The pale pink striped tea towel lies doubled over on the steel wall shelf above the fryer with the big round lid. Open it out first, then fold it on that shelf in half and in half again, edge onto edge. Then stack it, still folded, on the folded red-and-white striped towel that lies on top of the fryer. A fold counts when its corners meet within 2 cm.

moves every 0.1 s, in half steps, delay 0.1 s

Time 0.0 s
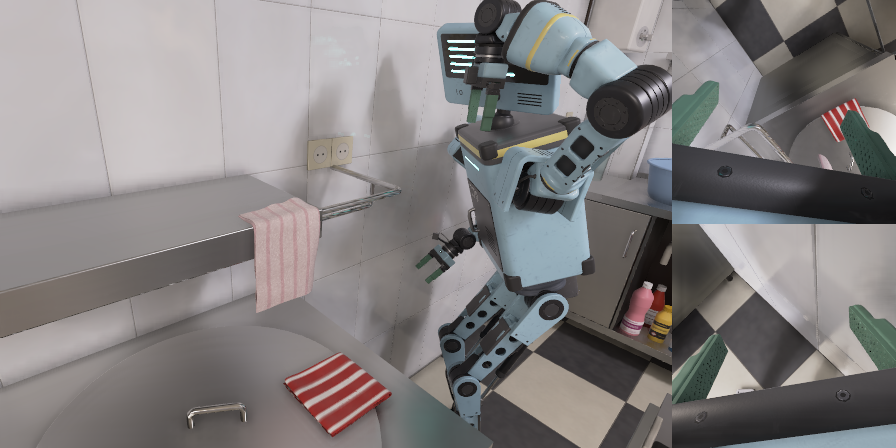C523 R595695596431571488488504599110e701621612 L582531476500600499494499400110e624510423

hold
L498500500500498500500
L492500503504494500500
L479502508510486499500
L465502513516474499500
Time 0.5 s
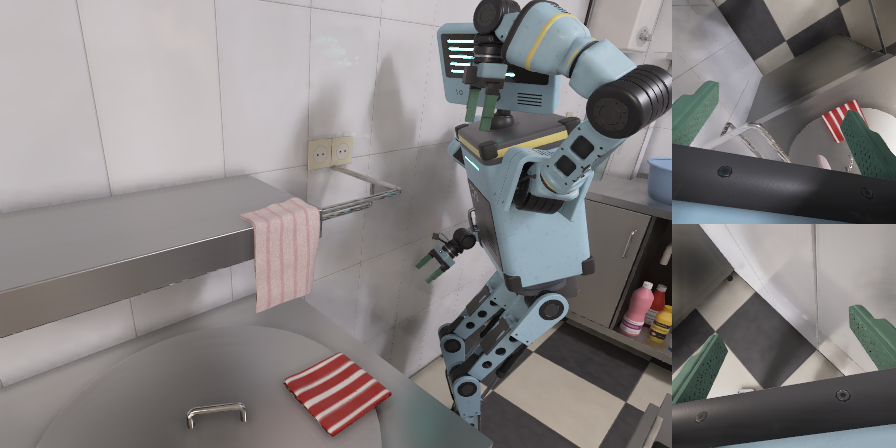C523 R595695596431571488488504599110e701621612 L580531477500600503499503400110e623510423

L450502516522462498500
L436502516528452499500
L420504515534442497500
L407504512539434494500
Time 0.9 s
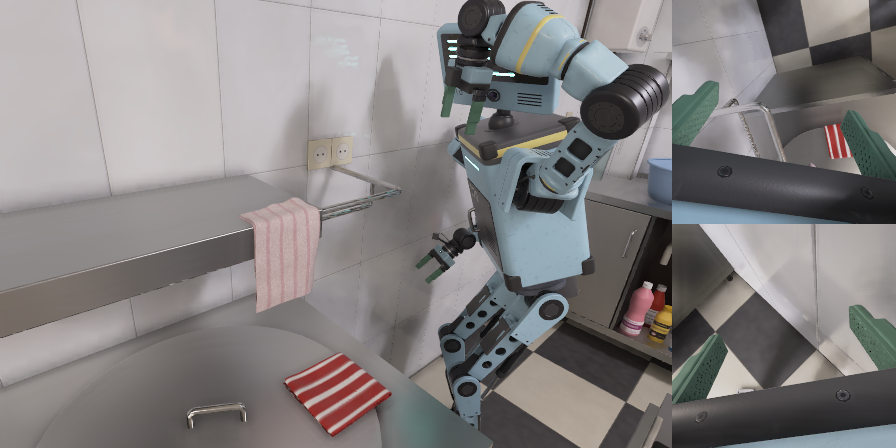C523 R595695596431571488488504599110e701621612 L568531480498598519528519406110e621510423

L393504504541426492500e471514491
L380506495543418488500e469516491
L371510482543412486500e470516493
L363514465546408484500
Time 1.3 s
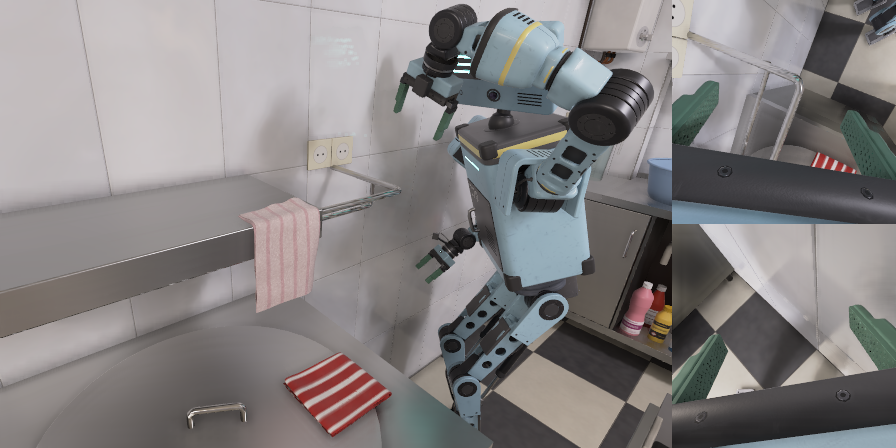C523 R595695596431571488488504599110e701621612 L544532480486589544575539446110e615512421

L362516449546408484500
L363520435546410484500
L371526422543412486500
L382530411541416488500
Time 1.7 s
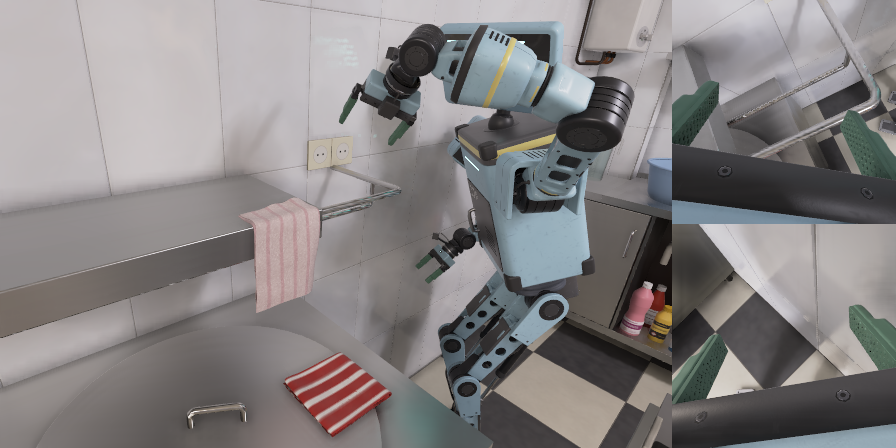C523 R595695596431571488488504599110e701621612 L512538465458573554591532527110e608516420

L395532402539420490500
L409532399537428491500
L424530405533436495500
L442526414526446496500e489516491
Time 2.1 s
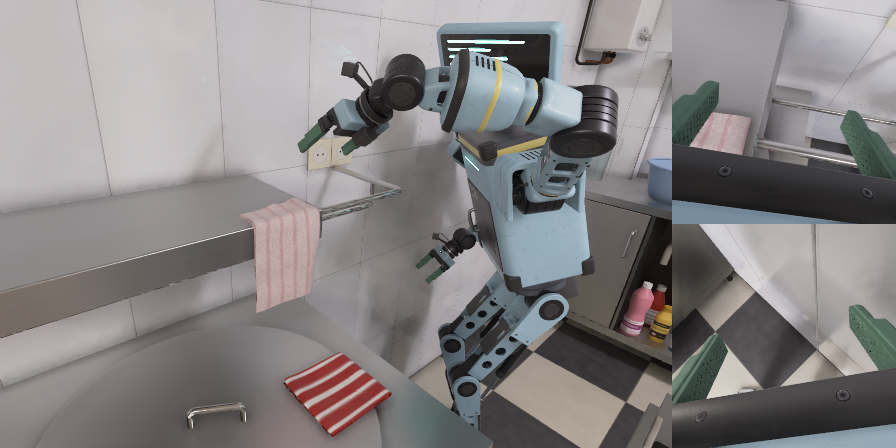C523 R595695596431571488488504599110e701621612 L494544447438564545567514573110e605519419

L456520428520456498500
L469516443516466499500
L479512462510478501500
L490504481504490500500
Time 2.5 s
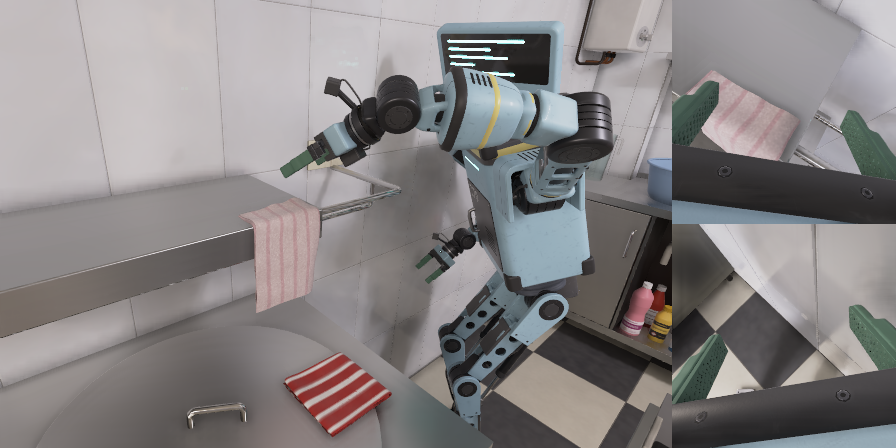C523 R595695596431571488488504599110e701621612 L485548432426559533542500591110e602521418

hold
hold
hold
L487516493500502500460
L471530483498506498460
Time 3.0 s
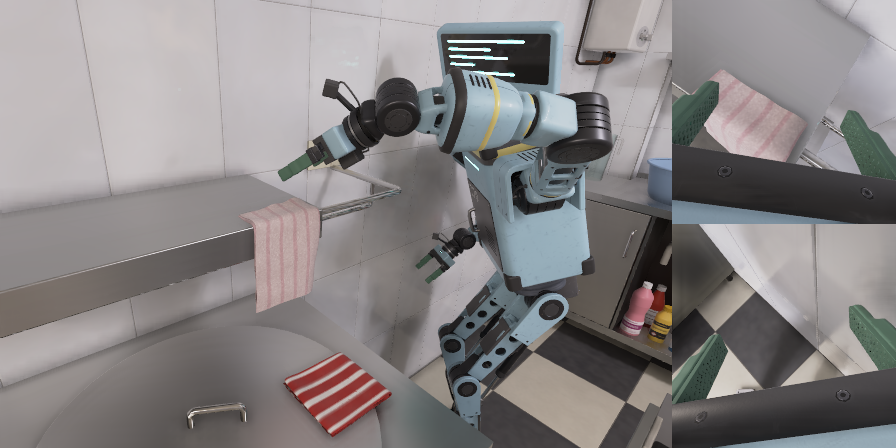C523 R595695596431571488488504599110e701621612 L485548431426559533540500591110e602521418

L464538479498506496460
L466538481498506496468
L472544493498504498500
L480546504
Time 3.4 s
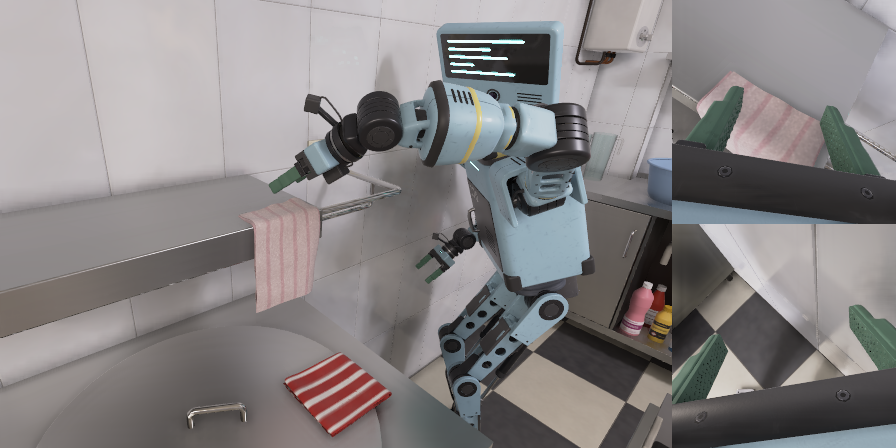C523 R595695596431571488488504599110e701621612 L477557426429561535545500589060e592528419

L487532507
hold
L500500500
hold
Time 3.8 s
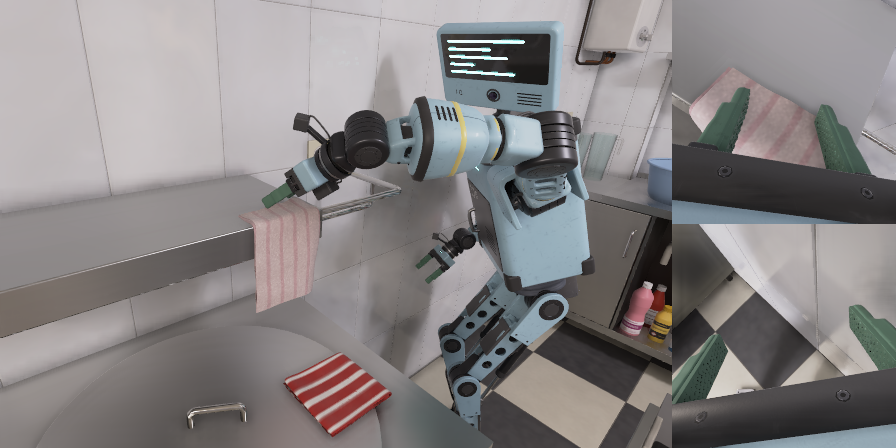C523 R595695596431571488488504599110e701621612 L475562428429561535545500589060e590529418

hold
hold
L502508498
L502524496
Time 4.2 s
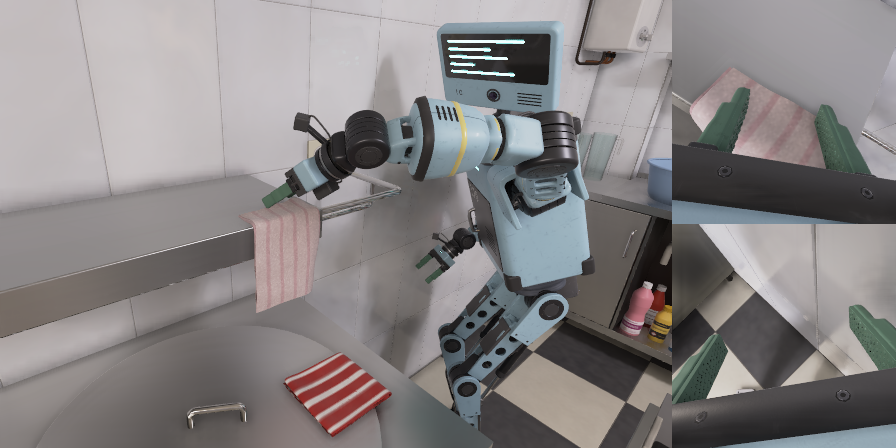C523 R595695596431571488488504599110e701621612 L475563427429561535545500589060e590529418

L503534494
L502532496
L500524498
L500522498
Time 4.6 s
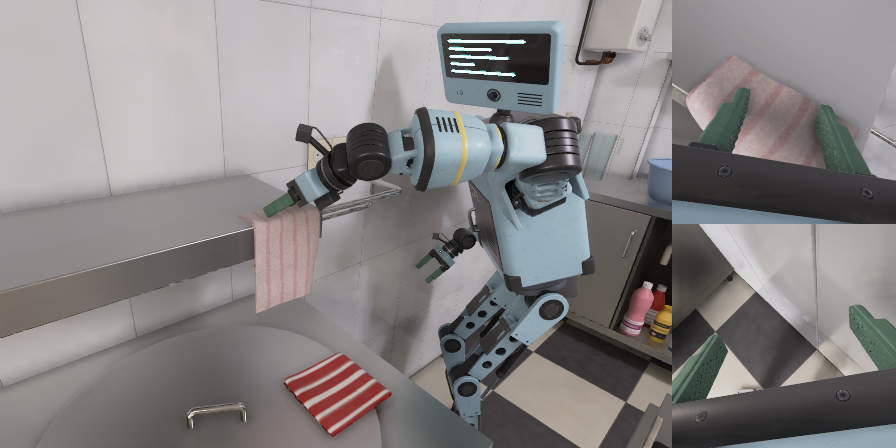C523 R595695596431571488488504599110e701621612 L476566427428560536544500590059e591531416

L500518498
L500516498
L500514498
L500512498
L500510498
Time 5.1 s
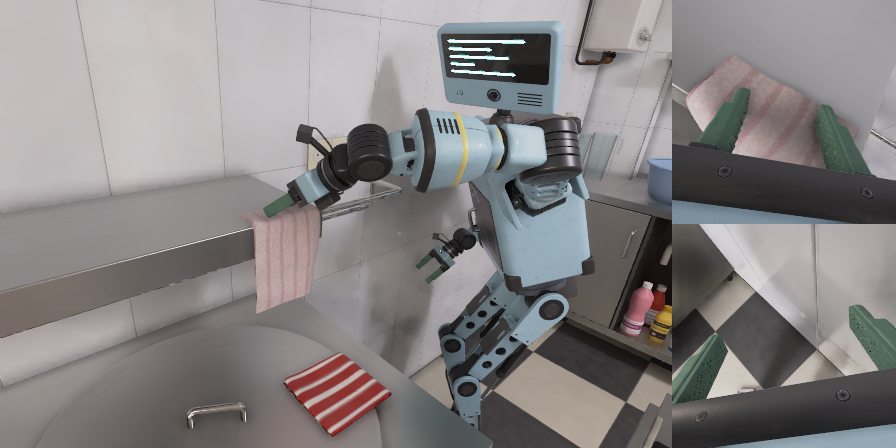C523 R595696596431571488488504599110e701621612 L476566427428560536545500590060e591531416

hold
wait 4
L492510503500500498500
L479510510500498498500
L470510515500494500500
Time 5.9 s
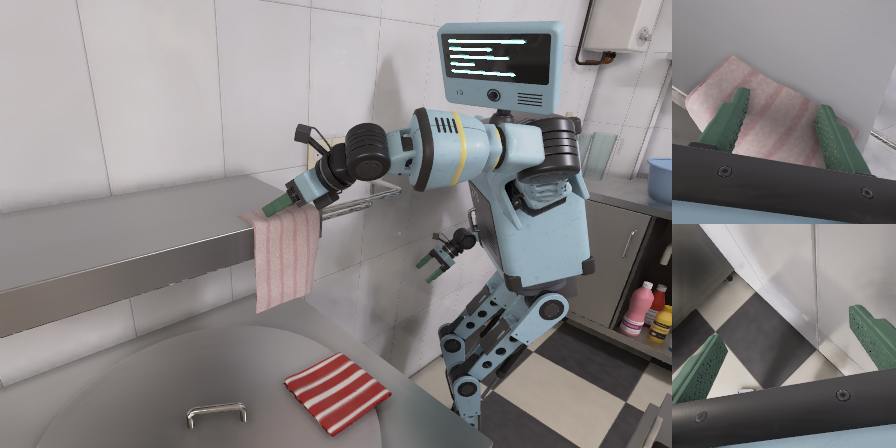C523 R595695596431571488488504599110e701621612 L474566427428560536544499590060e589531418

L466510517500492500500
L465510513502492502500
L465510511502490502500
L467508509500490502500
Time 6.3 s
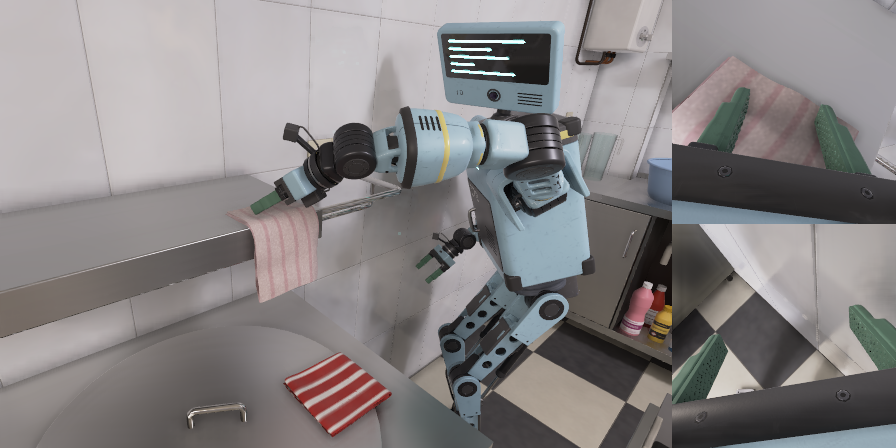C523 R595695596431571488488504599110e701621612 L467566430425558532538499592060e584530421

L467510509500490500500
L465510509502488500500
L465508507500488502500
L466508503500488502500
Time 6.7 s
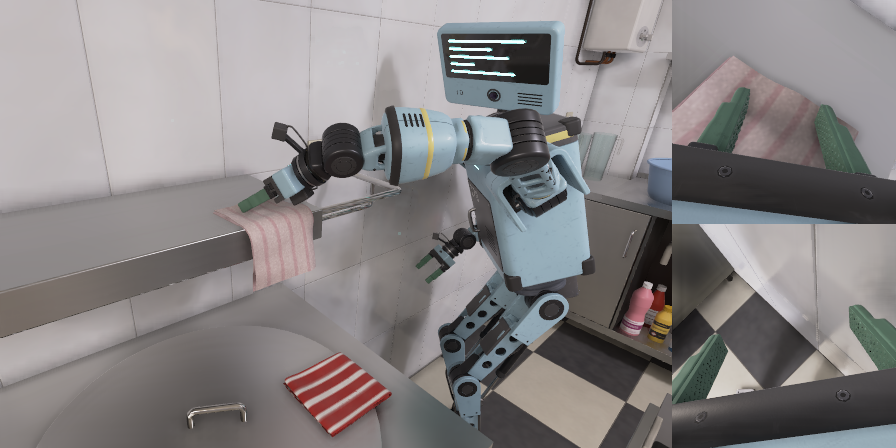C523 R595695596431571488488504599110e701621612 L460566432421556525530500595060e580530426

L466510503502488502500
L468508501502488502500
L468508499500486502500
L466508497500486502500
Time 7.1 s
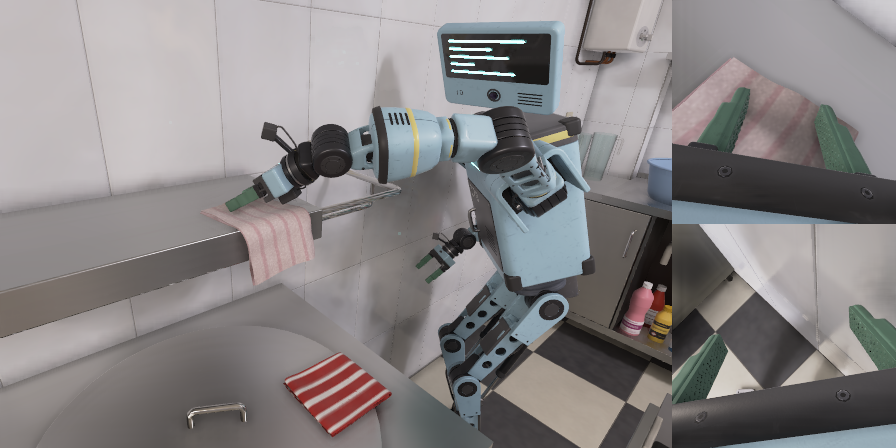C523 R595695596431571488488504599110e701621612 L454566432418554518521500598060e575530430

L466508497500486502500
L466508495500486502500
L467508493502486500500
L467510491502486502500
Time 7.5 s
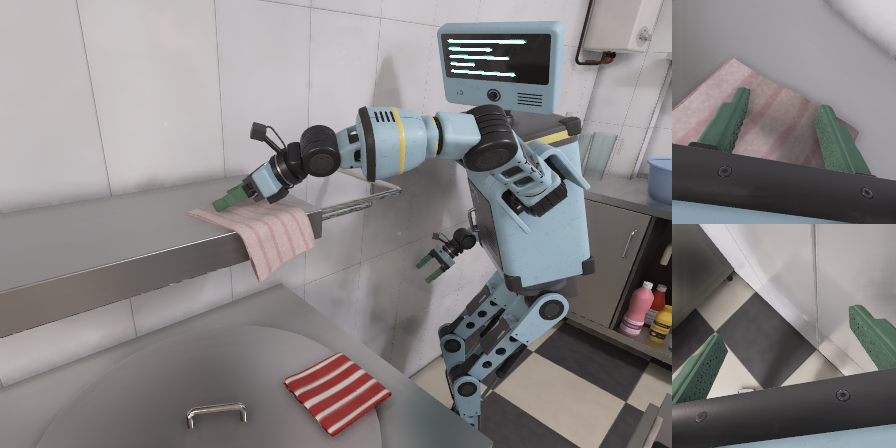C523 R595695596431571488488504599110e701621612 L448566431415552511513500599060e571530435

L467510489500484502500
L467510487500484502500
L465508487500486502500
L465510487500486502500
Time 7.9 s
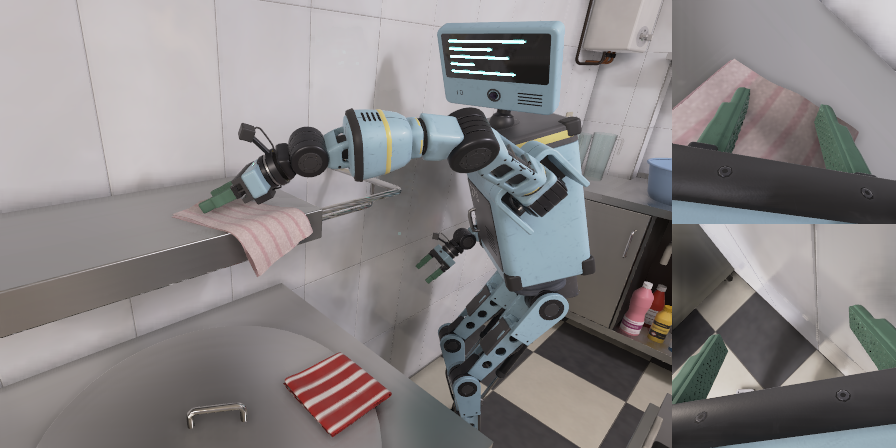C523 R595695596431571488488504599110e701621612 L441566428413550502501499600060e565533441

L467508485500484502500
L467508483502484502500
L474536459496480496500
L487548445485480489500
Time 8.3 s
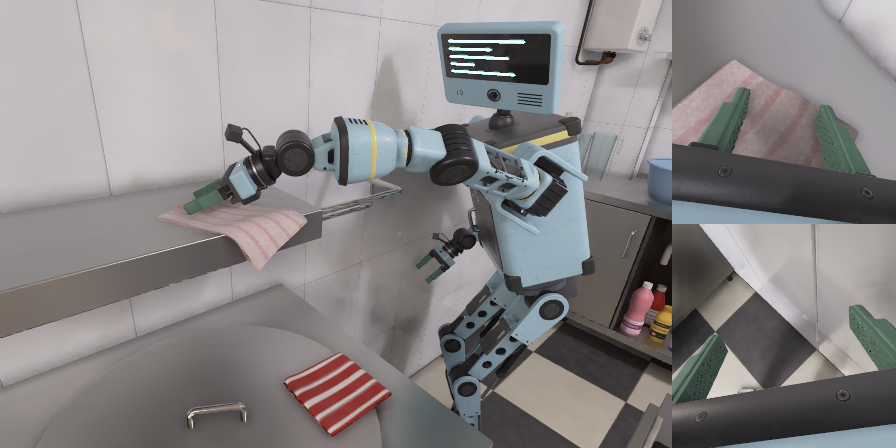C523 R595695596431571488488504599110e701621612 L434566423413547489488501599060e556545446

L489506487498492496500
L489498511508500501500
L489496511506502501500
hold
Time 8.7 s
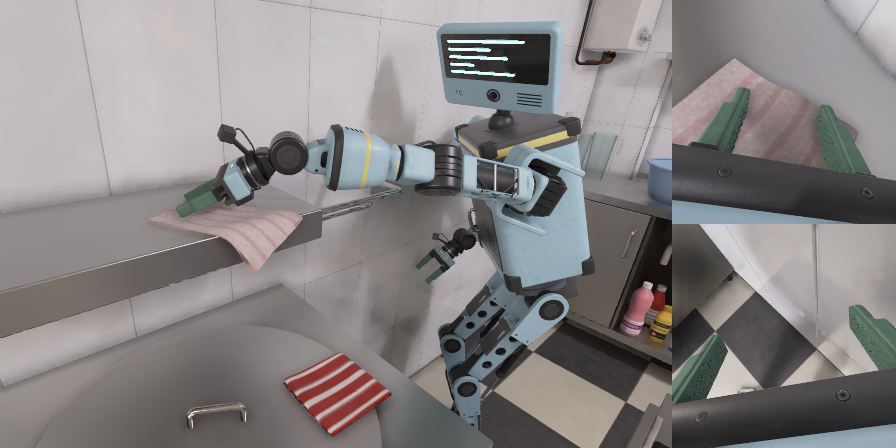C523 R595695595431571488488504599110e701621612 L432565422413548487485499599060e554550447

L502496504
hold
L498504498500500500500
hold
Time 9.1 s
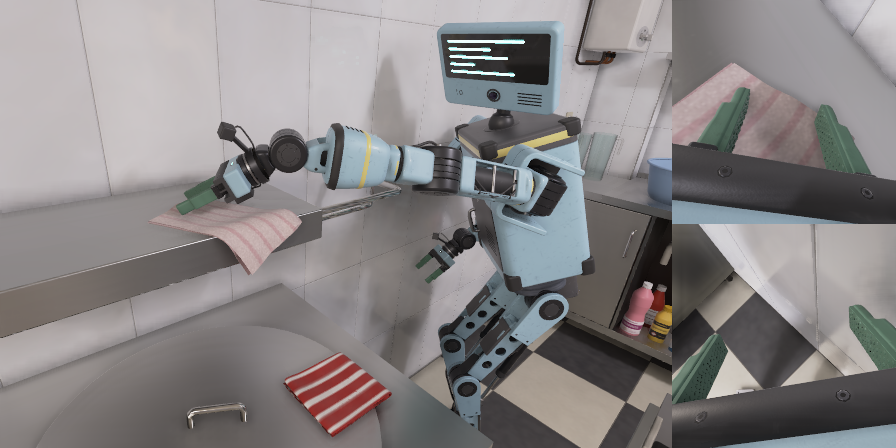C523 R595695596431571488488504599110e701621612 L432565422413548488486499599060e554550448

L502500500
hold
hold
hold
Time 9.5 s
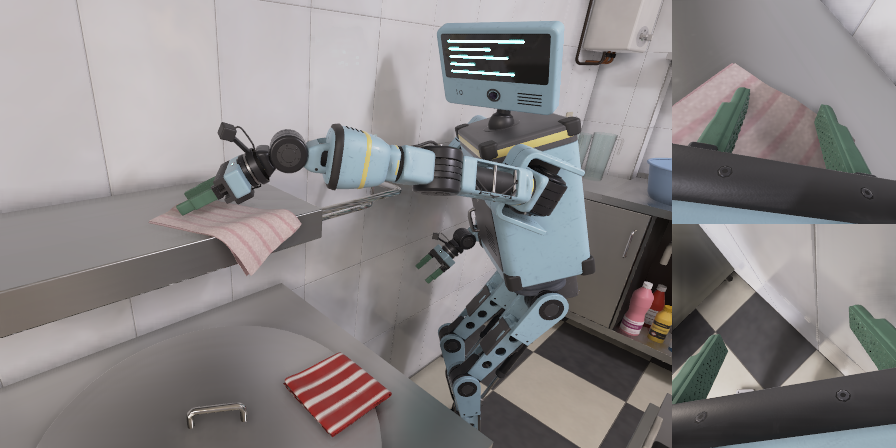C523 R595695596431571488488504599110e701621612 L432565422413547488485499599060e554550447

hold
hold
hold
L519486492500508498500
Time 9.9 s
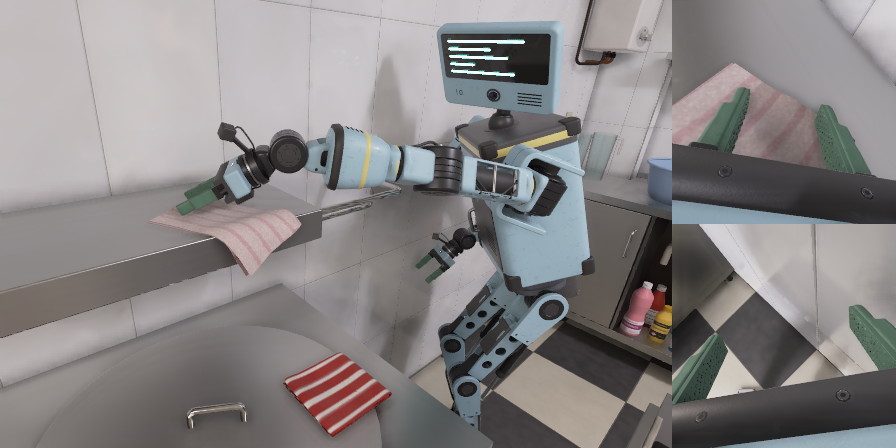C523 R595695596431571488488504599110e701621612 L432565422413547488486499599060e554550447

L538474483501516494500
L553482475501524490500
L557502475499530488500
L559510475499532490500
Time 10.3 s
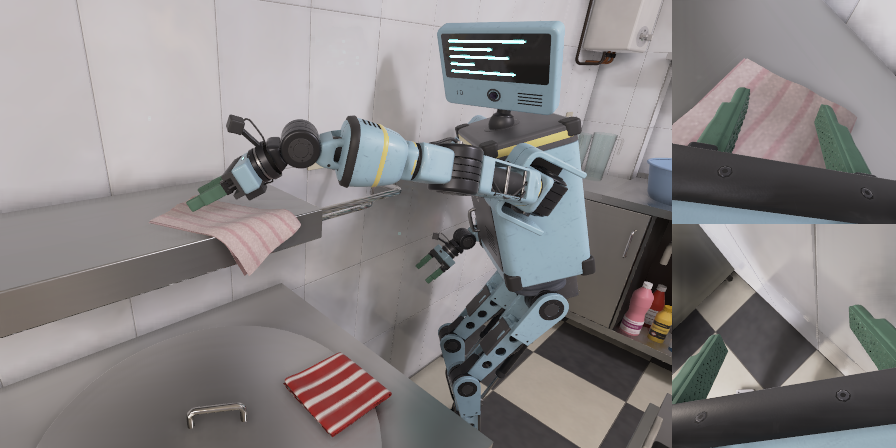C523 R595695596431571488488504599110e701621612 L441562419415552499499500600060e560546438

L554510477499532490500
L536506485501520494500
L512502495
L500502502500502498500
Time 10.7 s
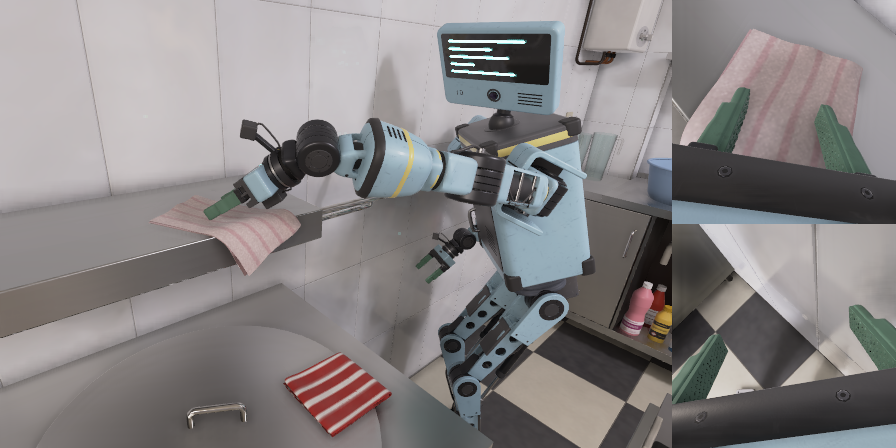C523 R595695596431571488488504599110e701621612 L450563415419557514517499599060e567547429

hold
hold
hold
L500502500
L500510500
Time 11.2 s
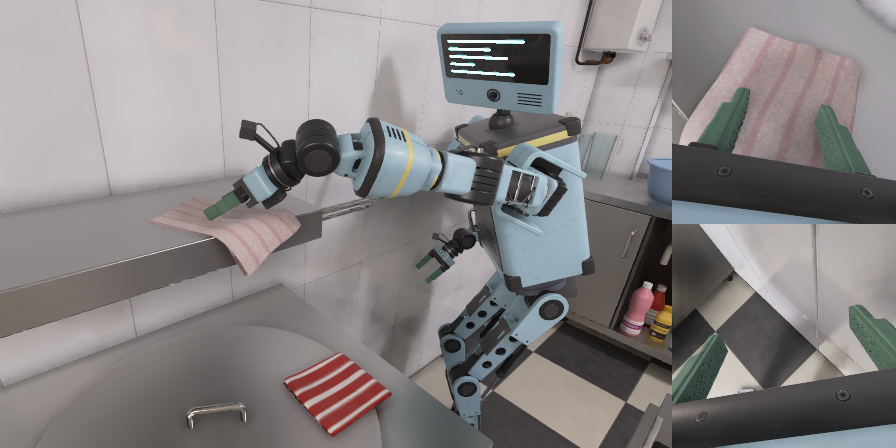C523 R595695596431571488488504599110e701621612 L450563415419557515517499599060e566548429

L500518500
L500518500
L500514500
L500514500
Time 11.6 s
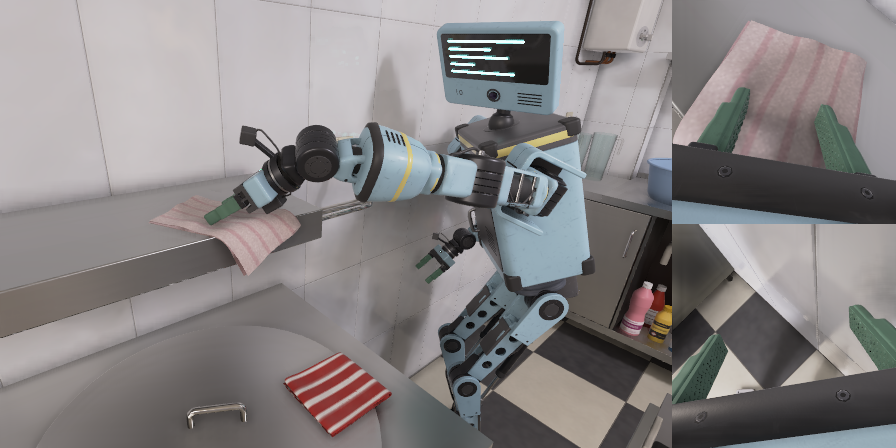C523 R595695596431571488488504599110e701621612 L450566415419557514517499599060e567548428

hold
L500512498
hold
L500510500
hold
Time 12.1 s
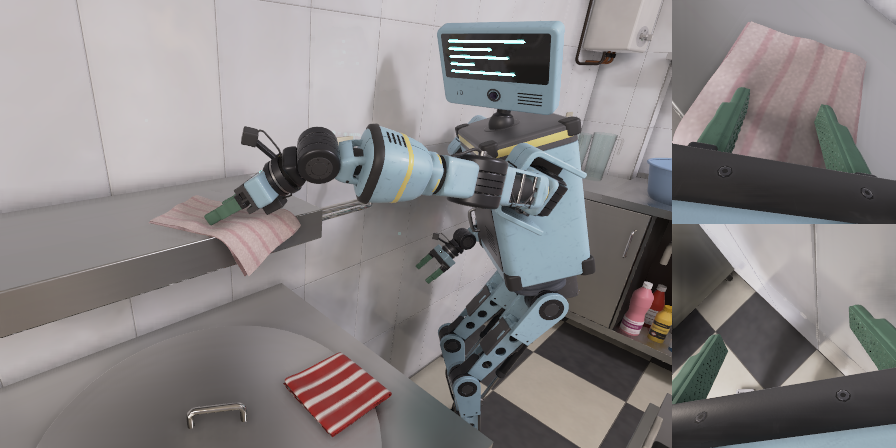C523 R595695596431571488488504599110e701621612 L450566415419556514517500599060e568549427

hold
hold
L498508498500500498500
hold
hold
L498510498
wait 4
L498510500498500498500
L498508500
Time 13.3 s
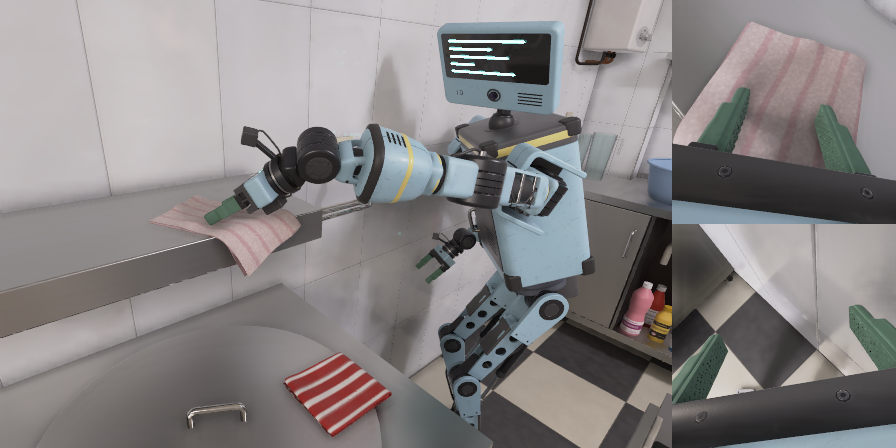C523 R595695596431571488488504599110e701621612 L450566415418556514517500599060e567549427

L498508498
hold
hold
L498510498
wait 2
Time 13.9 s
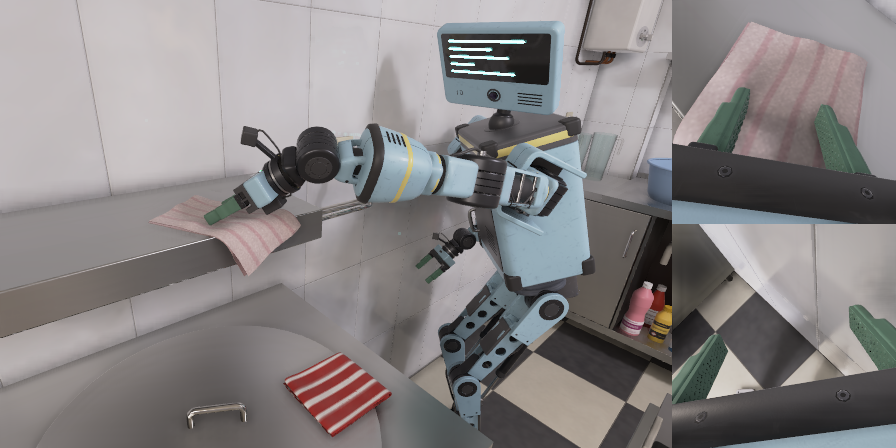C523 R595695596431571488488504599110e701621612 L450566415418556514517501598060e567549428

hold
L498510500
L490510501500496500500
L477508506500494502500
L471508509500494504500
L471508509500494504500
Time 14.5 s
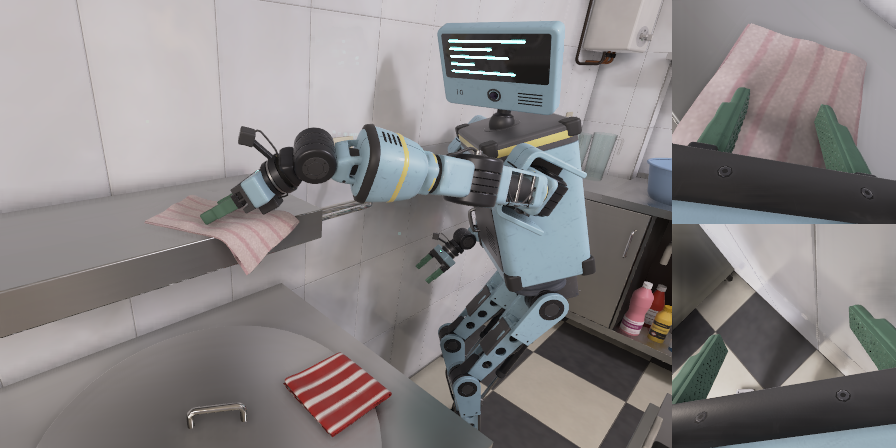C523 R595695596431571488488504599110e701621612 L447566416417555511514501599060e566549429

L473508508502494504500
L473508508502494504500
L479508506
hold
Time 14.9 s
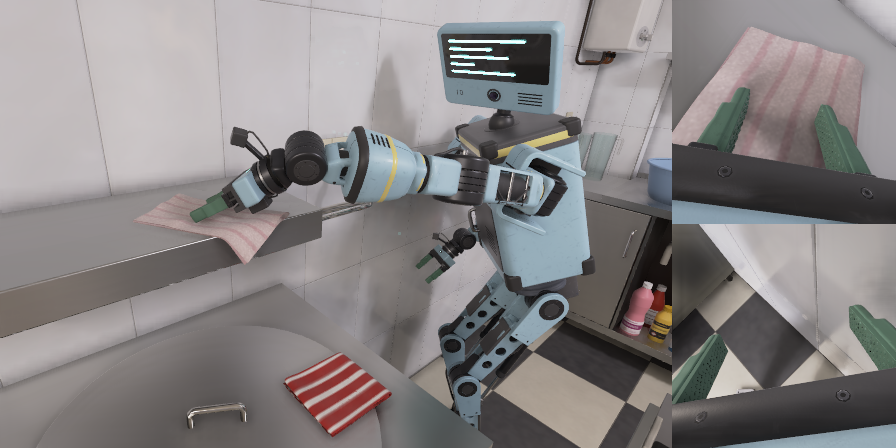C523 R595695596431571488488504599110e701621612 L441566418414551508510501599060e561550435

hold
hold
hold
hold
hold
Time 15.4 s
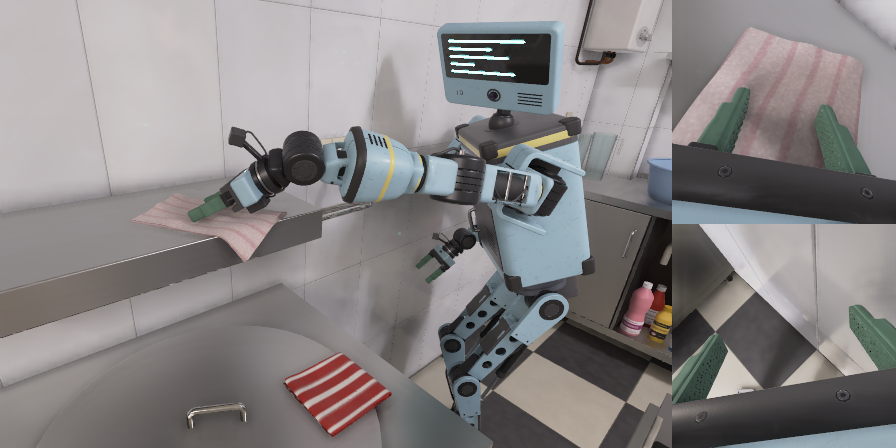C523 R595695596431571488488504599110e701621612 L441566418414551508510501599060e561550435

hold
L502498496500500500500
L507488489500500502500
L512488477
L515494467500502500500
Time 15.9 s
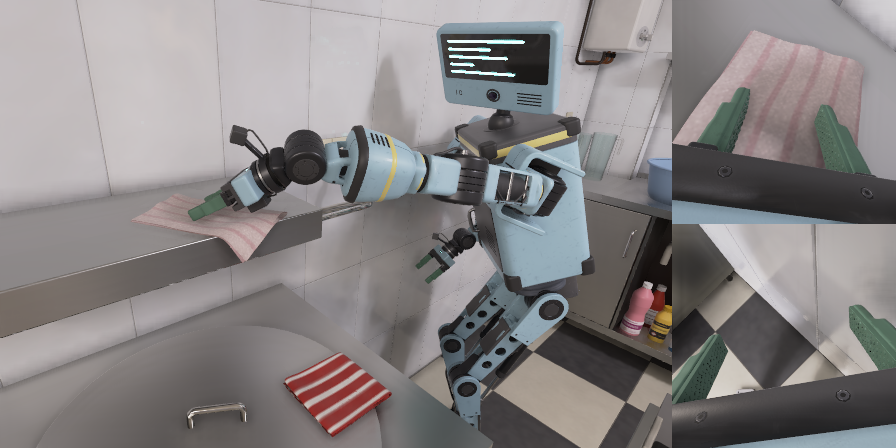C523 R595695596431571488488504599110e701621612 L442564416414550508510501599060e562550434

L515498463
L515502467500502500500
L510504479
hold
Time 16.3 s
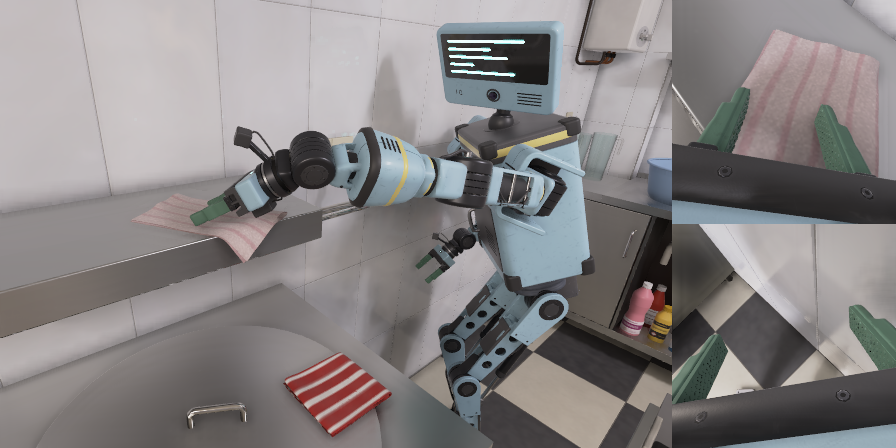C523 R595695596431571488488504599110e701621612 L446564409414550509511501599060e563550432

hold
hold
L500500500
hold
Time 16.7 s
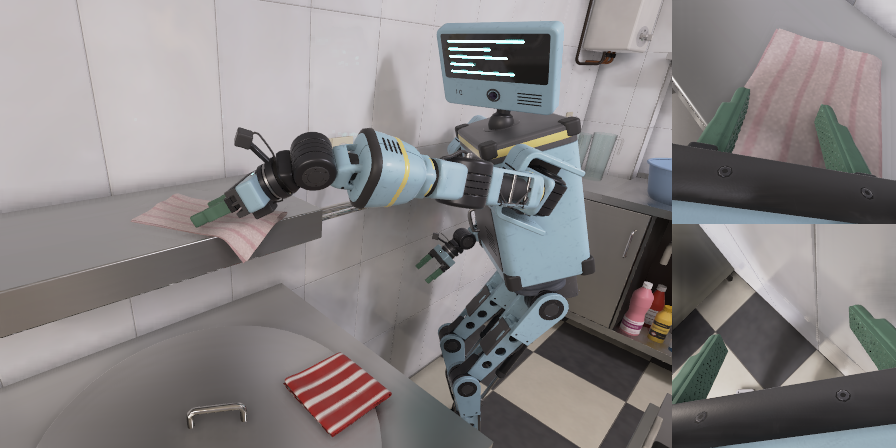C523 R595695596431571488488504599110e701621612 L446564409414550509511501599060e563550432

hold
L500508500
L500516498
L500518498
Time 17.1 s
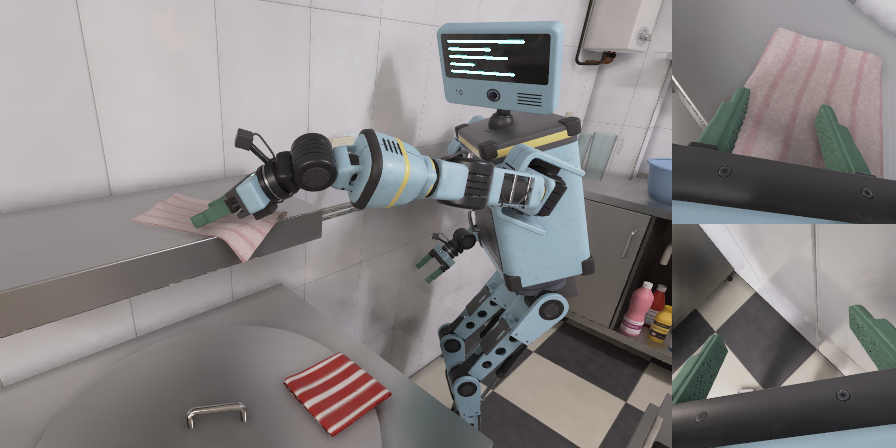C523 R595695596431571488488504599110e701621612 L446565409414550509511501599060e564551431

L500516500
L500518500
hold
hold
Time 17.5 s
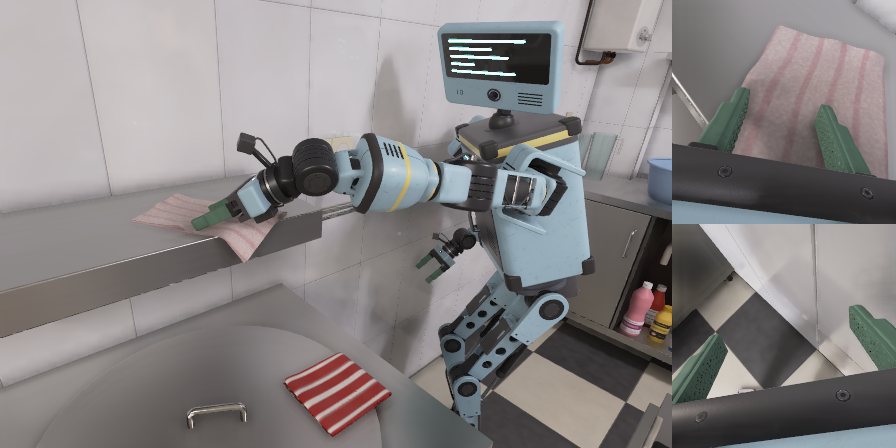C523 R595695596431571488488504599110e701621612 L446566409413548509511501599060e565551430

L500516500
hold
L500514500
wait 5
L500512500
hold
L500514500
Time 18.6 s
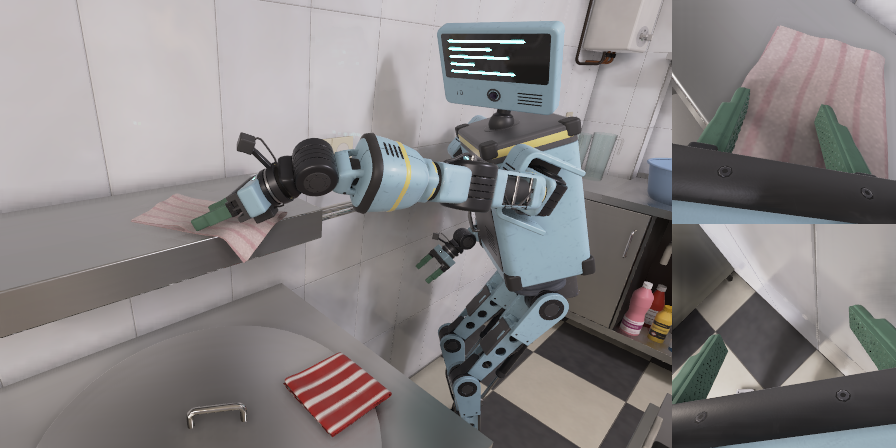C523 R595695596431571488488504599110e701621612 L446566409413549509511501599060e565551430

hold
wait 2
L498514500498502496500
hold
hold
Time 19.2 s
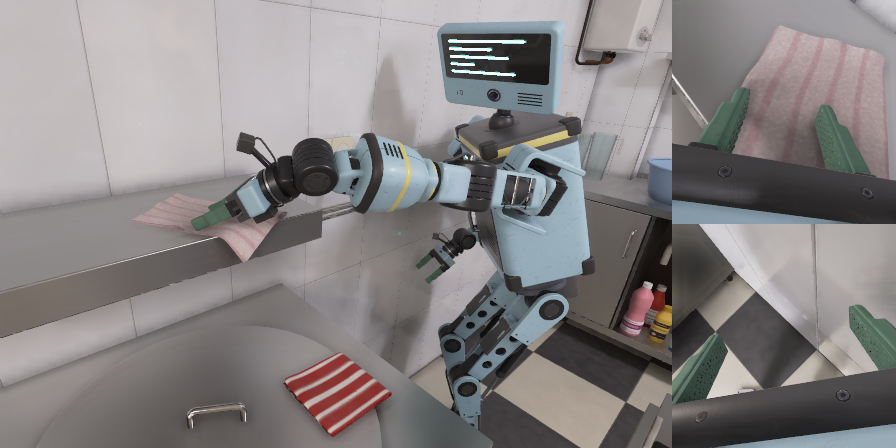C523 R595695596431571488488504599110e701621612 L446566409413549509512502599060e564551430

hold
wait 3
L498514500498500498490
L498512500498500498490
L500514498500500496490
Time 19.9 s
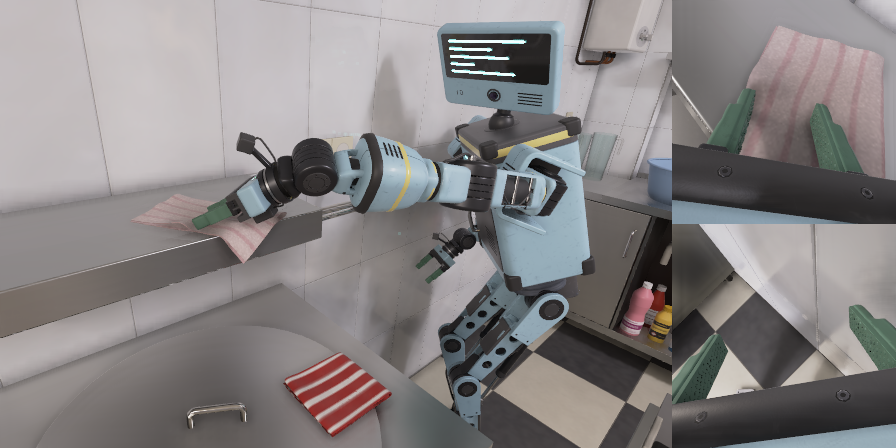C523 R595695596431571488488504599110e701621612 L446566409413548509512502599050e565551430

L500514498500500496490
L500514498498500496490
hold
L498514500500500496490
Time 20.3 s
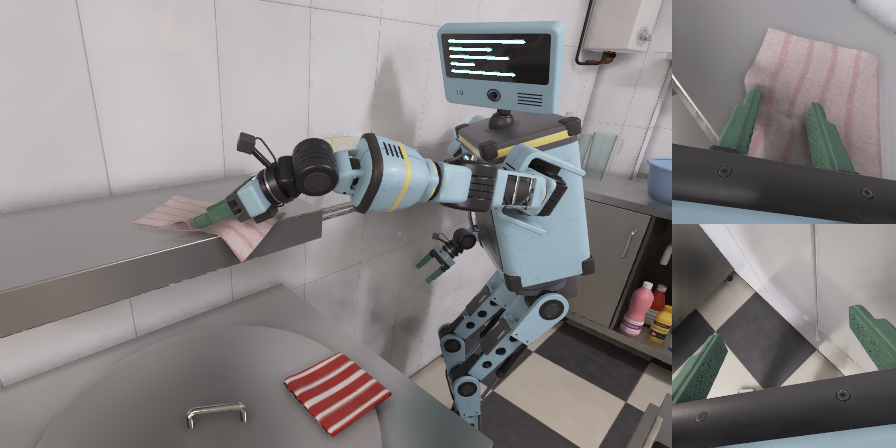C523 R595695596431571488488504599110e701621612 L446566409413549509512502599041e565551430

L498514500500500496490
L498514500498500496497
hold
hold
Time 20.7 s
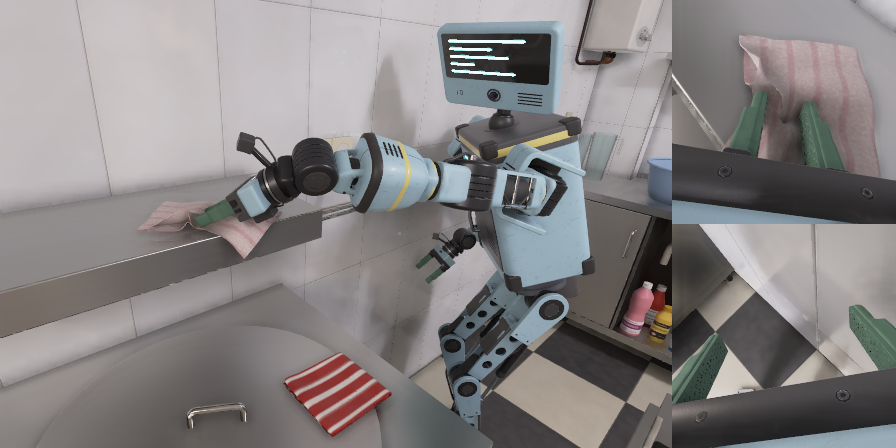C523 R595695596431571488488504599110e701621612 L446566409413549509511502599030e565551430

hold
L500514500500500498490
L500514500500500498490
L500514498500502496490
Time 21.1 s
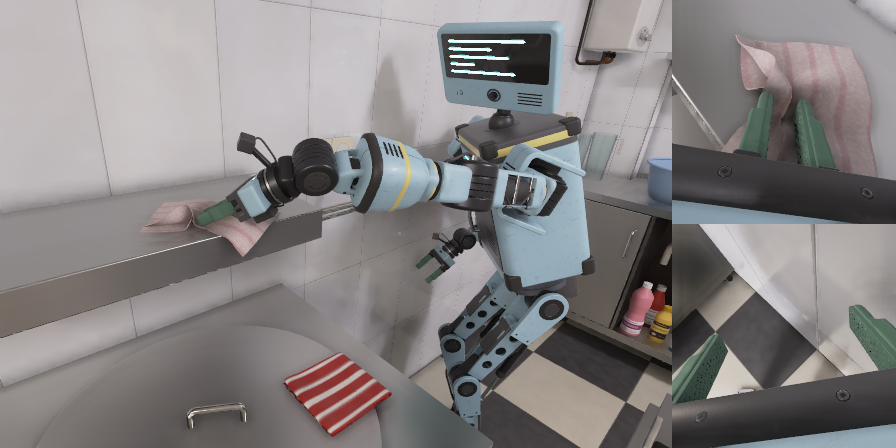C523 R595695596431571488488504599110e701621612 L446566409413548509511502599021e565551429

L498514500500502496490
L498514502498500496494
L498514500498500496494
hold
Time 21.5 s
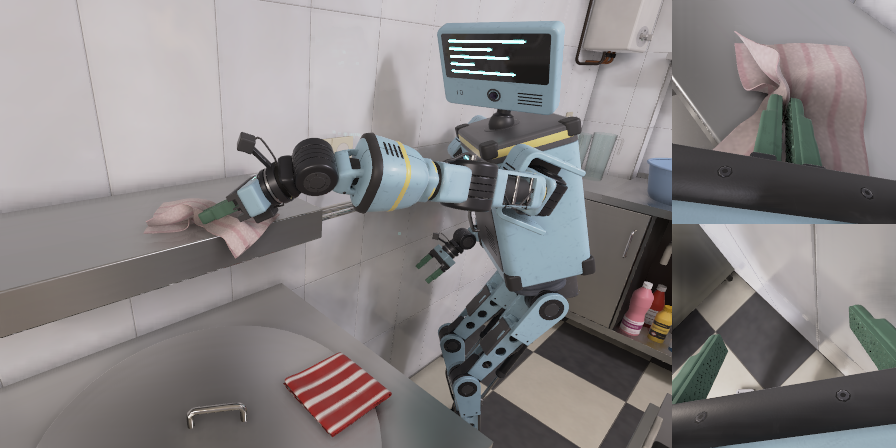C523 R595695596431571488488504599110e701621612 L446566409413549509511502599005e565551430

hold
hold
L498514498500500496490
hold
hold
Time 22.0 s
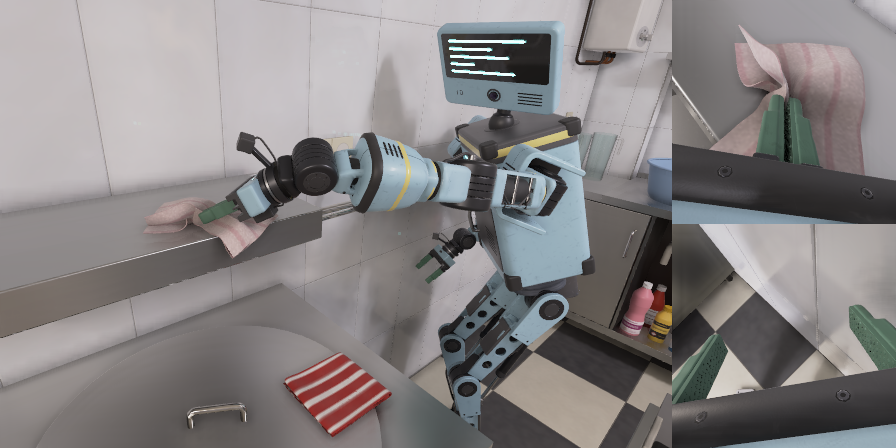C523 R595695596431571488488504599110e701621612 L446566409413549509512502599003e564551430

hold
hold
L505490516494502497500
L511466535488504495500
L516454548484506497500
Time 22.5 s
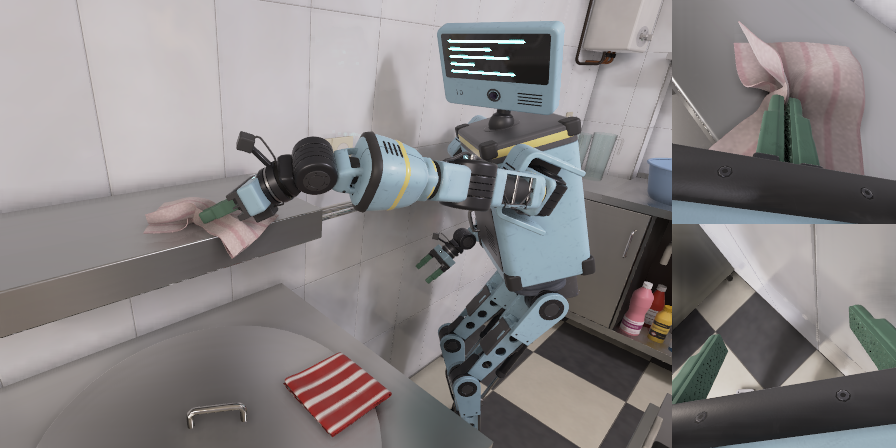C523 R595695596431571488488504599110e701621612 L446564411414550509513505599003e567548429

L517460556480508498500
L517470554478508500500
L515474552478510500500
L517484558480510500500
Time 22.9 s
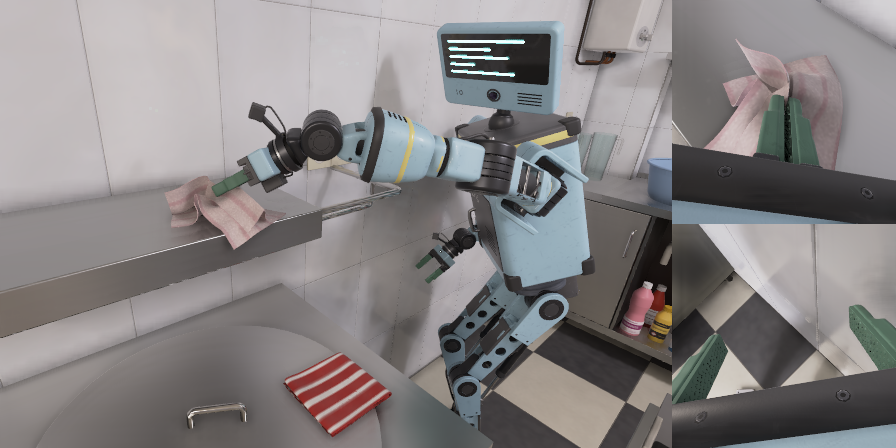C523 R595695596431571488488504599110e701621612 L449556421415552506517517597003e571541427

L518492564478510500500e518474496
L520496564476510500500e514478497
L518500564478510500500
L518510562486510499500
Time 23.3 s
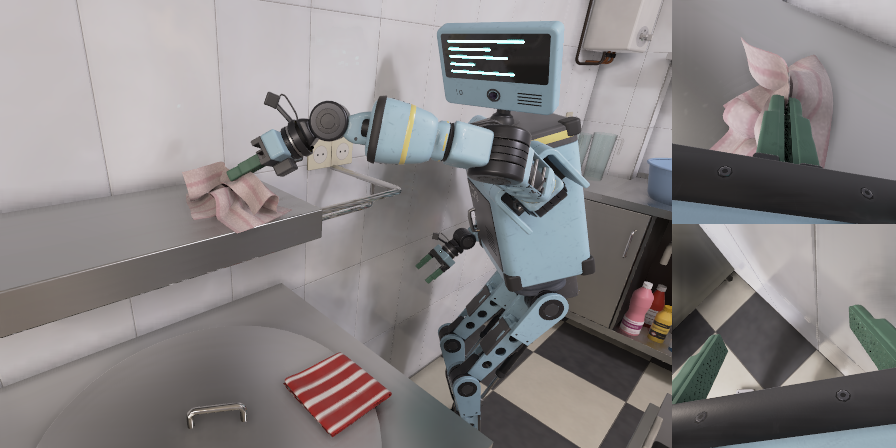C523 R595695596431571488488504599110e701621612 L453554436415553502525535590003e576534426

L519520560494508497500
L517526558498506496500
L515526554500506496500
L509516533
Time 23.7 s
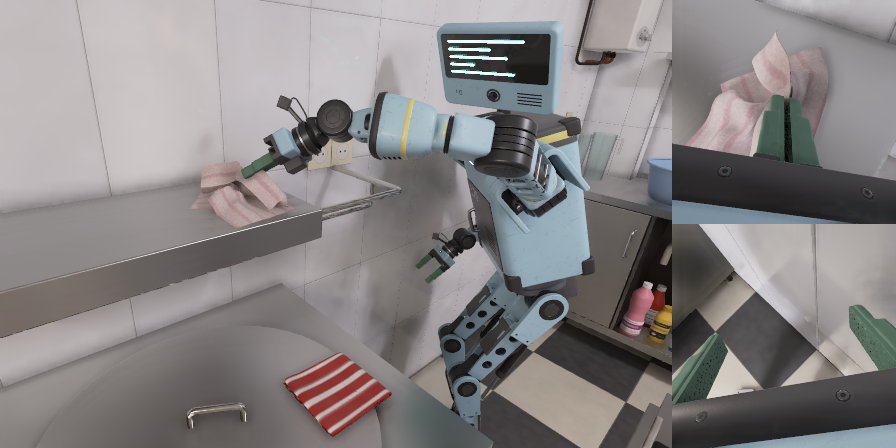C523 R595695596431571488488504599110e701621612 L457557447416554504530539587003e577531427

L505506512
hold
hold
hold
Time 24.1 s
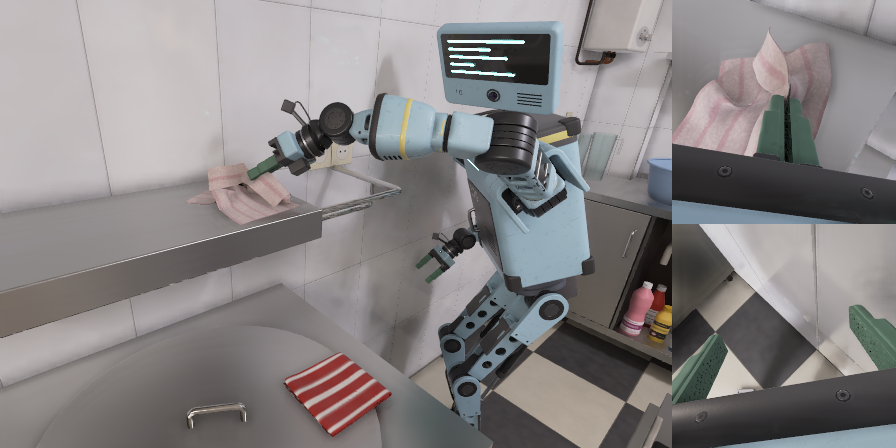C523 R595695596431571488488504599110e701621612 L458559451417555505531539587003e577531427

hold
hold
hold
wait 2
L495502486506498497500
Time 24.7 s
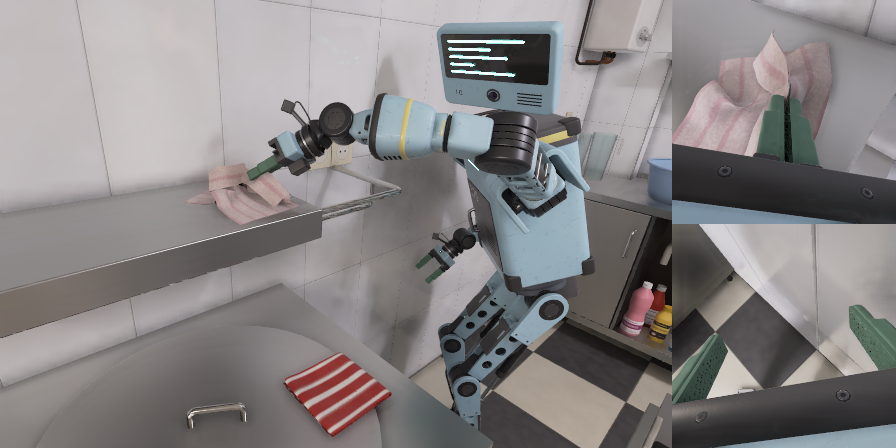C523 R595695596431571488488504599110e701621612 L458559451417555505531538587003e577531427

L490504473515496493500
L491506467517496493500
L491506465516494495500
L488504455518492498500
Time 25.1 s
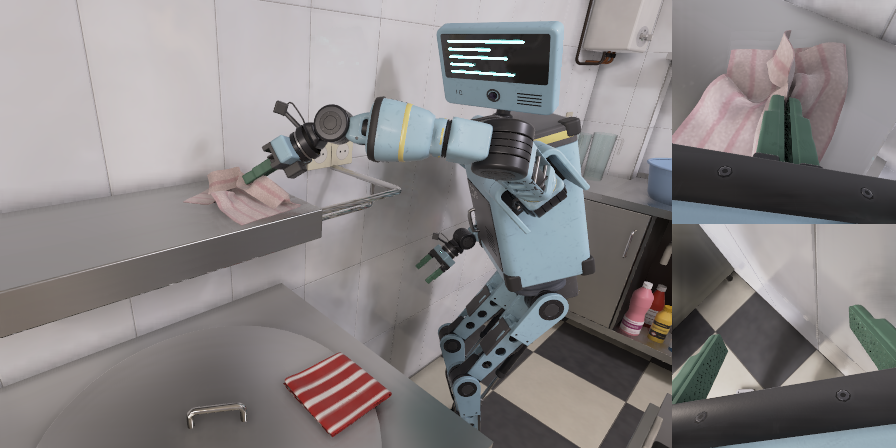C523 R595695596431571488488504599110e701621612 L456560446419558509530529591003e576533426

L483504444518490498500
L482504438518490498500
L482504438518490500500
L482502438518488502500
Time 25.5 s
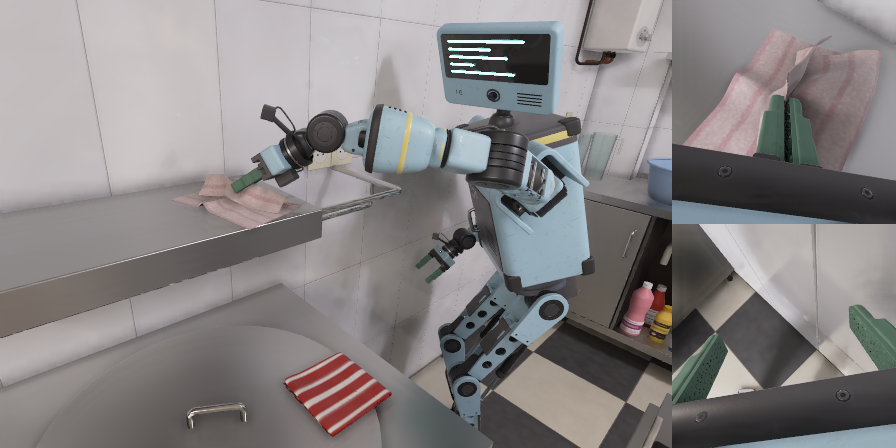C523 R595695596431571488488504599110e701621612 L453561432419557511523513596003e574539425

L482500436516488501500
L482500436514488499500
L483502440512488499500
L489500465
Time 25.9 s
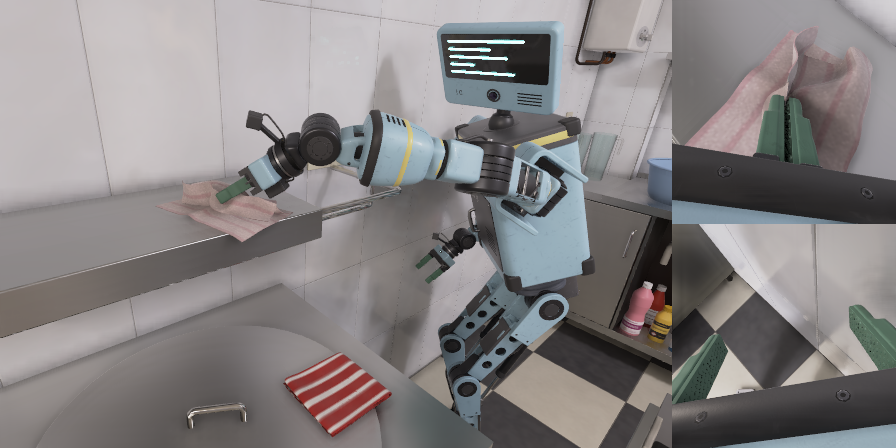C523 R595695596431571488488504599110e701621612 L449561419418556511514502599003e569544428

L495500488502498500500
hold
hold
hold
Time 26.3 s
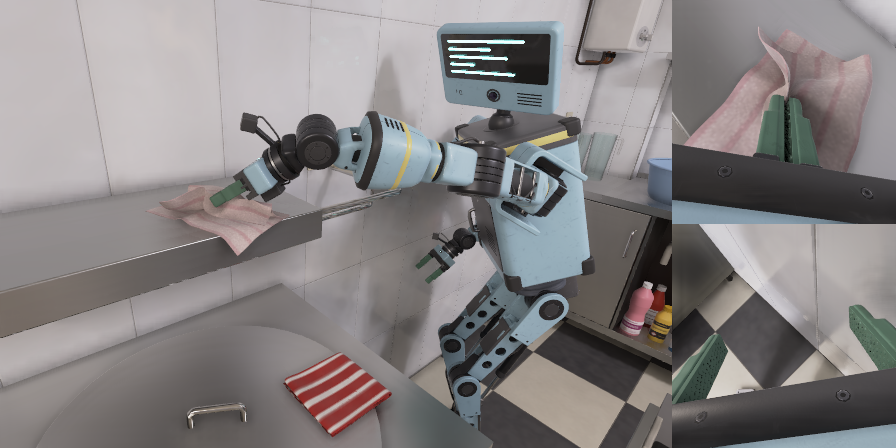C523 R595695596431571488488504599110e701621612 L449561417418556511514501599003e567544429

hold
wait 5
L505472509496504500500
L512448517494508501500
L514446521492508501500
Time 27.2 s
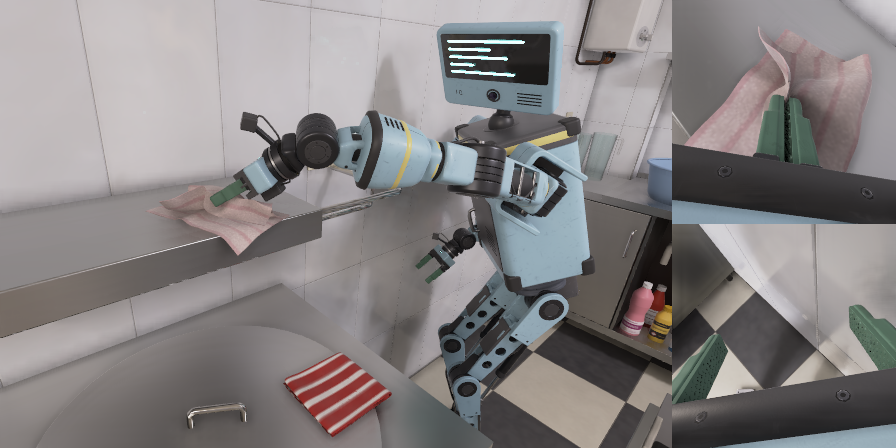C523 R595695596431571488488504599110e701621612 L449557418418556511516503599003e568542430

L512462521492508501500
L510468521494510501500
L508470517494510501500
L507480511
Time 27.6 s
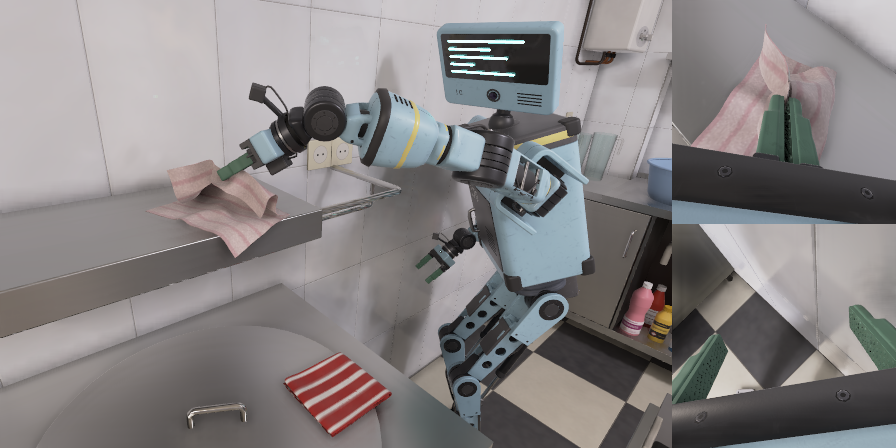C523 R595695596431571488488504599110e701621612 L452549422418556514522509597003e570538430

hold
hold
hold
hold
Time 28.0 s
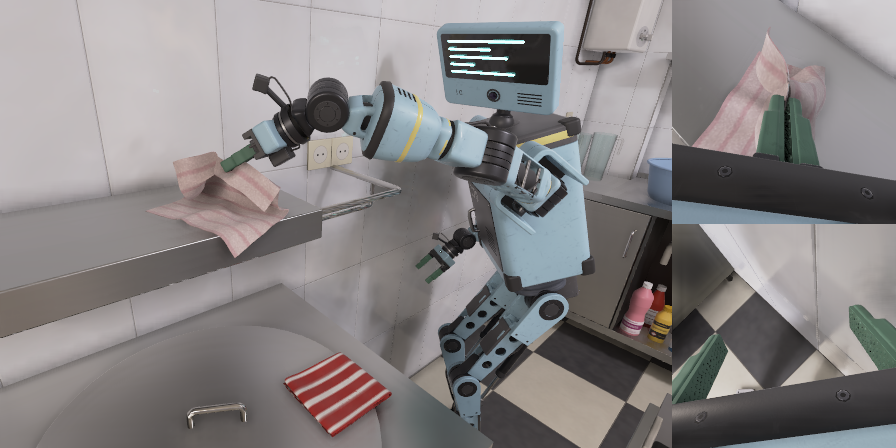C523 R595695596431571488488504599110e701621612 L453547424418556514523510597003e570537430

hold
hold
hold
hold
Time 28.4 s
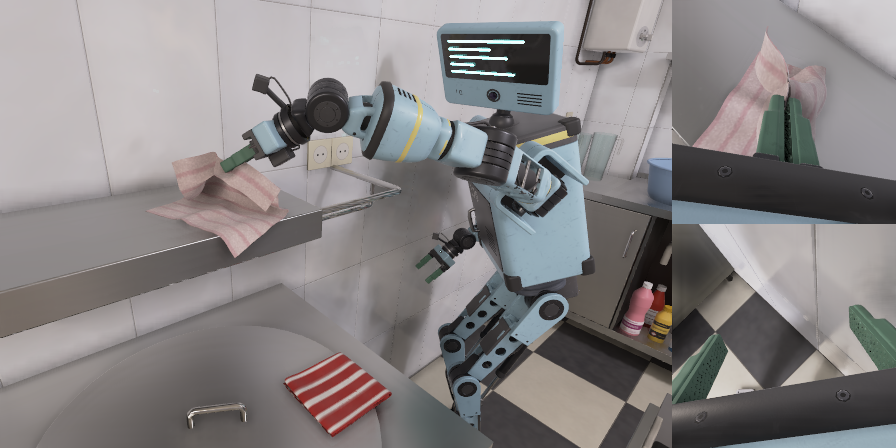C523 R595695596431571488488504599110e701621612 L453547423418556514523510597003e570537430

hold
hold
hold
L505490514496506502500e505502494
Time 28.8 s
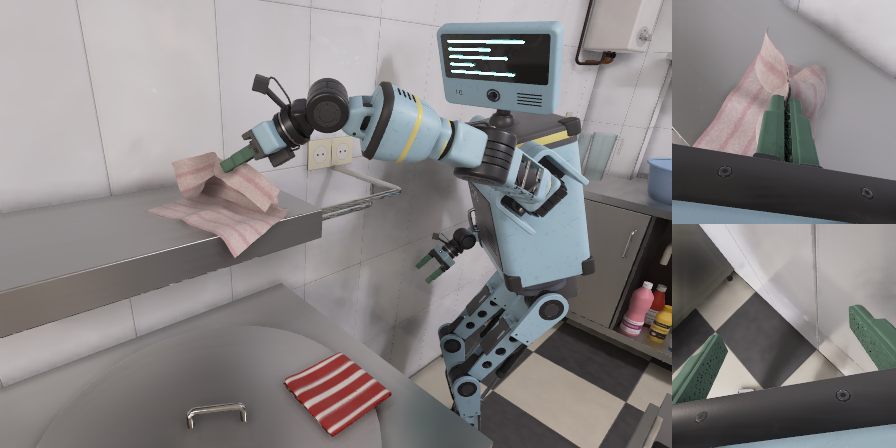C523 R595695596431571488488504599110e701621612 L453547423418556514523510597003e570537430

L511480529490510501500
L515478534488510501500
L515478534488512501500
L515488536488512501500
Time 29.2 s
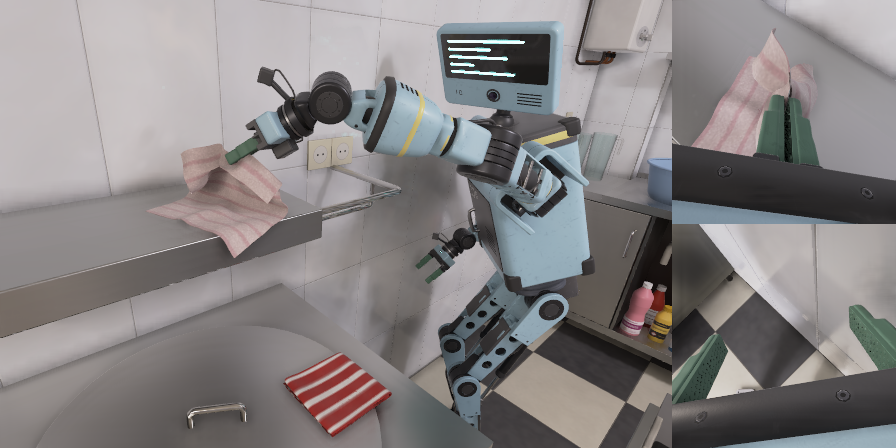C523 R595695596431571488488504599110e701621612 L455543429419556515529517594003e573535429

L515498536488512503500
L517504536488512503500
L517502536488512503500
L517510536486510503500
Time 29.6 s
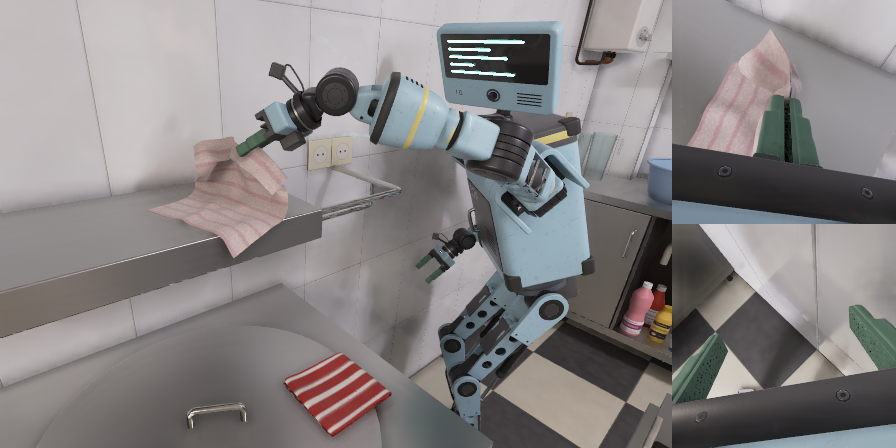C523 R595695596431571488488504599110e701621612 L457542436419556517536525590003e576534427

L517520536486508505500
L517526536488508505500
L517526534488510503500e514510483
L515530532492508501500e507510487
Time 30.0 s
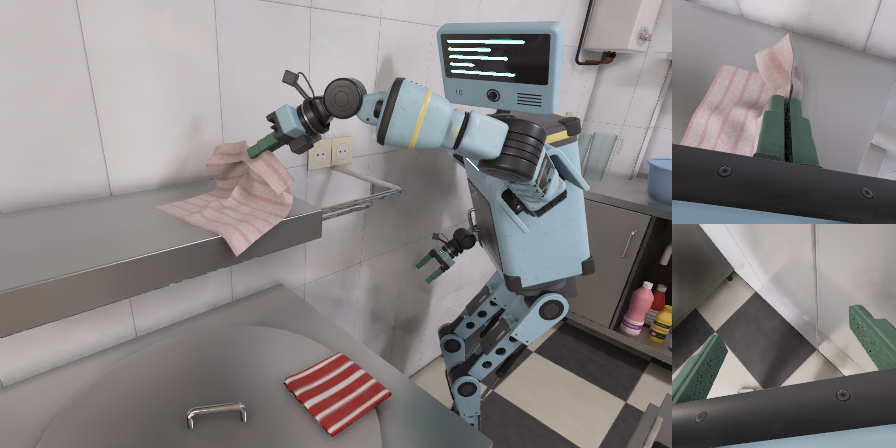C523 R595695596431571488488504599110e701621612 L461547445418556517542537583003e580534423

L514538527
L514540527498504498500
L514538525
L510536519500502498500
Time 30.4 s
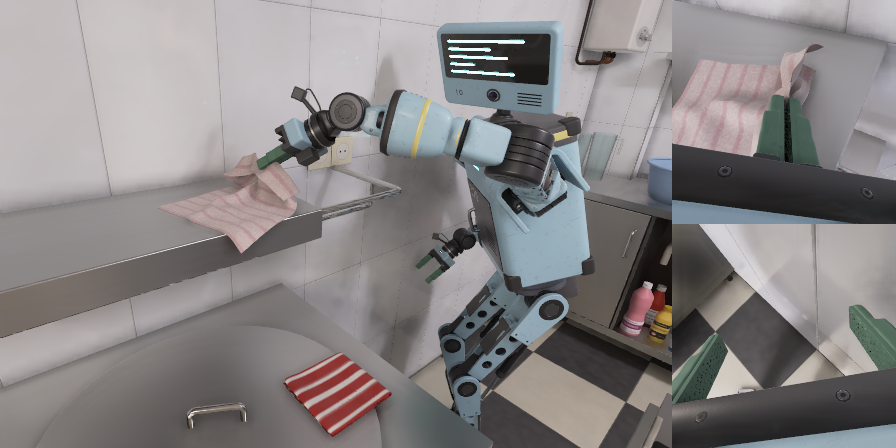C523 R595695596431571488488504599110e701621612 L464555451419556518545539580003e582535421

L507532513
L505530509
L503528508
L502516504
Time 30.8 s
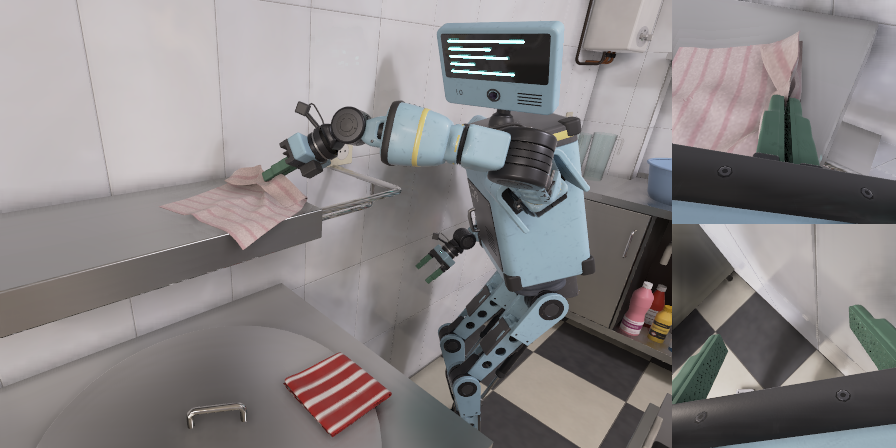C523 R595695596431571488488504599110e701621612 L466561453420557518545538580003e583536420

L502508502
hold
hold
hold
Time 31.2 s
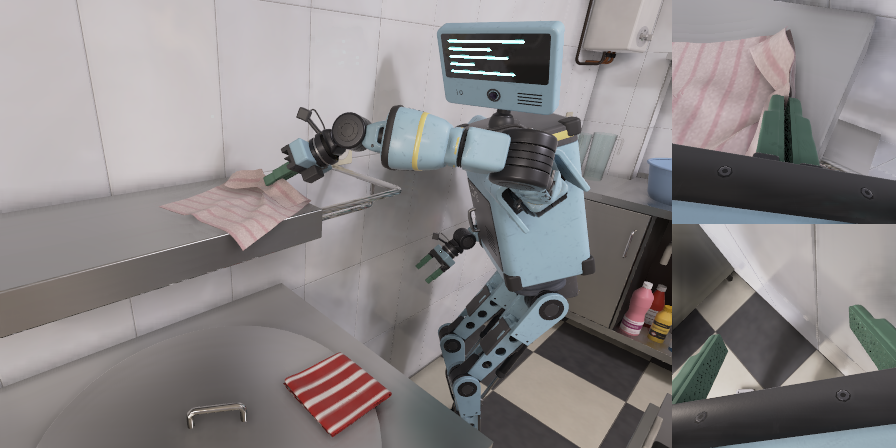C523 R595695596431571488488504599110e701621612 L466563454420556518545539580003e583536419

hold
L500502502500500500533
L502502504
hold
L502496502500500498500
L508484499509500495500
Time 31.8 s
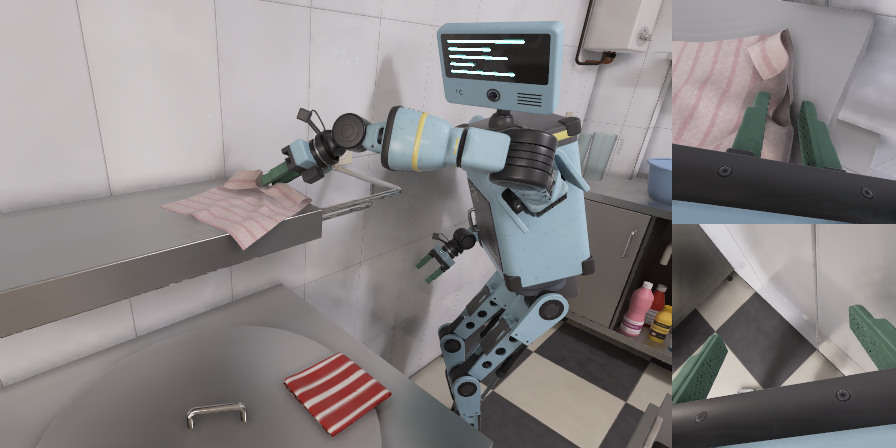C523 R595695596431571488488504599110e701621612 L466563455420557518545539580036e583536419

L514470495517500490500
L517466493521500488500
L515466493523500488473
L500470482523496486500
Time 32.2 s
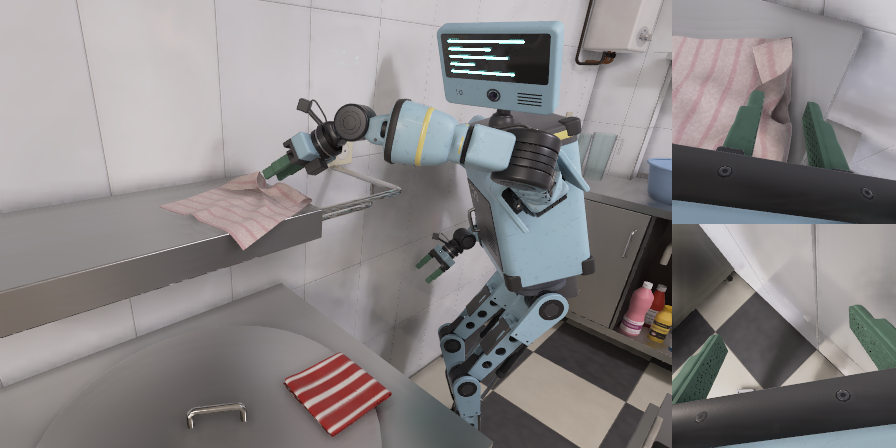C523 R595695596431571488488504599110e701621612 L469557454424559526548525584035e584536418

L485474468521494486500
L477476464521492488500
L477476466521492490500
L486486479513494493500
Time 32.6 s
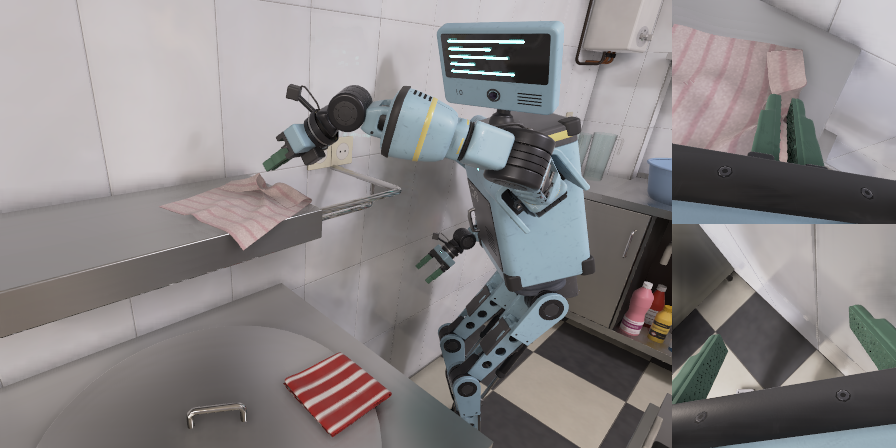C523 R595695596431571488488504599110e701621612 L467552448428561532546508589008e581536421

hold
hold
L500498500
L498500496500500500540
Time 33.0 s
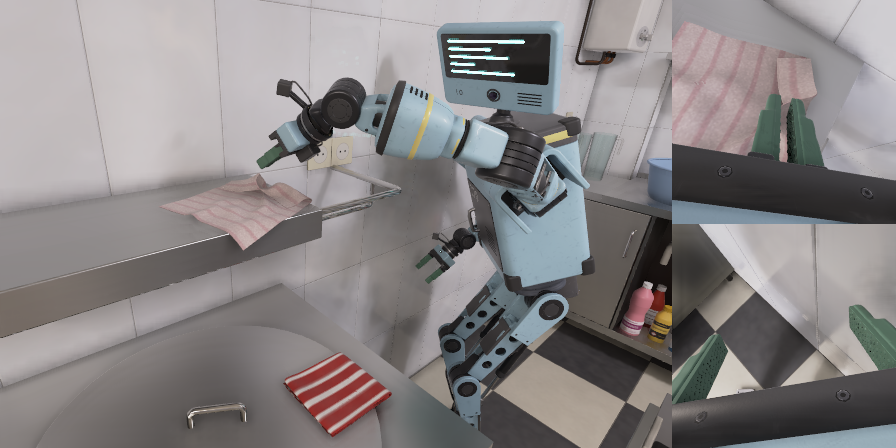C523 R595695596431571488488504599110e701621612 L465550446429562533543501590008e579536423

L486510479500500500540
L474520459500500500540
L467524449500500500531
L469524449
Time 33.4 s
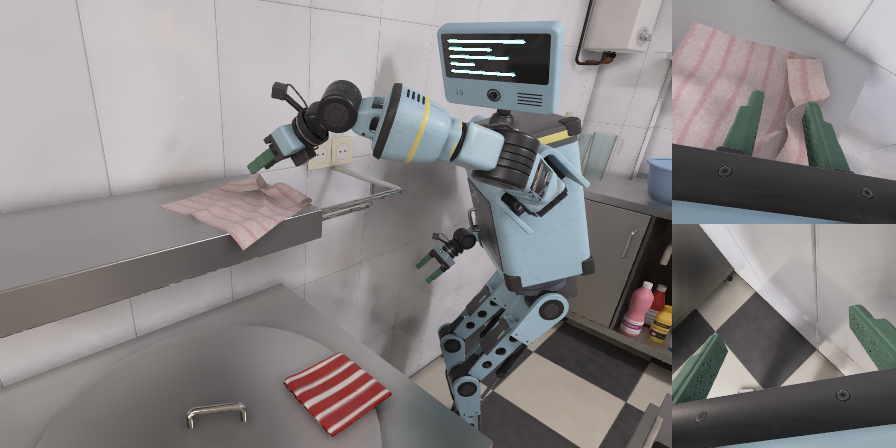C523 R595695596431571488488504599110e701621612 L462553440429562534543501590050e574539425

L473528461
L480532472
L482534478
L484530478
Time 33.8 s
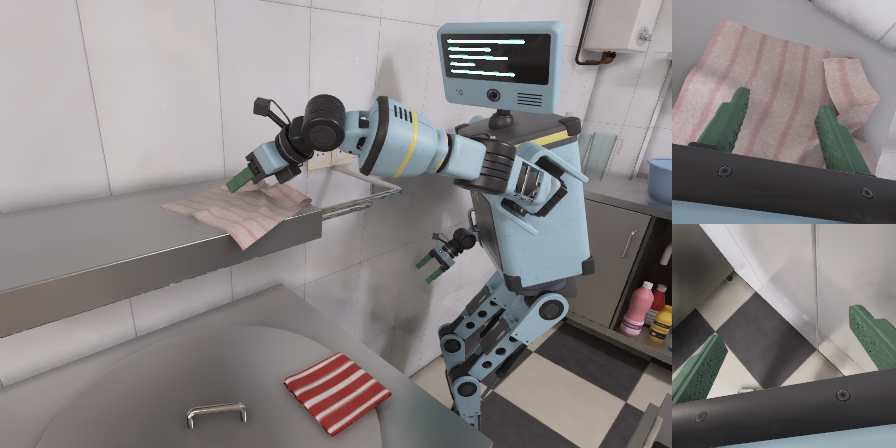C523 R595695596431571488488504599110e701621612 L457559432429562534544501590060e569543429

L491520487
hold
hold
hold
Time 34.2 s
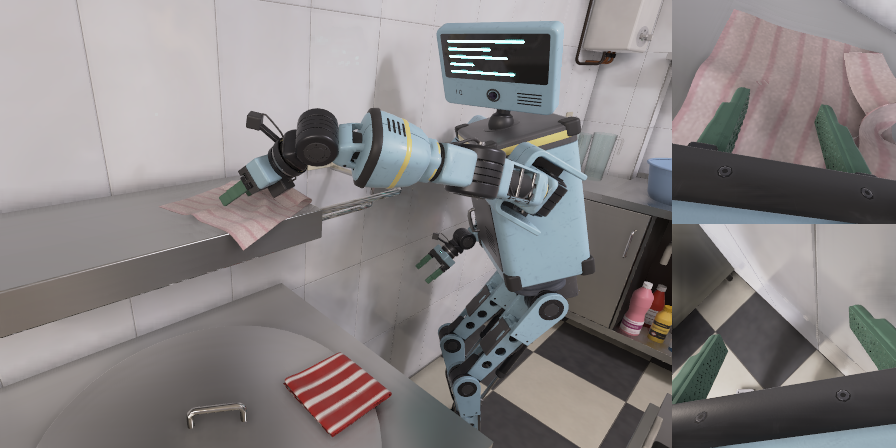C523 R595695596431571488488504599110e701621612 L455562429429562534544501590060e567545430

hold
L498502500
L498514500
L498526502
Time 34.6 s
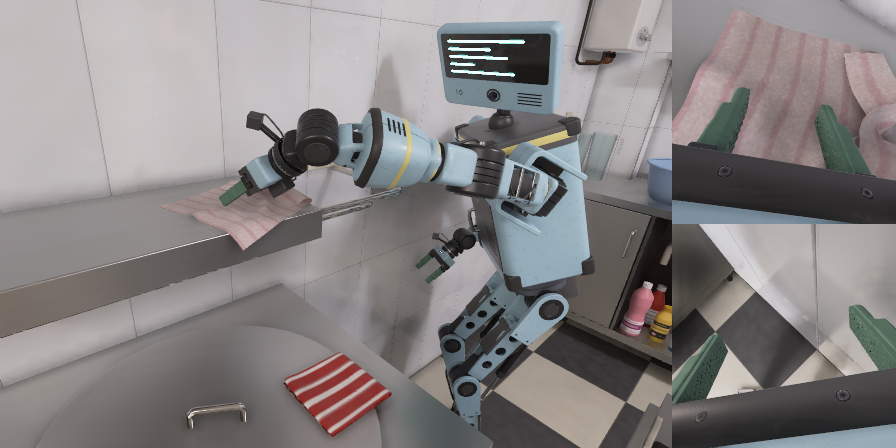C523 R595695596431571488488504599110e701621612 L455563430429562534544501590060e567545429

L498526500
L500516500
L502512500500500500500
hold
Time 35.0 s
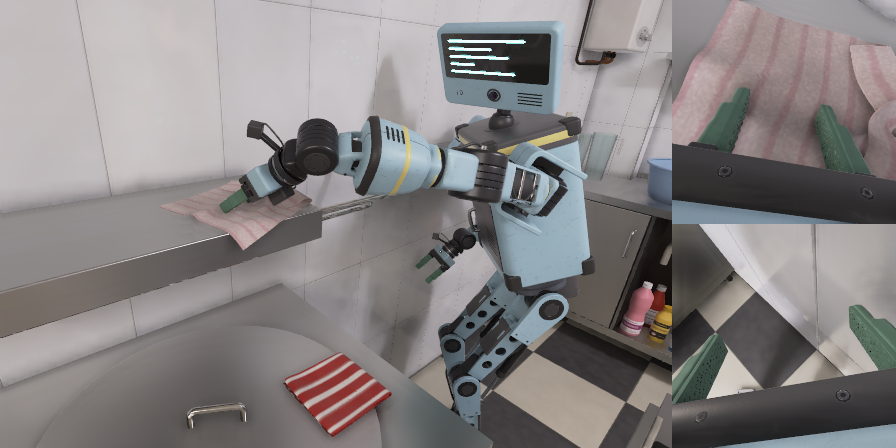C523 R595695596431571488488504599110e701621612 L455566430428561534543501590060e568546428

L498510498
hold
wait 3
L498508500498500498500
hold
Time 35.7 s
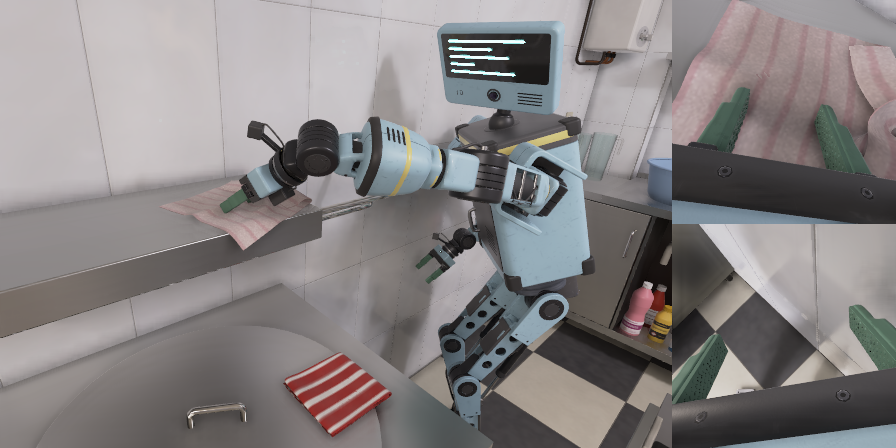C523 R595695596431571488488504599110e701621612 L455566430428561534543501590060e568546428

L498508498500500498500
hold
hold
hold
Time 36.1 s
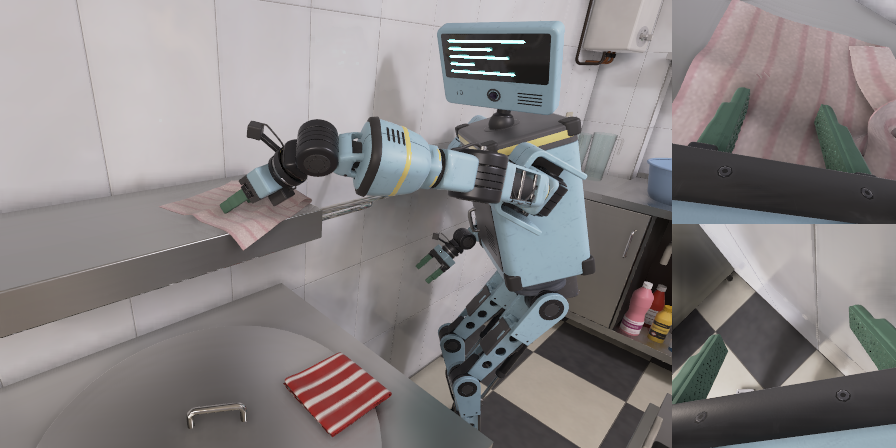C523 R595695596431571488488504599110e701621612 L455566430428561535544500590060e568546428

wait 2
L497508494500496498500
L492508481500488500500
L488508473500482502500
L489508469502480502500
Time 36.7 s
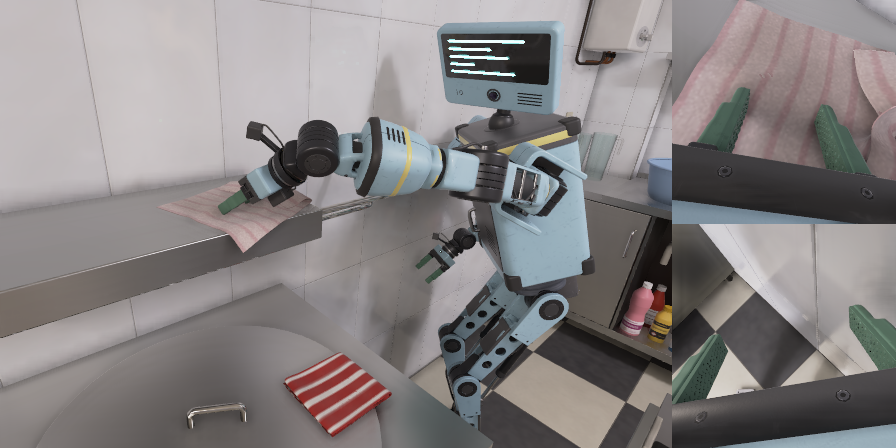C523 R595695596431571488488504599110e701621612 L454566427426560530538500592060e568546428

L489508469500478500500
L487508469500478500500
L487508471500480502500
L489508471500480502500
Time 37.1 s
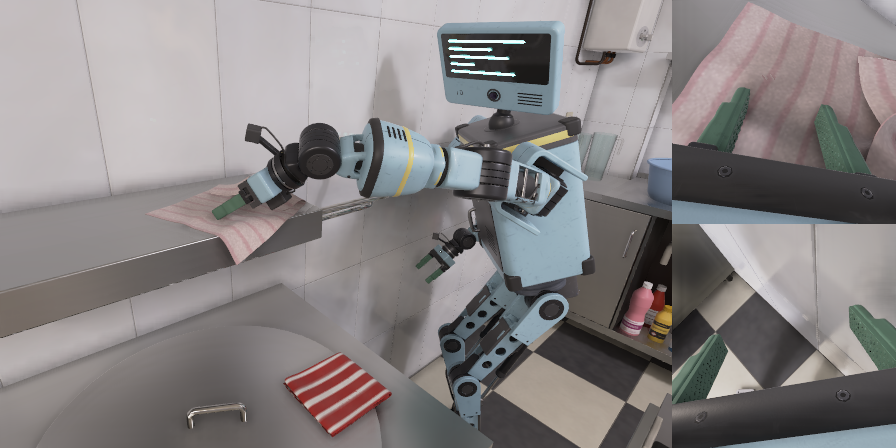C523 R595695596431571488488504599110e701621612 L452566421421558519524500597060e569545427

L492508475500484500500
L495508488
hold
hold
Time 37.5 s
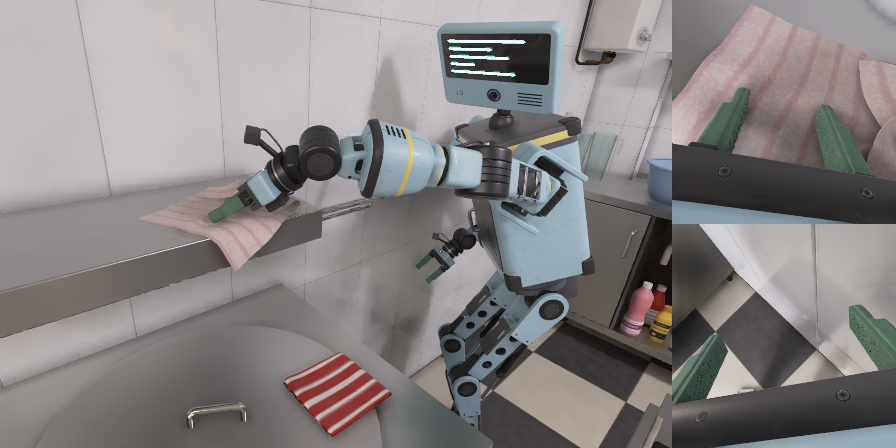C523 R595695596431571488488504599110e701621612 L450566418419557512515500599060e570544427

L498508498
L496508502500496498500
L493508509500488498500
L490508517500484498500
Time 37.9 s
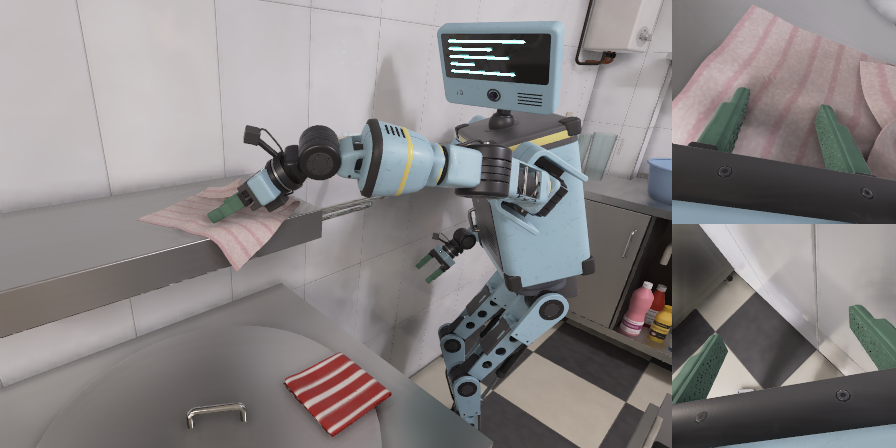C523 R595695596431571488488504599110e701621612 L450566418418557509511500599060e570543427

L490510521500482498500
L490510519500486498500
L495510512500492498500
hold
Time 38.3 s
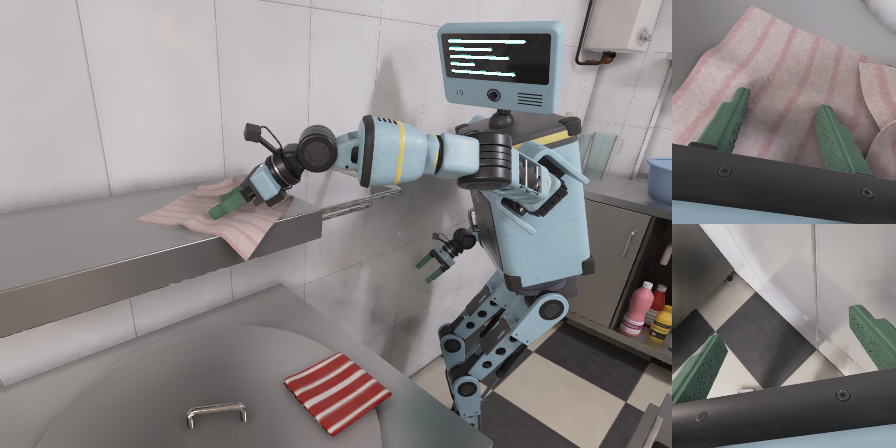C523 R595695596431571488488504599110e701621612 L448566422418557501501501600060e570539429

hold
hold
L500488504500502496500
L501470510501506494490
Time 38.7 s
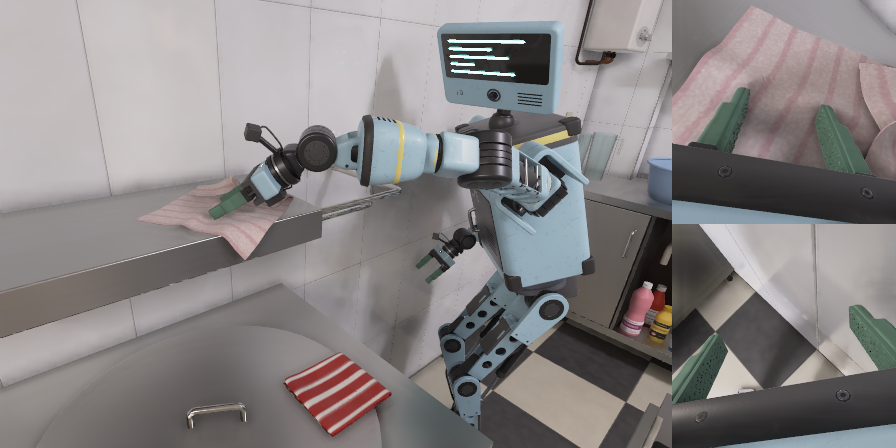C523 R595695596431571488488504599110e701621612 L448566422418557501501500600060e570539429

L504464526501512494460
L508474541499520492460
L508480549499522490464
L506482547499522490500
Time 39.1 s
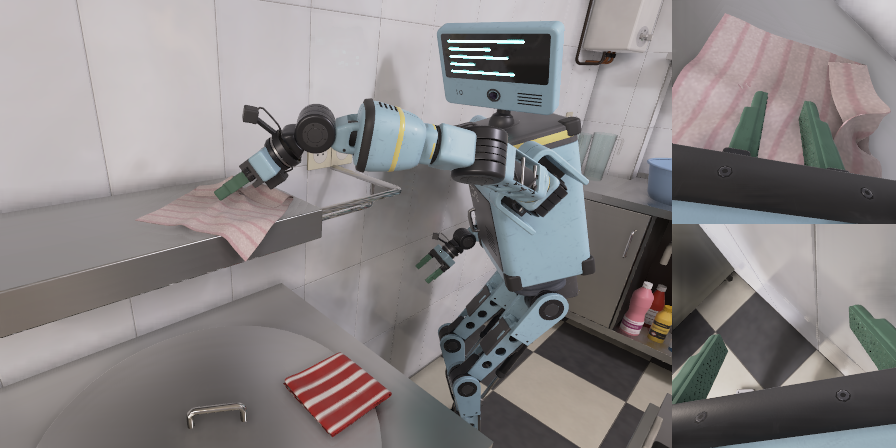C523 R595695596431571488488504599110e701621612 L450559430422562511514500599016e567537433

L503490528499514494500
hold
hold
L500500498
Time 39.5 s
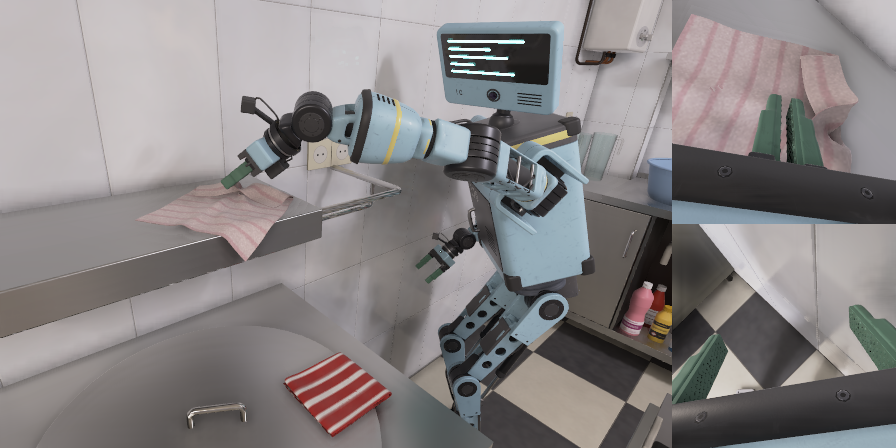C523 R595695596431571488488504599110e701621612 L450558433425564515520500598007e566537435

L500500500
hold
L496506504504500500500
L485514511512502499500
L474522518516504497500
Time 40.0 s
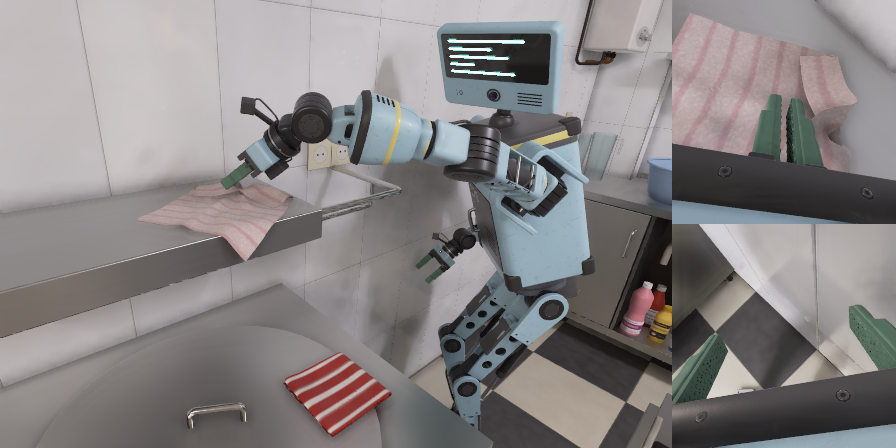C523 R595695596431571488488504599110e701621612 L449559434425564518521496598007e564539436

L472526522518506498500
L480520516514504499500
L491510507
hold
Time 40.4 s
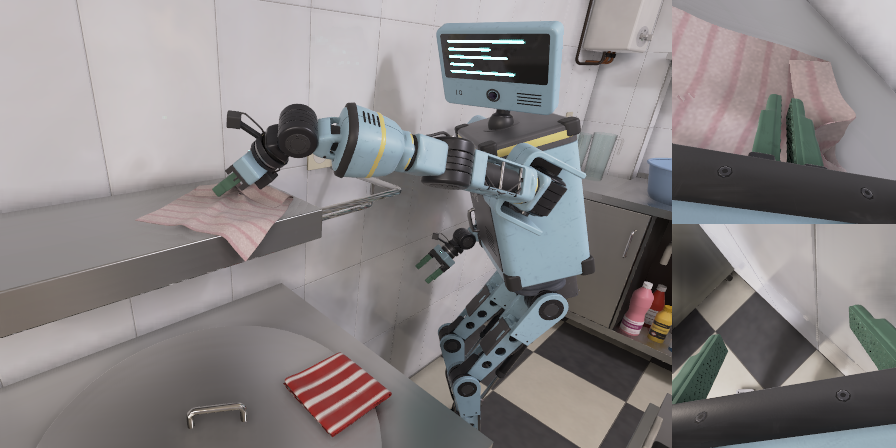C523 R595695596431571488488504599110e701621612 L444562437426562526524487596007e557545443

L502500500
hold
hold
hold
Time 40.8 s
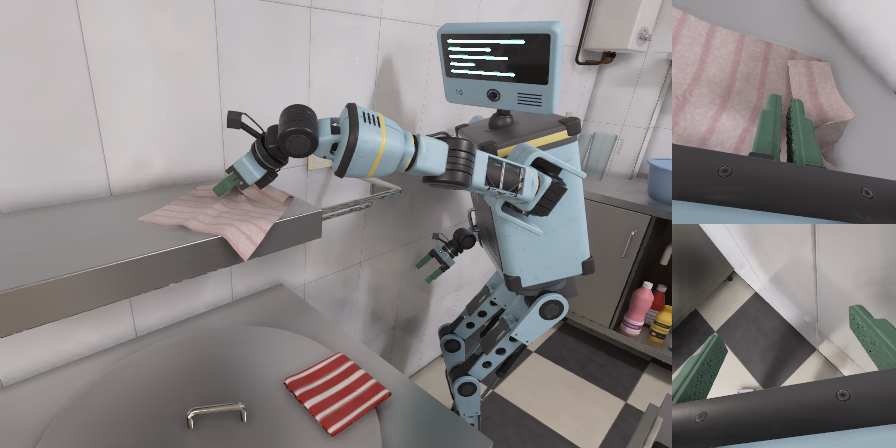C523 R595695596431571488488504599110e701621612 L445562437426562526524487596007e558545443

hold
L500502500
L498514500
L498522498
L500520500
L500510500
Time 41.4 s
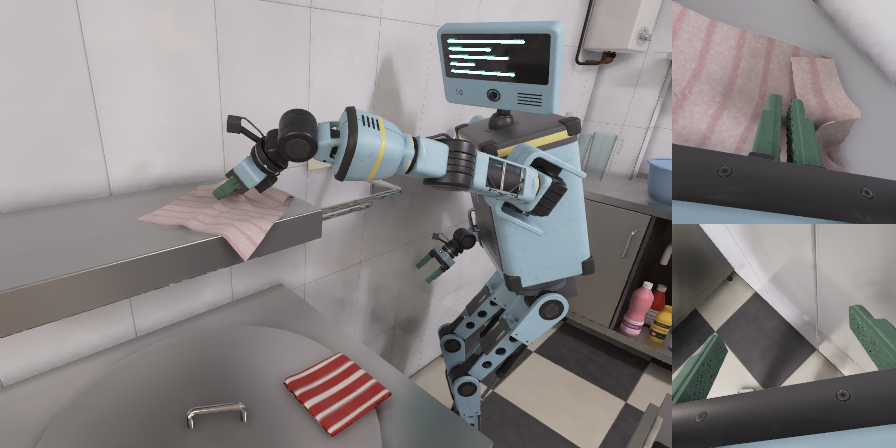C523 R595695596431571488488504599110e701621612 L444565437426562526523487596007e558546442

L500506500
L500508502500500498517
L501508508494500499500
L503508514488500501529
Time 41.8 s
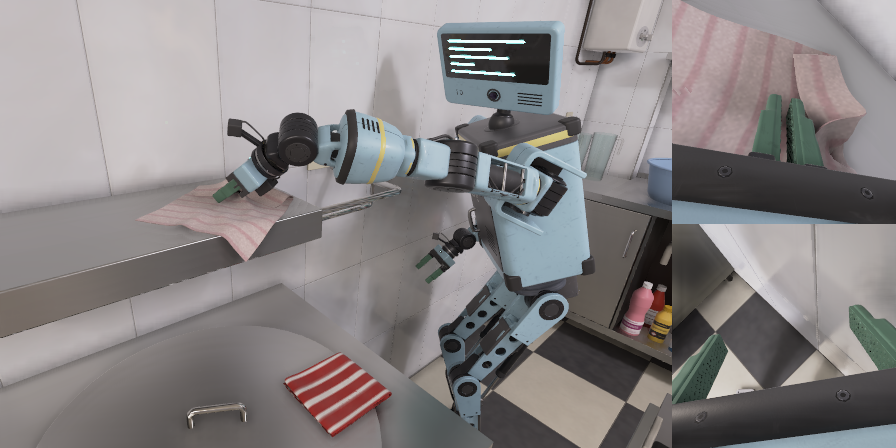C523 R595695596431571488488504599110e701621612 L444566438426562526524487596018e560545440

L505510514488500501500
L505510516492500501519
L504508518494500499500
L505508516496500498519
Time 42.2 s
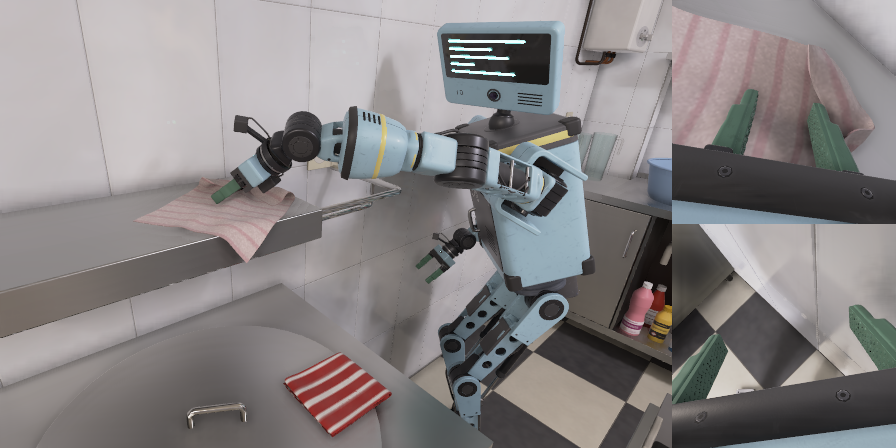C523 R595695596431571488488504599110e701621612 L445566441424562522524495597053e563542437

L504508518498500498500
L505508516498500498520
L504508520
L504508520500500498522
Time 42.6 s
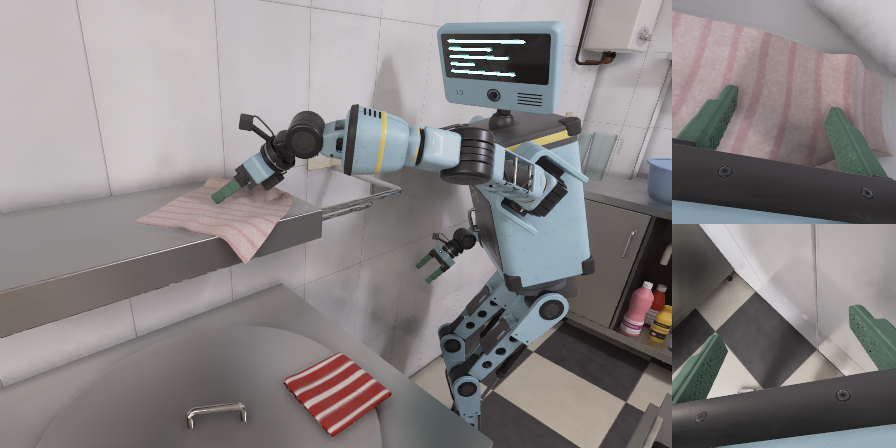C523 R595695596431571488488504599110e701621612 L446566445424562520524498597086e564539436

L506508523
L504510518
L503508512
L501508506502500498497
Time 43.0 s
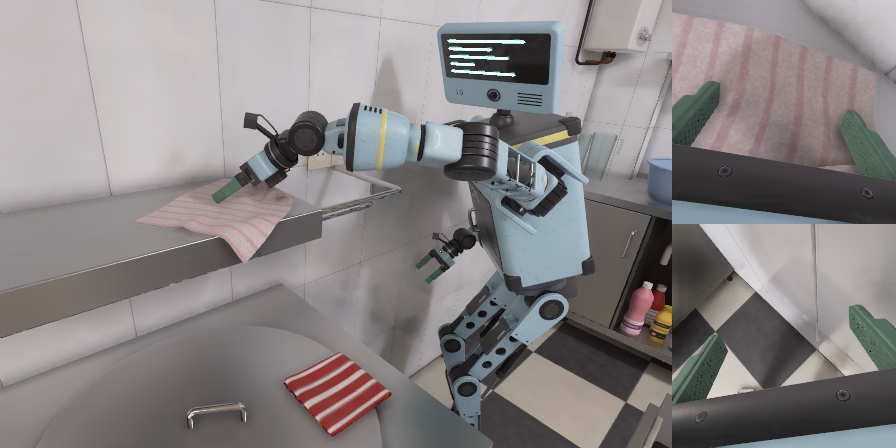C523 R595695596431571488488504599110e701621612 L447566449424562519523499597108e566537436

L500508502502500498490
hold
L500508502502500496509
hold
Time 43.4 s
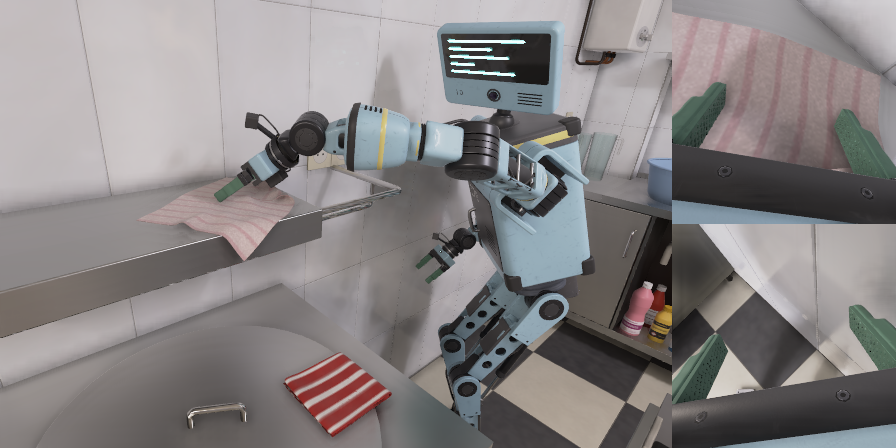C523 R595695596431571488488504599110e701621612 L447566449424562519523499597099e566537436

hold
hold
hold
hold
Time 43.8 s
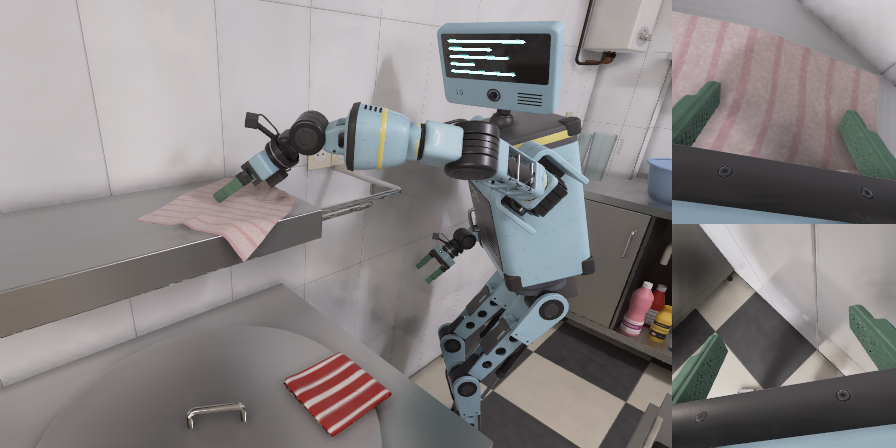C523 R595695596431571488488504599110e701621612 L448566450424562519523499597107e566537436

L497484494498508498493
L497462490496516500460
L511460487498524502460
L529478487498528500460
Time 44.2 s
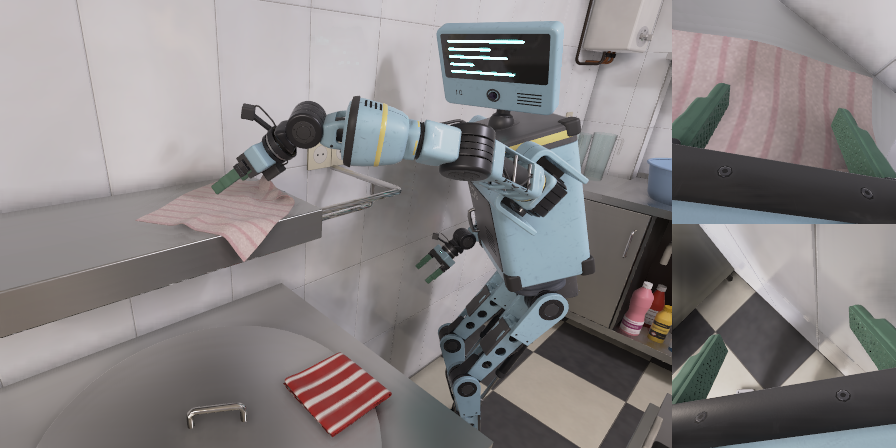C523 R595695596431571488488504599110e701621612 L447561448426563524531501595085e564537437

L536486483500530498460
L536486483500530498460
L536490483498530500460
L537490485498530500500
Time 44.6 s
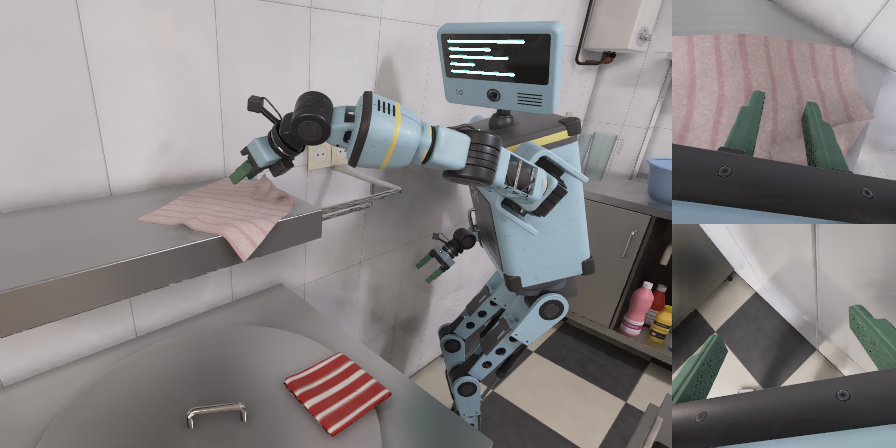C523 R595695596431571488488504599110e701621612 L455558445434564540552501586027e566539434

L538488483500530498500
L536488485500528498500
L521496492500518498500
hold
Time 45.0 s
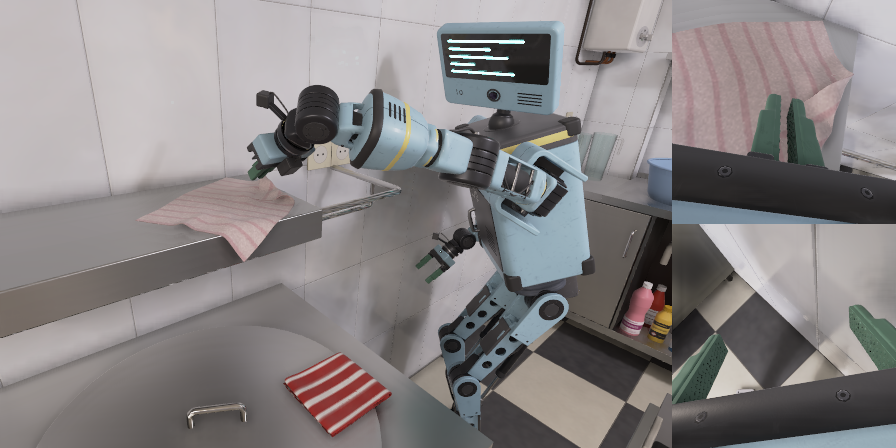C523 R595695596431571488488504599110e701621612 L463555441444564553569500572008e564541435

L500500502500500500500
hold
hold
L509504489498488498500
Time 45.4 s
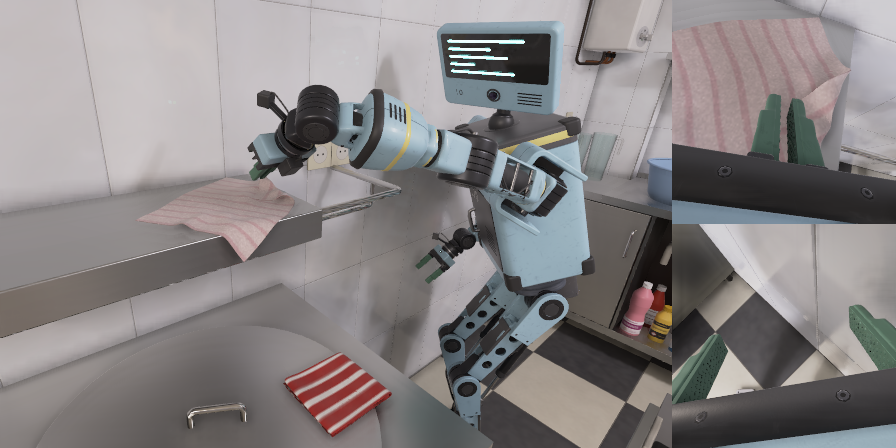C523 R595695596431571488488504599110e701621612 L463555442444564553569500572008e564541435

L518506480496476496500
L526508474497470494500
L526510476497472494500
L523516486501478492500
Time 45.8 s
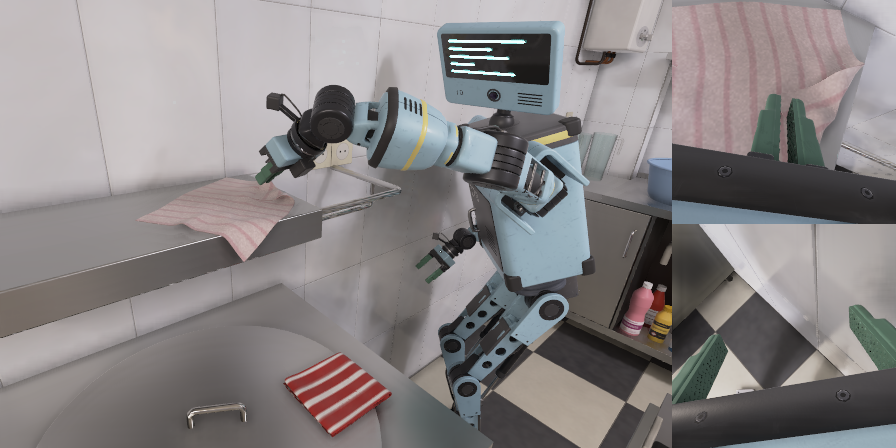C523 R595695596431571488488504599110e701621612 L468557437438568539554500584008e576538424

L518522496509484491500
L518526500513488491500
L516524499513490491500
L510516499509494493500
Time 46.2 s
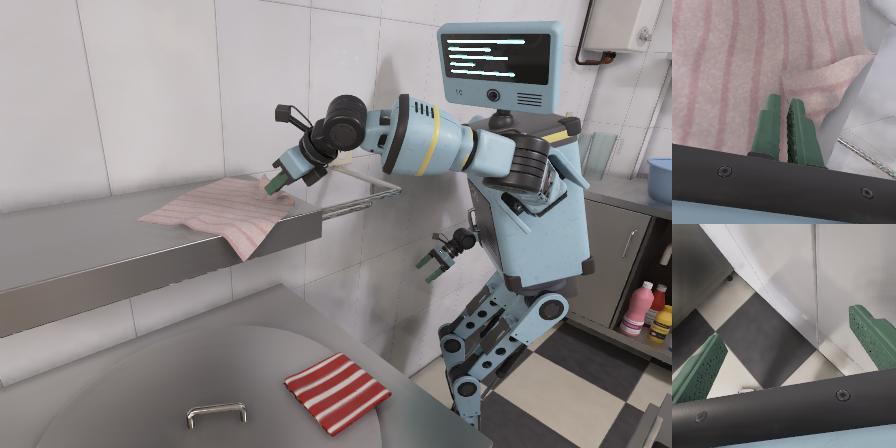C523 R595695596431571488488504599110e701621612 L472561436438569538545492589008e581538420

L504506500
hold
hold
L500502500
L500512500
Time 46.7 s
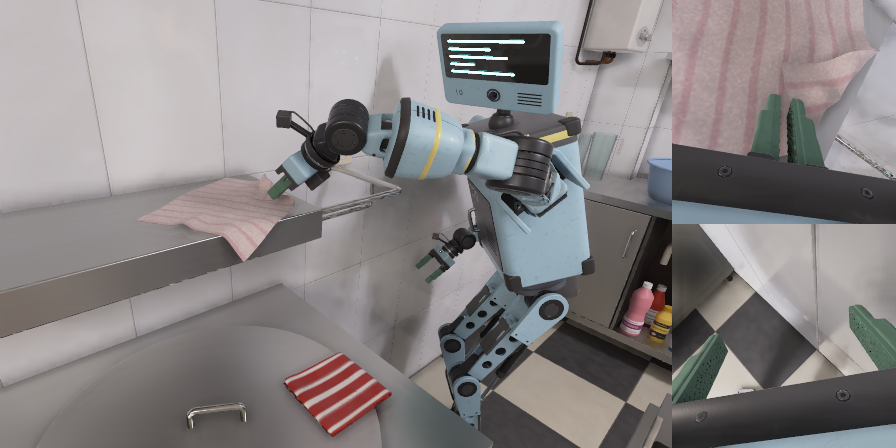C523 R595695596431571488488504599110e701621612 L472563436439569539543488589008e582539419

L500522500
L500522498
L500512500
L500506500
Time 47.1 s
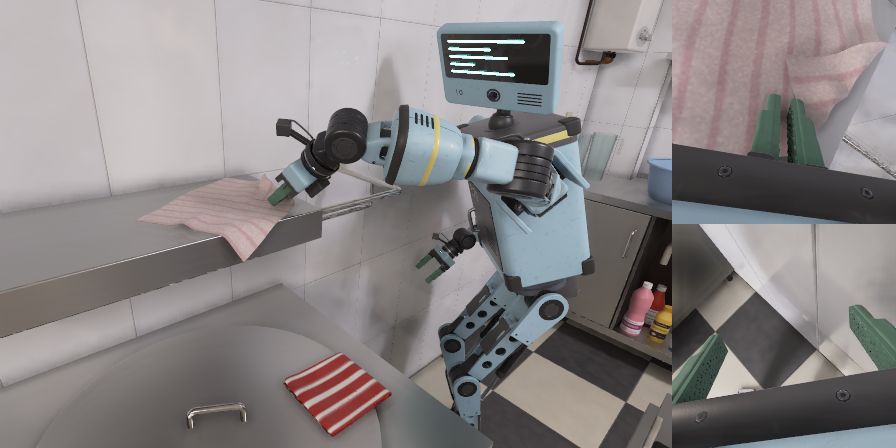C523 R595695596431571488488504599110e701621612 L472566436439569539543488589008e582540418

L502506500498500500516
L503506506494500501500
L507506513490500503532
L509508515492500503500
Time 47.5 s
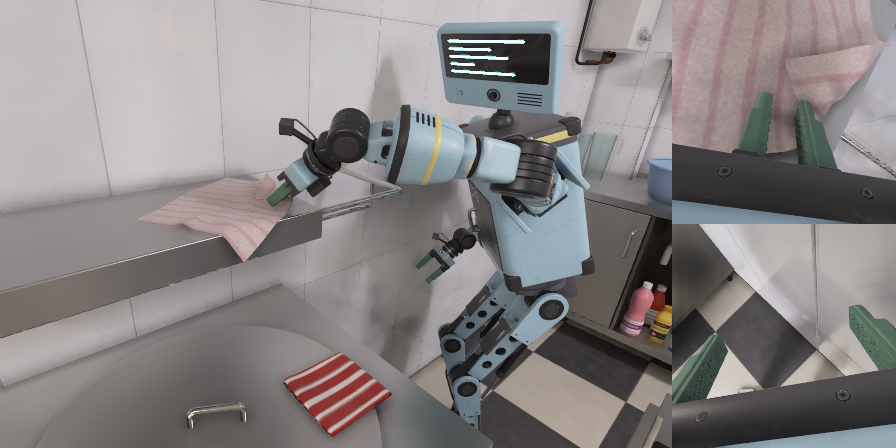C523 R595695596431571488488504599110e701621612 L473566438437569536544493590036e584539417

L507508515494500503520
L507508515496500502500
L509508515496500500518
L508508517
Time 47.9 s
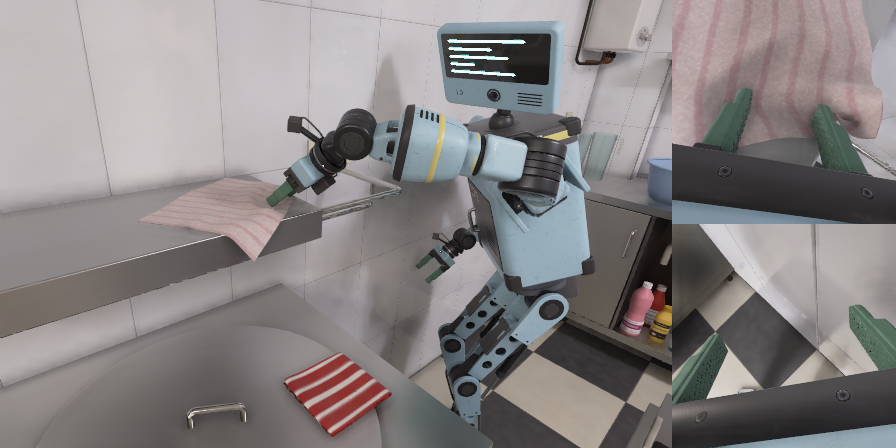C523 R595695596431571488488504599110e701621612 L475566441435568534544497590062e586538416

L509508515498500498520
L508508517
L508508517500500498522
L508508519
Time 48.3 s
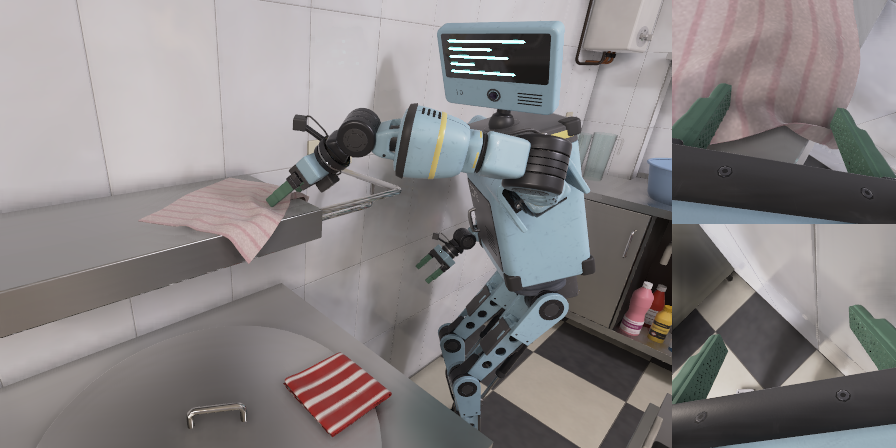C523 R595695596431571488488504599110e701621612 L477566445435569532544499590104e588537416

L508508517
L507508511
hold
hold
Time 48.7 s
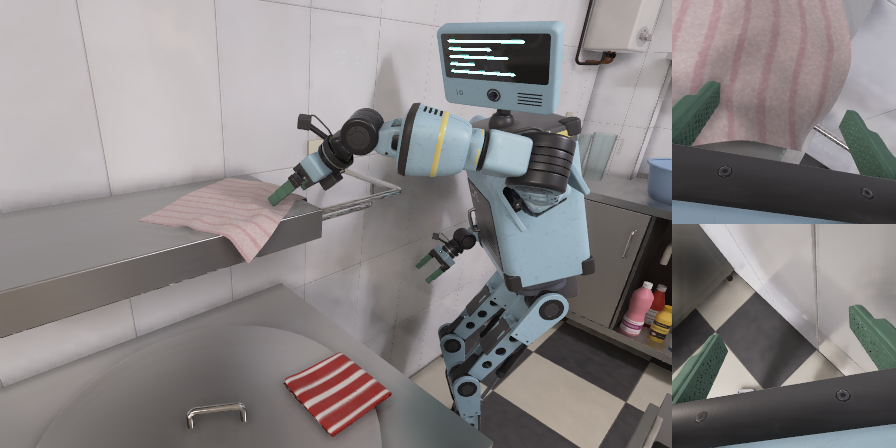C523 R595695596431571488488504599110e701621612 L478566448435569532544499590108e589536415

hold
hold
hold
hold
L490496497500496498492
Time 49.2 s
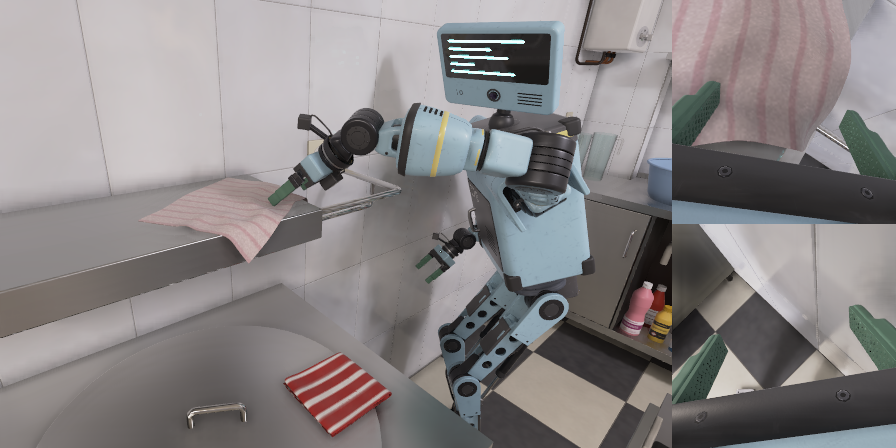C523 R595695596431571488488504599110e701621612 L478566448435569532544499590108e589536415

L483484492500492498500
L477472490498490500500
L477470488498488502480
L466480481500478504500
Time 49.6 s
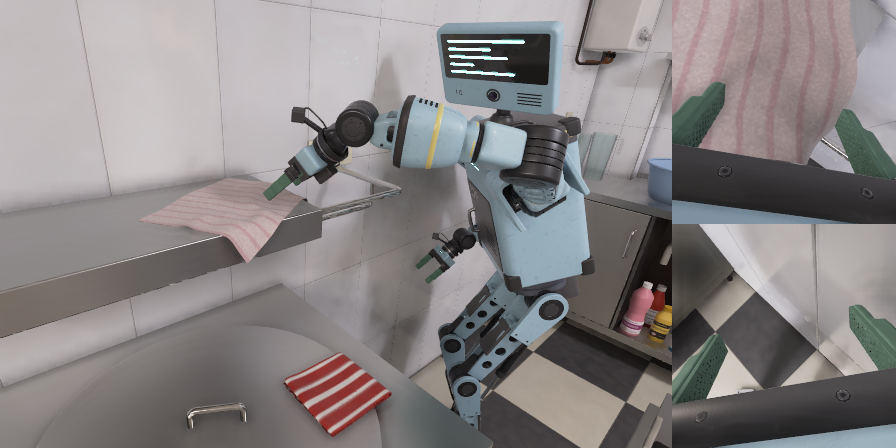C523 R595695596431571488488504599110e701621612 L474562445433569527537500593086e586533419

L452490472502468504500
L445496467501464506500
L445498467501464508500
L448512471501468506500
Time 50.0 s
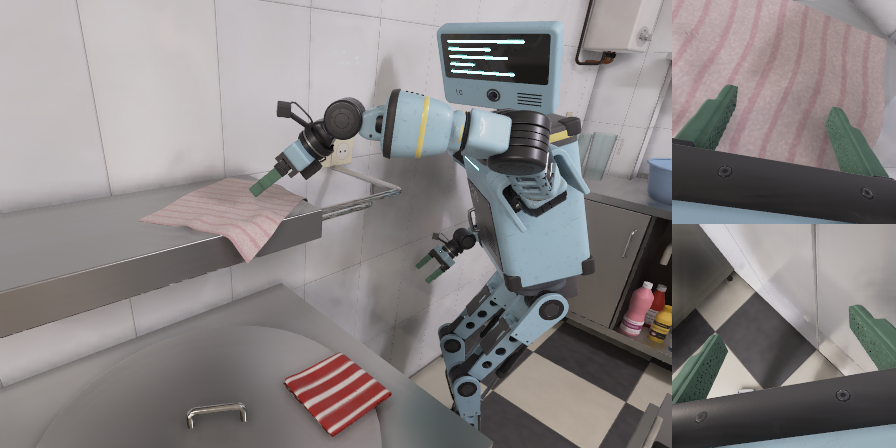C523 R595695596431571488488504599110e701621612 L464560439426566512516500599080e582530424

L454526478500472504500
L471522487500484504500
L490508497500494502500
hold
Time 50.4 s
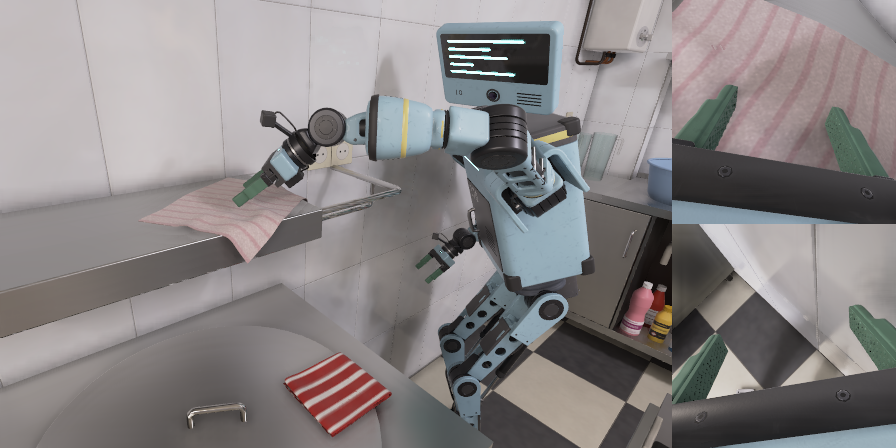C523 R595695596431571488488504599110e701621612 L456564435423564500500500600080e575529430

L502498500
hold
hold
L500502500
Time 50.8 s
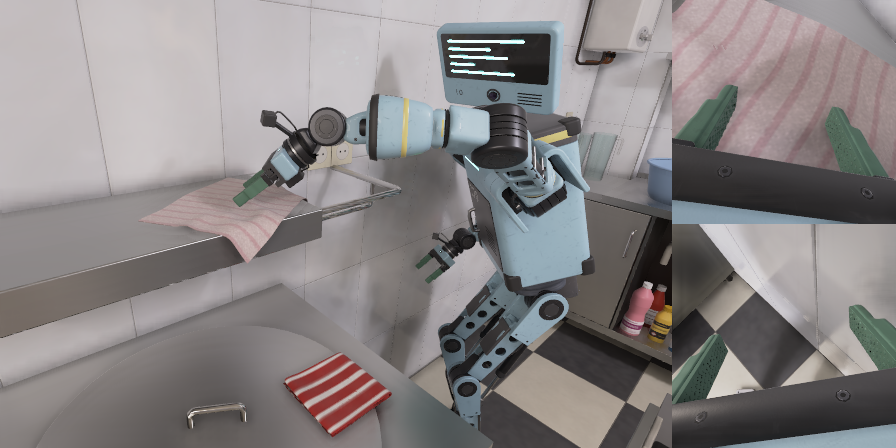C523 R595695596431571488488504599110e701621612 L456564435423564499499500600080e575528431

L500510500
L500518498
L500518498
L500514500
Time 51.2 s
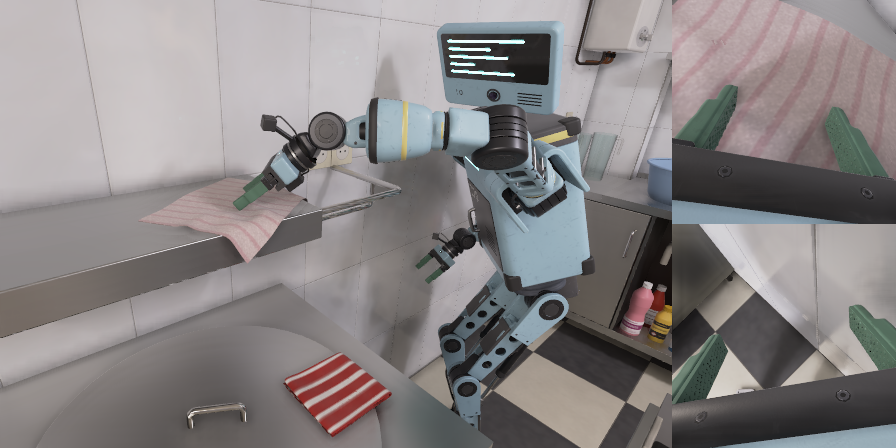C523 R595695596431571488488504599110e701621612 L456566435423564499499500600080e575529430

L500512500
hold
hold
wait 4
L492510497500506500500
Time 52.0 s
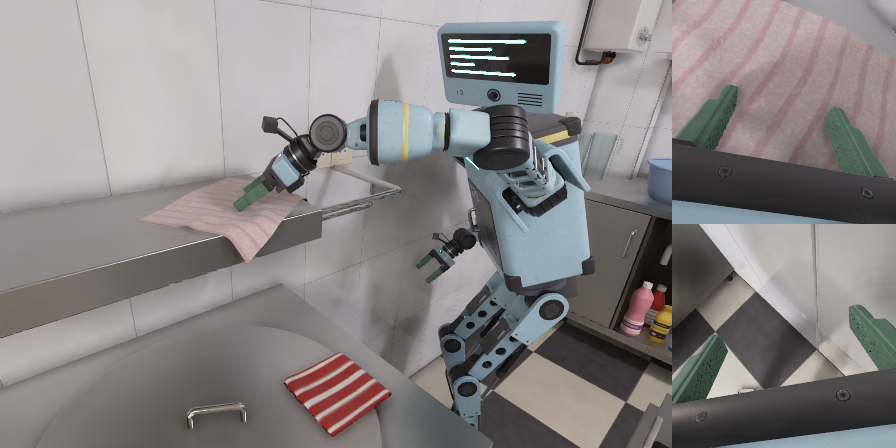C523 R595695596431571488488504599110e701621612 L457566435423563499499501600080e575529430

L483508492500514502500
L475508488502520504500
L471508487501522506500
L471508487501524508500
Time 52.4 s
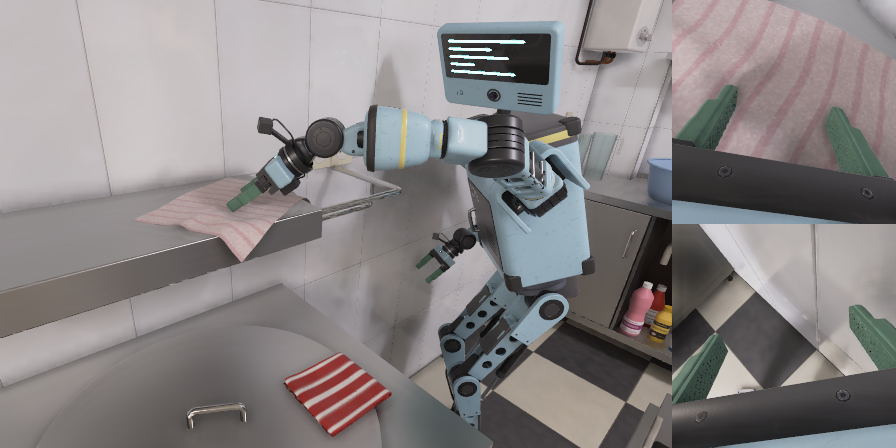C523 R595695596431571488488504599110e701621612 L454566434421561506508500600080e574534429

L473508487501524508500
L473508485501522506500
L471508487501522506500
L477508490501518506500
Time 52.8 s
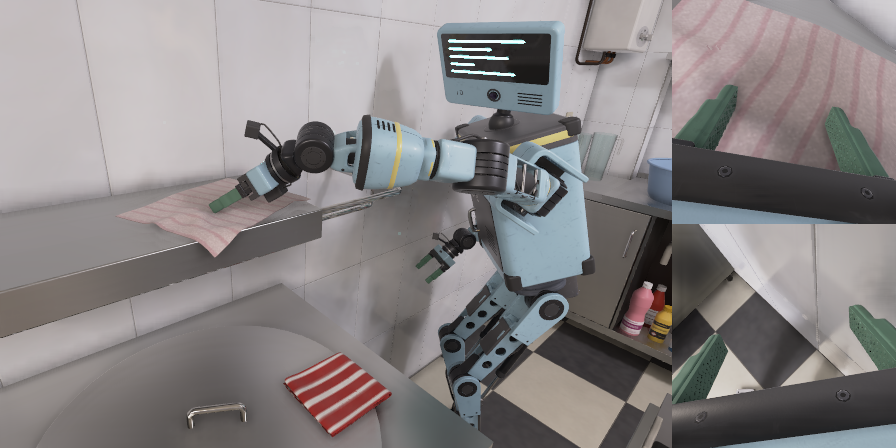C523 R595695596431571488488504599110e701621612 L447566431420556522527500596080e565546431

hold
hold
hold
L505488494
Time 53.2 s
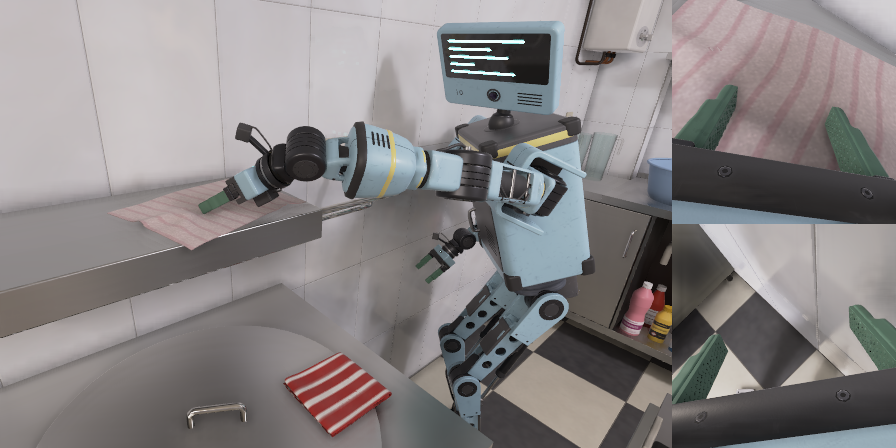C523 R595695596431571488488504599110e701621612 L445566431420554528533500594080e563548433

L513470489498502498500
L522458484500502498500
L528466484498500496500
L519480490
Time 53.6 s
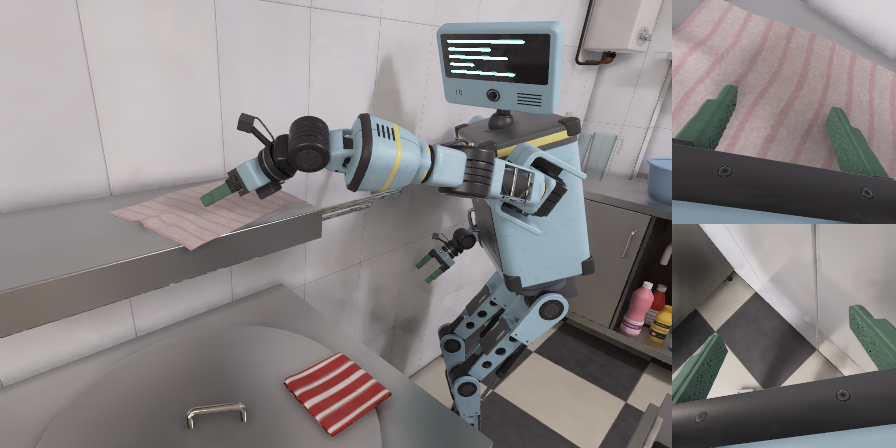C523 R595695596431571488488504599110e701621612 L449560428421555528534500594080e566544432

hold
hold
hold
L502516500
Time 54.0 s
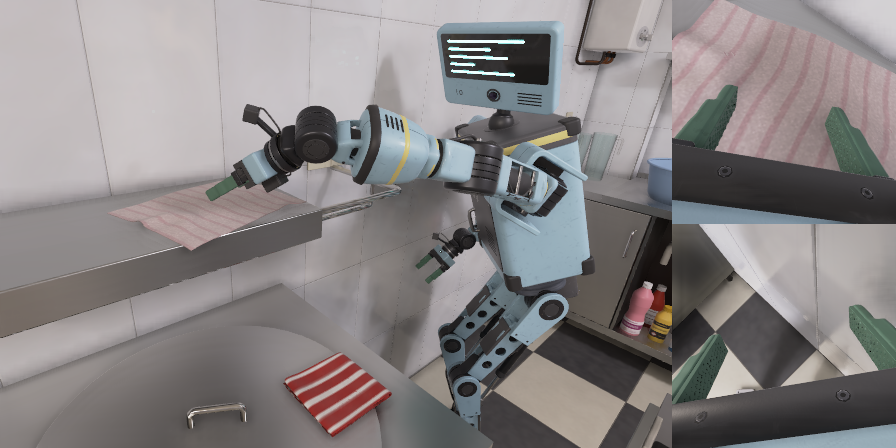C523 R595695596431571488488504599110e701621612 L450558427422556527534501594080e566543431

L502532500
L500528500
hold
hold
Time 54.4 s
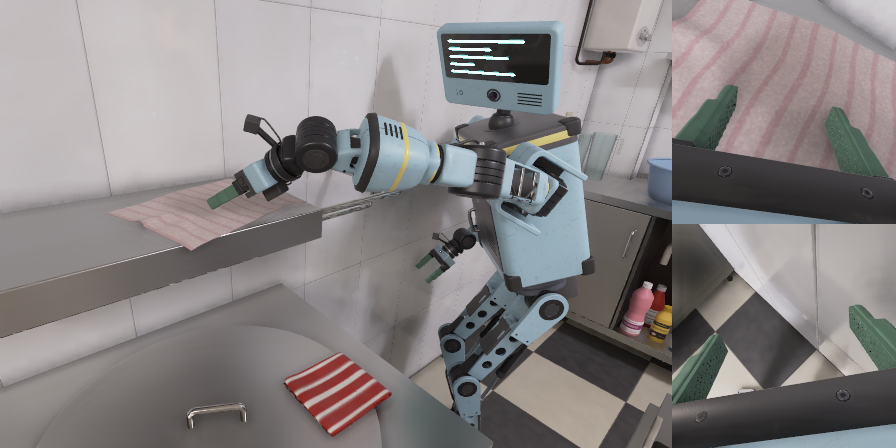C523 R595695596431571488488504599110e701621612 L450563427422556527534501594080e568545429

hold
L502506500
L502518500
L500522500
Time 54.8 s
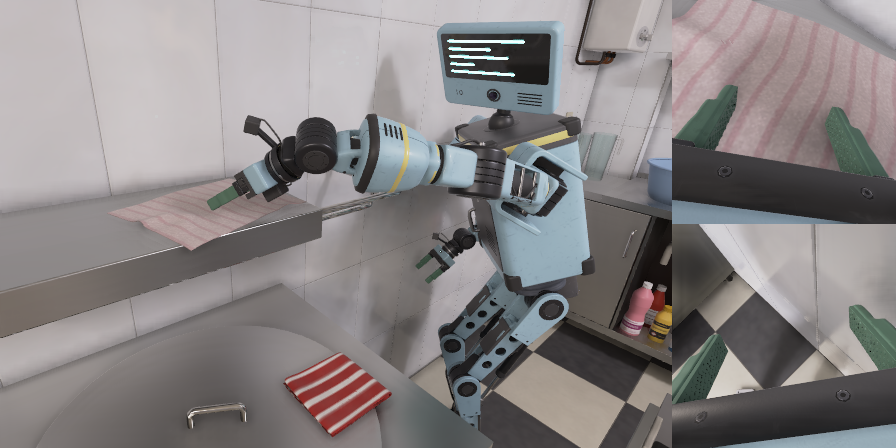C523 R595695596431571488488504599110e701621612 L451563427422556528534501594080e568545429

L500518500
L500512500
L500512500
hold
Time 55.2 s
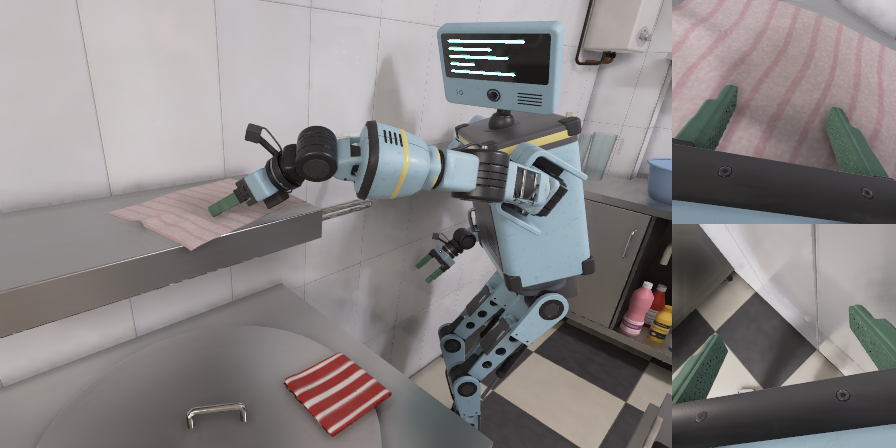C523 R595695596431571488488504599110e701621612 L451566428421555528533501594080e569546427

hold
L500510500
hold
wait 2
L506508503498494496500
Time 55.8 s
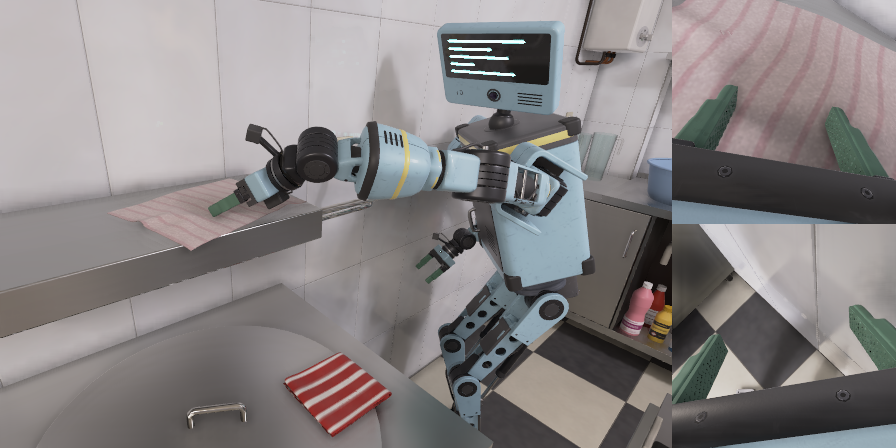C523 R595695596431571488488504599110e701621612 L451566428421555528533501594080e569546427

L515508507499484494500
L523508512499476492500
L527508513499472492500
L529508513499472492500
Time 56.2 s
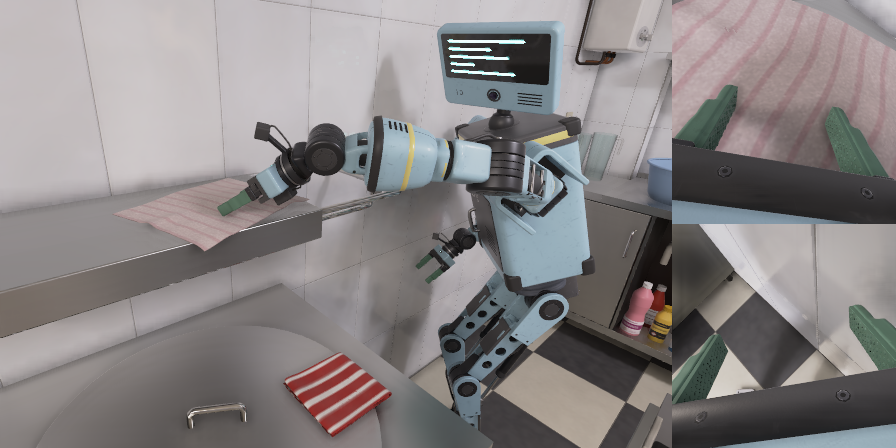C523 R595695596431571488488504599110e701621612 L454566429420557517521500598080e574541424

L529508515499474492500
L527508515499472490500
L527508513501472490500
L521508508501478492500
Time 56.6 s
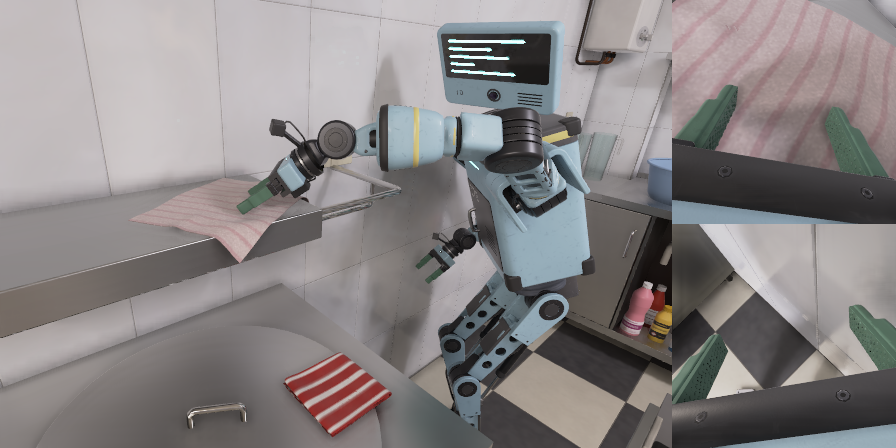C523 R595695596431571488488504599110e701621612 L461566433421561498498500600080e580526428

L512508503
hold
L500508498500498498500
hold
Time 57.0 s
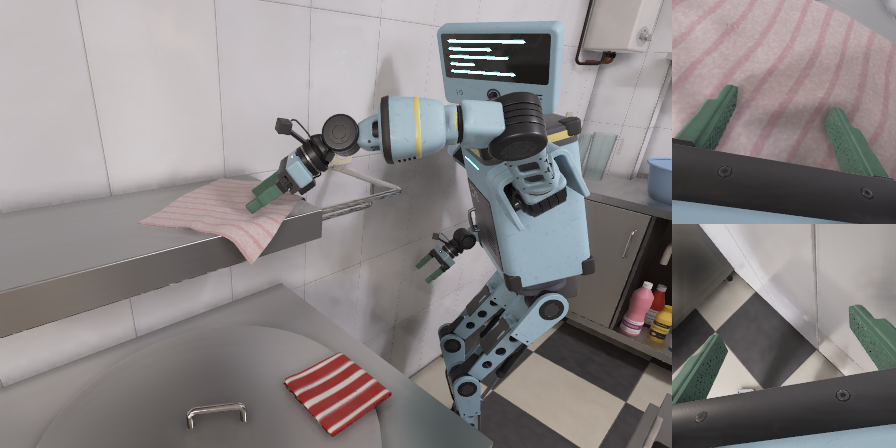C523 R595695596431571488488504599110e701621612 L462566433422562494493501600080e581523430

hold
hold
hold
hold
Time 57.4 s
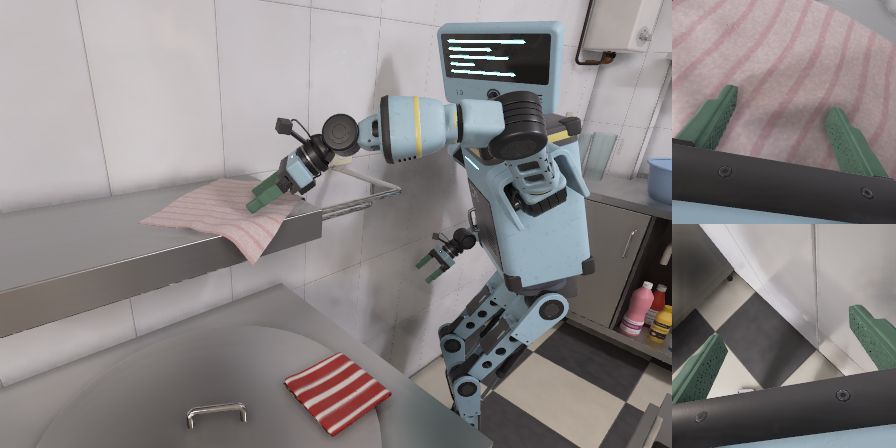C523 R595695596431571488488504599110e701621612 L462566433422562494493501600080e581523430

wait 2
L495486488500504500497
L486466473498508502490
L472466451499516508483
L462486434501522514500
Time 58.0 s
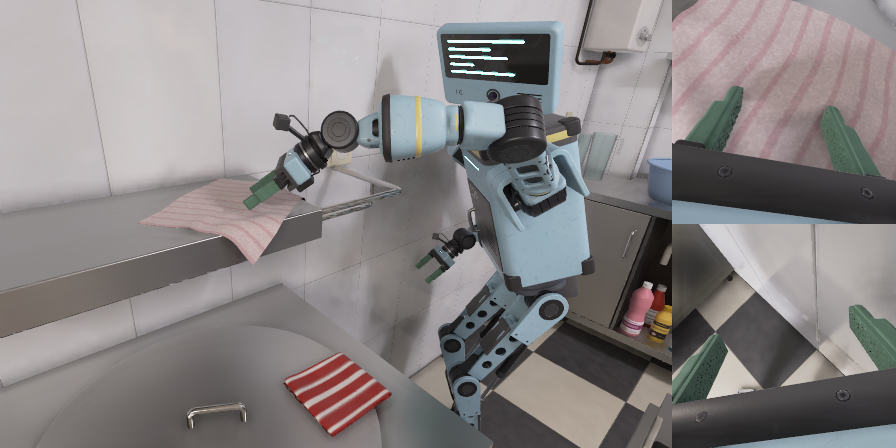C523 R595695596431571488488504599110e701621612 L460562429421561497497502600063e580528427

L459498424501522516500
L461500424501522516500
L465506441501518514500
L470516457499514510500
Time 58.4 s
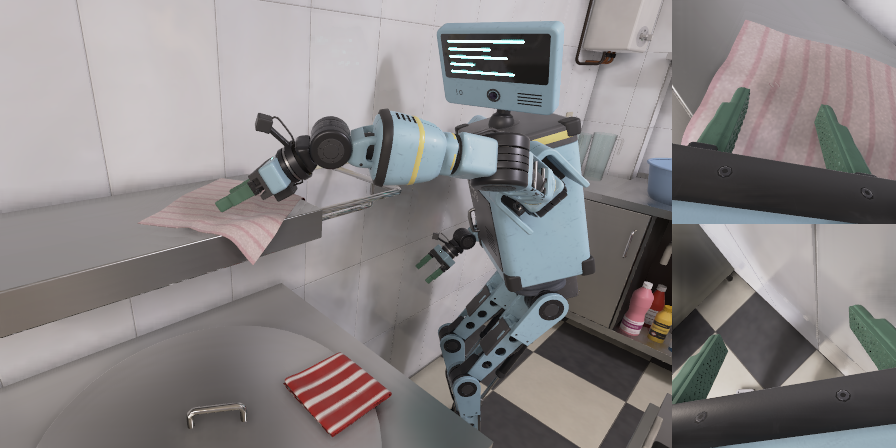C523 R595695596431571488488504599110e701621612 L453561416416553510512501599060e574541424

L476518472499510508500
L487512485
L497504494500502502500
hold
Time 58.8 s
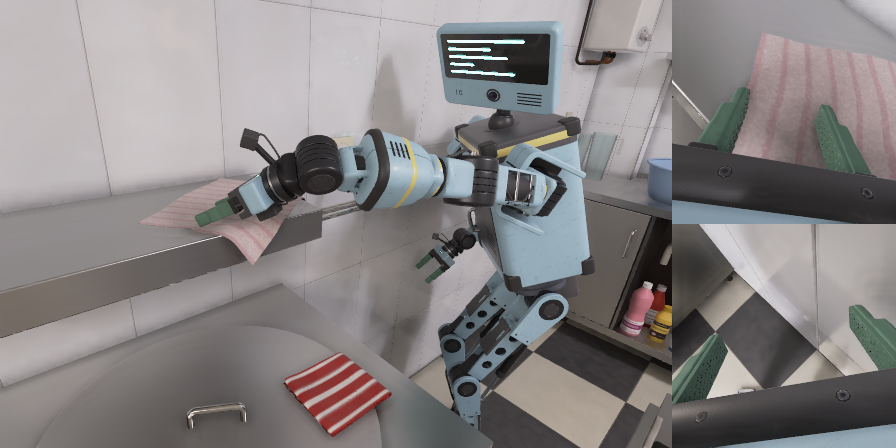C523 R595695596431571488488504599110e701621612 L448564409414548517520502598060e565549430

hold
L498500500
hold
hold
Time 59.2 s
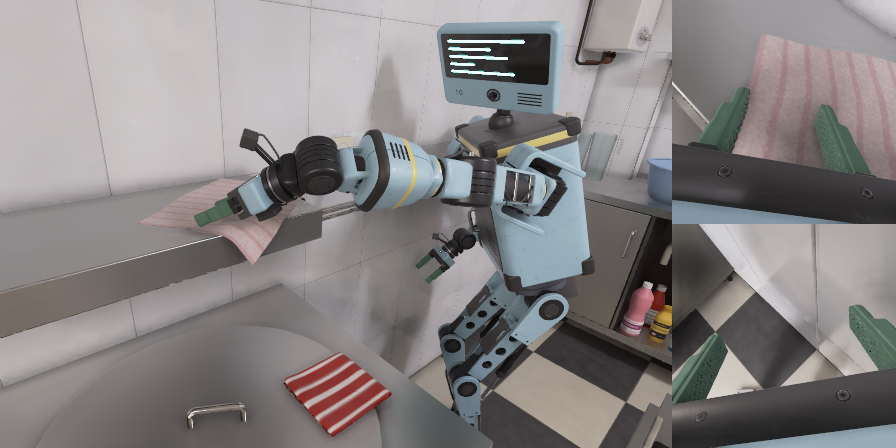C523 R595695596431571488488504599110e701621612 L448564409414548517521502598060e565550430

L500502502
L501508508500500498500
L501514510
L501518506
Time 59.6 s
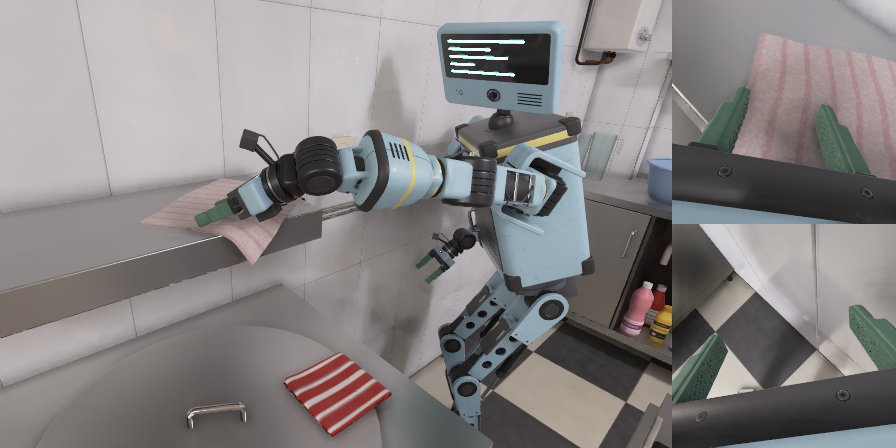C523 R595695596431571488488504599110e701621612 L448565410414549517521502598060e566550429

L500520500
L500520500
hold
hold
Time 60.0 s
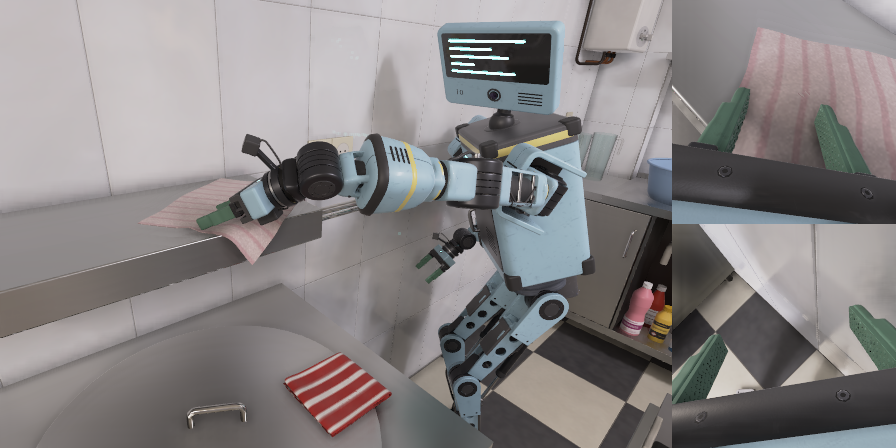C523 R595695596431571488488504599110e701621612 L448566410414547517520501598059e567550428

L498518500
L498516500
hold
L498514500
hold
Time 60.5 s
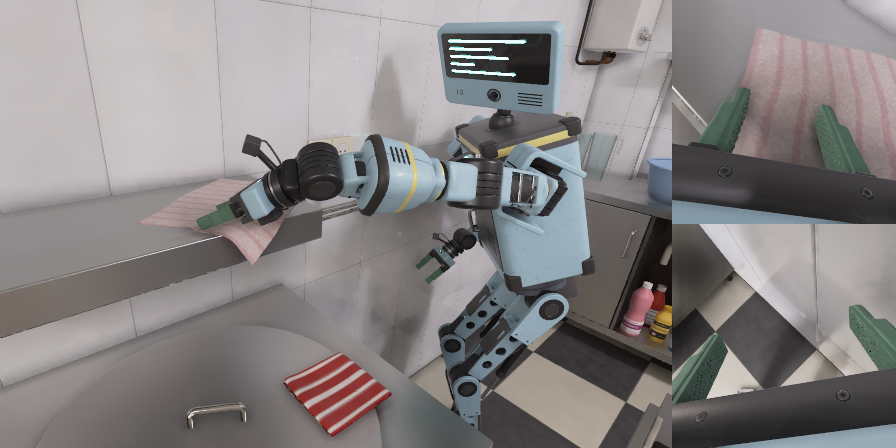C523 R595695596431571488488504599110e701621612 L448566410414547517520501598060e567550428

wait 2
L498514498498500496500
L496512498
hold
L498514498
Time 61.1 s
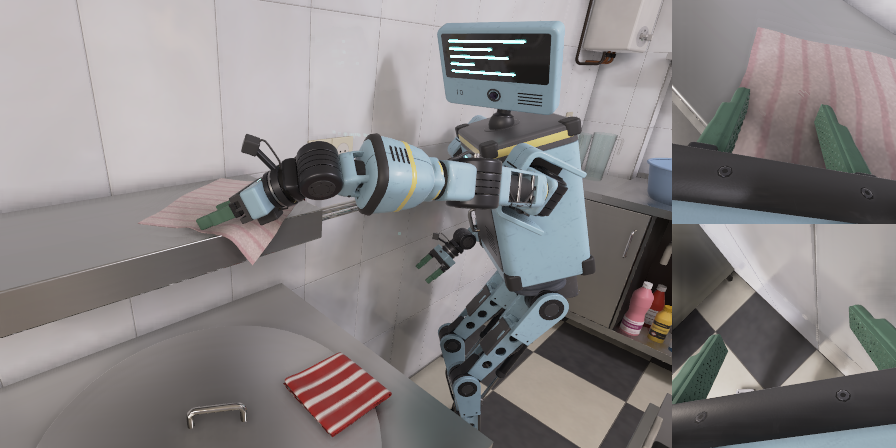C523 R595695596431571488488504599110e701621612 L448566410414548517520501598060e566550428

hold
hold
hold
hold
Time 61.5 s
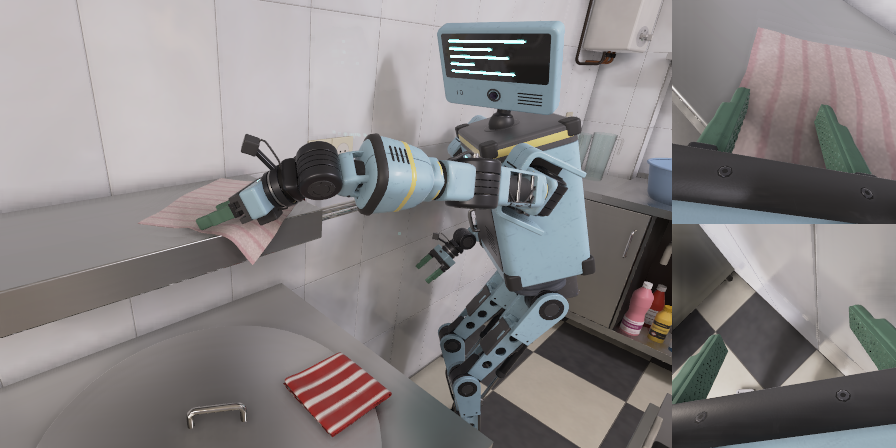C523 R595695596431571488488504599110e701621612 L448566410414548517520501598060e566550428

L498514498498500496490
L498514498498500496490
L498514500498500498490
L498514500498500498490
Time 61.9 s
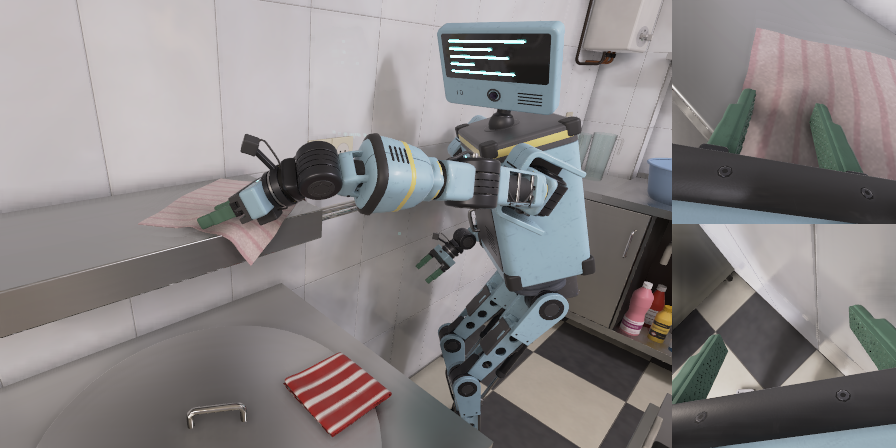C523 R595695596431571488488504599110e701621612 L448566410414548517520501598050e566550429

L498514498498500496490
L498514498498500496490
L498514500500500496492
hold
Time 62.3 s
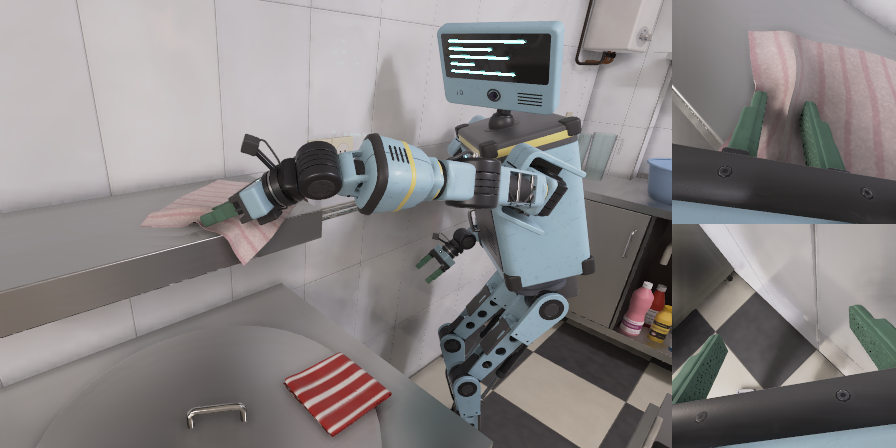C523 R595695596431571488488504599110e701621612 L448566410414548517520501598028e566550428

L498514500498502498490
L500514500498502498490
L500514500498500496491
L498516500498500496491
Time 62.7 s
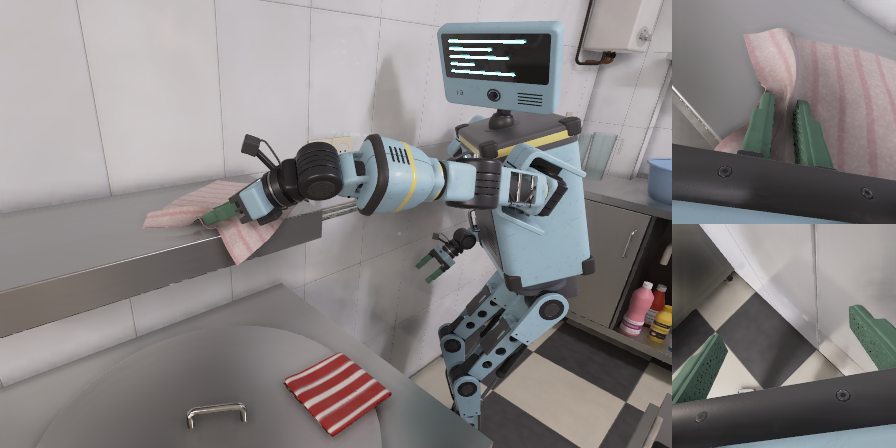C523 R595695596431571488488504599110e701621612 L448566410414548517520501598009e566550428

L498514500500500496495
L498514498500500496495
hold
hold
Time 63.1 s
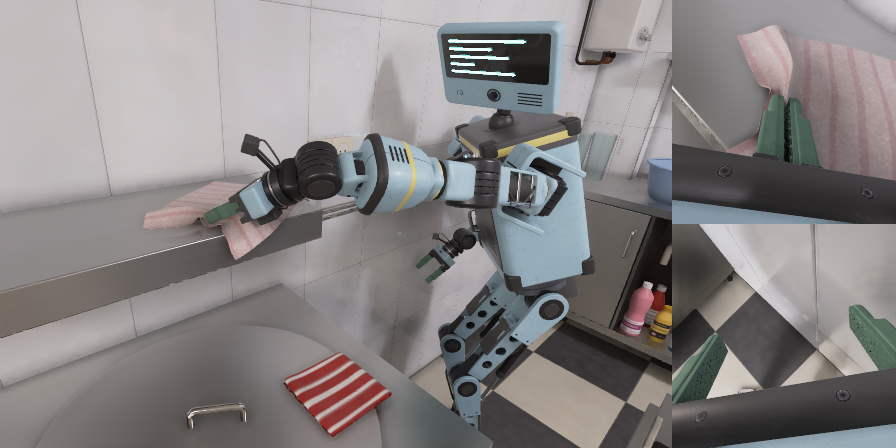C523 R595695596431571488488504599110e701621612 L448566410414548517520501598003e566550428

hold
L498516498
hold
hold
L498514498
hold
L498516498
hold
L498514498
hold
hold
L498516498
hold
hold
L498514498
hold
hold
L498516498
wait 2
L498514498
hold
L498516498
hold
L498514498
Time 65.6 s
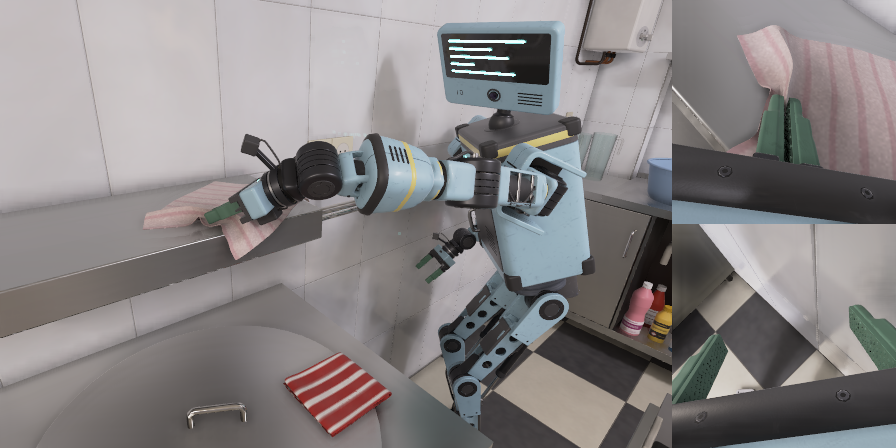C523 R595695596431571488488504599110e701621612 L448566410414548517520501598003e566550428

hold
hold
L498516498
hold
hold
L498514498
hold
hold
L498516498
hold
hold
L498514498
hold
L498516498
hold
hold
L498514498
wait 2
L502486504494502497500
L503460510492504497500
L504448522490504499500
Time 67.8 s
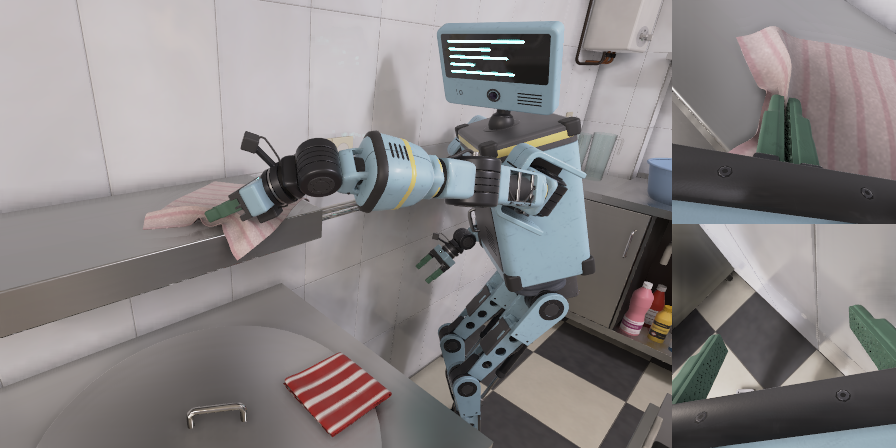C523 R595695595431571488488504599110e701621612 L448562411415549517521504598003e566548429

L507458529488502499500
L507464529488500499500
L506468527488498499500
L507474535486500499500
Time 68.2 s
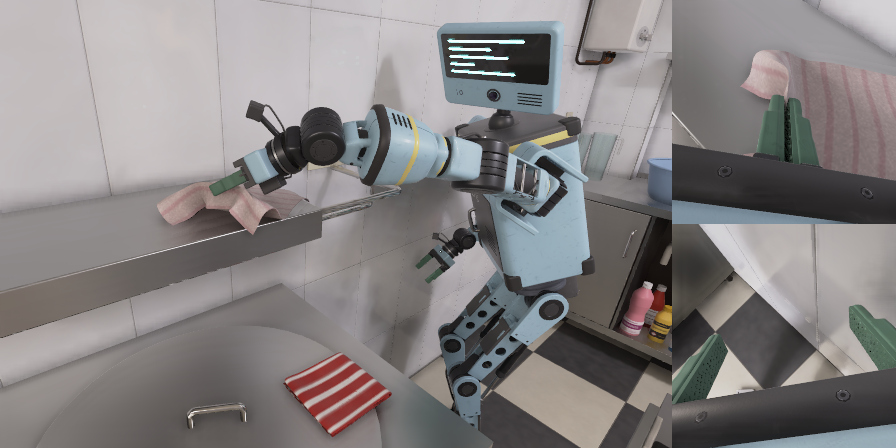C523 R595695596431571488488504599110e701621612 L449554417415551513522512597003e569540429

L510480543484500501500
L510482545484500501500
L510484543484500499500
L510498541484498497500
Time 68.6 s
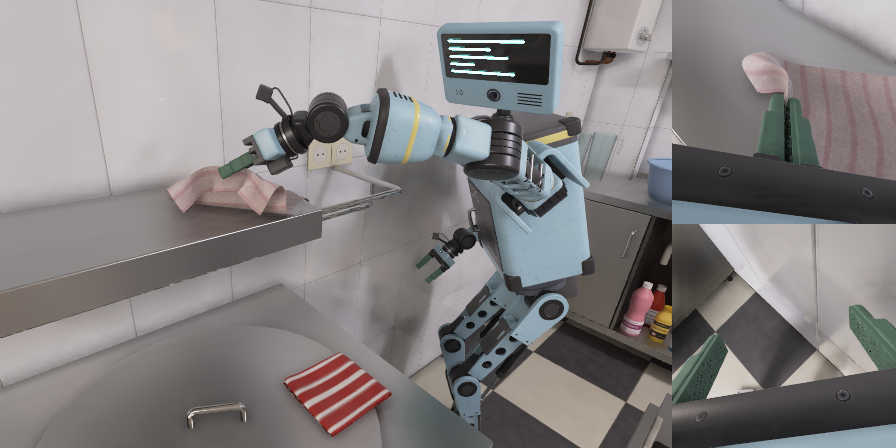C523 R595695596431571488488504599110e701621612 L451549426415552506522524595003e574532429

L510512541484498497500
L508518539484498497500e509476511
L508518539486498497500
L508530539490498495500
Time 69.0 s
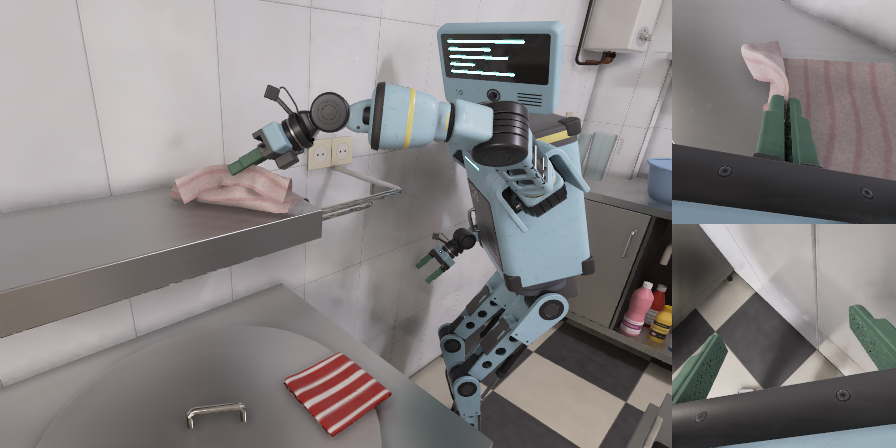C523 R595695596431571488488504599110e701621612 L453552435416555498520534592003e576526432

L509538535497498494500e499490510
L506528523499498494500e498500504
Le498502500
hold
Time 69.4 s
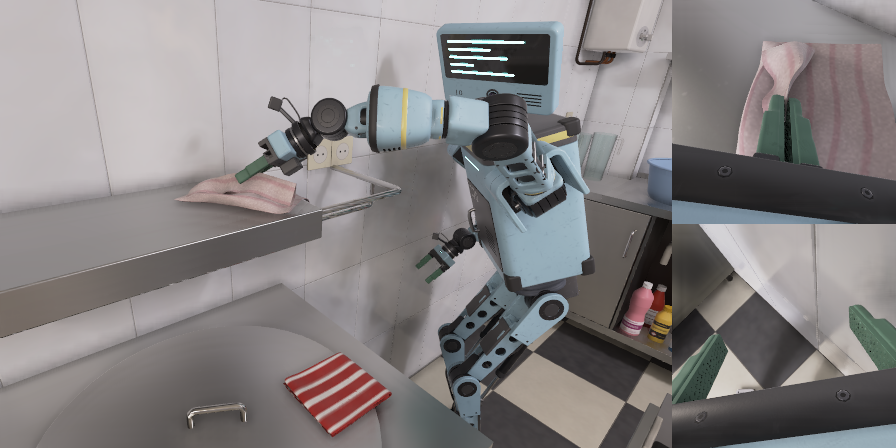C523 R595695596431571488488504599110e701621612 L455557440418557496520535591003e576525433

hold
hold
hold
L503504508
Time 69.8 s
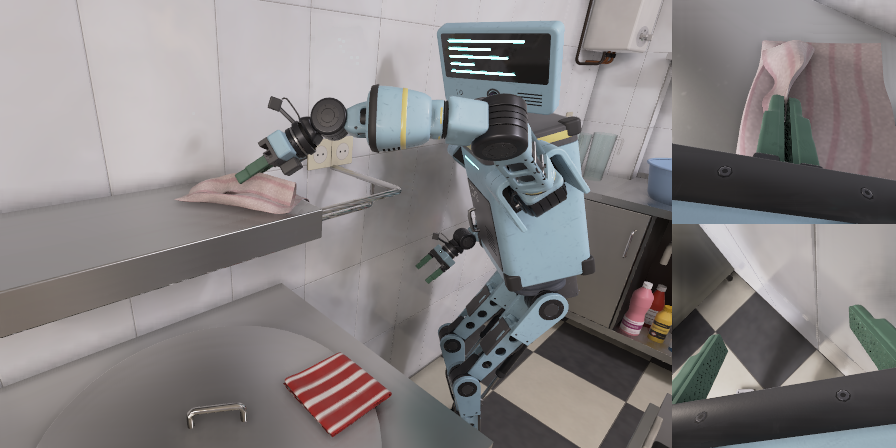C523 R595695596431571488488504599110e701621612 L454558440418558496520535591003e576525433

L506508519
L508510525e502500498
L506510525e500504496
L504514520e500504496
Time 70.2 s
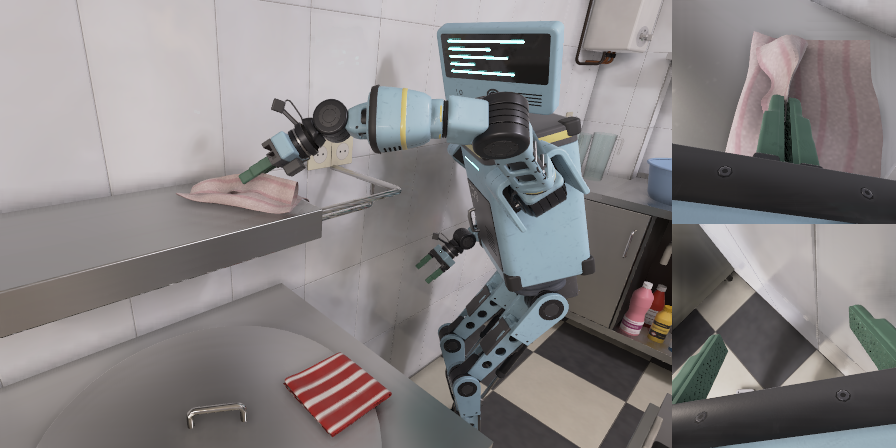C523 R595695596431571488488504599110e701621612 L456559444418557496520535591003e576524433

L504514518e500502498
L506518519e500504498
L505516516e500504498
L503508510
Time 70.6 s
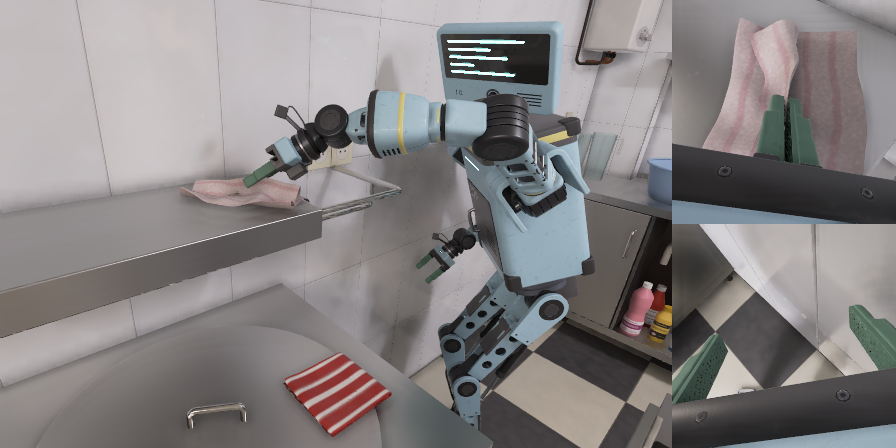C523 R595695596431571488488504599110e701621612 L457563448418557496520535591003e576525433

hold
hold
hold
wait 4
L501500506500500500525
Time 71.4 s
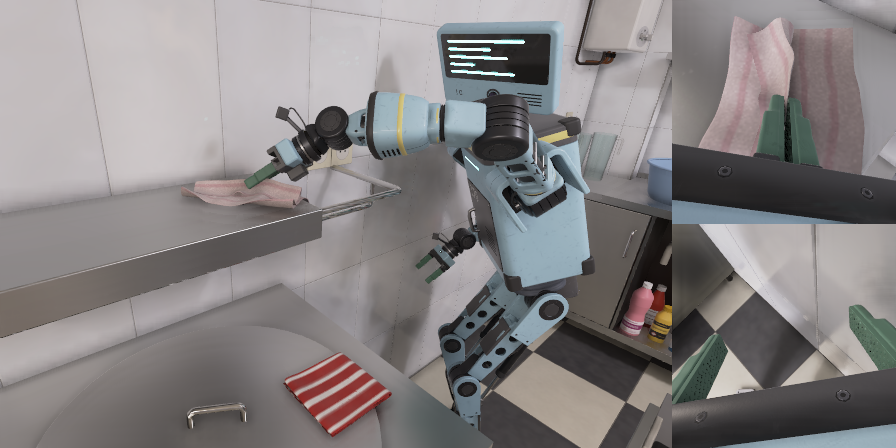C523 R595695596431571488488504599110e701621612 L457563449418557496520535591003e576525433

L501500510e498504498
L501498508
L502498502502500500500
L506484501510500497500e505510486
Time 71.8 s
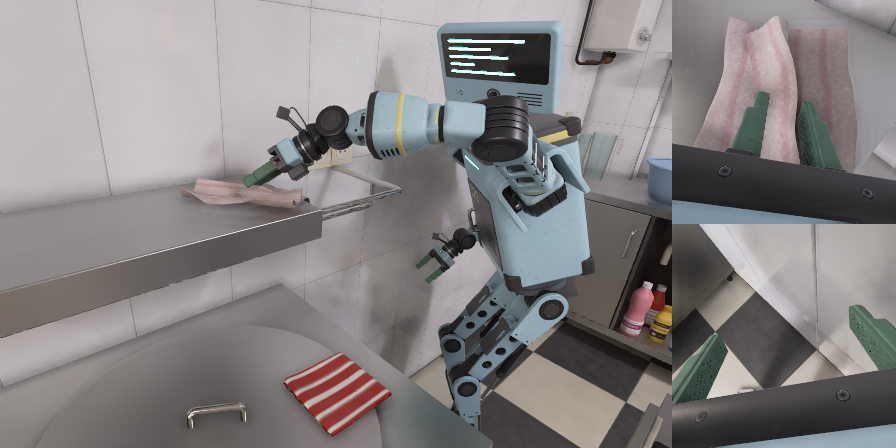C523 R595695596431571488488504599110e701621612 L457563450418557496520535592028e576525432

L510472499518500496500
L512466497523500494500
L512468495523502494481
L502472474523500494500
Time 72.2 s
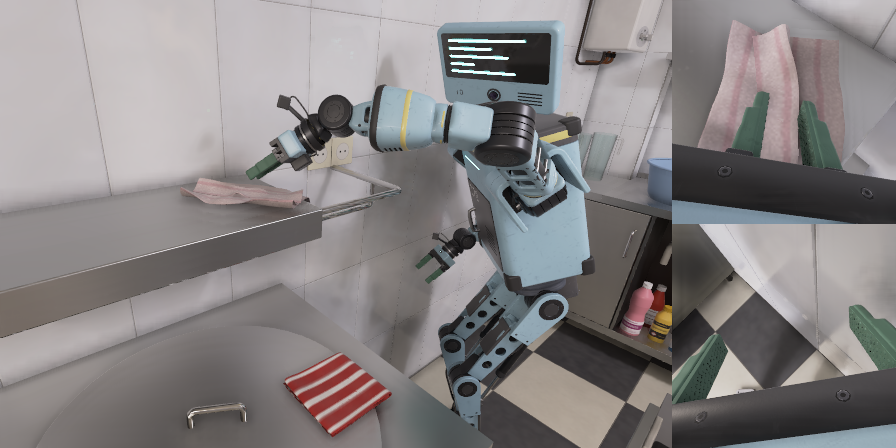C523 R595695596431571488488504599110e701621612 L459557450420560504521522595025e577527430

L492480453521500494500
L485482444521500492500
L487484449521500494500
L493490469512500497500
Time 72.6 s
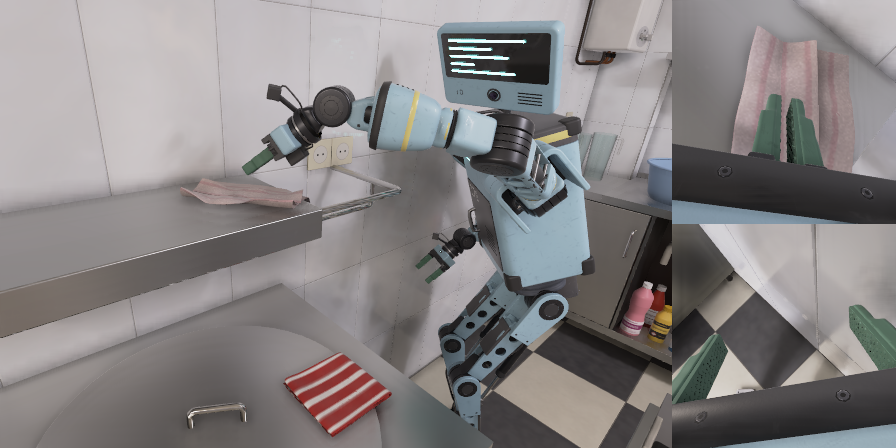C523 R595695596431571488488504599110e701621612 L458552440423563514522505597007e576531428

L497496488504500498500
hold
L500500502
L498506500
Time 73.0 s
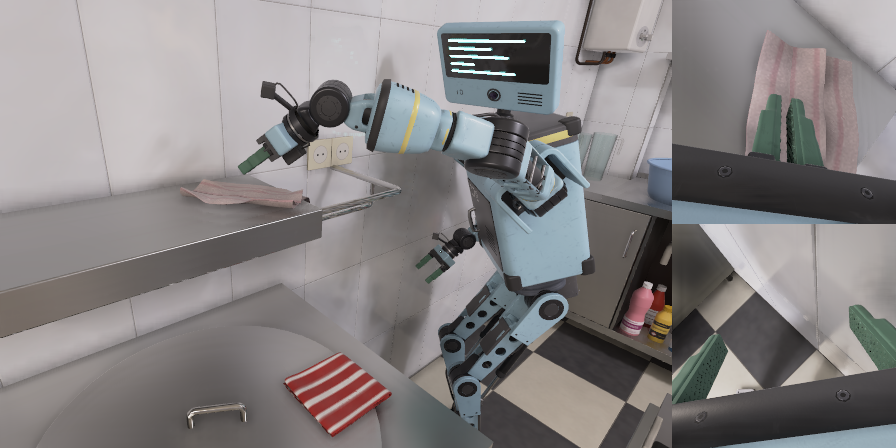C523 R595695596431571488488504599110e701621612 L457551438424563517522501597007e574533428

L484522501504500500500
L468540503506500499500
L459552504508500497500
L461548504508498499500
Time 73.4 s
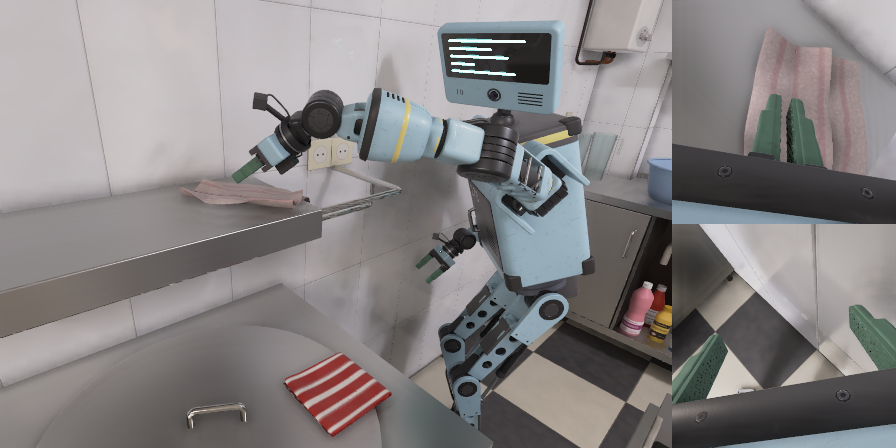C523 R595695596431571488488504599110e701621612 L452559438425563520522496597007e569538431

L478530502506498499500
L494506501502500500500
L502498498
hold
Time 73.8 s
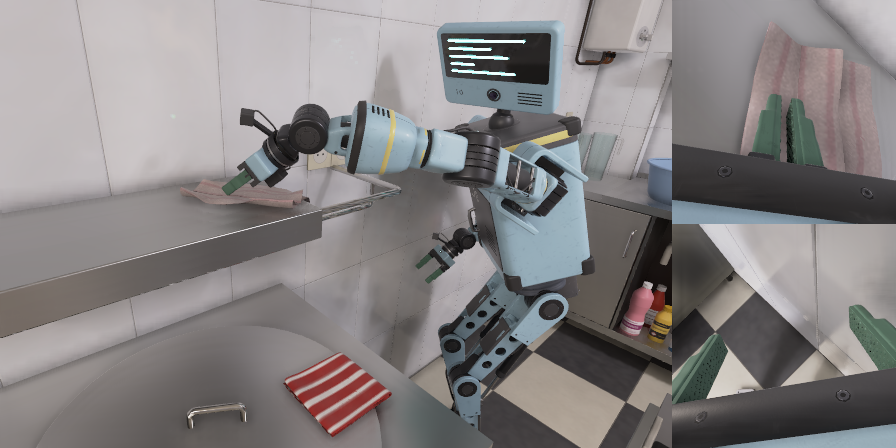C523 R595695596431571488488504599110e701621612 L449562439425563521522494597007e566540434

L500504498
L500514498
L502524498
L502522498
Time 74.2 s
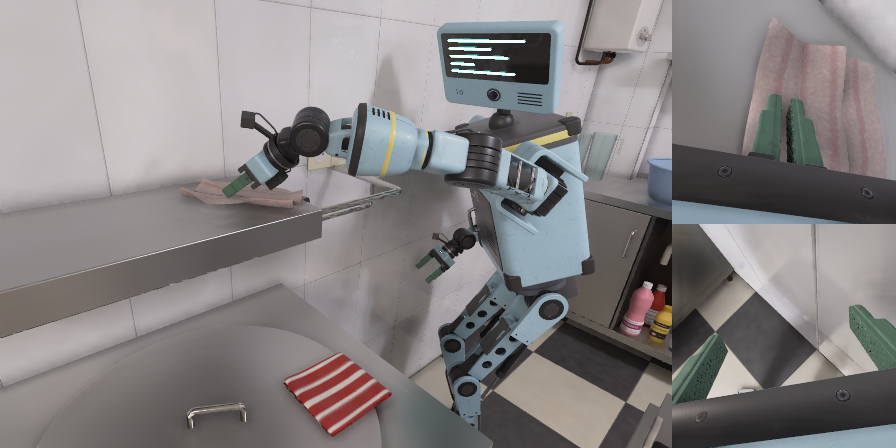C523 R595695596431571488488504599110e701621612 L449565438425563521522494597007e566541432

L500512500
L500508500
hold
L500510500
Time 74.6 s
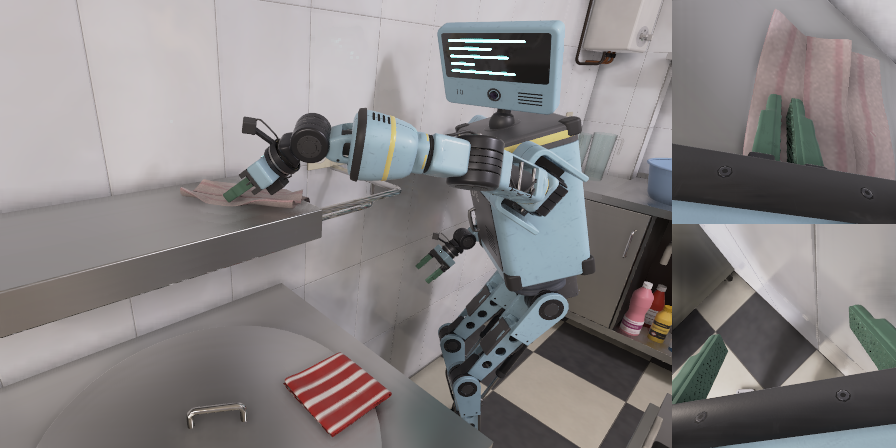C523 R595695596431571488488504599110e701621612 L449566438424562521522494597007e567541431

L500510500500500498513
L501510506496500500500
L501510510492500499518
L503510512492500499500
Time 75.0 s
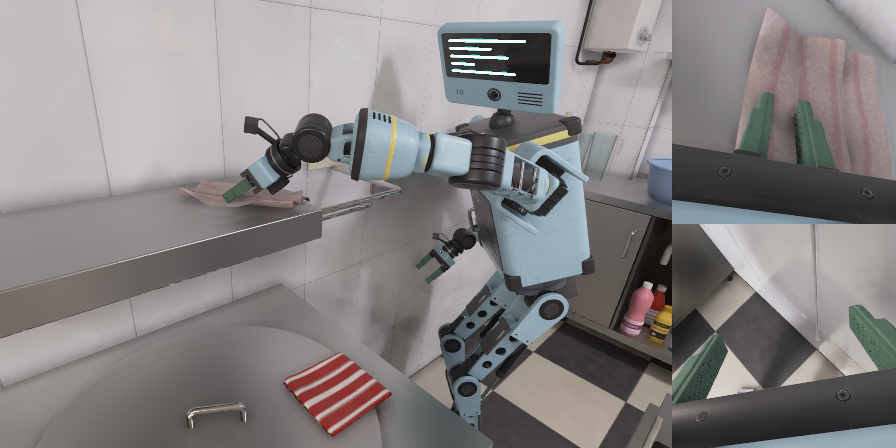C523 R595695596431571488488504599110e701621612 L450566440424562519522497597031e568540431

L503508512494500497514
L503508514
L503508514500500498513
L503508514
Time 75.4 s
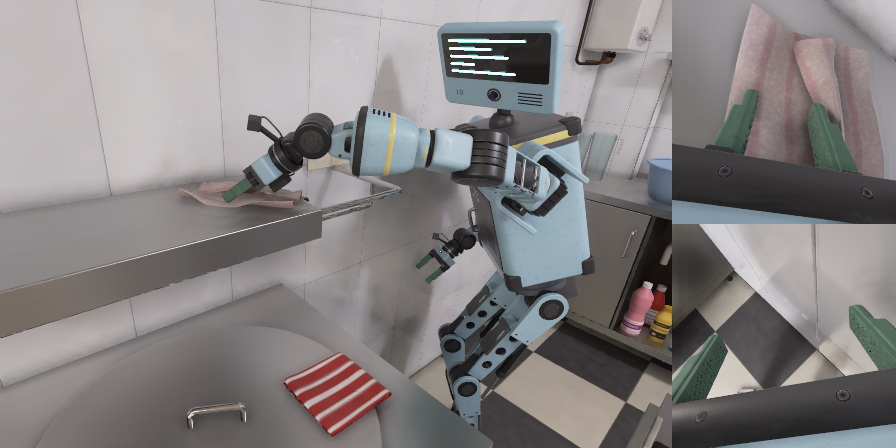C523 R595695596431571488488504599110e701621612 L450566442424562517522500598052e568539431

L503508512502500498515
L503508516
L503508514504500496515
L505508516
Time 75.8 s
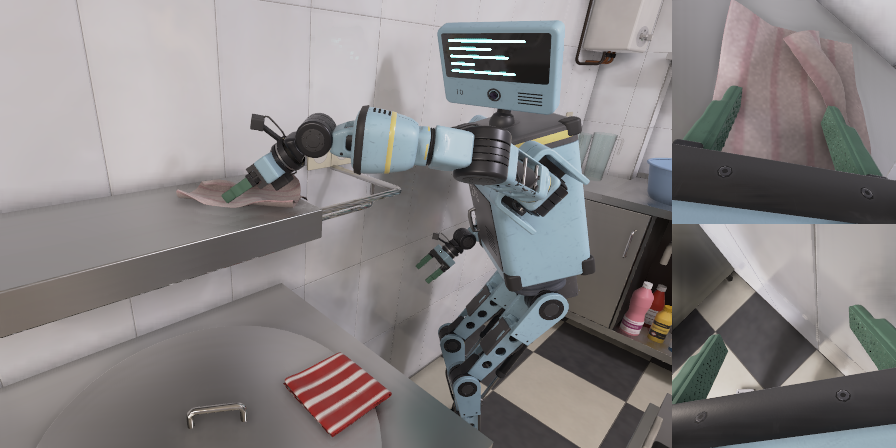C523 R595695596431571488488504599110e701621612 L451566446424562518522498597085e569537431

L505508514504500496523
L504508520502500496500
L504510520
L503510514
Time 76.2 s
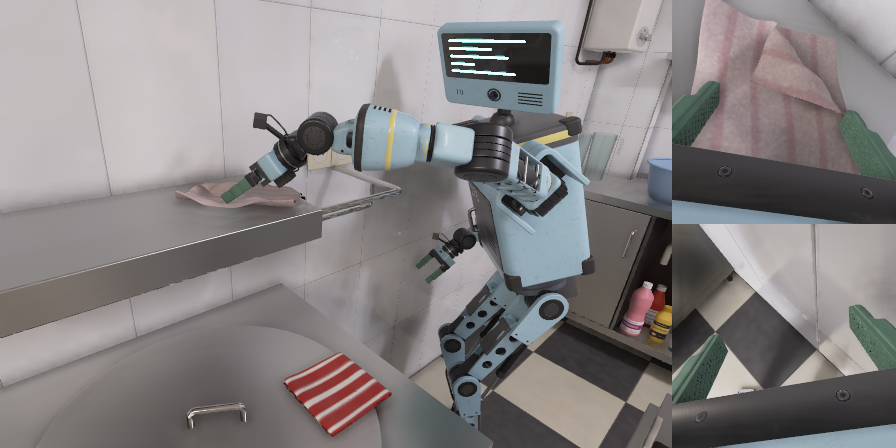C523 R595695596431571488488504599110e701621612 L452566449424562519522498598108e570536431

hold
hold
hold
hold
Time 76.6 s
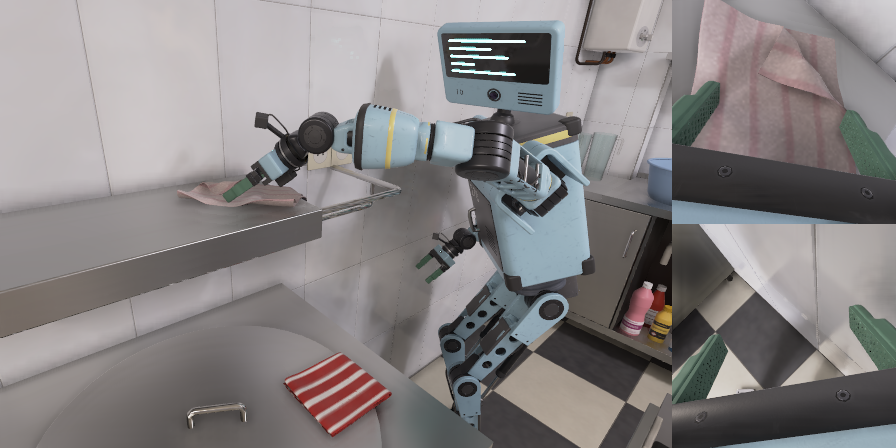C523 R595695596431571488488504599110e701621612 L452566450424562518522498598108e570535431

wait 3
L502490498498496498494
L502474496496490500490
L504472496496482500478
L506486499498472498500
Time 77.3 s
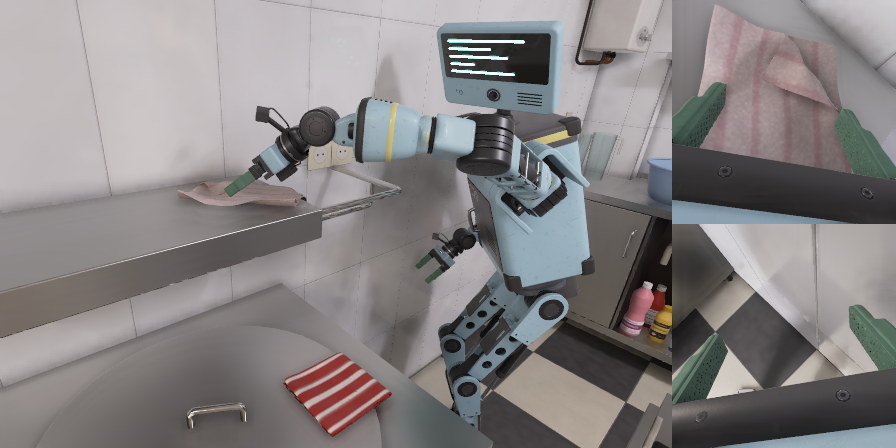C523 R595695596431571488488504599110e701621612 L452562449423562513517500599092e571533432

L508492499500468498500e506466523
L508494497500466500500e504474518
L508496497500466500500e500480518
L508492499502466500500e498482522
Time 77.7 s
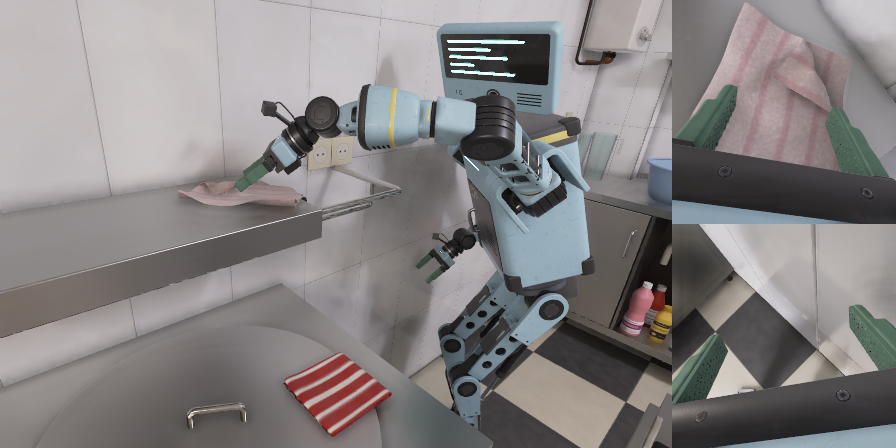C523 R595695596431571488488504599110e701621612 L454560449422563494493501600080e572526437

L508496499502466498500e494488524
L510500497500466498500e492492521
L508514497500466500500e486498521
L508532499500466500500e482508518
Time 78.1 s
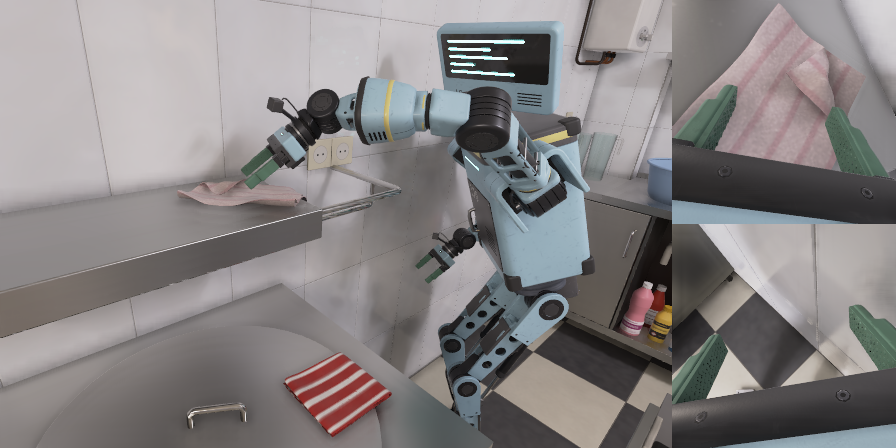C523 R595695596431571488488504599110e701621612 L456559448426563475468500595080e571523441

L504526500500478500500e485510513
hold
hold
hold
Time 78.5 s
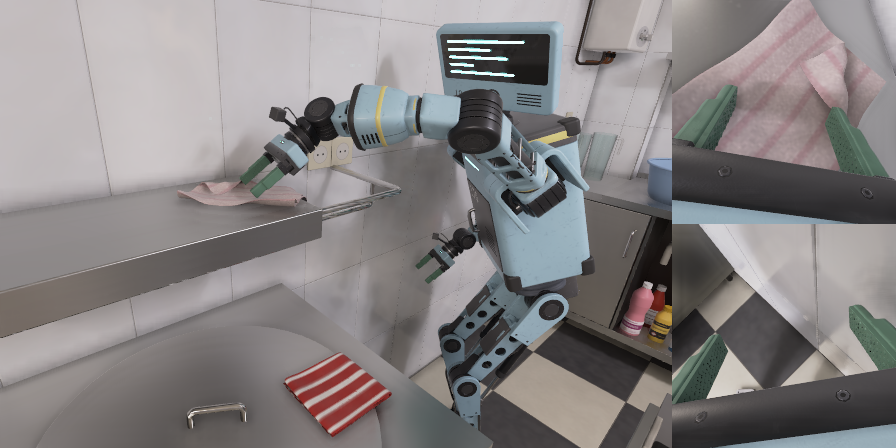C523 R595695596431571488488504599110e701621612 L457564448430563465456500590080e568524444

hold
hold
L500504500
L500514498
L500520498
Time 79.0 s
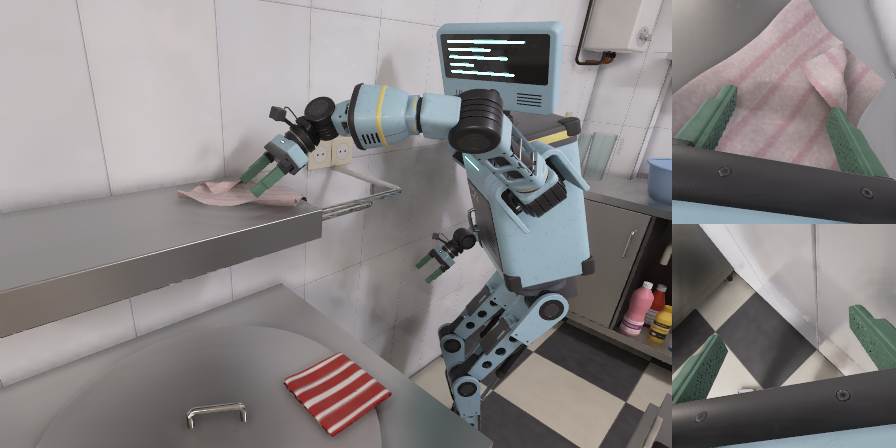C523 R595695596431571488488504599110e701621612 L457564448430563466456500590080e568524444

L500518498
L500516500
hold
L500514498
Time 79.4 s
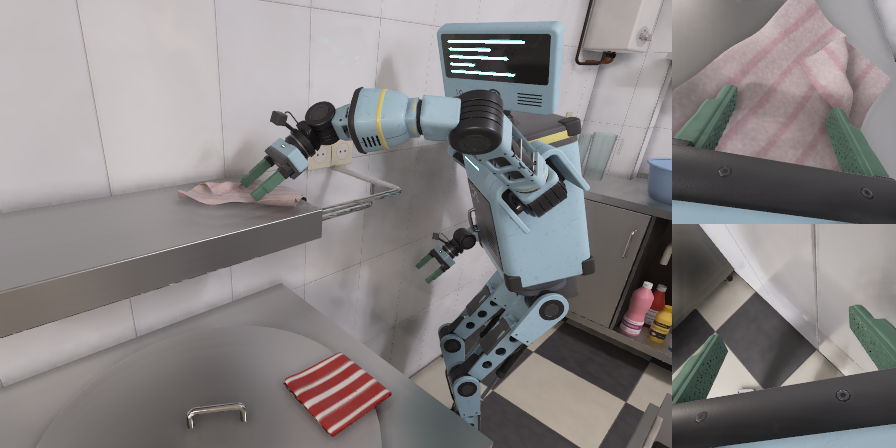C523 R595695596431571488488504599110e701621612 L457566448429562465456500590080e568524444

L500512498
hold
hold
L500510498
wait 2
L500510496500504496500
L499508488500516496500
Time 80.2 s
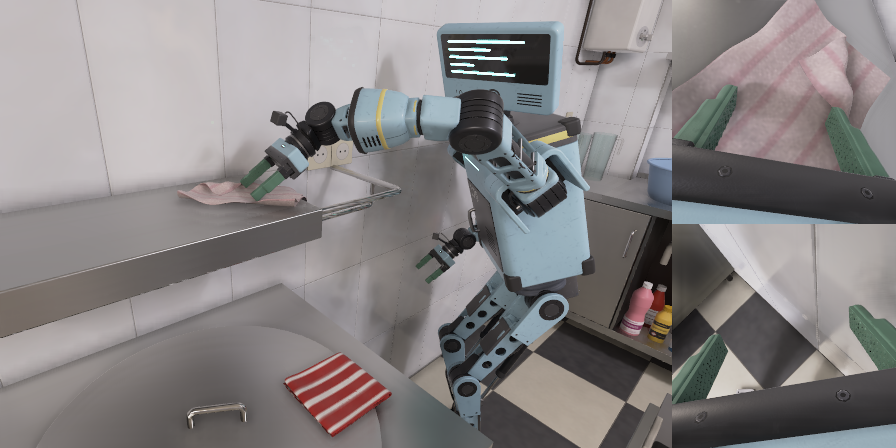C523 R595695596431571488488504599110e701621612 L457566448429562466456500590080e568524443

L500508480502526496500
L502508474502532498497
L502508474500532498490
L502508476500532498500
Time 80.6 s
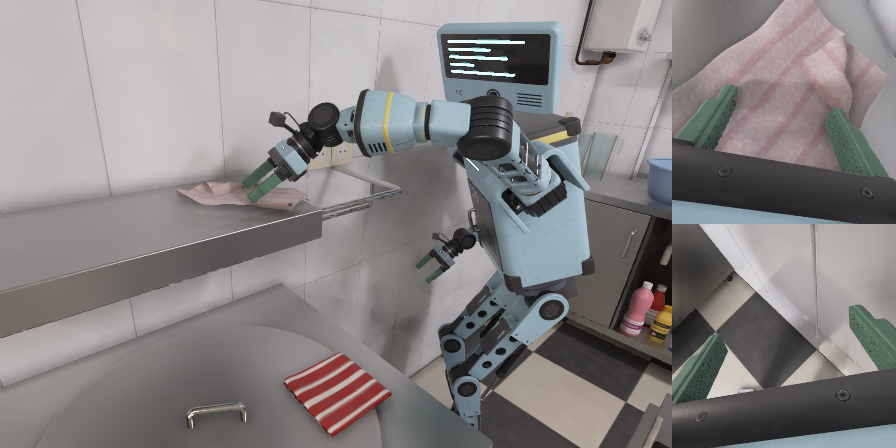C523 R595695596431571488488504599110e701621612 L457566445425563478472500596078e572527436

L502508480500532498510
L506508478500532498500
L508510481500532496500
L510510481500532496500
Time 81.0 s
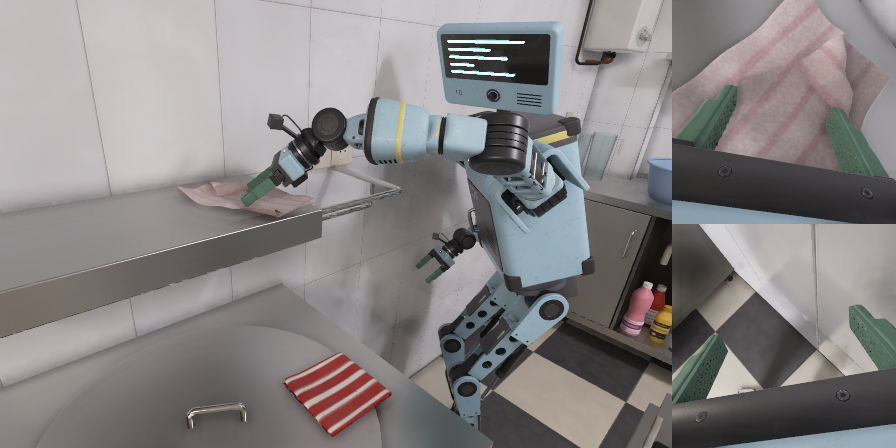C523 R595695596431571488488504599110e701621612 L458566441423563496495500600080e576532428

L510510483498532498500
L511510485498532498500
L513510485498532496500
L515510487498532496500
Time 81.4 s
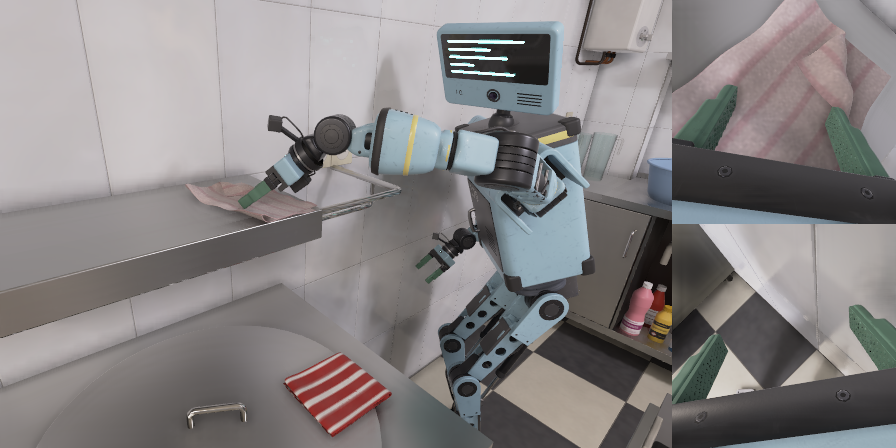C523 R595695596431571488488504599110e701621612 L461566438425564517522500598080e578540421

L517510490498534498500
L519510490498534498500
L519510492498532498500
L521510494498532498500
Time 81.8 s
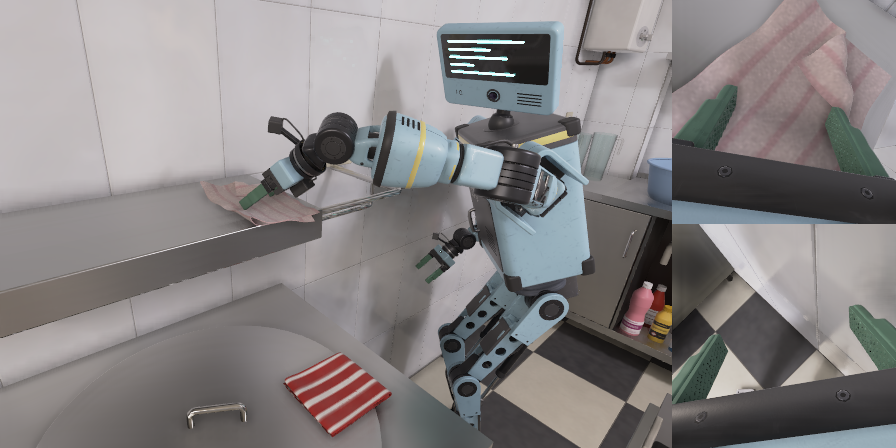C523 R595695596431571488488504599110e701621612 L465566437432565534545500589080e577544420

L523510494496532496500
L523510494496534496500
L518510496498528498500
L510510497498516500500
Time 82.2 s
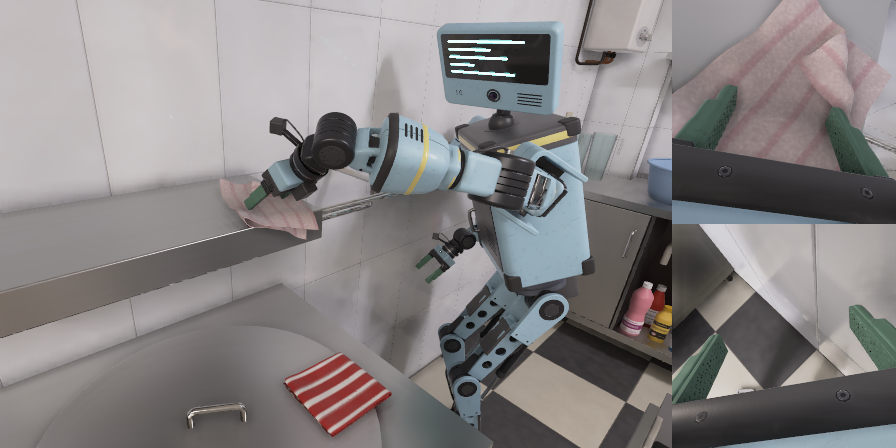C523 R595695596431571488488504599110e701621612 L469566436443566548564500576080e575546421

hold
hold
hold
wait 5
L498490498498498500494
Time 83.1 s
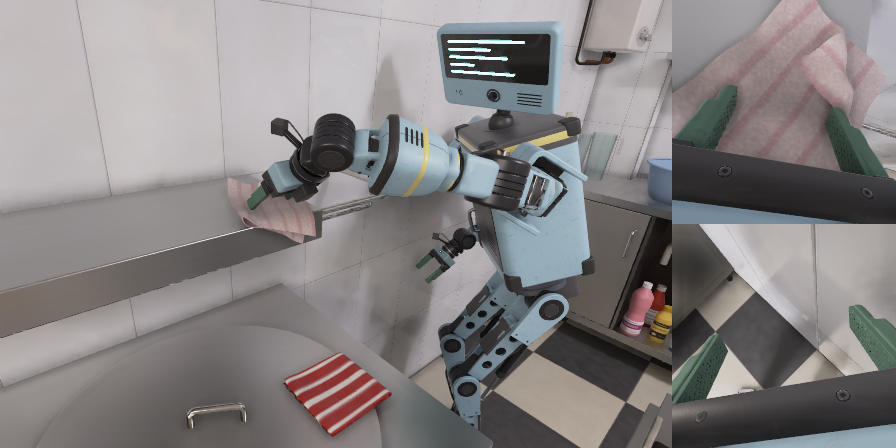C523 R595695596431571488488504599110e701621612 L470566436444566551568500574080e574547421

L492472499500496500490
L472466518504496504490
L453478536507494507460
L442488545507494509460
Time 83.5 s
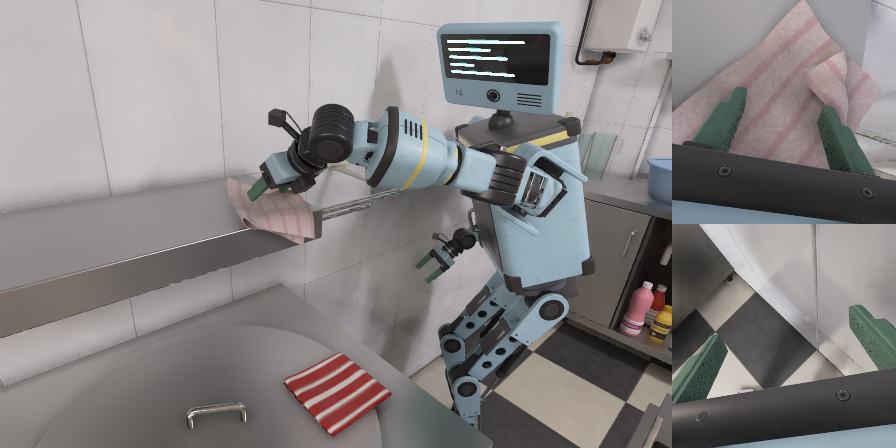C523 R595695596431571488488504599110e701621612 L466561438442564551566500575057e570545426

L444490543507494509460
L462508539512494499473
L483522533515498491500
L494520518
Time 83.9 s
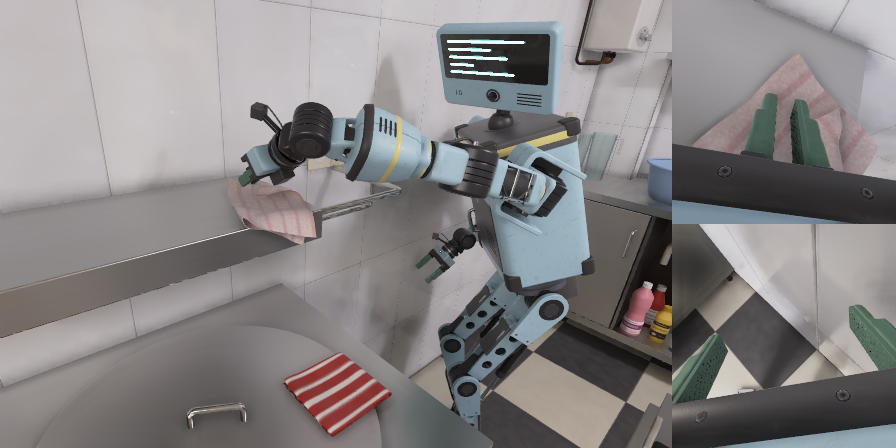C523 R595695596431571488488504599110e701621612 L456561447439559553562495578008e563546434

L497508506502500498500
hold
hold
L500502500
L500512500
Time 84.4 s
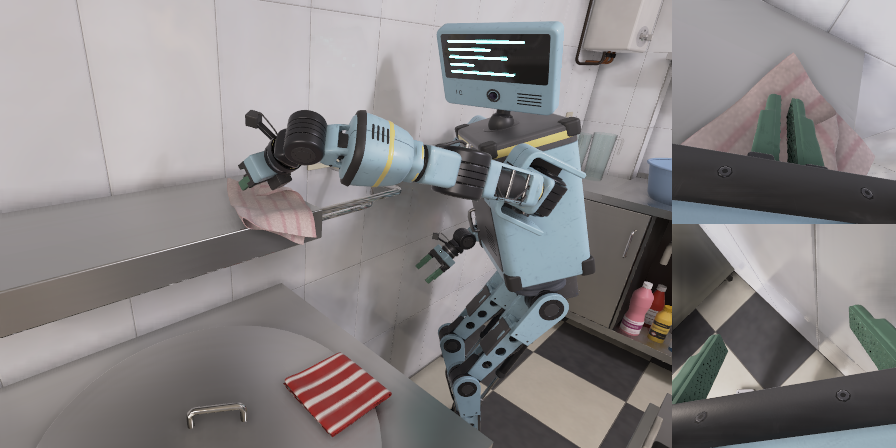C523 R595695596431571488488504599110e701621612 L456563449440559554562492578008e562547435

L502522498
L502518498
L500510500
L500506502
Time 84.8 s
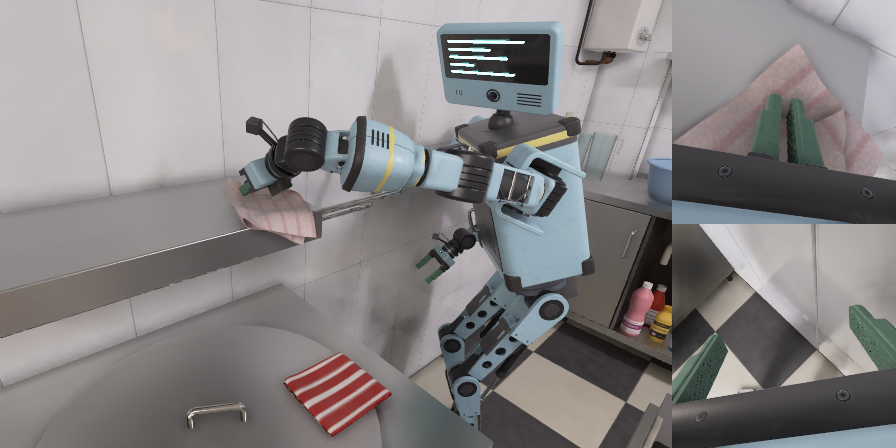C523 R595695596431571488488504599110e701621612 L456566449440559554562492578008e563548433

L500508500
hold
L500508500500500498514
L503508506496500502500
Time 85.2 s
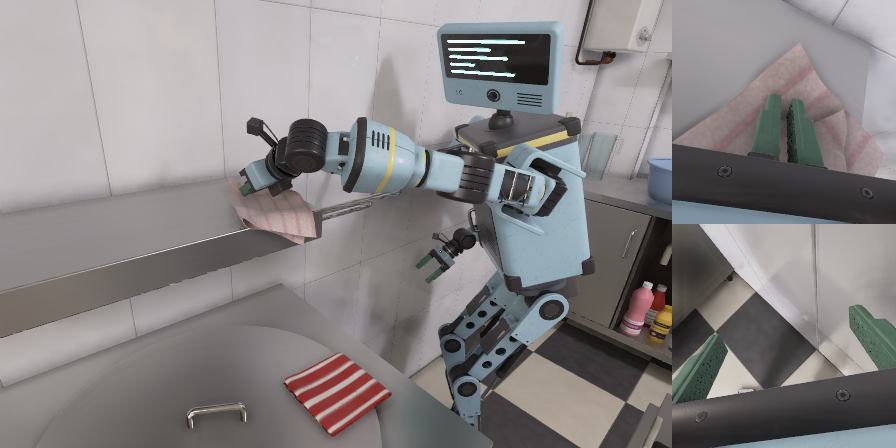C523 R595695596431571488488504599110e701621612 L456566449439558555562492578008e564548432

L507508509491500505525
L511508511494500503500
L511508511496500500518
L511508515
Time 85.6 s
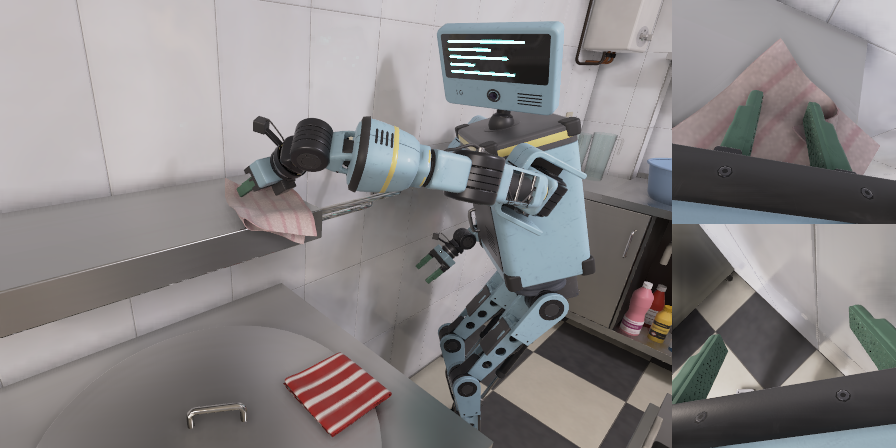C523 R595695596431571488488504599110e701621612 L457566451437558552563497578038e567547428

L511508513498500498520
L513508515
L513508513500500498523
L513508515
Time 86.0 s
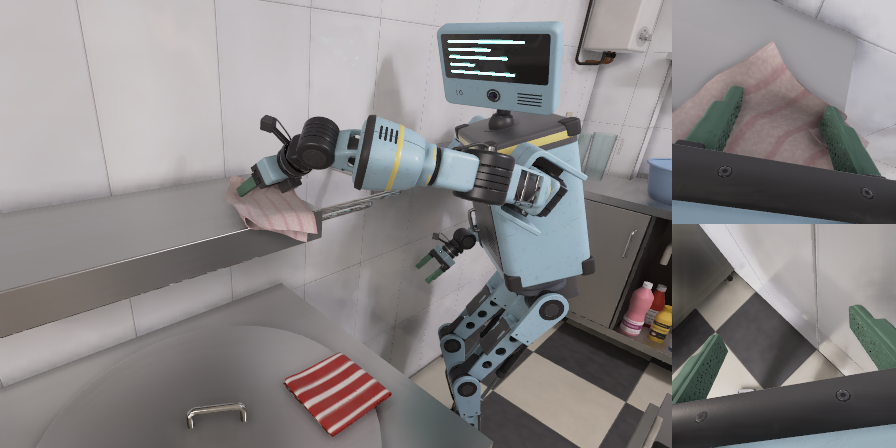C523 R595695596431571488488504599110e701621612 L460566454437558552563498578071e570546426

L513508515500500498523
L513508515
L511508513
L507508509
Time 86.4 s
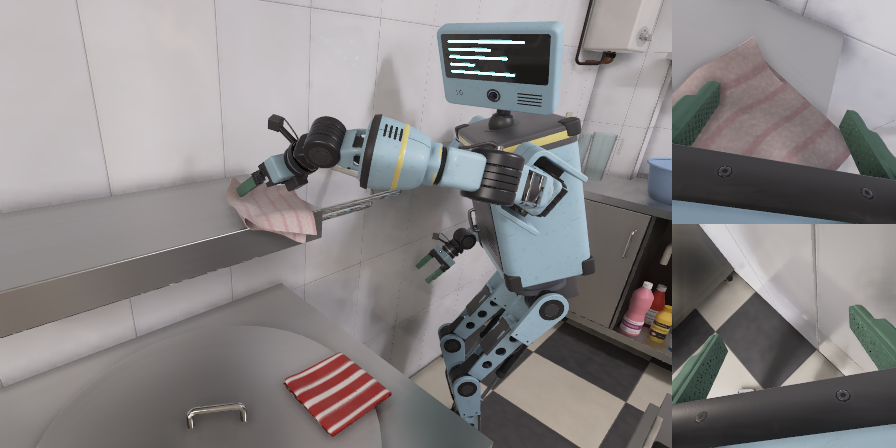C523 R595695596431571488488504599110e701621612 L463566458437558552563498578108e574545423

hold
hold
hold
hold
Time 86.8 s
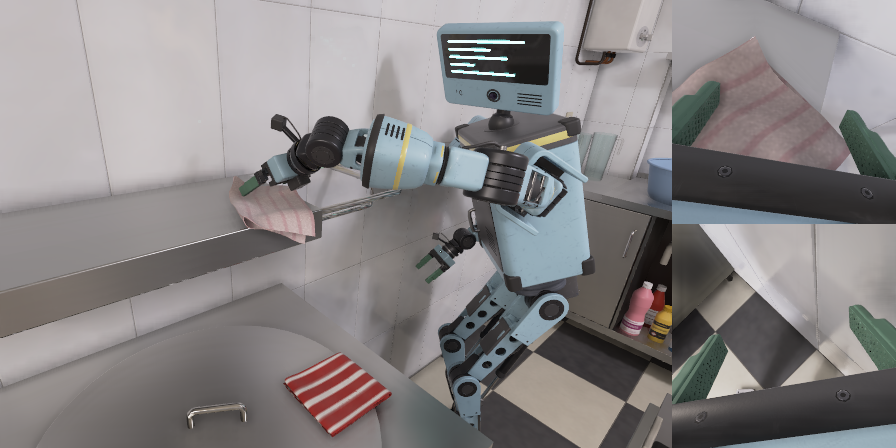C523 R595695596431571488488504599110e701621612 L464566458437558552563499578108e574545423

hold
hold
L498486500498500498492
L496466498496498500460
L486456499498486502460
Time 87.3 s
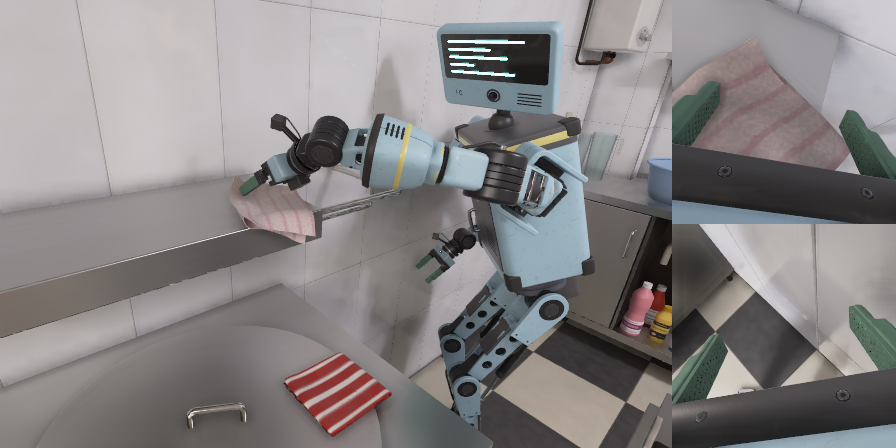C523 R595695596431571488488504599110e701621612 L463564458437559551563499578101e573543424

L480464500500476500460
L476468502500472498460
L476470500500472500460
L484482501500482500460
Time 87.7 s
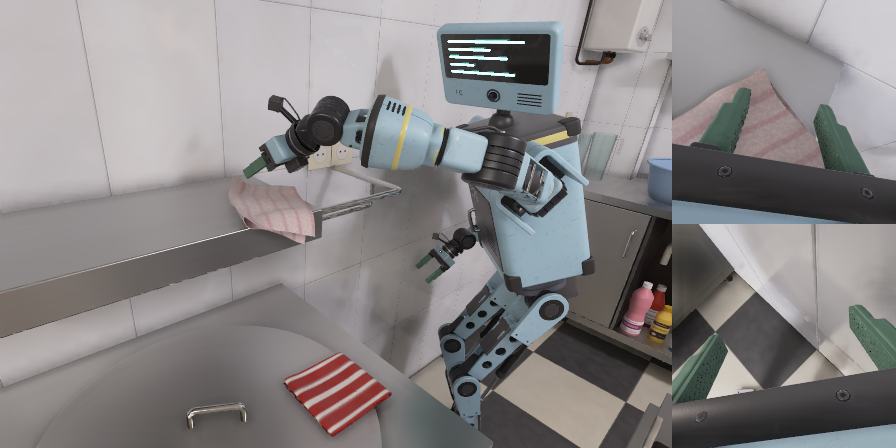C523 R595695596431571488488504599110e701621612 L459556458429559539548500588044e573536428

L496494500500494500472
hold
hold
L492506501500484500509
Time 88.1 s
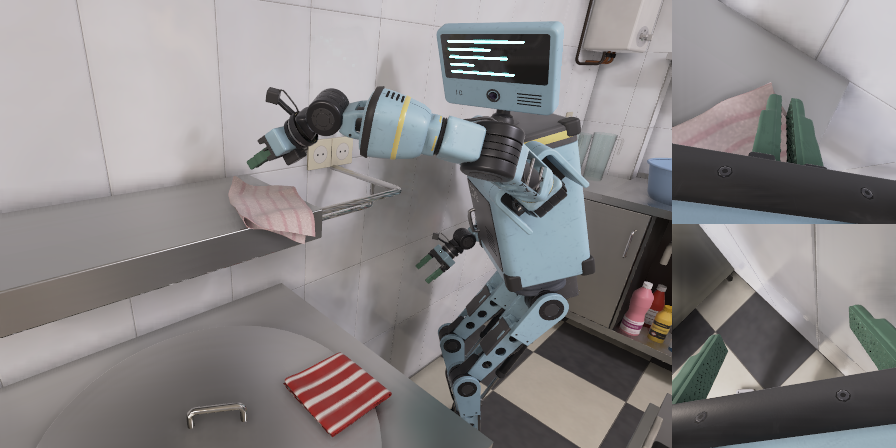C523 R595695596431571488488504599110e701621612 L458554458427559535544500590007e573535429

L486508501500470500500
L484508503500466500500
L484508503500466500500e497468528
L486510501500466500500e493470532
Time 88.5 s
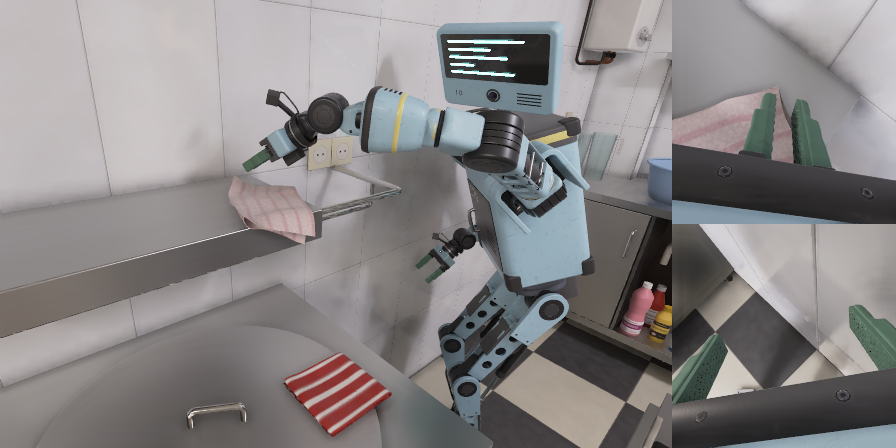C523 R595695596431571488488504599110e701621612 L455556458422559520524500597016e573528433

L486510499500464500500e491476533
L486510501500464498500e485484537
L486510501500464498500e482486541
L486512501500466500500e478492538
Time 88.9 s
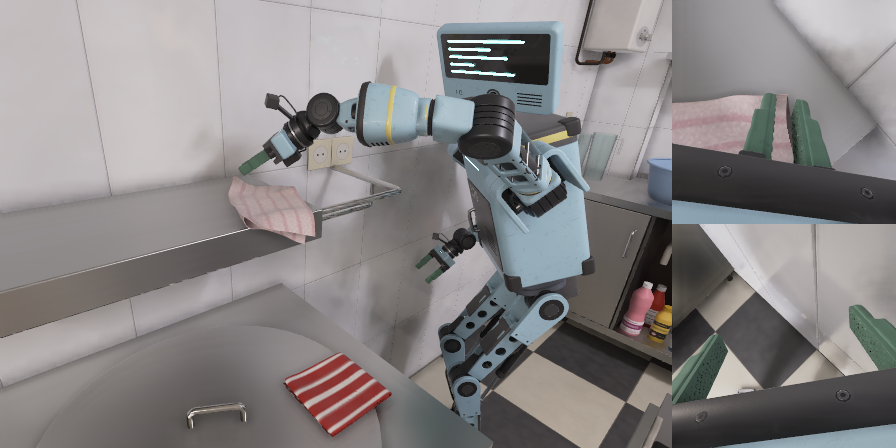C523 R595695596431571488488504599110e701621612 L452557458419559498498500600016e570524441

L488510501500468500500e476510526
L494504499500478500500e483514512
L498504498
hold
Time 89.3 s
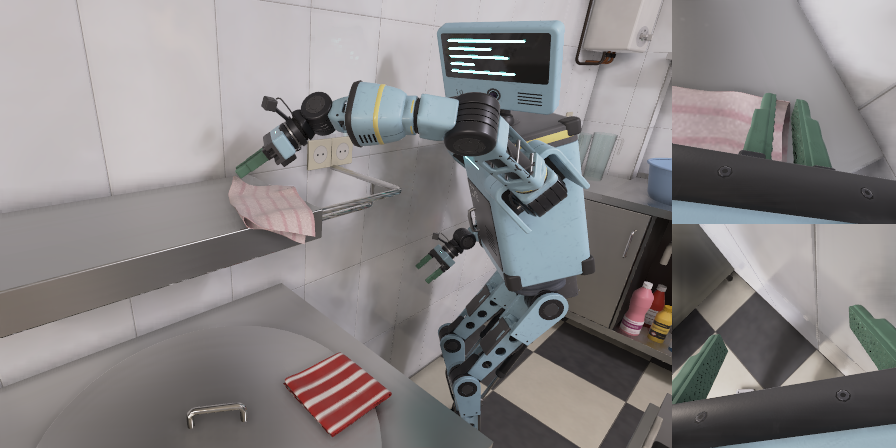C523 R595696596431571488488504599110e701621612 L450559457421559483478500598016e566526444

hold
L498502502
L492512501
L488522499
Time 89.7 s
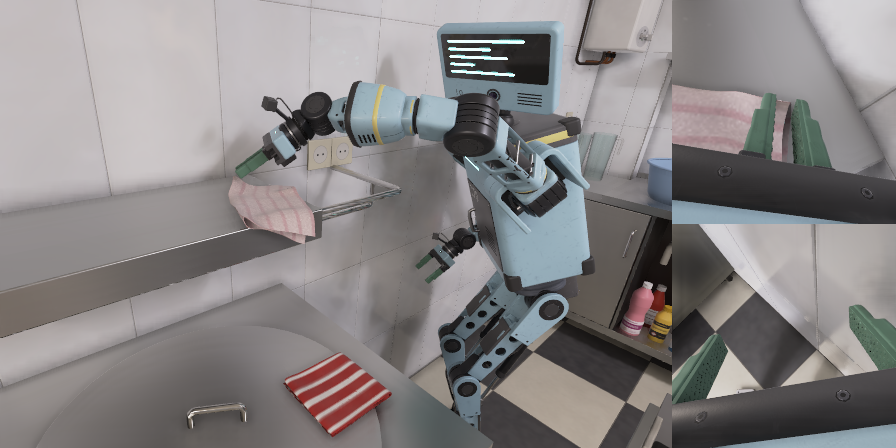C523 R595695596431571488488504599110e701621612 L450559458421559483479500598016e566526445

L484528497
L484526497
L484524497
L484518497
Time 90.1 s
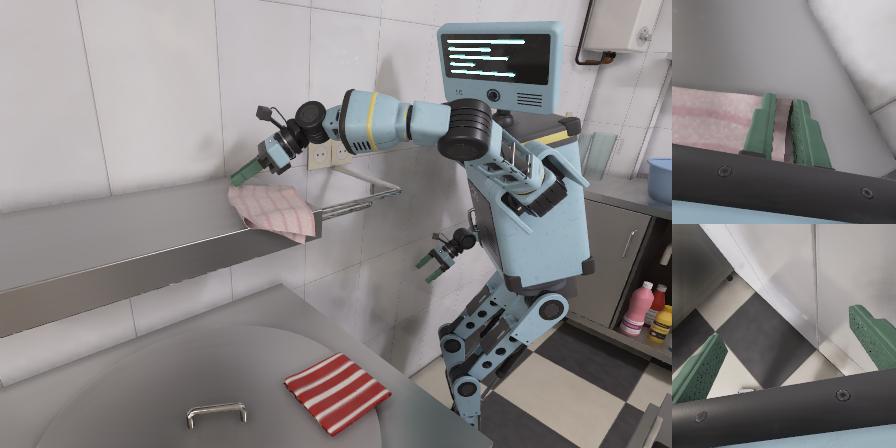C523 R595695596431571488488504599110e701621612 L447564457421559483479500598016e564529446

L488516497
L492516497
hold
L494514497
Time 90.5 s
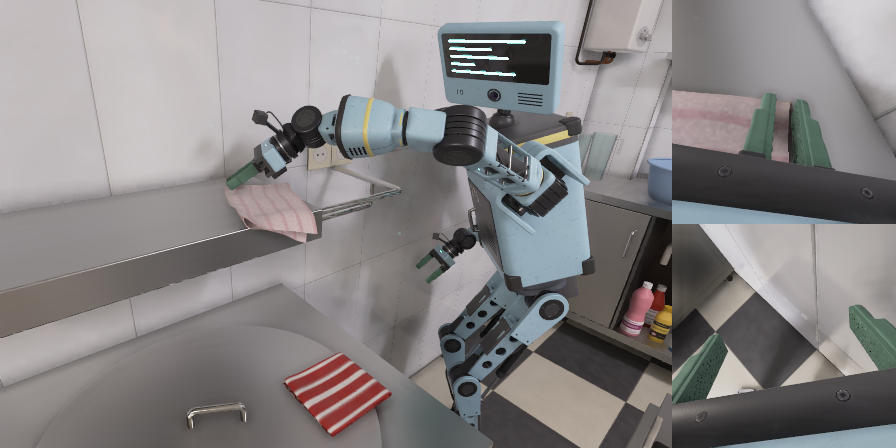C523 R595695596431571488488504599110e701621612 L444566457420558483479500598016e562532446

L496512498
hold
hold
Le495514493
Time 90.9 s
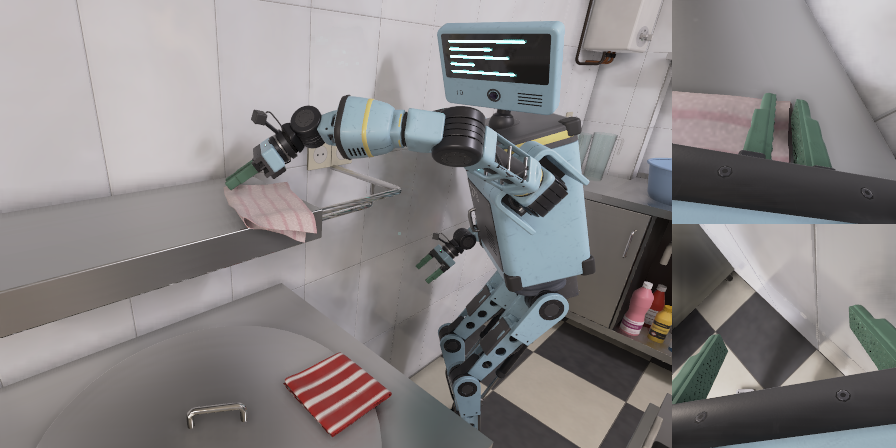C523 R595695596431571488488504599110e701621612 L444565457420558483479500598016e562532446

L498510498
L498500496
L501484492e501508492
L512470479e510504477
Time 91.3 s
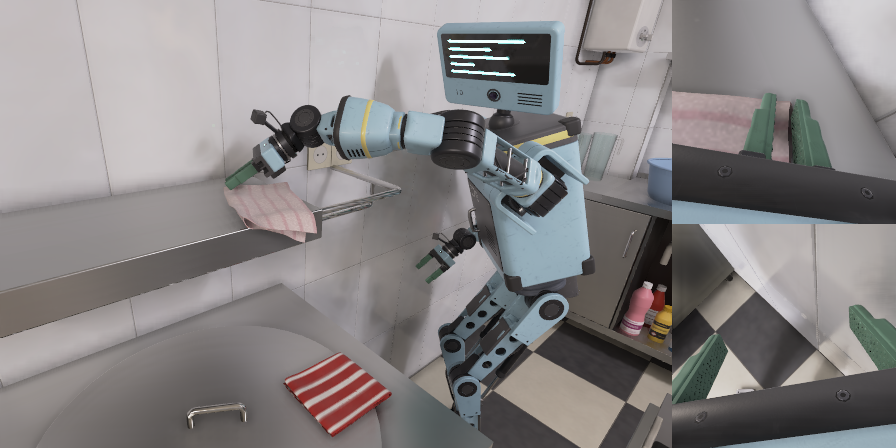C523 R595695596431571488488504599110e701621612 L444564456421559483479500598016e561534445

L530466463502500496500
L540468453503500492500
L542472454501500492500
L529480469
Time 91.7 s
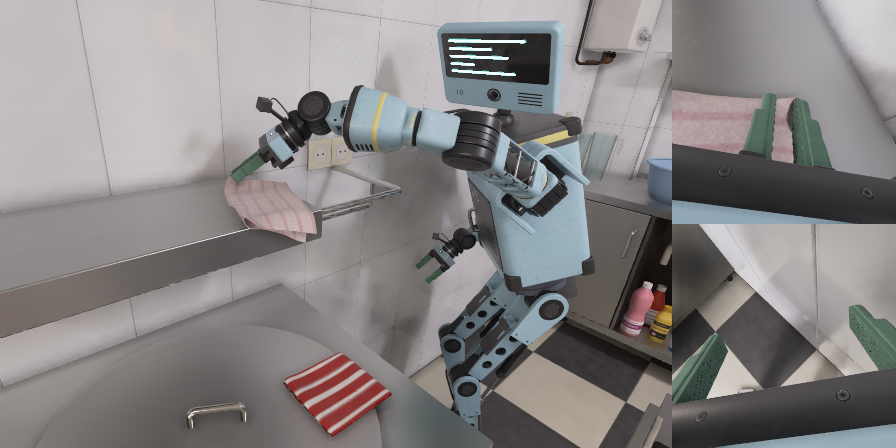C523 R595695596431571488488504599110e701621612 L451558448423562483479500598016e566533439

L511494487500500498500
hold
hold
hold
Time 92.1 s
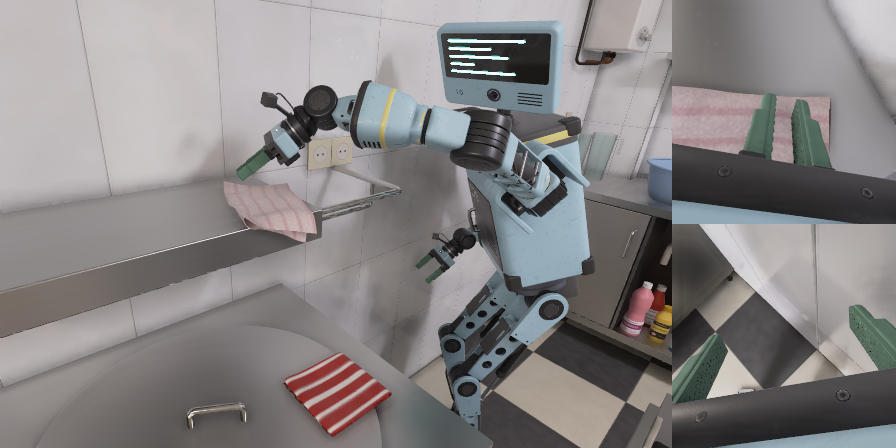C523 R595695596431571488488504599110e701621612 L453557446424563483479500598016e569531436

L518498459500496498500
L533496421500494498500
L541496401500494498500
L539500405500494498500e537516451
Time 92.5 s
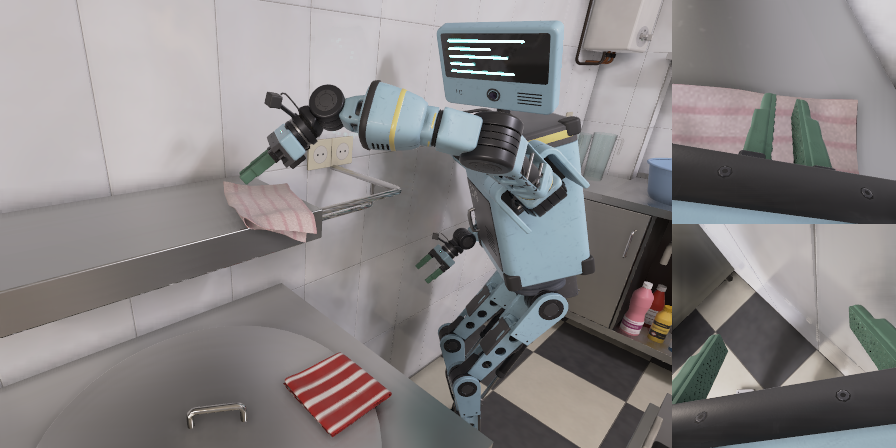C523 R595695596431571488488504599110e701621612 L458556435425563481476500597016e573531431

L527504422500494498500e530522461
L520510436e521518470
L515512443500498500500
L515514447500498500500
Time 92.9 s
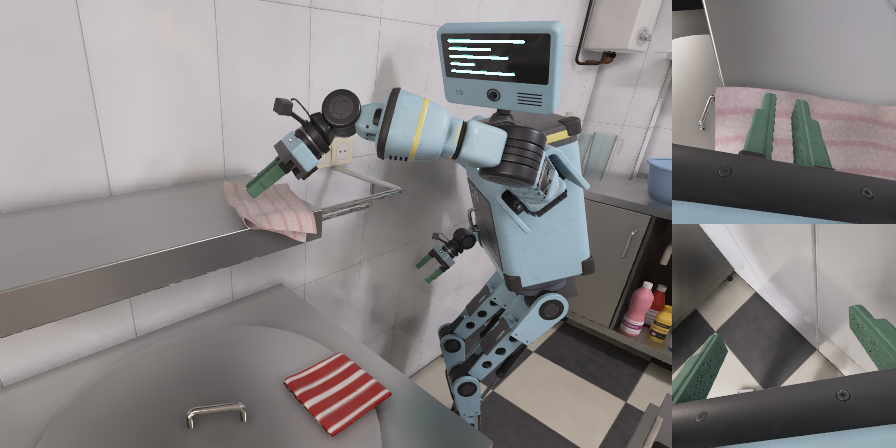C523 R595695596431571488488504599110e701621612 L464557419426564479473500596016e579535422

L509510467
hold
hold
hold
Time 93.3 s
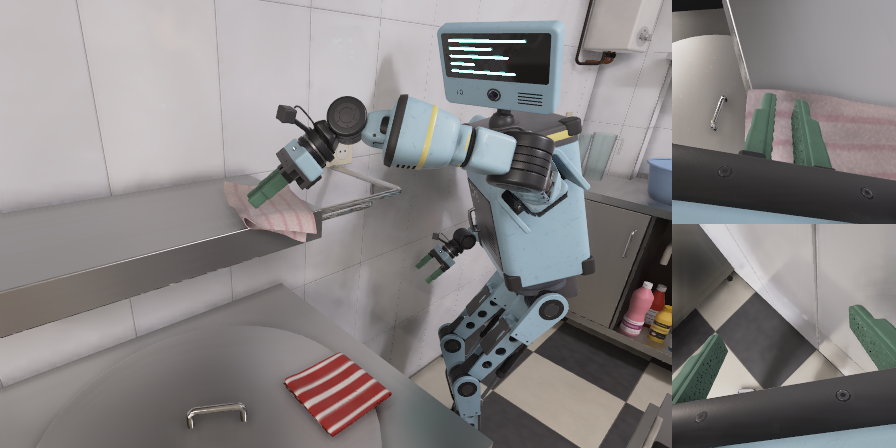C523 R595695596431571488488504599110e701621612 L466559413426564479472500596016e582537419

L500502500
L494512497
L488524497
L484530497
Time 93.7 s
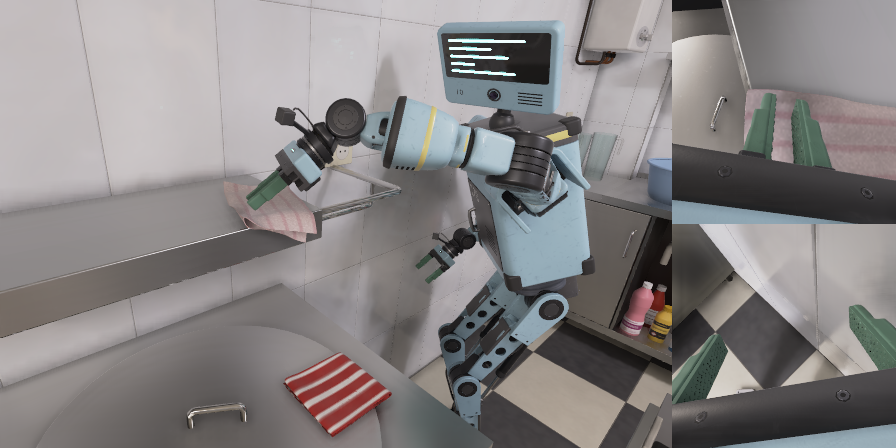C523 R595695596431571488488504599110e701621612 L465561413426564479472500596016e581538420

L484528497
L486522497
L486518497
L488514497
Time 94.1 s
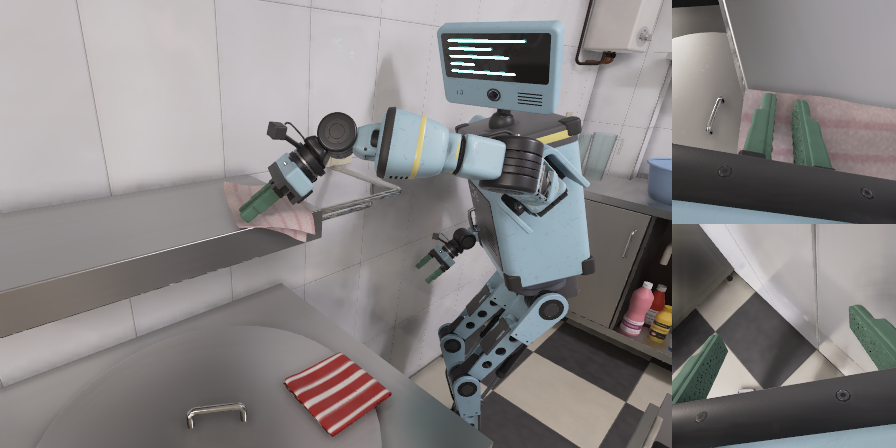C523 R595695596431571488488504599110e701621612 L461566412426564479472500596016e578539421

L492516495
L494514495
hold
L496512498
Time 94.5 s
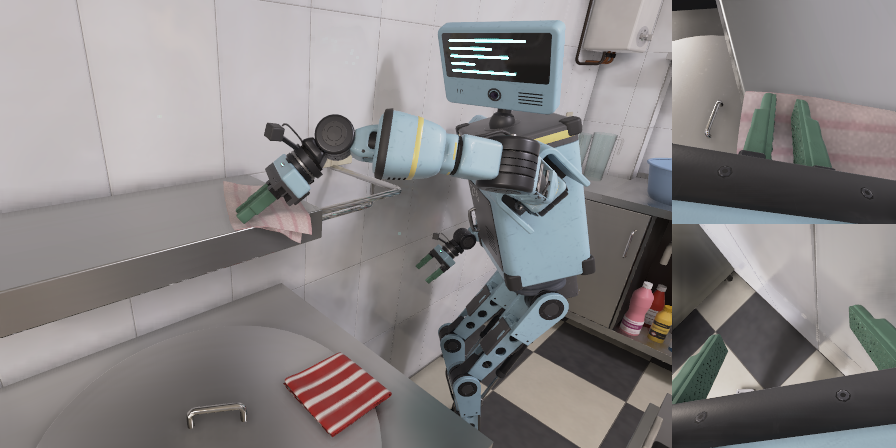C523 R595695596431571488488504599110e701621612 L461566412426563478472500596016e578539422

hold
L498510498
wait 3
L500494496
L507476495502500498540
L528464497502500498540
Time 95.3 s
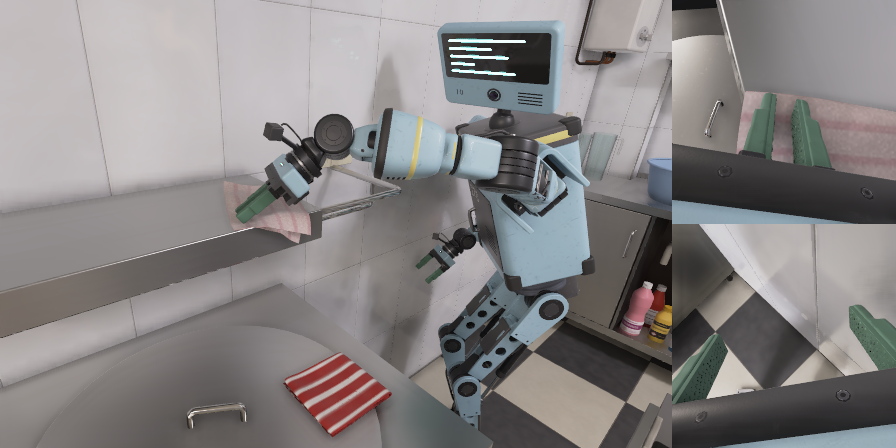C523 R595695596431571488488504599110e701621612 L461566412426564478472501596016e577539422

L554464499500500496540
L566466498500500496500
L560470498502500496500
L536484497
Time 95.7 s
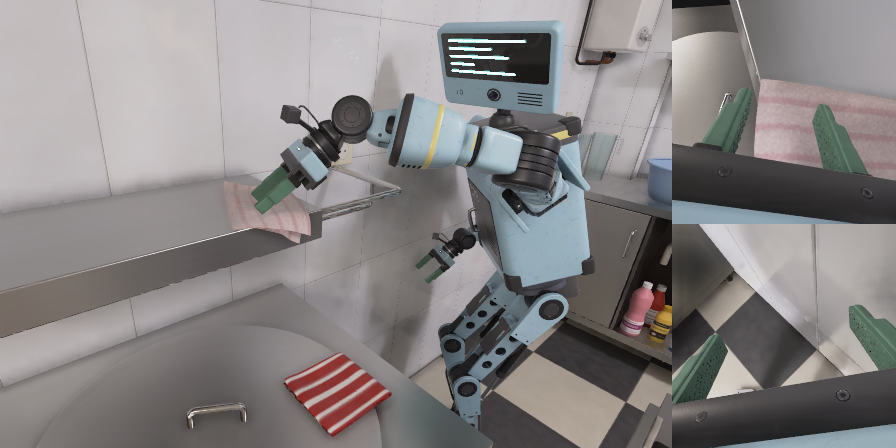C523 R595695596431571488488504599110e701621612 L472557411427566479472500596060e588536416

hold
hold
L498500502500500498500
hold
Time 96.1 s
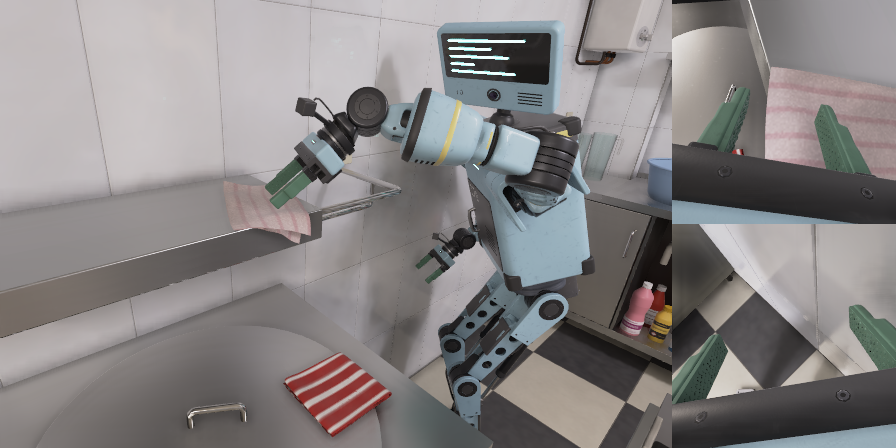C523 R595695596431571488488504599110e701621612 L475556411428566480472500596060e589536415

L500500500
hold
hold
L508500497512498503514
L516498497525498508500e518522478
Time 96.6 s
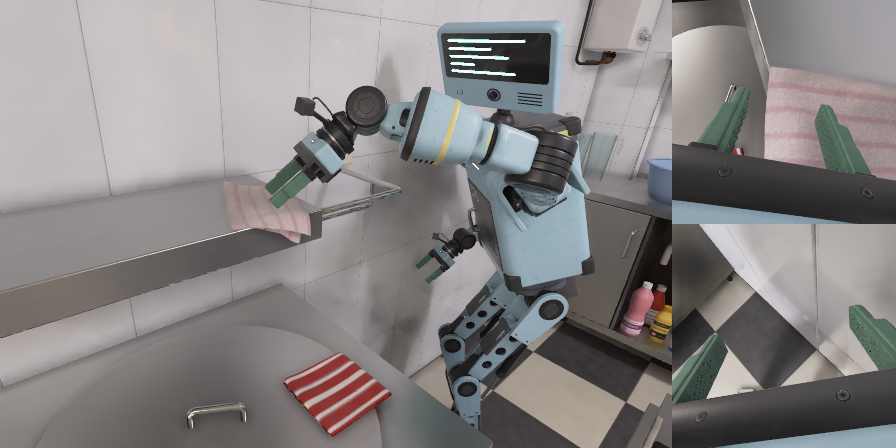C523 R595695596431571488488504599110e701621612 L475556411428567480472499596060e590536415

L518496496531498509500e524530474
L518498496531498509500
L518498498531498509500
L518496498531498509500
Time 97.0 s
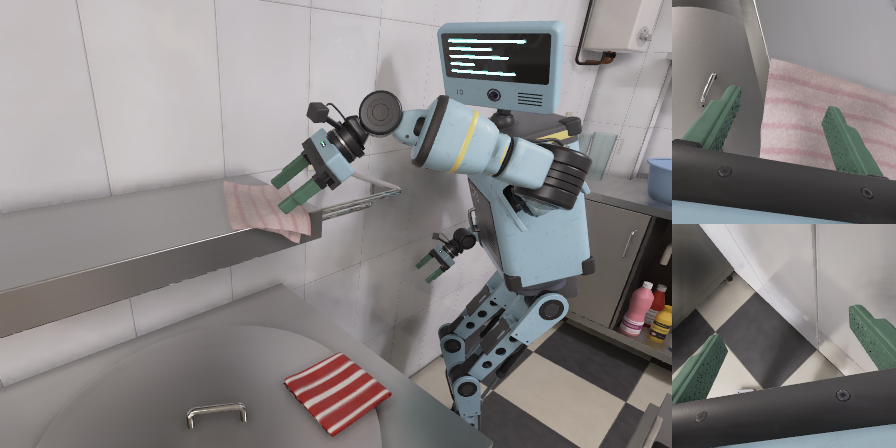C523 R595695596431571488488504599110e701621612 L479556410424565494471475592074e595542409

L518496496531498509500
L518498496531498509500
L516496495531498511500
L516496495531498511500
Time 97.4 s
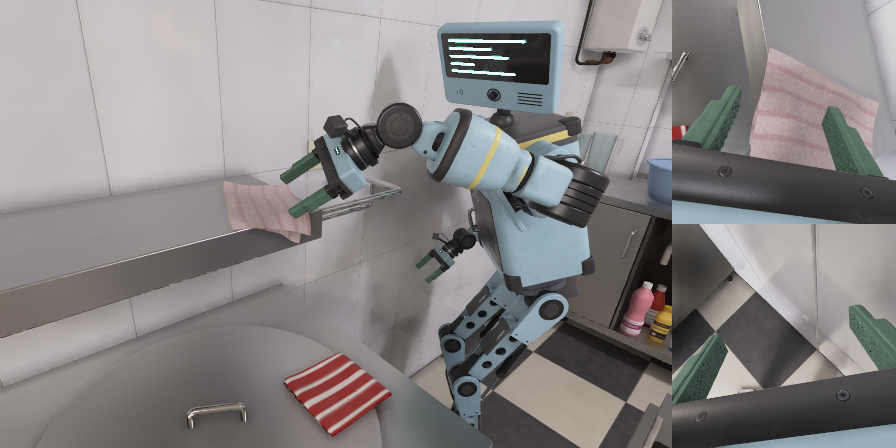C523 R595695596431571488488504599110e701621612 L483555410420560505472455585074e599547406

L514502495531498509500
L511510495531500509500
L509514495533500511500
L509514495533500511500
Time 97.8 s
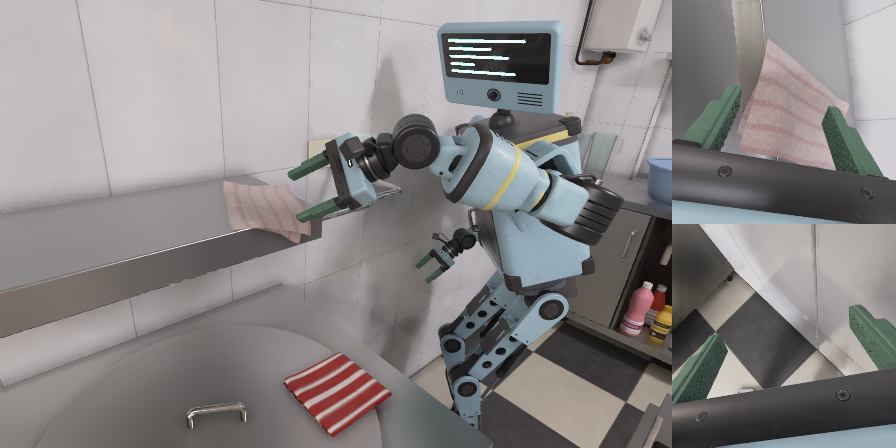C523 R595695596431571488488504599110e701621612 L486556409415549519476432569074e606555402

L508514497533500511500
L508512497531500511500
L509512495531502511500
L509514495533502511500
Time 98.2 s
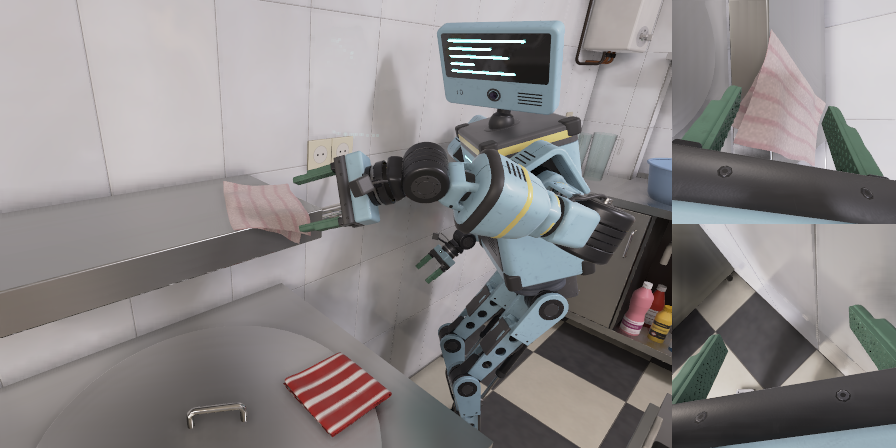C523 R595695596431571488488504599110e701621612 L487558409412537528482417553074e609560401

L500518498533500511500
L491524505533500509500
L485528507533500509500
L486528505533500511500
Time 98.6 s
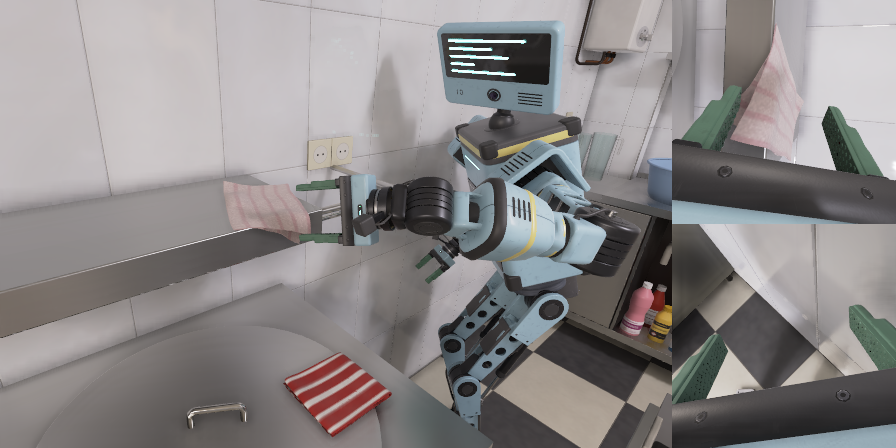C523 R595695596431571488488504599110e701621612 L487562409409521536490405531074e612564400

L486526505533500511500
L488526505531500509500
L492516501520500506500
L498504500508498503500
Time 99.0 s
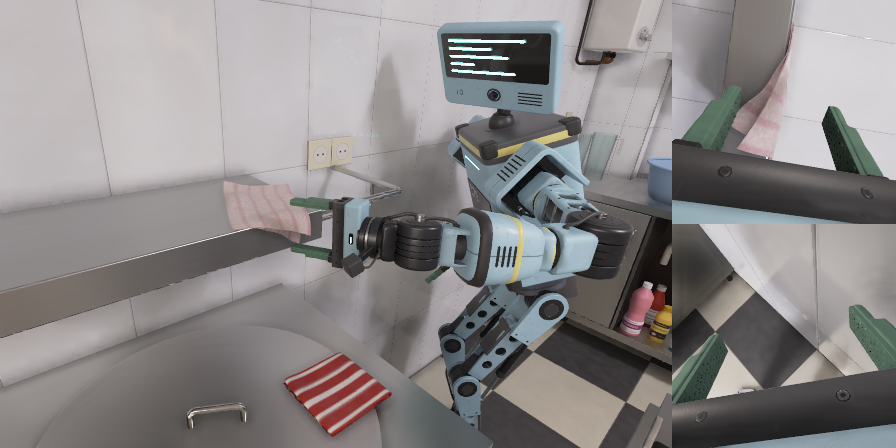C523 R595695596431571488488504599110e701621612 L484568410408505540498400507074e611566400

hold
hold
L501506508504494502500
L499510516506486503500
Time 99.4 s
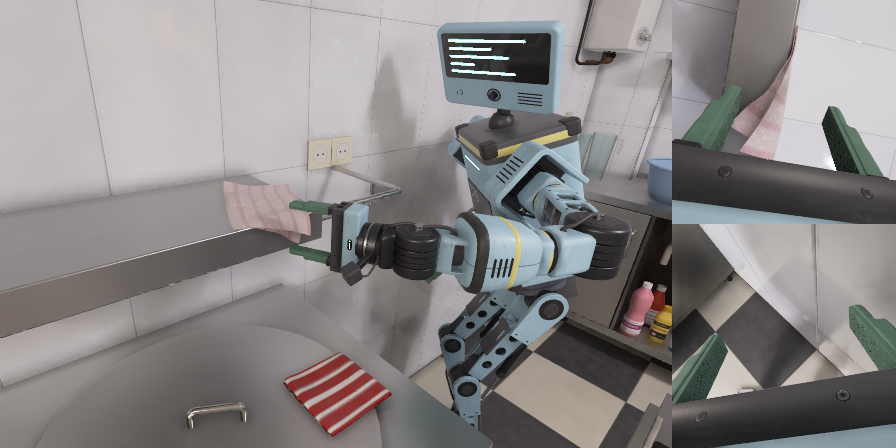C523 R595695596431571488488504599110e701621612 L484568410408502538499400503074e611566400

L484510517
L472502516502496500500
L477502510
hold
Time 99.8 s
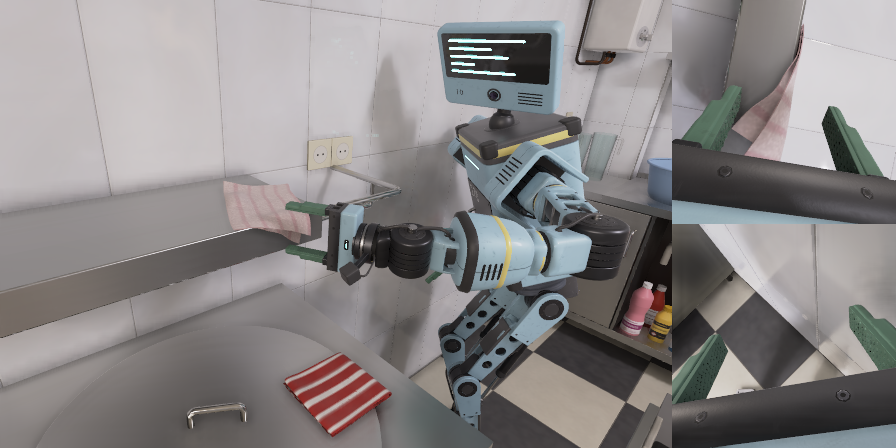C523 R595695596431571488488504599110e701621612 L481570413406500533500400500074e609566400

hold
hold
hold
L494500503
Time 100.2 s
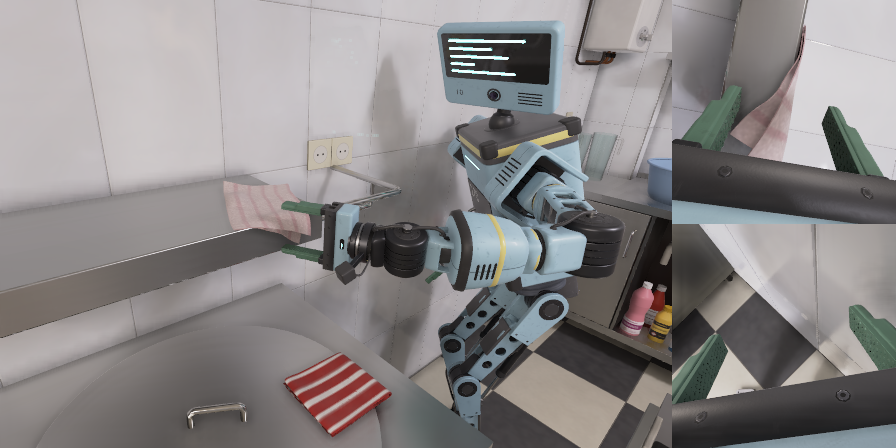C523 R595695596431571488488504599110e701621612 L480570413405500533500400500074e609565400

L492498503
L490498503
L489498505
L489498505
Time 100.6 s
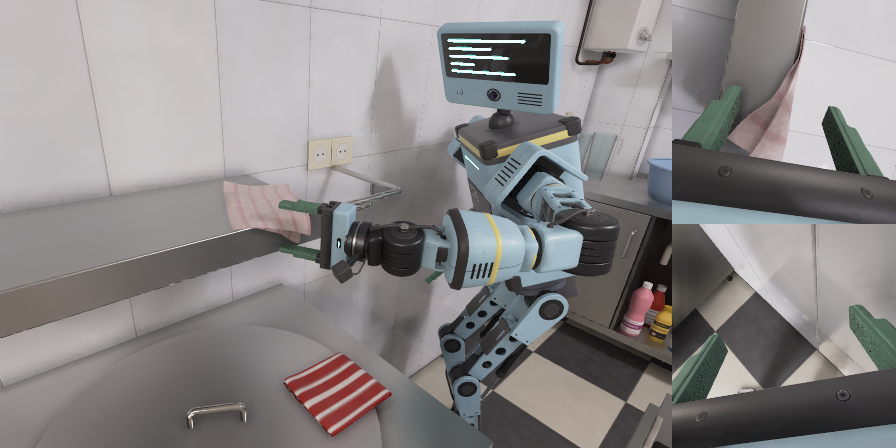C523 R595695596431571488488504599110e701621612 L478570414406500533500400500074e606565401

hold
hold
hold
L500494500500500500460
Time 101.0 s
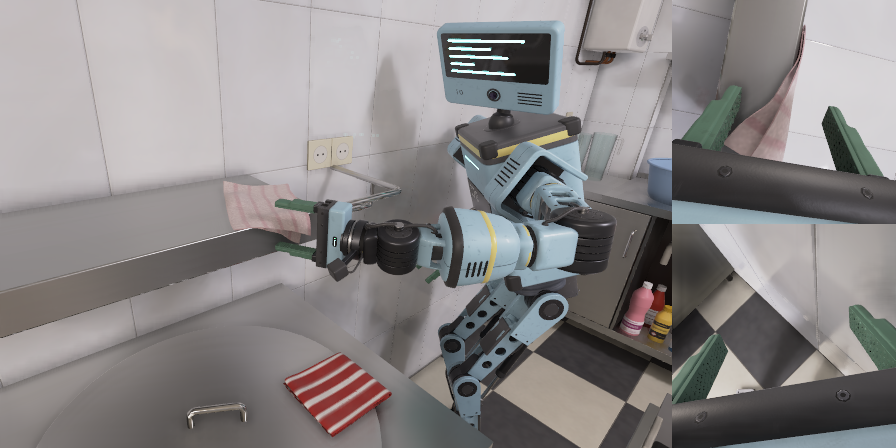C523 R595695596431571488488504599110e701621612 L477569414405500533500400500074e606564401

L500490500500500500460
L500490500500500500460
L500494500500500500460
L500496500500500500462
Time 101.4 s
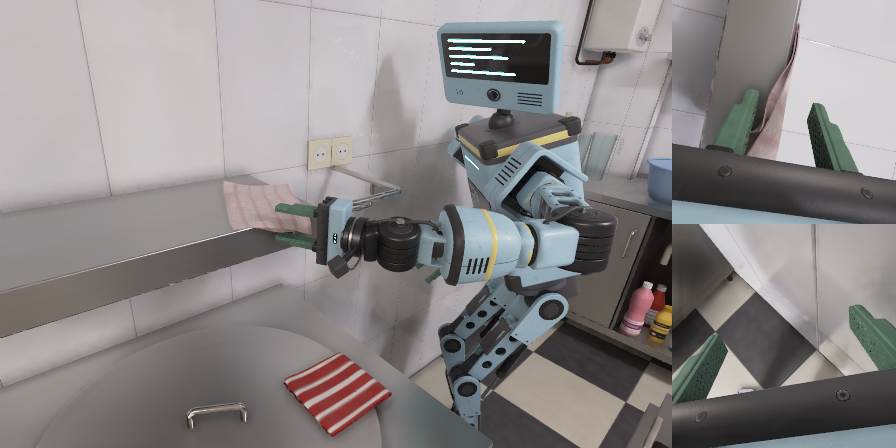C523 R595695596431571488488504599110e701621612 L477568414406500533500400500031e606564401

hold
hold
hold
hold
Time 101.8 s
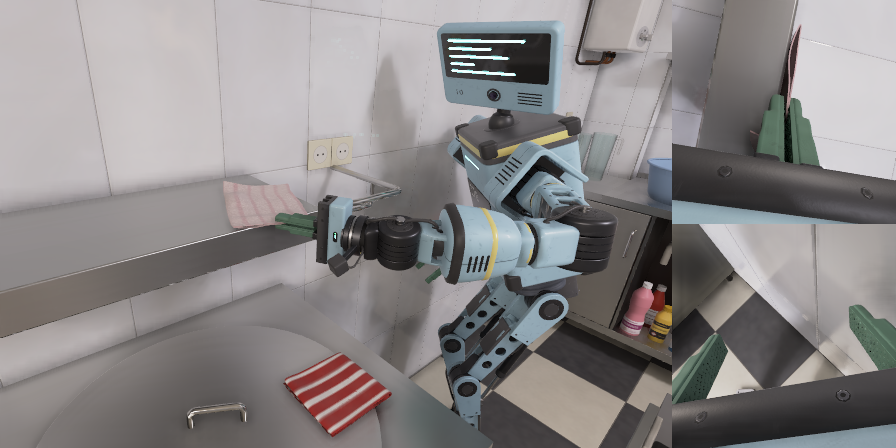C523 R595695596431571488488504599110e701621612 L477567414406500533500400500003e606564401

hold
hold
hold
L500490502488500497500
L500480504477500492500e498482502
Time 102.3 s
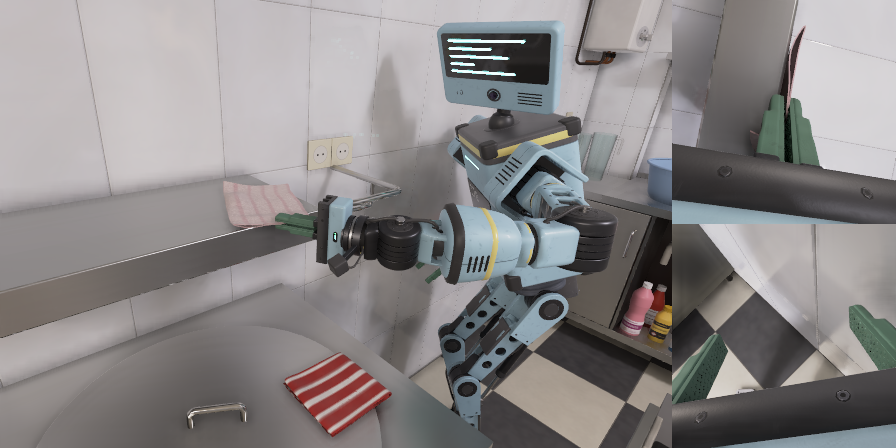C523 R595695596431571488488504599110e701621612 L477567415406502533499400503003e606563401

L499472506471500491500
L497476506471500491500
L497476506471500491500
L498478504469500489500
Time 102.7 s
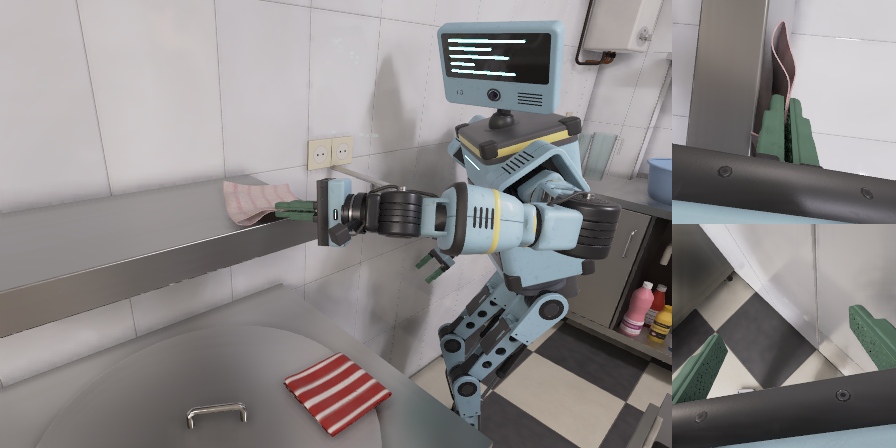C523 R595695596431571488488504599110e701621612 L477562416406514531493403522003e605558402

L497478508469500489500
L495478512467500489500
L495480516467500489500
L495478516467500489500
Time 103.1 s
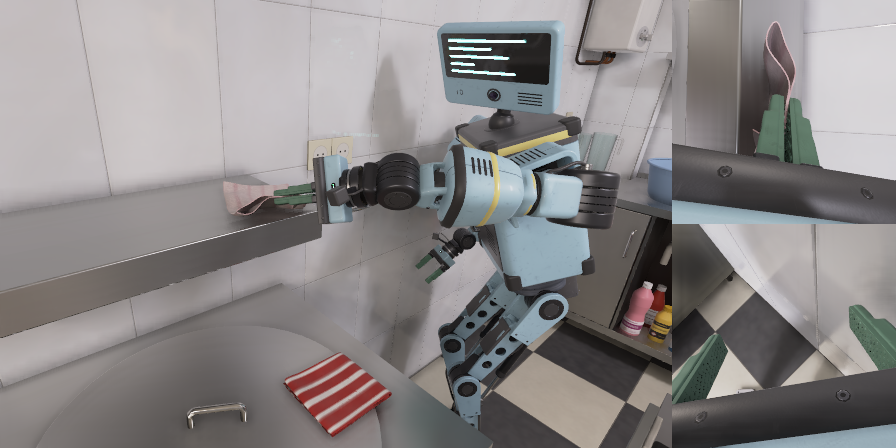C523 R595695596431571488488504599110e701621612 L476558417408529526485412545003e604547405

L497480516467500489500e490446525
L497478514467500489500e489444529
L495480514467500489500
L495478514467500491500
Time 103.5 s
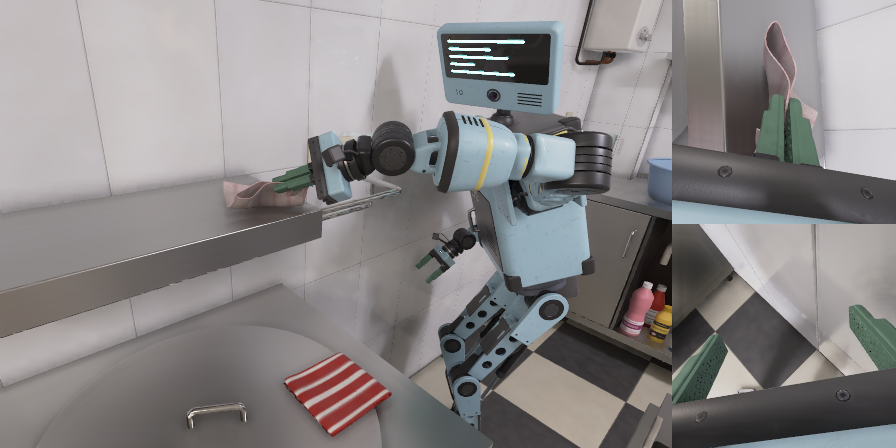C523 R595695596431571488488504599110e701621612 L475552420411543516478429567003e601531412

L495484516467500489500
L494486520467500489500
L492490521467500489500
L492492521467500489500
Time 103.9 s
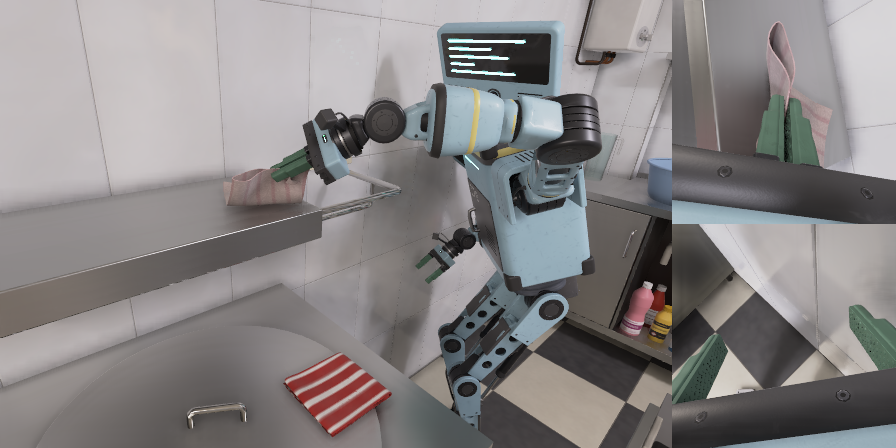C523 R595695596431571488488504599110e701621612 L474549424415552506473447581003e598522419

L494490522467500489500
L494490522467500489500e482468545
L494490522469500489500e483478537
L494492520469500489500e481482532
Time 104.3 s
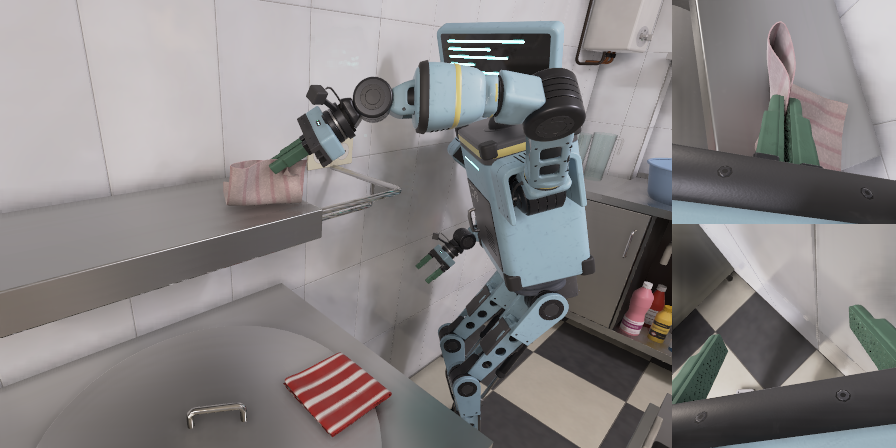C523 R595695596431571488488504599110e701621612 L473547428420559492469471591003e594513429

L494492520469500491500e481486530
L492500521471500491500e479492528
L492502521473500491500e480496526
L494498520473500491500e480496524
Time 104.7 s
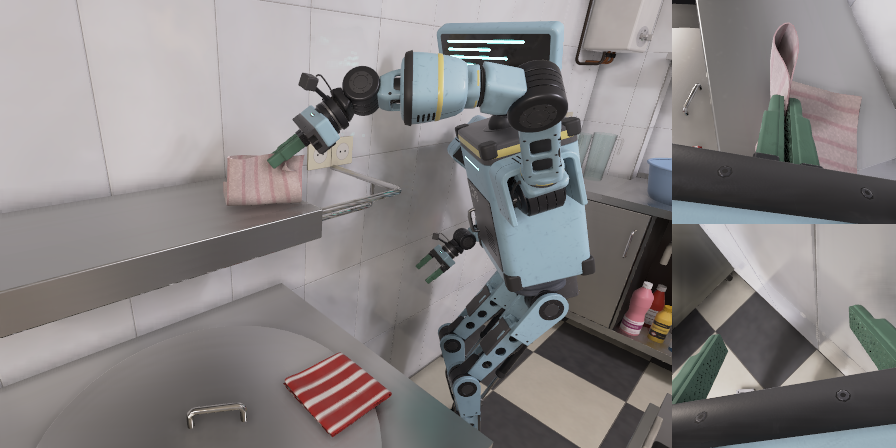C523 R595695596431571488488504599110e701621612 L471546433425561476468497595003e589510437

L494502522473500491500e478498524
L494502522473500491500e478498524
L492502521473500491500e474504520
L492502523473500491500e471514511
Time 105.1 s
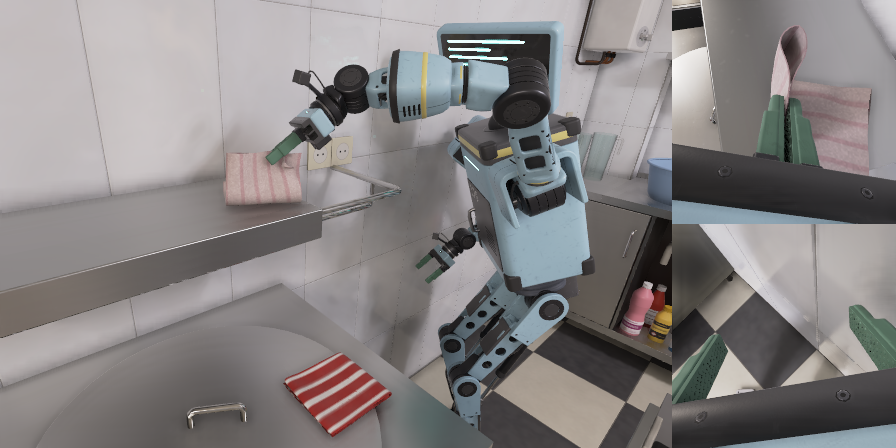C523 R595695596431571488488504599110e701621612 L470546437428561465468516593003e585510441

L489512531471500491500e463524509
L486522541469500489500e453536510
L483526549467500489500e445546513
L483526549469500491500e443554513
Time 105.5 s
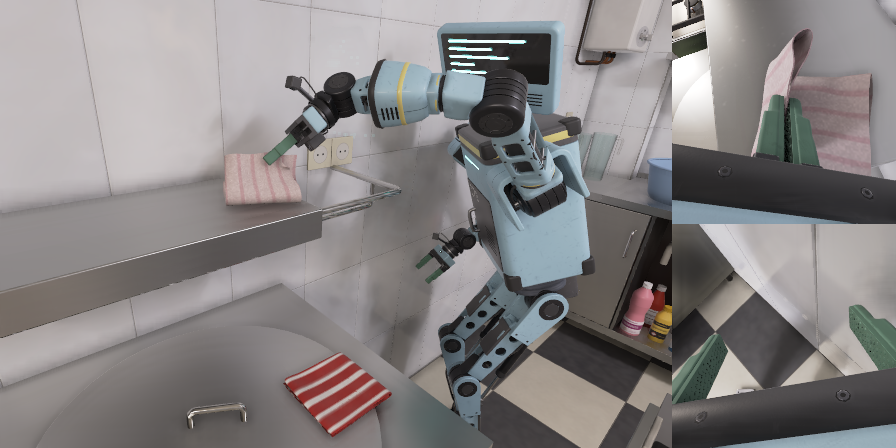C523 R595695596431571488488504599110e701621612 L467549444433557452471539587003e577515443

L486528543480500494500e453548510
L489532537e463540509
L489532537e469538507
L489534535e471540505
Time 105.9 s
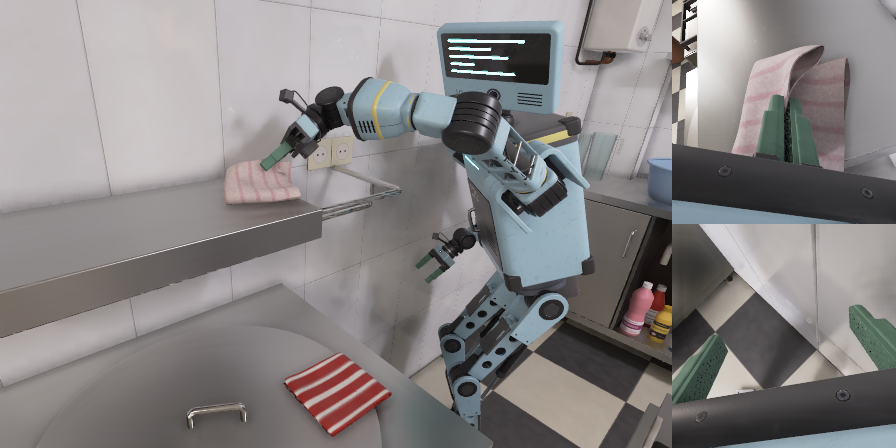C523 R595695596431571488488504599110e701621612 L463556455435553445472550582003e565527445

L492518521e482528502
hold
hold
hold
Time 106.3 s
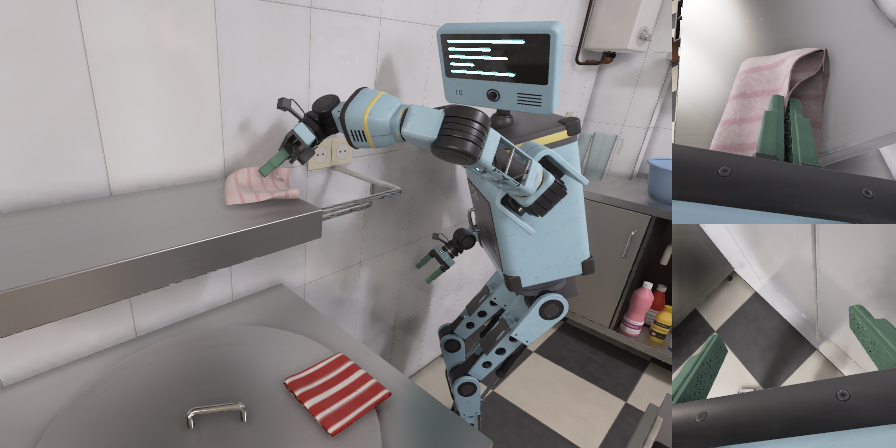C523 R595695596431571488488504599110e701621612 L462558457435553446472550582003e563531446

hold
L500510502502500500500
L500518502504500502500
L500520504504500502500
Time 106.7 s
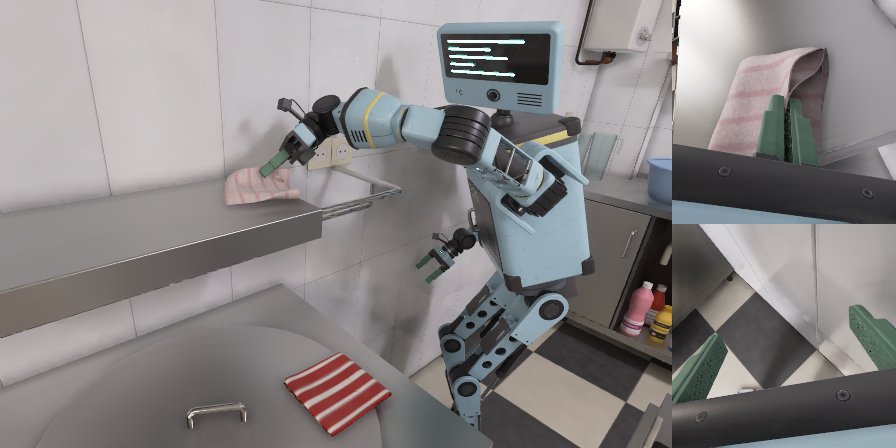C523 R595695596431571488488504599110e701621612 L462560458435554446472549583003e563531445

L500518504504500500500
L500512502
hold
hold
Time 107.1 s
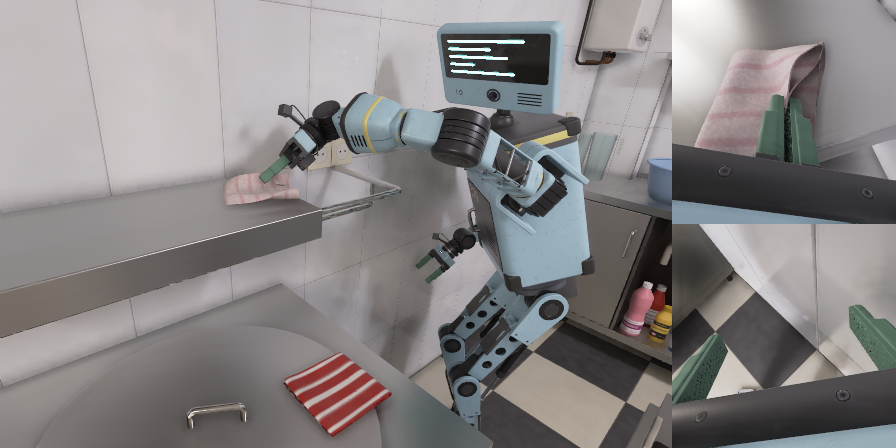C523 R595695596431571488488504599110e701621612 L462562458434554447472547583003e562532445

L498502500500500500521
hold
hold
hold
hold
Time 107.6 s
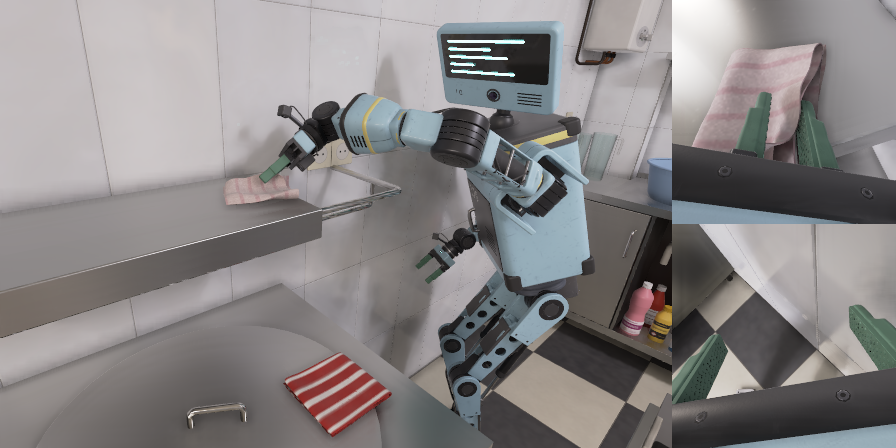C523 R595695596431571488488504599110e701621612 L462563458434554447472547583024e562532445

hold
L502500500
L519486514
L543464532500500500526
L543462530494508497500
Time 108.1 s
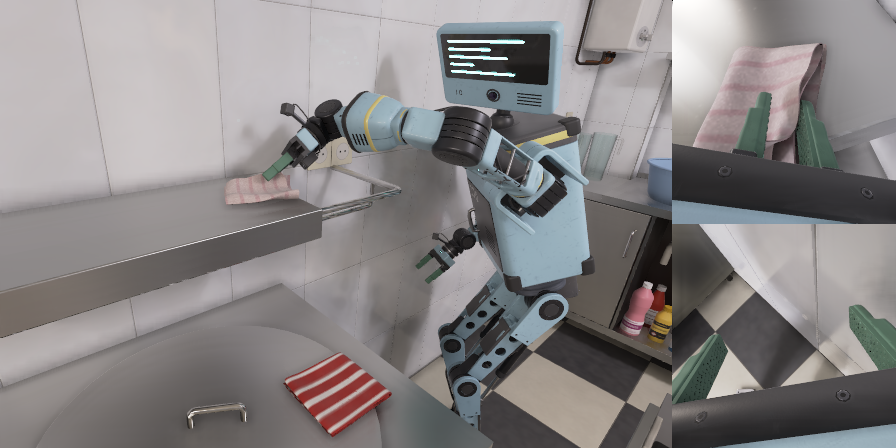C523 R595695596431571488488504599110e701621612 L465561460434554447472547584024e563531445

L527478515487518493500
L512494499483524488500
L508494497481526488500
L510492497481526488500
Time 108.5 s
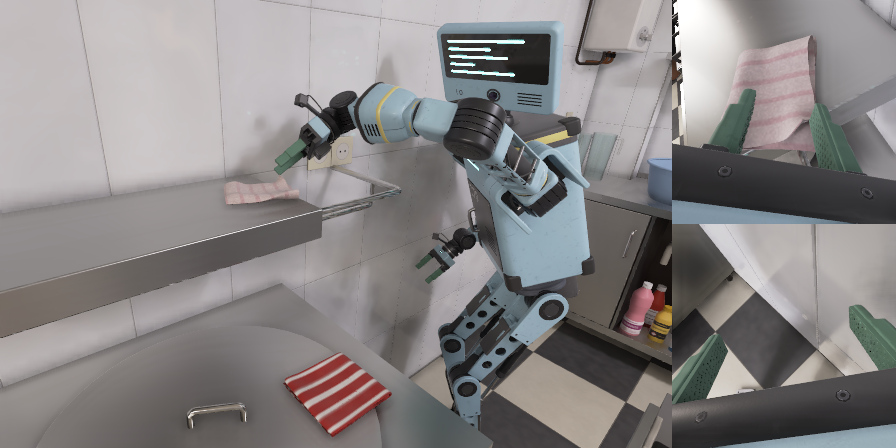C523 R595695596431571488488504599110e701621612 L471556463430553452489558580050e568527441

L512490501481528488500e516504473
L512490499483528490500e518500474
L510494497483526490500e518498478
L512492499481526490500e518498480
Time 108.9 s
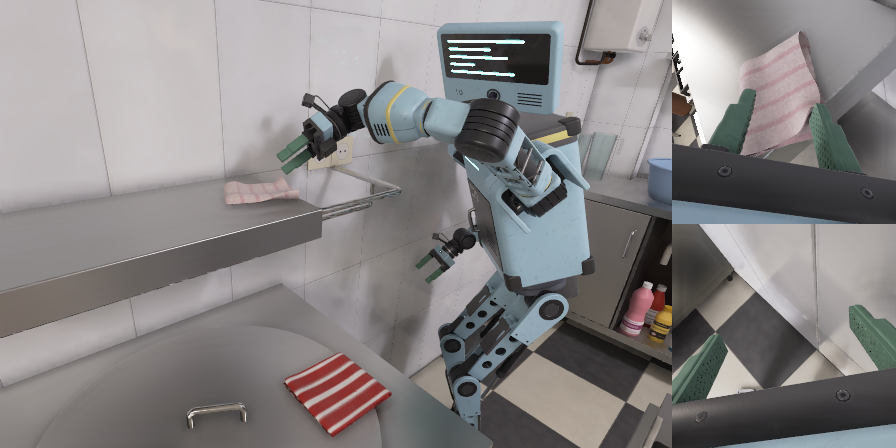C523 R595695596431571488488504599110e701621612 L473554463426553459507568573050e571527436

L512494501481526488500
L512490499481526488500
L512490497481526490500
L512494499481526490500
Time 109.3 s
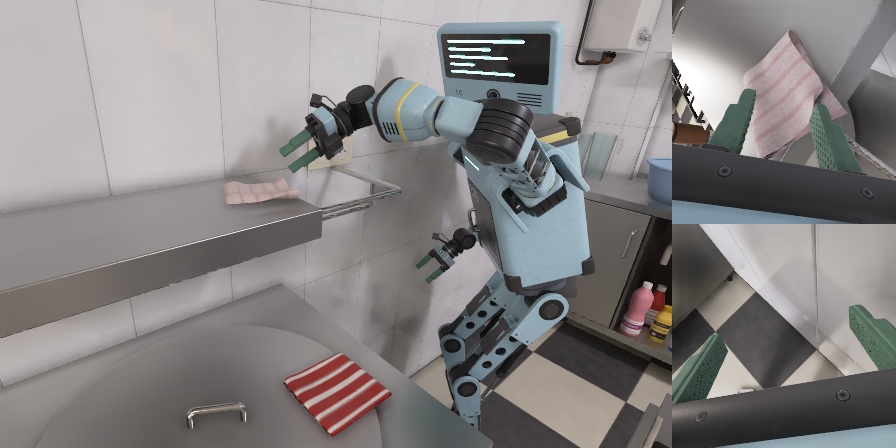C523 R595695596431571488488504599110e701621612 L476552463423554466527576559050e575526432

L512494499483526488500
L512494499483528488500
L512492499481526490500
L512492497481526490500
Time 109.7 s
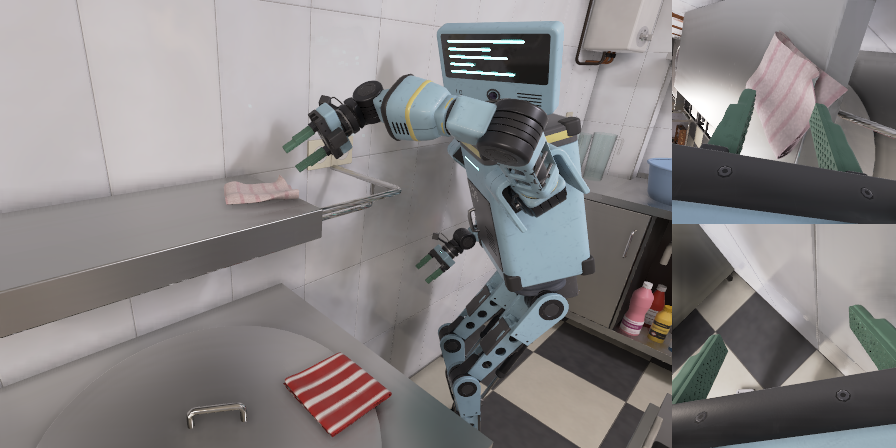C523 R595695596431571488488504599110e701621612 L478551463422557474544580541050e580526428

L512492499481526488500
L512492499483526488500
L512494499483526490500e511508485
L510496499487518493500
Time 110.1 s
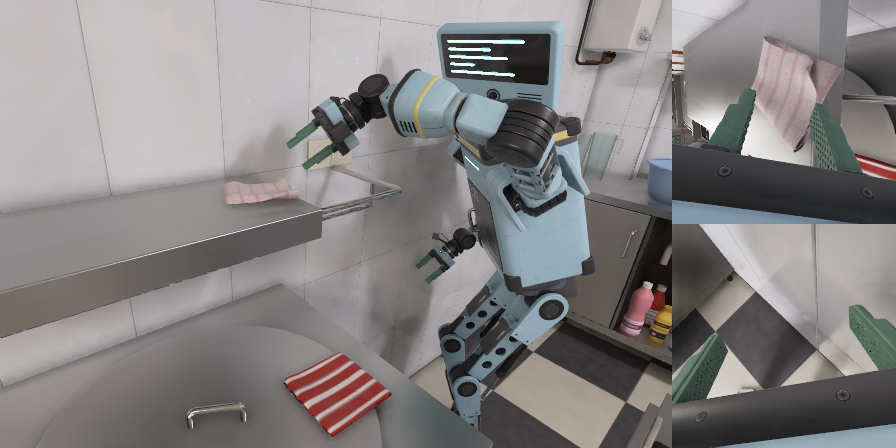C523 R595695596431571488488504599110e701621612 L481549462422560482558580517050e584526425

L504498498494508495500
L500498500
hold
L500500500500500500460
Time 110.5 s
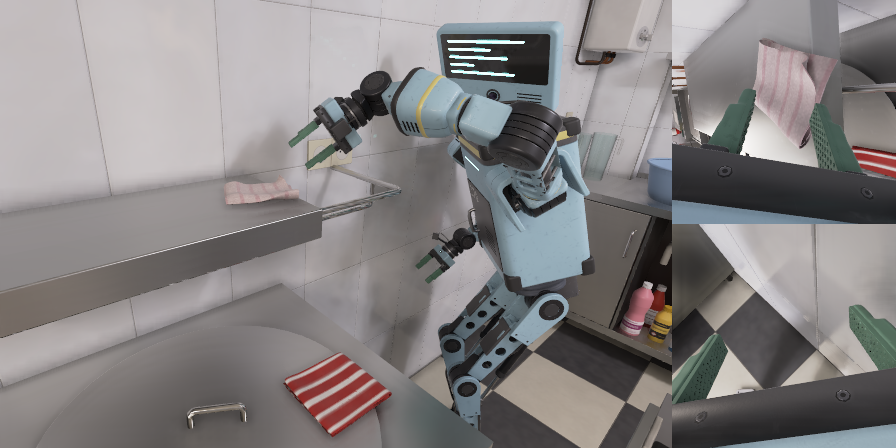C523 R595695596431571488488504599110e701621612 L482549462423562483560579513050e584527425

L496502498508498497460
L488504495523496492467
L483504492531494491500
L483504492531494489500
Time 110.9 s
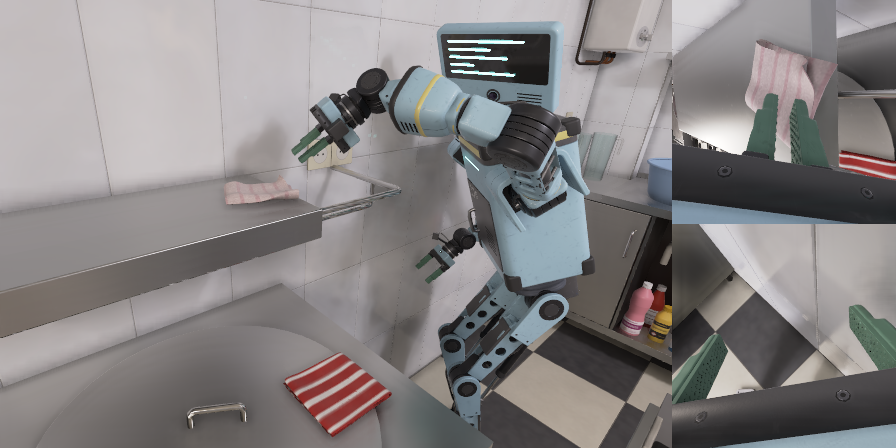C523 R595695596431571488488504599110e701621612 L480550462426566489563575523008e583527425

L484504495531494489500
L484502495531494489500
L482502494531494489500
L482502494531494489500
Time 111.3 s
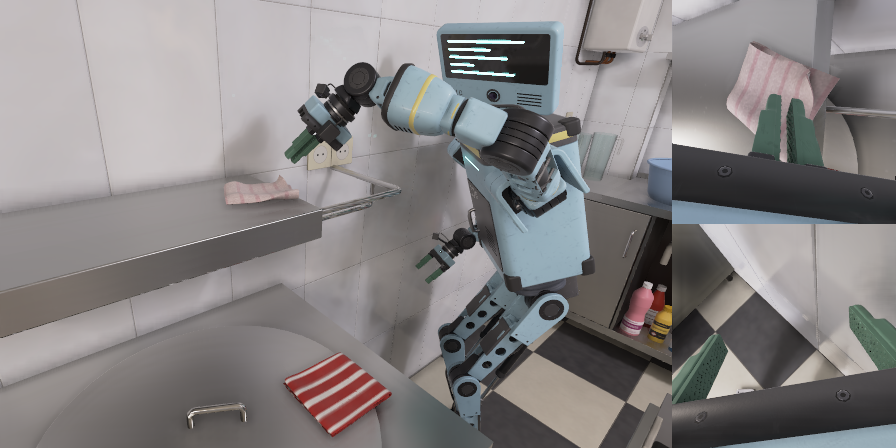C523 R595695596431571488488504599110e701621612 L477550460432573502567562542007e581529425

L482504494531494489500
L482502494531494489500
L482502494531496489500
L484502495531496491500
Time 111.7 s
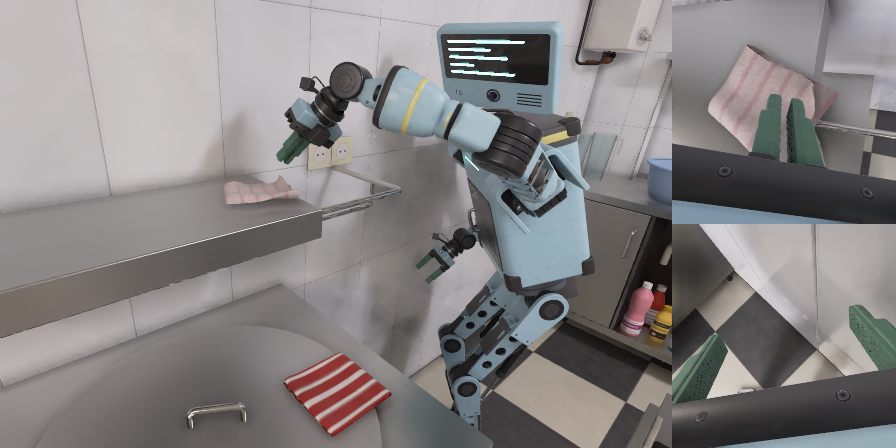C523 R595695596431571488488504599110e701621612 L473551459437576517569544558007e578531426

L485502493531494491500e480520504
L483500492531494489500e481520508
L482500494531494489500e477518512
L482500494531494489500
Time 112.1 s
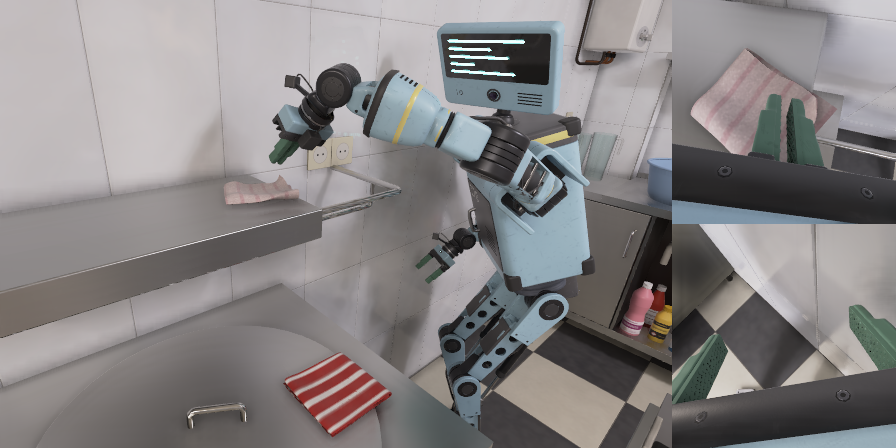C523 R595695596431571488488504599110e701621612 L469551457442575533569523569007e573535428

L482502494531494489500
L482500494531494489500
L482514496523498490500
L480530500515502493500
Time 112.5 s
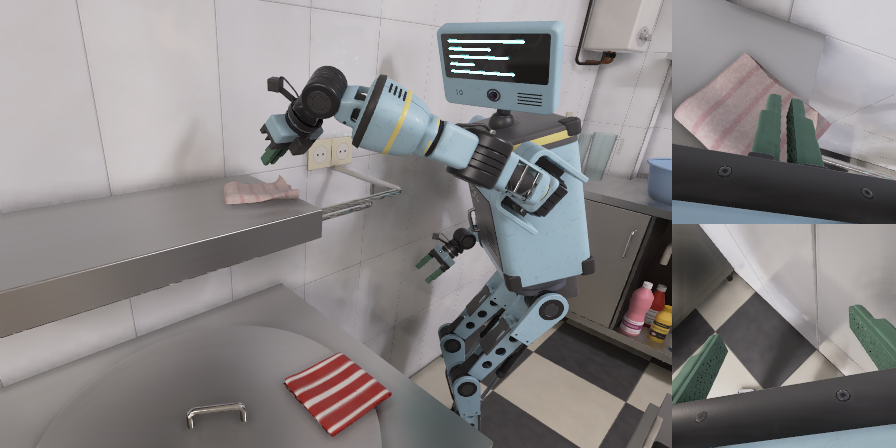C523 R595695596431571488488504599110e701621612 L465552456447570549567499574007e567540433

L478540502509504493500
L480542504507504493500
L486530503505502494500
hold
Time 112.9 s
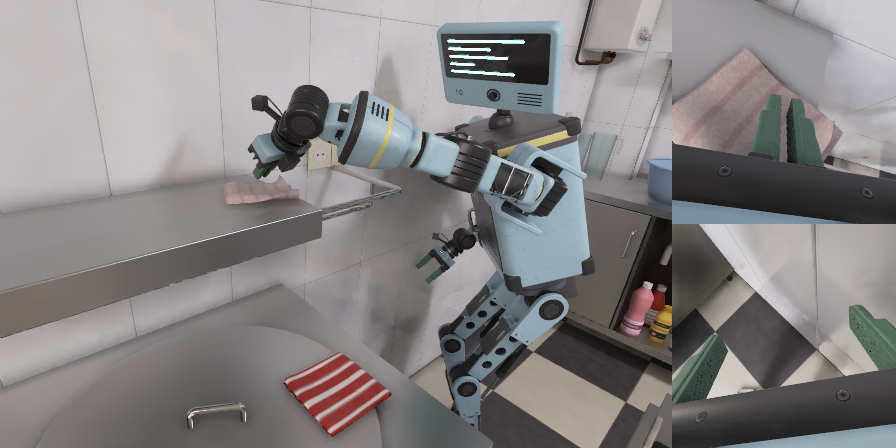C523 R595695596431571488488504599110e701621612 L461560457452569554569492572007e562543437

hold
hold
L498514500
L498530500
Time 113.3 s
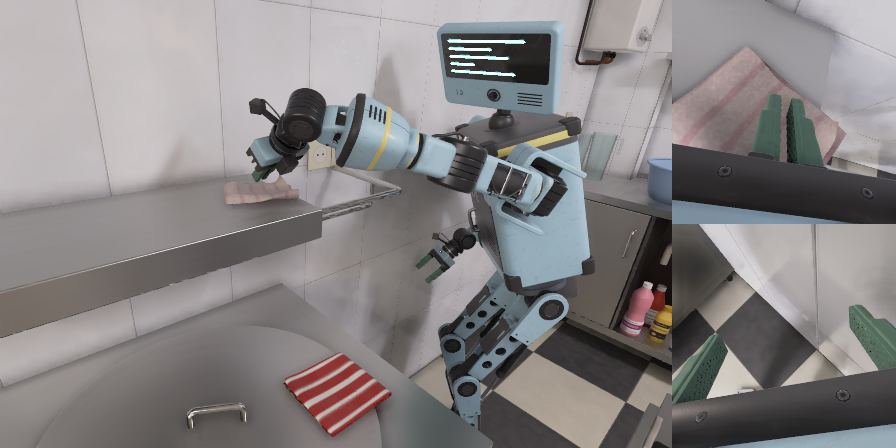C523 R595695596431571488488504599110e701621612 L461560457452569554569491572007e560544439

L500530498
L500514498
L500504500
L500504500
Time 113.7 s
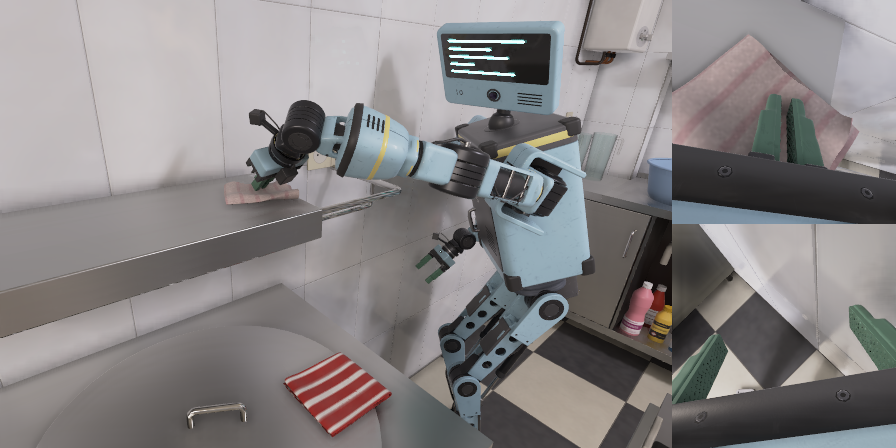C523 R595695596431571488488504599110e701621612 L461565457452569554569492572007e561546436

L500506500
L500506500500500500515
L504508502498500502500
L507506507493500505525
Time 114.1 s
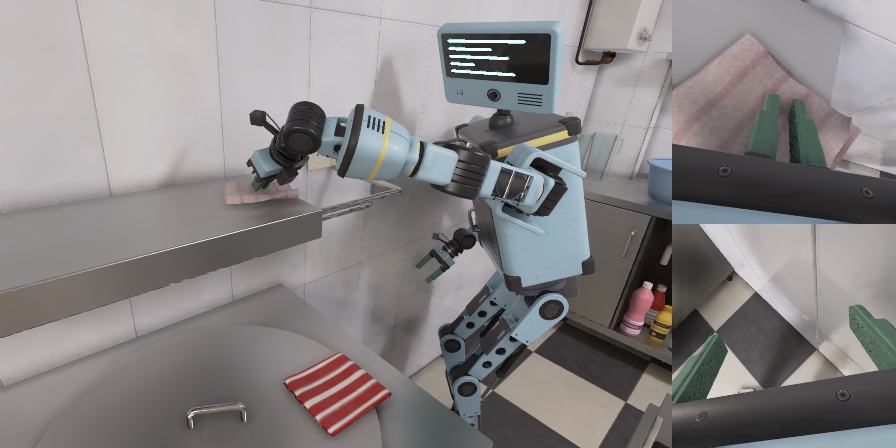C523 R595695596431571488488504599110e701621612 L461565457452569554569492572018e562546436

L509508509493500505500
L509508509496500504513
L511508511496500502500
L511508511496500500510
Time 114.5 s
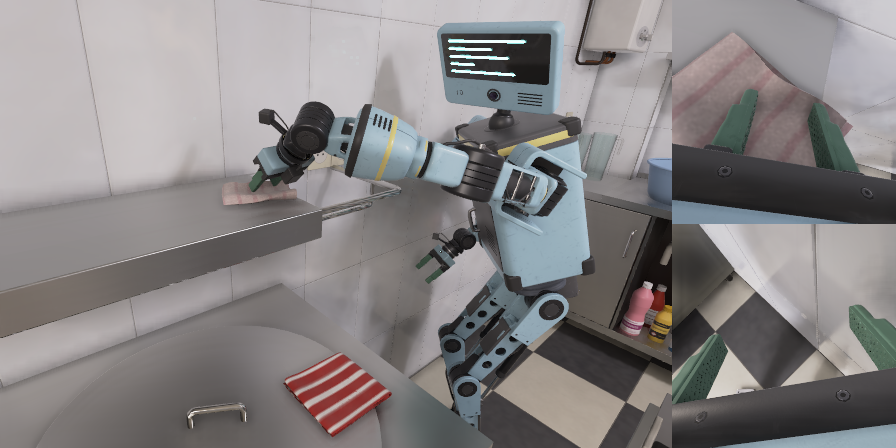C523 R595695596431571488488504599110e701621612 L463566459448569551569498572047e566546431

L509508511496500500500
L507508509496500504509
L507510509491500507500
L507512507487500509508
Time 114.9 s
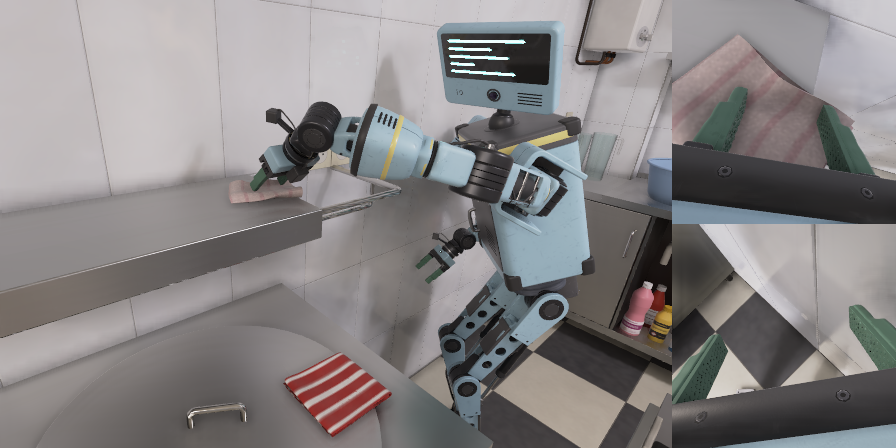C523 R595695596431571488488504599110e701621612 L465566461446568548569503573064e570545426

L505514507485502511500
L504512504485500511500
L504510504489500507500
hold
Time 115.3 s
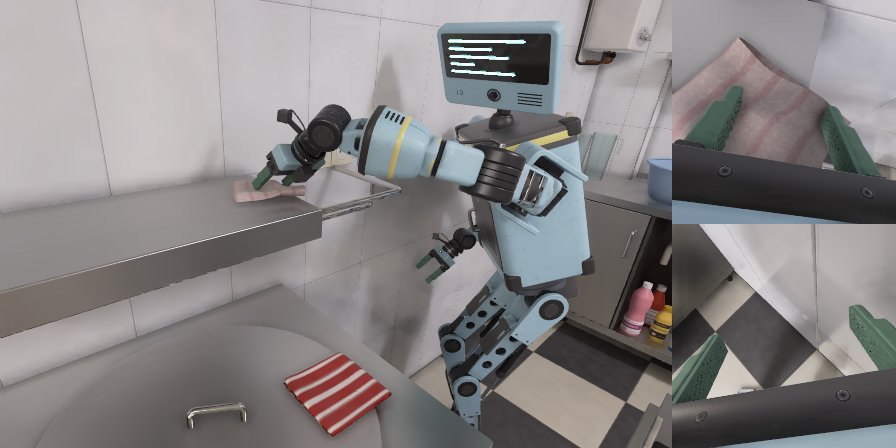C523 R595695596431571488488504599110e701621612 L467567463441568542568515572072e573544424

hold
hold
L500492500500500500504
L502478502
L502468504
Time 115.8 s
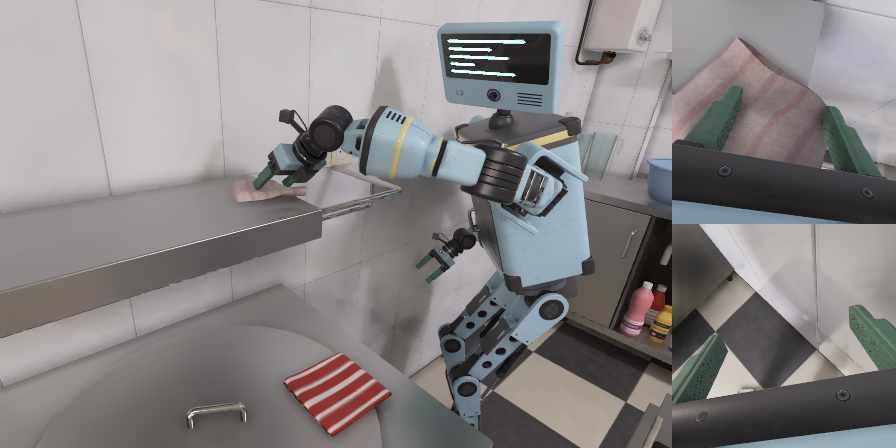C523 R595695596431571488488504599110e701621612 L467566463440568542568516571076e573543424

L506468505498500500474
L510478503486502503500
L514486499475504508500
L518492500469504509500
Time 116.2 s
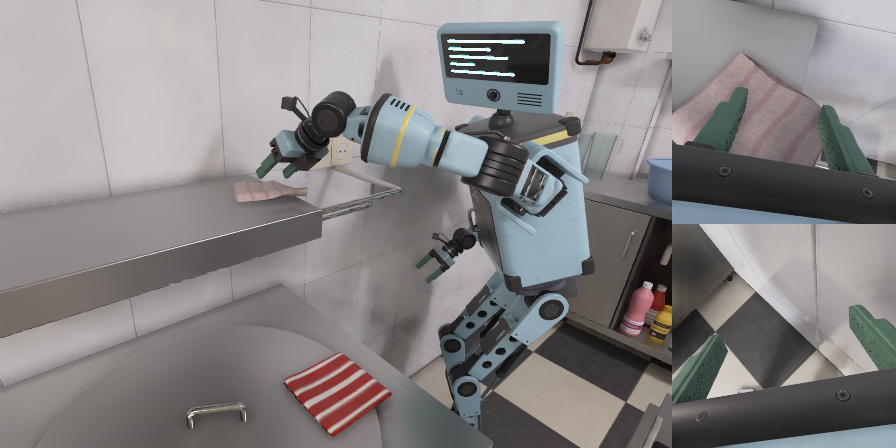C523 R595695596431571488488504599110e701621612 L468560463440570538569522569050e575539425

L520492500469504509500
L518490500469504509500
L516492497469504509500e512486497
L518492500467504509500e512488497
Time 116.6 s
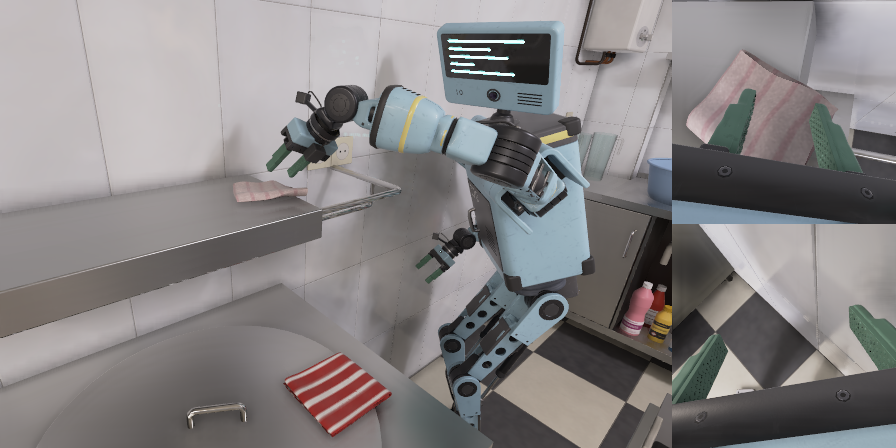C523 R595695596431571488488504599110e701621612 L472558463436573525568539561050e578535424

L518492500467504509500
L518488500469504509500
L518490500469504509500
L518490498469504509500
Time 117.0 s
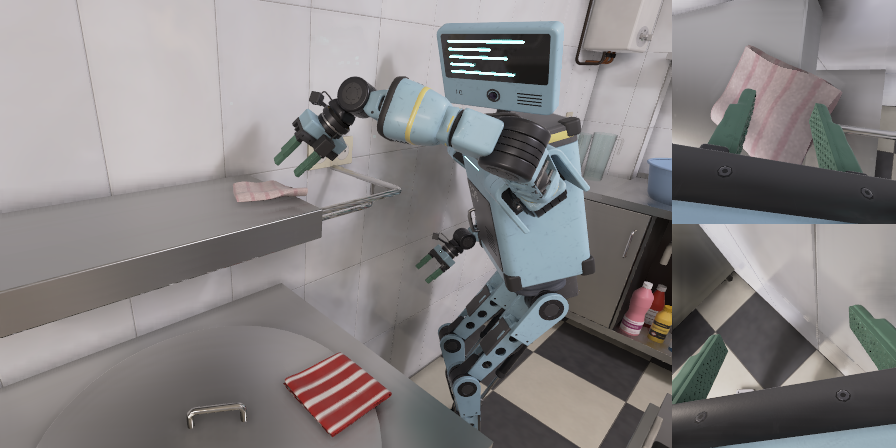C523 R595695596431571488488504599110e701621612 L476556463431572507566559545050e581531424

L518490500469504507500
L518490500469504509500
L518490500467504509500
L518488500469504509500
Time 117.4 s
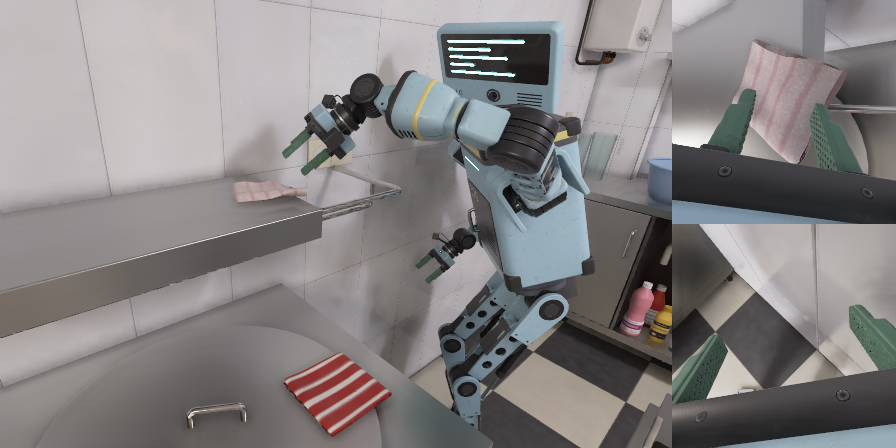C523 R595695596431571488488504599110e701621612 L480554463427568494564571530050e583528424

L516488499471504507500
L510494499482502504500
L502498500
hold
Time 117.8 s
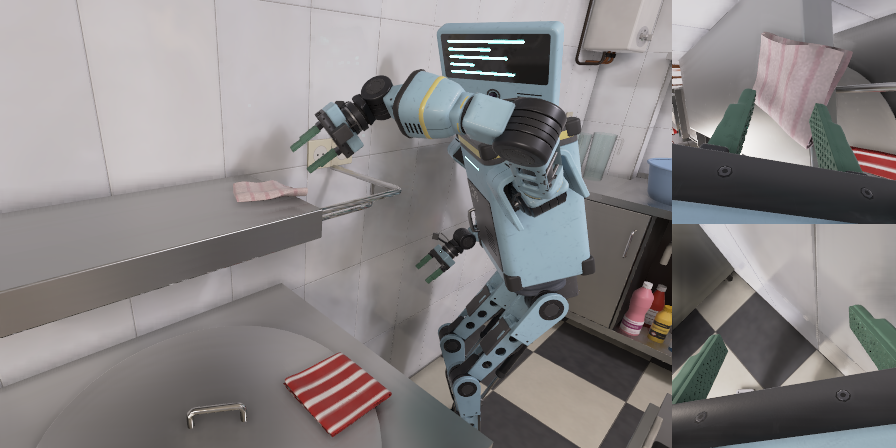C523 R595695596431571488488504599110e701621612 L483552462423562483560579513050e585525425

hold
L518536506497496512518e504520482
L533566511494492522500e507530472
L523564508497496516500
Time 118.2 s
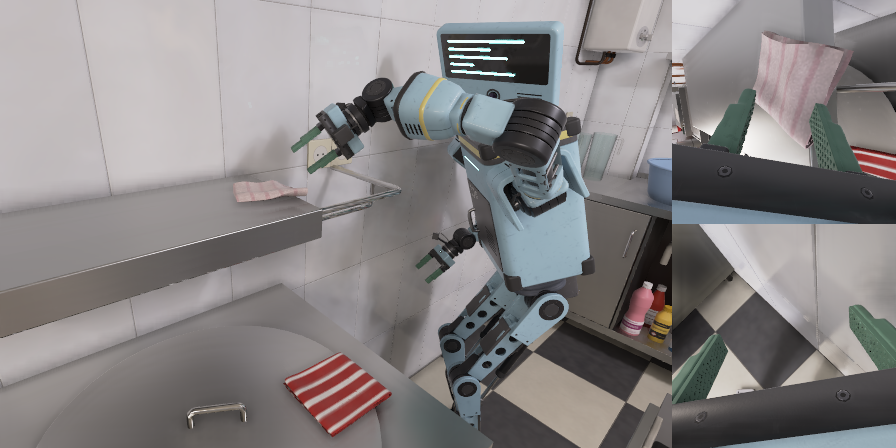C523 R595695596431571488488504599110e701621612 L484554463421559481557581513050e586526423

L502542502
L492536499
L492530499
L496518498
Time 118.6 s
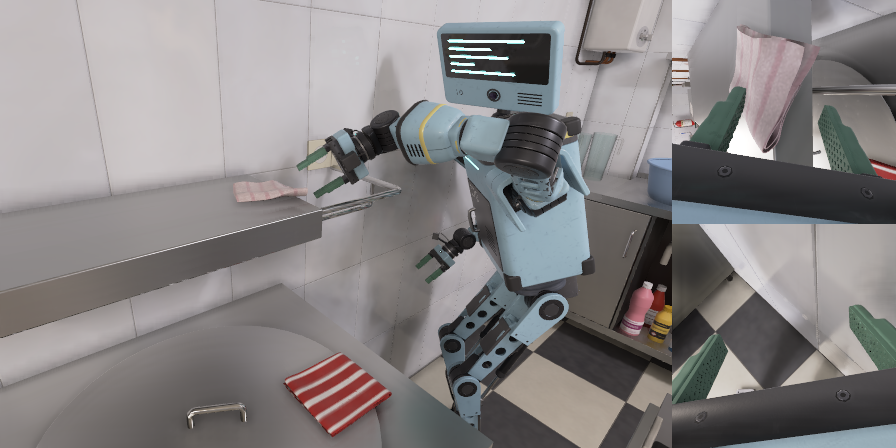C523 R595695596431571488488504599110e701621612 L486566464418553479551585513068e585531421

L498506500
hold
hold
L500500500500500500492
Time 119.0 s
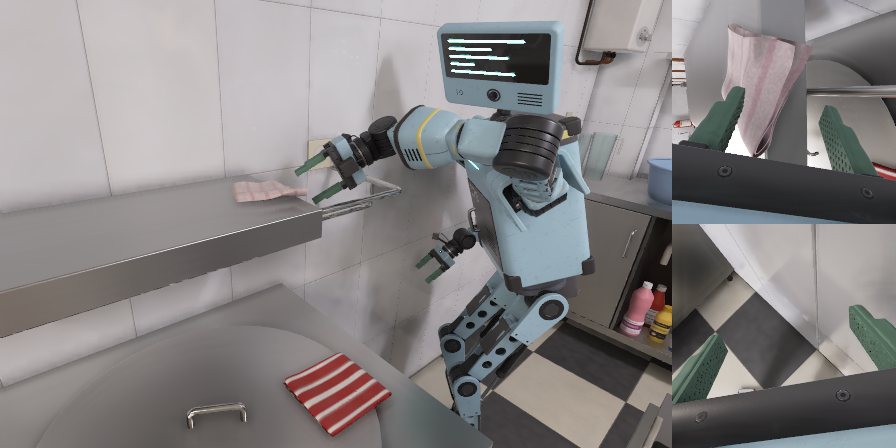C523 R595695596431571488488504599110e701621612 L486567464418553479551585513068e584531421

L496500498
L490498497
L488498497
L488498497
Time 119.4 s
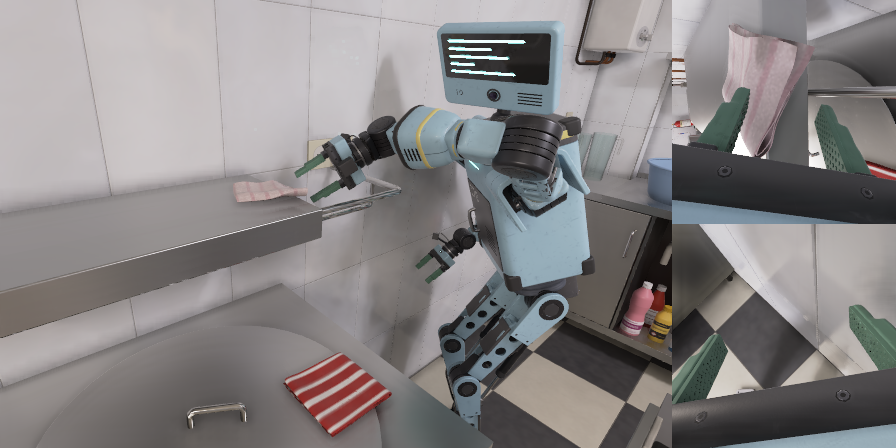C523 R595695596431571488488504599110e701621612 L484567463418553479551585513060e584531421

L490498497
L490498499
L488498499
L488500497
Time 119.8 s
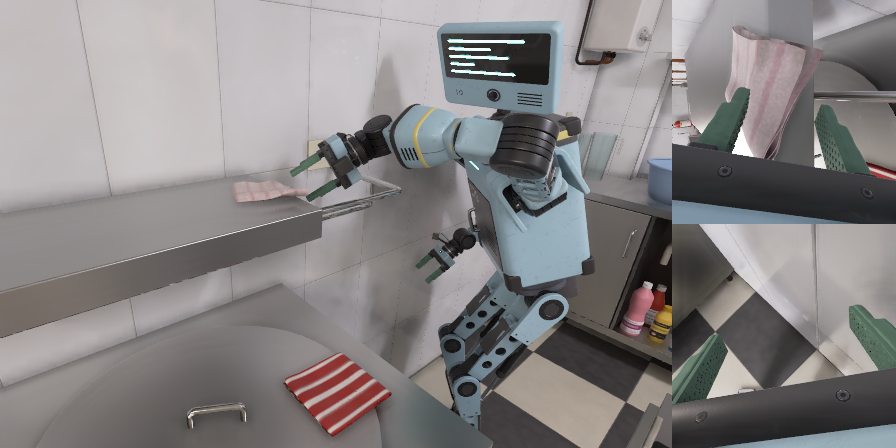C523 R595695596431571488488504599110e701621612 L482567463418553479551585513060e583531422

L488500497
L488498497
L490498497
L490498497
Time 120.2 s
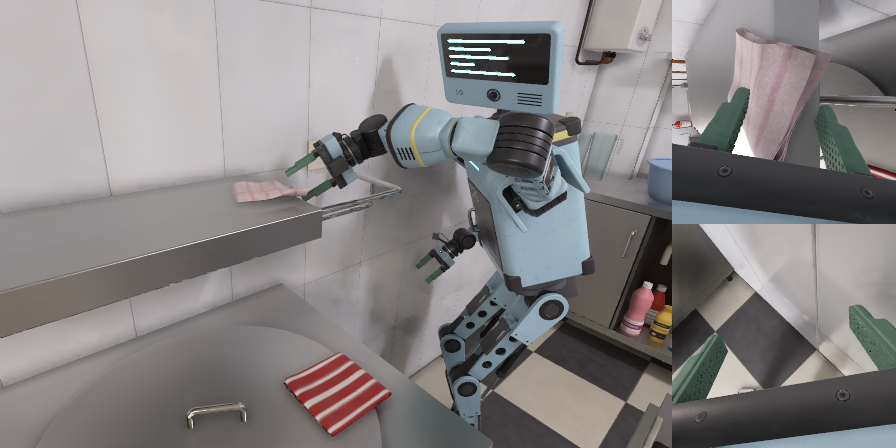C523 R595695596431571488488504599110e701621612 L479567462418553479551585513060e582530423

L488498497
L488498499
L490498499
L490498497
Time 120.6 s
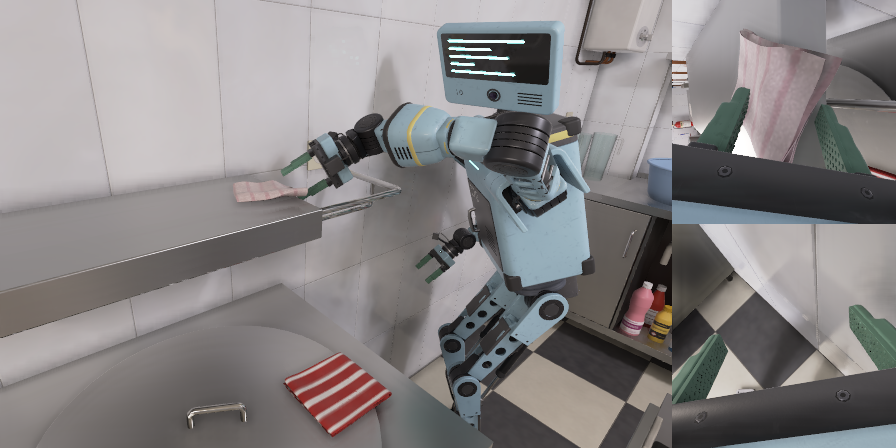C523 R595695596431571488488504599110e701621612 L477566462418553479551585512060e581530424

hold
hold
hold
L500500500500500500466
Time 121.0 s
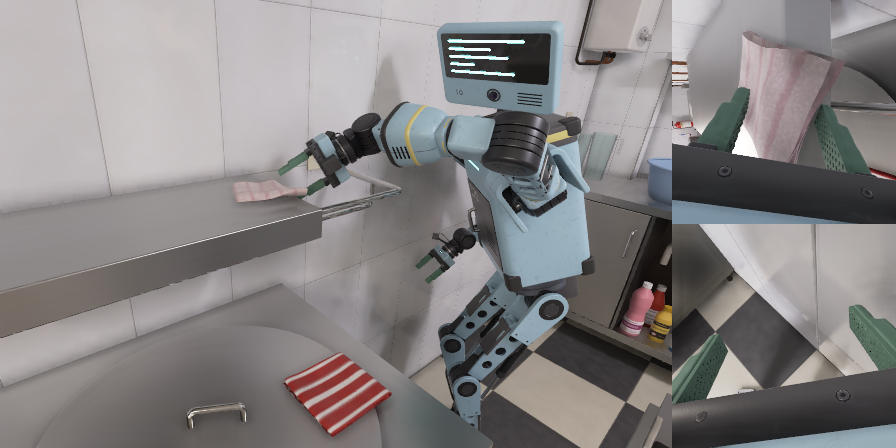C523 R595695596431571488488504599110e701621612 L476566461418553479551585513060e580530425

hold
L498500500
hold
hold
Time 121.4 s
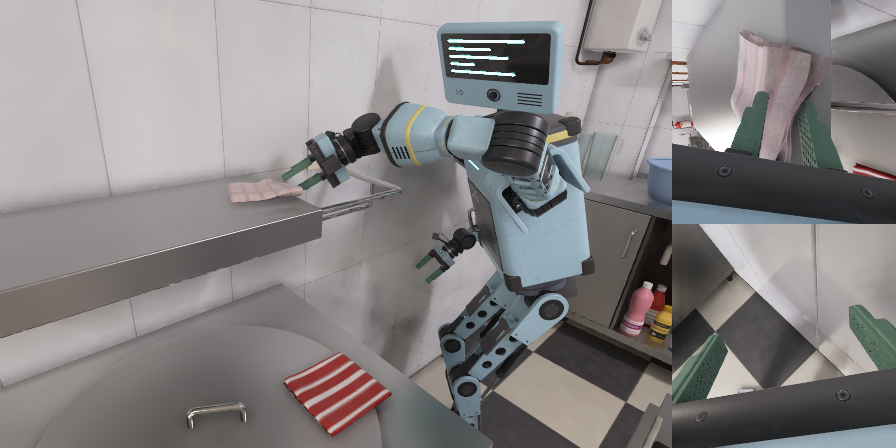C523 R595695596431571488488504599110e701621612 L476566461418553479551585513026e580530425

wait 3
L500498500500500500474
L502496500
hold
hold
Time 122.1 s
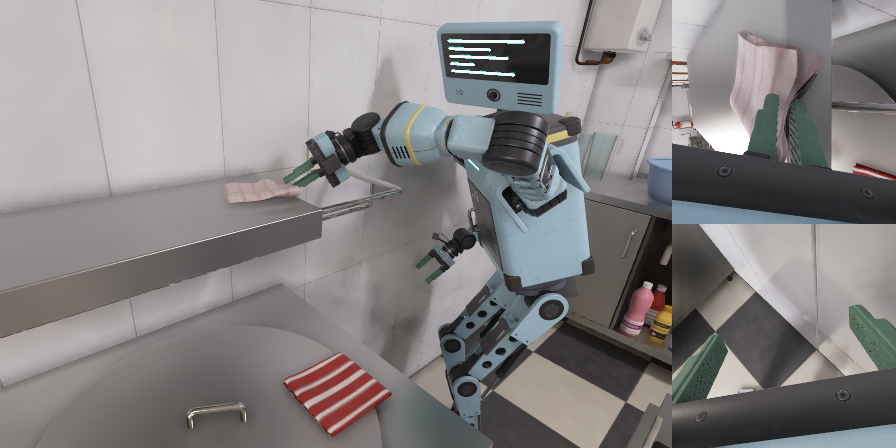C523 R595695596431571488488504599110e701621612 L476566461418553479551585513005e581530425

hold
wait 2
L500492496
L501482492
L501476492
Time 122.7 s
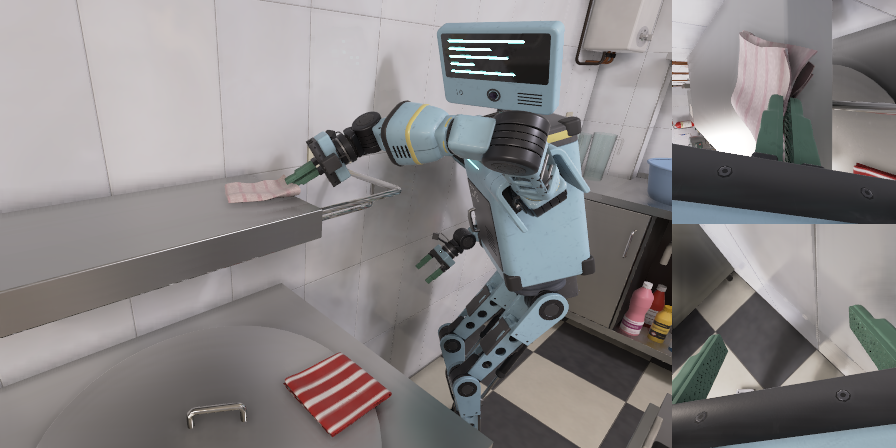C523 R595695596431571488488504599110e701621612 L476564461418553479552585513004e581529424

L503478494
L502488496
L500496498
hold
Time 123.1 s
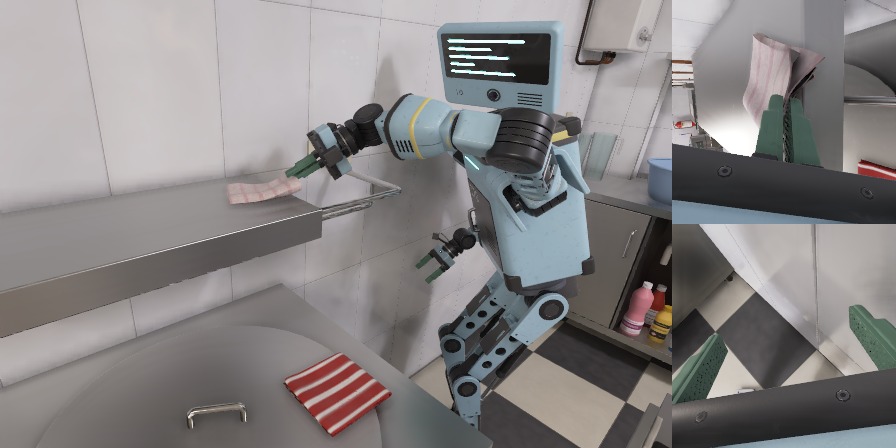C523 R595695596431571488488504599110e701621612 L477561460418553479552585513004e582529424

hold
L496506504
L491514505e490508503
L488520505e488512503
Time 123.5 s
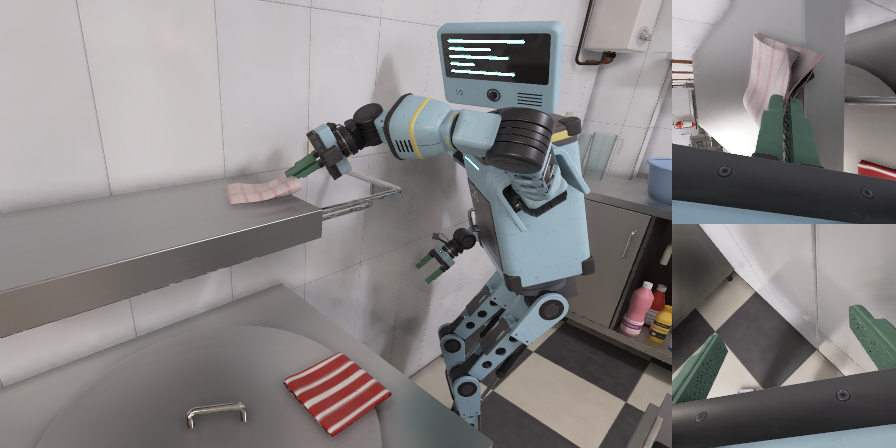C523 R595695596431571488488504599110e701621612 L476561460418553479552585513004e582529424

L486518503
L482510498500500502500
L476504494
L472502493
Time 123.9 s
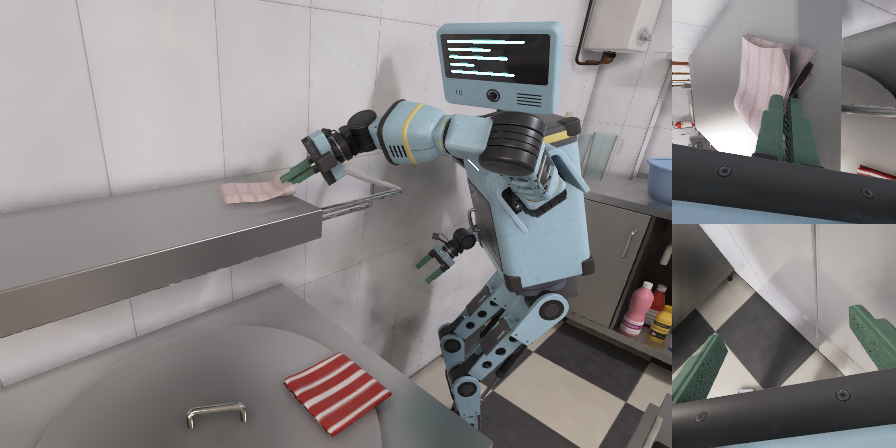C523 R595695596431571488488504599110e701621612 L473564460418553479551585513004e579530426

L473502491
L473502491
L475502492
L484500497
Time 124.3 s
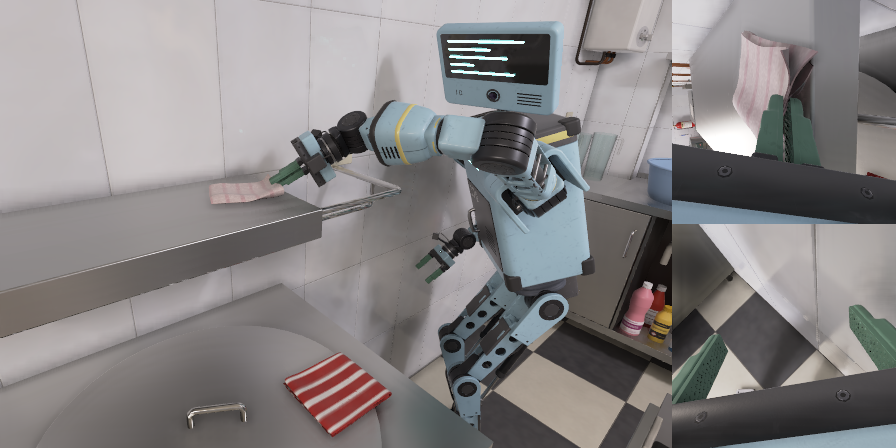C523 R595695596431571488488504599110e701621612 L467565458418553479551585513004e576531428

L494502497
hold
hold
L496494498500500500516
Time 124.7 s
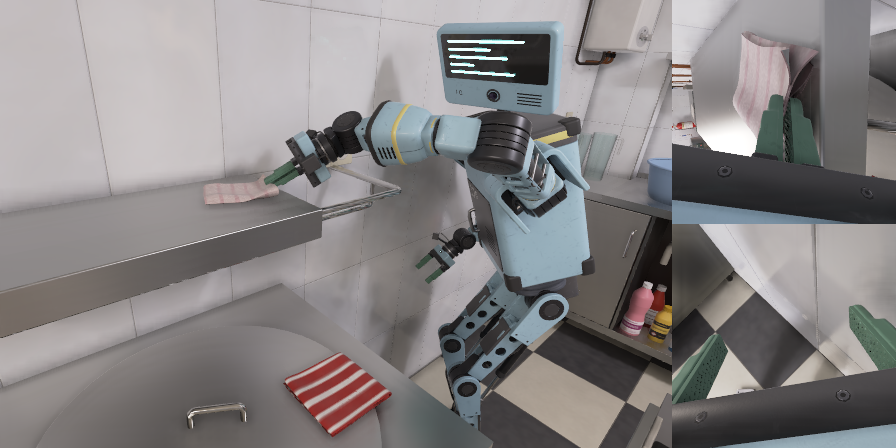C523 R595695596431571488488504599110e701621612 L465565458417552479551585513004e575531429

L492490497
L492490499
hold
L502498500
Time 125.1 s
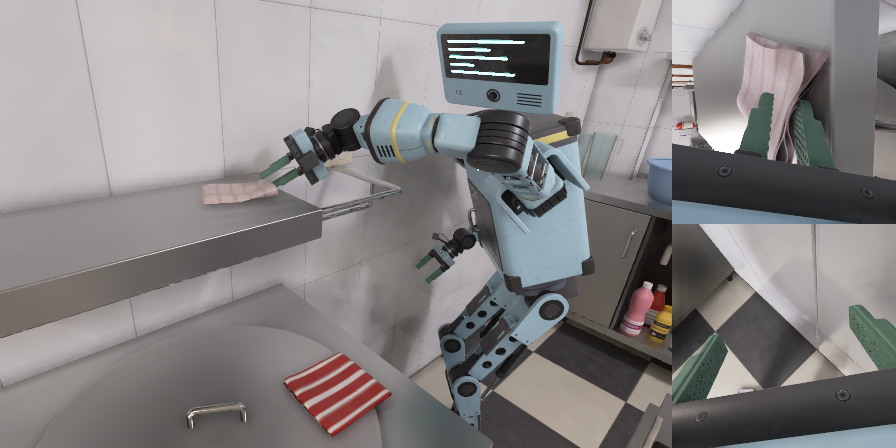C523 R595695596431571488488504599110e701621612 L464563457418553479551585513020e575530430

L506500501
L508500501
L508500501
hold
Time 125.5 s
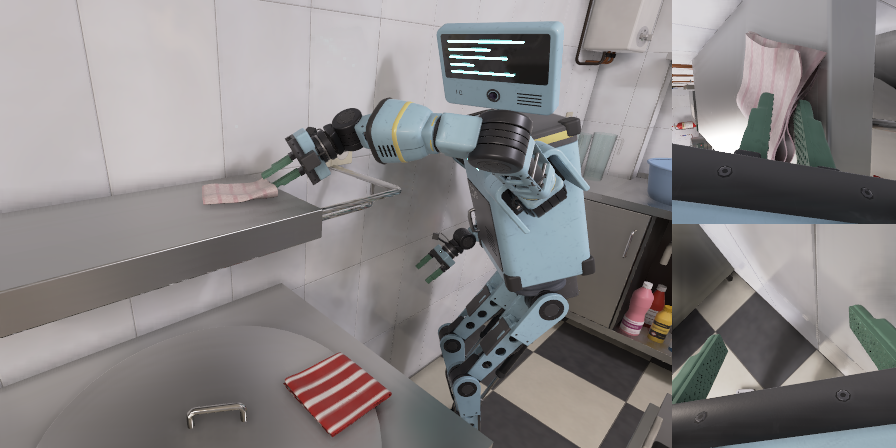C523 R595695596431571488488504599110e701621612 L465563458417552479551585513020e575530429

L502500500
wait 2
L510500503
L520500504
L534496501
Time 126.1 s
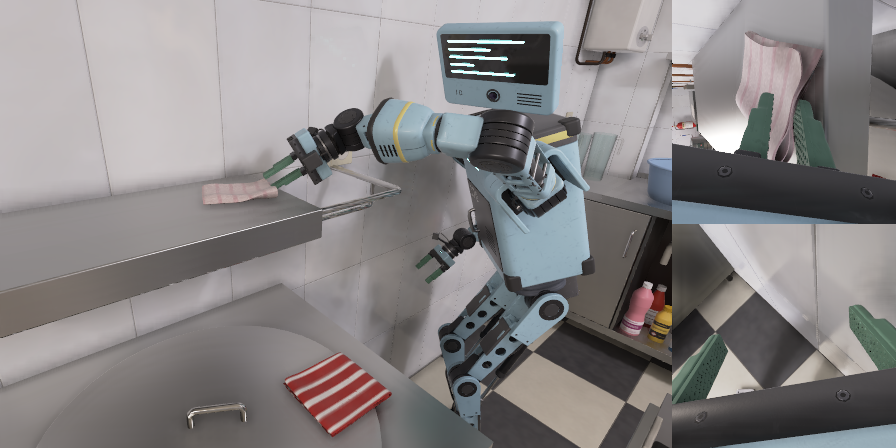C523 R595695596431571488488504599110e701621612 L467563458417552479551585512020e577530428

L541496496
L528496497
hold
hold
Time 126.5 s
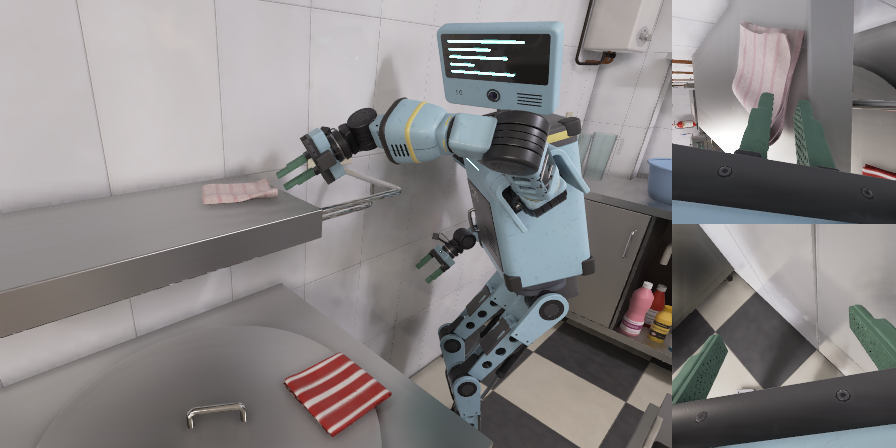C523 R595695596431571488488504599110e701621612 L473563458417552479551585512020e581530425

hold
L500482496503496494480e495496506
L501468490503492488500
L490476477503490484500
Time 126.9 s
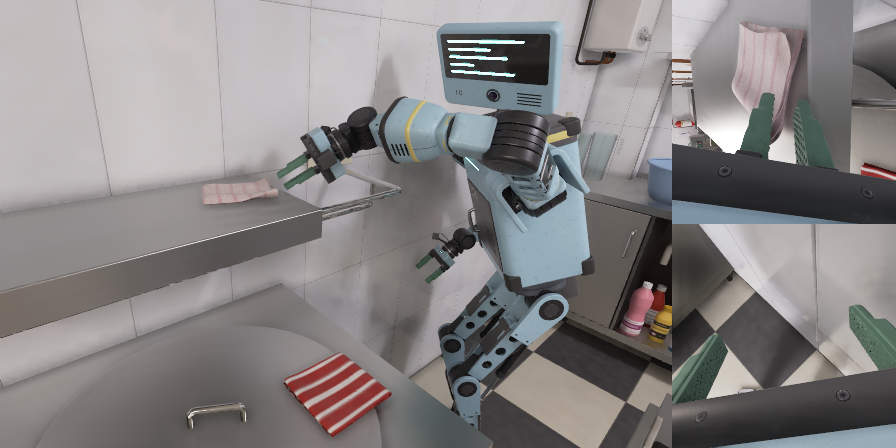C523 R595695596431571488488504599110e701621612 L473560457419555478553584515005e580528426

L477494462505490484500
L472500451505492484500
L472502451505492486500
L473506463503494492500
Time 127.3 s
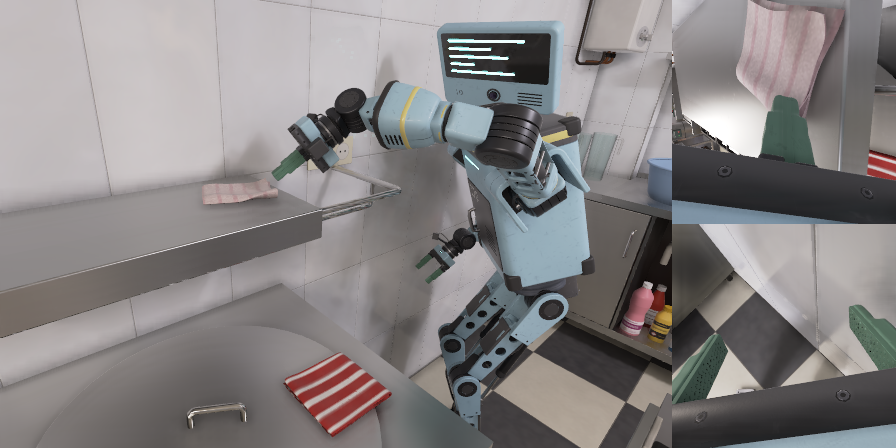C523 R595695596431571488488504599110e701621612 L470558450427564475560577521000e578528429

L476512478
L485510491
L494504495
hold
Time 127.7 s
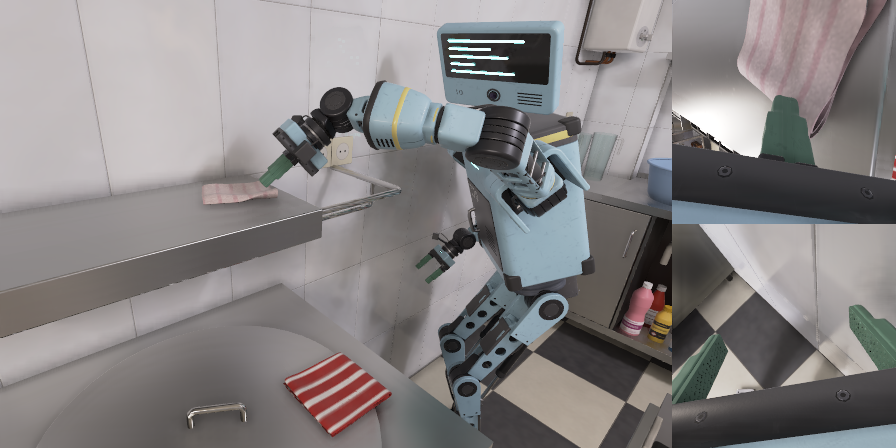C523 R595695596431571488488504599110e701621612 L465560444430567474563574523000e575529431

hold
L500506498
L503510494
L503512492
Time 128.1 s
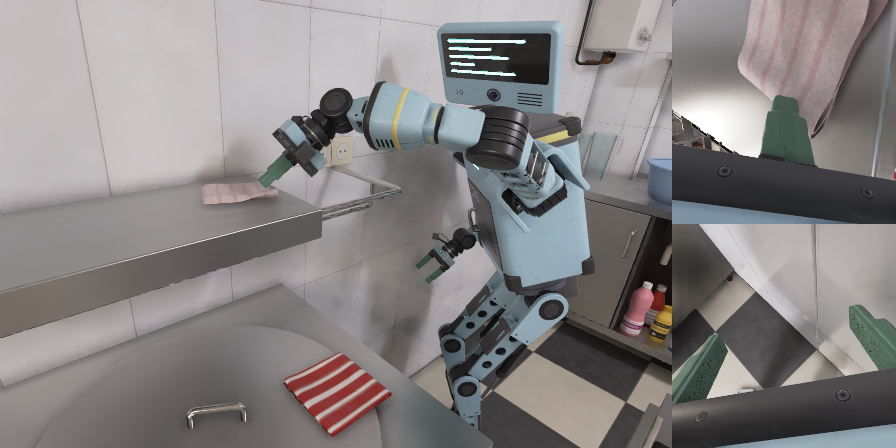C523 R595695596431571488488504599110e701621612 L465561444430567474563575523000e575530430

L503510492
L505508492
L505504490
L503502490
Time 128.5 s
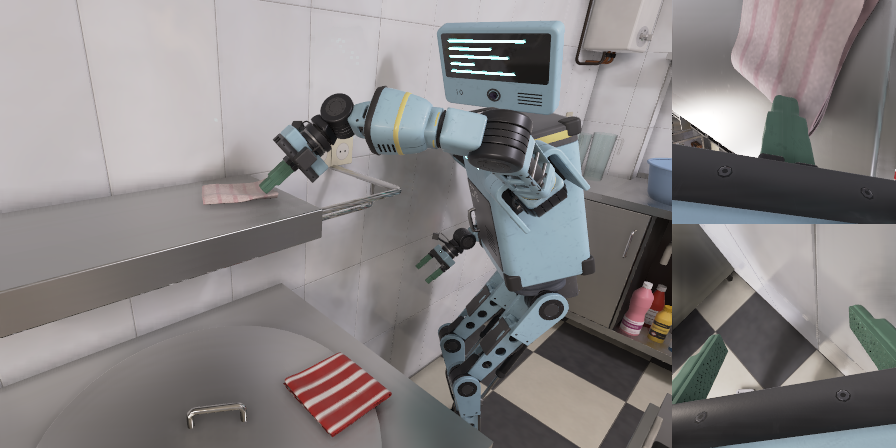C523 R595695596431571488488504599110e701621612 L466563442430567474563575523000e576530428

L503504488
L503504488
L503502490
hold
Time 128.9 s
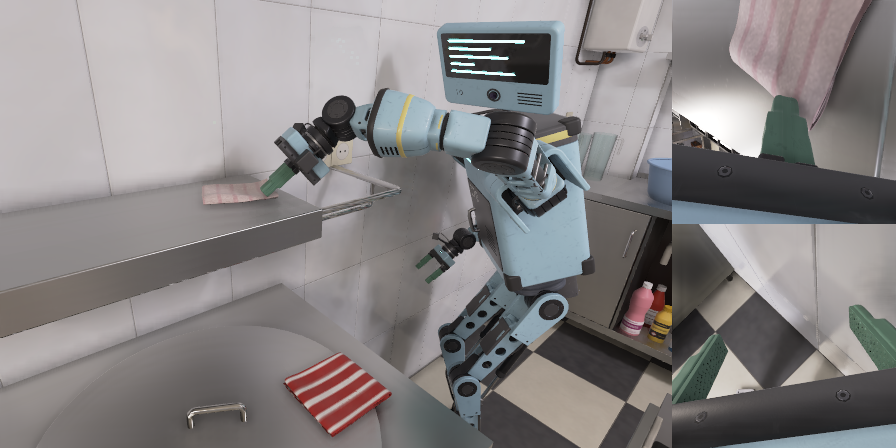C523 R595695596431571488488504599110e701621612 L467564440430567474562575523000e577531427

hold
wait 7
L500502500
L500504500
L500506498
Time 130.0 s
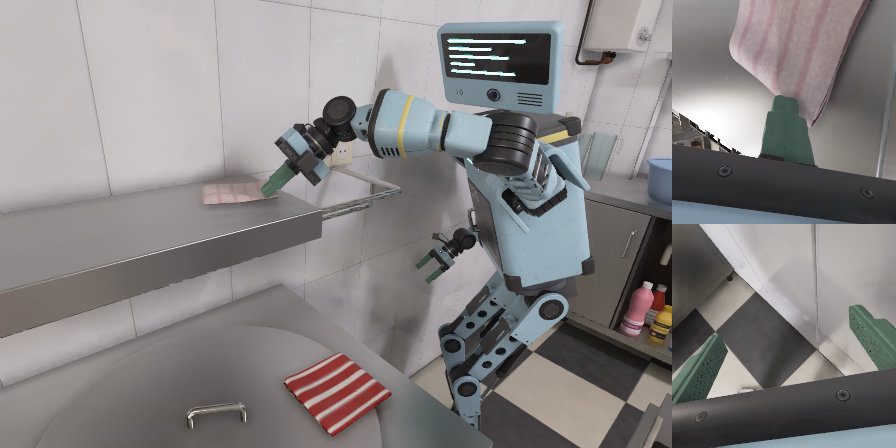C523 R595695596431571488488504599110e701621612 L467564439430567474562575523000e577531427

L500506498
L502506500
L502506500
L500506500
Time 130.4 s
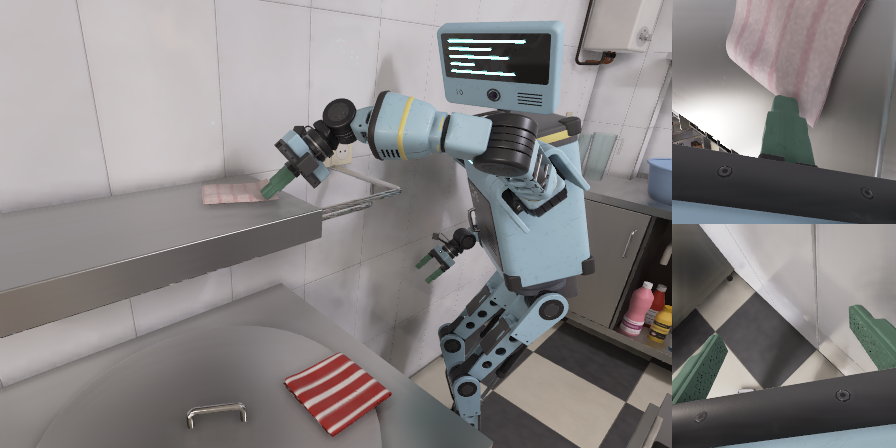C523 R595695596431571488488504599110e701621612 L467565439430567474563575523000e577531427

L500506500
hold
L498500500
hold
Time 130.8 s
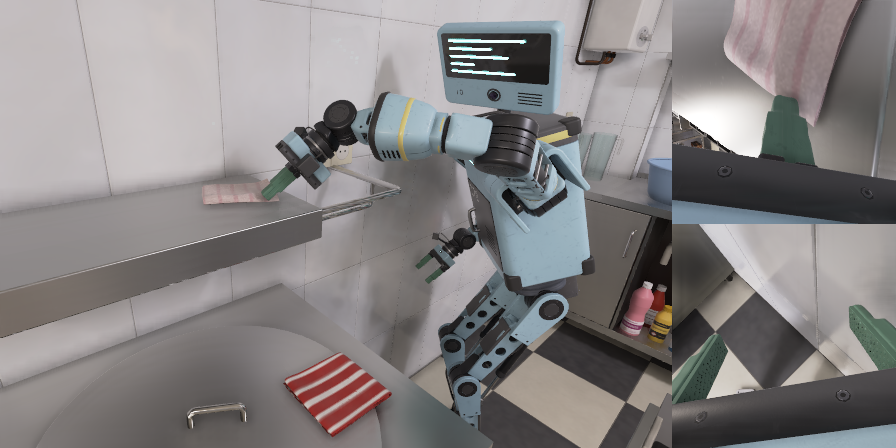C523 R595695596431571488488504599110e701621612 L467565440430566474562575523000e577531427

hold
hold
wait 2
L502490500
L506478503
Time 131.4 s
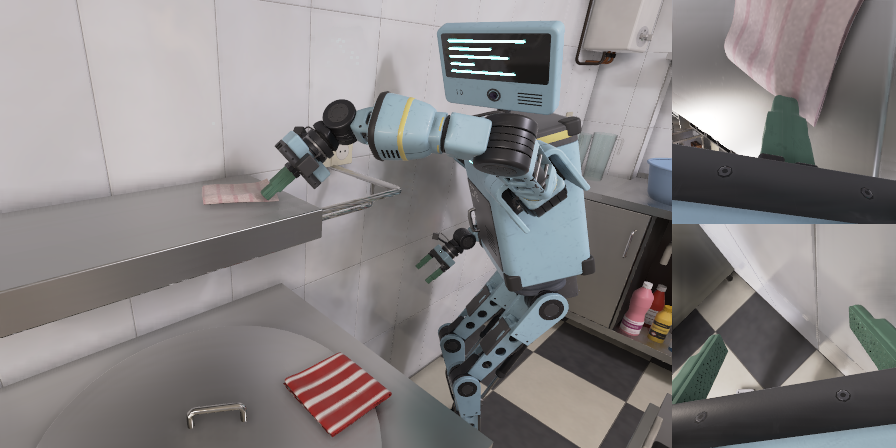C523 R595695596431571488488504599110e701621612 L467565439430567474563574523000e577531427

L506468503
L505470509
L503480532498502504500
L503490556497504506500
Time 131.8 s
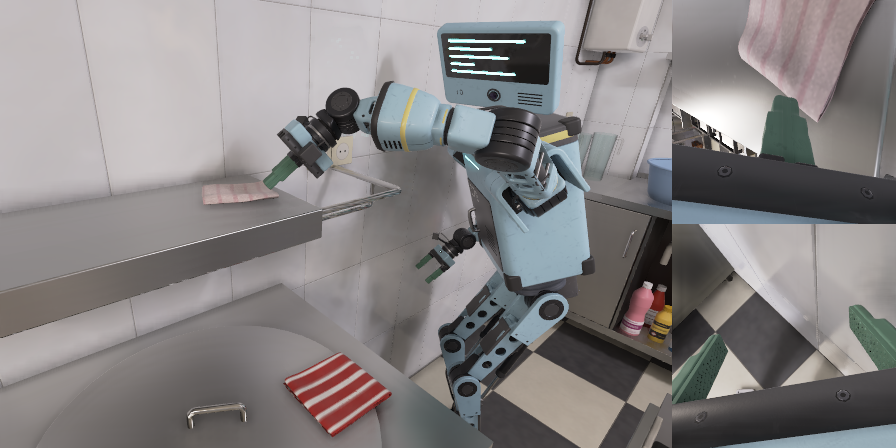C523 R595695596431571488488504599110e701621612 L468559441430566474562575523000e578529427

L502494566497504508500
L504494569497504510500
L514504572497506512500e497494508
L524512568497508514500
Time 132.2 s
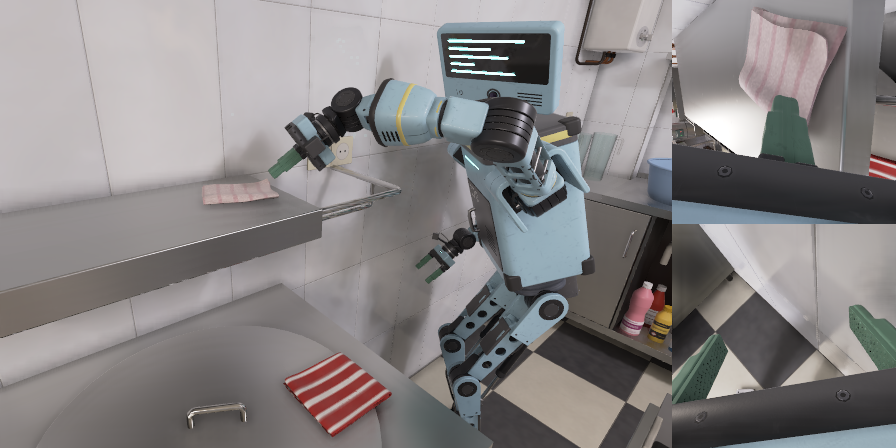C523 R595695596431571488488504599110e701621612 L469558456425561475558579519000e577526431

L518510542497506510500
L507504515
hold
hold
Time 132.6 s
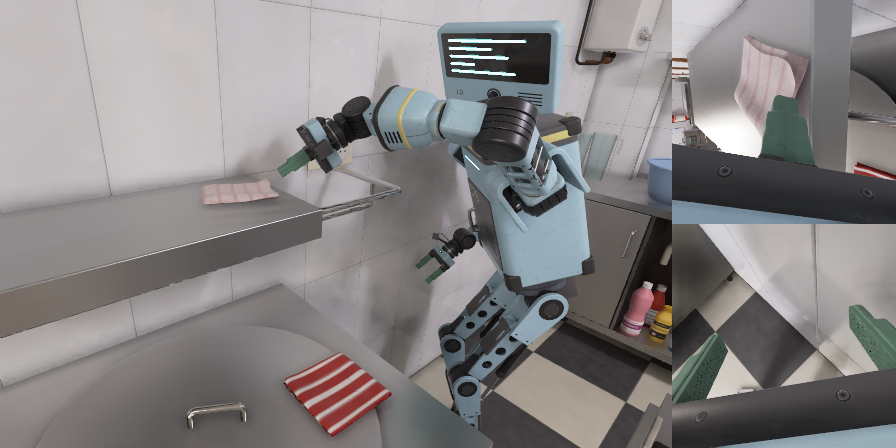C523 R595695596431571488488504599110e701621612 L471560463420556477554583516000e577525431

L478502480500498498500
L455504462500496496500
L446506455502496496500
L448506457502496496500
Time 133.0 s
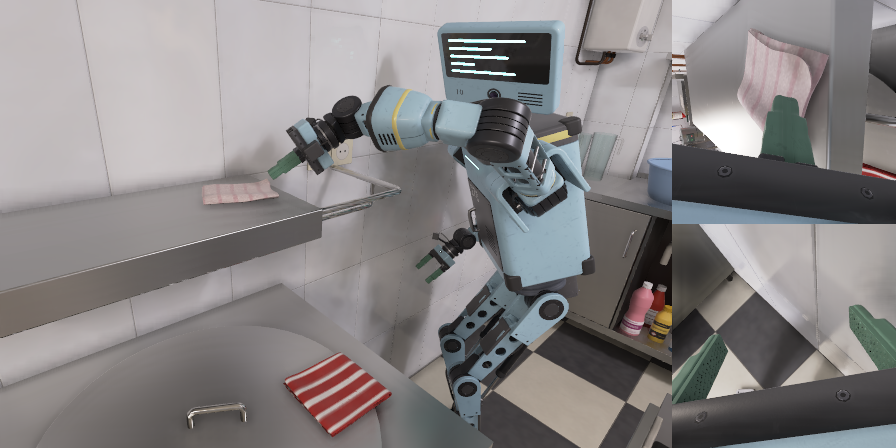C523 R595695596431571488488504599110e701621612 L465560458422558475555582517000e575526433

L457516470
L467524485
L482520494
L494510499
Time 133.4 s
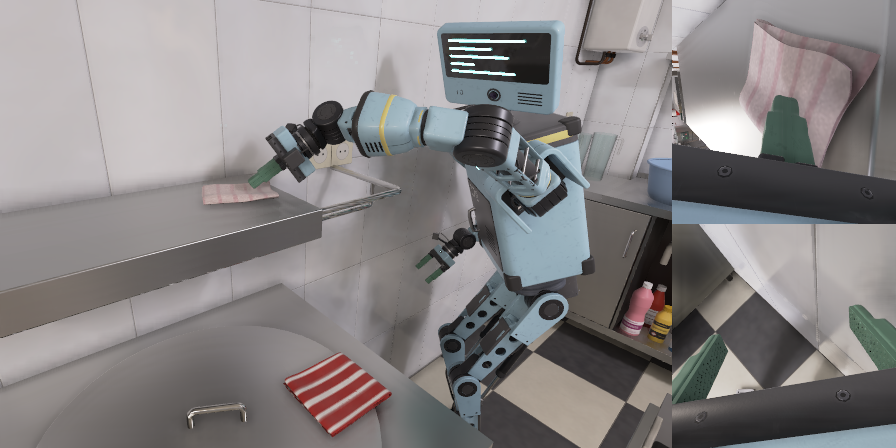C523 R595695596431571488488504599110e701621612 L457564452423559475556581518000e570530436

L500506500
L502508500
hold
hold
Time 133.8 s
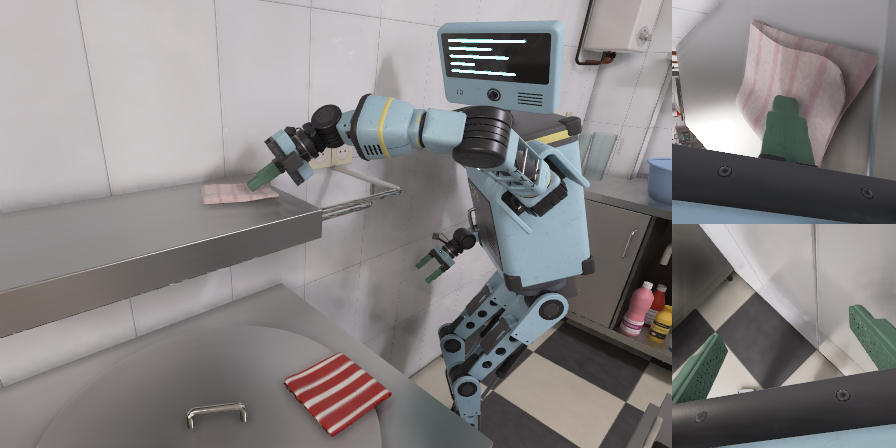C523 R595695596431571488488504599110e701621612 L457565452423559475556581518000e569530436

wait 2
L508504503
L518504506
L526504506e514500483
L530504507e514500483
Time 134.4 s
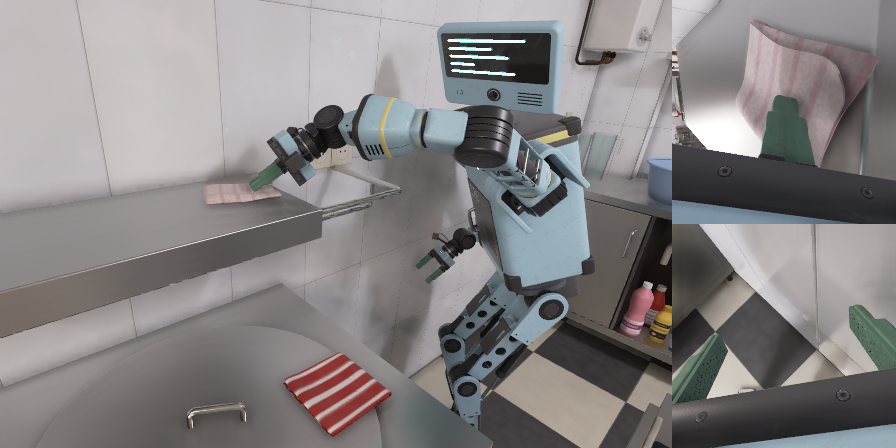C523 R595695596431571488488504599110e701621612 L458565453423558475555581518000e571529435

L530504507e513498485
L529504509
L531504509
L528504507
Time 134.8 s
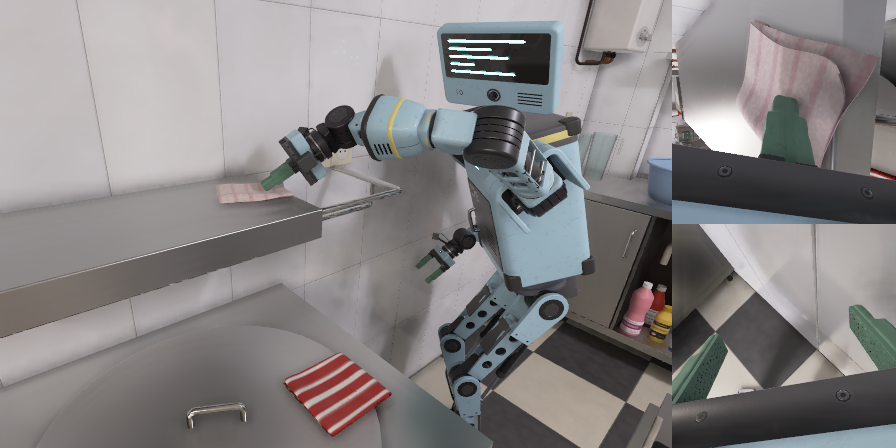C523 R595695596431571488488504599110e701621612 L465565455423558475555581518000e574529432

L518504504
hold
hold
L500504500
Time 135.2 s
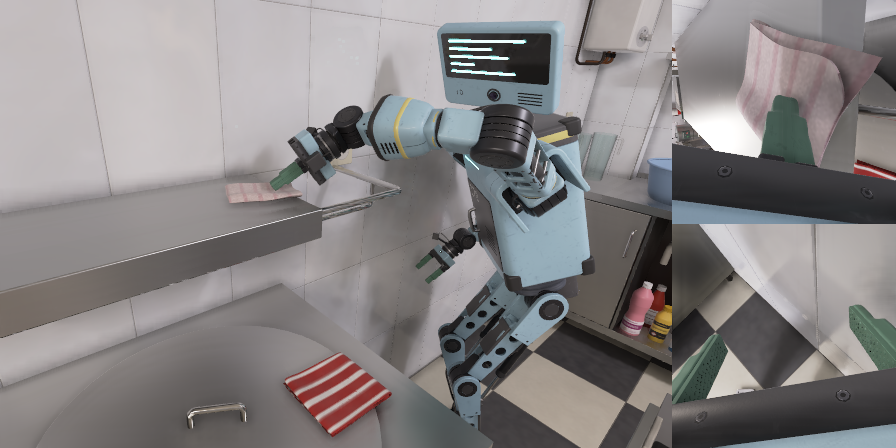C523 R595695596431571488488504599110e701621612 L468565456423558475555581518000e576528430

L502502500
L504486500500500502500
L512472505497500506530
L534470519497500508500
L559480534497500510500
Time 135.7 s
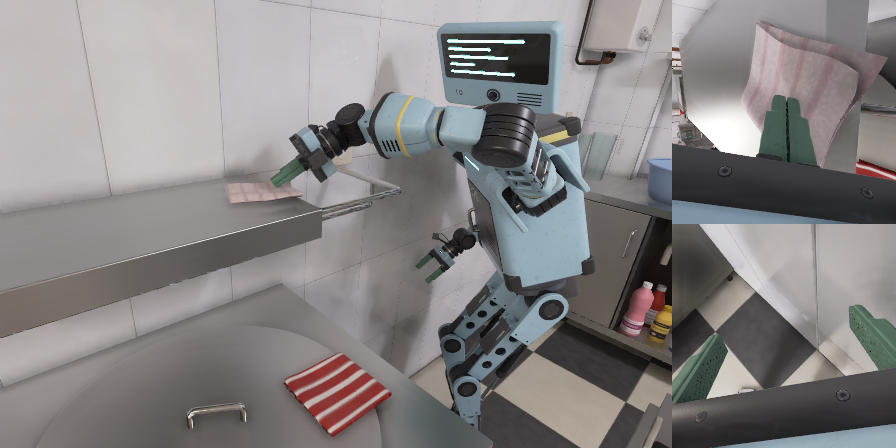C523 R595695596431571488488504599110e701621612 L469562456422556474554583518007e577527430

L569484538497500510500
L563490536497498508528e521492488
L534508521
L501528506
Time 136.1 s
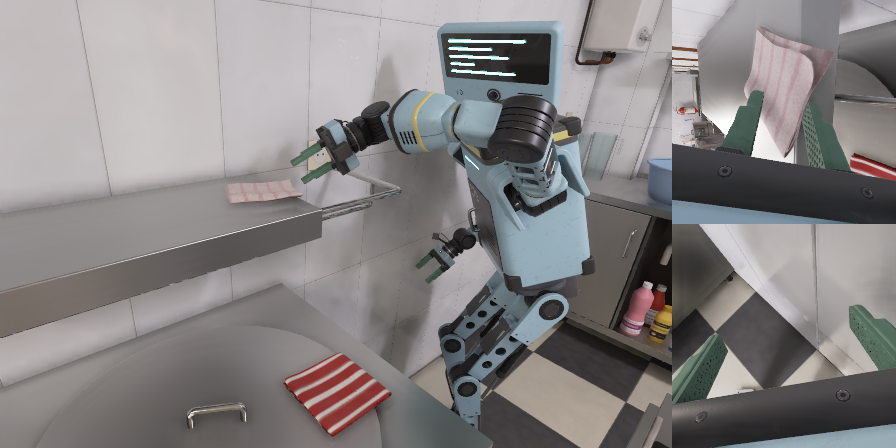C523 R595695596431571488488504599110e701621612 L484559465418550473547587516051e583524426

L484542497
L480544494
L488528497
hold
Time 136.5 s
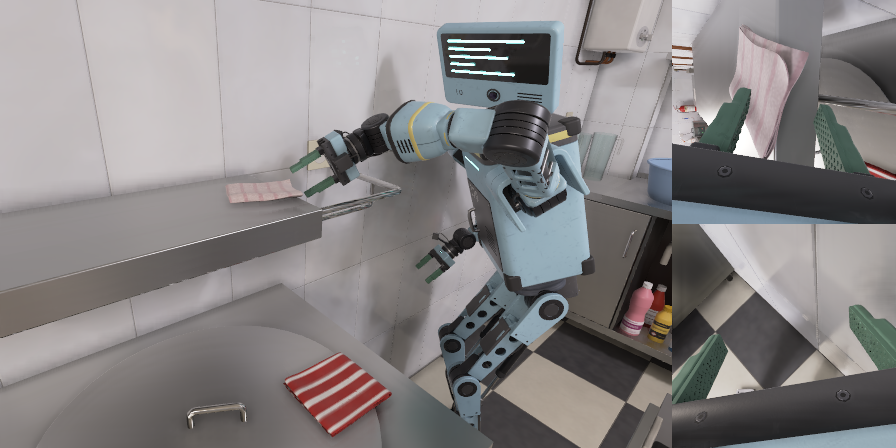C523 R595695596431571488488504599110e701621612 L481566465418550472547587516058e581527427

L500500500
hold
L496502498
L484500495
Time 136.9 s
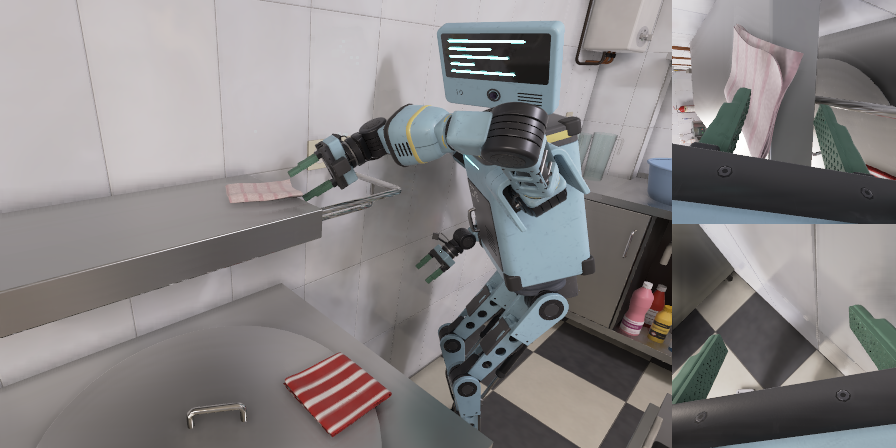C523 R595695596431571488488504599110e701621612 L481567464418550472547587516058e580527427

L473498491
L467498491
L469500489
L477498492
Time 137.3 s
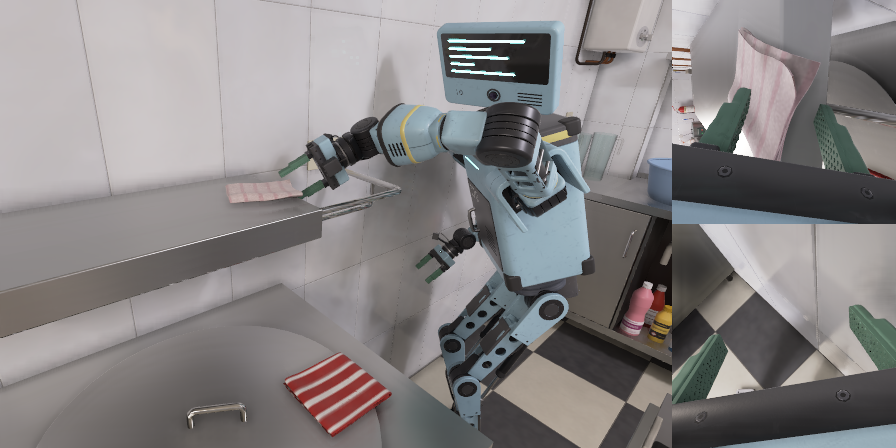C523 R595695596431571488488504599110e701621612 L474567462418550472548587516058e578527429

L486498495
L492498499
L492500497
L492500497
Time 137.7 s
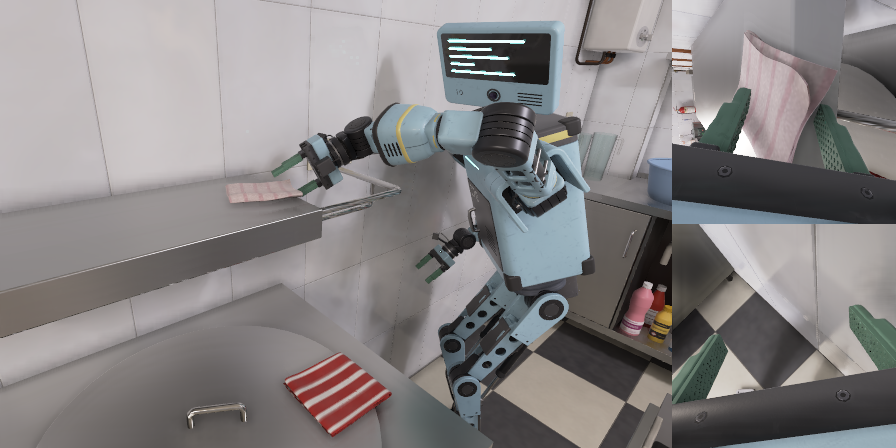C523 R595695596431571488488504599110e701621612 L472567461418550472547587516058e577527430

L492500497
hold
hold
hold
L504498500500500500497
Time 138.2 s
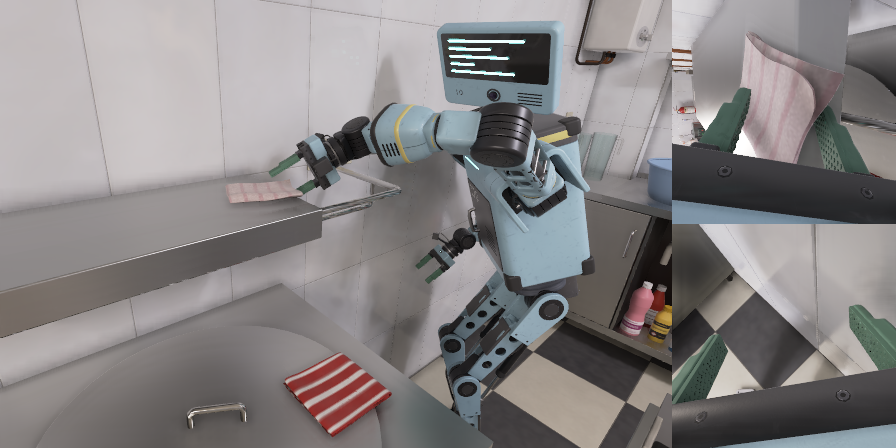C523 R595695596431571488488504599110e701621612 L471567461418550472548587516058e576528430

L508498503500500500484
L510498503
L510500503500500500484
L508502503
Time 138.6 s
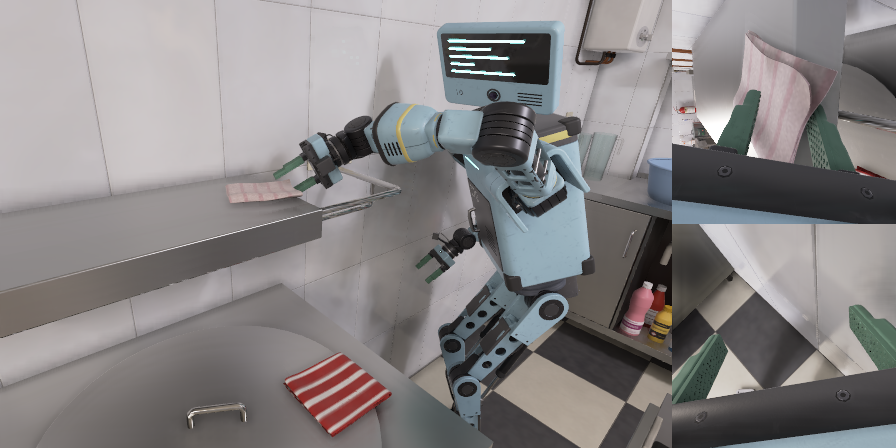C523 R595695596431571488488504599110e701621612 L472566461418550472547587516035e577527430

L506502503500500500482
L506500501
L504500500
hold
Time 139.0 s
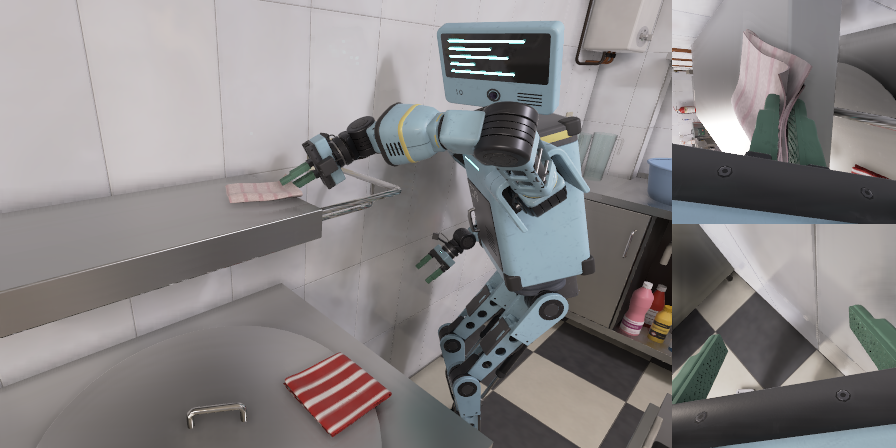C523 R595695596431571488488504599110e701621612 L474567462418550473547587516010e578527429

L500500502500500500495
L500500502500500500495
hold
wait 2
L500502500500500500490
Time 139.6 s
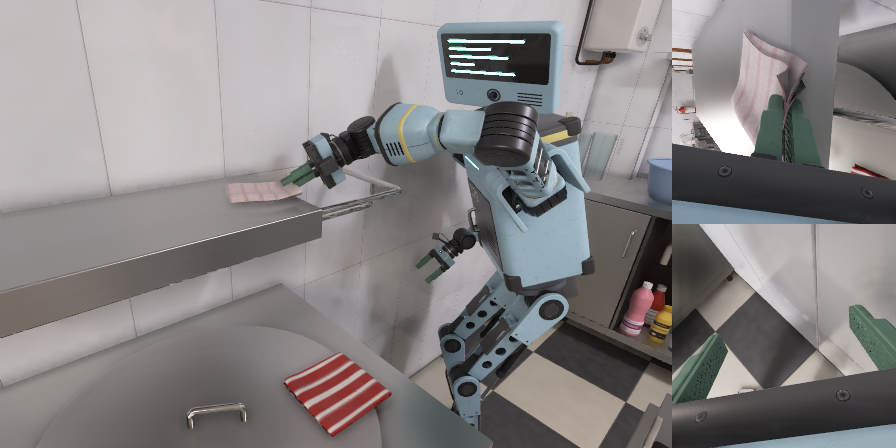C523 R595695596431571488488504599110e701621612 L474567462418550472547587516005e578527429

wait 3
L500500500
hold
hold
L500474498e506496497
L500446496e510490497
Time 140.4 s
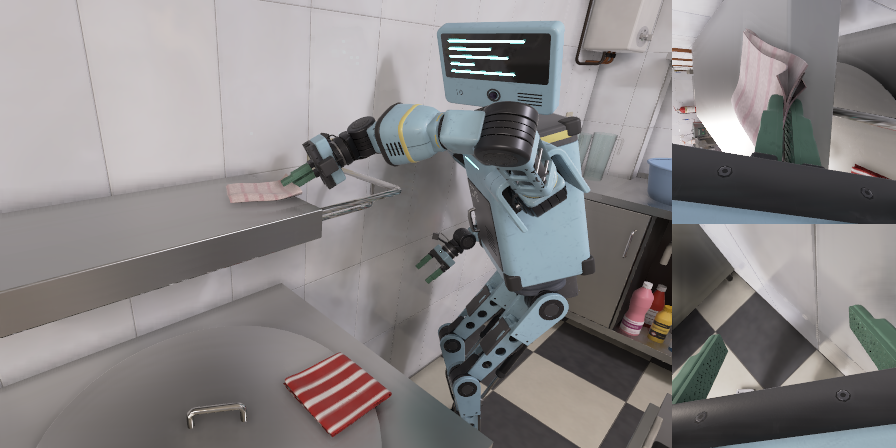C523 R595695596431571488488504599110e701621612 L474566462418550472547587516005e578527429

L501432494
L501432490
L507426472500494500500
L512416455500490502500
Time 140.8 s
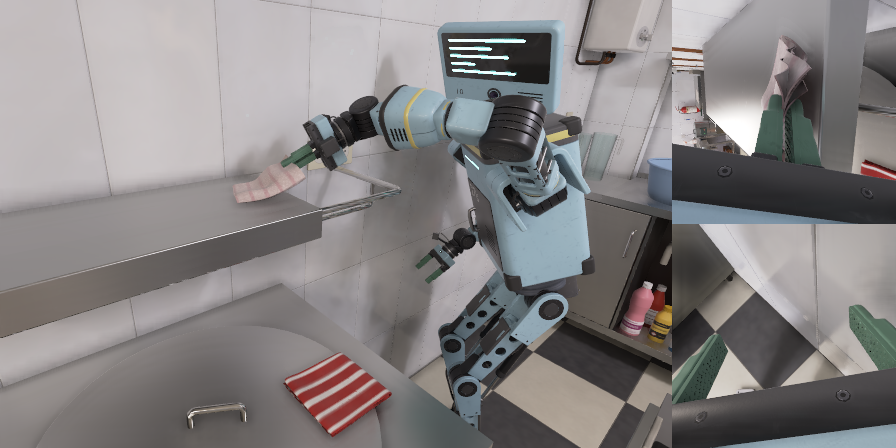C523 R595695596431571488488504599110e701620612 L474554461418550472548587516005e580524429

L515412445500486502500
L519418442500486500500
L526448432500490496500e526500480
L533480421503492494500e532516463
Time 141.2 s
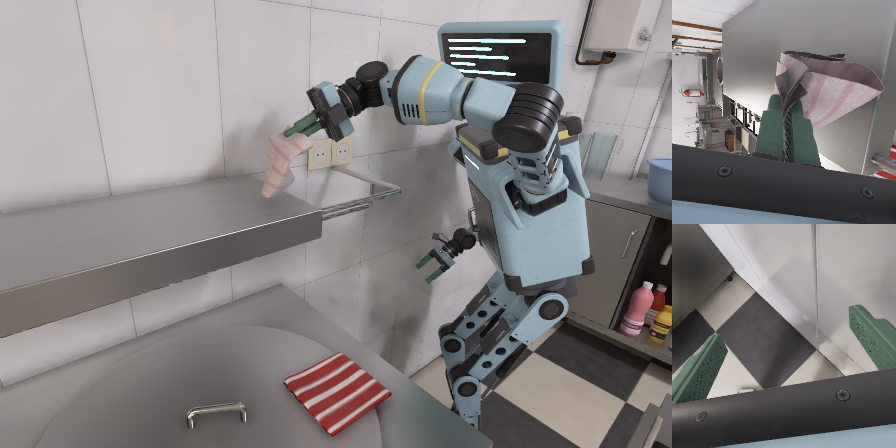C523 R595695596431571488488504599110e701621612 L478534448421550465546586521005e588519427

L536496413503492492500e534522459
L538494415503494492500
L538498419505494492500
L540498417505492492500
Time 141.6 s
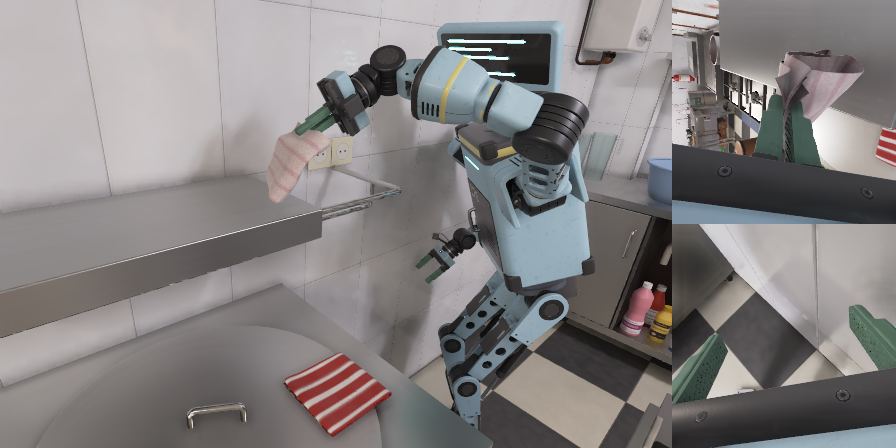C523 R595695596431571488488504599110e701621612 L487533430426556463550583525005e595524419

L542516417503488494500
L544534418500486496500
L546542418500484496500
L546540418502484496500e532554461
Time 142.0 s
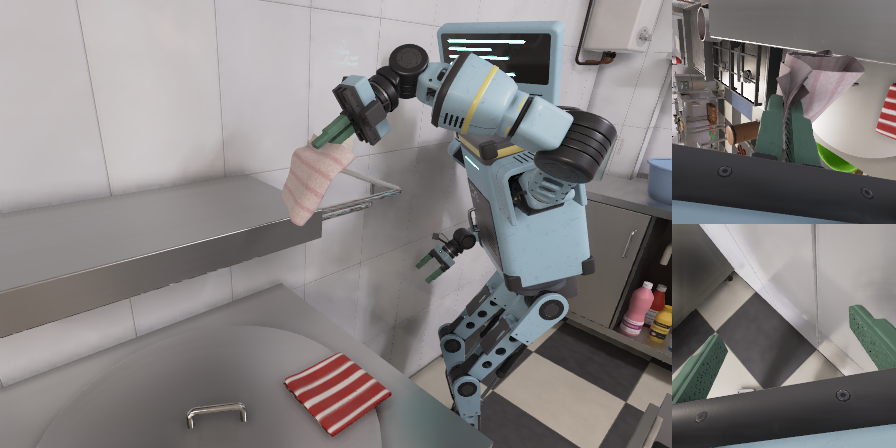C523 R595695596431571488488504599110e701621612 L495537415431559459551581530005e601529413

L546542418502484498500
L543548424502484498500
L527568448500488496500
L510590475500494496500
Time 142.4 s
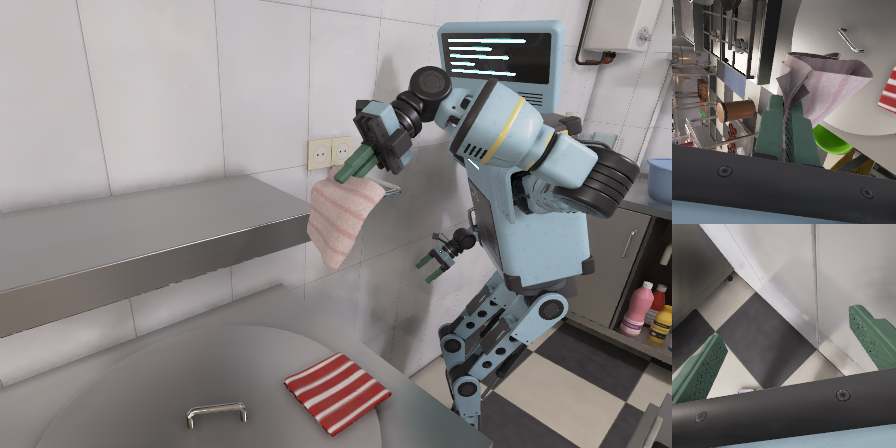C523 R595695596431571488488504599110e701620612 L506548396438561451548579538005e609545404

L501602488502496498500
L499602488502496498500
L501602488502496498500
L501602488502496498500
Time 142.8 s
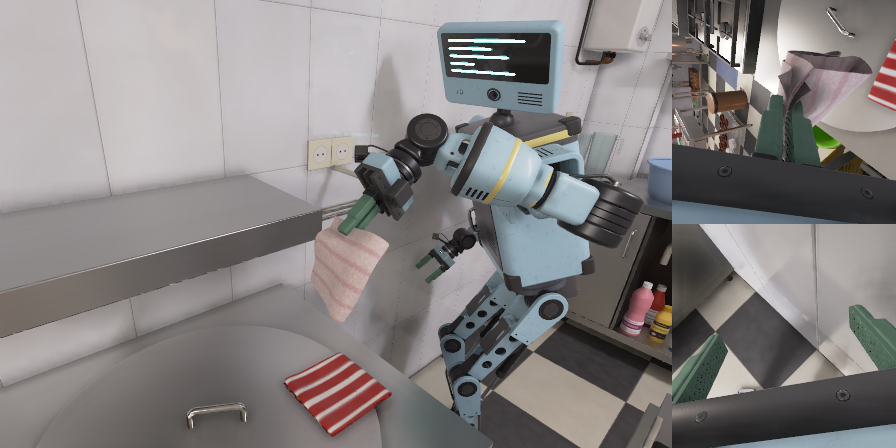C523 R595695596431571488488504599110e701620612 L507567393440563450548578540005e611553401

L501602488
L497602492502498498500
L482600500e486502503
L465598511e463472511
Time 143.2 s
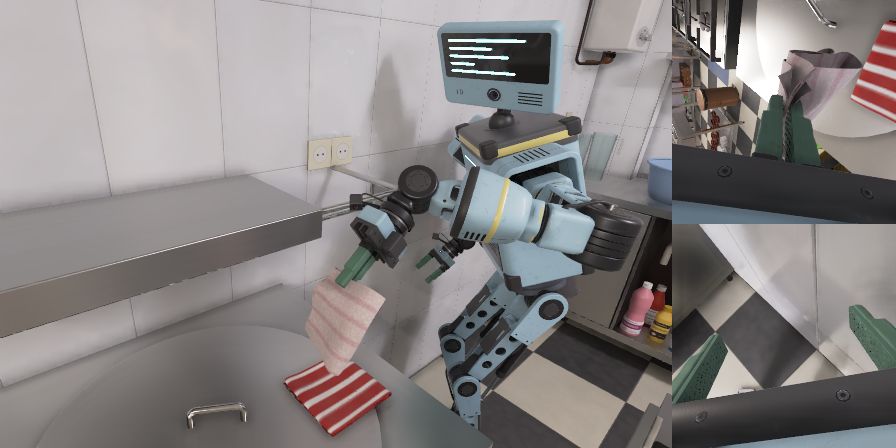C523 R595695596431571488488504599110e701621612 L506592391442564450548577542005e611561400

L456598518e444462519
L458590518
L475558512
L491518505
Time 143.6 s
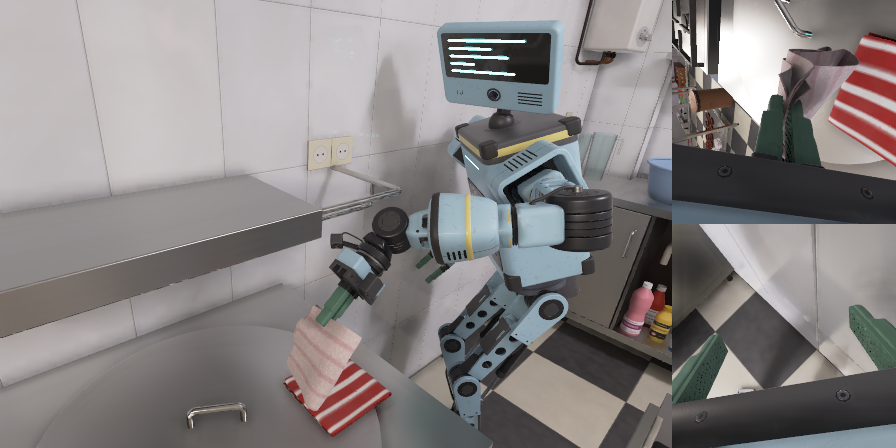C523 R595695596431571488488504599110e701621612 L498610393442564449548577542005e602555403

hold
hold
hold
hold
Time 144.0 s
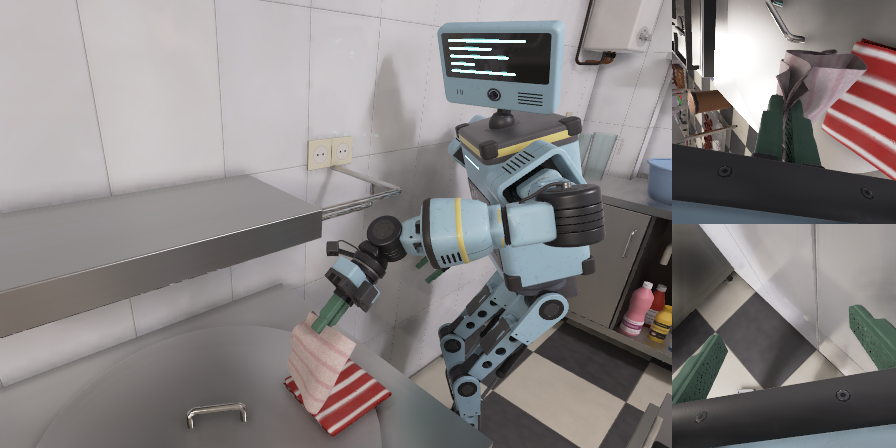C523 R595695596431571488488504599110e701621612 L497613394442564450548577542005e600554404

hold
hold
hold
hold
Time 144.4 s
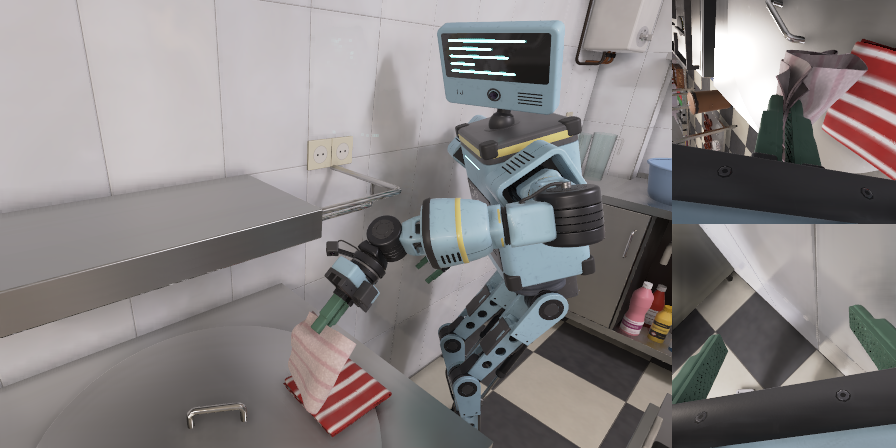C523 R595695596431571488488504599110e701621612 L497613394442564450548577542005e600554404

hold
hold
L478510482
L461522468
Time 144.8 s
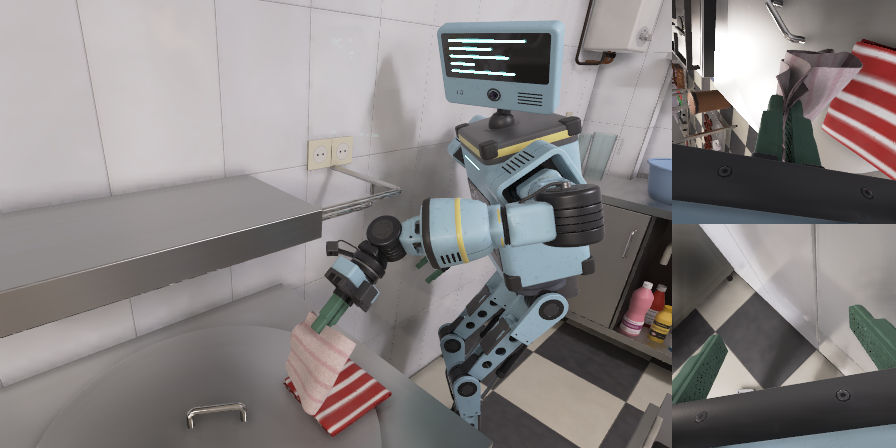C523 R595695596431571488488504599110e701621612 L497613394442564450548577542005e600554404

L479532484
L509536509
L528534523
L535532529
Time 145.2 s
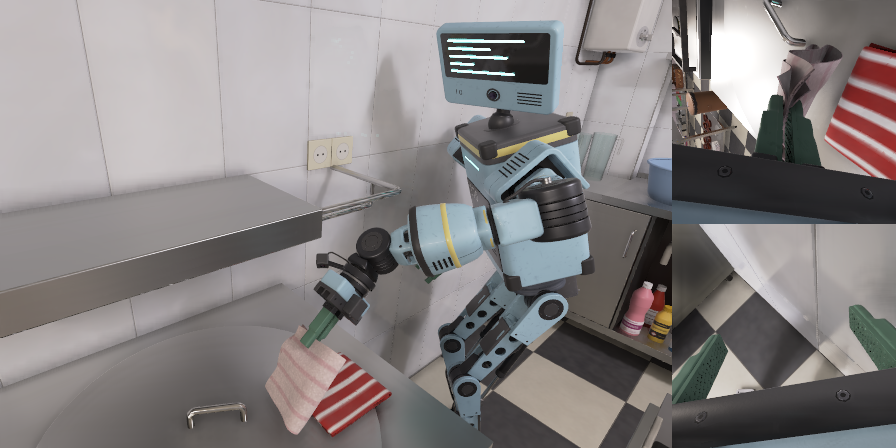C523 R595695596431571488488504599110e701621612 L494620392442564450548577542005e596555406

L539532532
L541532532
L535530529
L526526522
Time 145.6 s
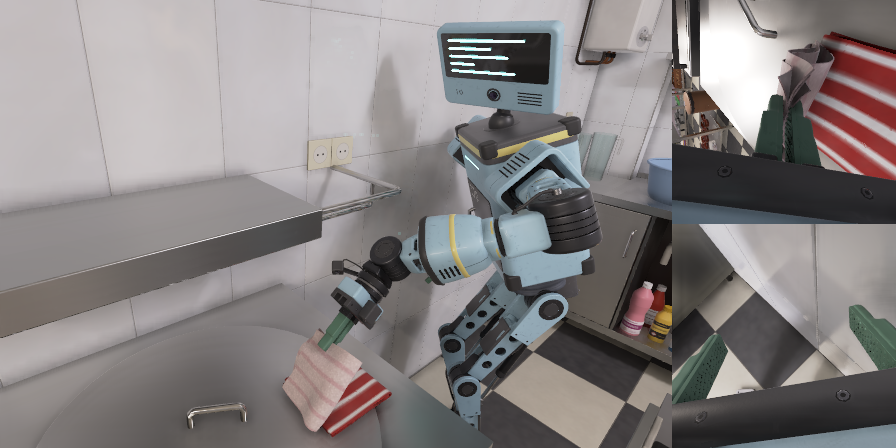C523 R595695596431571488488504599110e701621612 L503626399442564450548577542005e600558403

L520524518500498498500
L520524518
L520526518
L521530516
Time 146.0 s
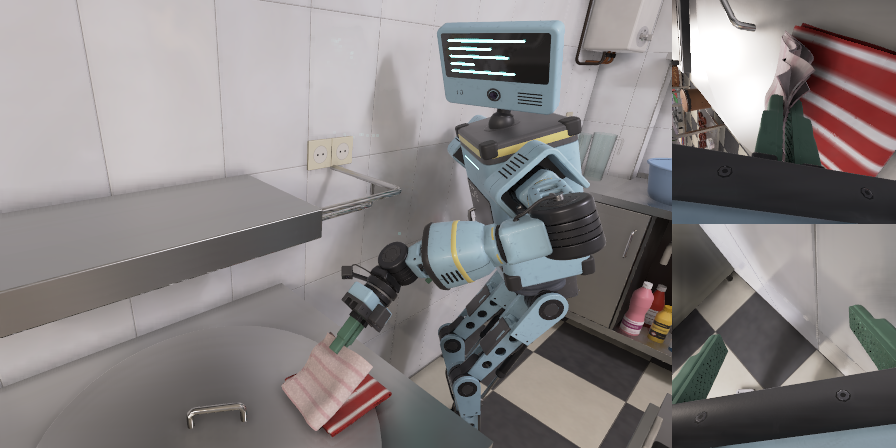C523 R595695596431571488488504599110e701621612 L507631402442564449548577542005e601559403

L519528516
L519528516
L517526514
L515526511
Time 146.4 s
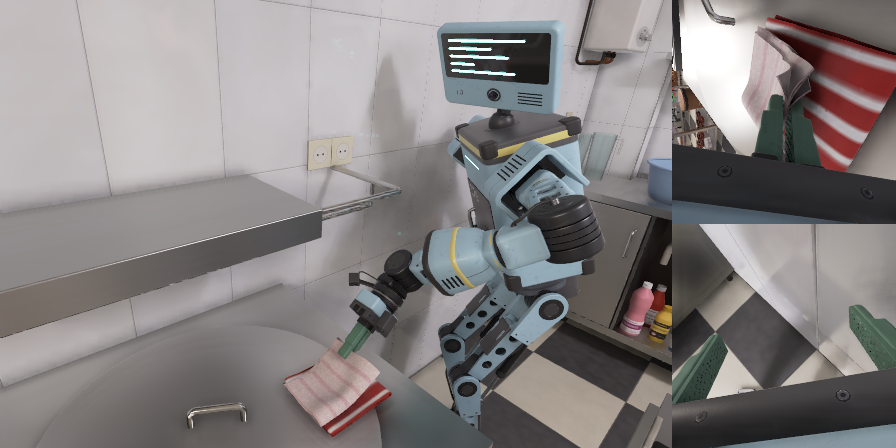C523 R595695596431571488488504599110e701621612 L511638406442564449548577542005e600561403

L511524511
L511522511
L507514507
hold
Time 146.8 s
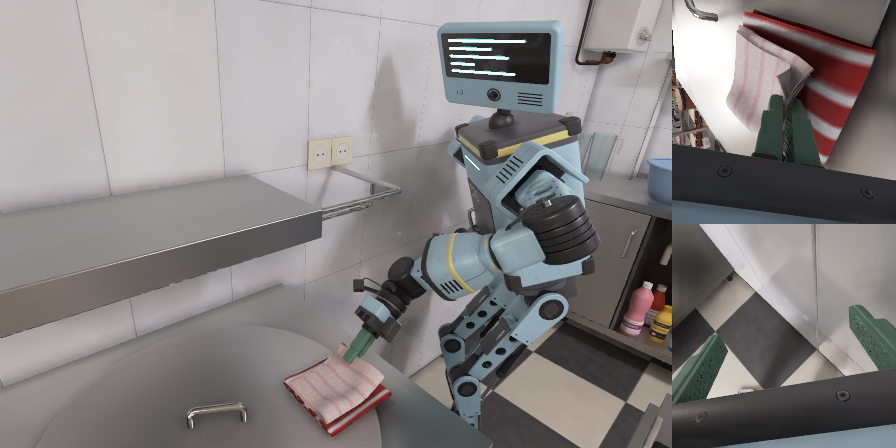C523 R595695596431571488488504599110e701621612 L514643409442564449548577542005e598562404

hold
hold
L500502500500500500521
L500504500
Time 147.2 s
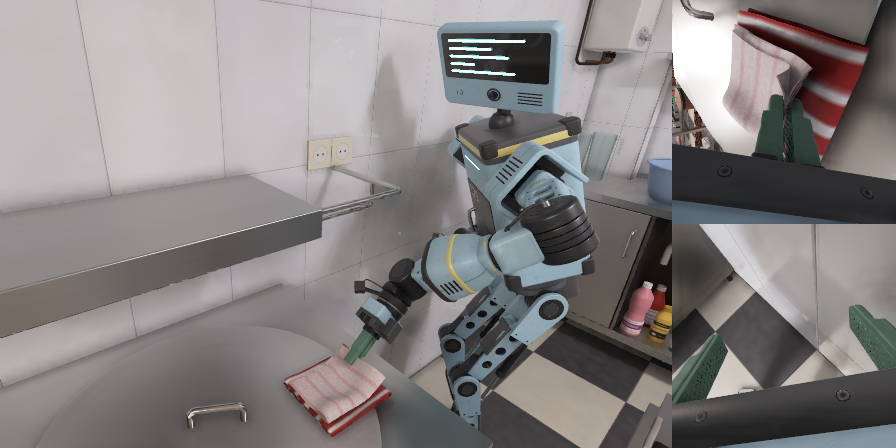C523 R595695596431571488488504599110e701621612 L514643409442564449548577542008e598562404

hold
hold
L507500507
L515498513
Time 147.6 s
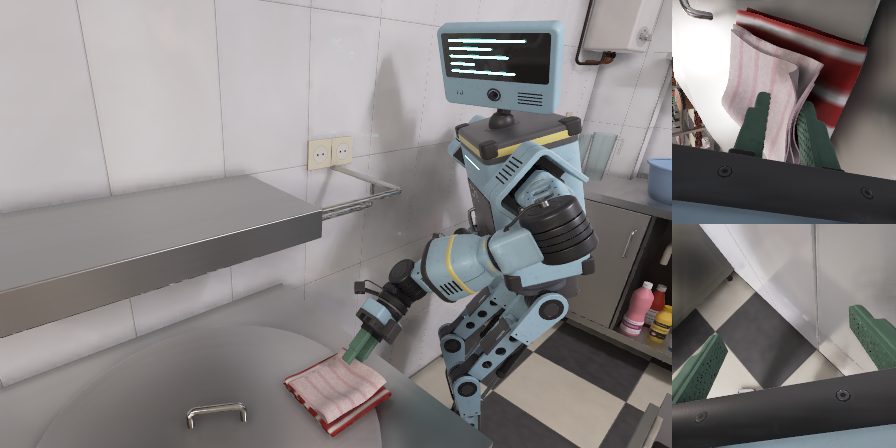C523 R595695596431571488488504599110e701621612 L515643409442564449548577542025e598562404

L519498514
L519498516
L524490520
L530482525
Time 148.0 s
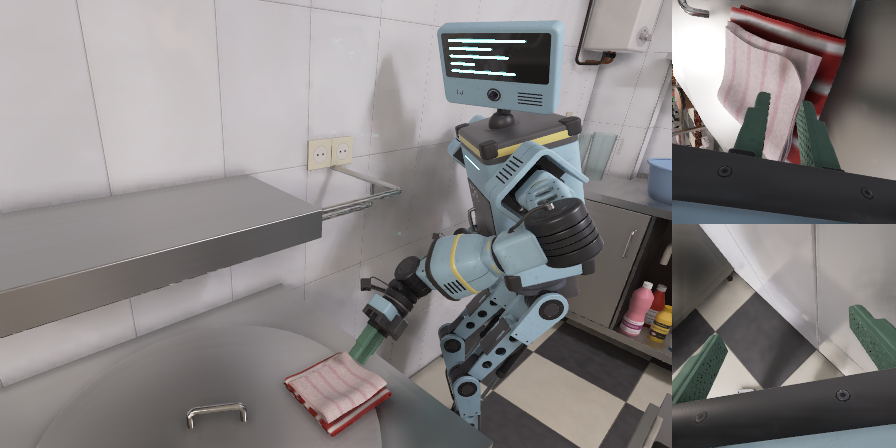C523 R595695596431571488488504599110e701621612 L519642413442564449548577542026e601563403

L522486518
hold
hold
hold
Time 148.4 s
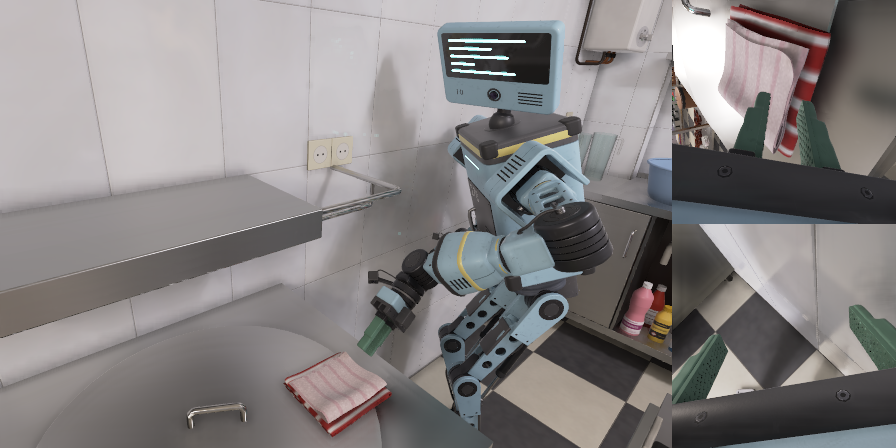C523 R595695596431571488488504599110e701621612 L522641416442564449548577542026e603563402

L486492499507500493474
L470484499511500487500
L454490496509500491500e471478513
L450506493e456484516
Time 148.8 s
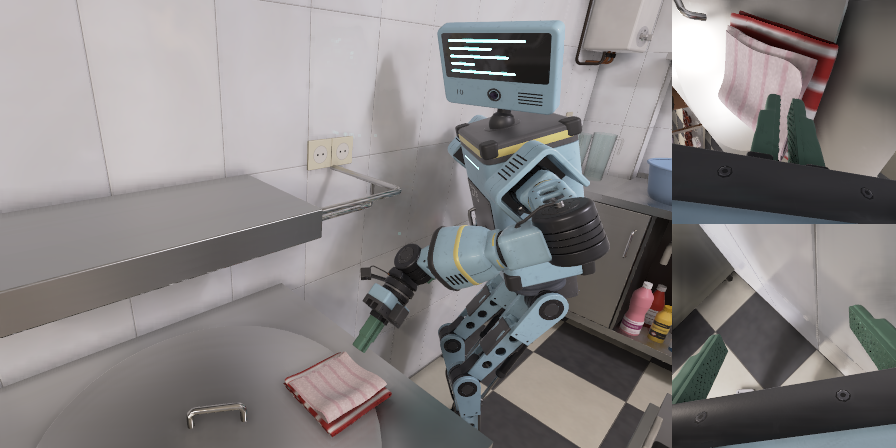C523 R595695596431571488488504599110e701621612 L516639415446570453553571546000e600560403

L468514495e464490515
L490514499e481494508
Re500498500 L502516502e489502505
L502518504
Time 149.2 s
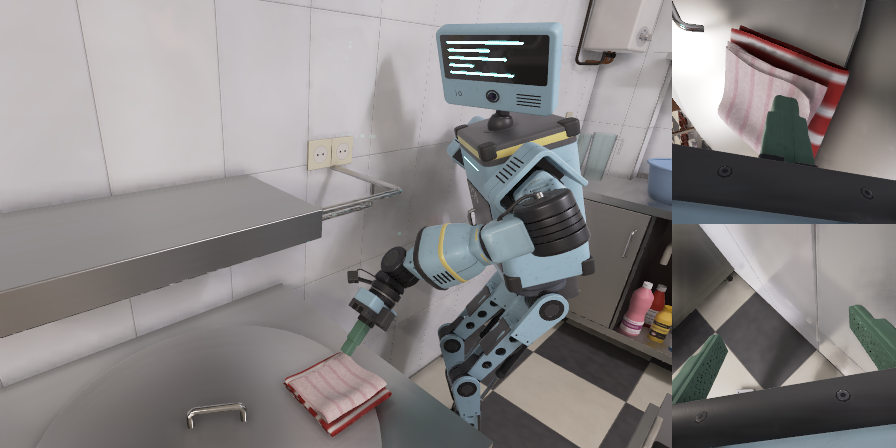C523 R595695596431571488488504599110e701621612 L512642414447570453553571547000e595559406

L499516506
L501514510
L501512510
L501512508
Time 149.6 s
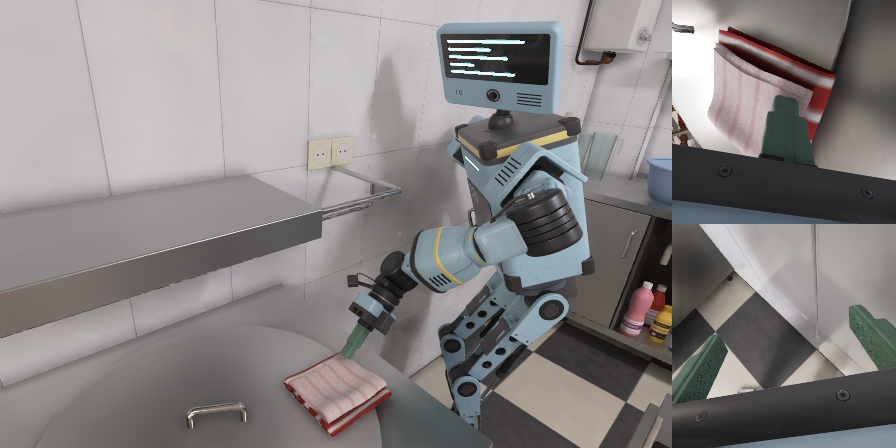C523 R595695596431571488488504599110e701621612 L512645416447570453553571546000e591559407

L501508506
L502506504
hold
hold
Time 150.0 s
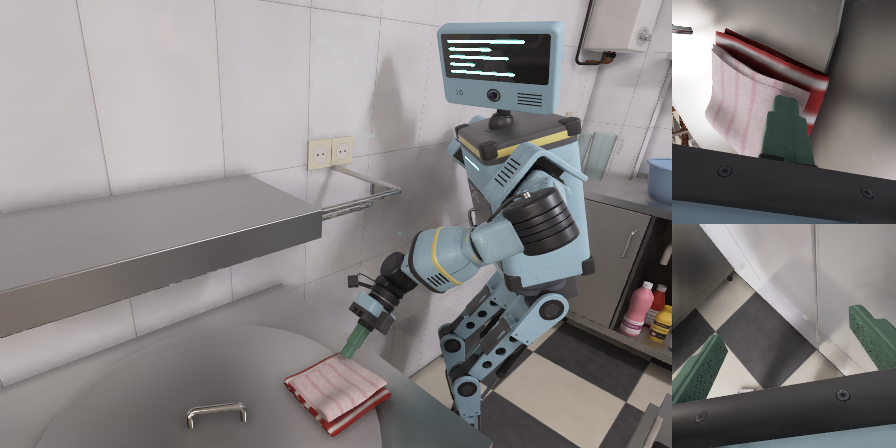C523 R595695596431571488488504599110e701621612 L512645417446570452552572546000e591559407

hold
L500490502
L504476504502500498520
L512470505
L522472506
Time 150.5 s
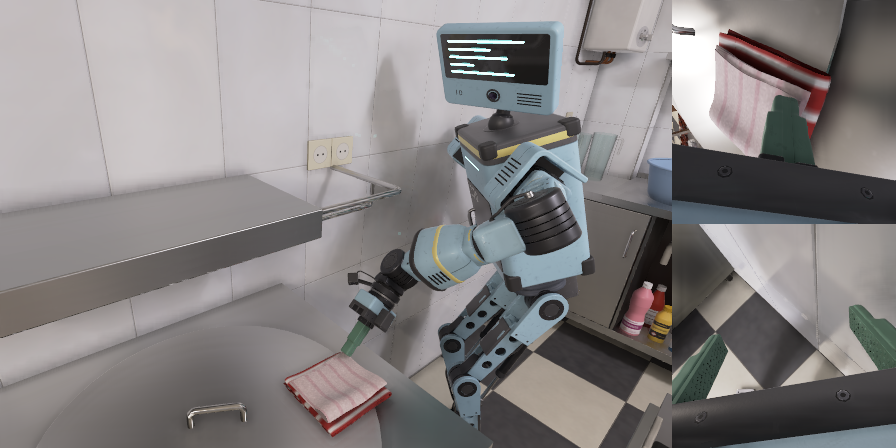C523 R595695596431571488488504599110e701621612 L513642417447570453553571547006e594559406

L526474506
L524478504
L514488503
L504496500
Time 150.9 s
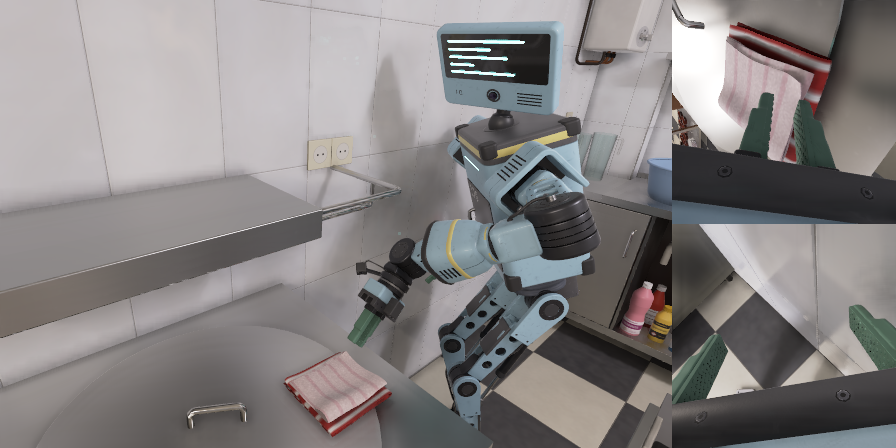C523 R595695596431571488488504599110e701621612 L517637419447571453553571547020e599560404

hold
L500500500
L502496500500500500540
L510478499500500500540
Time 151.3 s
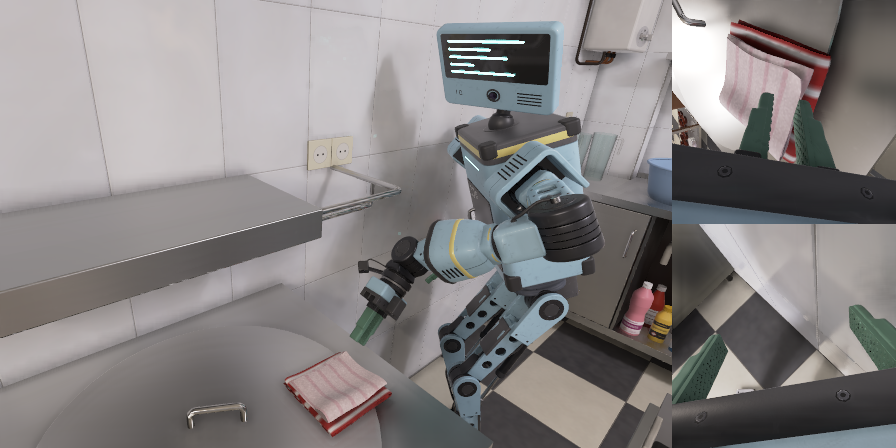C523 R595695596431571488488504599110e701621612 L518637419447571453553571547020e600560403

L518458498500500500540
L522448496500500500529
L524448496500500500540
L525442492500500500540
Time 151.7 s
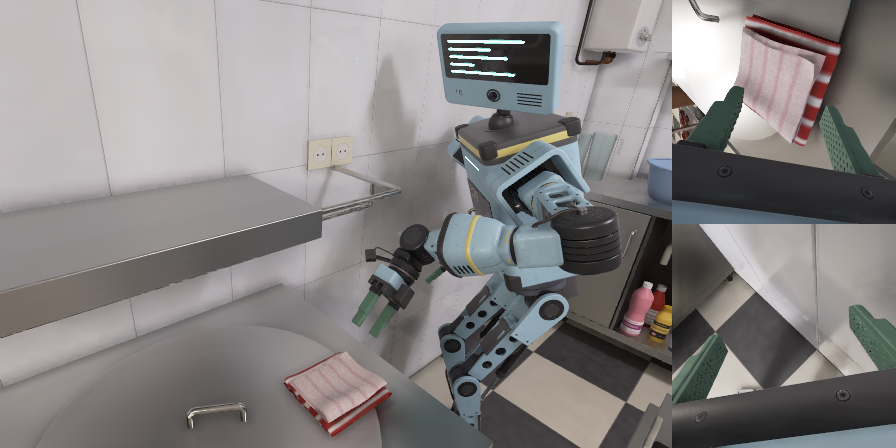C523 R595695596431571488488504599110e701621612 L522628418447571453553571547076e608564401

L527436488e557558489
L528432484
L528436484498500500500
L517456490
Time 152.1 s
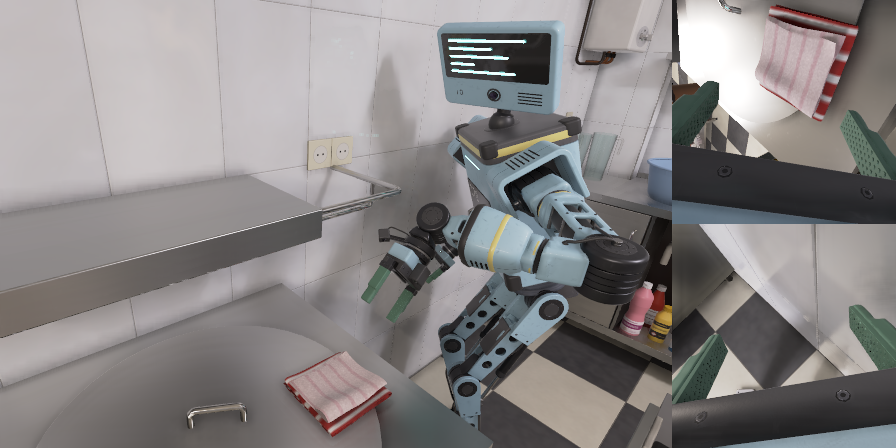C523 R595695596431571488488504599110e701621612 L528614416447571454553571547109e620576399

L507478495
hold
hold
hold
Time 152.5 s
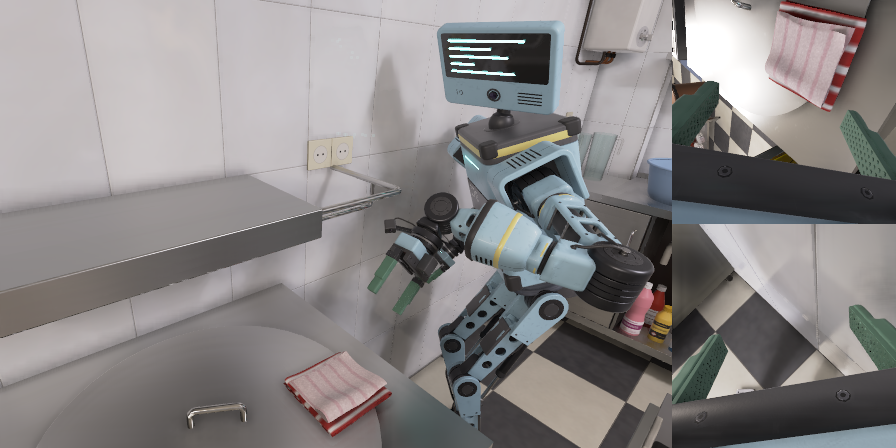C523 R595695596431571488488504599110e701621612 L530609415447571453553571547109e623580399

hold
hold
hold
hold
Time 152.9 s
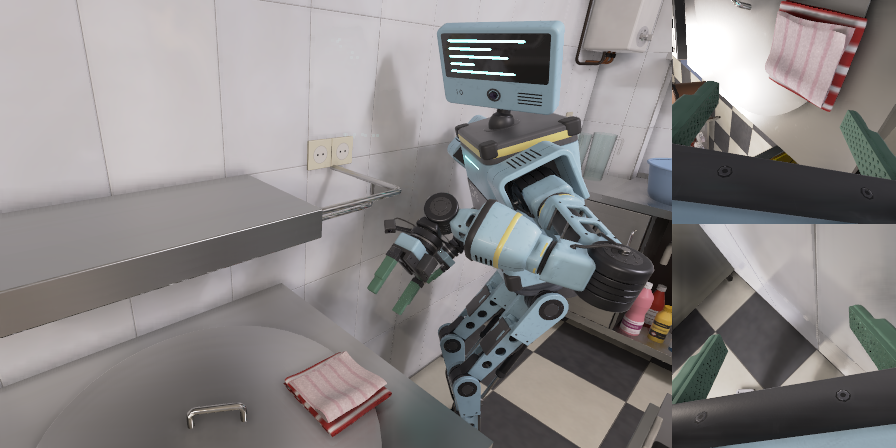C523 R595695596431571488488504599110e701621612 L530609415447571453553571547109e623580399

hold
hold
hold
hold
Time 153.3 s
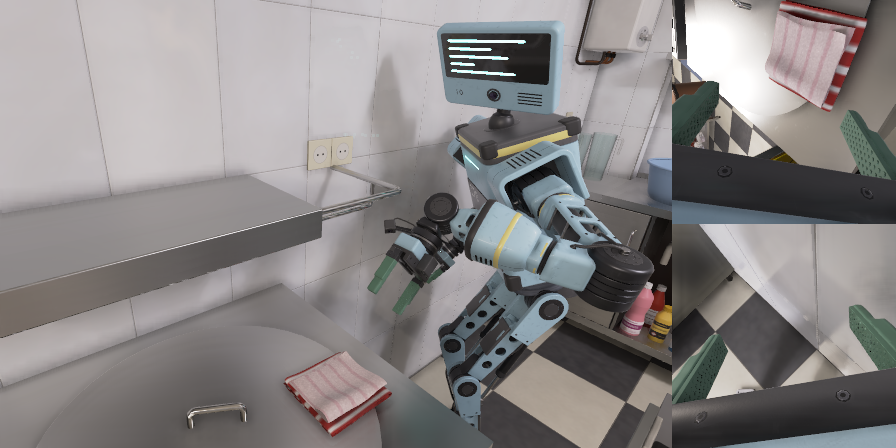C523 R595695596431571488488504599110e701621612 L530609415447571453553571547109e623580399

done
